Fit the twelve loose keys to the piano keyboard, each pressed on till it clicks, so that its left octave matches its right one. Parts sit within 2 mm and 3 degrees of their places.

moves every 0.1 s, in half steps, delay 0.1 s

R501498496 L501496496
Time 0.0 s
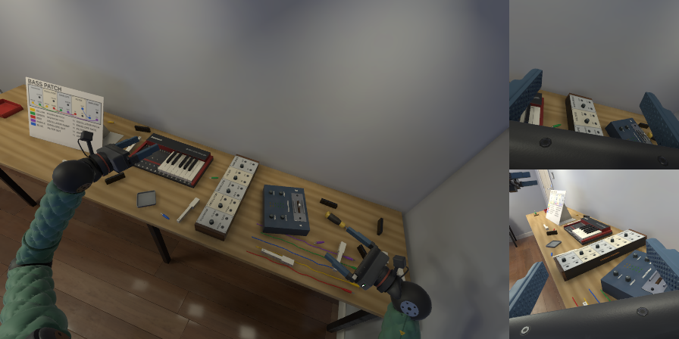C548 R583655320431507572572493569110e609747200 L428634386560507579577470444110e328731314

R501494498 L501494496
R501486498e497490505 L501486496e501488502
R499478498e497480503 L499476498e500478500
R499468496e497470503 L499466496e500470500
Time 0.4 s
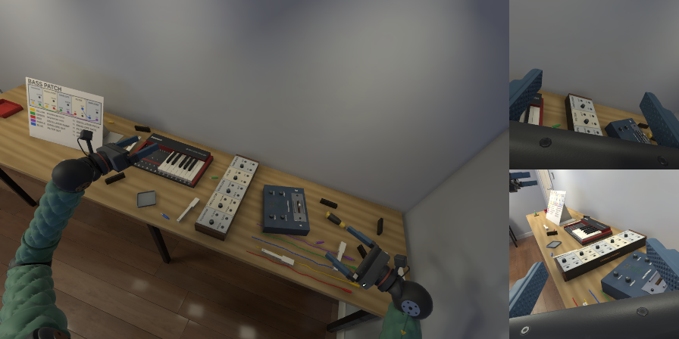C548 R583652320431507572572493569110e609744200 L428631386560507579577470444110e328729314

R501460496e499464504 L501458496e501462502
R501450496e502456506 L501450496e498452507
R501446498e502452508 L501444498e496446509
R501448498e500454508 L499446498e497448505
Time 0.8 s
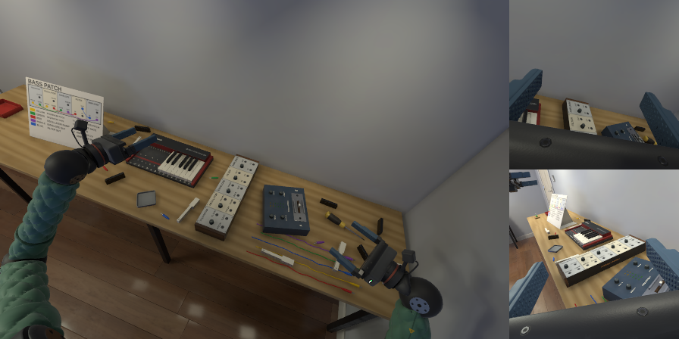C548 R583641320431507572572493569110e610735201 L428620386560507579577470444110e328719315

R501454496e499458504 L499454496e500456500
R499456496e499460502 L499458496e500460500
R499456496e499460504 L501456496e501458502
R501458498e497462505 L501456496e501458502
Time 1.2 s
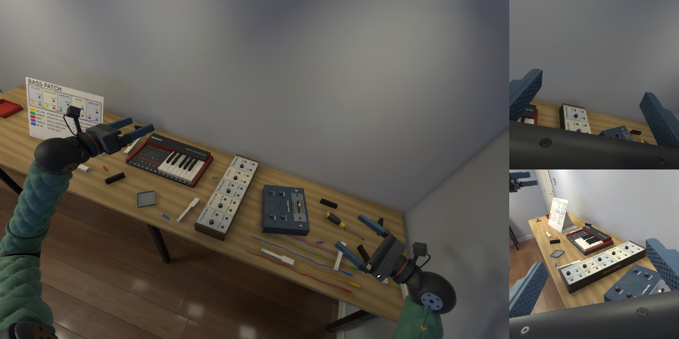C548 R583633320431507572572493569110e610726201 L428612386560507579577470444110e328710315

R501458498e497460505 L501456496e501458502
R501460496e497462503 L501458496e500460500
R501456496e499460502 L501456498e501458502
R501454496e499458504 L499452496e499454502
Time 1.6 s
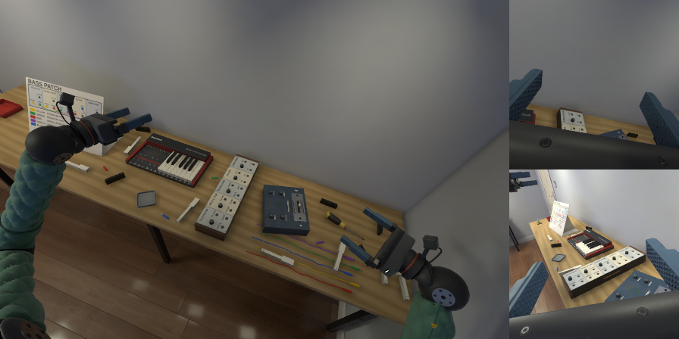C548 R583624320431507572572493569110e610717201 L428603386560507579577470444110e328701315

R499458496e497460505 L499456496e500458500
R499458498e497460505 L501458496e501458502
R501456498e499460504 L501456496e501458502
R501456496e499458504 L501454496e501456502
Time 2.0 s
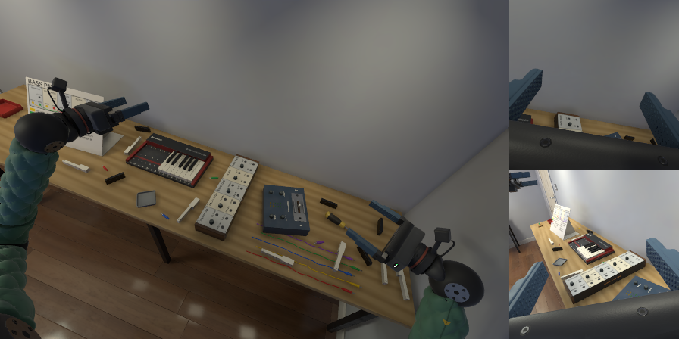C548 R583614320431507572572493569110e610708201 L428593386560507579577470444110e328692315

R501456496e499458504 L501454496e501456502
R501456496e499460504 L501454496e501456502
R501458496e497460505 L499456496e501458502
R501456496e497460505 L499456498e501458502
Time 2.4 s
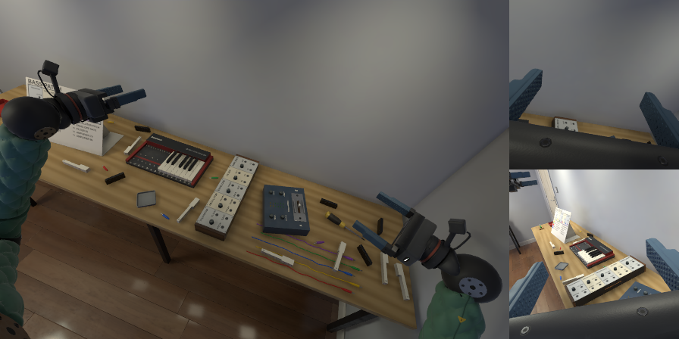C548 R583606320431507572572493569110e610699201 L428585386560507579577470444110e328683315

R501454498e498458507 L501454498e501456502
R499460498e497460503 L501460496e501462498
R499472496e494468500 L500470494e504472493
R501480496e494480502 L501478496e503480497
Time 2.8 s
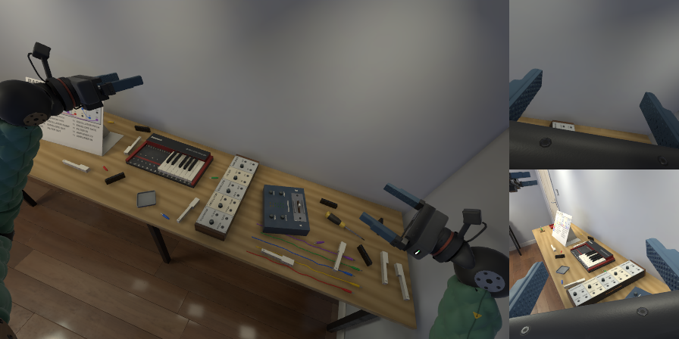C548 R583598320431507572572493569110e609690200 L428577386560507579577470444110e328675314

hold
hold
hold
L499494496
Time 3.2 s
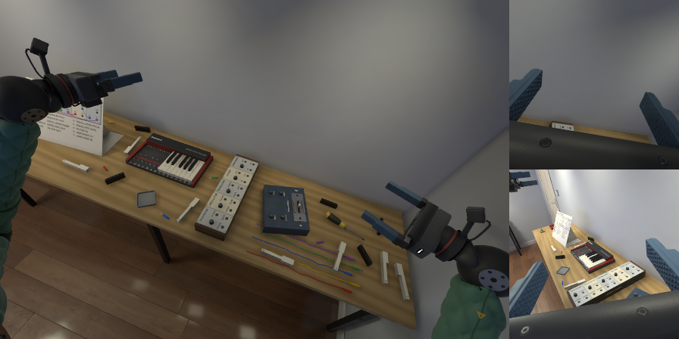C548 R583598320431507572572493569110e609689200 L429576387560507579577470444110e328674314

hold
hold
B502504502
R501496496 B505511507
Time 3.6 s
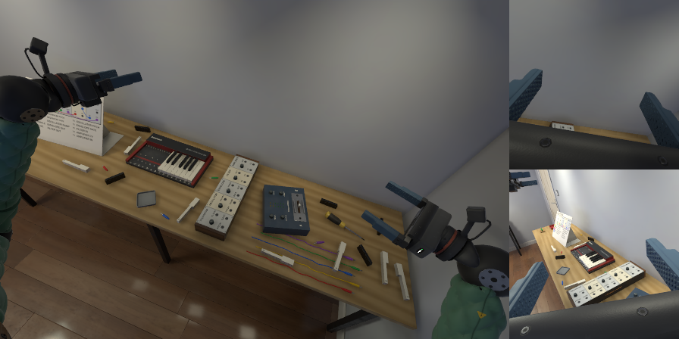C548 R583597320431507572572493569110e609689201 L428576386560507580577470444110e328674314

B508519511
B511527516
B515535520
B517542524
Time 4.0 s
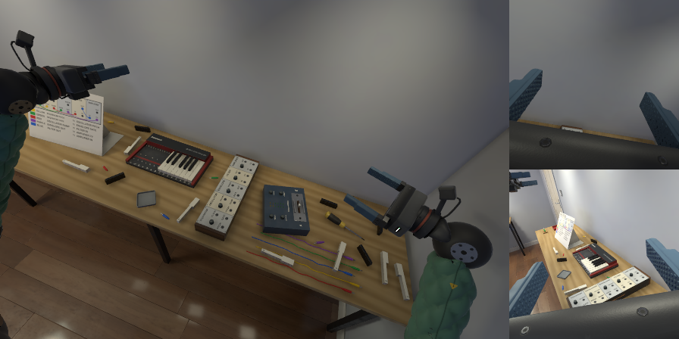C548 R570597337428507569568493573110e601689219 L413576396556507582580470448110e316674318

B518546527
B520550529
B522553531
B522554532
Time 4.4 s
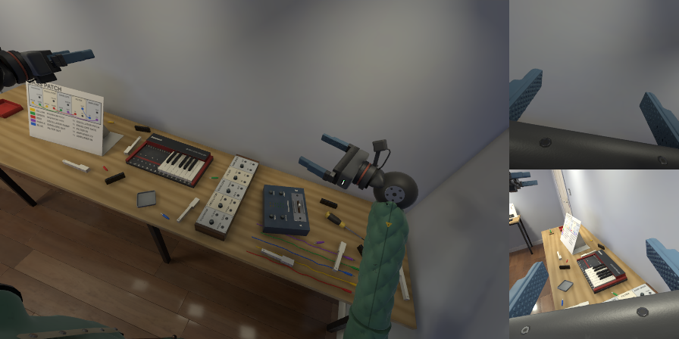C548 R544597366422507562562493578110e586689251 L382576411549507587584470455110e292674325

B521553531
B521551530
B520548528
B517543525
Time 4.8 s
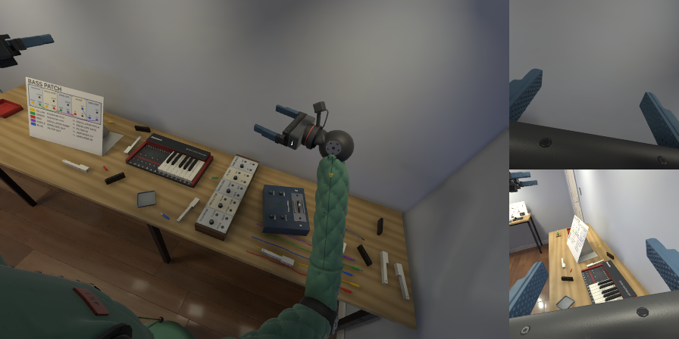C548 R514597394417507555554493584110e567689282 L349577424541507591588470463110e268674330

B515537522
B512530518
B509523513
B506514508
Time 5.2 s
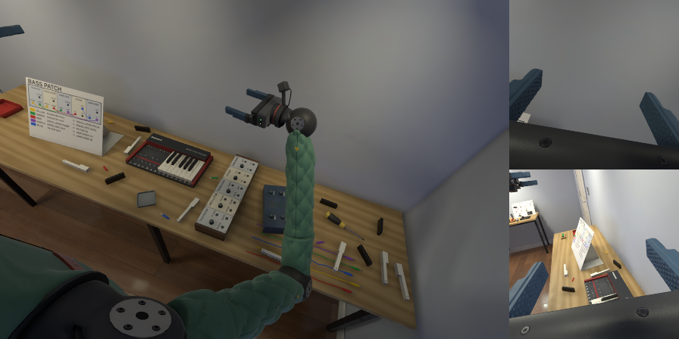C548 R495597409414507550550493586110e554689300 L328576430536507593590470468110e252673332

hold
hold
hold
hold
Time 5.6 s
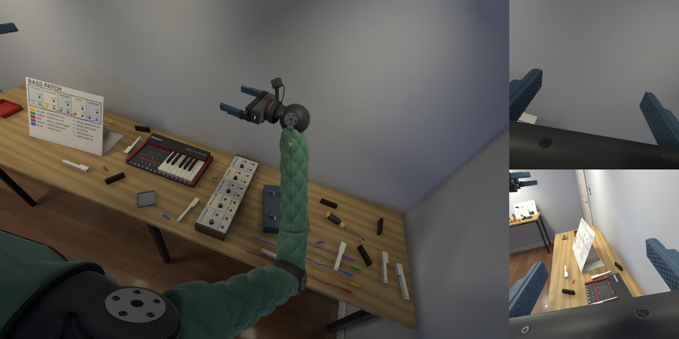C548 R494597410413507550549493587110e553689302 L327576430535507593590470468110e251673332

hold
hold
hold
hold
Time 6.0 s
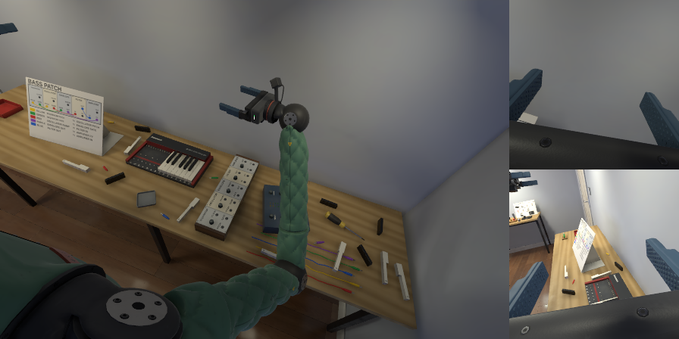C548 R493597410413507550549493587110e552689303 L326576431535507593590470468110e251674332

hold
hold
E497500
E479502
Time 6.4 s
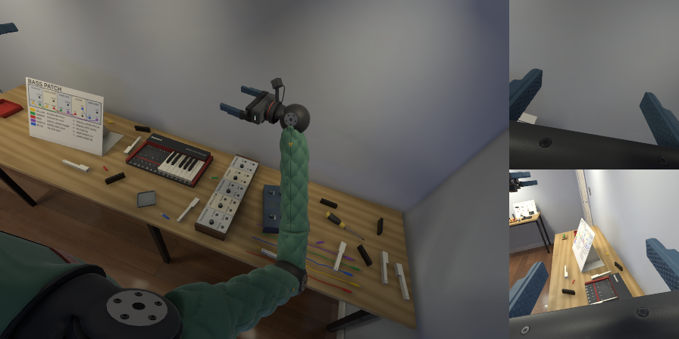C548 R494597410414507550549493587110e553689302 L327576430535507593590470468110e251674332

E451504
E426506
E418506
E432505
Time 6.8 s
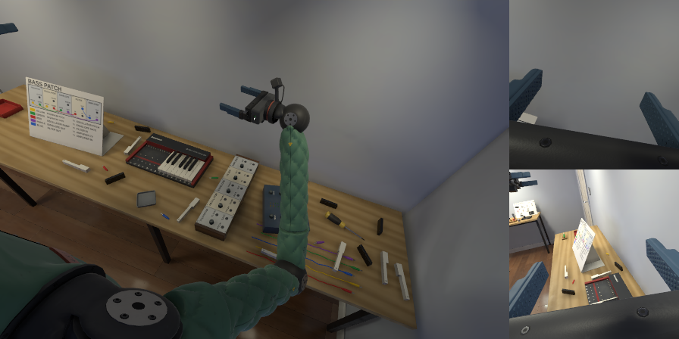C548 R494597410414507550549493587110e553689302 L326576430535507593590470468110e251674332

hold
hold
hold
hold
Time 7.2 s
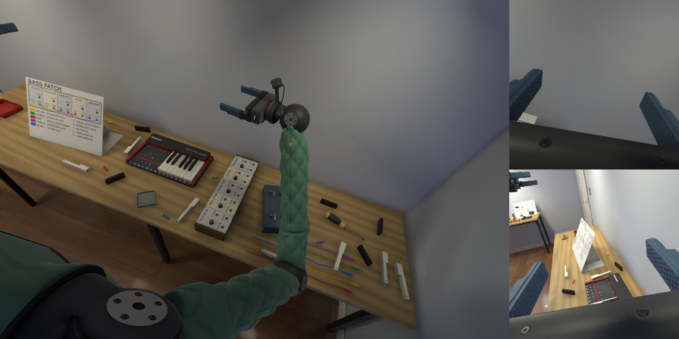C548 R494597410414507550549493587110e553689302 L327576430535507593590470468110e251674332

hold
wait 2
R491520488498492494460 L509518505496500501460
R479546480493484488460 L515544516491500504460
R467570472490474480460 L520568529484500508460
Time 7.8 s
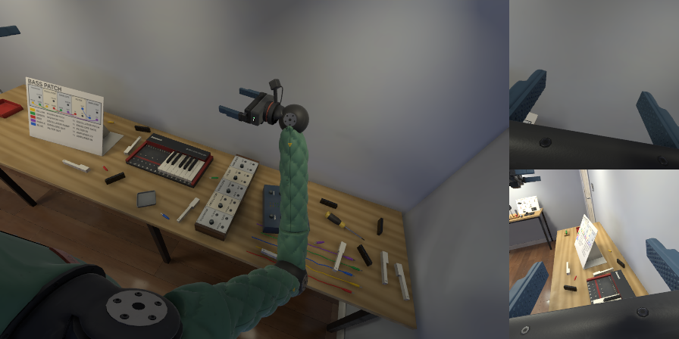C548 R491602408411512544544493590095e553689301 L328581432535511593590470469080e251674331

R459586467489466472460 L525584535480502510460e493492494
R458592465490464470462 L527592536478502511472e493490498
R460592464491462467500 L529596536477502511500e488480503
R464590463495462465500 L530598538475500512500e485470510
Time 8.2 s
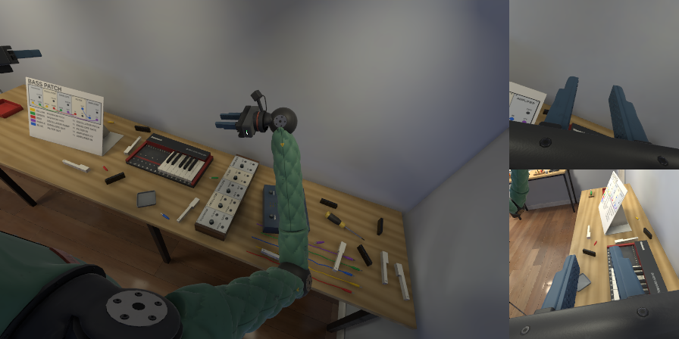C548 R482623402408535518517494598036e556687301 L334602441535529589592473473036e249672329

R466584464497462467500 L527594536475500512500e483464517
R466586464497462467500 L529596536473502513500e484458526
R468584468499462466500 L527596536471502514500e485456532
R470582469503462464500e524458523 L527596535471502514500e489454539
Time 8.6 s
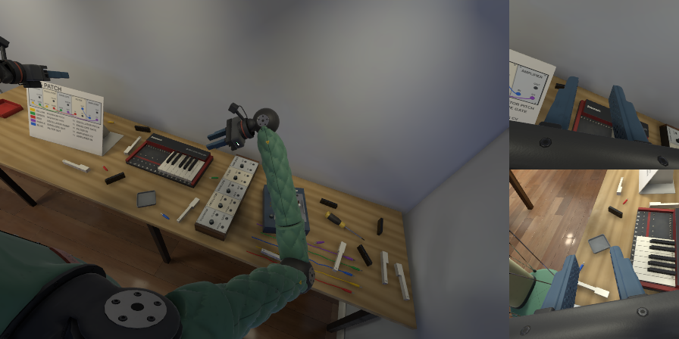C548 R474642395418557493487495599036e557684304 L340623450531549581595477477036e246665333

R471580471506462465500e543438522 L527594535473502513500e494458545
R475580469508462467500e539436523 L529592534473502513500e504466552
R476580471511464468500e531438529 L528590532473502513500e517480558
R474578472513464469500e526434533 L526592533474502515500e531498561
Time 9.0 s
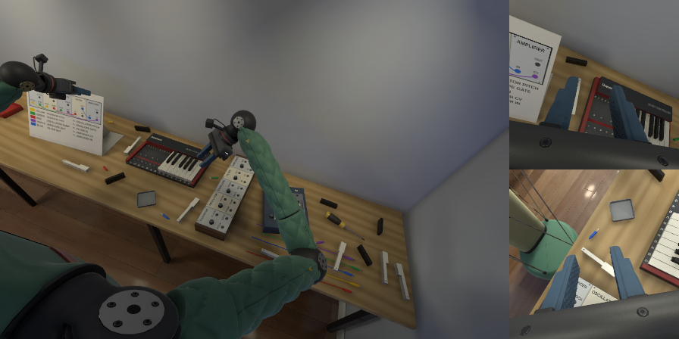C548 R468661389440576476458496591036e566670308 L346645458526568569596482481036e246658342

R473578474516462470500e512448536 L526594533474502515500e544516562
R473578476519462471500e504456537 L526592533473502513500e552528561
R471582475519462473500e498462538 L527594535473502513500e561536562
R471582475520464475500e485486534 L527590535475500512500e566540558
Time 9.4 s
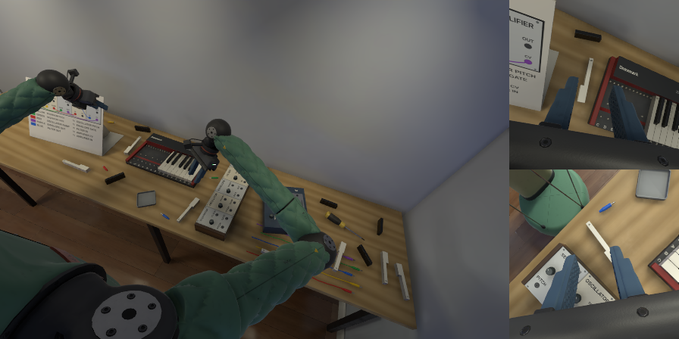C548 R461679384466590473434498575036e569660315 L351667467519583553598489482036e255662354

R467586477523464476500 L528590534475500514500e570540558
R467588477526464479500 L528592532475502514500e572540556
R468582478525466481500 L526588533477502511500e572536551
R474572482520474486500 L526586533478500511500e572534547
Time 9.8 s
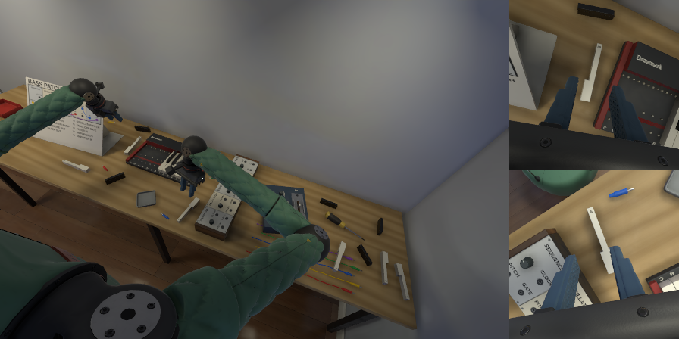C548 R454698380488598483416499554036e564663319 L357688475511593536598495483036e269669364

R480560487515482490500 L525582531481500512500e572530545
R488546492509490494500 L520574524485502510500e562526536
R496528495504496499500 L516560517490500506500
R501510497 L507538508
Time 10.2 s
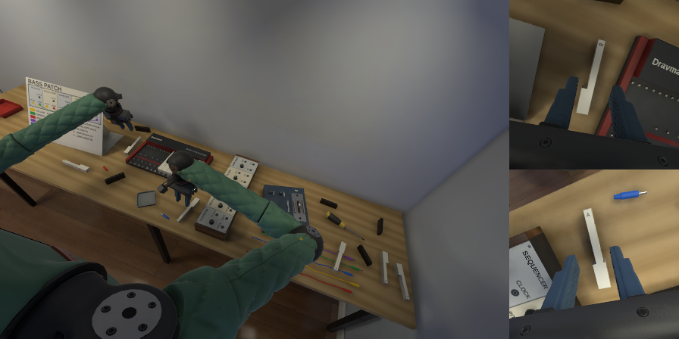C548 R451709378495599489411500546036e561666319 L362706481504597524598500483036e280674371

L502524499
L499510496500500500500
hold
hold
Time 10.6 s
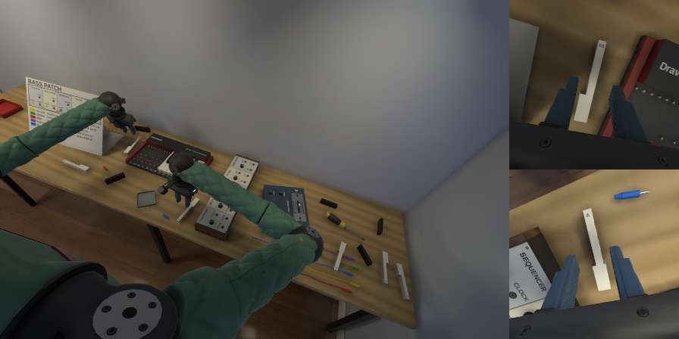C548 R451709378495599489411500546036e561666319 L362708481504597524598500483036e281675371

hold
hold
hold
R500496496 L500492496
hold
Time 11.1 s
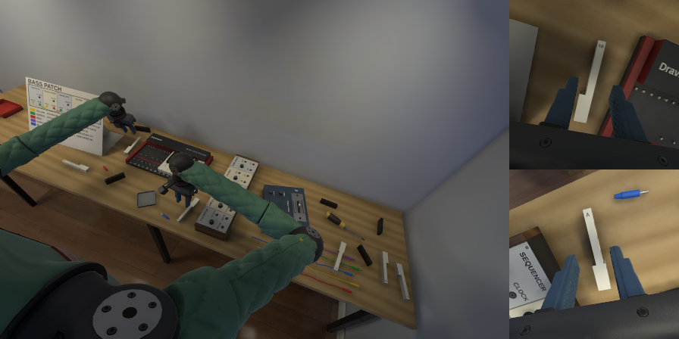C548 R451709378494599489411500546036e561666319 L362708481504597524598500483036e281675371

R501496497
R501496497
hold
R501498497
R502508499 L502506499
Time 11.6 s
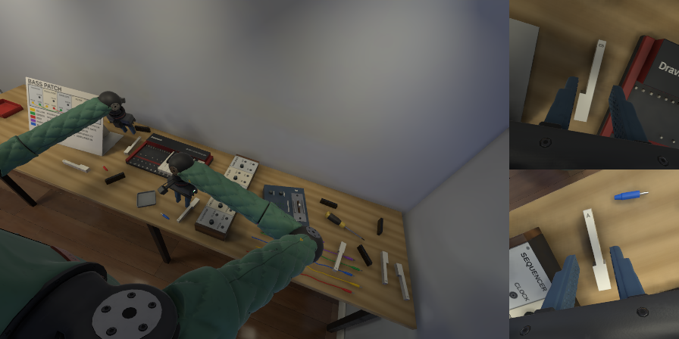C548 R451709378494599489411500546036e561666319 L362708481504597524598500483036e281675371

R503520501 L502520499
R503532501 L504530500500502500500
R505540502 L506536500
R505542502 L504540500
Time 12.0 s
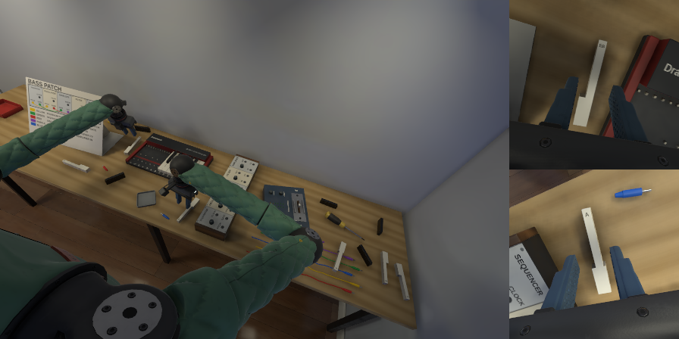C548 R451716379494599489411500546036e561668317 L362715482504597523598500482036e282677370

R503540501 L502540499503502501500
R501536497 L503538497
R501532497 L501532497500500500500e521520498
R501522497 L501520497
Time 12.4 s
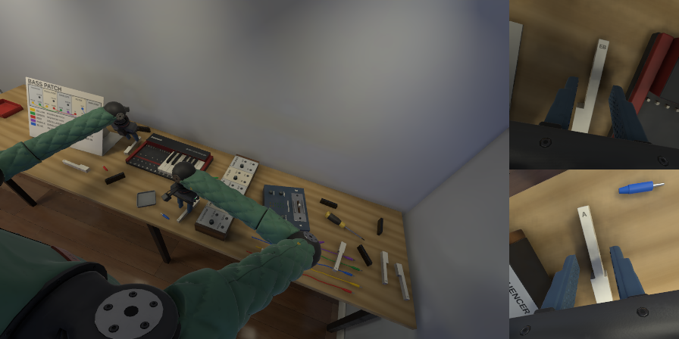C548 R452724379494599489411500546036e560671316 L363723482504597524598500481036e283680368

R501514497 L501512497
hold
L501498497
hold
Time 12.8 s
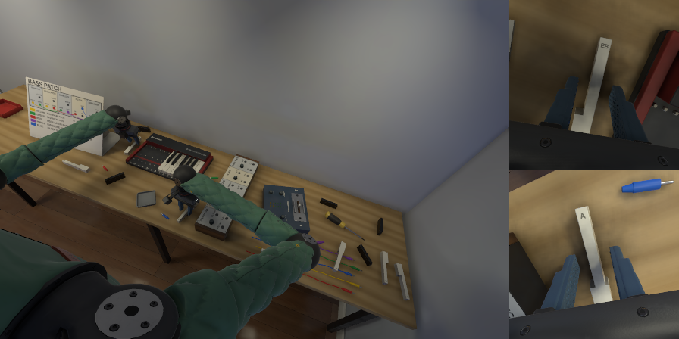C548 R452727379494599489411500546036e560672315 L362726482504597524598500481036e283681368

hold
R502502499500502500500 L501498497
R503504501 L501502497
R503504501 L501502497
L501500497
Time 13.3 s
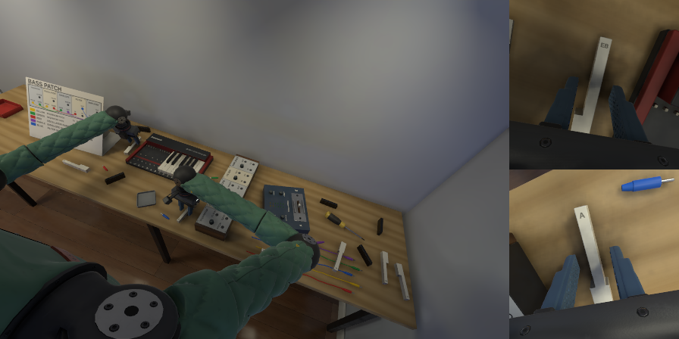C548 R452728380494599489412500547036e560672315 L363727482504597524598500481036e284681368

hold
hold
hold
R501498497500500500464 L501496497502500499464
hold
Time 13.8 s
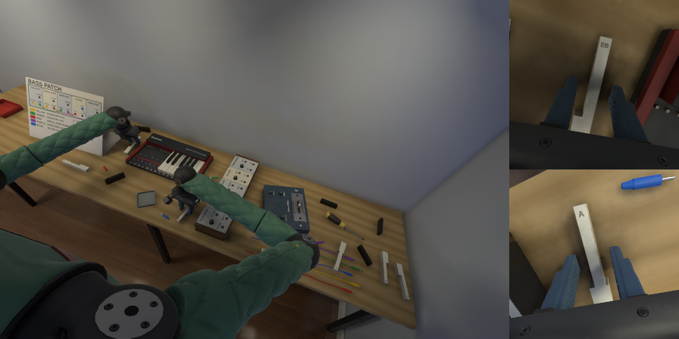C548 R452728380494599489412500547036e560672315 L363727482505597524598500481036e283681367

hold
hold
hold
hold
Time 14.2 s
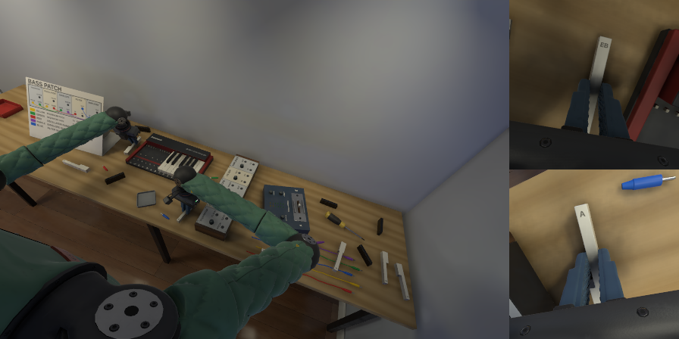C548 R452728380494599489412500547011e560672315 L363727482505597524598500481011e283681367

R501486497
R501462497
R498438501500502500500
R495420504500506500500
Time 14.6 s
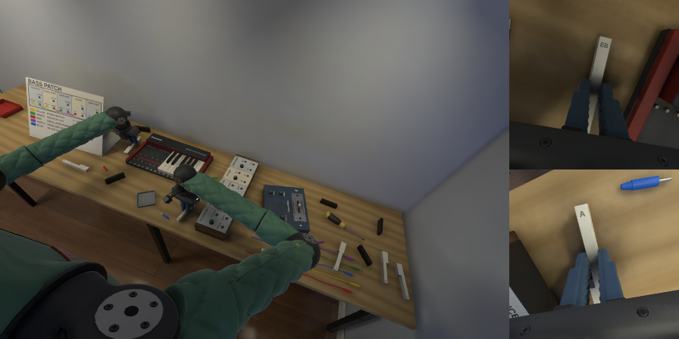C548 R452723380494599489412500547011e560670317 L363727482505597524598500481011e283681367

R489422515500516500500
R480436532500532500500e474500532
R471456542500544500500
R468472545500548500500
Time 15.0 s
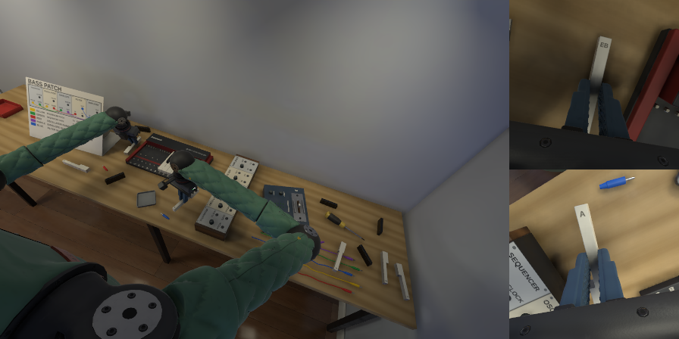C548 R449708385493599490421500562011e556668323 L363727482505597524598500481011e283681367

R470484544500548500500
R471490542501550502500
R472492543503550501500
R473494541502548499500
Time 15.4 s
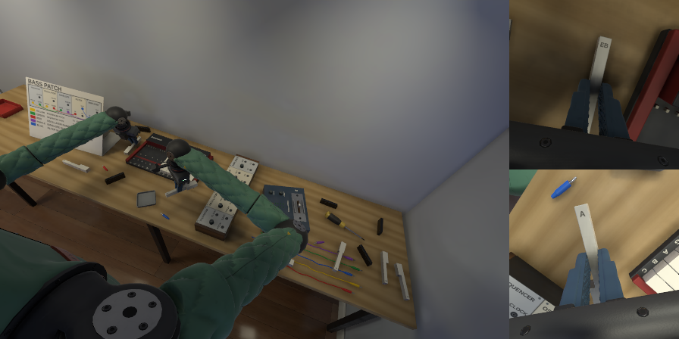C548 R442705395489599493450500587011e549672328 L363727482505597524598500481011e283681367

R473494541500550500500
R475496540500550500500e456524520
R474496538502548499500e455524518
R474496538502550499500e454520518
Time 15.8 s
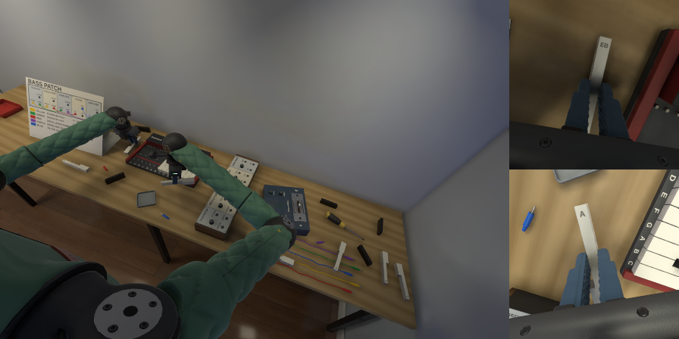C548 R436705405488599497486501599011e540676332 L363727482505597524598500481011e283681367

R477494539502550499500e456516520
R477494539502548499500e454516520
R476494537501548502500
R474496538501550502500
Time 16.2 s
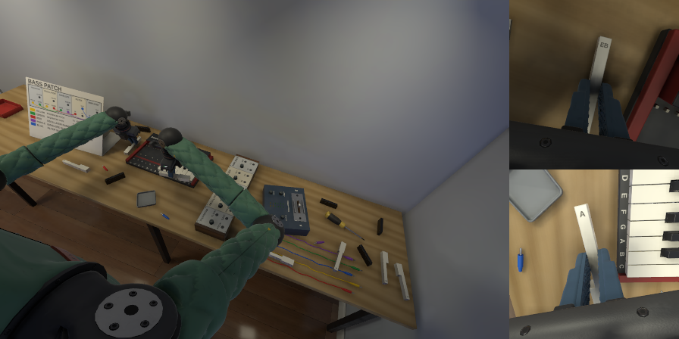C548 R430704415488599503528501596011e531680336 L363727482505597524598500481011e283681367

R476496537502550499500
R476496537502550499500
R476494537500550500500e455498527
R478494537500548500500e466480535
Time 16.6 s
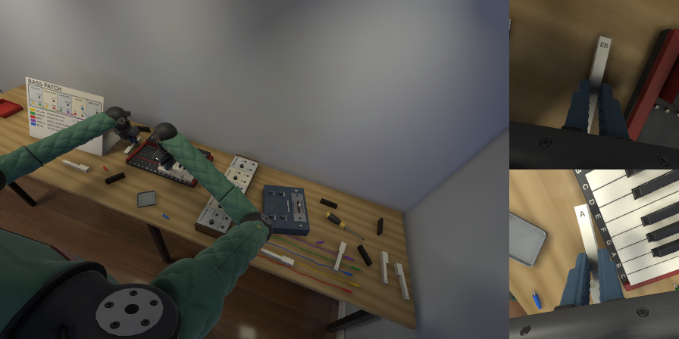C548 R425704423490599507558501581011e522682340 L363727482505597524598500481011e283681367

R477494539502548499500e464484534 L501496497
R476496537502550499500
R476494537500548500500e453492529
R475494540500550500500e461474537
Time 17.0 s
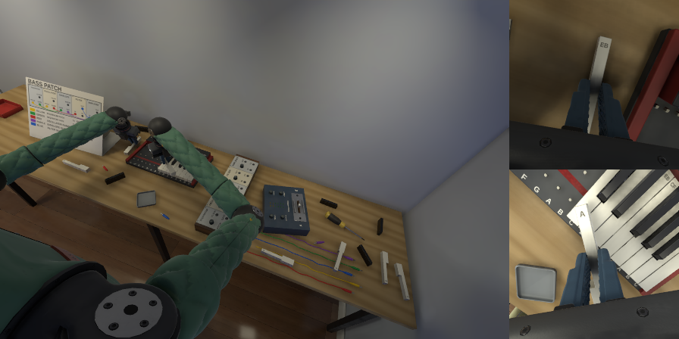C548 R420704432493599510584500554011e514679346 L363727482505597524598500481011e283681367

R477494539502550499500e458478534
R474494538502550499500e449486529
R475492540500550500500e454472536
R474492543500548500500e453468538
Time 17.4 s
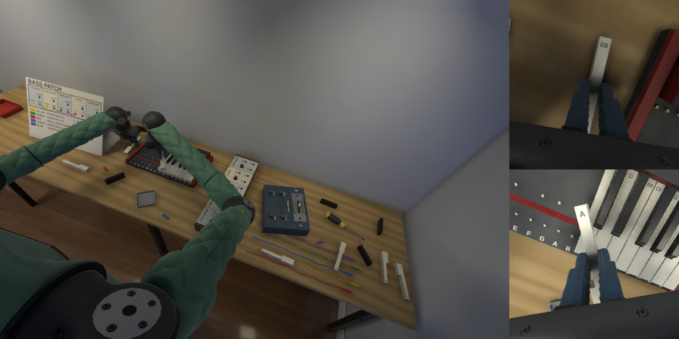C548 R414703442498599512598500519011e506674353 L363727482505597524598500481011e283681367

R474496543503548501500e443480531
R473498541503548501500e446474532
R475500540502544499500e449466535
R479506534500536500500e449478524
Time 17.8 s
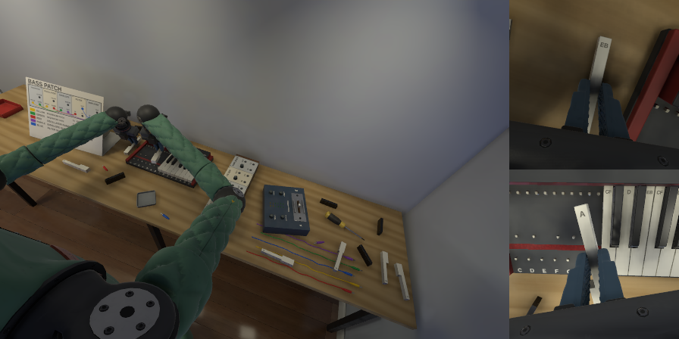C548 R408703452502599512598500483011e497669359 L363727482505597524598500481011e283681367

R485512523500524500500
R493518509502512499500
R500514500
R501504497501500502500
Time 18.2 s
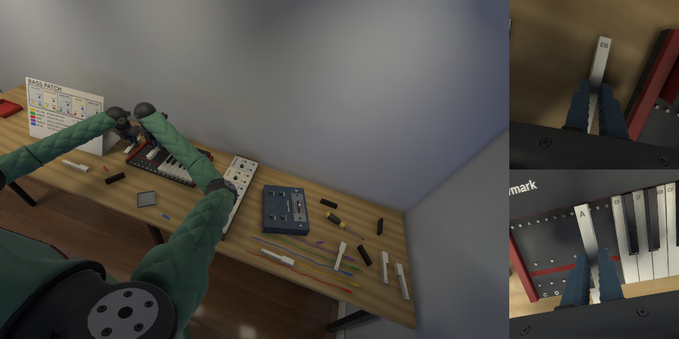C548 R405707456504599512595500467011e492669360 L363727482505597524598500481011e283681367

R501498497
hold
hold
R502512495499500498500
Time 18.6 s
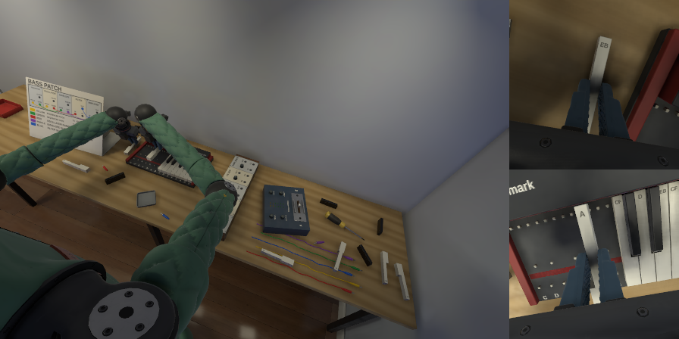C548 R405708456504599512595500468011e492669360 L363727482505597524598500481011e283681367

R502528495
R502528495
R503520497502500499500
R501516497
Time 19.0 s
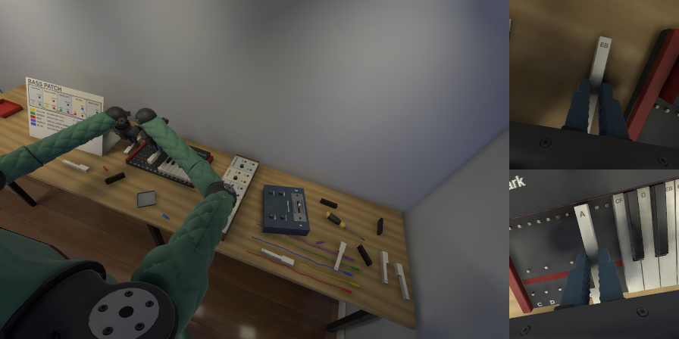C548 R405714456505599512595499468011e492671359 L363727482505597524598500481011e283681367

R501518497
R502520499
R503522501
R503520501
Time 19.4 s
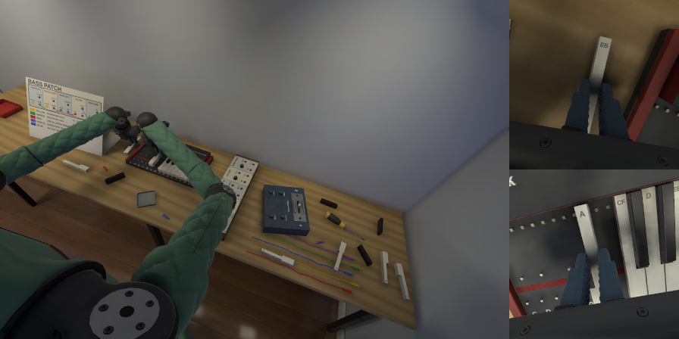C548 R406719456505599512595499468011e491672358 L363727482505597524598500481011e283681367

R502518499
R501516497
R500516496
R501518497
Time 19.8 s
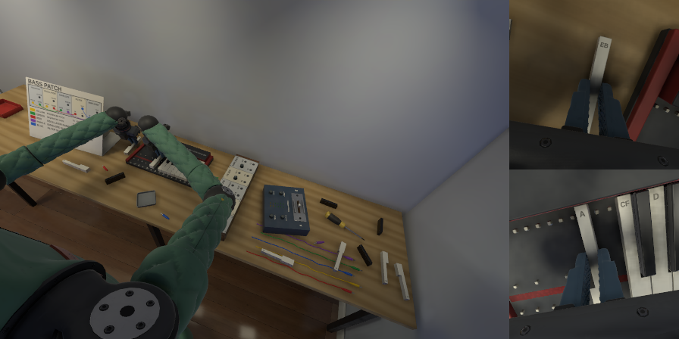C548 R406723456505599512595499468011e491673358 L363727482505597524598500481011e283681367

R501518497
R501520497
R501518497
R501506497
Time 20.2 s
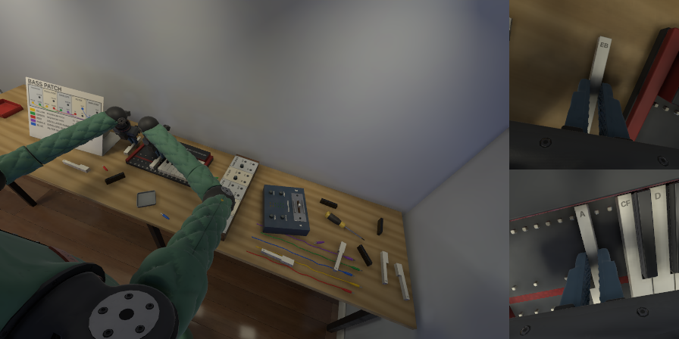C548 R406723456505599512595499468011e490673358 L363727481505597524598500481011e284681367

R501494497
R501490497
hold
hold
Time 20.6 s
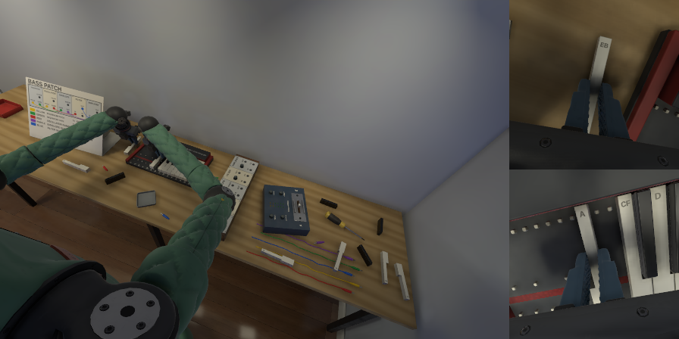C548 R406723456505599512595499468011e491673358 L363727482505597524598500481011e283681367

R501490497500500500510
R501490497500500500507
hold
hold
hold
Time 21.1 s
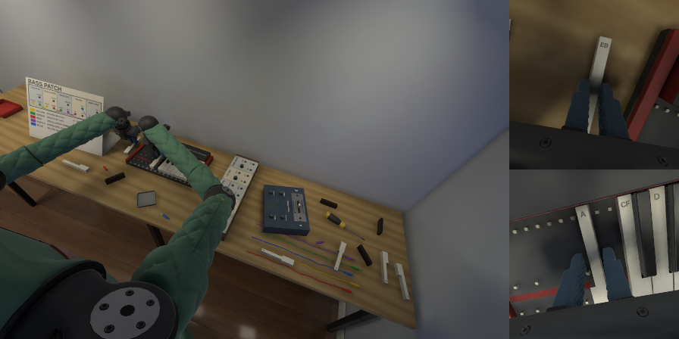C548 R406722456505599512595499468018e491673358 L363727482505597524598500481011e283681367

hold
R501484497 L501484497
R503460497 L501462497
R511444489500498500500e503488507 L503438497
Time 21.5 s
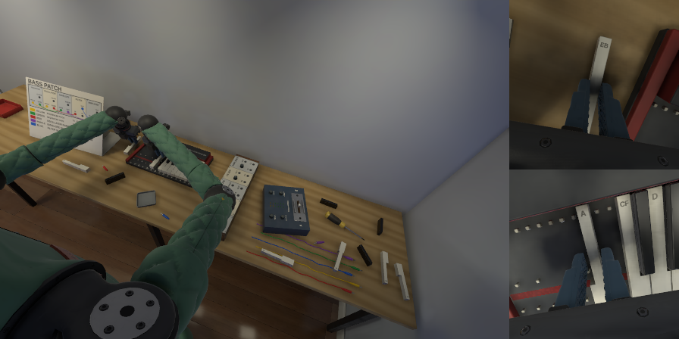C548 R406717456505599512595499468018e492671359 L363722482505597525598500481011e283680368

R527442476500494500500e522492500 L506420493
R548454459500488500500e548500490 L520420486498502501500
R567470446500482500500 L540434476
R581486433500478500500 L562452467500504500500
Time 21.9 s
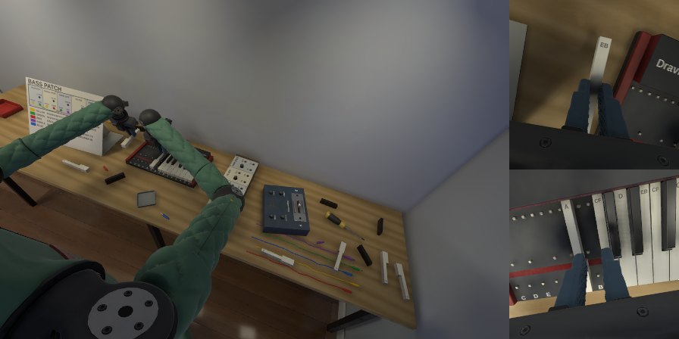C548 R415709449504599513597499476018e504672355 L367709479505597524598500481011e283676371

R585494427498478501500 L579468456500508500500
R583500428498478501500 L586484451500508500500e546524514
R585500427498474501500 L587492448500508500500e553530514
R585498427500474500500 L591498447498508501500e555528515
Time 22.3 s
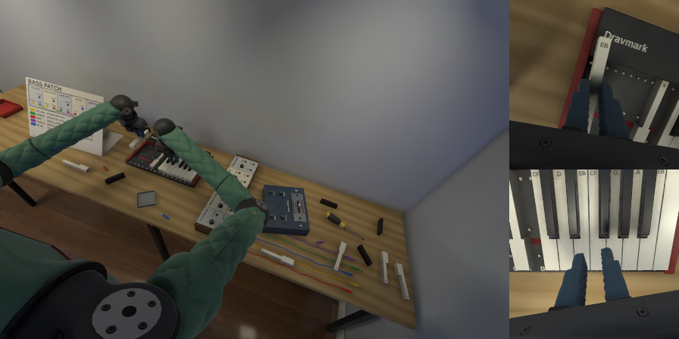C548 R433709433501599513600500493018e526674343 L385705469506597524597500475011e290680373

R583498428500474500500 L592496449500508500500e556524517
R584498430498474501500 L588498450500508500500e555524515
R585500427497472499500 L583502450500508500500e556524512
R585498427497472499500 L572508459500506500500e550522508
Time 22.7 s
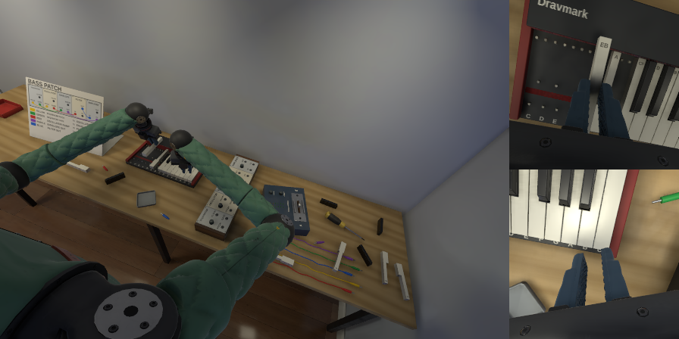C548 R451709418499599513599499513018e547673329 L404705458507597523595500469011e300685376

R585498427498472501500 L556516467
R585500427500472500500 L534522478
R585500427500472500500 L513522490500502500500
R582498429498472501500 L501514497
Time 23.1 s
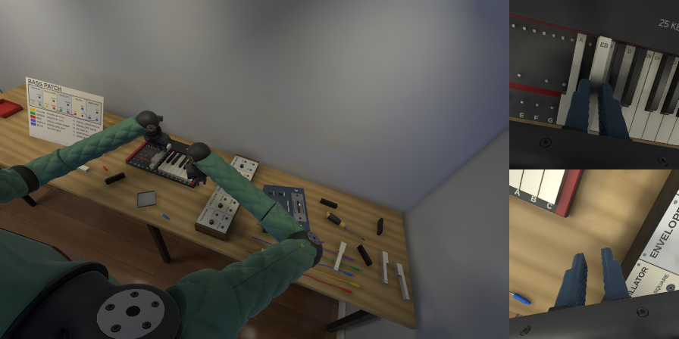C548 R470709402496599513594499534018e565668312 L412710454507597523595500468011e305688375

R582498431498472501500 L499506498
R584498430500472500500
R585498427500472500500
R583498428498474501500
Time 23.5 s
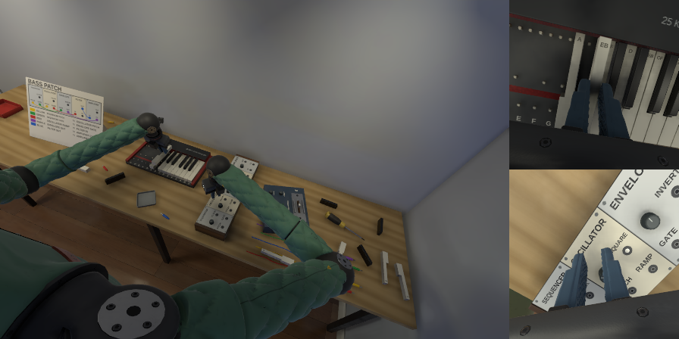C548 R488709387494599512585499553018e581660292 L412711454508597523594500467011e304689375

R585498427498472501500
R584498430500472500500
R585498427500472500500
R582498429499474498500
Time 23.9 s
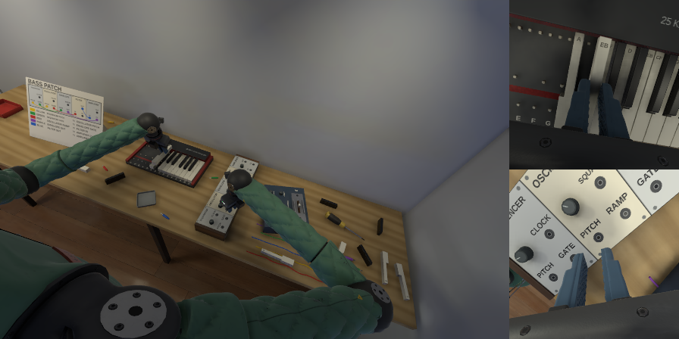C548 R507709371491599510571500570018e592649269 L412711454508597523594500467011e305689375

R583498428497474499500
R580498430498474501500
R582498431500476500500
R582498429500476500500
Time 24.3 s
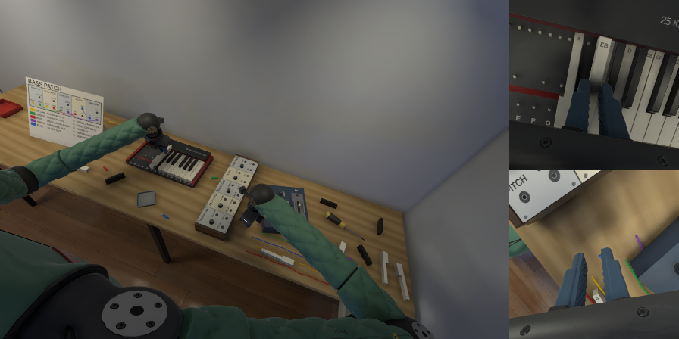C548 R525709356490599507556500583018e599635247 L412711453508597523594500467011e305689375

R580496430500476500500
R580500430500478500500
R577506433499480498500
R564518444499484498500
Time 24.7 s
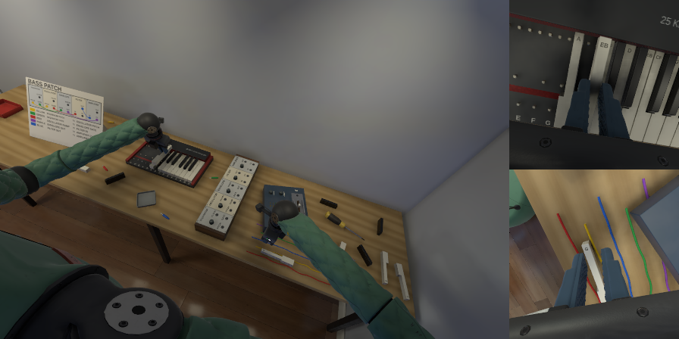C548 R545710339489599506540499592018e601621228 L412711453508597523594500467011e305689375

R545534461498488501500
R524538480498492501500
R510530492
R500520496
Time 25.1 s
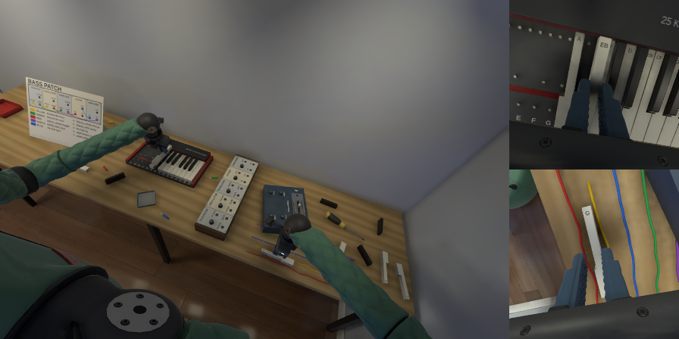C548 R550718335488599504535500593018e601618223 L412711454508597523594500467011e305689375

hold
hold
hold
hold
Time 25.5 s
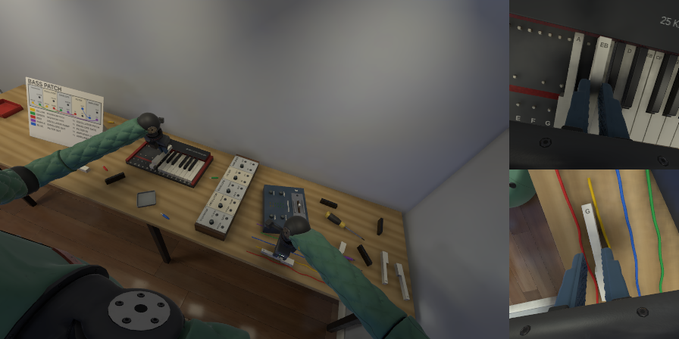C548 R549719335488599504536500593018e601619223 L412711453508597523594500467011e305689375

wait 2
R496496501 L496498500
R494496502 L496500500
hold
L497498499
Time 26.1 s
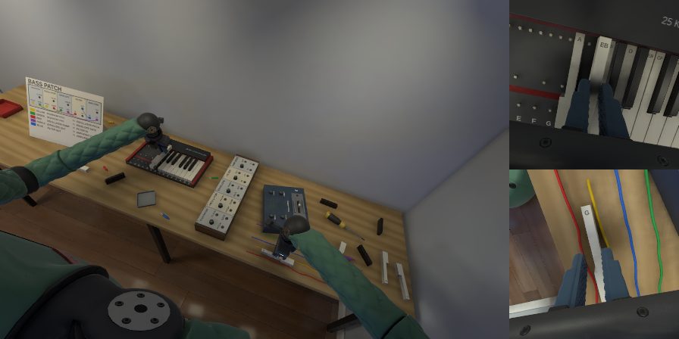C548 R549719335488599504536500593018e601619224 L412711454508597523594500467011e304689375

hold
R499498498502500499513 L497498499
R499508498 L497512499
R501520497 L496528500497498499500
R502528499499502498500 L496532501
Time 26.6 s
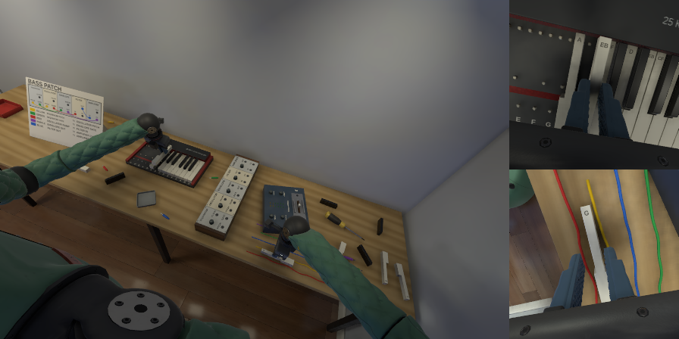C548 R549720335488599505536500593031e601620224 L412713454508597523595500467011e304689374

R500530500 L500526504500500500500
R499526498 L501520502
R501518497 L498516501
R497510499 L497514499e510512494
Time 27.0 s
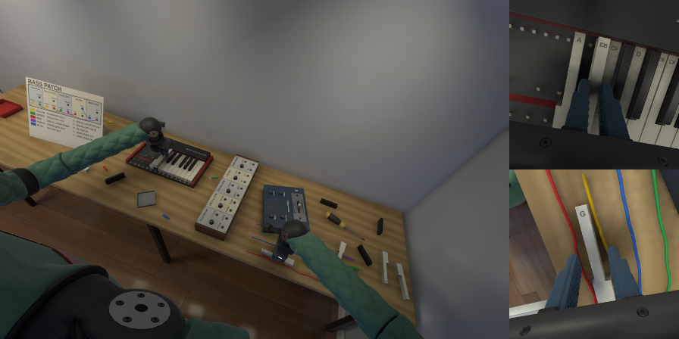C548 R550727335489599504537500593031e600623225 L412719454507597522595500468011e305690373

R496504500 L497506499
hold
hold
hold
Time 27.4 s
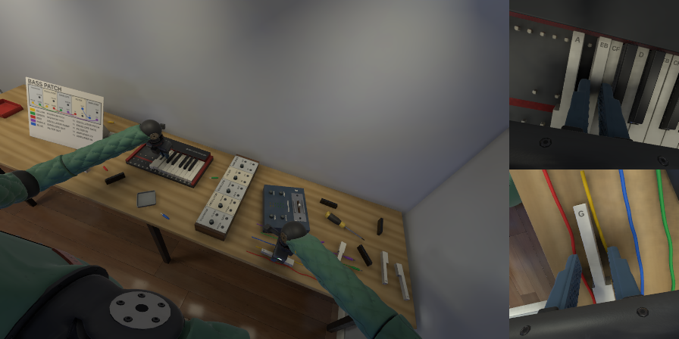C548 R550728335489599505537500593031e600623226 L412721454508597522595500467011e305691372

hold
hold
hold
R499496496
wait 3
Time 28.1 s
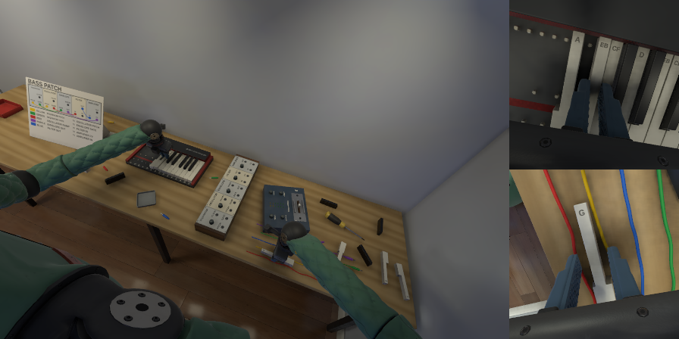C548 R550728335489599505537500593031e600623225 L412721454508597522595500468011e305691372

L496498500500500500510
L496498500500500500507
hold
hold
L499492498
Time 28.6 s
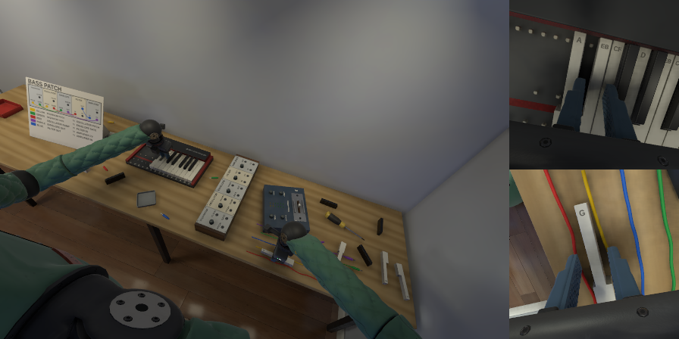C548 R550728335489599505537500593031e600623225 L412721455508597522595500467018e305691372

L499482498
L497480499
L497486499
hold
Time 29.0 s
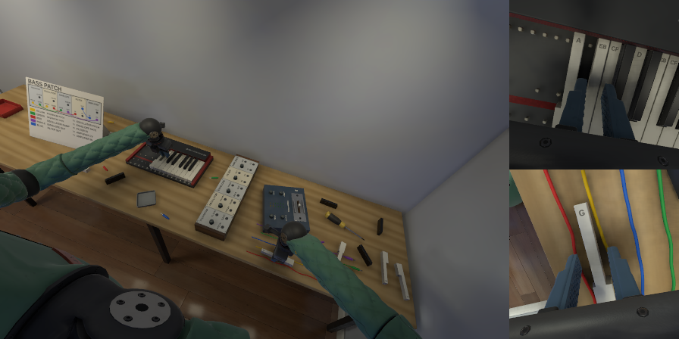C548 R550728335489599505537500593031e600623225 L412718455508597522595500467018e305690373

hold
hold
L494502500502500499482
L491506499
L493510498
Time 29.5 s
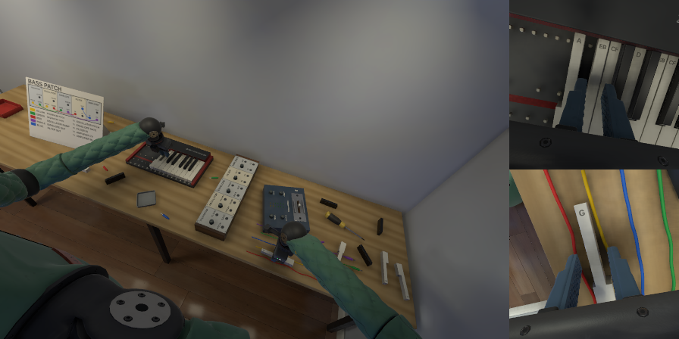C548 R550728335489599505537500593031e600623225 L411719455508597523595500468008e304690373

L496512500
L497514499
L497516499
L499520498
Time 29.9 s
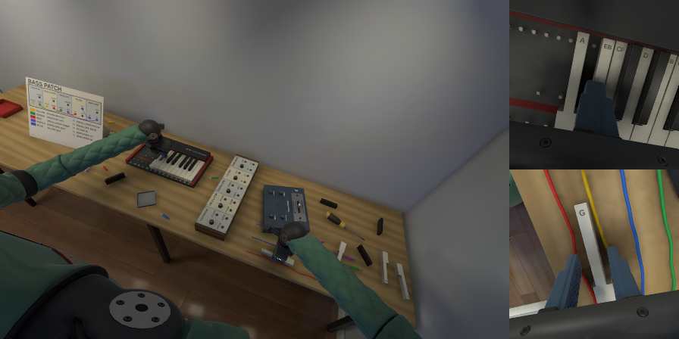C548 R550728335489599505537500593031e600623225 L411721455508597523595500468000e304691372

L497524499
L497524497
L497522497
L497512497
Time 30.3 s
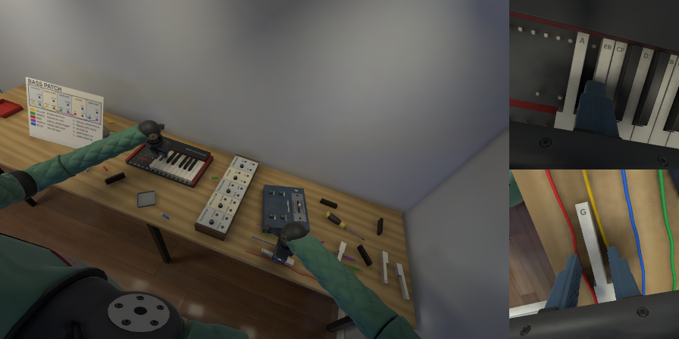C548 R550728335489599505537500593031e600624226 L411721455508597523595500468000e304691372

L499498496
L499486496
L499476496
L497478497
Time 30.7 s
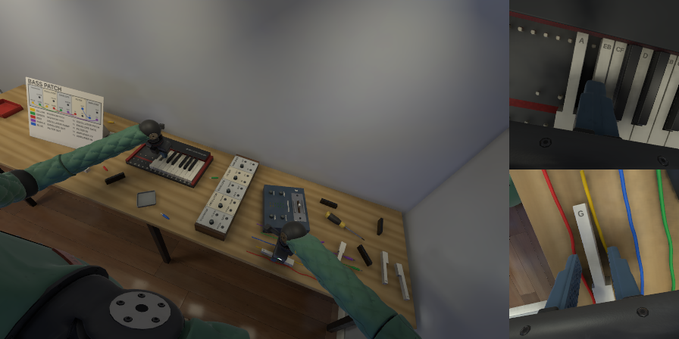C548 R550728335489599504537500593031e600623225 L411719455508597523595500468000e304690373

hold
hold
hold
R498498501500500500469 L498498501500498500518
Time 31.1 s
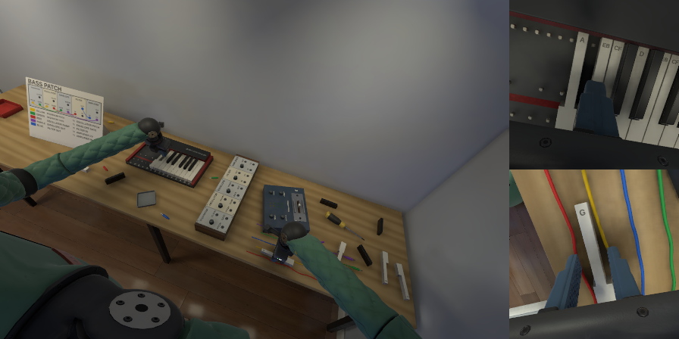C548 R550728335489599505537500593031e600623225 L411718455508597523595500467000e304690373

hold
hold
hold
hold
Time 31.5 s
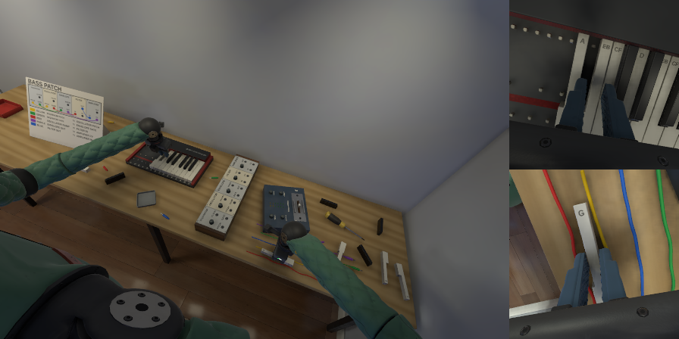C548 R550728335489599505537500593011e600623225 L411718455507597523595500468018e304690373

hold
R497492499 L497494499e512506502
R497472499 L497476499e511502506
R497448499 L492458497500498500500e506492510
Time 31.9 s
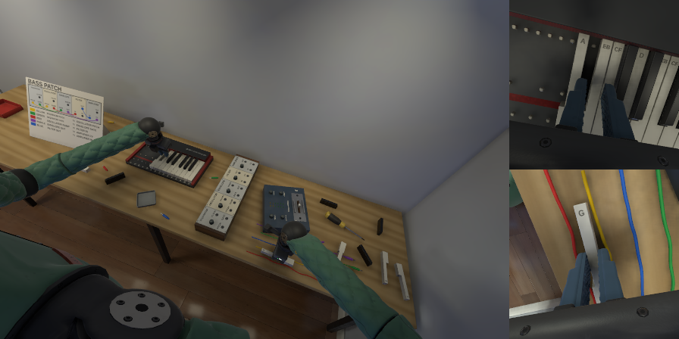C548 R550726335489599505537500593011e600622225 L411716455507597523595500468018e304690373

R494426502 L469454493502490499500e488490503
R486414508500502500500 L446464489502482499500e472494490
R464424523500508500500 L423480485502472499500
R445444539500514500500e503526551 L411490482504466499500
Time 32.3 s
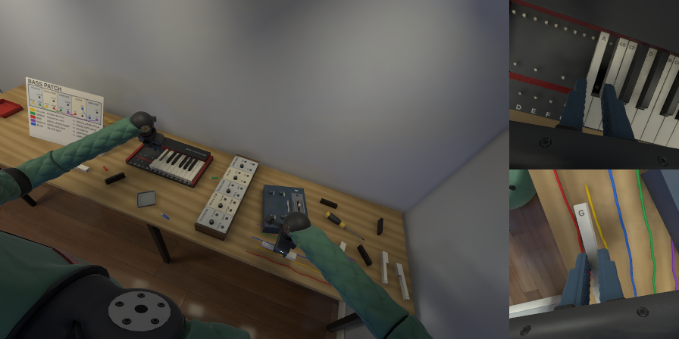C548 R546710338489599505539499592011e601618224 L401709453505597525598500481018e297688370

R428468557500518500500e500552577 L409498482504464499500
R417482567500520500500e496568594 L409498482503462501500
R414494566500522500500e490574599 L414498484503464501500
R414498566500522500500e483574604 L415498482504464500500
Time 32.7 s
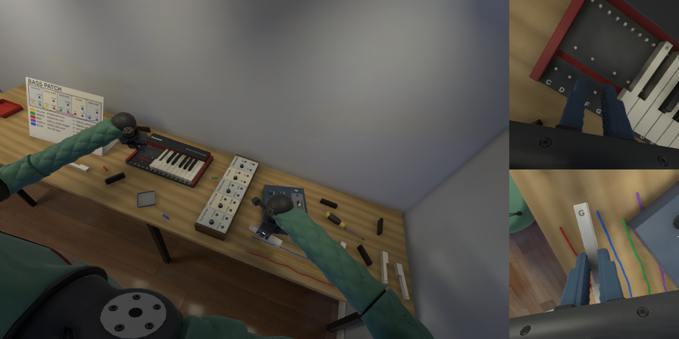C548 R530706351490599507552500585011e601630241 L382708450498596528600500508018e284687361

R410498566500524500500e477574610 L415498480504462500500
R410496566502524499500 L415498482503462501500
R413496567502524499500 L415498482503462503500
R414498566500526500500 L420496482503464503500e471498466
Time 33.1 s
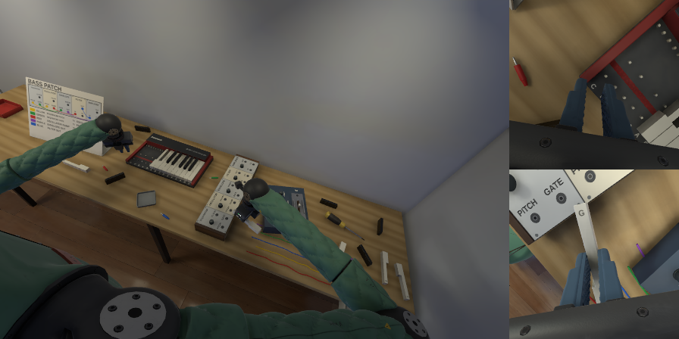C548 R511706366491599508567500574011e595645264 L363708446489595529593500536018e274686353

R413498567500526500500 L417498481503462503500e475500465
R413498567500526500500 L417498481503462503500e474498467
R413498567502526499500 L419496480503462503500e473496470
R414496566502526499500 L418496479503462503500e475496469
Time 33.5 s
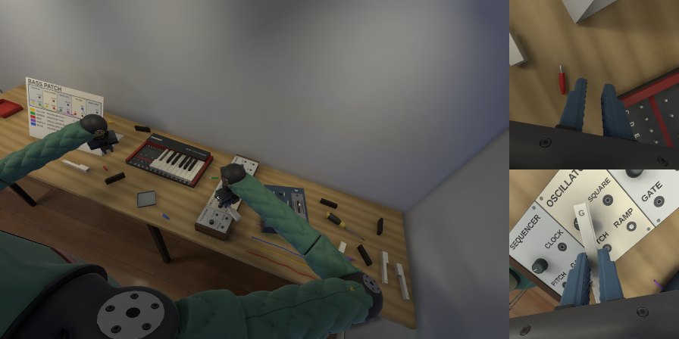C548 R492706382493599510580500560011e584657287 L346709442479594527579500561018e266685344

R416496566500528500500 L416496479503462503500e477494468
R414498566500528500500 L416498478503462503500e473488470
R416498565502526499500 L416498477501464504500e456460481
R414496566503526501500 L411496477502462506500e439432492
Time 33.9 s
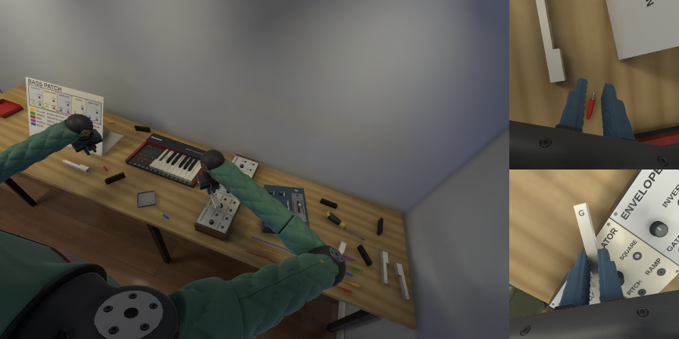C548 R473706397496599510591500541011e569666308 L327709438471593522559500581018e257679336

R418496565503526501500 L413500476502464506500e442430491
R414498566500528500500 L415508476501466504500
R417496563500528500500 L434522481501474502500
R414496564503528501500 L455536485501482502500
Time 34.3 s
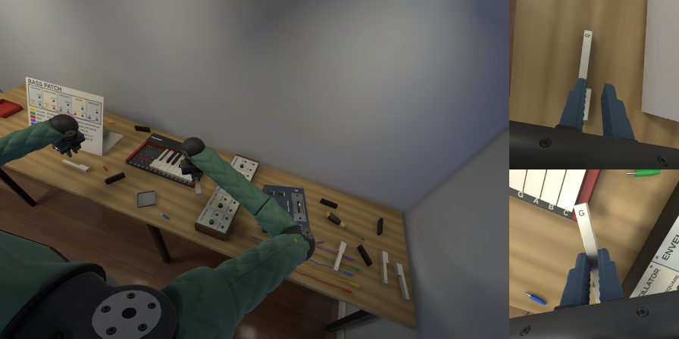C548 R455706412498599511598500522011e551671326 L309712434464592515537500593018e247669330

R420496564502526499500 L480534493
R418496565500524500500 L494524496
R415496568503526501500 L500510496
R416498566503526501500 L500502496500500500500
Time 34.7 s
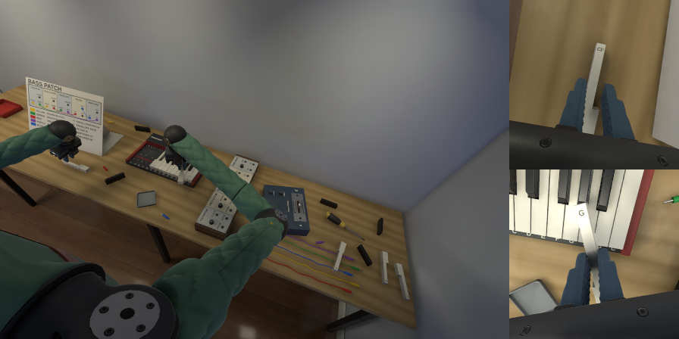C548 R436706427500599512600500502011e532673341 L306718434463592514534500594018e247670328

R417496563502524499500 L501496497
R416494564502524499500
R418496565503522501500
R420498564503522501500
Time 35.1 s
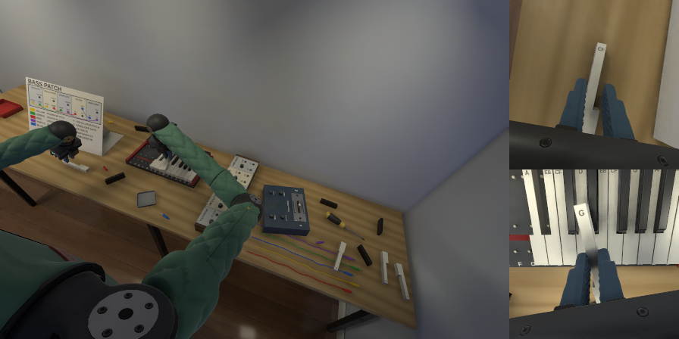C548 R418706442502599512599500484011e510671353 L306718434463592513534500594018e247670328

R421498561500522500500e386486543
R422502559500520500500
R439514546503514501500
R461526531504510500500
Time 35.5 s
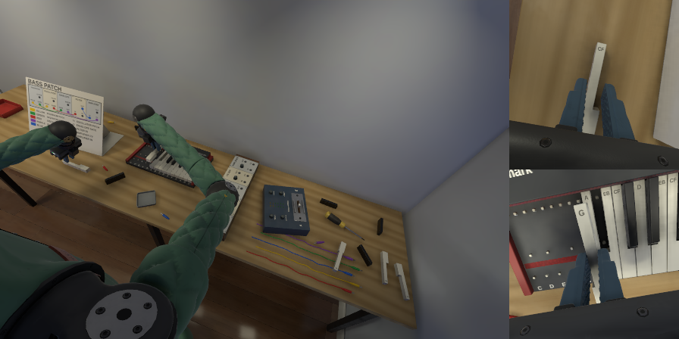C548 R401708455504599511595499470011e490668361 L306718434463592513534500594018e247670328

R483530516
R497522503
R501512497
hold
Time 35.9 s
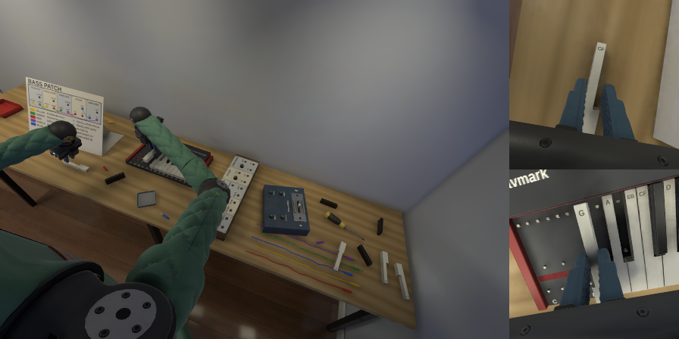C548 R399713458504599512595500467011e486669361 L306718434463592514534500594018e247670328

hold
hold
hold
hold
R506496498 L505494496
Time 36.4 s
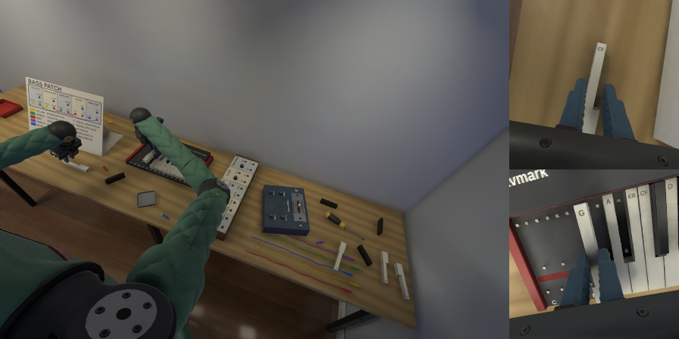C548 R399714458504599512595500468011e486669361 L306718434463592513534500594018e247670328

hold
hold
hold
R501506497498500501500 L499510498500500500513
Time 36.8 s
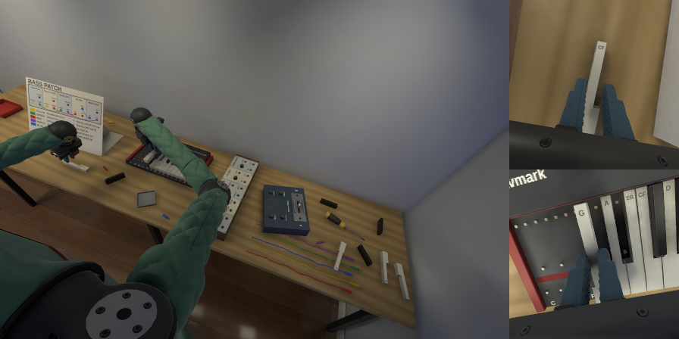C548 R399714458504599512595500468011e486669361 L307718433463592514534500594018e247670328

R501516497 L497524499
R502522499 L498530501
R503522501 L498526501
R503520501 L499524498
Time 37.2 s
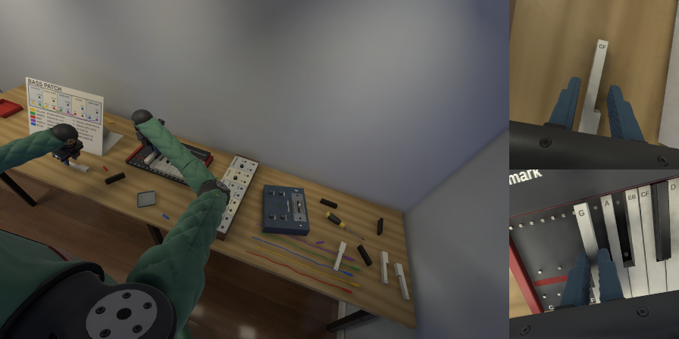C548 R399718458504599511595500468011e485670360 L306723434463592513534500594031e248672328

R502516499 L501518497e516520502
R501516497 L501510497
R500518496 L501504497
R501518497
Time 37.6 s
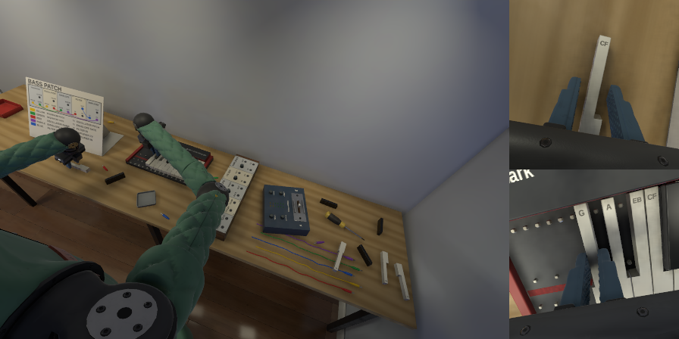C548 R399722458504599511595500467011e485671360 L306727434463592513534500594031e249673327

R502518499499500498500
R503516497
hold
R503502497
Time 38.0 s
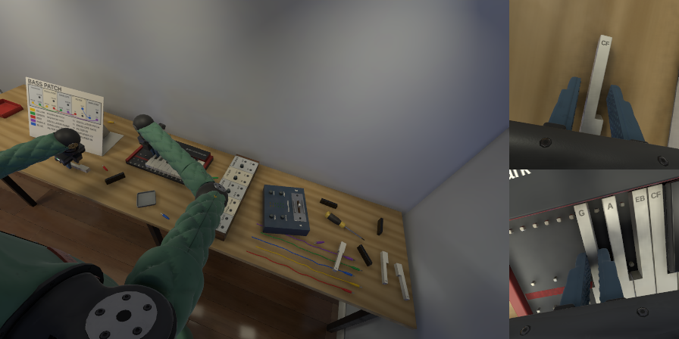C548 R399723458504599511595500467011e484671360 L306728434463592513534500594031e249674327

R503490497
R503488497
hold
hold
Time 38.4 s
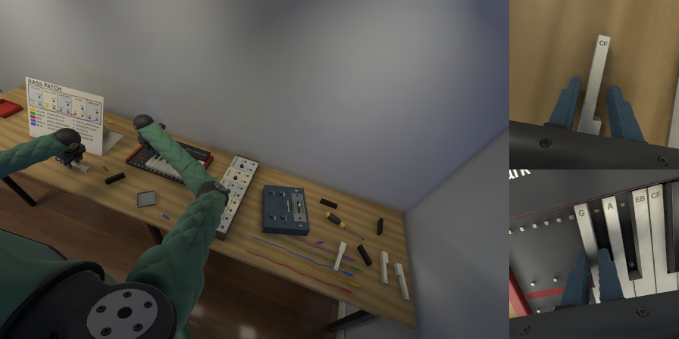C548 R399723458504599511595500467011e485671360 L306728434463592513534500594031e249674327

hold
hold
hold
R503486497500500500510 L500496496500500500469
R503486497500500500507
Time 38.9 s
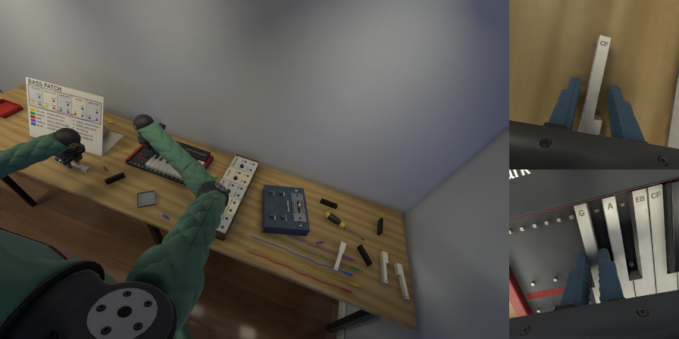C548 R399723458504599511595500467011e485671360 L306728434463592513534500594031e249673327

L501496497
hold
hold
hold
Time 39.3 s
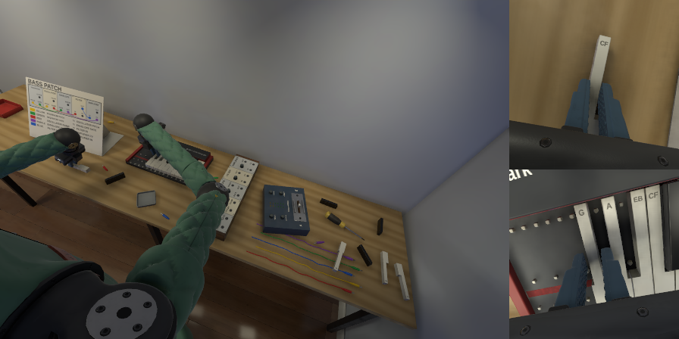C548 R400722458504599511595500468018e485671360 L306727434463592513534500594011e249673327

R501484497 L501486497
R503458497e488490509 L501462497
R514442492500496500500 L503436497
R533442480500490500500 L509418494501502502500
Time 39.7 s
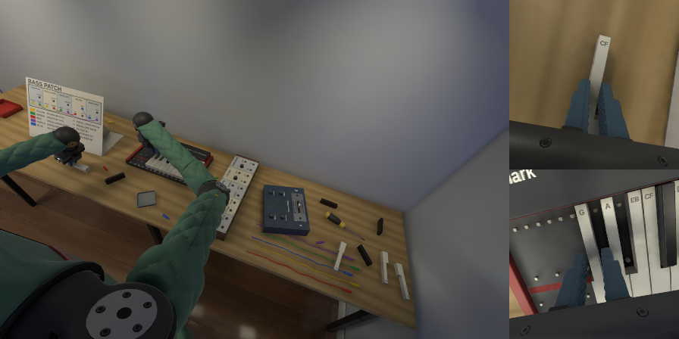C548 R401715458504599511595500469018e487670361 L306720434463592514534500594011e247671328

R559456466500482500500 L523420489501510502500
R587472453500474500500 L545432482500518500500
R601488445500468500500 L561454476500526500500e491464532
R606496441498464501500 L571472472500532500500e491464532
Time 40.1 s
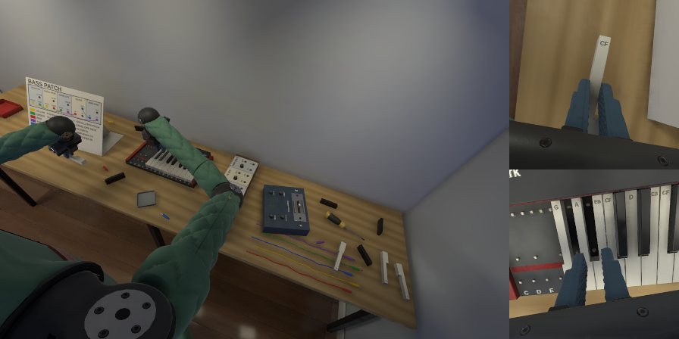C548 R414709450502599512599500483018e507670355 L313708431464592517543500590011e244664332

R609498439498460501500 L575486472499536498500
R607498438500460500500 L575496477497536499500
R610498437500460500500e604496442 L577496487500538500500
R609500438498458501500e599494439 L577498498500536500500
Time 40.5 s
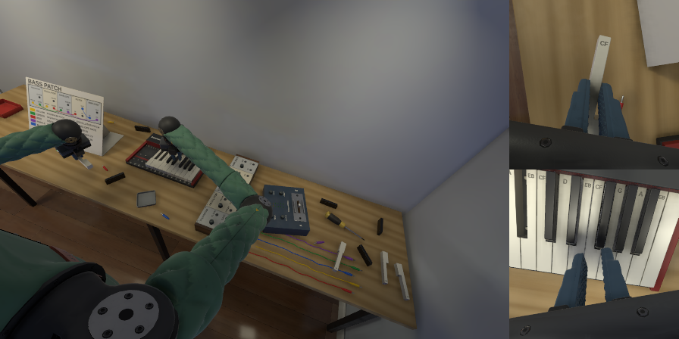C548 R437708437499599513599500512018e533670343 L329705426469592526566501576011e246662337

R609500438498458501500e596486438 L575498509500536500500
R609500439498458501500e595480435 L573498516500538500500
R607498440500456500500e589478432 L569496522501536497500
R611500437499456498500 L567498527501536497500
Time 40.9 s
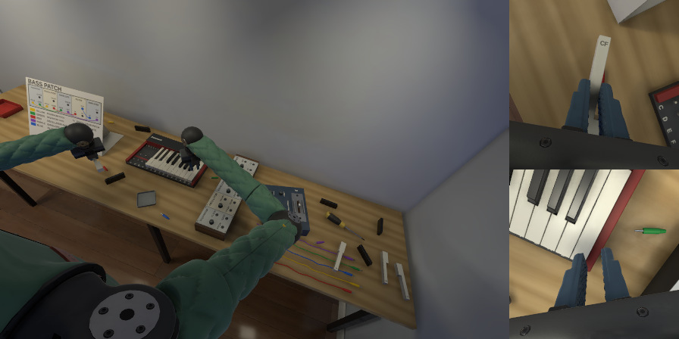C548 R460708424495599511591500543018e555666327 L345705429478592533584501554011e253667344

R610498435497456499500 L566496532500536500500
R609496438498454501500 L565496534500536500500
R609498438500454500500 L564496537500538500500
R607500438500456500500 L562496538502538499500e543522537
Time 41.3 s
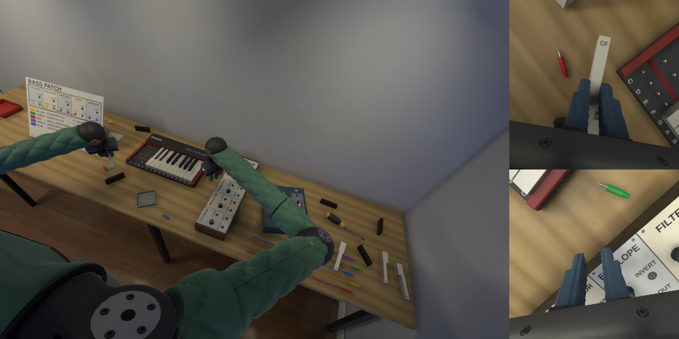C548 R484709411492599509571499571018e574658308 L360706436488592537595501530011e260671352

R609498438498456501500 L559496541502536499500e544522536
R607496438498456501500 L561496540499536498500
R607496440500454500500 L562496542500536500500
R607498438500454500500 L565496545502536499500
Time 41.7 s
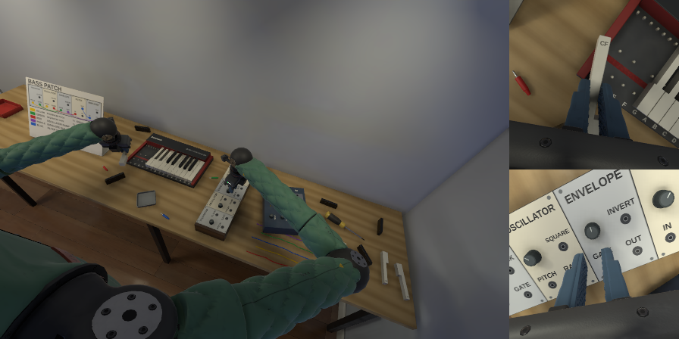C548 R507709397490599505543500590018e587649289 L373705446499592539600500502011e269674360

R609498438500454500500 L567498544502536499500
R607498438500456500500 L565502543499534498500
R609498438498456501500 L557510540500528500500e555520534
R607496440498456501500 L546524529502522499500
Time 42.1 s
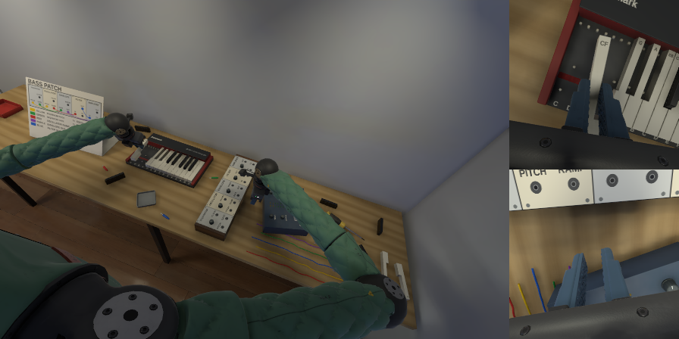C548 R531709384488599502510499599018e596639269 L387706456509592538597500476011e279676368

R608496440500456500500 L526530518502514499500
R605496439500456500500 L509526507
R606496436500456500500 L500518500
R603498440500458500500
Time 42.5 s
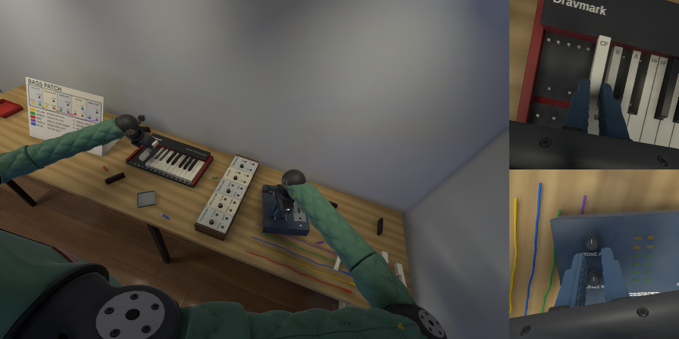C548 R555709371488599498477500597018e601630251 L393713459512592538595501468011e282678369

R609498438499456498500
R603498440499458498500
R607496440499460498500
R607496440500460500500
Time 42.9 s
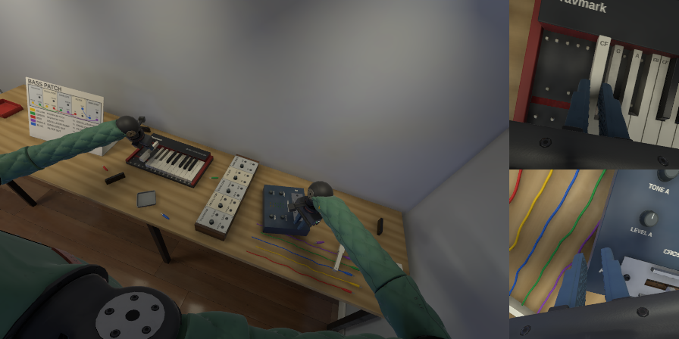C548 R578709357490599494447500585018e602622237 L393713459512592538595500468011e282678369

R605496439500460500500
R605496439499462498500
R604498442499464498500
R598502444500466500500
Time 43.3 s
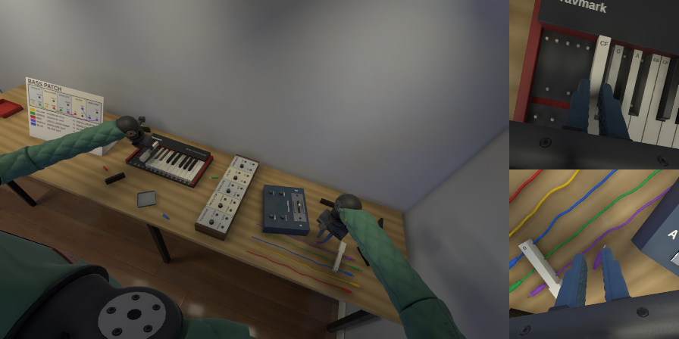C548 R602709344492599491425500566018e602615227 L393713459512592538595500468011e282678369

R582514452500472500500
R560532466499482498500
R531538481499490498500
R510532494
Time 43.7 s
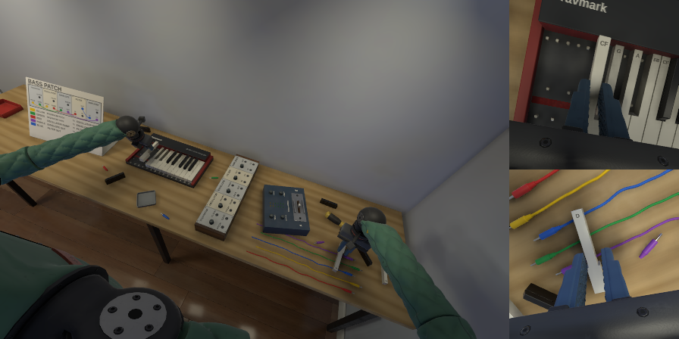C548 R618714335493599489414499552018e602614224 L393713459512592538595500468011e282678369

R501522497e502512521
hold
hold
hold
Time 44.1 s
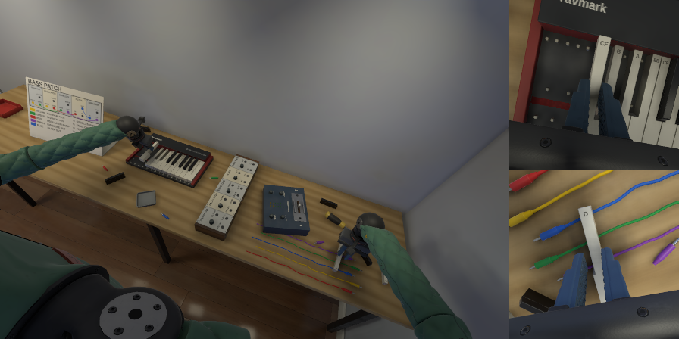C548 R619719335493599489414500551018e602614225 L393713460512592538595500468011e282678369

hold
hold
hold
R494496500 L496500500
L494500500
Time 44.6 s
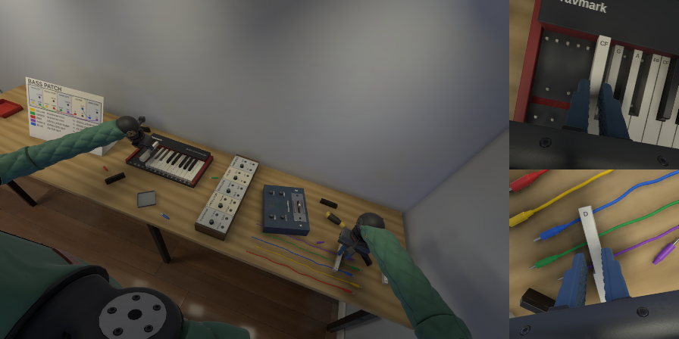C548 R619719335494599489414500551018e602615225 L393713460512592538595500468011e282678369

hold
hold
hold
R500510500502498499513 L499506498
R501524502 L500516500499502498500
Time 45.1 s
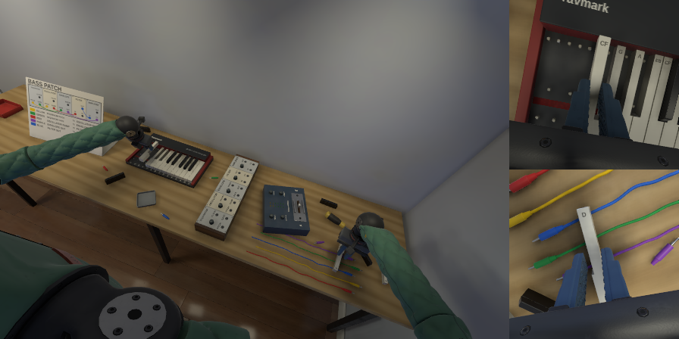C548 R618719335494599489414500551018e602615225 L392714460512592538595500468011e281678368

R500530500 L501524502
R500528500 L500524504
R500522500 L499522503
R499516498 L497518499
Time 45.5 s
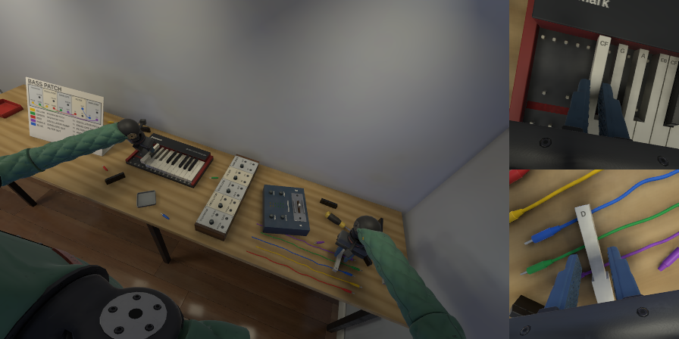C548 R619726335494599490413500550031e602618228 L393719461513592537594500467011e282680368

R497510499 L499518498500500500500
R497504499 L497518499
L497518499
L497522499
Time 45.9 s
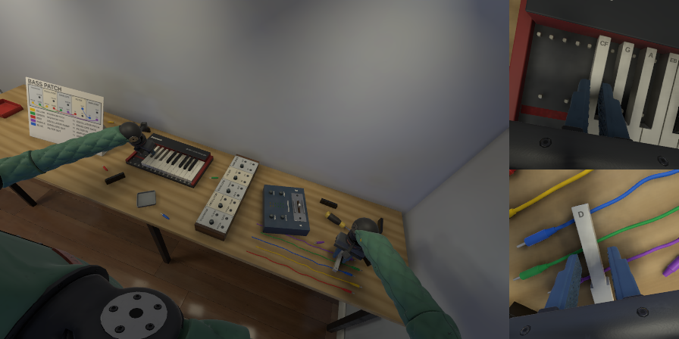C548 R619728335494599490413500550031e602618228 L393722460513592538594500467011e282681367

L497524499
L497520499
L497508499
L497496499e513508506
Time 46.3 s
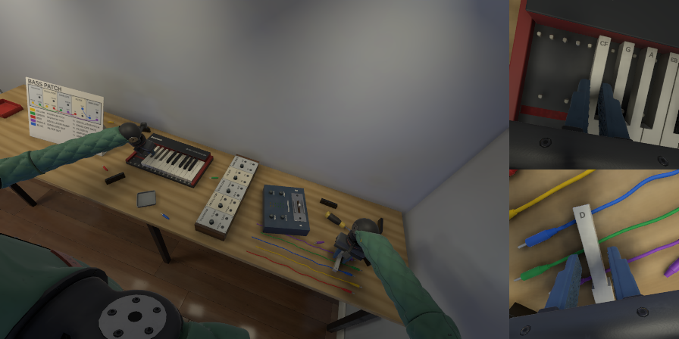C548 R619728335494599490413500550031e602619229 L393722460513592538594500467011e282680367

L499492498
hold
hold
hold
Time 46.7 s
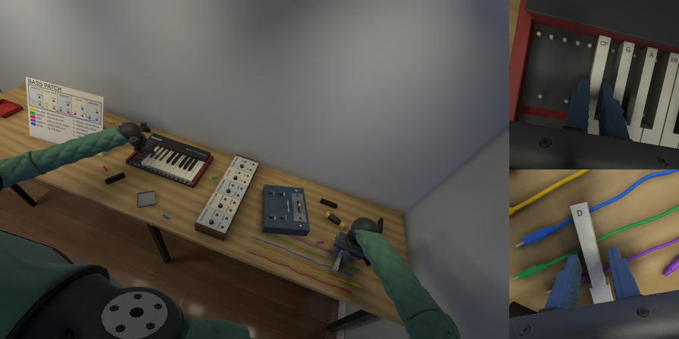C548 R619728336494599490413500550031e602619228 L393722460513592537594500467011e282681367

hold
hold
R497496499500500500469 L497492499500500500510
L497492499500500500507
hold
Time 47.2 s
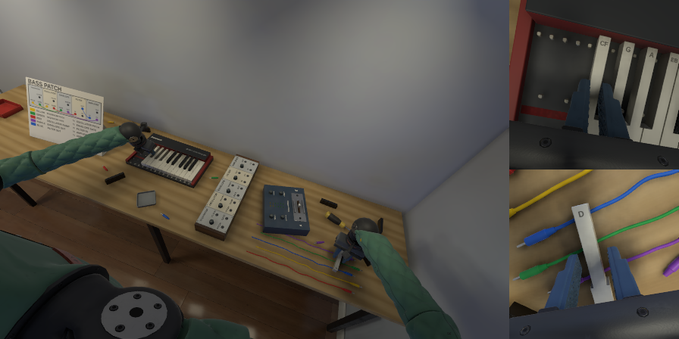C548 R619728336494599490413500550018e602619228 L393722460513592537594500467011e283681367

hold
R499482498 L499486498
R497456499 L497468499
R494432500 L490450491500502500500
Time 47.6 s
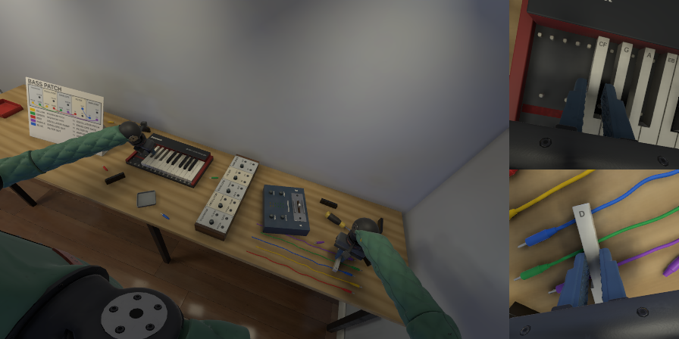C548 R619724335494599490413500550014e602617227 L393718461513592537594500467018e282680368

R486418503500502500500 L480446478500506500500
R471418514500508500500 L468454457500512500500
R449436524500514500500 L454470439498520501500
R423458539500522500500 L443484426498526501500e427460458
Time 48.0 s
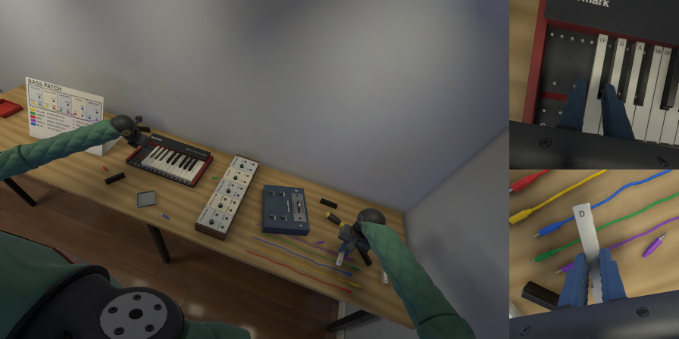C548 R615710338494599490416500553014e602613224 L388710454515592536592500461018e271672365

R401476550500530500500 L439494421498528501500
R387490558500534500500 L438498415498530501500
R385498558498536501500e502534559 L439500417497532499500
R384498559500538500500e501536566 L440502419497530499500
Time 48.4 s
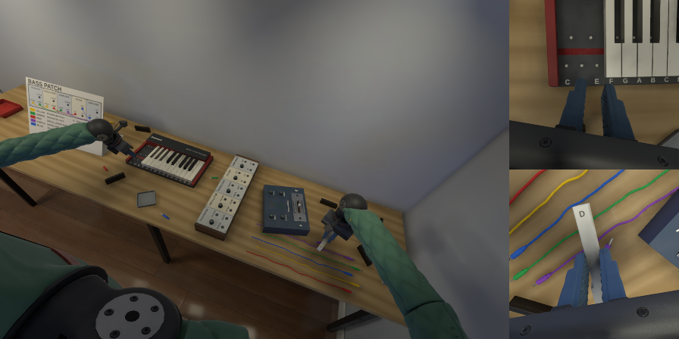C548 R590706351492599492433500574014e602618233 L373708434523592531579500439018e252657353

R385496558500538500500e498540570 L441504422498526501500
R382498560501538502500e495544573 L449510430498524501500
R384496561501540502500e492546576 L460520447500518500500
R383496562501542502500e489544582 L473526465500510500500
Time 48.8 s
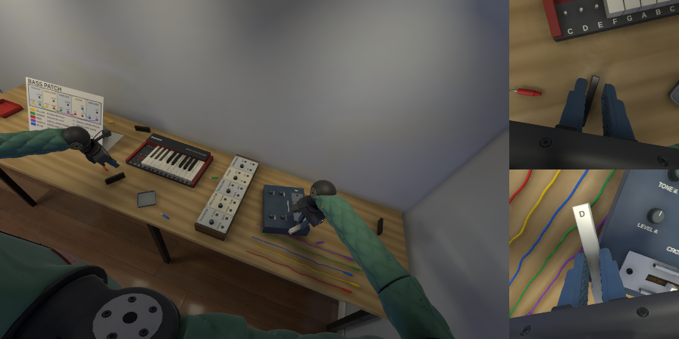C548 R568706363490599494454500589014e601626247 L364710421527593526569501427018e239640344

R385498558500542500500 L488526485
R382498560500542500500 L496518495
R387498558502542499500 L499506498
R384496559503544501500
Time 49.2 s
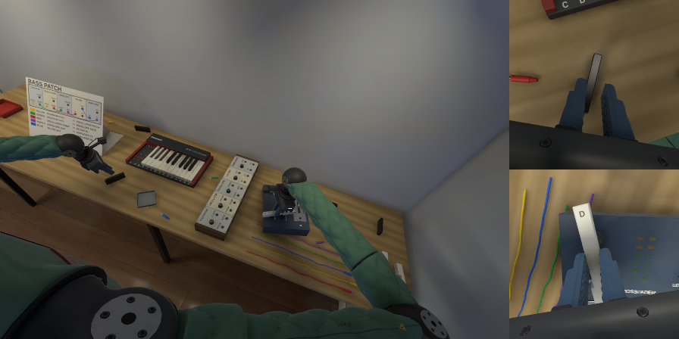C548 R543706376488599497484501599014e598636265 L361715418528593525567500426018e238639343

R385496558501544502500
R385498558500544500500
R384498559500546500500
R385498558502546499500
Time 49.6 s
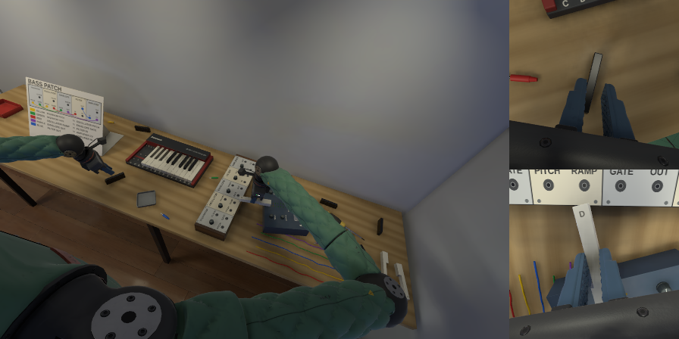C548 R515706392488599502522500598014e590646284 L361715418528593525567500426018e238639343

R385498558502546499500
R386498560500546500500e435540603
R387496558501544502500
R389496557503544501500
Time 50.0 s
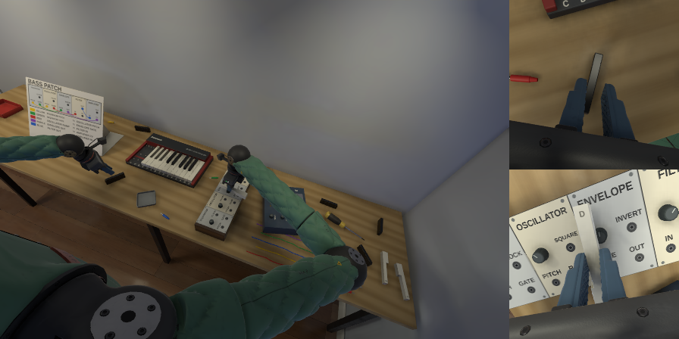C548 R493706404490599505550501587014e577655306 L361715418528593525567500426018e238639343

R387496558502544499500
R387496558500544500500
R389496557502544499500
R392496558502544499500
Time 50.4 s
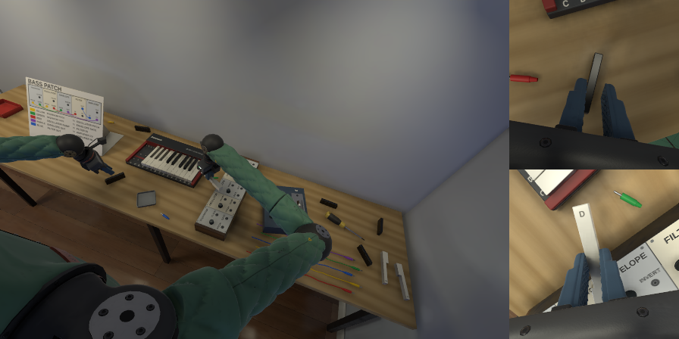C548 R468706417492599508576501565014e558663325 L361715418528593525567500426018e238639343

R387496558503544501500
R387496558503542501500
R387496558500542500500
R387496558500542500500
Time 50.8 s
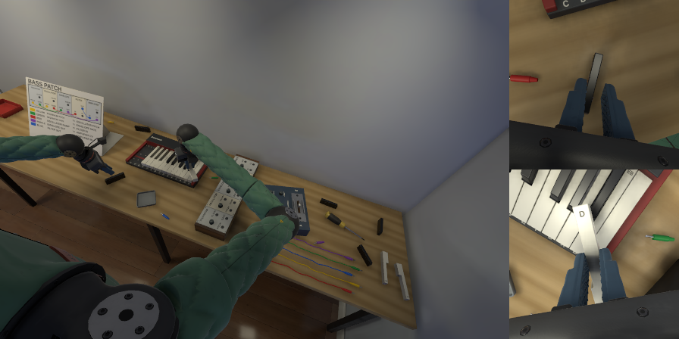C548 R443706431495599511593500537014e536667342 L361715418528593525567500426018e238639343

R387496558502542499500
R387496558502540499500e367508561
R387496558503540501500e361504557
R389498557503538501500e363494550
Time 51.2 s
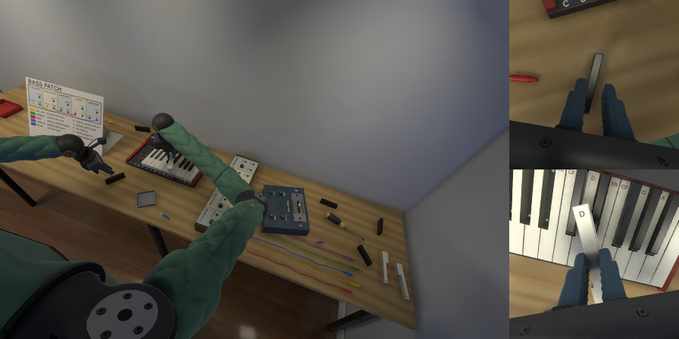C548 R418706444499599511600500507014e509669355 L361715418528593525567500426018e238639343

R389496557502536499500e358484548
R392498554502536499500
R403500549502532499500
R417508541503526501500
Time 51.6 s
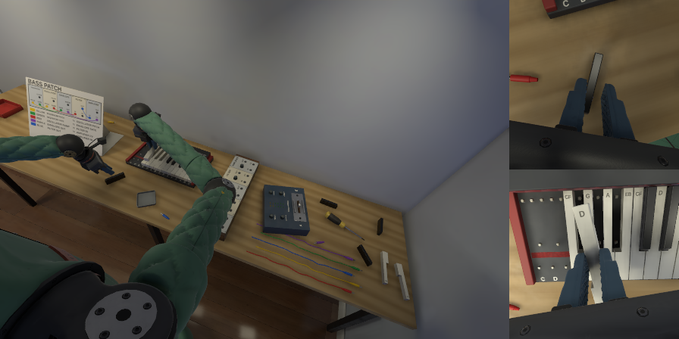C548 R391706458503599511597499476014e481664364 L361715418528593525567500426018e238640343

R443520529503518501500
R468528517503510501500
R488528507
R500520500
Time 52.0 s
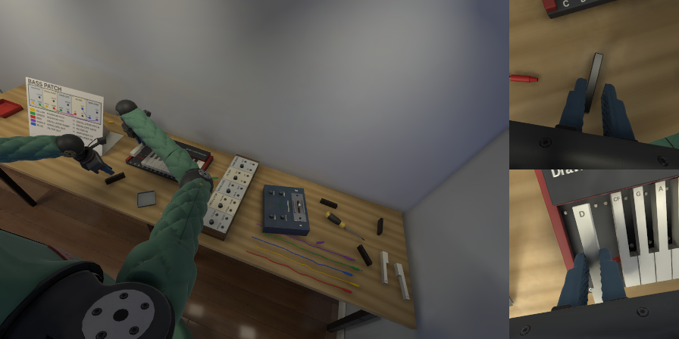C548 R382711463504599511595500467014e469663366 L361715418528593525567500426018e238640343

R504508499500500500500
hold
hold
hold
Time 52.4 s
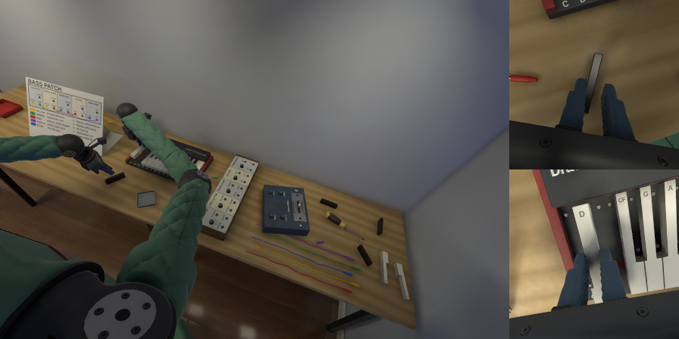C548 R382714464504599511595500467014e469663366 L361715418528593525567500426018e238640343

hold
hold
R507494495 L505496496
hold
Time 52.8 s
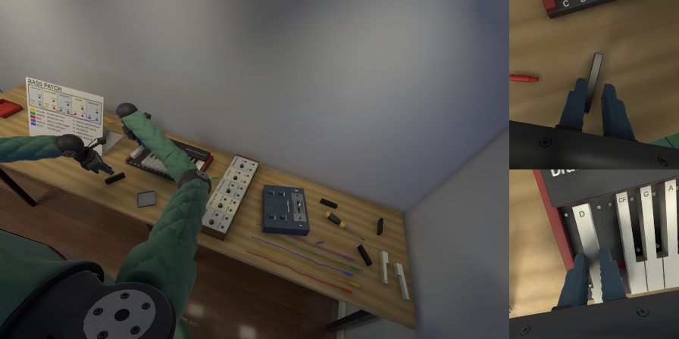C548 R383714463504599511595500468014e469664366 L361715418528593525567500426018e238640343

L503496497
hold
L501496497
L501496497500500500513
R501504497 L501506497500502500500
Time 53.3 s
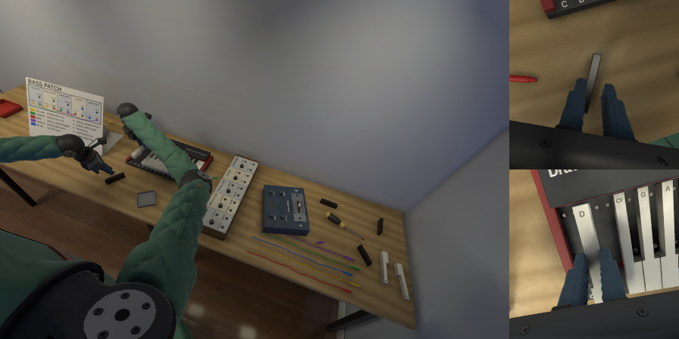C548 R383714463504599511595500468014e469664366 L362715418528593525567500426018e238640343

R501514497 L500518500500504500500
R500522500 L498528501500504500500
R501524504 L497530499500504500500
R503522501 L499524498
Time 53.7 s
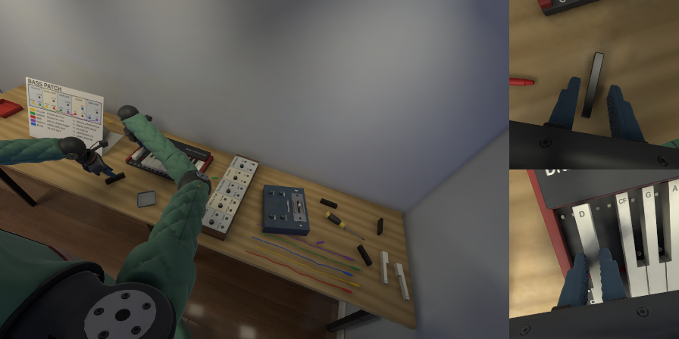C548 R383719464504599511595500467014e468665365 L361722418529593524564500423031e239642343

R504518499 L499518498
R503516497 L501512497
R503516497 L503506497
R503518497
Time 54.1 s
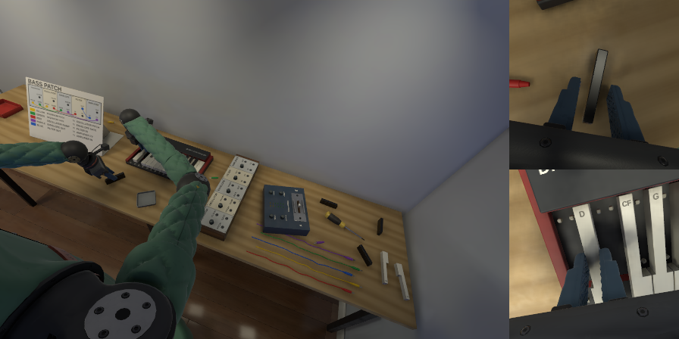C548 R383723464504599512595500467014e468666364 L361724418529593524564500423031e240644343

R501520497 L501498497
R501520497
hold
R504510499
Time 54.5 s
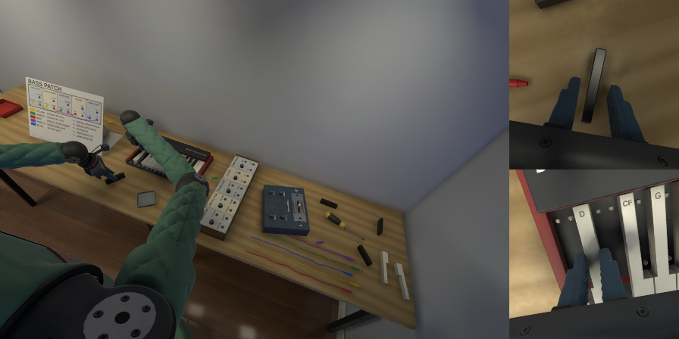C548 R383723464504599512595500467014e467666364 L361724418529593524564500423031e240644343

R504496499e481500501
R503490497
R501490497
hold
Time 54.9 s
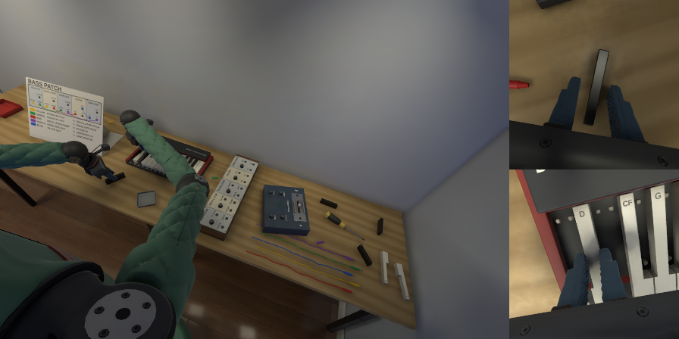C548 R383723464504599511595500467014e467667364 L361725419529593524564500423031e240644343

hold
hold
hold
R501490497500500500510 L501498497500500500469
R501490497500500500507
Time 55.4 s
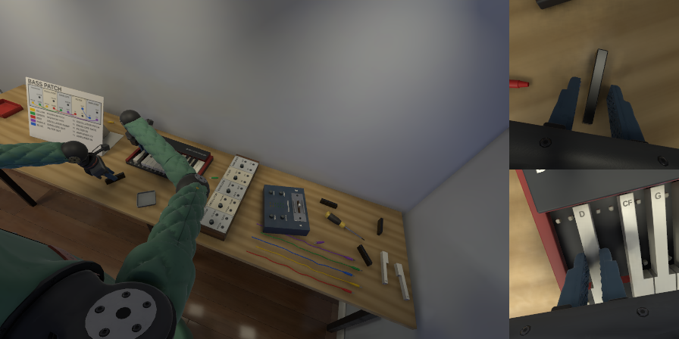C548 R383723464504599511595500467014e467667364 L361725418529593524564500423027e240644343

hold
hold
R503490497 L501490497
R503466497 L501466497
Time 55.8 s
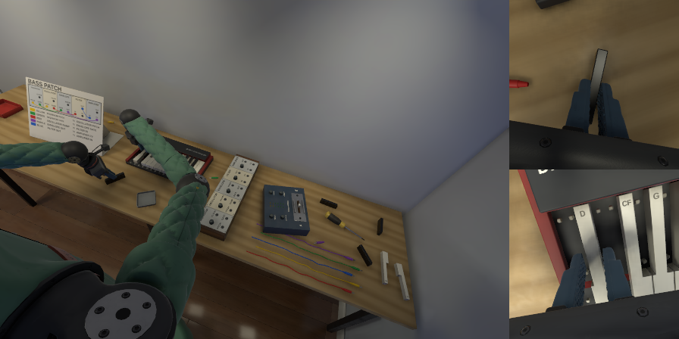C548 R383722464504599511595500467021e467666364 L361725418529593524564500423010e240644343

R505450496500502500500 L501452497
R503464497 L501468497
L501488497
hold
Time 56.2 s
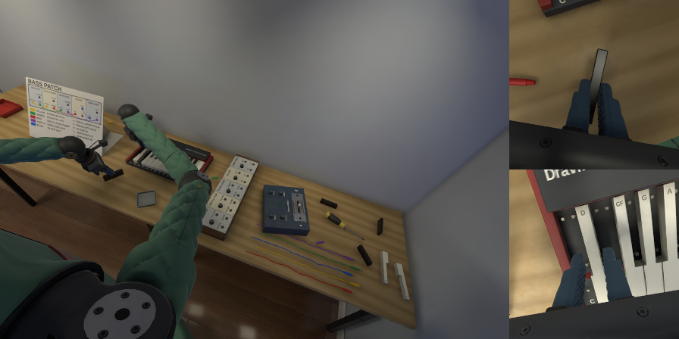C548 R384715464504599511594500467021e469664365 L361718418529593524564500423010e239640343

hold
hold
R525476486500506500500 L507460502
R550456474500512500500e549490504 L514424509500496500500
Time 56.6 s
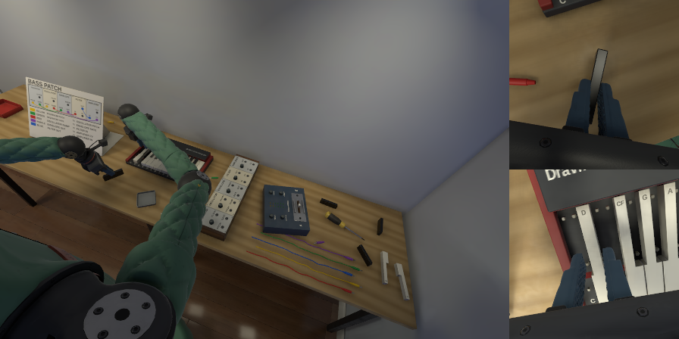C548 R384715464504599511594500466021e471664365 L361718418529593524564500423010e239639344

R581462461500520500500e584492499 L536422525500490500500
R605480450500526500500 L557444540500484500500
R620492444498532501500 L572466557500478500500e576608551
R619496442498534501500 L580484565501474502500
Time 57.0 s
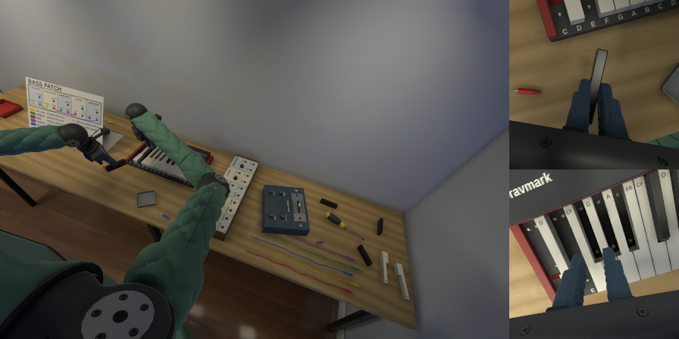C548 R402709455506599511587500451021e494667361 L370703425527593526571499430010e248651352

R623498441500536500500e607512462 L585494567501472502500
R622498439499536498500e610498463 L585496567503470501500
R624496438497536499500 L584498566502470499500
R623498436498538501500e600504449 L585498568502470499500
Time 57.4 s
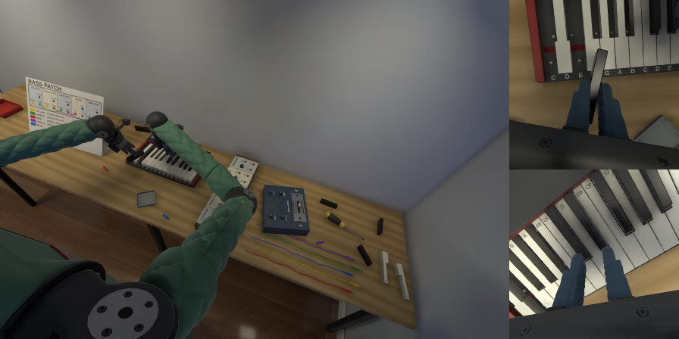C548 R428709443509599509572500430021e519670350 L388703441520593531584500446010e270671365

R623498436498538501500e605490450 L582500566501472502500
R622498439498538501500e594496443 L576504560501476502500
R622498439498540501500e590496439 L562518547502482499500
R622496439499540498500e597478440 L543530532502486499500
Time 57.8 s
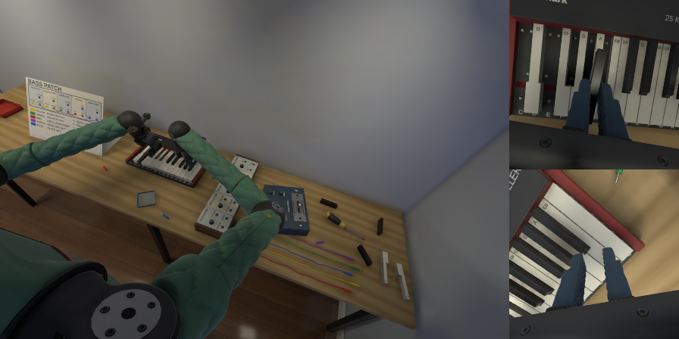C548 R455709429510599506548500412021e542669336 L406704455514593534593500463010e292680376

R620496439499540498500e589480437 L519530516
R622496439498542501500 L505524502
R623498436498542501500 L501514497
R624498438500542500500
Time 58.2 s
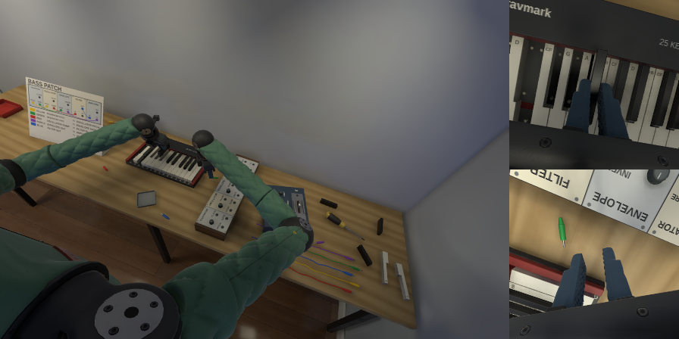C548 R481709416511599502519500402021e561667319 L410710458512593535595500468010e296682376

R621498441500540500500
R623498441499542498500
R618498440497542499500
R620498439498542501500
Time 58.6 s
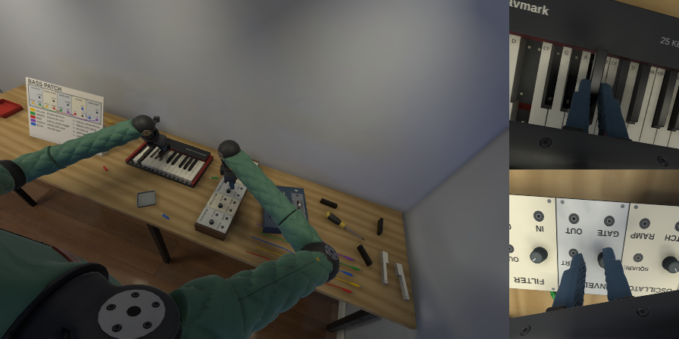C548 R508709403512599499488500401021e575665298 L410710458512593535595500467010e296682376

R619498442500540500500
R618498440500540500500e547472417
R618498440500542500500
R620498439499542498500
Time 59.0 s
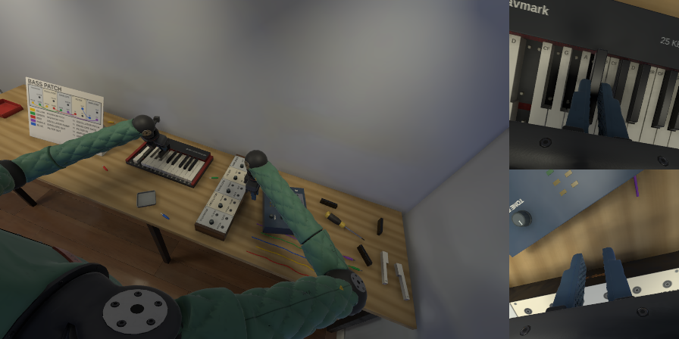C548 R534709390510599495458500409021e586659277 L410710458512593535595500467010e296682376

R616498441500542500500
R621496441500542500500 L497498499
R615498442500540500500
R613498442499540498500
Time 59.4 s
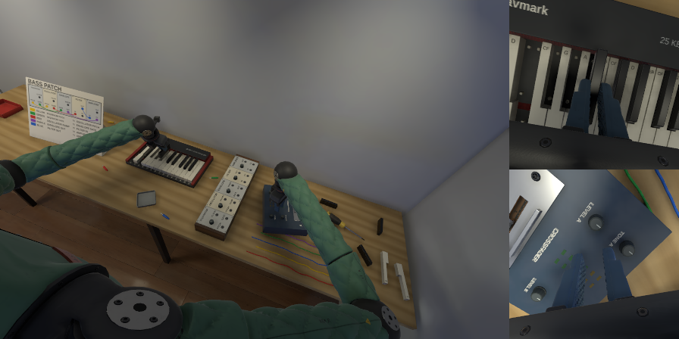C548 R560709377508599492431500427021e593651258 L410710458512593535595500467010e296682376

R612496445499538498500e514476443
R610496446500538500500
R609496444500538500500
R615496442500538500500
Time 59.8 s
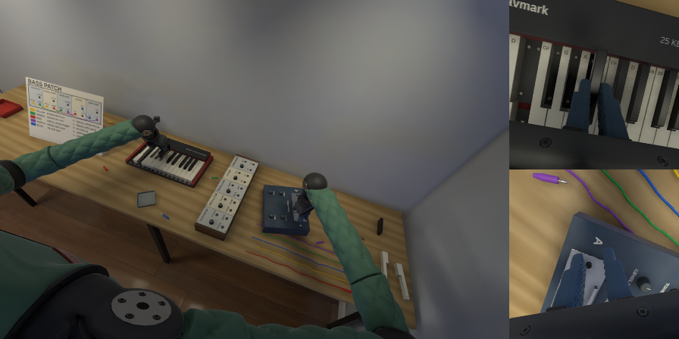C548 R585709365505599490413500450021e597643243 L410710458512593535595500467010e296682376

R616496441499538498500
R617496443499538498500
R617496443500538500500
R618496440500538500500
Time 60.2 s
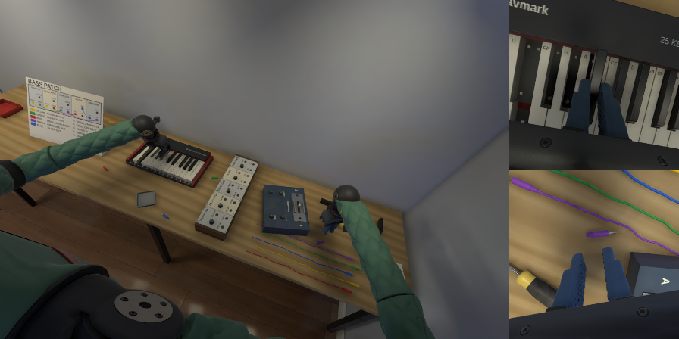C548 R611709352502599488403500478021e599634232 L410710458512593535595500467010e296682376

R613494442499536498500
R613496442499536498500
R615496444502534499500
R617496443502534499500
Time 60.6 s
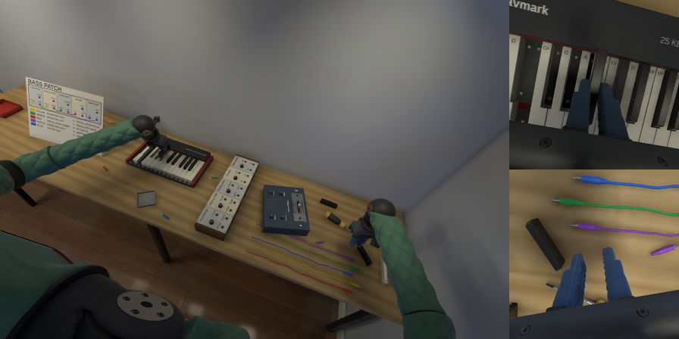C548 R637709340499599488400499506021e600628227 L410710458512593535595500467010e296682376

R611498443499532498500
R602502447499528498500
R581514459499522498500
R555528472499516498500
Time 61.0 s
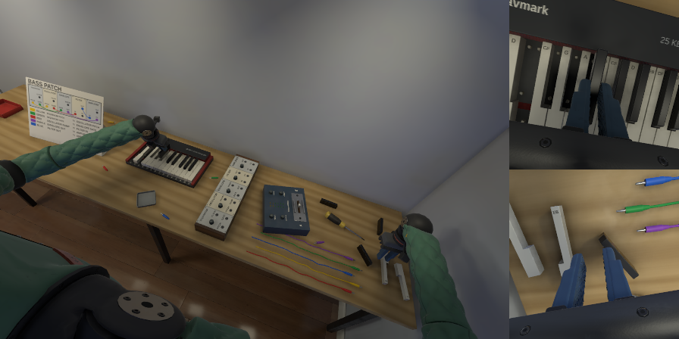C548 R660710328496599489404499528021e600628227 L410710458512593535595500467010e296682376

R528534484499508498500
R509530494
R497518499
hold
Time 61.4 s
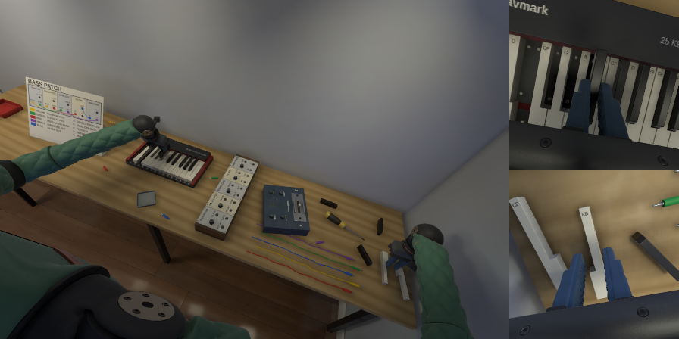C548 R666718325495599488406499533021e599632229 L410710458512593535595500467010e296682376

hold
hold
hold
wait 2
R493496498 L496498500
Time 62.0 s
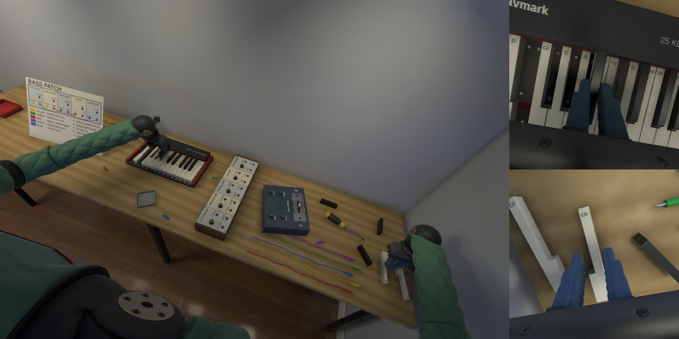C548 R666718325496599488406500533021e599632229 L410710458512593535595500467010e296682376

L494498500
hold
R497494499
hold
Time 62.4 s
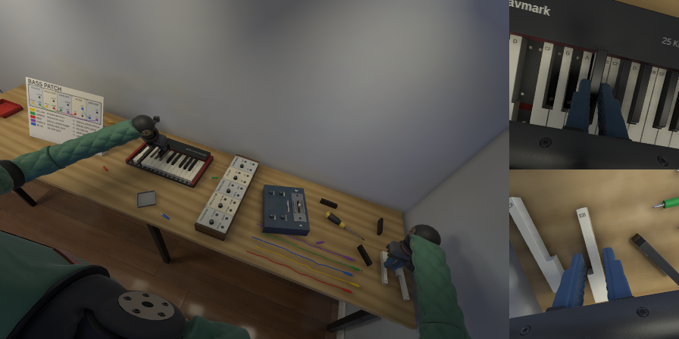C548 R666718325496599488406500533021e599632229 L410710458512593535595500467010e295682375

R497498499500500500510 L497500499
R500508500 L497508499
R503520501502498499500 L497516499498498501500
R503526501 L500522500
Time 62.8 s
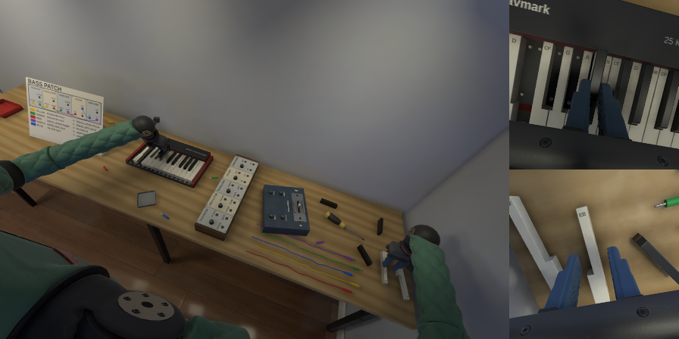C548 R666720326496599489405500532031e599633230 L410713458512593535595500468010e296683375

R502526499 L500522500500500500500
R500522500 L497520499
R499514498 L495518498
R497508497 L495518498
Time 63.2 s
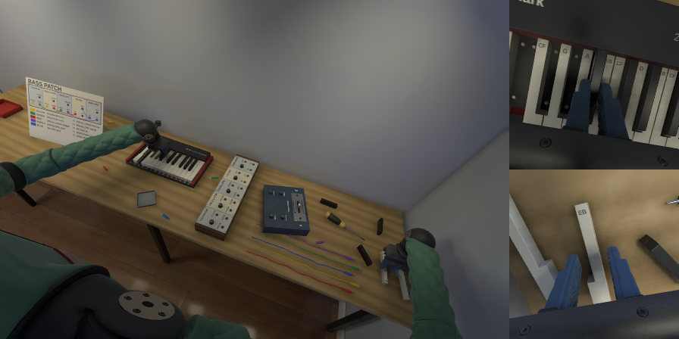C548 R667726326496599489405500532031e598636232 L410718458512593535595500468010e296684374

L497518499
R497498499 L497522499
R498498501 L497530499e517516495
L497530499
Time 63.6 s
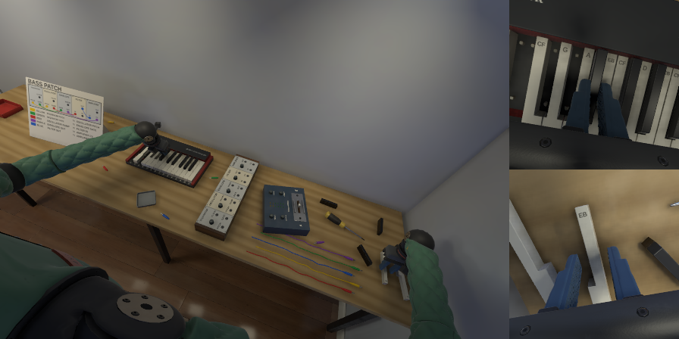C548 R667727326496599489405500532031e598637233 L410720458512593536595500468010e296685373

L497518499
L497508499498500501500
L497498499
L497494499
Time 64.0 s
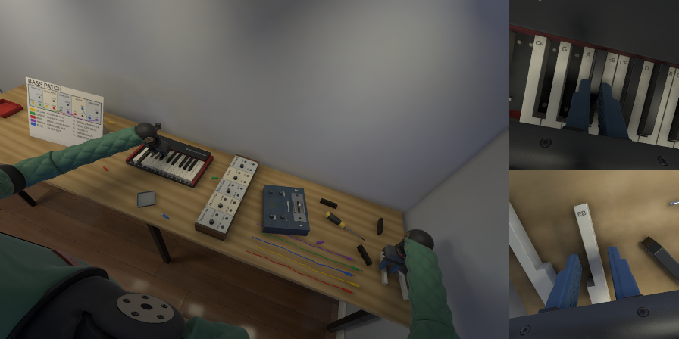C548 R667727326496599489405500532031e598637233 L410720458512593536595500468010e296685373

hold
hold
hold
hold
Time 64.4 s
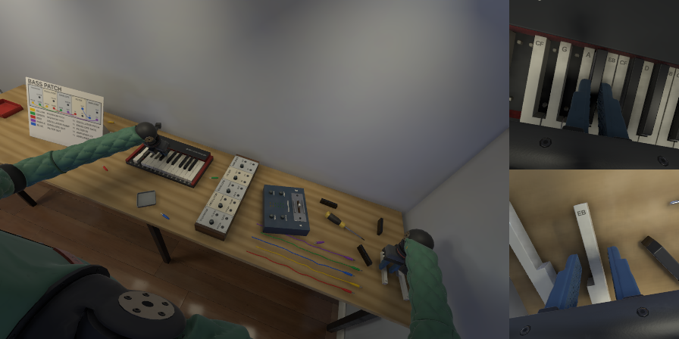C548 R667727326496599489405500532031e598637232 L410720458512593535595500468010e296685373

hold
R497496499500500500469 L497496499500500500510
L497496499500500500506
hold
hold
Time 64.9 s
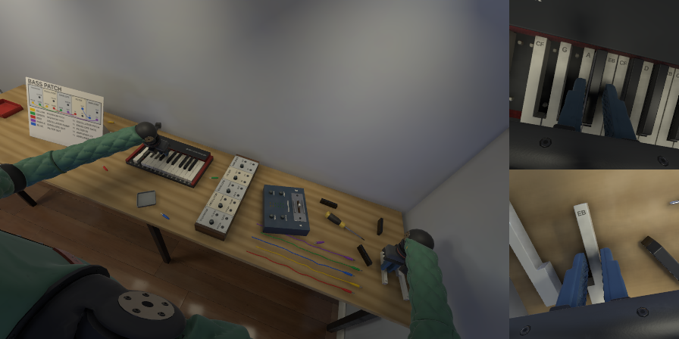C548 R667727326496599489405500532012e598637232 L410719458512593535595500468016e296685373

L497498499
hold
R497480499 L497486499
R497454497 L497464499
R497448497 L496460500
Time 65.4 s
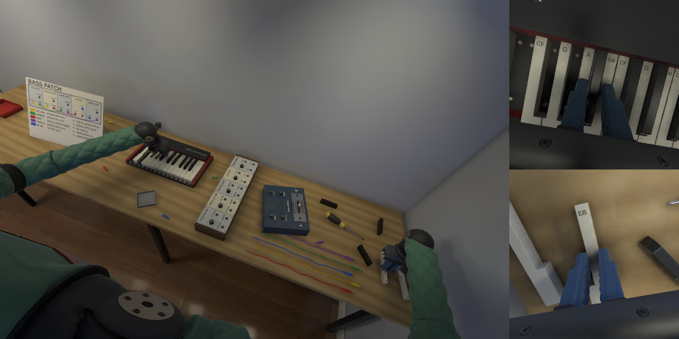C548 R667723326496599489405500532011e599635231 L410716458512593535595500468016e296684374

R499470496 L495480498
hold
hold
hold
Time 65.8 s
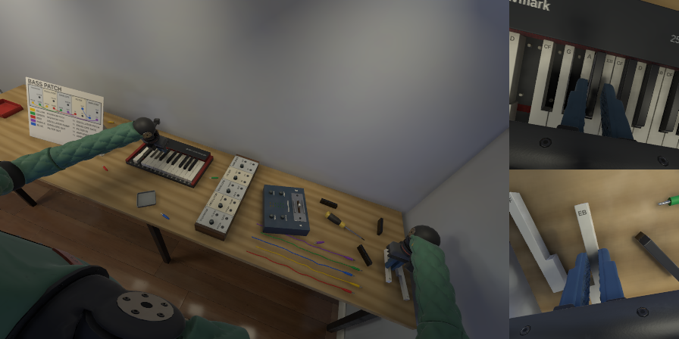C548 R667720326496599489405500532011e599633231 L409714458511593535595500468016e296683375

L499496498
hold
hold
L497496499
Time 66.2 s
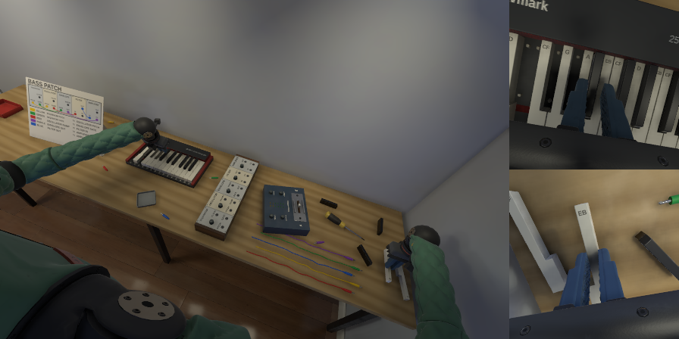C548 R667720326496599489405500532011e599633231 L410714458511593535595500468016e296683375

hold
hold
hold
R490458502499498498500 L477472501500498500500
R477424507499494498500 L453446506502496499500
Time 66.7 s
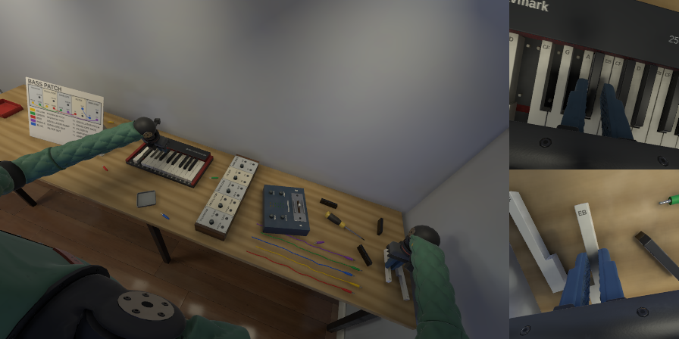C548 R667719326496599489405500532011e599632230 L409713458511593535595500468016e294682375

R453422517502488499500 L427444512502496499500e462474496
R427444529501482502500 L409456515500494500500e452474489
R403468543500474500500 L400460518500492500500e445468485
R388488553500468500500 L402464519502492499500e447466485
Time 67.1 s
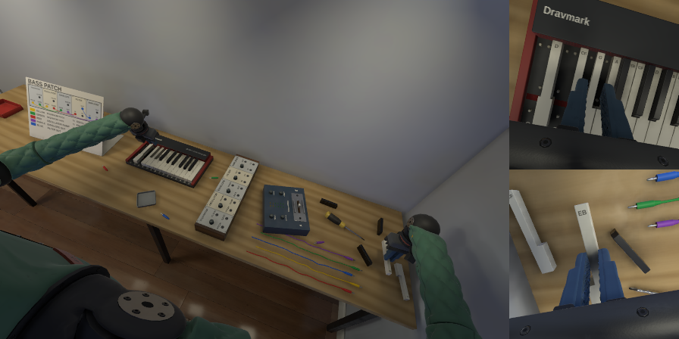C548 R652705333499599489402501518011e600626226 L390701462510593536596500473016e282674372

R380498556501466502500 L404466519502492499500
R377498558499464503500 L402462518502492499500
R380496554500464500500 L403462517502492499500
R380496554500464500500 L402464518502492499500
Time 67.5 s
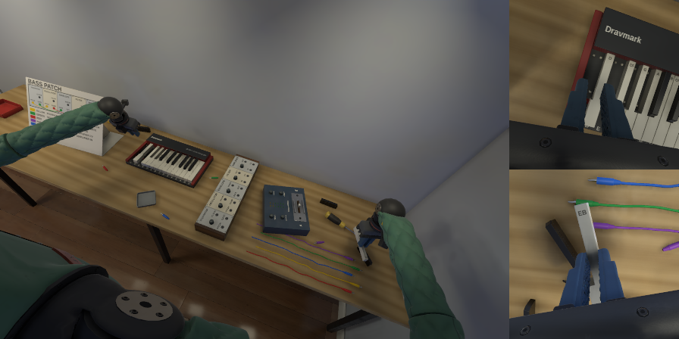C548 R629705344501599488400501495011e600630229 L372694466508592538598500478016e268665367

R378498555501462502500 L401464516502492499500e455462479
R380496554501462502500 L402464518502492499500e459464478
R378498555500462500500 L402462518502492499500e459460478
R380498556500462500500 L402462518502492499500
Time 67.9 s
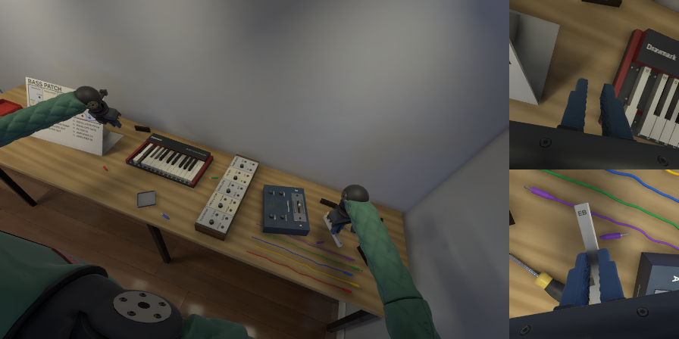C548 R603705357504599489406500467011e598638238 L351687470507592540599500484016e255654361

R378498557500460500500 L401464516503490501500
R378496555500458500500e483548578 L402462518503492501500
R380496556500458500500 L405464514500492500500
R380496556500458500500 L409464515502492499500
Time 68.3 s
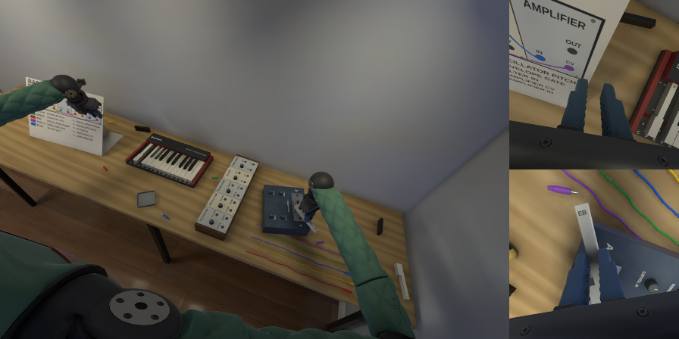C548 R573705372508599491423501436011e595648252 L327678475504591541600500491016e245642355

R381500554500458500500 L423470513502494499500
R382498555501458502500 L441476508
R382498555501460502500 L458482504500498500500
R378498557500458500500 L473484502
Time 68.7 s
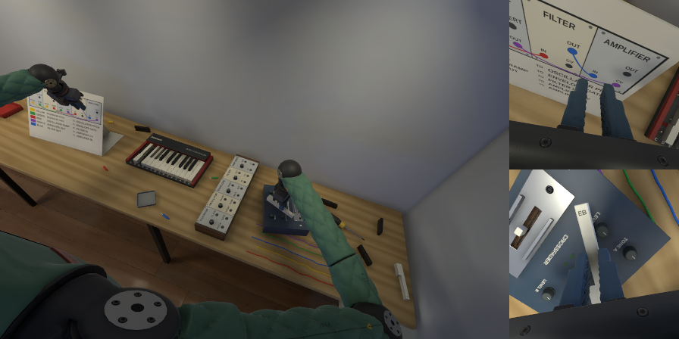C548 R547705384510599494447500415011e589657270 L313674478503591542600500494016e240633351

R381498554500458500500 L489490500
R381498554501458502500 L497494497
R384498555501458502500e449522600
R382498555500456500500e446518603
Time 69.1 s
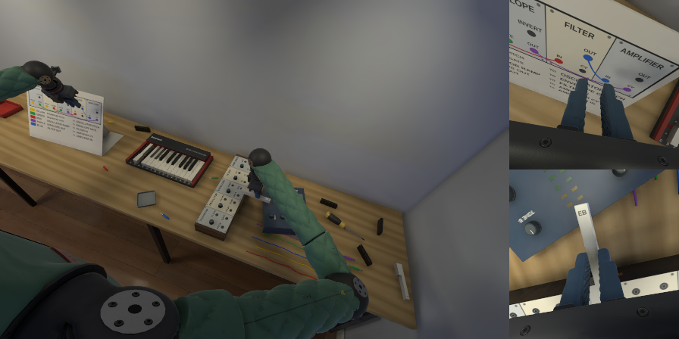C548 R524705396511599497473500404011e579664291 L312673478503591542600500494016e239632350

R381496554502458499500e439516602
R380498554503458501500
R384496555501458502500
R381498554500458500500
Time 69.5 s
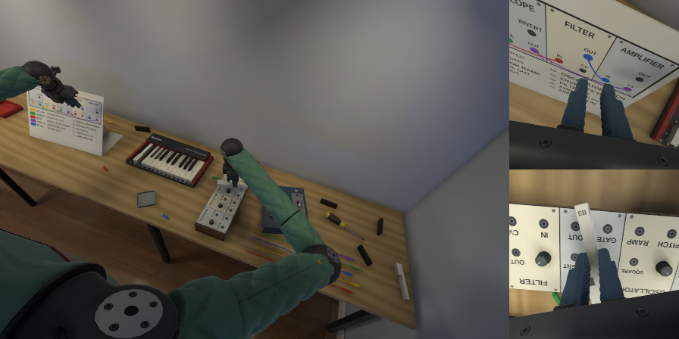C548 R498705409512599501505500400011e566667311 L312673478503591542600500494016e239631350

R382496555502460499500
R380496556501460502500
R380496556501458502500
R380498554503460501500
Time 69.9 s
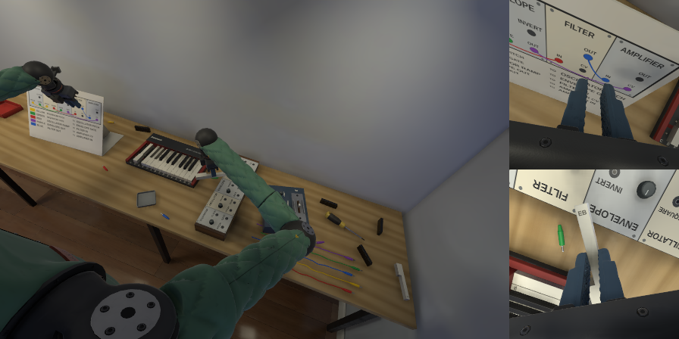C548 R472705422511599504535499407011e550667331 L312673478503591542600500494016e239631350

R378496555503460501500
R380496554500460500500
R381496554500462500500
R381496554503462501500
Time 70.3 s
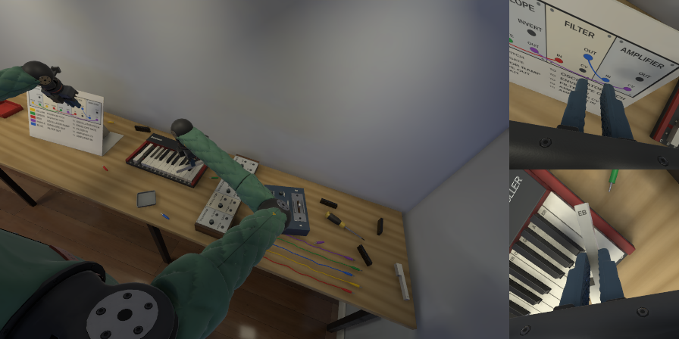C548 R445705434510599507562499422011e531663348 L312673478503591542600500494016e239631350

R380494554503462501500
R383494553501464502500
R381496554501466502500
R381496554503466501500
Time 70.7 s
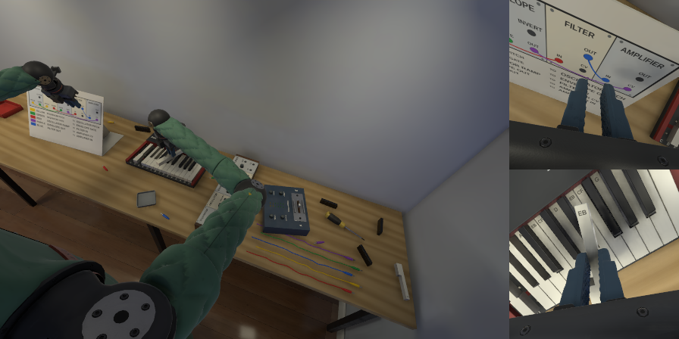C548 R418705447507599509582499442011e508658362 L312673478503591542600500494016e239631350

R391496550503468501500
R402502545503472501500
R423512535503480501500
R447524523501486502500
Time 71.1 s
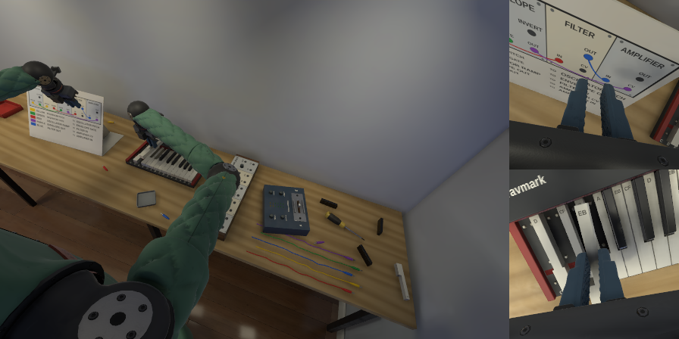C548 R395706459505599511593500462011e487652370 L312673478503591542600500494016e239631350

R474528510501492502500
R493526503
R502514499
R503502497
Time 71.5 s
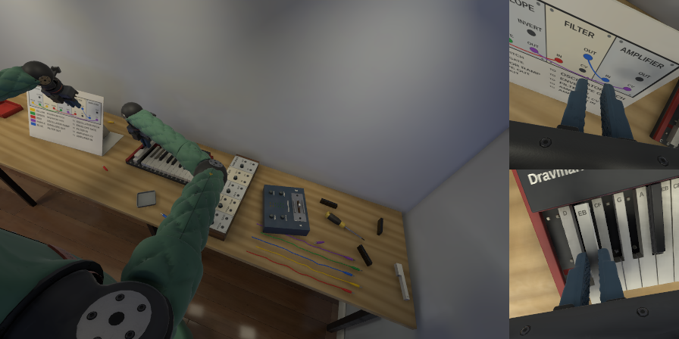C548 R389712461504599511595500467011e482653370 L312673478503591542600500494016e239631350

hold
hold
hold
hold
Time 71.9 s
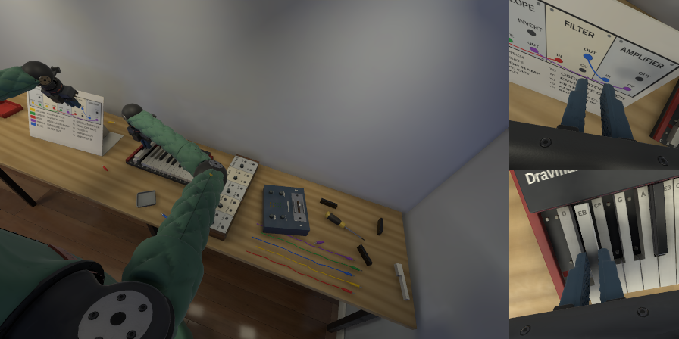C548 R389713461504599511594500467011e482654370 L312673478503591542600500494016e239631350

R503496497
R505496496 L503496497
hold
hold
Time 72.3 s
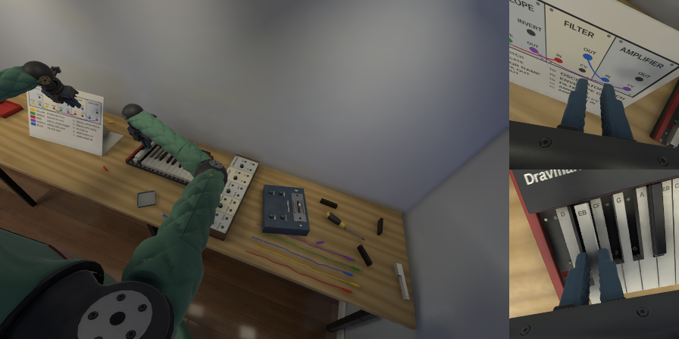C548 R390713461504599511594500467011e483654370 L312673478503591542600500494016e239631350

hold
R500508496499500498500 L500496496
R501518497501498497500
R502522499
R503522501
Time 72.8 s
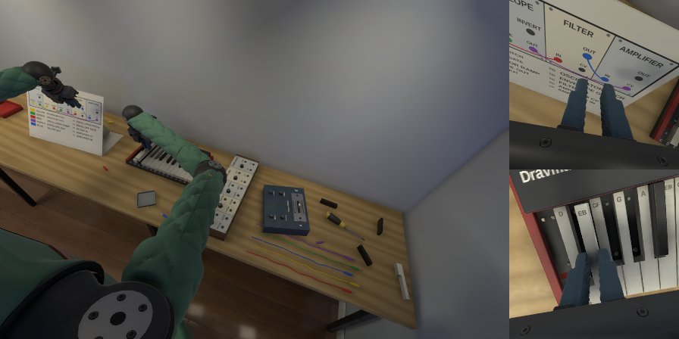C548 R390716461505599512595499468011e482655369 L312673478503591542600500494016e239631350

R503518501
R502514499
R501508497
R500504496
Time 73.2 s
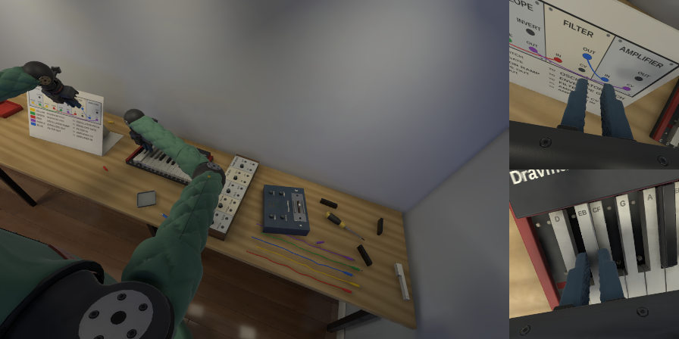C548 R390720462505599512595499468011e481656369 L312673478503591542600500494016e239631350

hold
R501498497
hold
hold
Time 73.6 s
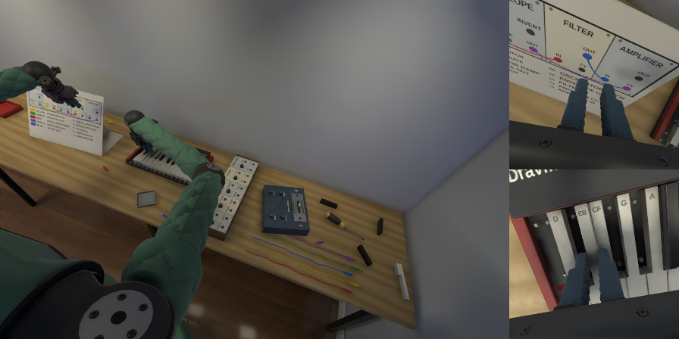C548 R390721462505599512595499468011e481656369 L312673478503591542600500494016e239631350

R501496497500500500510
R501496497500500500507
hold
hold
hold
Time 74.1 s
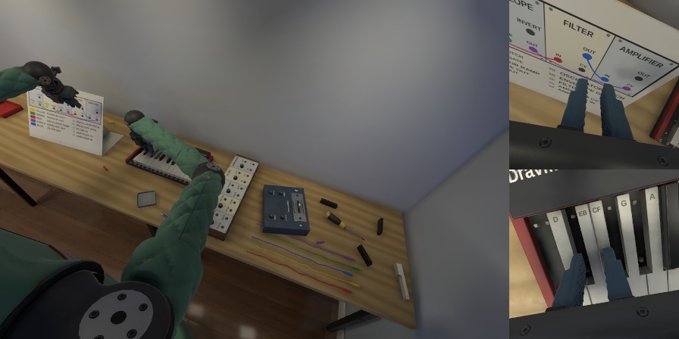C548 R390721462505599512595499468018e480656369 L312673478503591542600500494016e239631350

R501486497
R501476497
R503480497
hold
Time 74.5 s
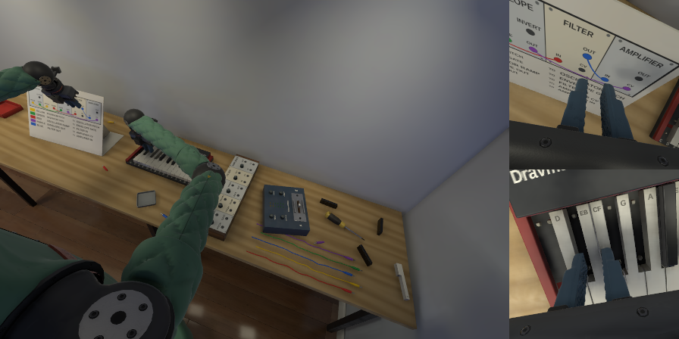C548 R390718462505599512595499468018e481655369 L312673478503591542600500494016e239631350

hold
hold
R498500501500502500482
R495504504499502503500
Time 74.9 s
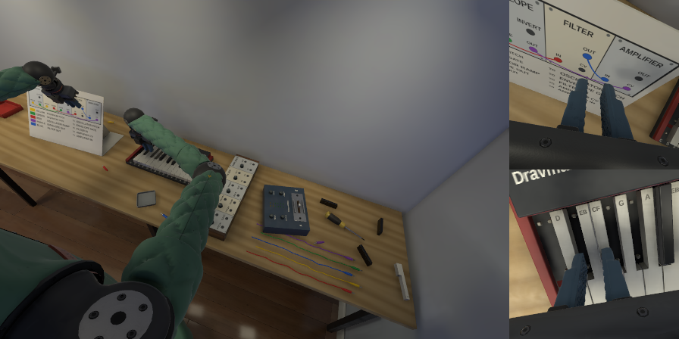C548 R390718462505599511595499467018e481655369 L312673478503591542600500494016e239631350

R494506502
R499508498
R501512497
R501516497
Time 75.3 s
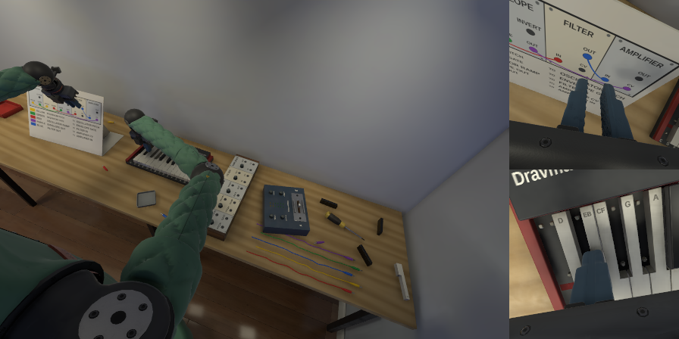C548 R389721463504599511594500467000e479656369 L312673478503591542600500494016e239631350

R501516497
R501522497
R501522497
R501520497
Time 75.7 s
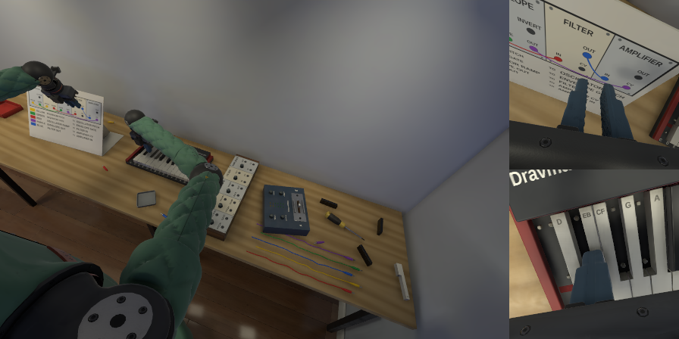C548 R389721463504599511594500467000e478656369 L312673478503591542600500494016e240632350

R501508497e481512497
R501496497
R500484496
R500474496
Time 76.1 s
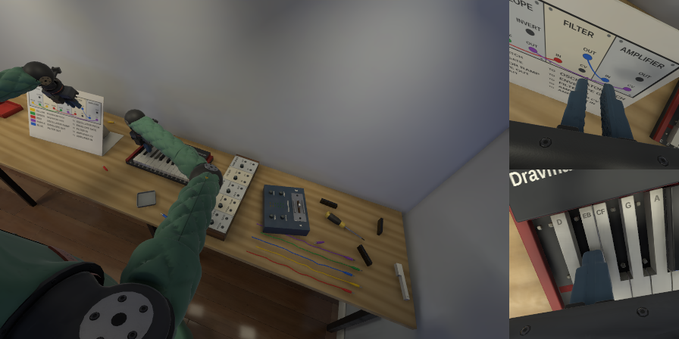C548 R389720463504599511594500467000e479657369 L312674478503591542600500494016e239632350

R502476495
hold
L500494496
hold
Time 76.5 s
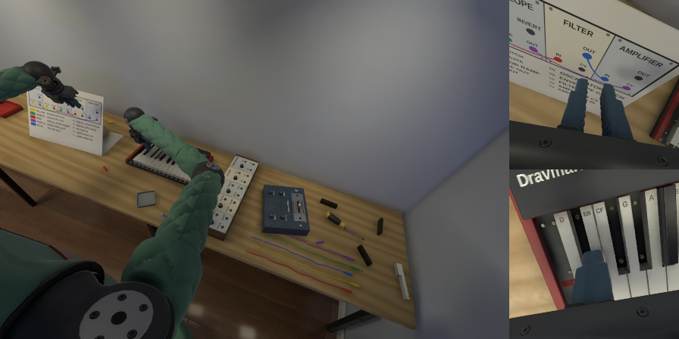C548 R389718462504599511594500467000e480656369 L312673478503591542600500494016e239631350

hold
hold
R502472495500500500518 L513478506502490499520
R510450492500502500500 L525458514502482499500
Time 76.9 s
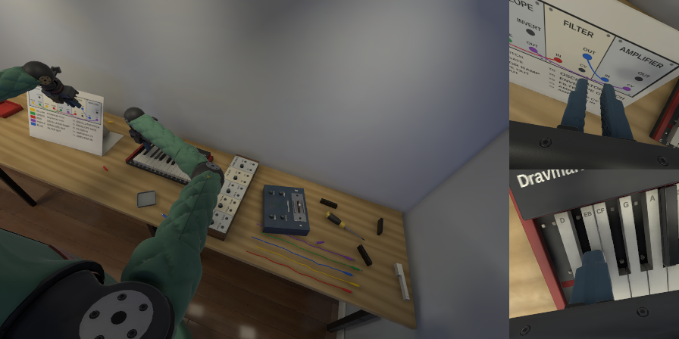C548 R389715462504599511594500467001e480655369 L314670479501591542600499499020e240633351

R530452484500508500500 L536444520501474497500
R549468476500512500500 L538442526501470497500
R538482481 L528460517502480499500
R512492491500502500500 L510484503
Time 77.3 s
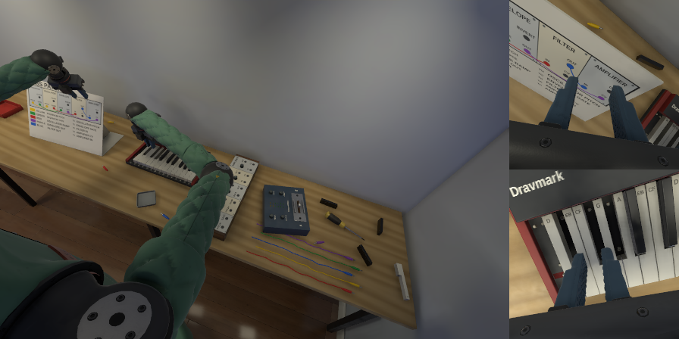C548 R396709459504599511592500462018e489654369 L320662484496590543599498515036e248640361

L497496497500498500500
hold
hold
R551498476500512500500 L521474509502486499500e543536537
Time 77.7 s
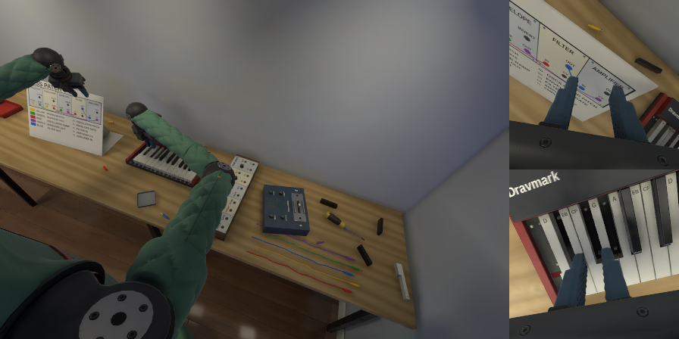C548 R396709459505599511592500461018e489654369 L319662484495590543599498516036e249640361

R601496451500524500500 L539454523501470497500e568544563
R627498441501530502500 L550450529501462497500
R622496438501530502500 L543454528504462499500
R621498437498534501500e592530450 L538462526504464499500
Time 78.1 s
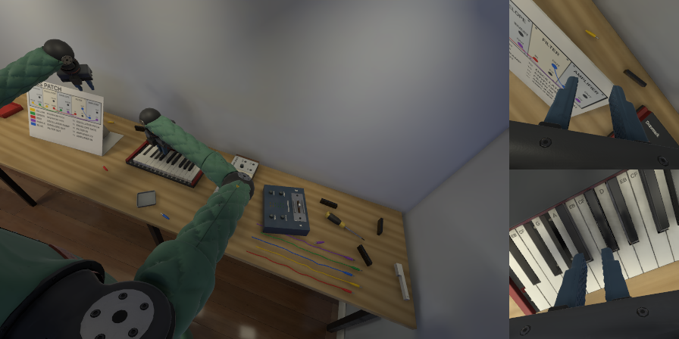C548 R419709448506599511583501444018e513659359 L328653490487590542592495539036e262646373

R619496436497534499500e588530446 L533470524503462497500
R619496436499534498500 L534478525503462497500
R621498437499534498500 L536486525504464499500
R626498437498536501500 L540494525504464499500
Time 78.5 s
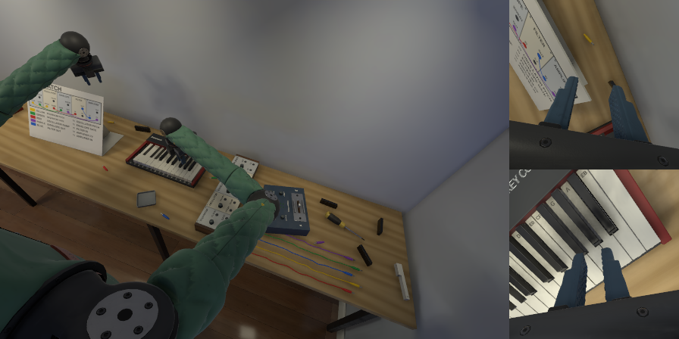C548 R444709434509599509566501425018e534664345 L335649496477590538577493563036e276650384

R625498435498536501500 L540504525504464499500
R623496436499536498500 L540518525504462500500
R618498438499536498500 L537530524504464500500
R620498439500538500500 L537550524504464499500
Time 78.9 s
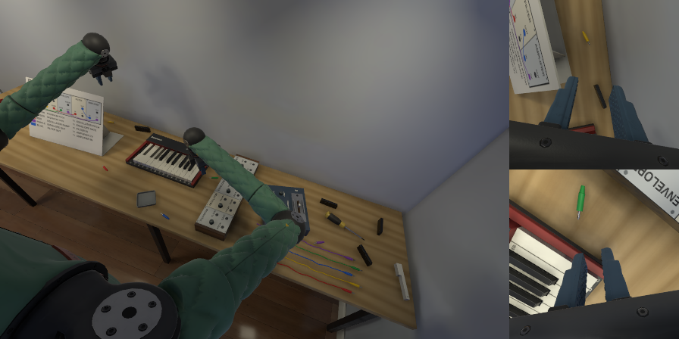C548 R471709421511599506543501410018e554667328 L344653502468589533557490582036e290654392

R619498438498538501500 L536564525506464498500
R621496437498538501500 L537582522504466500500
R619498438500538500500 L534590521504470500500
R621498437499538498500 L533596517504474500500
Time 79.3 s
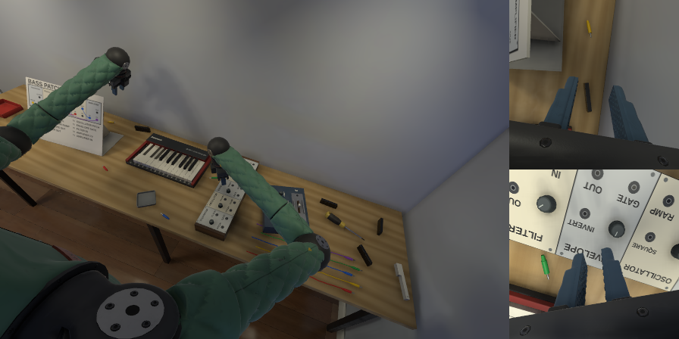C548 R497709407511599503515501401018e570666307 L352671508461588526534487593036e303661395

R618498438499536498500 L528594517503476501500
R619498438500538500500 L527598515503478501500
R618498438500538500500 L527598515503480501500
R621498437498540501500 L525598514503482501500
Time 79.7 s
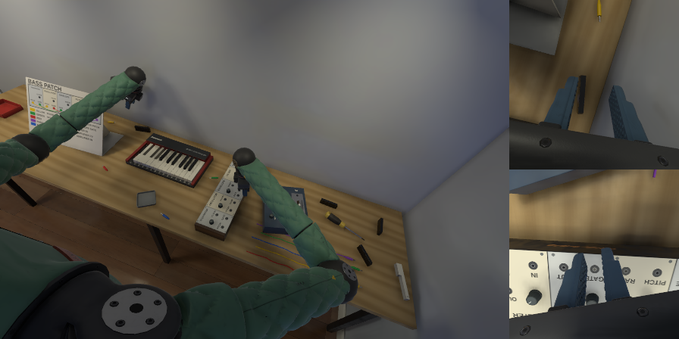C548 R523709394512599499487501401018e582662286 L358693511456588520517486597036e314668395

R619498438498540501500e541468419 L522592513504484499500
R619496438500538500500 L516582509502488499500
R499496498500500500500 L499496498500500500500
hold
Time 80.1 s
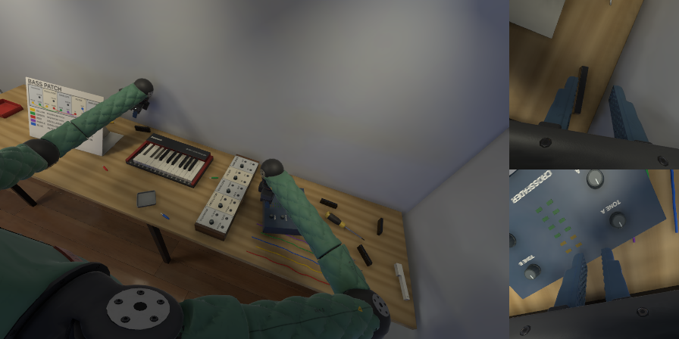C548 R540708385511599497468500405018e588657273 L360702512455587519511484598036e318671395

hold
hold
R497498497
R499498496500500500518
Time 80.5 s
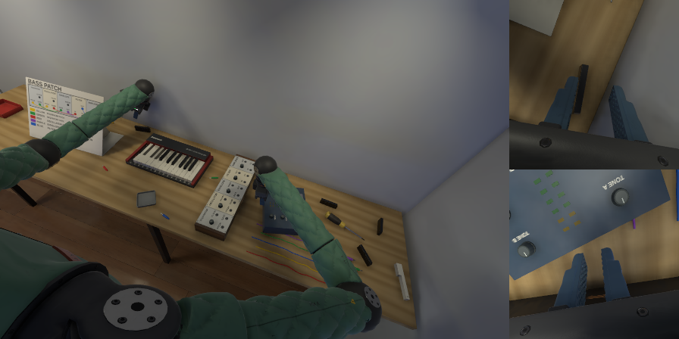C548 R536709387511599497472500404018e587659276 L361703513456588519511485598036e319671395

R512498491500502500500 L500502496503500497500
R534496482502508499500 L500514496508500493500
R558496468502516499500 L500526496511500489500
R577496456502520499500 L501530497516500485500
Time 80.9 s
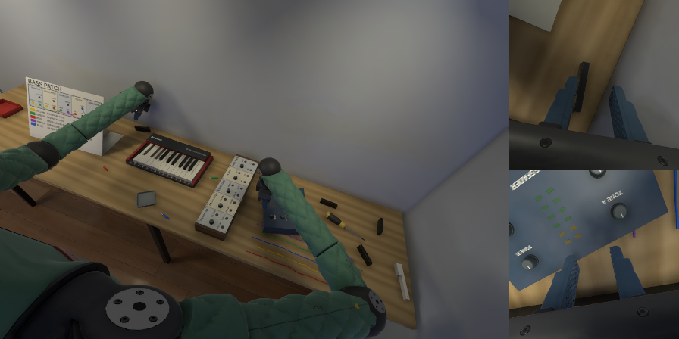C548 R544709383511599496465501406036e589656269 L361706513460589523510479597036e317674393

R588498452502524499500 L503532497517500483500
R595498452502526499500 L502530499516500485500
R595498452500528500500 L502526499511500489500
R599498450500530500500 L500522500508500493500
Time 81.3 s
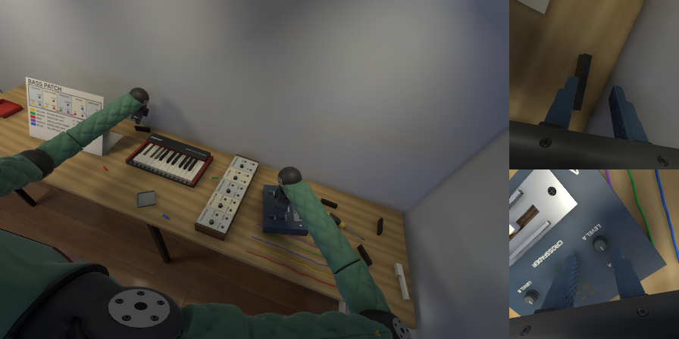C548 R566709372510599495446501416036e595648254 L362714513470589533507468594036e313680387

R595498452502528499500 L500510500
R594496450501530497500e514462454 L499502498501500497500
R596496449501530497500 L497498499
R594496450501530497500
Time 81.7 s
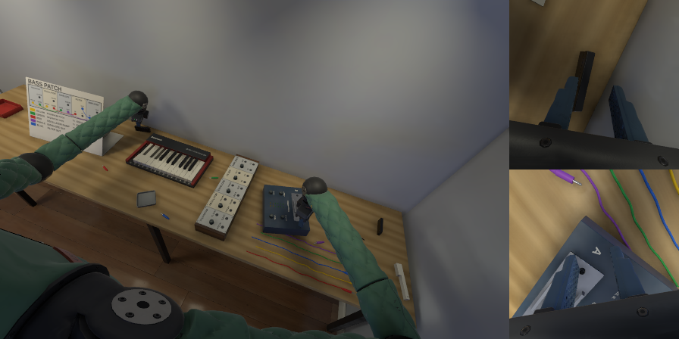C548 R585709362510599494430503428036e598639241 L362715513471590534507466594036e313681386

R596496449501532497500
R594496450502532499500
R593496452501530497500
R592498450501530497500
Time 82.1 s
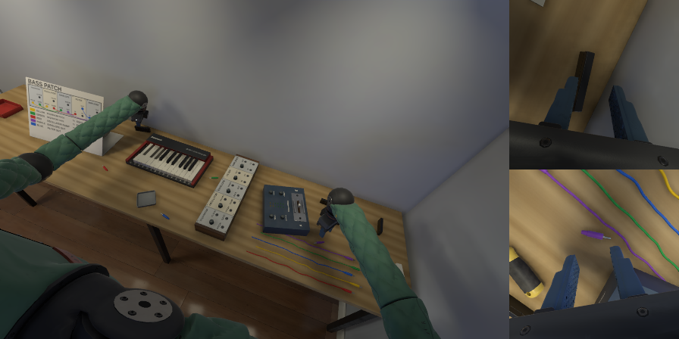C548 R609709350510599492414504449036e600630231 L362715513471590534507466594036e313681386

R592496450501532497500
R592494450501532497500
R596494449501532497500
R595496447499532498500
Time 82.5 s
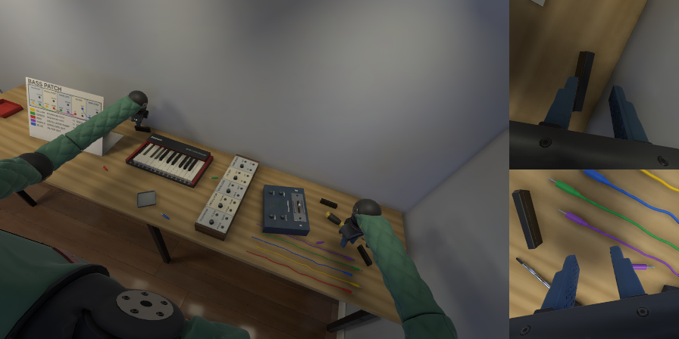C548 R627709340509599491405505469036e600623224 L362715513471590534507466594036e313681386

R592498450499530498500
R594496450501530497500
R596494449501530497500
R594494450501528497500
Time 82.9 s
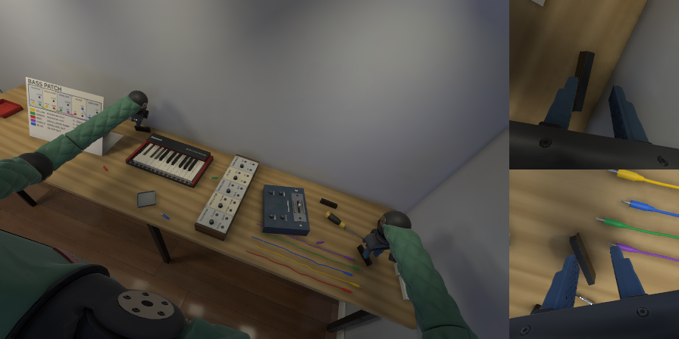C548 R649709330507599489401506492036e600619221 L362715513471590534507466594036e313681386

R592498450499528496500
R592498450499528496500
R590500451499526498500
R587504453501524497500
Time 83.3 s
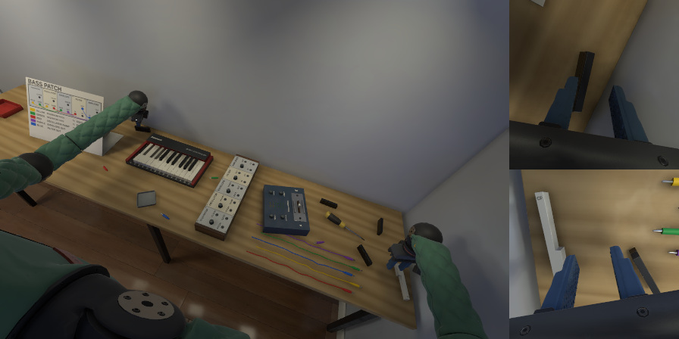C548 R672710318505599487401507515036e600621222 L362715513471590534507466594036e313681386

R569516462501518497500
R547532473499512496500
R525536486499506498500
R509528494
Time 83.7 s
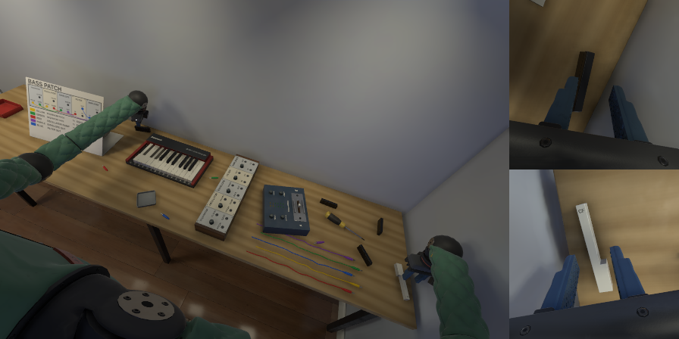C548 R681716313505599487403508523036e600626226 L362715513471590534507466594036e313681386

R499516498e499520524
R496504500499500498500
hold
hold
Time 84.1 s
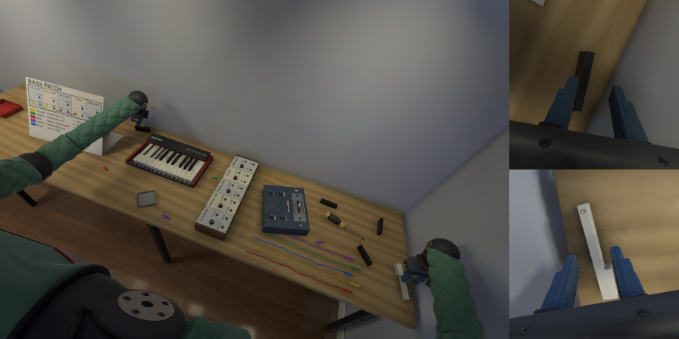C548 R681719313505599486403509523036e600626226 L362715513471590534507466594036e313681386

hold
L499498498
hold
R493496498 L496500500
hold
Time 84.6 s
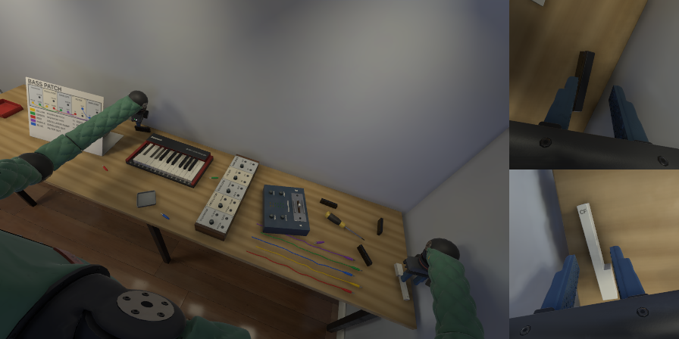C548 R681719313505599486403508523036e600626226 L362715513471590534507466594036e313681386

hold
hold
R499498498500500500490 L499500498500500500490
R502508499500498500500 L502512499498502501500
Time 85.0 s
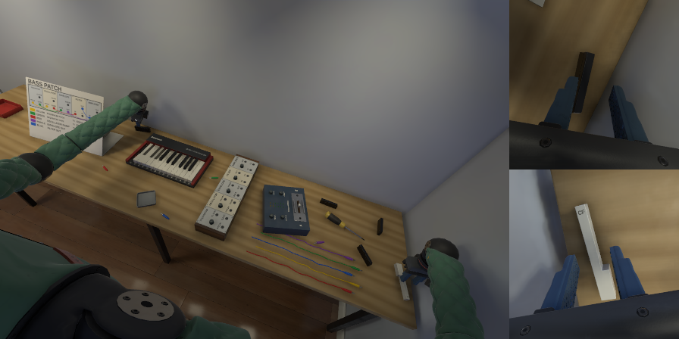C548 R681719313505599486403508523036e600626226 L362715513471590534507466594036e313681386

R504520499 L502524499496502500500
R505526496 L502530499494502500500
R505524496499498498500 L502528499496502500500
R501520497 L499524498
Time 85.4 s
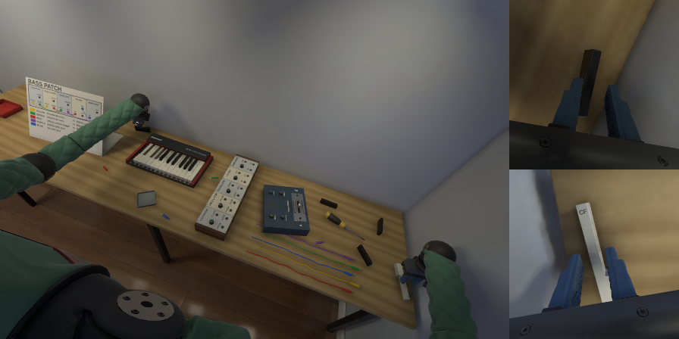C548 R682725313506599486403509521026e599630229 L363722513471591531509470595026e315682386

R497516497 L497518497
R497508497 L497510497
L497504499
R499498498
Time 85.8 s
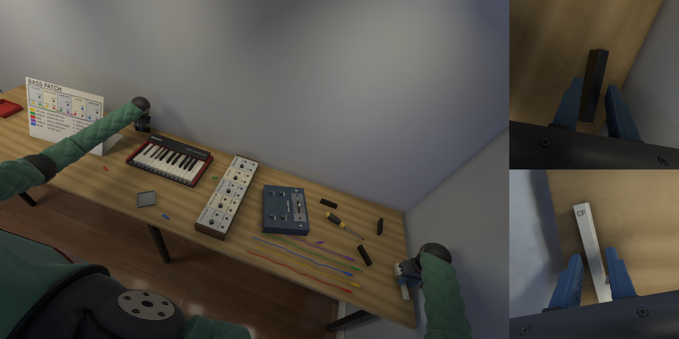C548 R682728313506599486403509521026e599631230 L362725513472591531509470595026e315683385

hold
hold
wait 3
R497494497
hold
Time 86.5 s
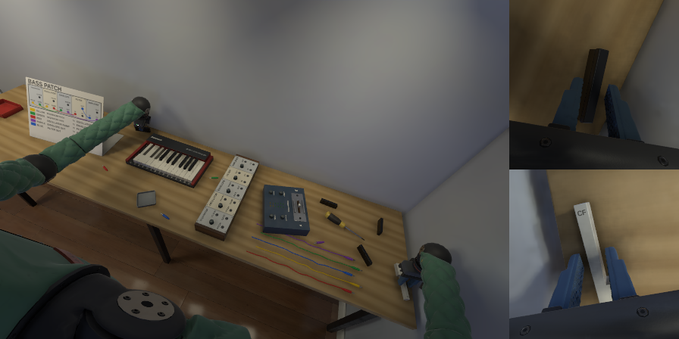C548 R682728313506599486403509521026e599631230 L362725513472591531509470595026e315683386

hold
hold
R497496497500500500474 L497498499500500500474
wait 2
R497494499
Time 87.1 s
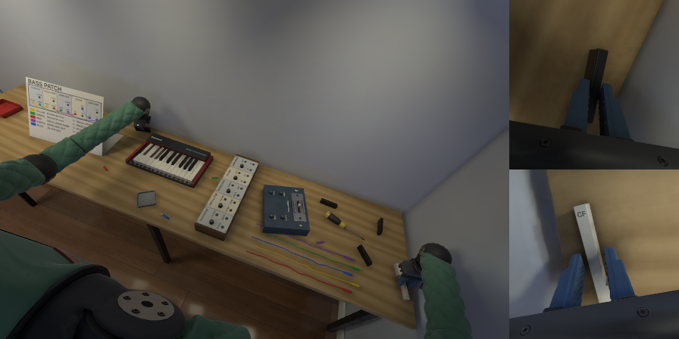C548 R682728312506599486403509521012e599631230 L362725513472591531509470595010e315682386

hold
hold
L497488499
L497464499
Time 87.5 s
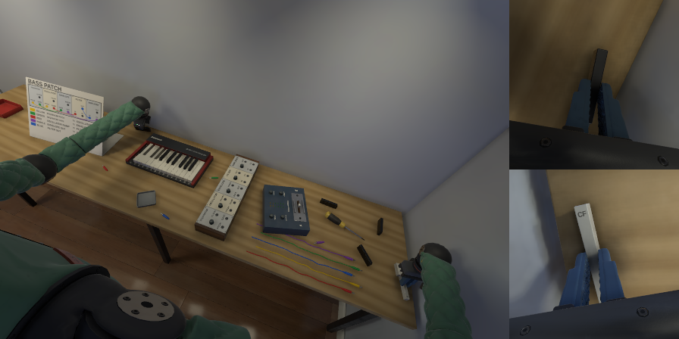C548 R682728313506599486403509521012e599631230 L362724513472591531509470595010e315682386

L499436496500502500500
L503418490498506501500
L510422481496514500500
L522440470496524500500
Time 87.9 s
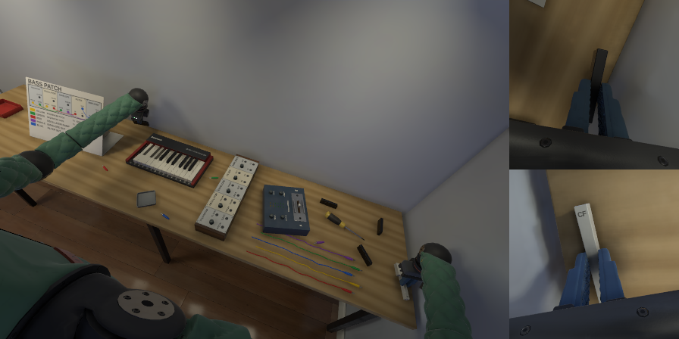C548 R682728312506599486403509521012e599631229 L364709511473591532514471595010e312678387

L528462463496532500500
L529476460496538501500
L528486461494538502500
L528492461494538500500
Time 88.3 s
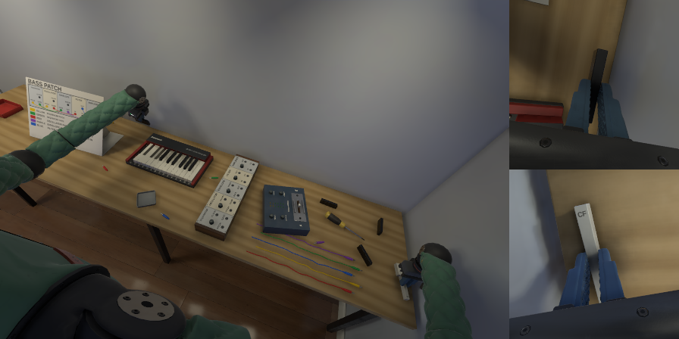C548 R682728312506599486403509521012e599631230 L370703503481592535539475589010e305678385

L528496463494538500500
L526498464496536501500
L525498464496536501500
L525498464496538501500
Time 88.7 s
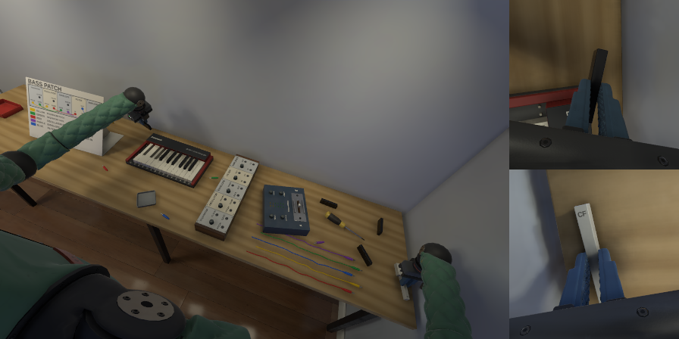C548 R682728313506599486403509521011e599631230 L377703495489593536562478575010e300677382

L526498464497538503500
L525498464495536504500
L523498465495536504500
L525500464497538503500
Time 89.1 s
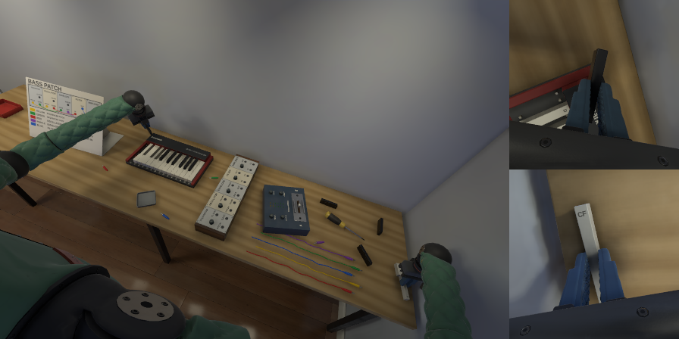C548 R682728312506599486403509521011e599631230 L383703488496594535582483555010e296676381

L525500464497538503500e497502499
L525496464497536503500e500502500
L525498464497536503500
L525498464499536503500
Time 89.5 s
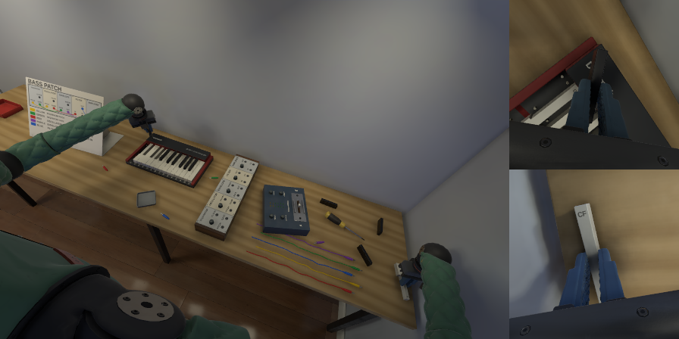C548 R682728312506599486403509521011e599632230 L389703480503594533594486530010e293675380

L526498462499538503500
L526496462500538504500
L526498462500536504500
L528498461500538504500
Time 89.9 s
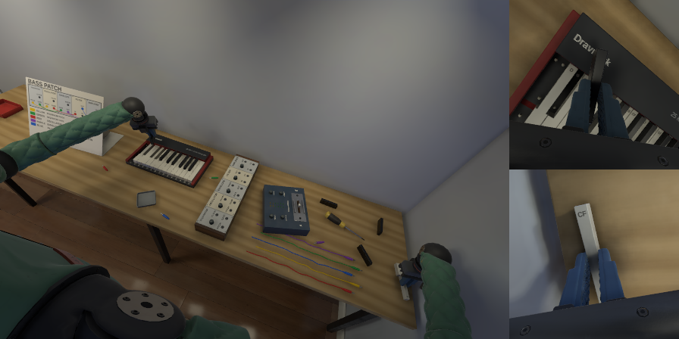C548 R682728312506599486403509521011e599632230 L395703472509594532599490503010e290673380

L527502459500538504500
L527504459500536504500
L525514460499532503500
L522522468501526502500
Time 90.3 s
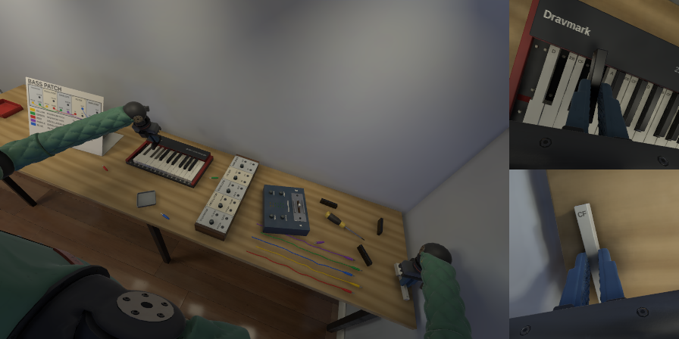C548 R682728312506599486403509521011e599632230 L402705462514595528596493474010e288672379

L513528478501518502500
L504528488
L499518496500502500500e514516497
hold
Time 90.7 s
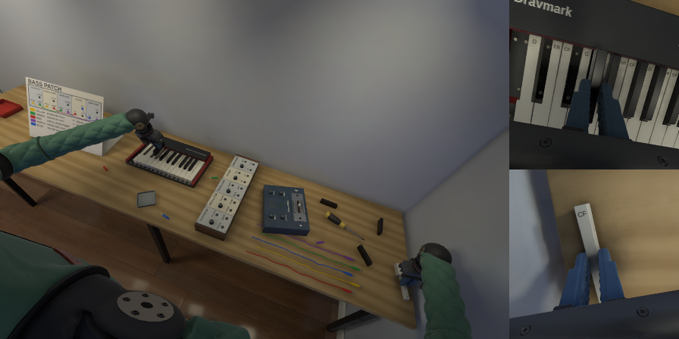C548 R682728313506599486403509521011e599632230 L403710460515595527595494468010e288674378

hold
hold
hold
L500510500
L500520500
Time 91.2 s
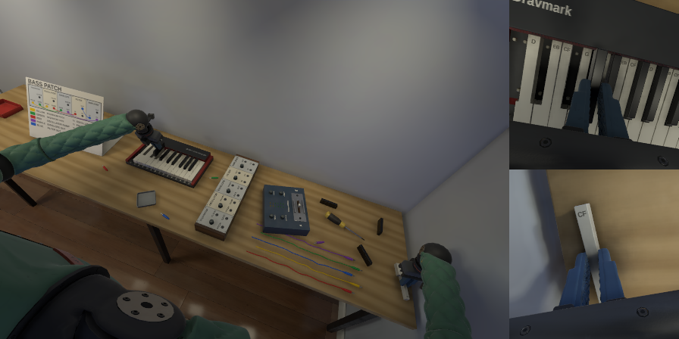C548 R682728312506599486403509521011e599632230 L403712460515595527595494468010e289675378

L499524498500502500500
L499522498
L499522498
L497518499
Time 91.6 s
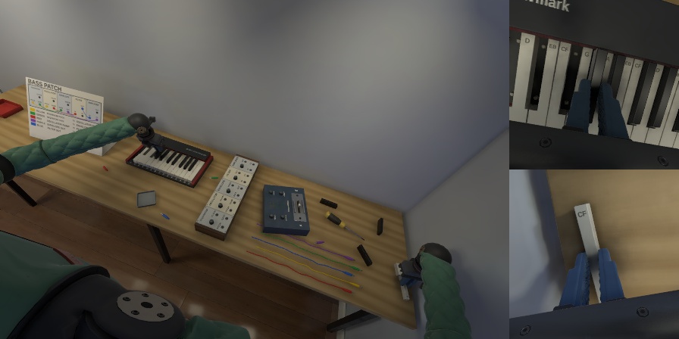C548 R682728313506599486403509521011e599632230 L404717460515595527594494467010e289676377

L497518499501500504500
L497520499503500507500
L497526499
L497528499
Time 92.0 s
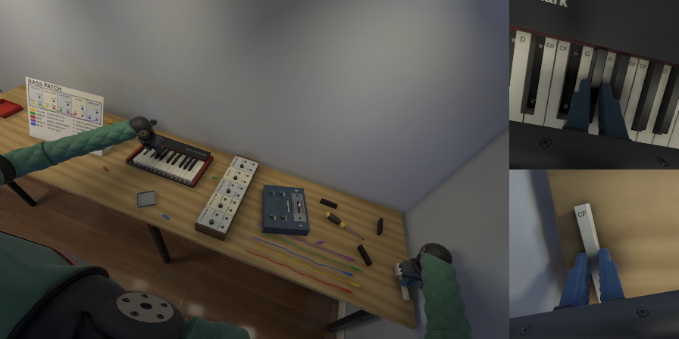C548 R682728312506599486403509521011e599632230 L404720460512595529594498467010e290677377

L497524499
L497522499
R498496501 L497512499
L497502499
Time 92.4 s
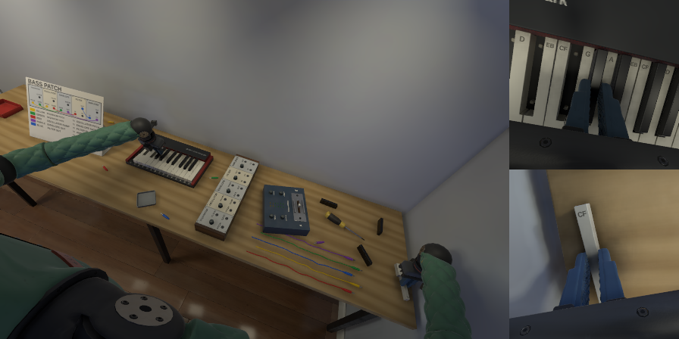C548 R682728312506599486403509521011e599632230 L404720460512595529594498467010e290677377

L497500499
hold
hold
L497512499
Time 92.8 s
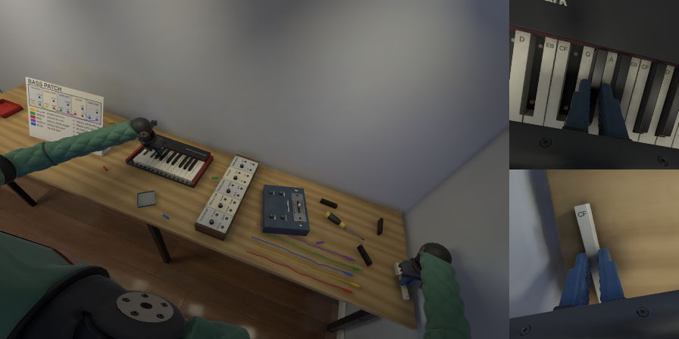C548 R682728313506599486403509521011e599632230 L404720460512595529594498467010e290677377

L497522499
L497524499
hold
L497514499
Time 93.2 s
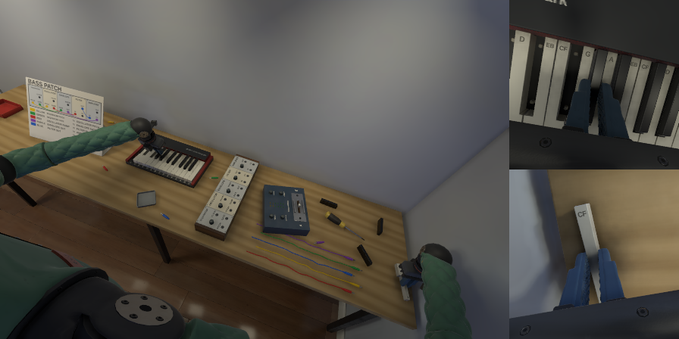C548 R682728312506599486403509521011e599632230 L404720460512595529594498467010e290677377

L497506499
L497504499
hold
hold
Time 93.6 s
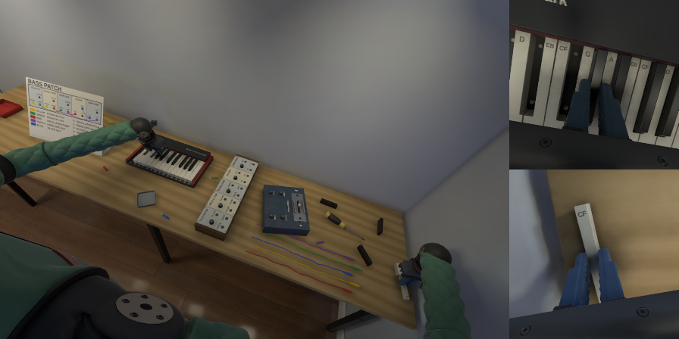C548 R682728313506599486403509521011e599632230 L404720460513595529594498467010e290677377

L497500499
L497496499
L497494499
hold
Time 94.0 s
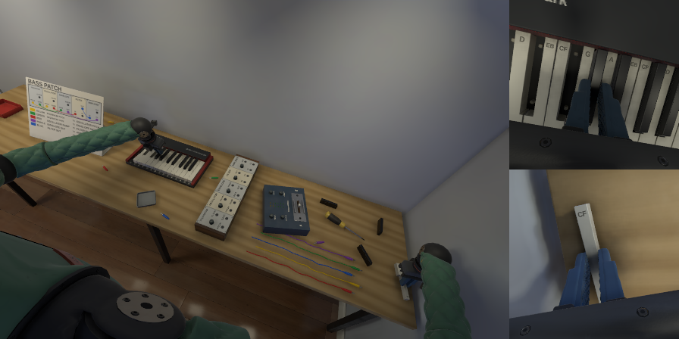C548 R682728313506599486403509521011e599632230 L404720460512595528594498467010e290676377

hold
L497496499501500502510
L497496499501500502506
hold
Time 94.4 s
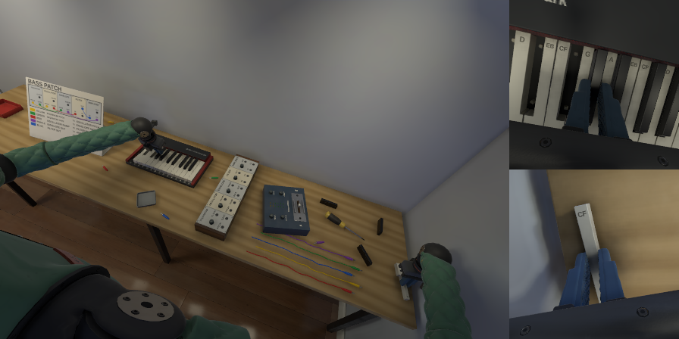C548 R682728312506599486403509521011e599632230 L404720460511595529594499467014e290676377

L497496499
R497480499 L497486499
R497454499 L497464497
R495430498 L484448493e498490507
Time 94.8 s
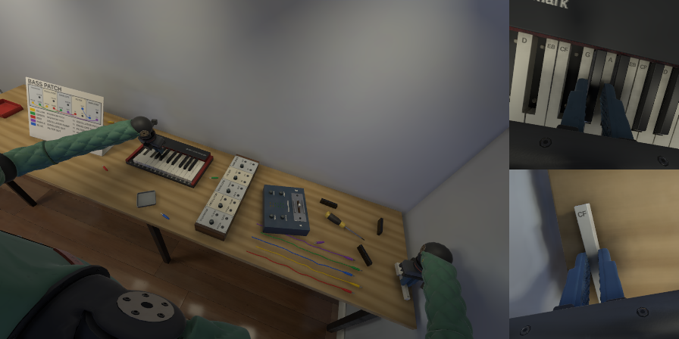C548 R683724313506599486403509521011e600629228 L404716460511595529594499467016e290675378

R486416501502498499500 L464442486
R470420510500494500500 L440446479497500499500
R447434523501488502500 L418454472496500501500
R422458537501482502500 L407464470496500501500
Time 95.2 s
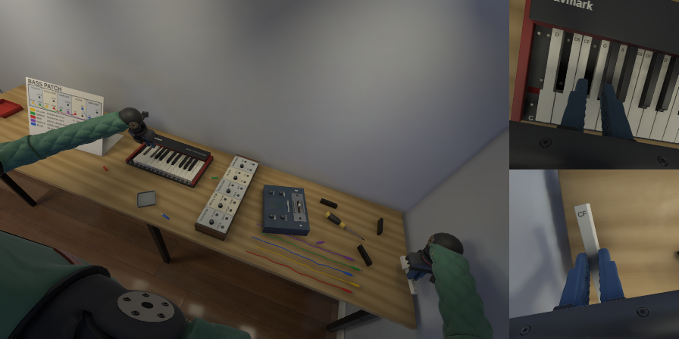C548 R676708315507599487402509516011e600620223 L392705456511595528594499467016e279668375

R401476548500476500500 L403468467496500501500
R411490542500478500500 L425476474496500501500
R456496520501490502500 L464488486
hold
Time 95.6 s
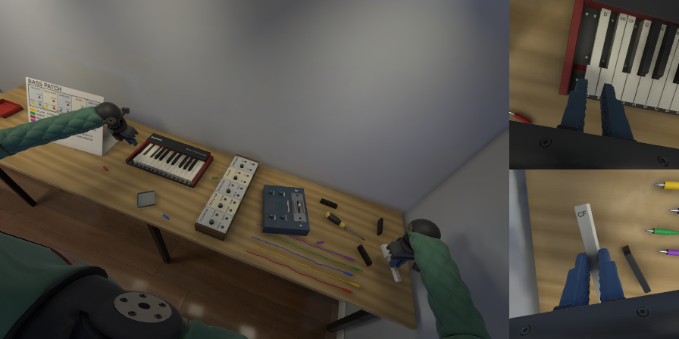C548 R660705323508599488400509503011e600617220 L377700451510596526594499467016e266660369

hold
hold
hold
hold
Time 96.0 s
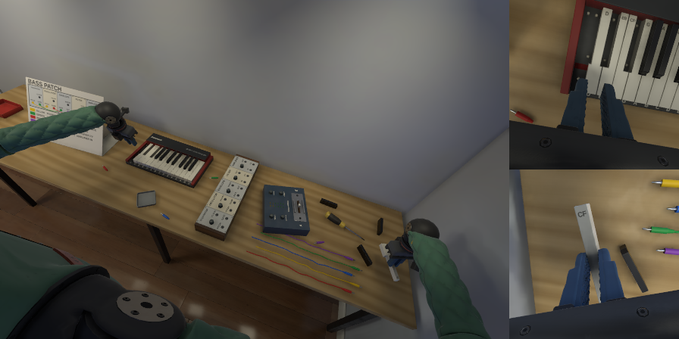C548 R661706324508599488400508503011e600618221 L377700452510596525594499467016e266660369

R495492498 L493498498
hold
hold
R497496499
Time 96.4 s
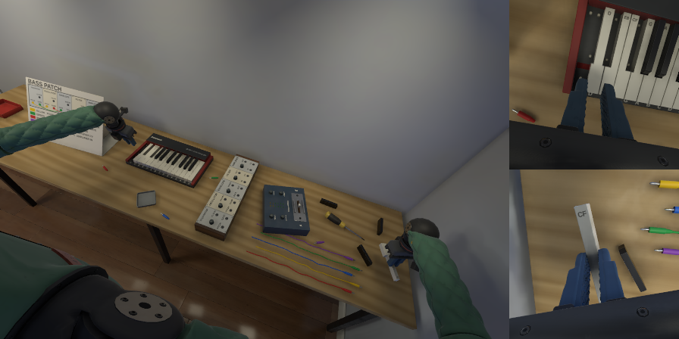C548 R660705323508599488400508503011e600617220 L377700452510596525594499467016e265660369

hold
R490494502500498500500 L490496496
R448494521500488500500 L454484488498498501500
R403496543500476500500 L418472483496498501500e450460471
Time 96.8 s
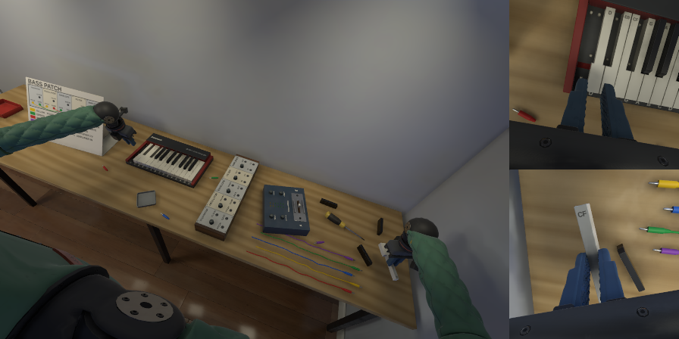C548 R656706326508599488400508499011e600617220 L373699451509596525595499468016e262657367

R381494553500470500500 L398464491496500501500e441448465
R380494556500468500500 L397462502496500501500
R381498558500468500500 L402462513496500501500
R385500557501468502500 L407462522496500501500
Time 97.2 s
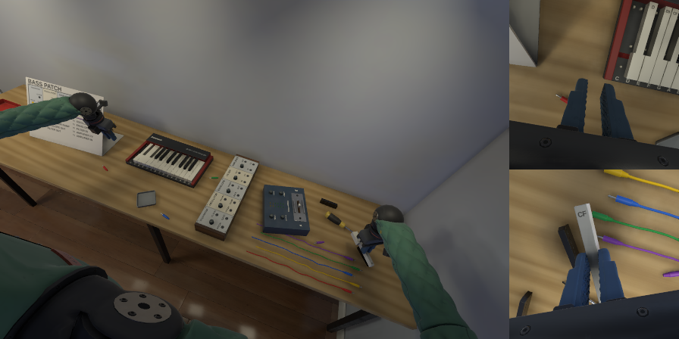C548 R627705339512599491404509473011e600620222 L349690452508597522595499468016e249643359

R385500557499468503500 L409462532496500501500
R380498556498466501500 L406460540496500501500
R382496555500468500500e496546549 L413462545496500501500
R378496557501466502500 L414460549496500501500
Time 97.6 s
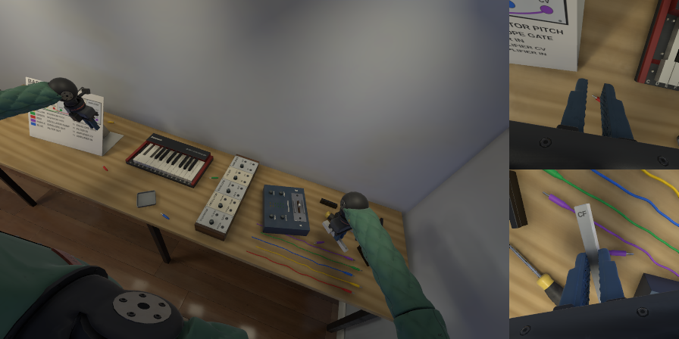C548 R605705351513599493412508453011e600629230 L332683460507598520595499468016e243632356

R384496555501466502500 L419464551496500501500
R384500555500466500500 L426466553497500503500
R383496557500464500500 L439468548
R385496557500466500500 L455474537498500501500
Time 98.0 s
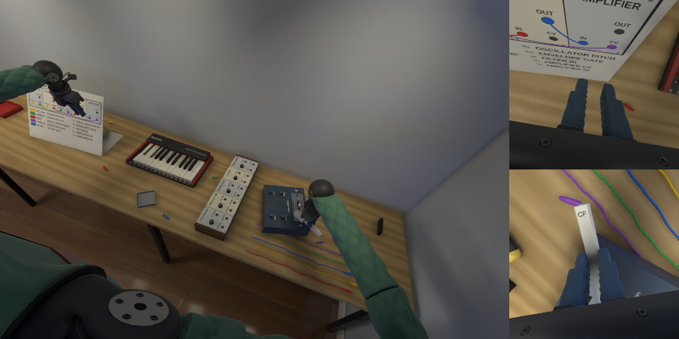C548 R580705364514599496428508431011e598640242 L317676471506598517595500468016e243629357

R382498555501464502500 L467480526
R384498555501464502500e476552587 L478486515
R383498553498464501500e474548592 L489492504
R386498554500466500500 L497494499
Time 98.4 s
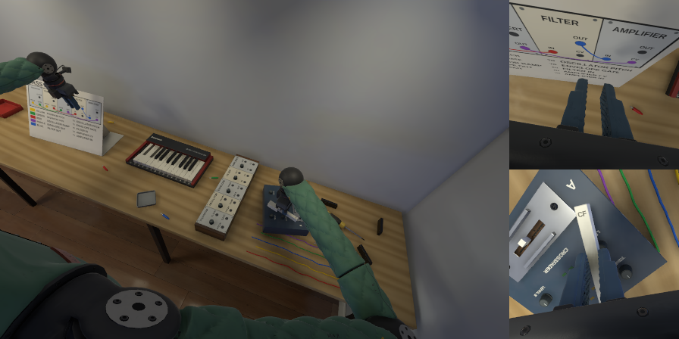C548 R551705378514599500452507413011e593650259 L311674476506599516595499468016e243629358

R382498555501464502500
R386498554500464500500
R384498555500464500500
R382498555500464500500
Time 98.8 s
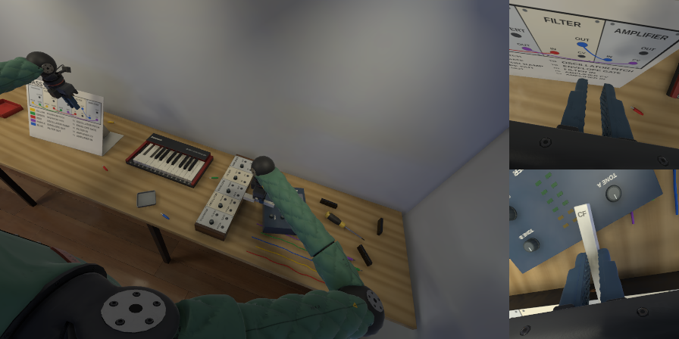C548 R528705390514599503475507404011e585660279 L311674476506599516595500468016e243629358

R386498554501464502500
R384498555501464502500e444522604
R384498555500464500500
R386496554500464500500
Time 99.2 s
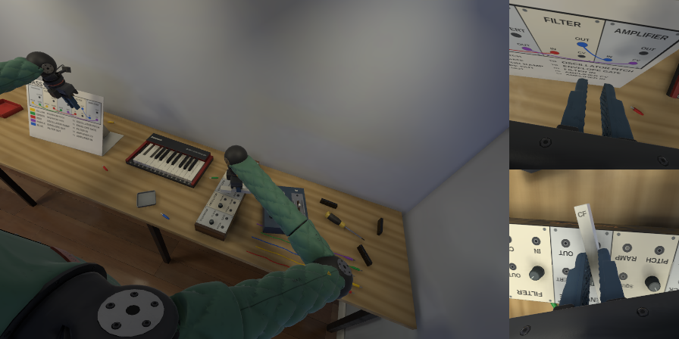C548 R503705402513599506501506400011e574665300 L311674476506599516595500468016e243629358

R382496555501464502500
R382496555501464502500
R384496555500464500500
R383496553502466499500
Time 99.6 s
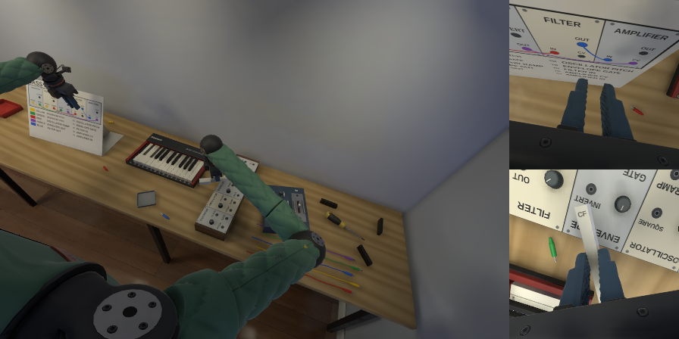C548 R477705415510599509528505404011e559668321 L311674476506599516595500468016e243629358

R383496553502466499500
R383496553501464502500
R382496555501466502500
R381498554500466500500
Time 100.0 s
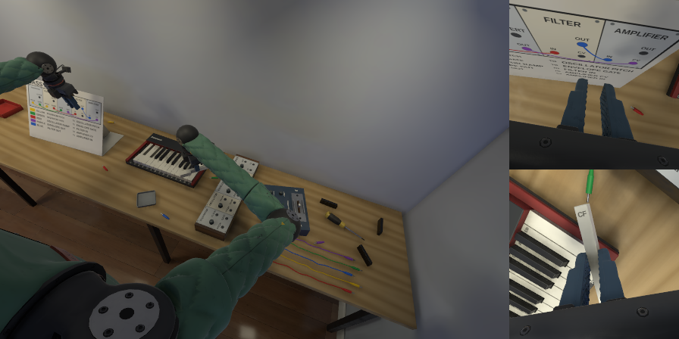C548 R451705428508599511552505415011e541667339 L311674476506599516595500468016e243629358

R386496554500468500500
R385496552501468502500
R386494554503468501500
R386496554502468499500
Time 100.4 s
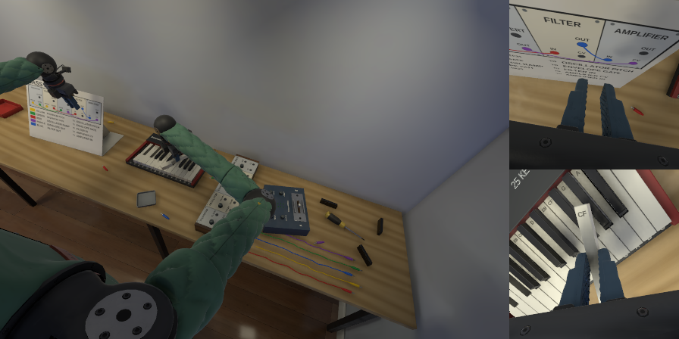C548 R425705441505599512572505430011e521663354 L311674476506599516595500468016e243629358

R383496553502468499500
R383496553501470502500
R384494555501470502500
R388494553503472501500
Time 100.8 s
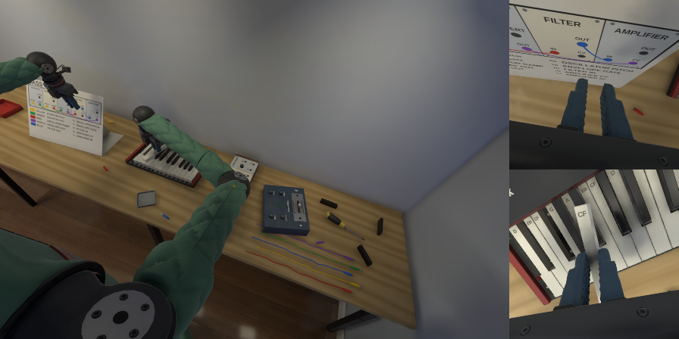C548 R399705453503599512586504449011e496657366 L311674476506599516595500468016e243629358

R396498548503474501500
R407502543502478499500
R427512533502484499500
R451522522503488501500
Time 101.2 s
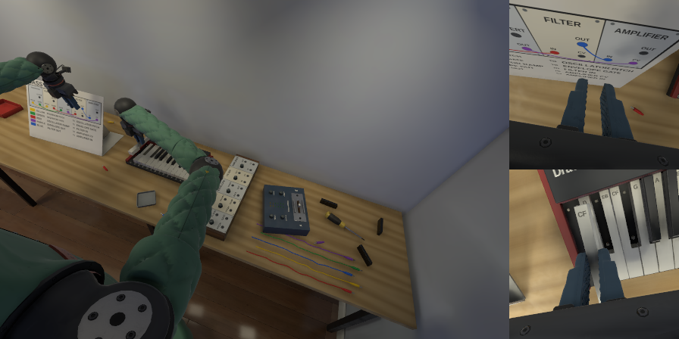C548 R377708464501599513594504466011e474651372 L311674476506599516595500468016e243629358

R477528511
R494526502501498502500
R504514499
R503502497
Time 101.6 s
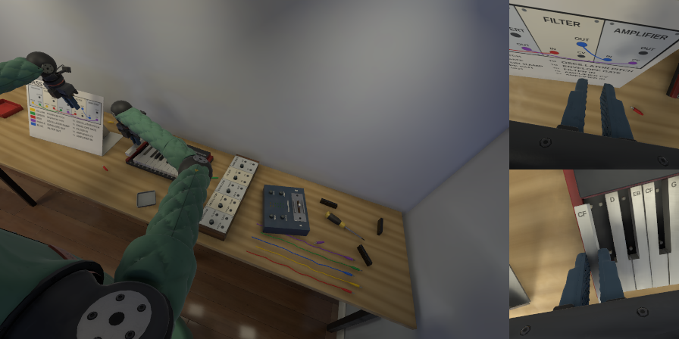C548 R375713465500599514595504468011e469652371 L311674476506599516595500468016e243629358

hold
hold
hold
hold
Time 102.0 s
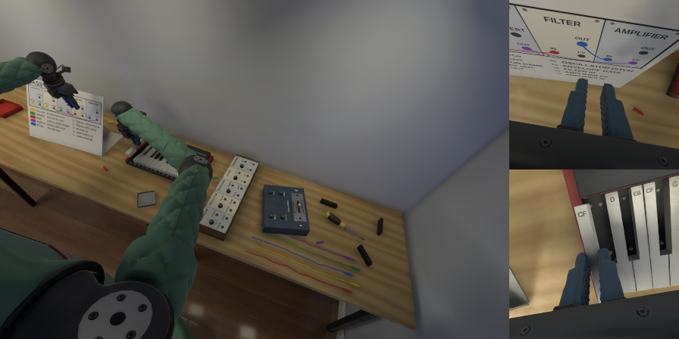C548 R375713465500599514595504468011e469652371 L311674476506598516595500468016e243629358

R503498497 L503496497
R507500497 L507494497
L507494497
L505494496
hold
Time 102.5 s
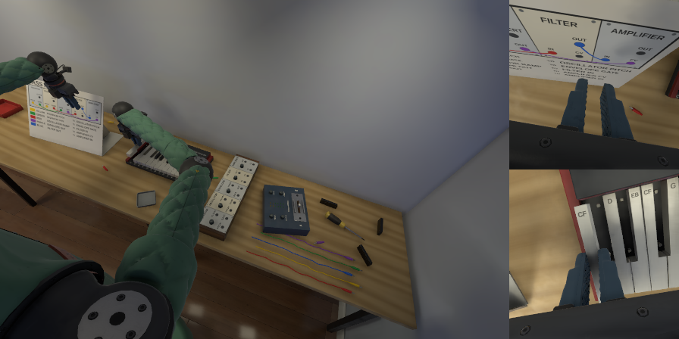C548 R376713465500599514594505468011e470652371 L312674476506599516595500468016e244629358

hold
hold
R504498499
R504502500502500499500
R504508499
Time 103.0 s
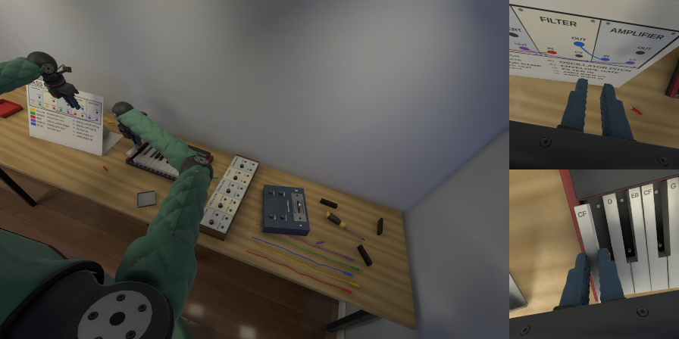C548 R376714466500599514594504468011e470652371 L312674476506598516595500468016e244629358

R501512497
R503518501
R503520503
R503520501
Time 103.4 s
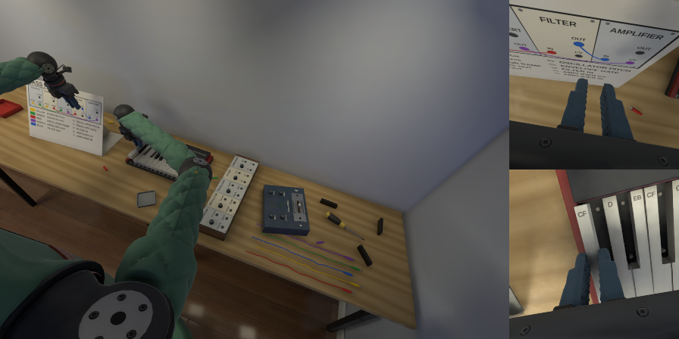C548 R376718466500599514594504468012e469654371 L312674476506598516595500468016e244629358

R501518497
R503516497
R503516497
R503518497
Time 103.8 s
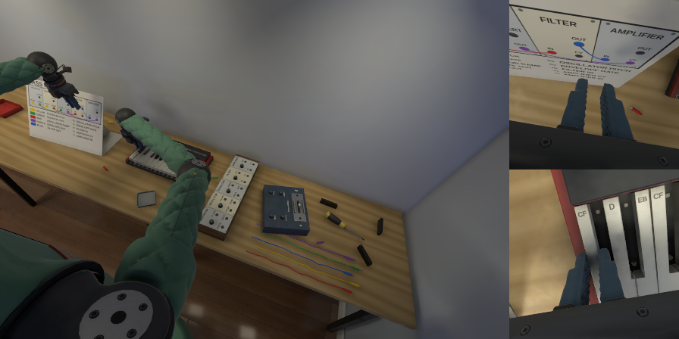C548 R376723466500599514595505468011e468655370 L312674476506598516595500468016e244629358

R503516497
R503516497
R503514497
R503502497
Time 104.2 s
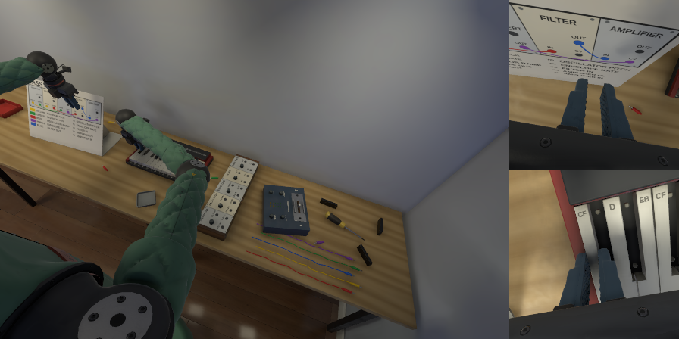C548 R376723466500599515595505468011e467655370 L312674476506598516595500468016e244630359

R503490497
R503486497
hold
hold
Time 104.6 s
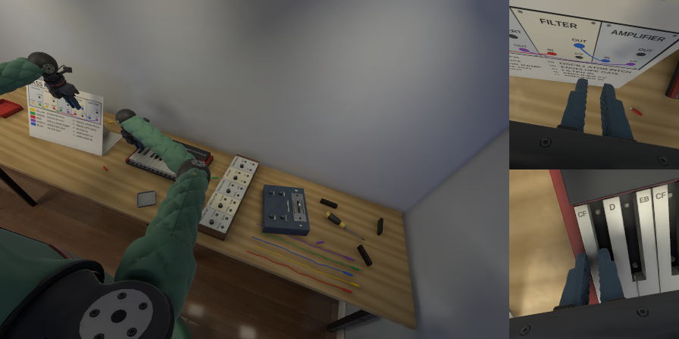C548 R376723466500599514595504468011e468655370 L312674476506599516595500468016e244630358

hold
R503486497500500500510
R503486497500500500507
hold
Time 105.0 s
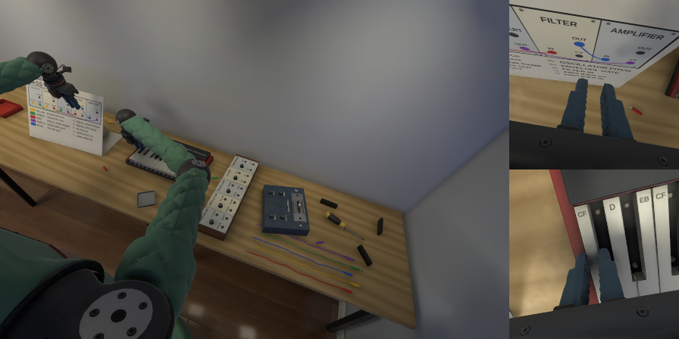C548 R376722466500599514595505468021e468655370 L312674476506598516595500468016e243629358

hold
R501494497
R501474497
R505448496
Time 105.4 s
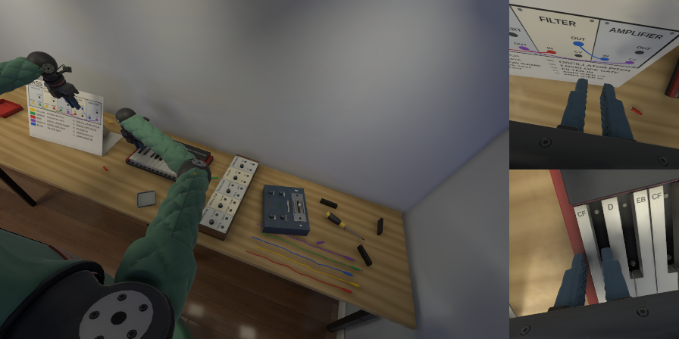C548 R377720466500599514595505468018e469654370 L312674476506599516595500468016e244629358

R525440492500496500500e509486507
R546448486500492500500
R574466479500490500500
R598482476499486498500
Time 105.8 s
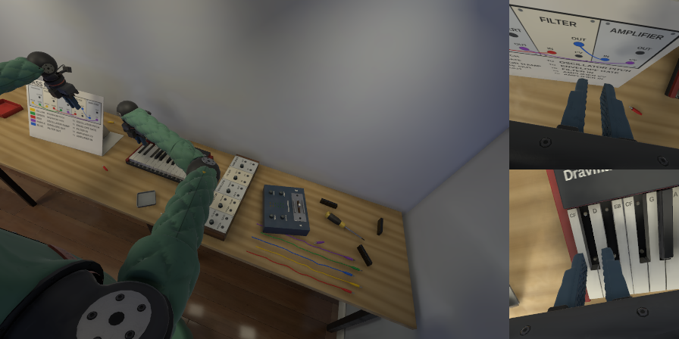C548 R386709464500599515596504472018e482652370 L312674476506598516595500468016e244629358

R610494473499484498500
R617496471500482500500
R613496470498482501500
R617498469497480499500
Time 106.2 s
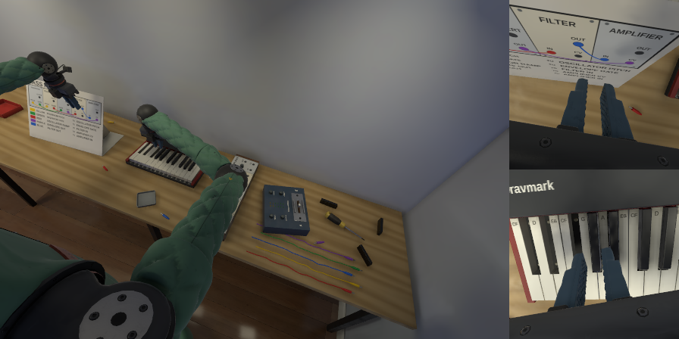C548 R411709458498599514599504485018e506653365 L312674476506598516595500468016e243629358

R613498470497480499500
R617498471499480498500
R614496472500480500500e581504459
R617496471500480500500
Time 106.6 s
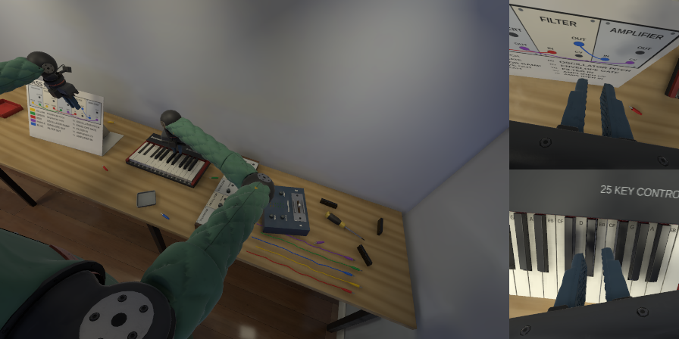C548 R439709451497599514600503502018e529653355 L312674476506598516595500468016e243629358

R613498470498480501500
R616498471497478499500
R614498472499478498500
R615498469500478500500
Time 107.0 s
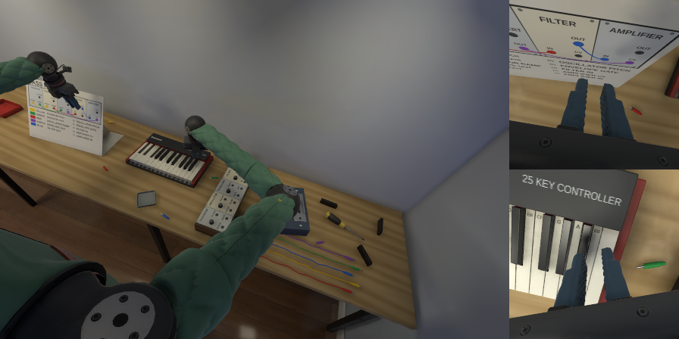C548 R461709446495599513599502517018e548650344 L312674476506598516595500468016e243629358

R613498470500480500500
R616498471499480498500
R617496471499478498500
R613496470500478500500
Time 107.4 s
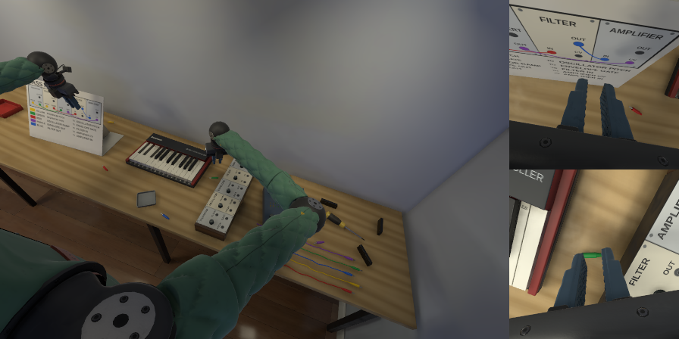C548 R486709440494599512594502533018e564647330 L312674476506598516595500468016e243629358

R614498472500478500500
R616498471500478500500
R615496469500478500500
R615496469499478498500
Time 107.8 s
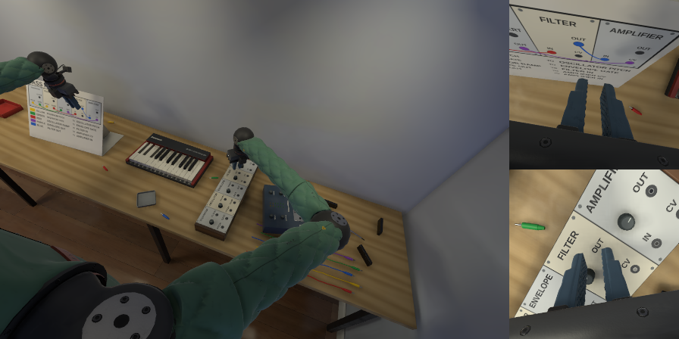C548 R511709433492599511587502548018e576643316 L312674476506598516595500468016e243629358

R613498470499478498500
R614498472500478500500
R614498472500480500500
R613498470500480500500
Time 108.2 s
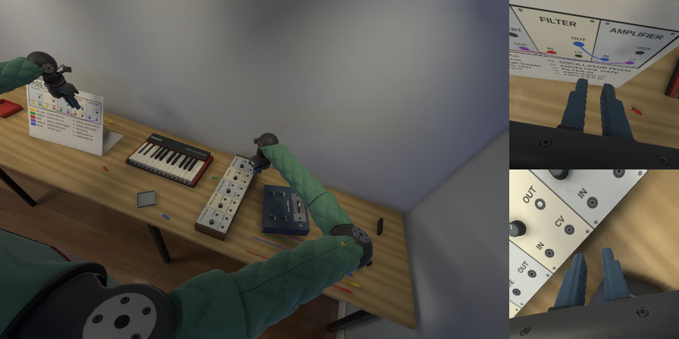C548 R536709427491599509578501562018e585639304 L312674476506598516595500468016e243629358

R613498470502478499500
R616498471502478499500
R617498471499480498500
R613498470499480498500e513484480
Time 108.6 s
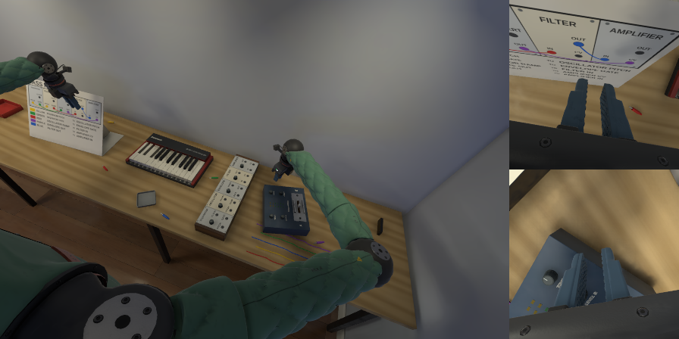C548 R560709421490599508567501574018e591635293 L312674476506598516595500468016e243629358

R615498470500480500500
R616496471502480499500
R617496471502480499500
R613496470500482500500
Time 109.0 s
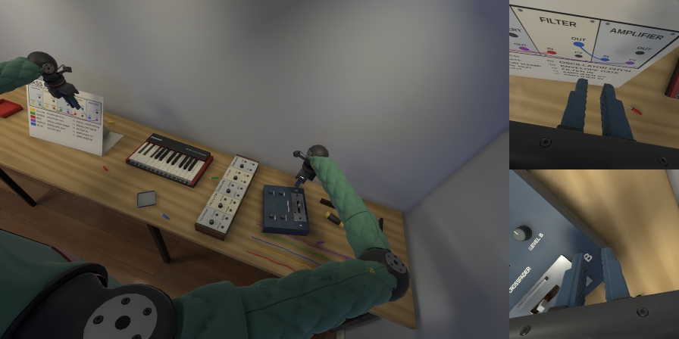C548 R585709415489599507555500584018e594632286 L312674476506598516595500468016e243629358

R617498469499482498500
R614498472501482497500
R607500472502484499500
R606502473500486500500
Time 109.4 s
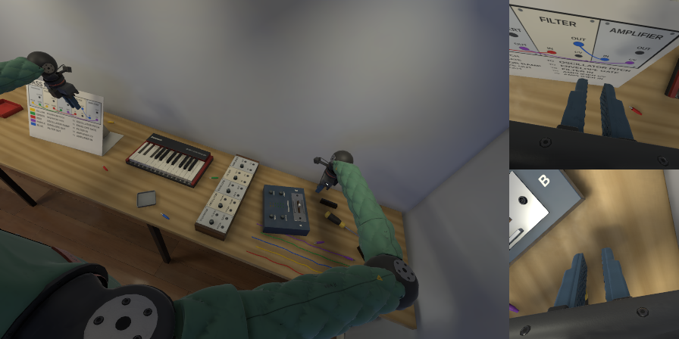C548 R610709409489599505543500590018e596630282 L312674476506598516595500468016e243629358

R584514478500488500500
R556524484501492497500
R532528489501496497500
R511524496
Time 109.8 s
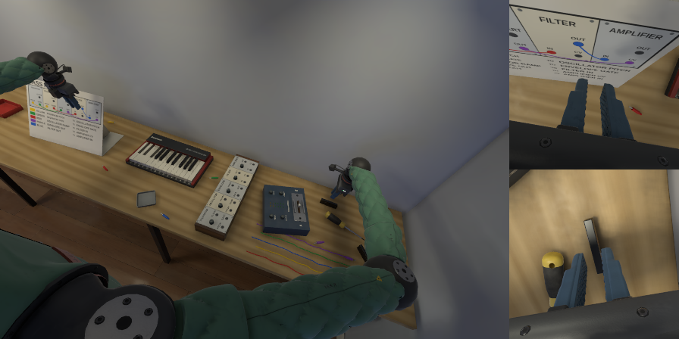C548 R624714405488599505537500593018e595632283 L312674476506598516595500468016e243629358

R501514497
hold
hold
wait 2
R498498501
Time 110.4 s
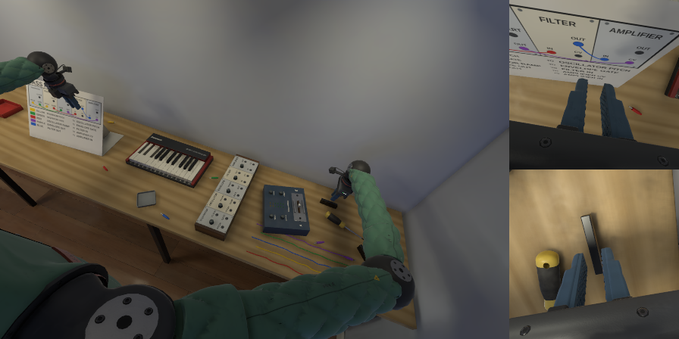C548 R624716405489599505537500593018e595632283 L312674476506598516595500468016e243629358

hold
hold
R499496498
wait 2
R499510496500498500513
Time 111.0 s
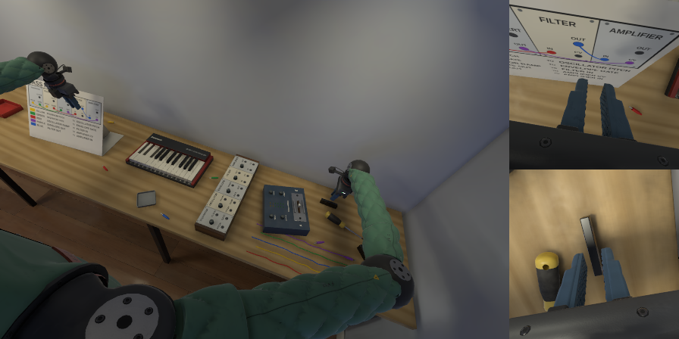C548 R624716406489599505537500593018e595633284 L312674476506598516595500468016e243629358

R498524494
R498530494
R500528496
R500524496
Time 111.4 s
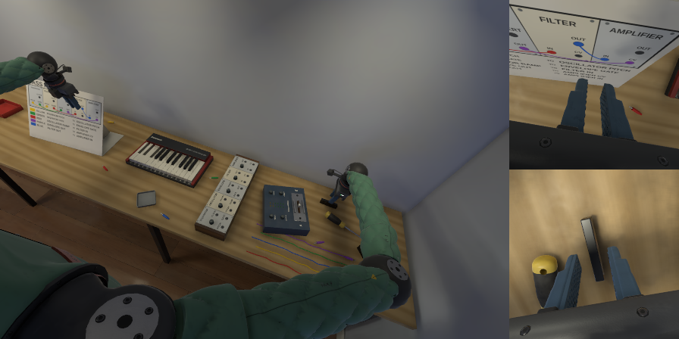C548 R623721405489599505536500593031e594635284 L312674476506599516595500468016e243629358

R500518496
R500510496
R501504497
R499500498
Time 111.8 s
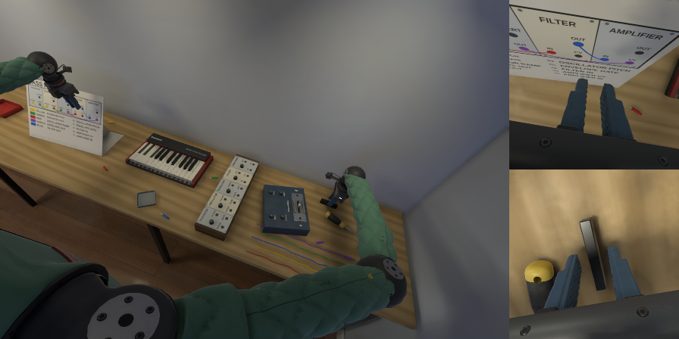C548 R623725405489599505536500593031e593636285 L312674476506598516595500468016e243629358

hold
hold
hold
R501498497500500500469
hold
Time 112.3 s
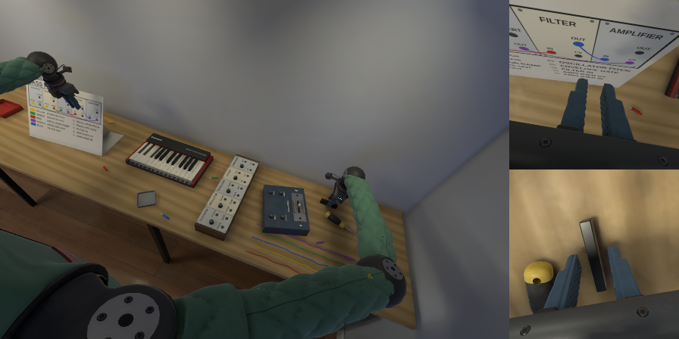C548 R623725405489599505536500593031e593637285 L312674476506598516595500468016e243629358

hold
R499496498
hold
hold
R499484498
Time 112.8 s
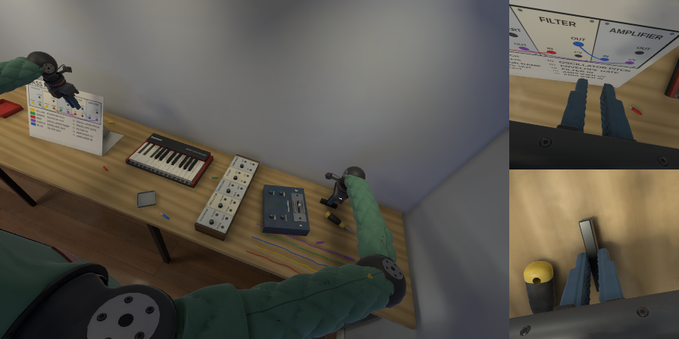C548 R623725405489599505536500593010e593636285 L312674476506598516595500468016e243629358

R499460498
R497436499500502500500e504474509
R491418499
R471420503500504500500
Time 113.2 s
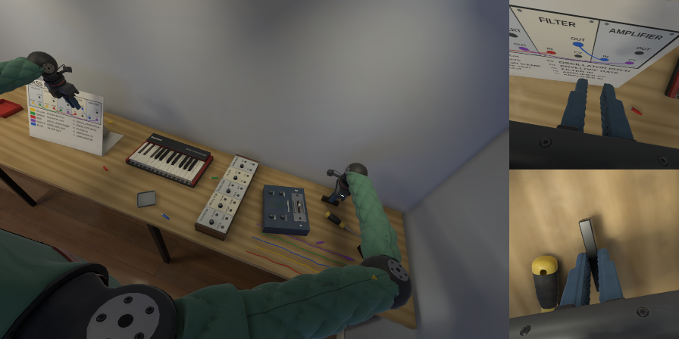C548 R623716405489599505537500593010e595630282 L312673476506598516595500468016e243629358

R445436509498508501500
R421456518499512503500
R404478523501516502500
R396492524500518500500
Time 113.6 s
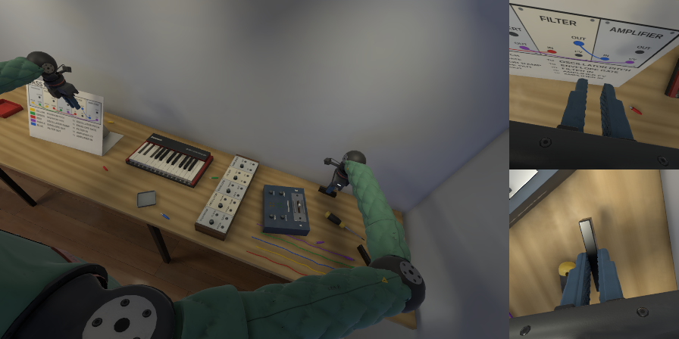C548 R610704409489599505544500590010e596628281 L312674476506598516595500468016e243629358

R391496524500518500500
R389496525501520502500
R393498523501520502500
R396498524500520500500
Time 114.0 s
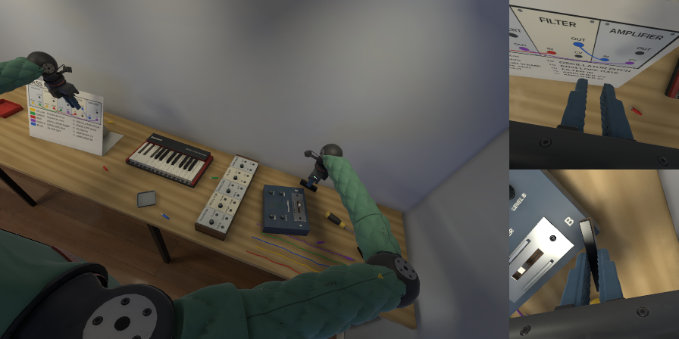C548 R586703415490599507557500582010e595630285 L312674476506599516595500468016e243629358

R394498525500520500500e481512549
R396498524501520502500
R391498524501522502500
R397496522500522500500
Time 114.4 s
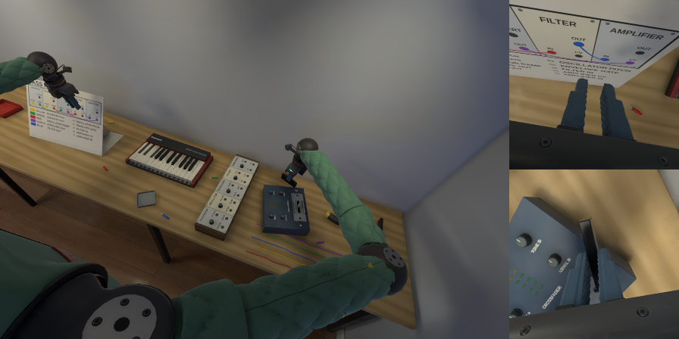C548 R562703421491599508569500573010e592632293 L312674476506599516595500468016e243629358

R391496524500522500500
R396498524501522502500
R395498522501522502500
R393498523500522500500
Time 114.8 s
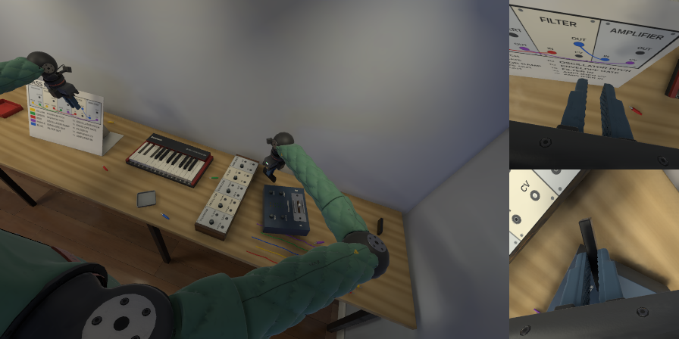C548 R539703427492599510580500560010e586636304 L312674476506599516595500468016e243629358

R397498523500520500500
R393498523500522500500
R393498523500522500500e449516572
R393496523500522500500
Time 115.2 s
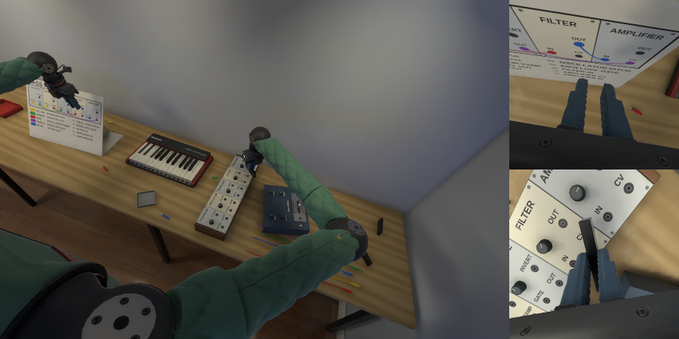C548 R515703433494599511589500545010e577640317 L312674476506599516595500468016e243629358

R397496523502522499500
R395496522503524501500
R395496522501524502500
R396498524500522500500
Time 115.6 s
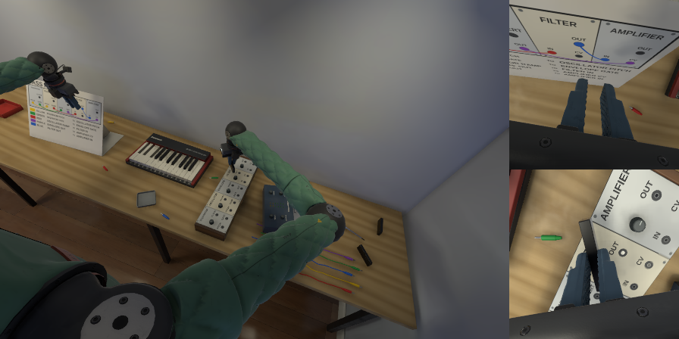C548 R492703438496599512596500529010e566644330 L312674476506599516595500468016e243629358

R396498524500520500500
R391496524500522500500
R393496523502522499500
R391496524502522499500
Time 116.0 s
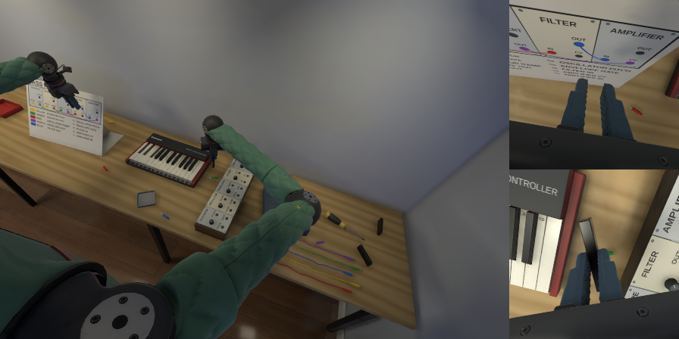C548 R469703445499599512599500513010e550647343 L312674476506599516595500468016e243629358

R395496522500522500500
R395496522501520502500
R395498522501520502500
R393496523502520499500
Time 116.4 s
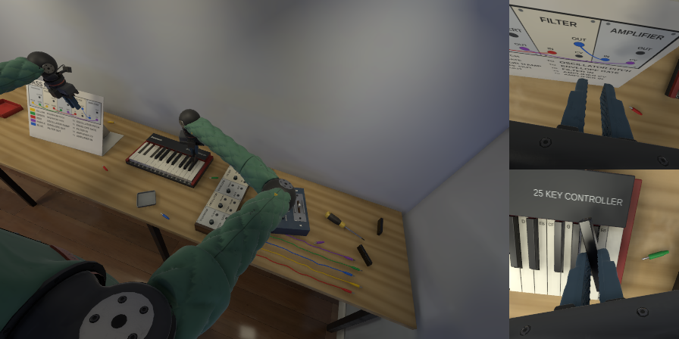C548 R445703450500599512600500497010e532650355 L312674476506599516595500468016e243629358

R395496522502520499500
R393496523501520502500
R393496523500520500500
R395496522502518499500
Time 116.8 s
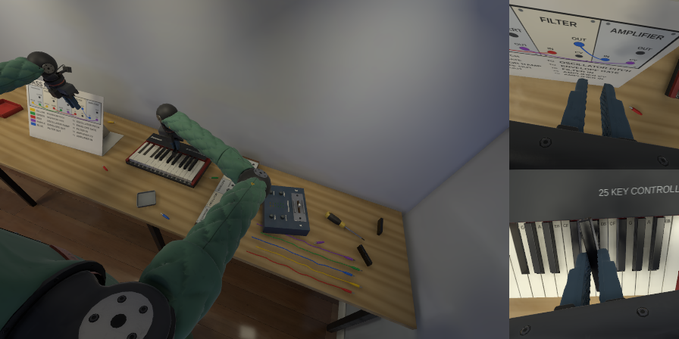C548 R421703456502599512598500481010e511650365 L312674476506599516595500468016e243629358

R397498522502516499500
R414508517503514501500
R434520513501512502500
R462528507
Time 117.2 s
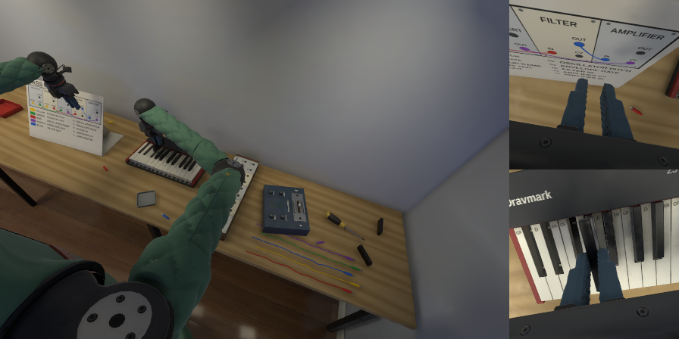C548 R400705461504599512595500470010e492650370 L312674476506599516595500468016e244629358

R485526500
R499518498
R501504497502500499500
hold
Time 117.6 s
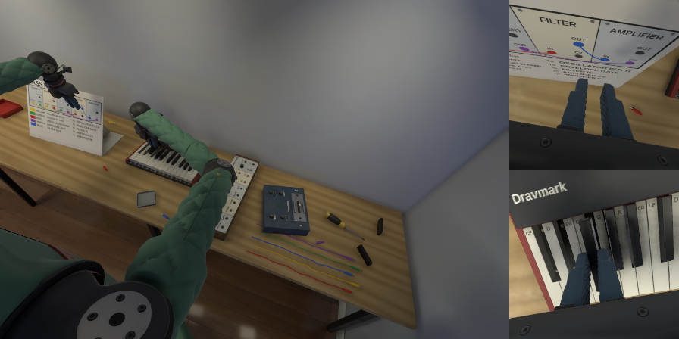C548 R397711462504599511595500468010e489652370 L312674476506599516595500468016e244629358

hold
hold
hold
hold
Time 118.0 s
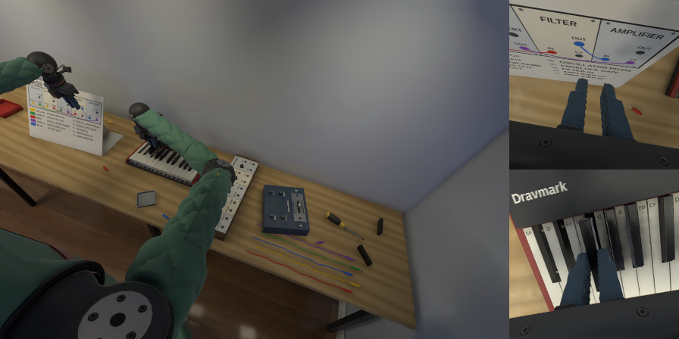C548 R397711462504599512595500468010e489652370 L312674476506598516595500468016e243629358

R505496496
hold
hold
hold
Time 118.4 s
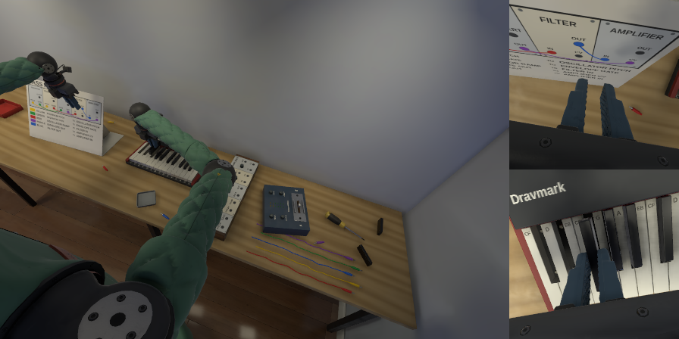C548 R397711462504599512595500468010e489652370 L312674476506598516595500468016e244629358

R500500500500502500500
R501502502
R500508500
R501514497
R501520497
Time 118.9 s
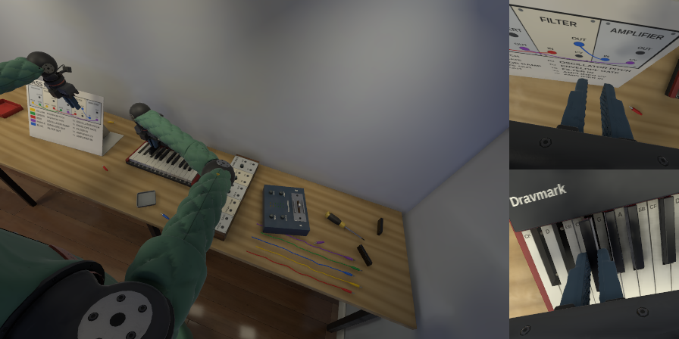C548 R397713463504599512594500467010e488653369 L312674476506598516595500468016e244629358

R501522497
R501520497
R501516497
R501516497
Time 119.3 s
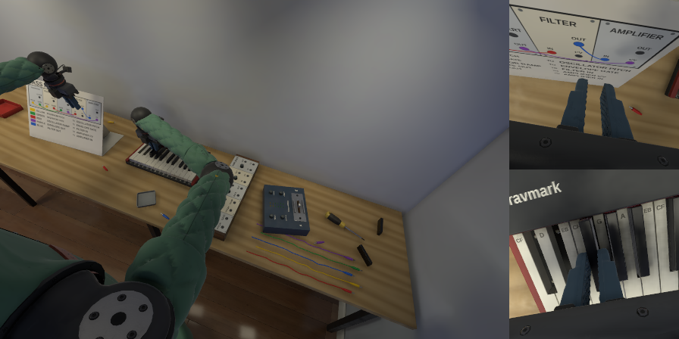C548 R397718463504599512594500467010e487654369 L312674476506598516595500468016e244629358

R500518496
R503522497
R503530497
R503530497
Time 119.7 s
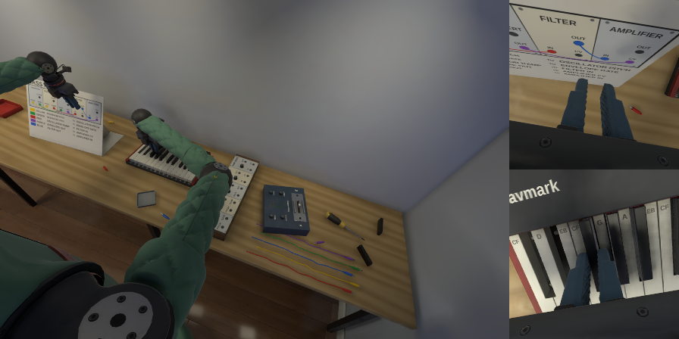C548 R397720463504599512595500467010e486655368 L312673476506598516595500468016e244629359

R501516497
R501506497
R501494497
R501492497
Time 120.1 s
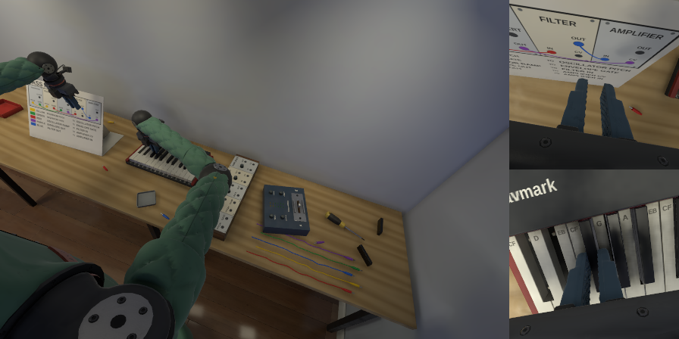C548 R397721463505599512595500467010e487655368 L312674476506599516595500468016e244630359

hold
hold
hold
R501492497500500500510
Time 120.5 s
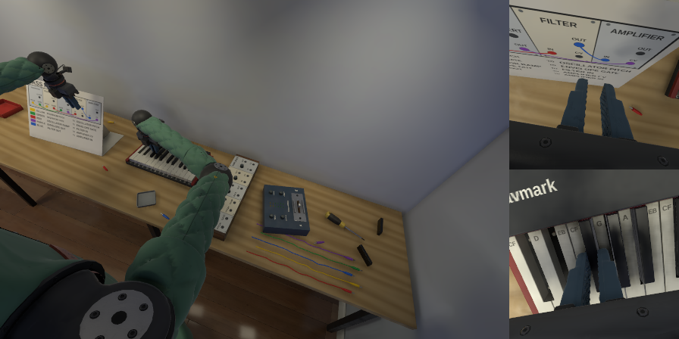C548 R397720463505599512594500467010e487655368 L312674476506598516595500468016e243629358

R501492497500500500506
hold
hold
R503494497
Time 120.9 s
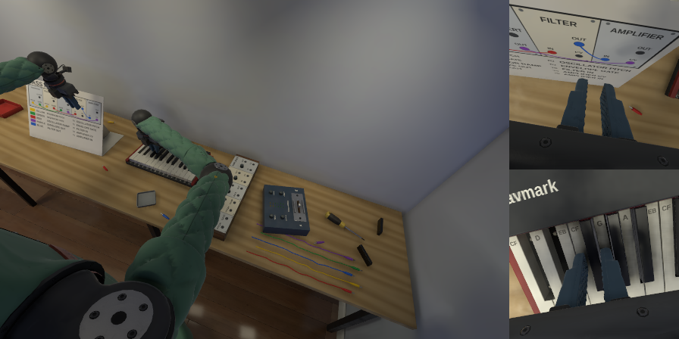C548 R397720463505599512594500467016e487655369 L312674476506598516595500468016e243629358

R503474497
R508450493
R526446485500498500500
R548456474
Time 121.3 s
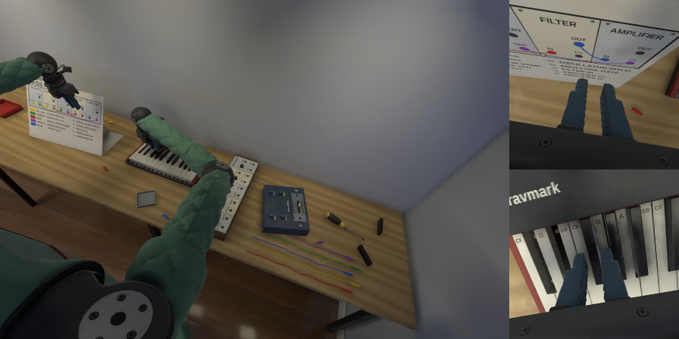C548 R398713462504599512595500467016e492652369 L312674476506599516595500468016e244629358

R580472462502496499500e570508481
R599486452504494499500
R613496444504494499500
R615498443502494499500
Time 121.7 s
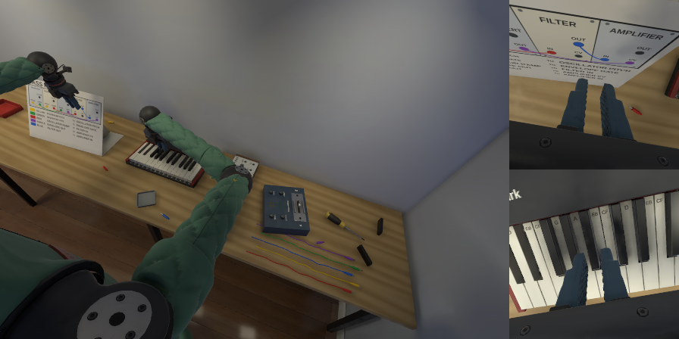C548 R416708453505599514596500471016e515654362 L312674476506598516595500468016e244629358

R617500443502492499500
R617500443504492499500
R621500441504492499500
R618498440502492499500
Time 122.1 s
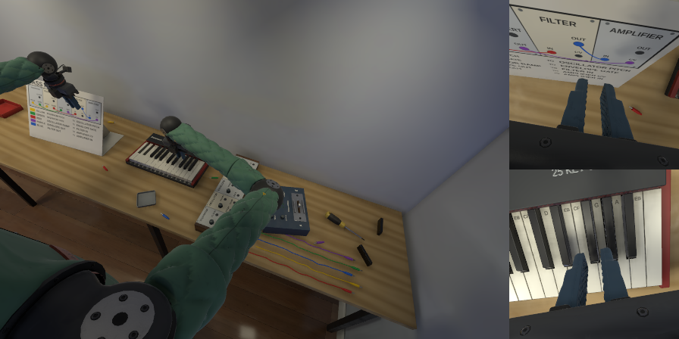C548 R442709441505598518597500476016e540654348 L312674476506598516595500468016e243629358

R621498441502494499500
R617498443504492500500
R619498442504492500500
R621498441504492499500
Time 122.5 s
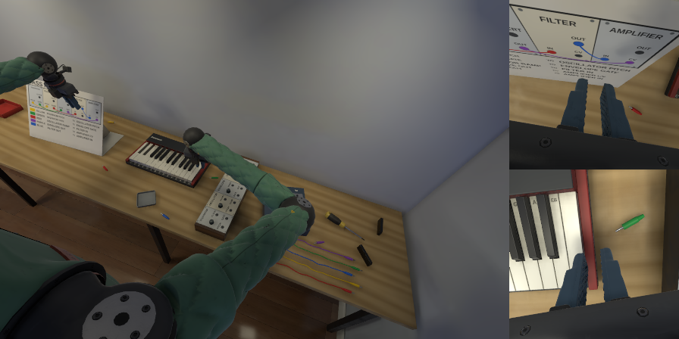C548 R468709429504598521598500482016e562652329 L312674476506598516595500468016e243629358

R617498443504492499500
R617498443504492499500
R615498443504492500500e570474410
R617498443504492500500e565470408
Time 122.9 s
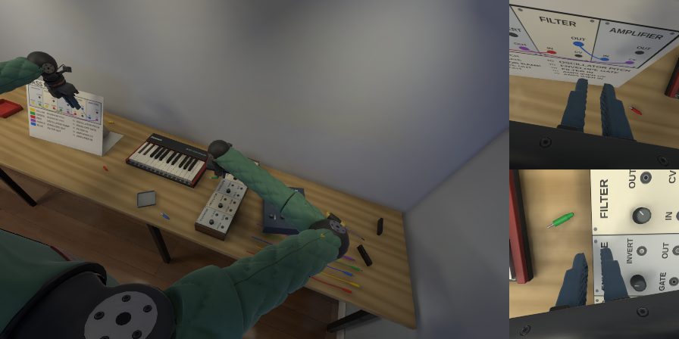C548 R493708416503597524599500488016e580647307 L312674476506598516595500468016e243629358

R617498443504492500500e559470404
R619498442504492500500
R619500442504492500500
R615498443504492499500
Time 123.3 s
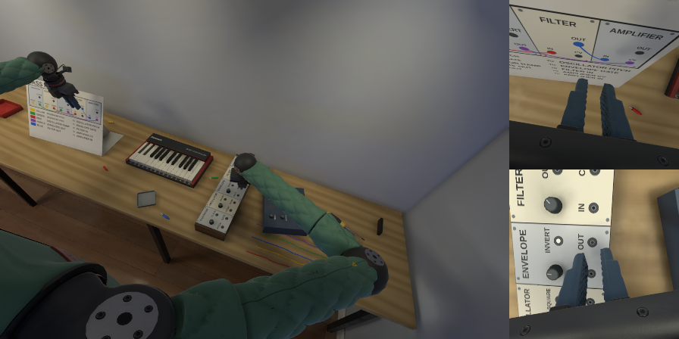C548 R519709404501596528600500494016e593640283 L312674476506598516595500468016e243629358

R619496442504492499500
R617498443506492500500e531458404
R615500443506492500500e526456408
R616498445504492500500e519462413
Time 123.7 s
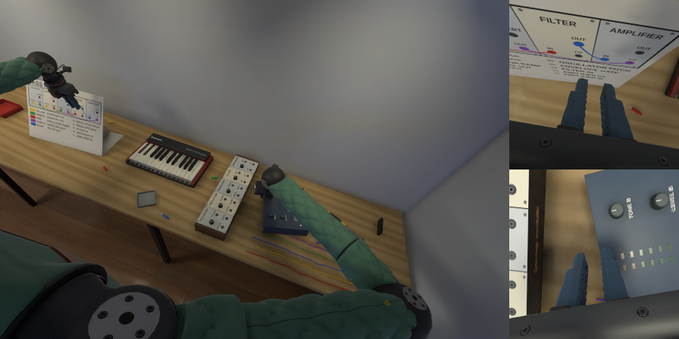C548 R544709391500595532600500501016e600630260 L312673476506598516595500468016e244629358

R619498442504490500500e514464415
R621496441504490500500e511460418
R617498443504492500500e506464429
R617498443504494500500e503466432
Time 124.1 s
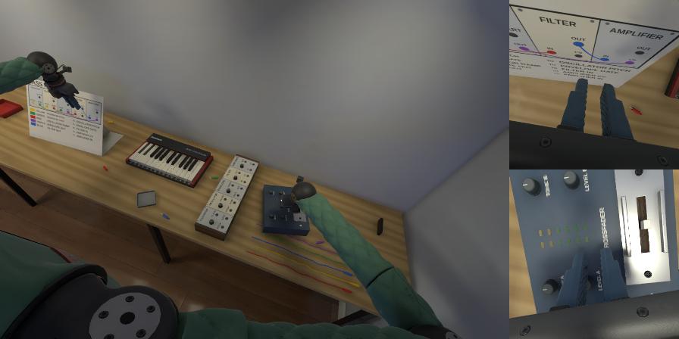C548 R570708379498594535600500508016e602620240 L312674476506598516595500468016e244630358

R619498442505492502500e500468435
R613498444505492502500e498472447
R619498442504492500500e498470451
R616498441504492500500
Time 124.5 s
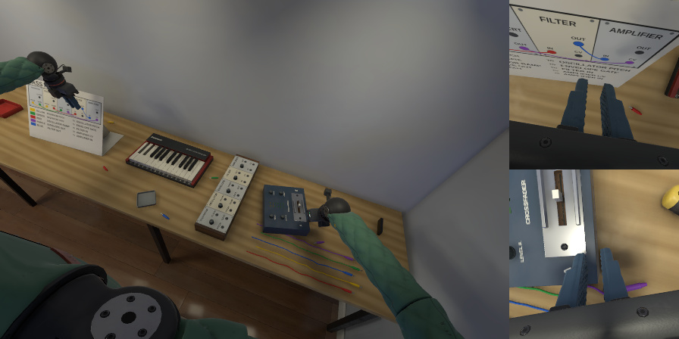C548 R595709367494592538599500513016e602612225 L312673476506598516595500468016e244630359

R615496443504494500500
R617498443504494500500
R613496444504492500500
R613496442504492500500
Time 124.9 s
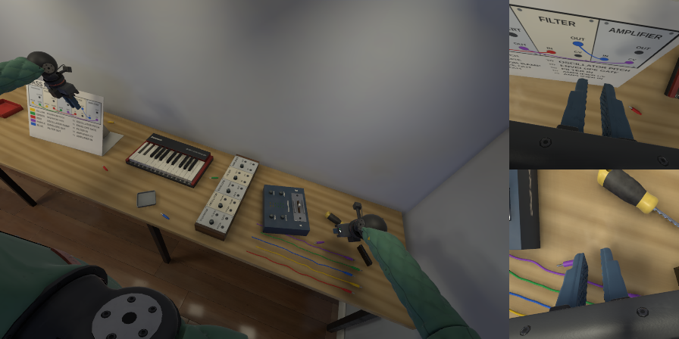C548 R621709354492591540598501519016e601608217 L312673476506598516595500468016e244630359

R608498446504494499500
R599502450502496499500
R579510460502496499500
R555520472502496499500
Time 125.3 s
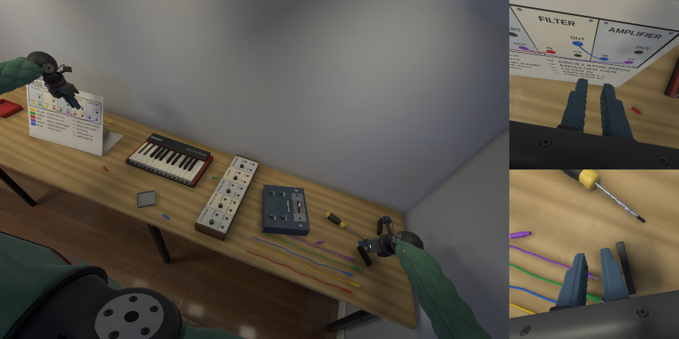C548 R644709343490590542597500523016e600607215 L313673476506598516595500468016e244630359

R530526484
R510524494
R499514498
hold
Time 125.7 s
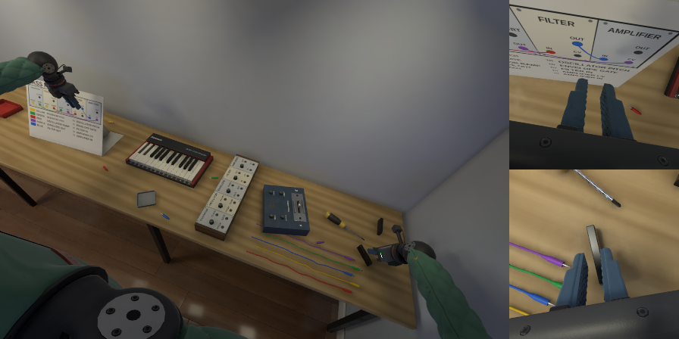C548 R650715340489590543597500525016e601609217 L313673476506598516595500468016e244630359

hold
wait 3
R497496499
R496496500
R496496500
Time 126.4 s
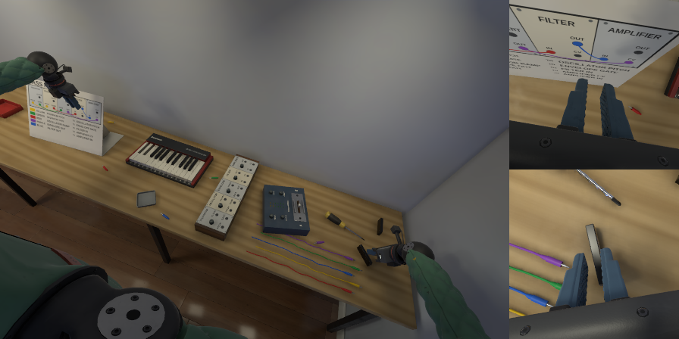C548 R650715340489590543597500525016e601609217 L313673476506598516595500468016e244630359

hold
R497496499
hold
R497502499500500500515
R500514500500498500500
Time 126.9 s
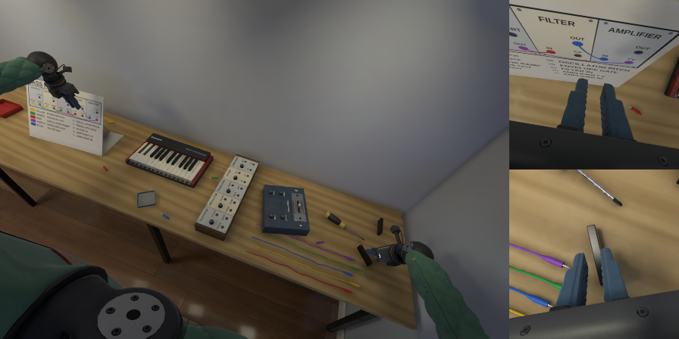C548 R649716340489590543597500525016e601609217 L313673476506598516595500468016e244630359

R500524500
R500528500502498499500
R500524500502498499500
R499520498
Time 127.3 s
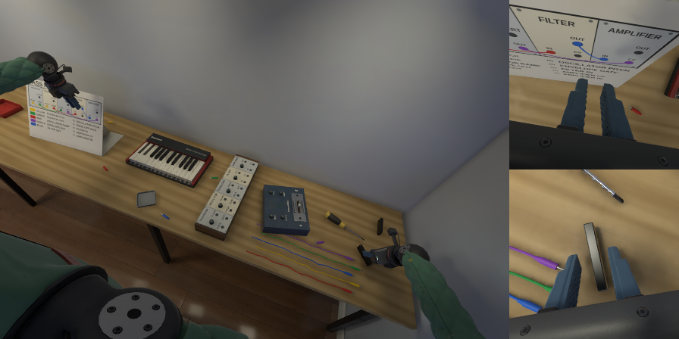C548 R650722341488590543596500526031e601612220 L313673476506598516595500468016e244630359

R497514499
R497506499
R497500499
hold
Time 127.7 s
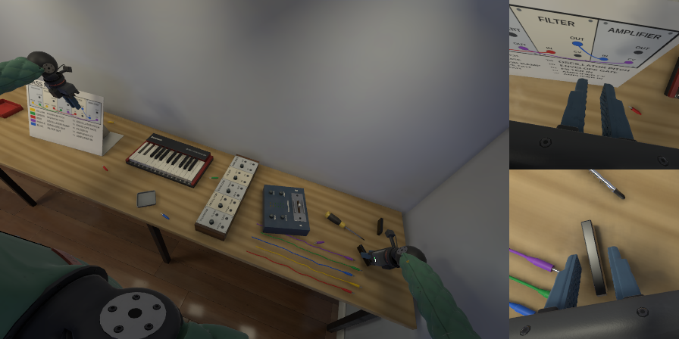C548 R649725341488590543596500526031e601613220 L313673476506598516595500468016e244630359

hold
R499496498500500500469
hold
hold
hold
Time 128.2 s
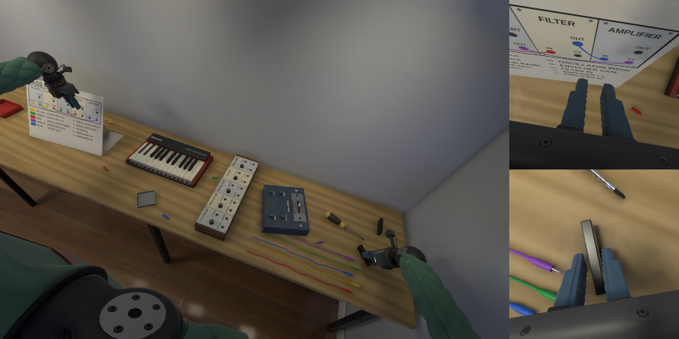C548 R650725341488590543596500526010e601613221 L313673476506598516595500468016e244630359

hold
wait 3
R497468499
R497438499
R492418501
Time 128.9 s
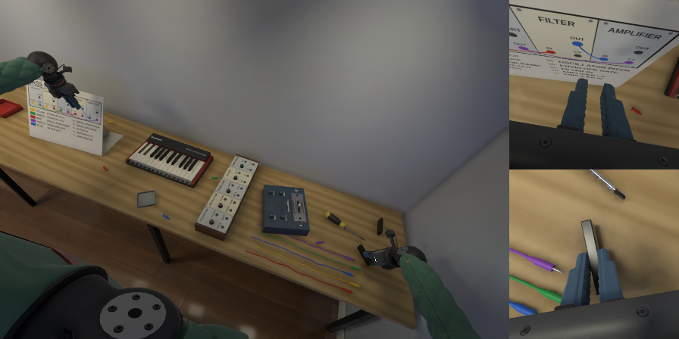C548 R650720341489590543597500526010e601610218 L313673476506599516595500468016e244630359

R479418506
R455430518500502500500
R429450532501504502500
R404470545501504502500
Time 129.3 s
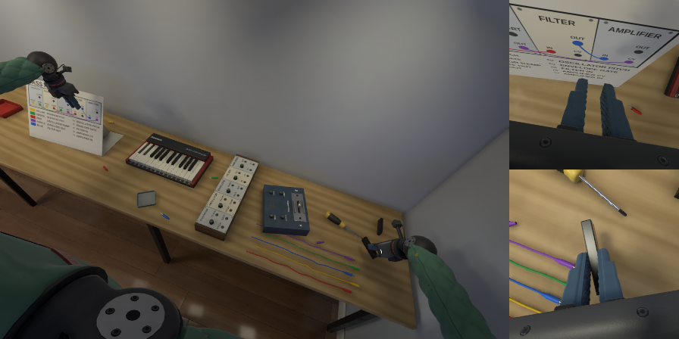C548 R643705344489590543597500525010e600605214 L312673476506598516595500468016e244630359

R387486551500506500500
R378494557500506500500
R380494554500506500500
R380496554500508500500e508520542
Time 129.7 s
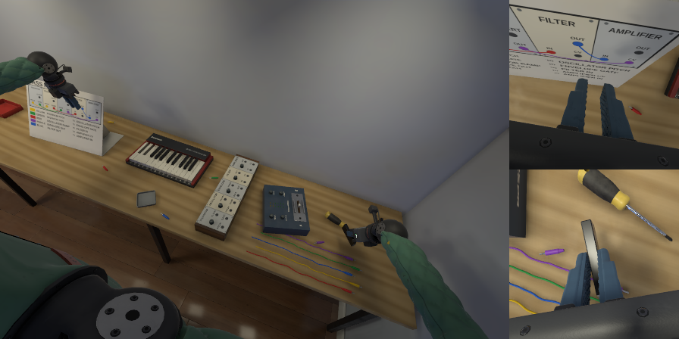C548 R619703355491590543598500521010e601607216 L313673476506599516595500468016e244630359

R378496555501508502500
R381496554501506502500
R377500553501506502500
R380498554500508500500
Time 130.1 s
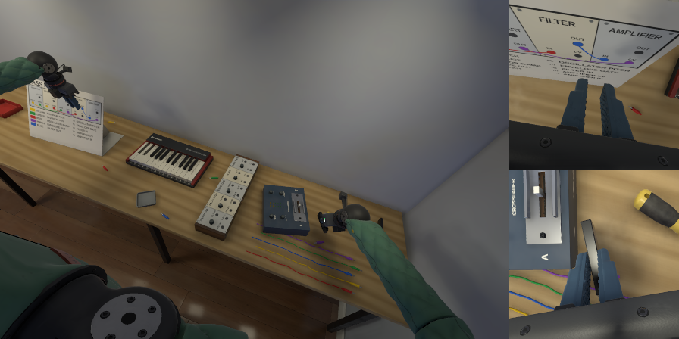C548 R589703369493590544599500515010e602612225 L312674476506599516595500468016e244630359

R380496554500508500500
R378496555500508500500
R380498554500508500500e499546589
R379498552500508500500e493548597
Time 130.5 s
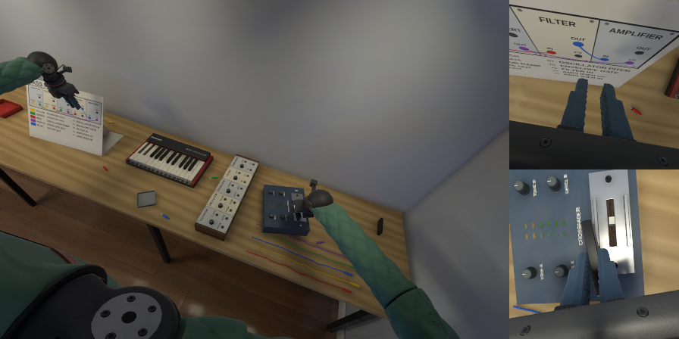C548 R566702381496590544600500509010e602621241 L312674476506599516595500468016e244630359

R383496553500508500500e490548599
R380498554500508500500
R383498553502508499500
R379498552502510499500
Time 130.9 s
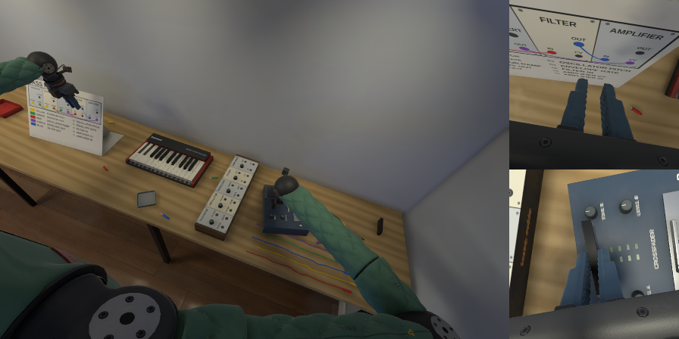C548 R540702393499590544600500503010e599632262 L312674476506599516595500468016e244630358

R381498554500510500500e463554618
R381496554501508502500e454548624
R383496553501508502500e448548619
R381498552500508500500e440550621
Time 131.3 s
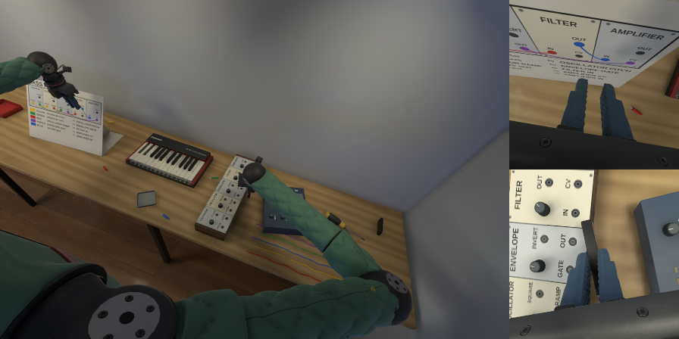C548 R514702406502590544600500496010e591643286 L312674476506599516595500468016e244630358

R381498554502508499500e432546622
R381496554502508499500e425540620
R383496553500508500500
R383496553500510500500
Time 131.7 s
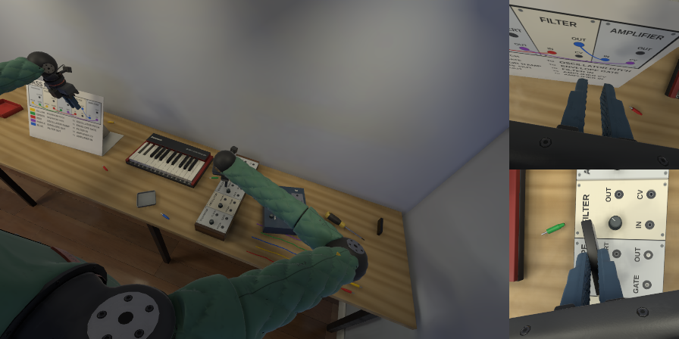C548 R488702418505590544599500490010e576651310 L312674476506599516595500468016e244629358

R379496552500510500500
R383496553502508499500e403524603
R385496552503506501500e399516598
R383496553501508502500
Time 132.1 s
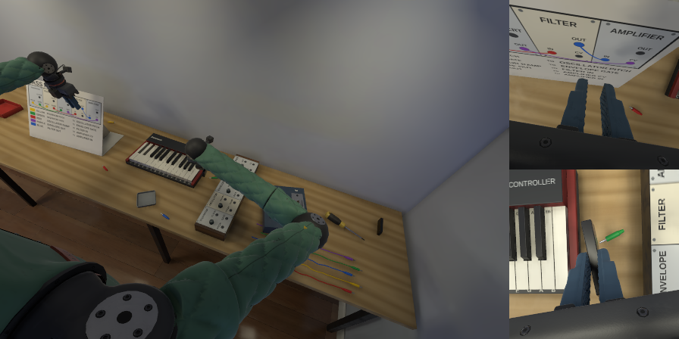C548 R462703431508590544599500483010e556657332 L312674476506599516595500468016e244629358

R381496552500508500500
R384496550502508499500
R381496552503508501500
R381496552501506502500
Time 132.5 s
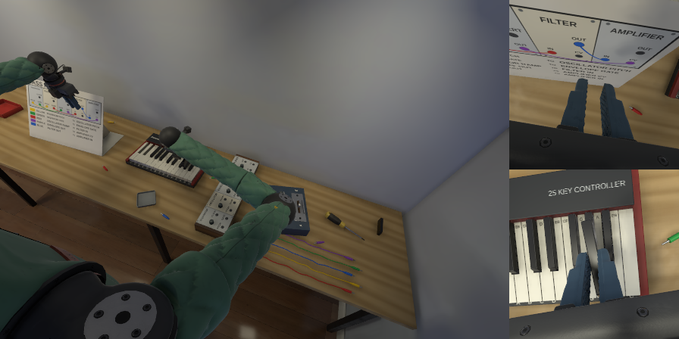C548 R436703443511590543597500477010e532660350 L312674476506599516595500468016e244629358

R380496554500506500500
R383494553502508499500
R385494552503508501500
R389496551503506501500
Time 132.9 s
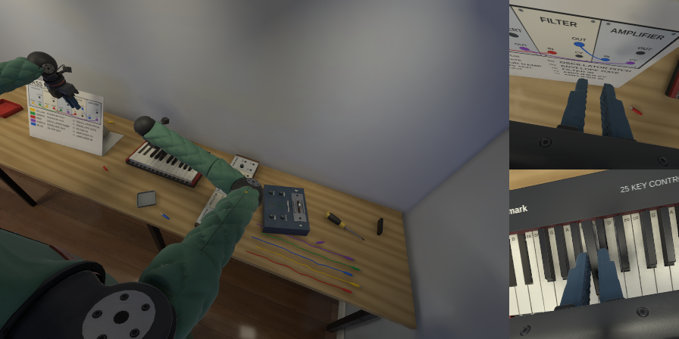C548 R410703456513590542596500471010e504659363 L312674476506599516595500468016e244629358

R399500544502504499500
R423512533500504500500
R445524524
R477528511
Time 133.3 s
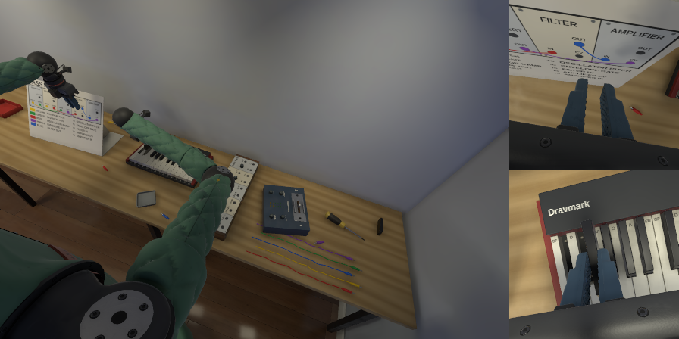C548 R389705465515590541595499468010e484657368 L312674476506599516595500468016e244629358

R494526502503500501500e476494505
R504514499e486488508
hold
hold
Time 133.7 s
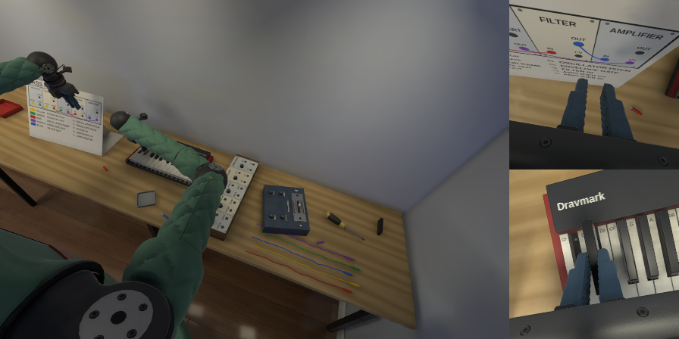C548 R388710466515589542595500467010e483656368 L312674476506598516595500468016e244629358

R499496496
hold
hold
R503496497
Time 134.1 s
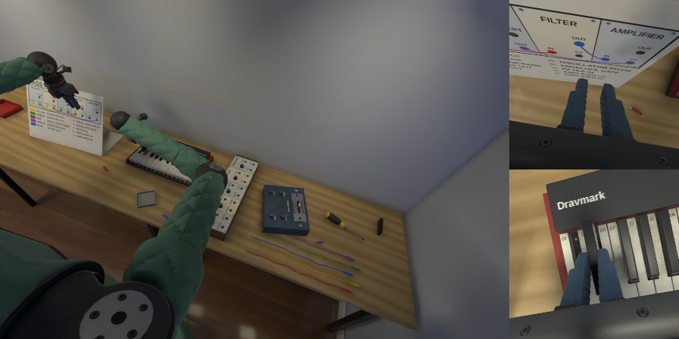C548 R387710466515589542595500468010e483656368 L312674476506598516595500468016e244629358

R505496496
R505496496
hold
hold
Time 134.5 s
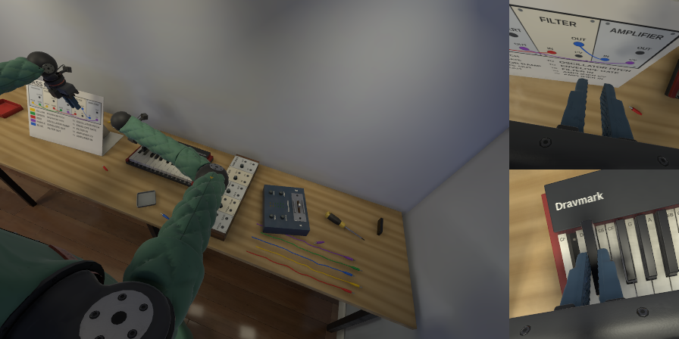C548 R388710466515589542595500468010e483656368 L312674476506598516595500468016e244629358

R499500498
R497506499499500498500
R499510498
R501514497
R503520497
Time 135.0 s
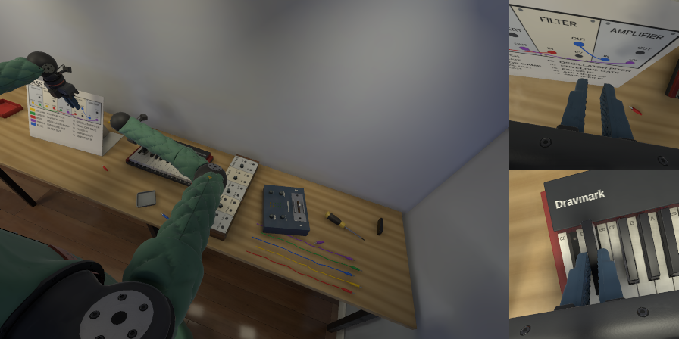C548 R387712466515590542595499468010e482657368 L312674476506598516595500468016e244629358

R503522497
R501520497
R501518497
R501516497
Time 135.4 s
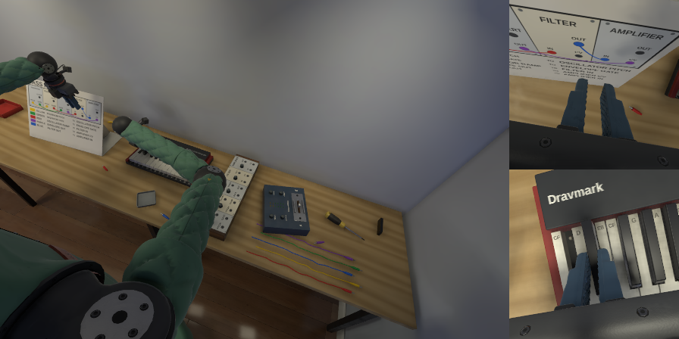C548 R387717466515590542595499467010e481659367 L312674476506598516595500468016e244629358

R501518497
R501526497
R503534497
R503534497
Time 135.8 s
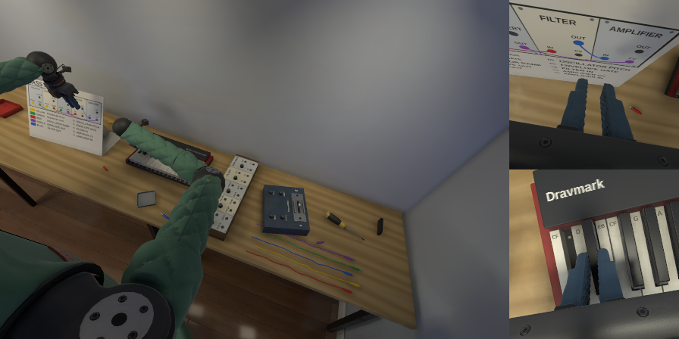C548 R387719466516589543595499468010e480660367 L312673475506598516595500468016e244630359

R501520497
R501510497
R501498497
R501496497
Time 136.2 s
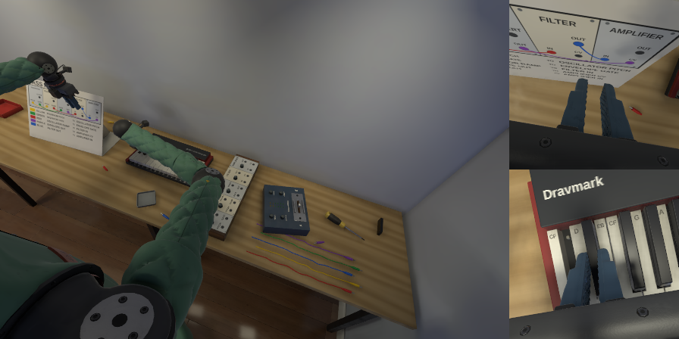C548 R388720466516589543595499467010e481660367 L312674476506599516595500468016e244630359

hold
hold
R501496497499500503510
R501496497498500501506
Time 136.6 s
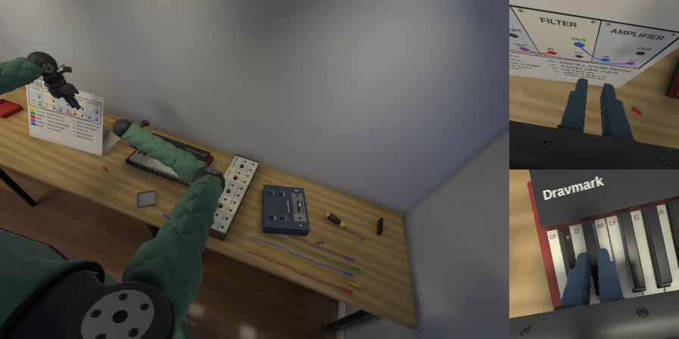C548 R388720466516589542594499467010e481660367 L312674476506598516595500468016e244629358

hold
hold
R503482497
R505458496
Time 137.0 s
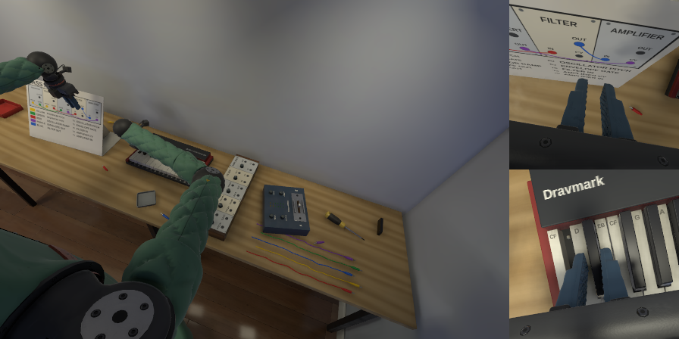C548 R387720466516590542594499467016e481659367 L312674476506598516595500468016e244629358

R505454496
R502476495
hold
R499496498
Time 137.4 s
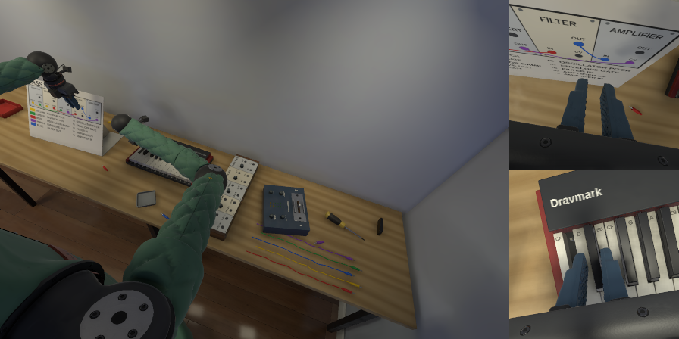C548 R388713466516590542594499467016e482657368 L312674476506598516595500468016e244629358

hold
hold
R524480490
R552464484
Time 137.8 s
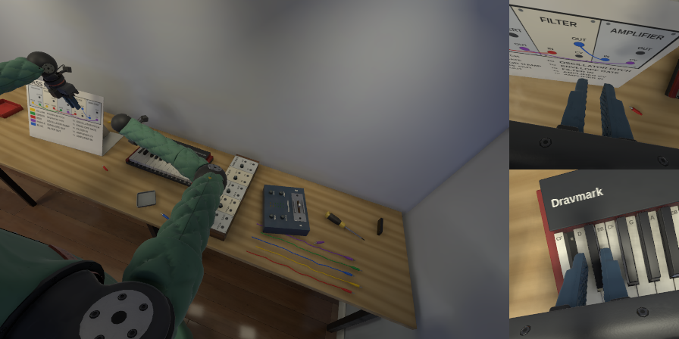C548 R388713466516590541595499467016e484657368 L312674476506598516595500468016e244629358

R585470475501502502500
R605486467
R621494463
R625496461
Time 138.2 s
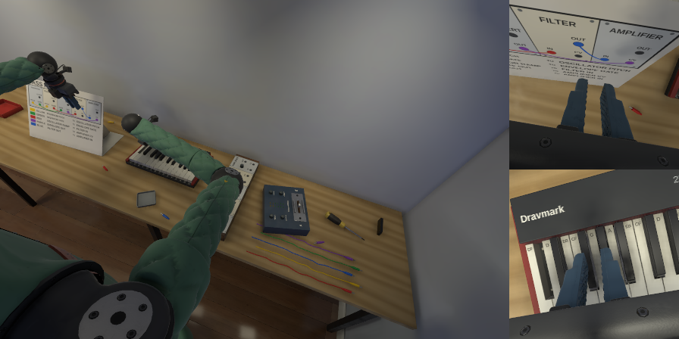C548 R407708460515590542594500466016e506657363 L312674476506598516595500468016e244629358

R625498461
R623498462500502500500
R625498461
R629500462
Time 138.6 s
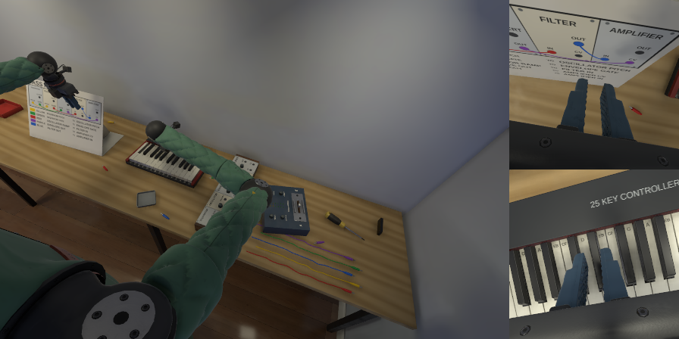C548 R434708452516589542594500466016e531658351 L312674476506598516595500468016e243629358

R625500463
R625498461499502498500
R625498461
R623498462500502500500
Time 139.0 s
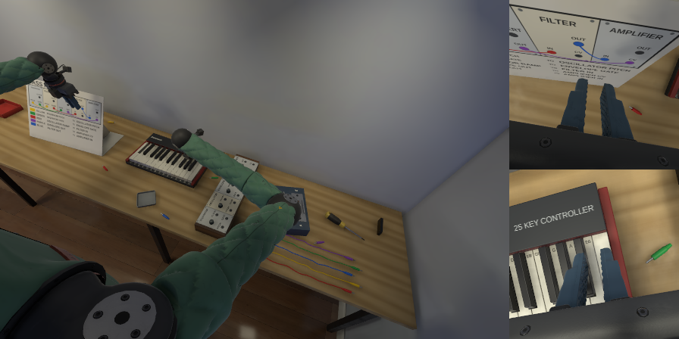C548 R461708444516589542594499465016e552656337 L312674476506598516595500468016e243629358

R627498462e579484432
R623496462e572480433
R628498460500502500500e570480427
R626498461e565480425
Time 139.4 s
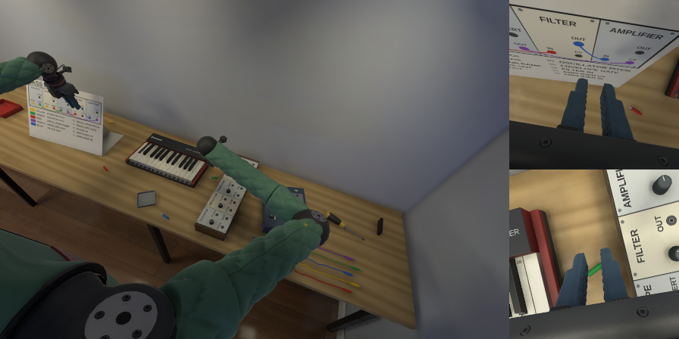C548 R489708436516589542593500464016e570652319 L312674476506598516595500468016e243629358

R623498462e559478427
R627498462500502500500e555476427
R626498461e550476426
R625498461502502499500e546476426
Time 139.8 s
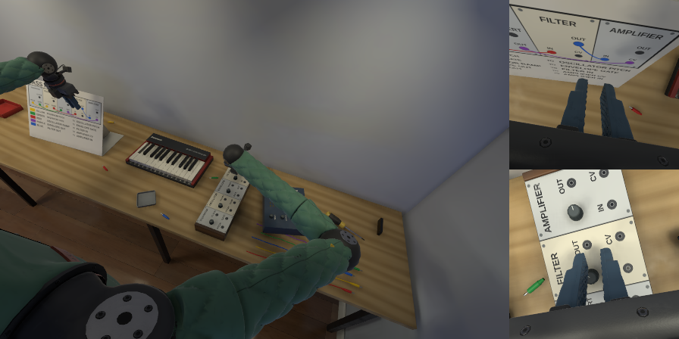C548 R516708427517589542593500463016e584646301 L312674476506598516595500468016e243629358

R625498461e540476428
R625496461e537474430
R627496462500502500500e534470433
R625498461
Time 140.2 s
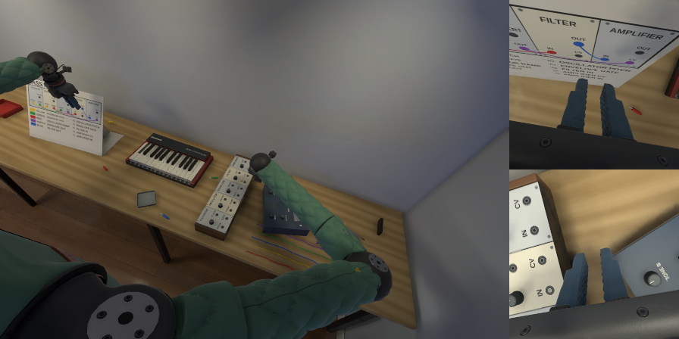C548 R543708419518589542593500462016e593639283 L312674476506598516595500468016e243629358

R625498461
R623498462
R625498461502502499500
R626500461e515474451
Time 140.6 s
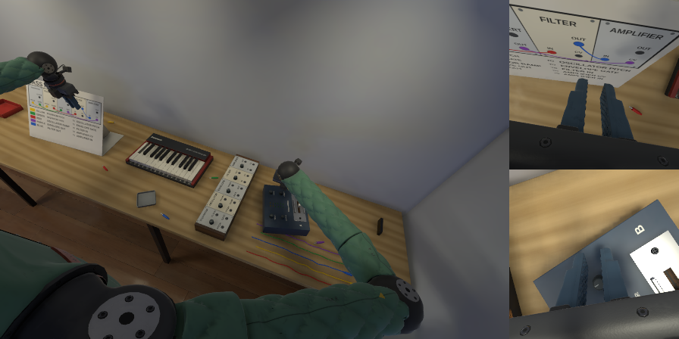C548 R570708411518589542592500462016e598633267 L312674476506598516595500468016e244630358

R623498462500502500500e512474461
R623496462e509480464
R626498461e508484465
R626498461502502499500e505486470
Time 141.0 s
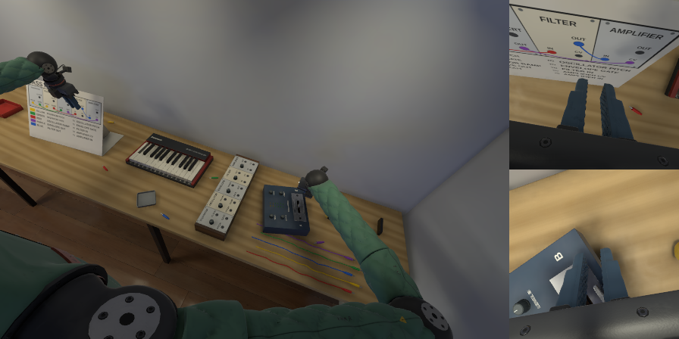C548 R597708403518589542592500460016e601627256 L312674476506598516595500468016e244630358

R625498461e504488477
R623498462e502492484
R623498462500502500500e502496493
R625498461e500498496
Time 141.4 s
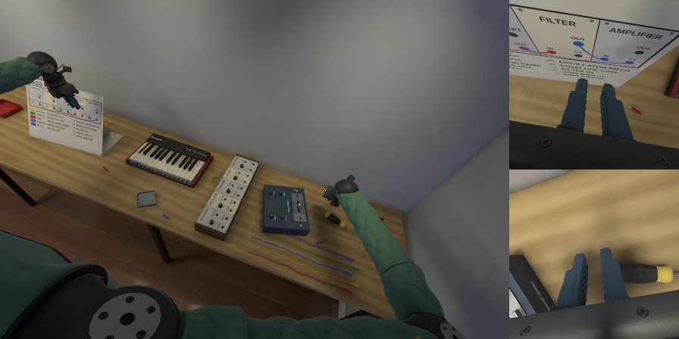C548 R625708395519589542591500460016e602624249 L312673476506598516595500468016e244630358

R623496464e500500504
R626496461502502499500
R625496461
R618498462
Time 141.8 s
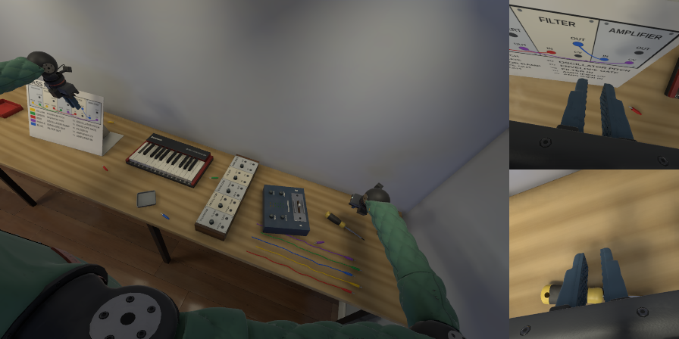C548 R652708386519589543591501459016e602623248 L312673476506598516595500468016e244629358

R613498464
R603500468499502498500
R582512474
R559522481
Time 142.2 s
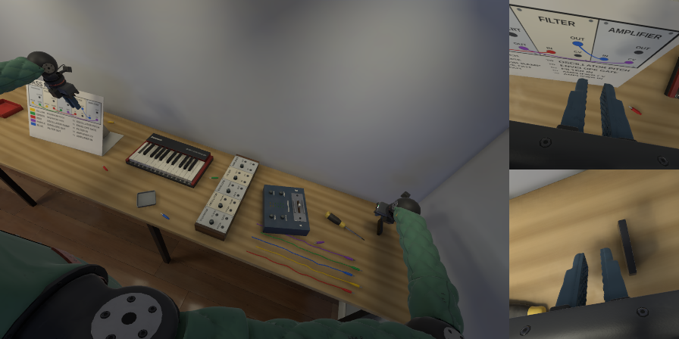C548 R676709379519589542591501458016e601626252 L313673476506598516595500468016e244629358

R532526487
R510522494
R499512498
hold
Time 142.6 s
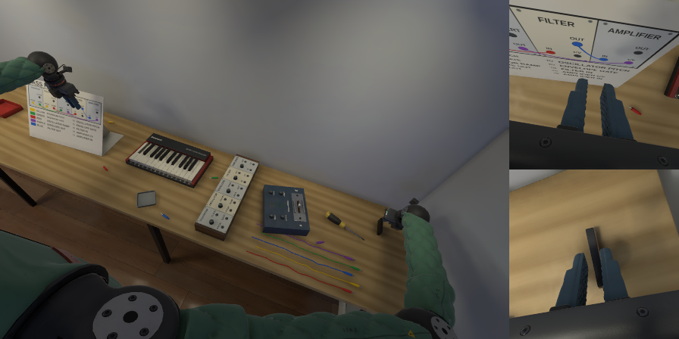C548 R682715377519589542591500458016e601629255 L313673476506598516595500468016e244629358

R497496499
hold
hold
hold
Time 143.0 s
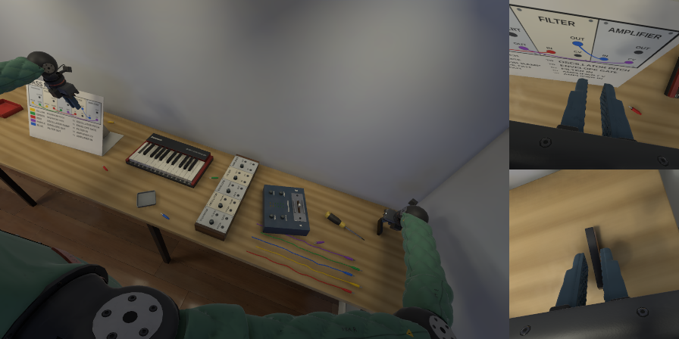C548 R682715377520589542591500458016e601629255 L313673476506598516595500468016e244629358

R497496499
R496496500
hold
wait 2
R497508497502500499515
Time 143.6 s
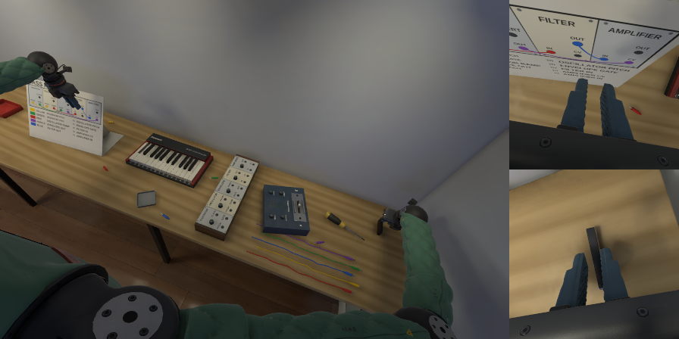C548 R682715377520589542591500458016e601629255 L313673476506598516595500468016e244629358

R497520497
R497526497
R497524499
R497520499
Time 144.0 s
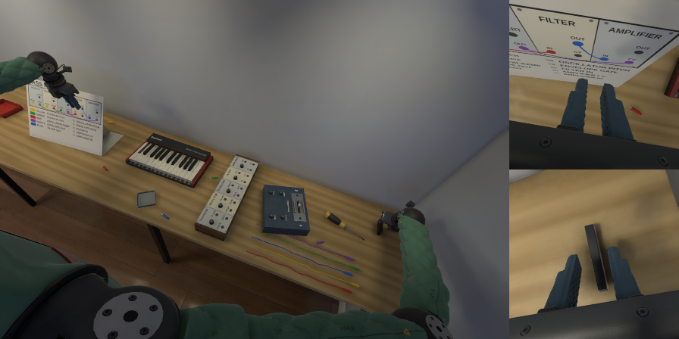C548 R682720377520588543591500458031e600632256 L313673476506598516595500468016e244629358

R497516499500498500500
R497508499
R497502499
hold
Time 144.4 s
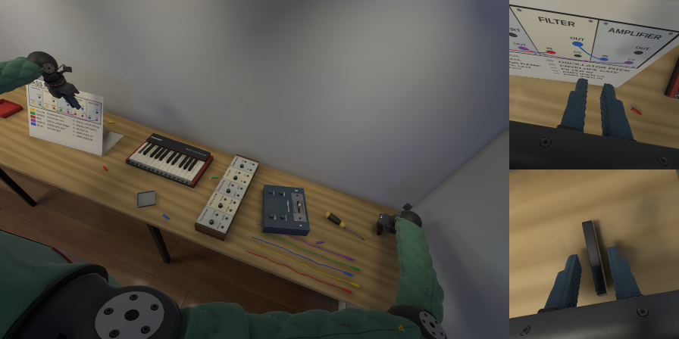C548 R682724377519588543591500459031e599633257 L313673476506598516595500468016e244629358

hold
R499496496
hold
hold
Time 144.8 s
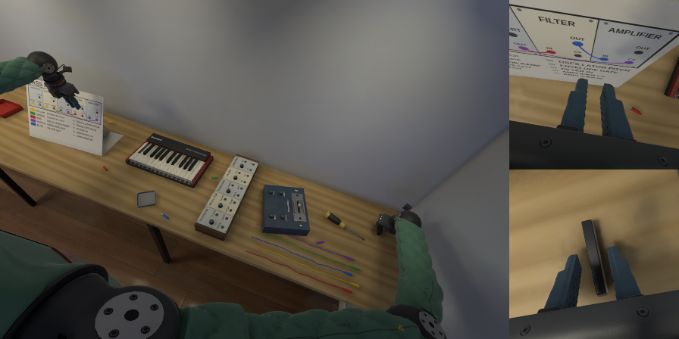C548 R682724377519588543591500459031e599633257 L313673476506598516595500468016e244629358

hold
R497496499502500499469
hold
hold
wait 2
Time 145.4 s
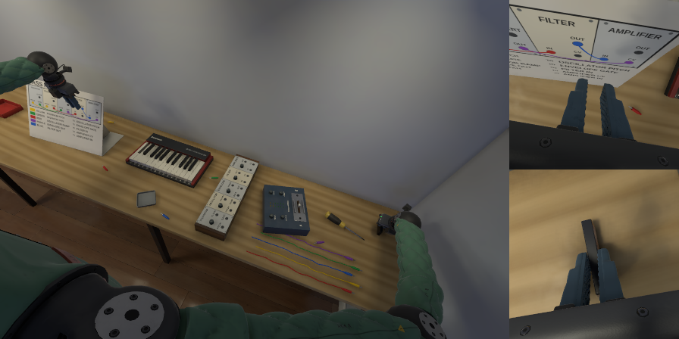C548 R682724377520588544591500459010e599633257 L313673476506598516595500468016e244629358

hold
R499480498
R499454498
R496430500
R486416501
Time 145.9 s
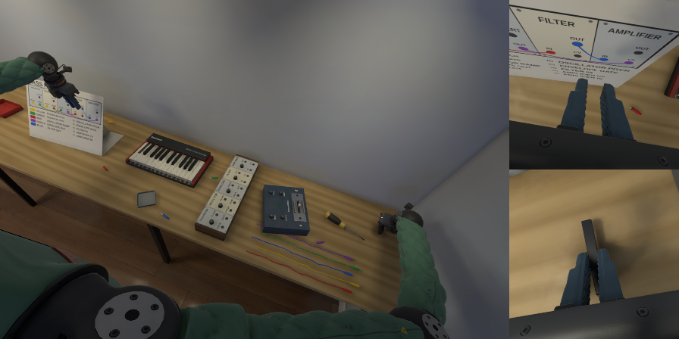C548 R682719377520588543591500459010e600630254 L313673476506599516595500468016e244629358

R486430501e509472501
R491464499
hold
R498498501
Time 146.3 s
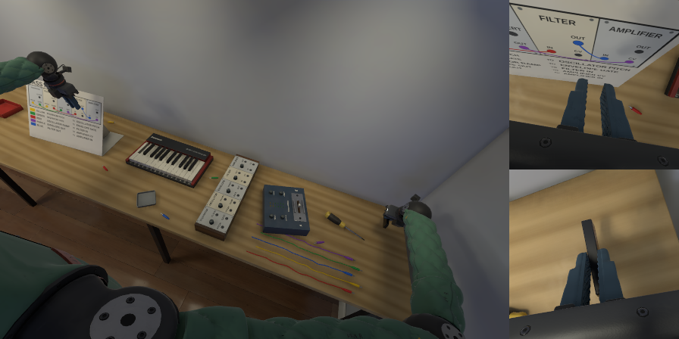C548 R680707377520588543591500459010e602625251 L312673476506598516595500468016e244630358

hold
hold
hold
hold
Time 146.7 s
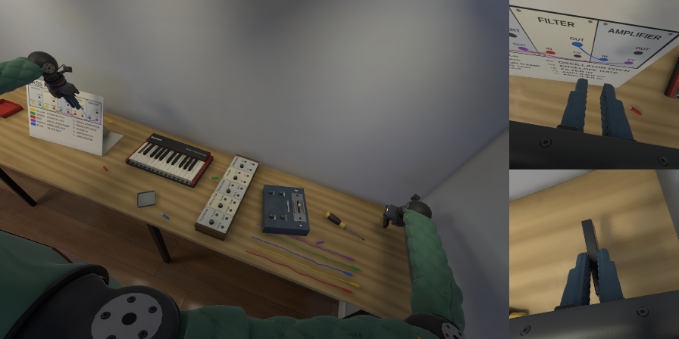C548 R680708378520588543591500459010e602625251 L313673476506599516595500468016e244630358

R497496497
hold
hold
hold
R464476508
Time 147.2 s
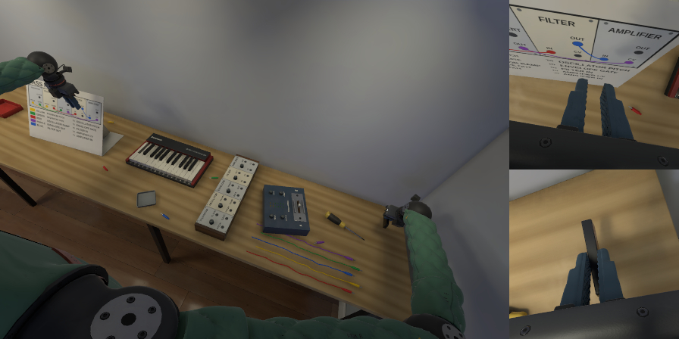C548 R680708378520588543591500459010e602625251 L313673476506599516595500468016e244630358

R428460520
R401466526
R383482531
R372492536498498501500
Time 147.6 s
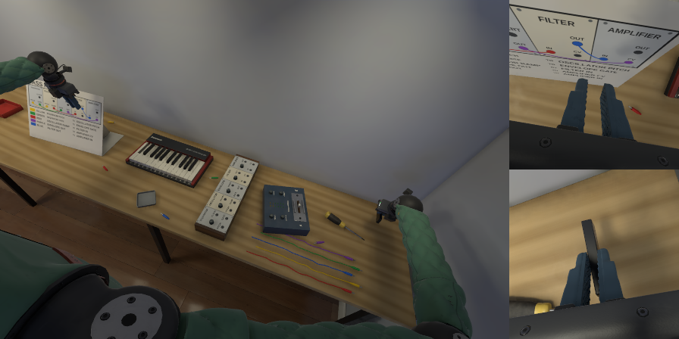C548 R664703382520588544591500459010e602621246 L312673476506598516595500468016e244630358

R370496536
R372498536501498502500
R376498534
R372498536e497510531
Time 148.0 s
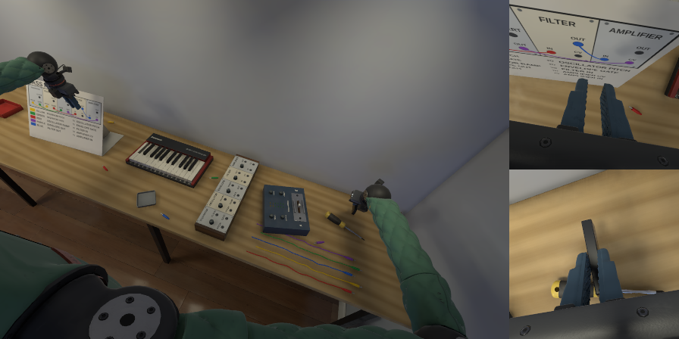C548 R636702391519588543591500459010e602622246 L313674476506599516595500468016e244630358

R376496534
R376496534500498500500
R372498536
R375498537
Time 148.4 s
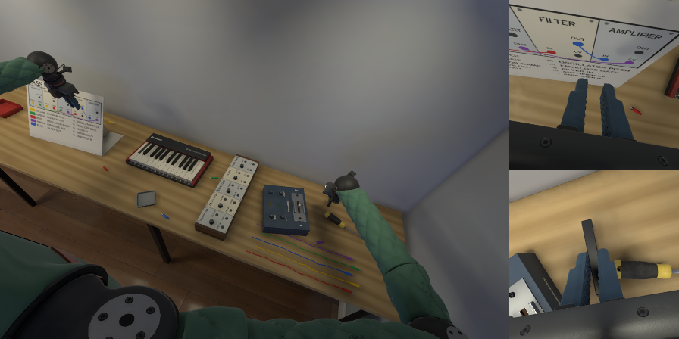C548 R609702399519588544592500460010e602625252 L312674476506598516595500468016e244630358

R375498537498498501500e490524562
R376498534e488524567
R374496535500498500500e484530569
R376498534e481532572
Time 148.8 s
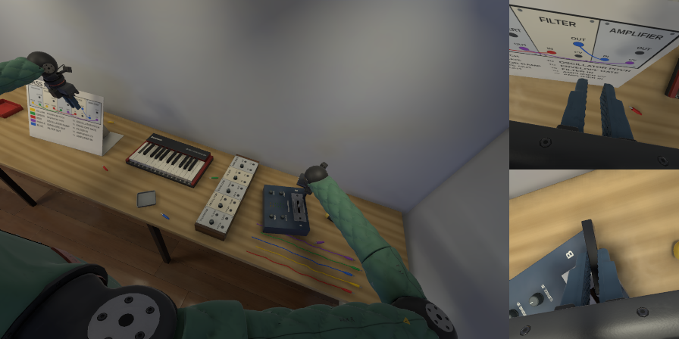C548 R581702408519588543592500461010e600629264 L312674476506599516595500468016e244630358

R376496534501498502500e477534578
R376496534e472538582
R376498534e469536585
R376498534500498500500e464534589
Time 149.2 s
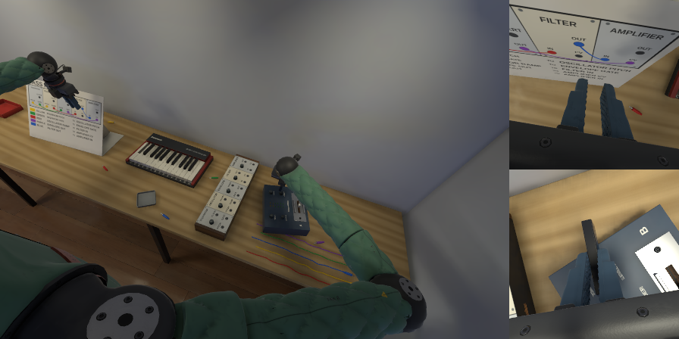C548 R554702416518588544592500462010e595636279 L312674476506599516595500468016e244630358

R378498533e460536589
R374498535e453536594
R376498534e450534595
R378496533500498500500e443532596
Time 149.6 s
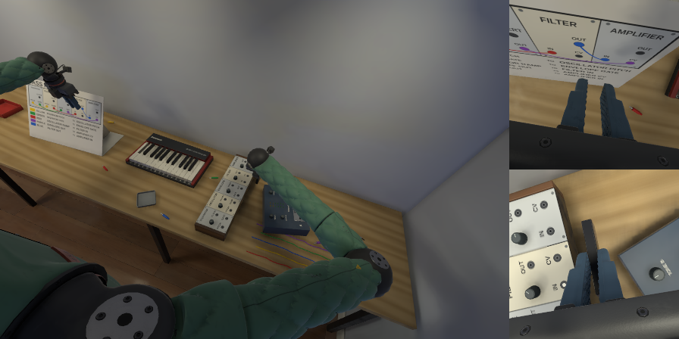C548 R526702424518588544593500462010e586643298 L312674476506599516595500468016e244629358

R376496534e439532595
R374496535e433530596
R374498535e426528596
R376496534500498500500e422526591
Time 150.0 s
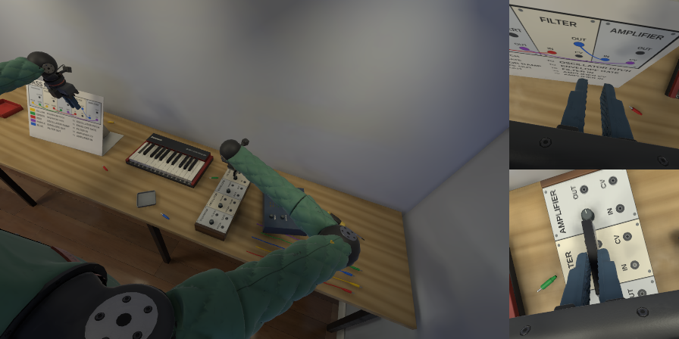C548 R499702433517588544593500463010e573649318 L312674476506599516595500468016e244629358

R377498532e419524588
R377498532503498501500e412522587
R378496533
R376494534
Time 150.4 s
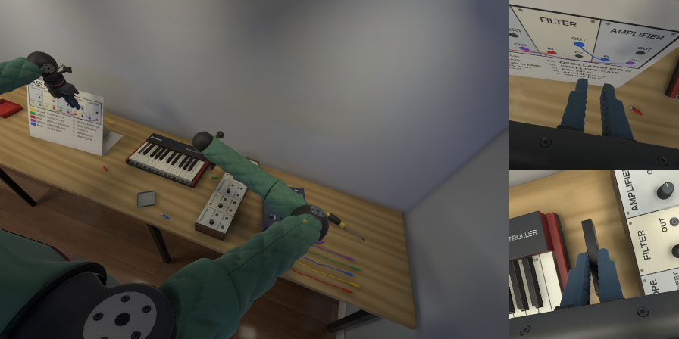C548 R471702441517588544593500465010e556653335 L312674476506599516595500468016e243629358

R376496534500498500500
R378496533
R378496533
R376496534e387502567
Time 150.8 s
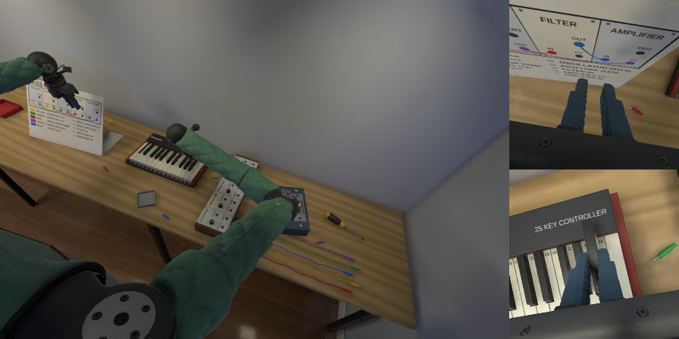C548 R444702449516588544594500465010e534656351 L312674476506599516595500468016e243629358

R376496534500498500500
R376494534
R373496533
R377496532503498501500
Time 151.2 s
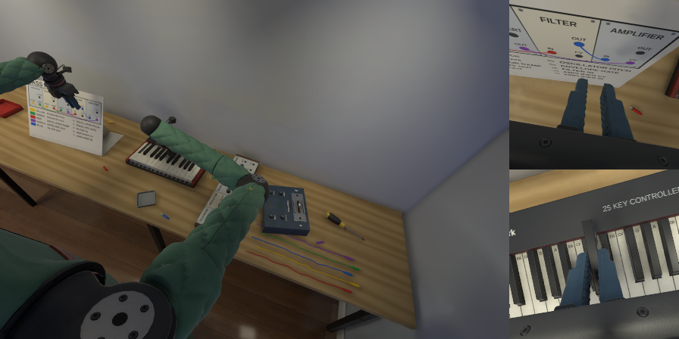C548 R417702458516589544594500466010e509655363 L312674476506599516595500468016e244629358

R377496532
R385496531
R401502526
R424514519
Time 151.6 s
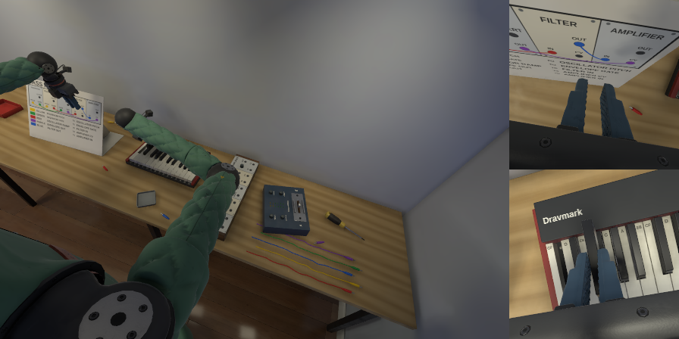C548 R391702465516588544594500467010e485653370 L312674476506599516595500468016e244629358

R445524513
R473528507e449492507
R494524500e474480510
R504514499e481484507
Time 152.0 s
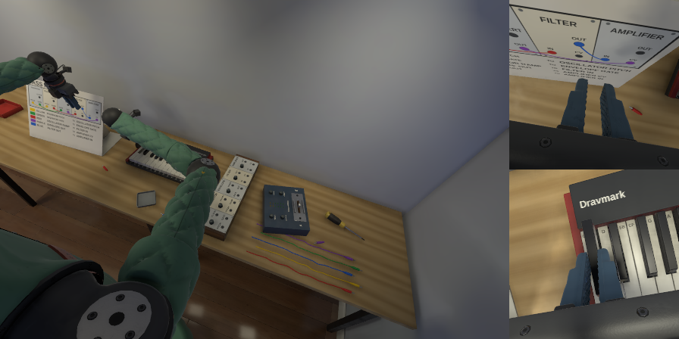C548 R380708469516588545594500467010e476651371 L312674476506598516595500468016e244630359

hold
R500496496
hold
hold
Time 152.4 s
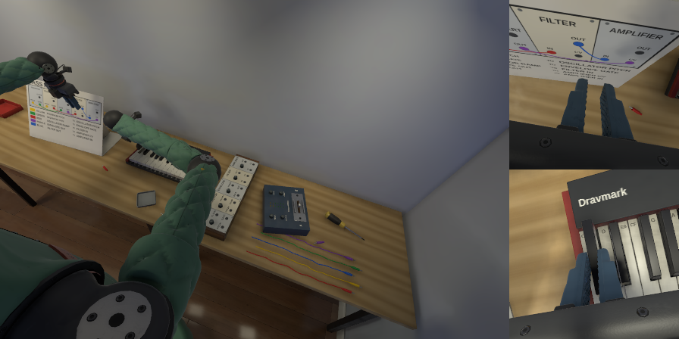C548 R380709469515588545594500467010e476650372 L312674476506598516595500468016e244629358

hold
R503498497
R506498498
hold
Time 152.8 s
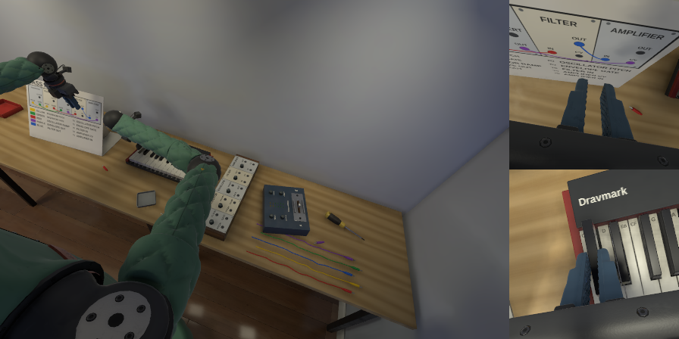C548 R381710469515588545594500467010e477650372 L312674476506598516595500468016e244629358

hold
hold
R500498496499498498500
R500504496
R500510496499498498500
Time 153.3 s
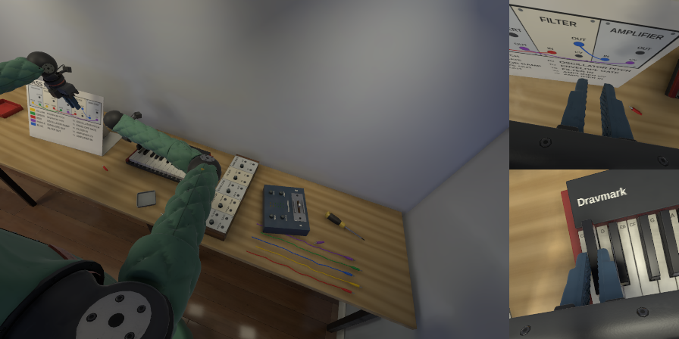C548 R381710468516588544595499468010e477650372 L312674476506598516595500468016e244629358

R500516496
R501518497
R501522497
R501520497
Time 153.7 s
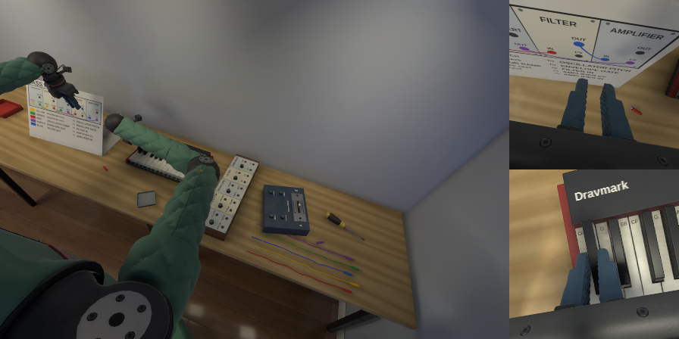C548 R381715468516588544595499468010e475652371 L312674476506598516595500468016e244629358

R501516497
R501514497
R500518496
R501522497
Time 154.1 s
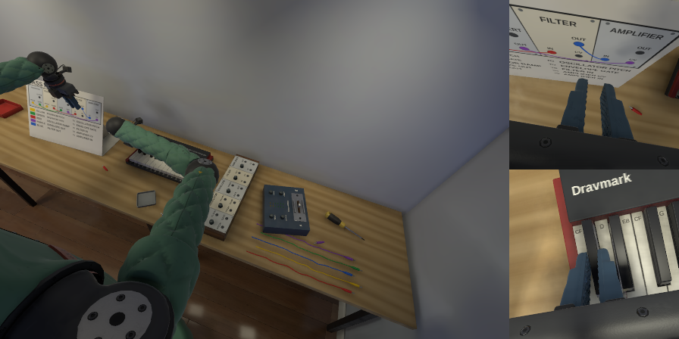C548 R380719468516588545595499468010e475654370 L312673476506598516595500468016e244629358

R501526497
R501520497
R501518497
R501508497
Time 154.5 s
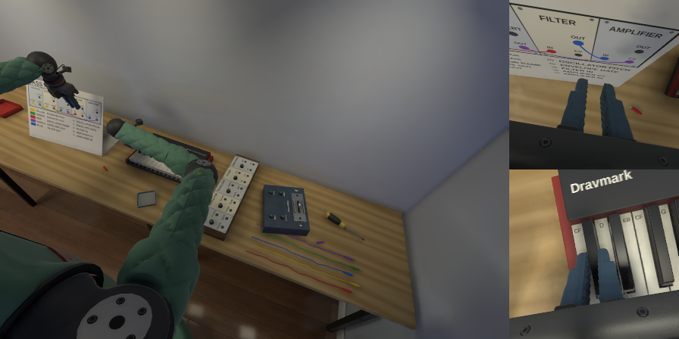C548 R380719468516588545595499468010e474654370 L312674476506598516595500468016e244630359

R501498497
R501496497
hold
hold
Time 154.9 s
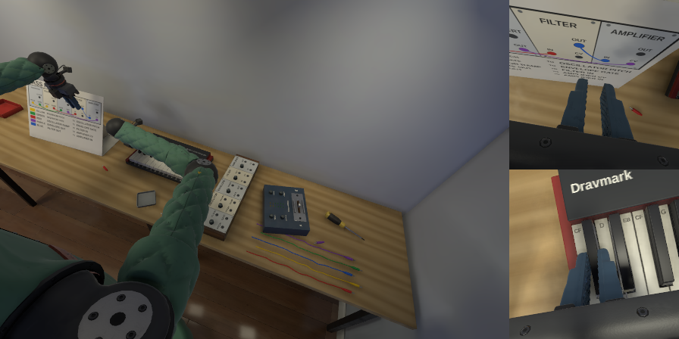C548 R380719468517588544595498468010e474654370 L312674476506599516595500468016e244629359

hold
R501496497499500503510
R501496497498500501506
hold
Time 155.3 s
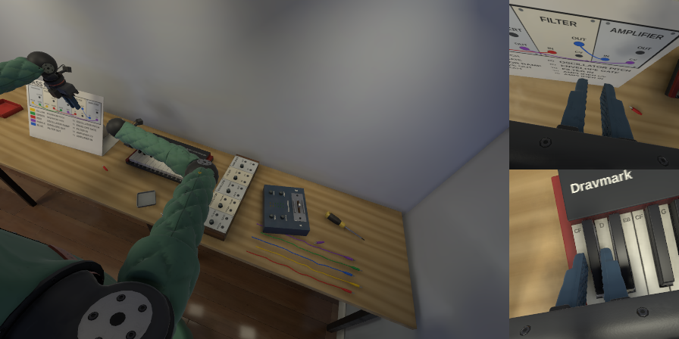C548 R380719468516588544595499468020e474654370 L312674476506598516595500468016e244629358

hold
R503492497
R503472497
R507450495
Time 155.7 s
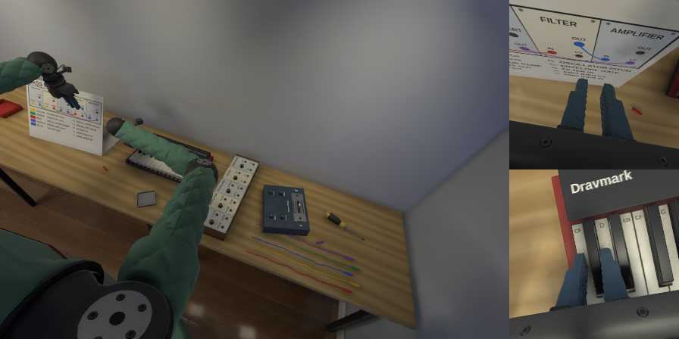C548 R381717468516588544595499468016e475653371 L312674476506598516595500468016e244629358

R526440494
R549444493
R577454493
R595464490
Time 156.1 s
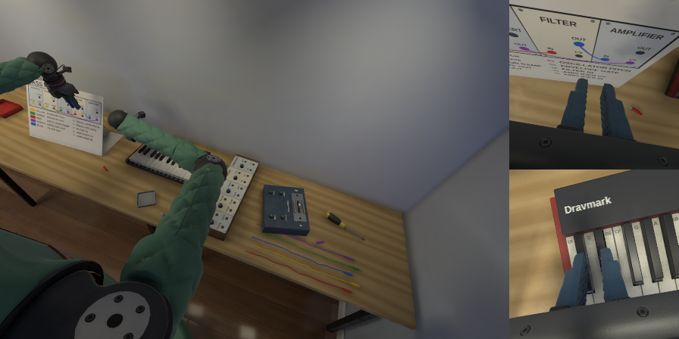C548 R390706467516588544595499468016e487649371 L312674476506598516595500468016e244629358

R606472490
R608476490
R603478489500500500500
R601476490
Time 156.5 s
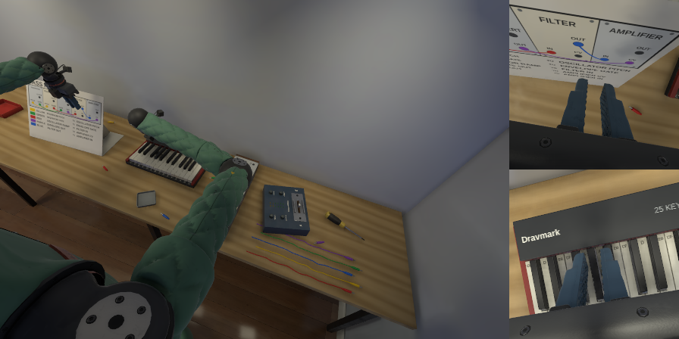C548 R413701465516588544595499468016e508647367 L312674476506598516595500468016e243629358

R606474490
R600476491
R584480490
R568484492
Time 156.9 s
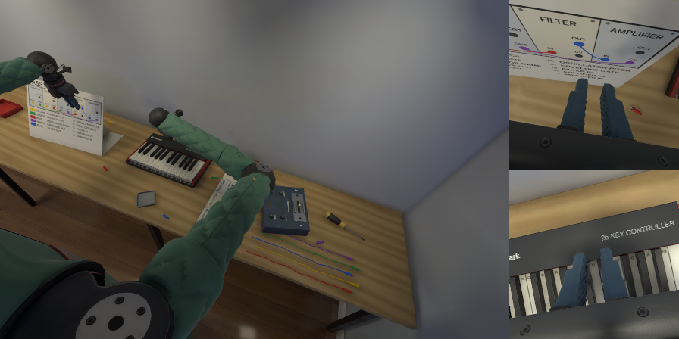C548 R434697464516588544595499468016e526644361 L312674476506598516595500468016e243629358

R550488495
R528490495
R514492497
R505496496
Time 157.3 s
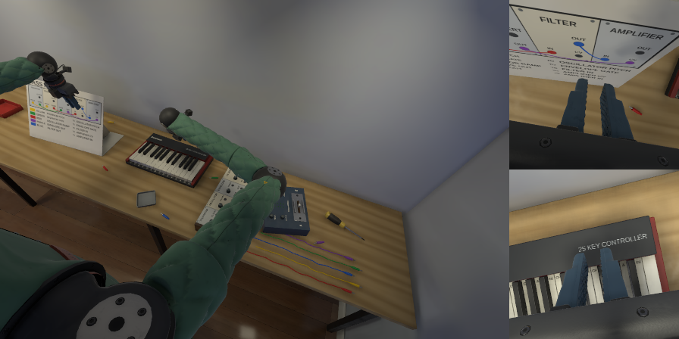C548 R441695463516588544595499468016e531643358 L312674476506598516595500468016e243629358

R503498497
hold
hold
hold
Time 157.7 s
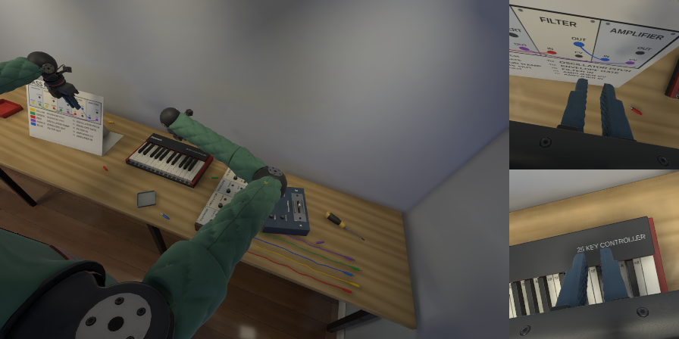C548 R442695463516588544595499468016e531643358 L312674476506598516595500468016e243629358

hold
hold
hold
hold
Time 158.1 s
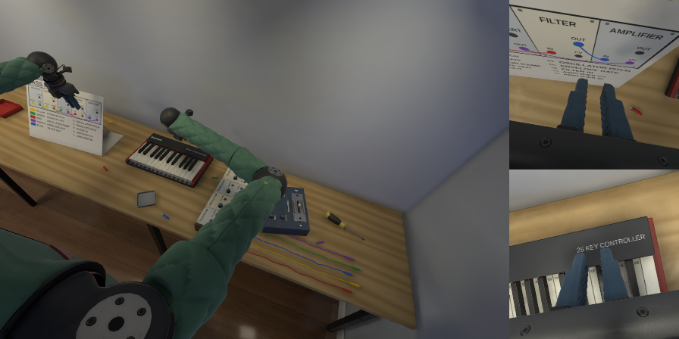C548 R442695463516588544595499468016e531643358 L312674476506598516595500468016e243629358

done
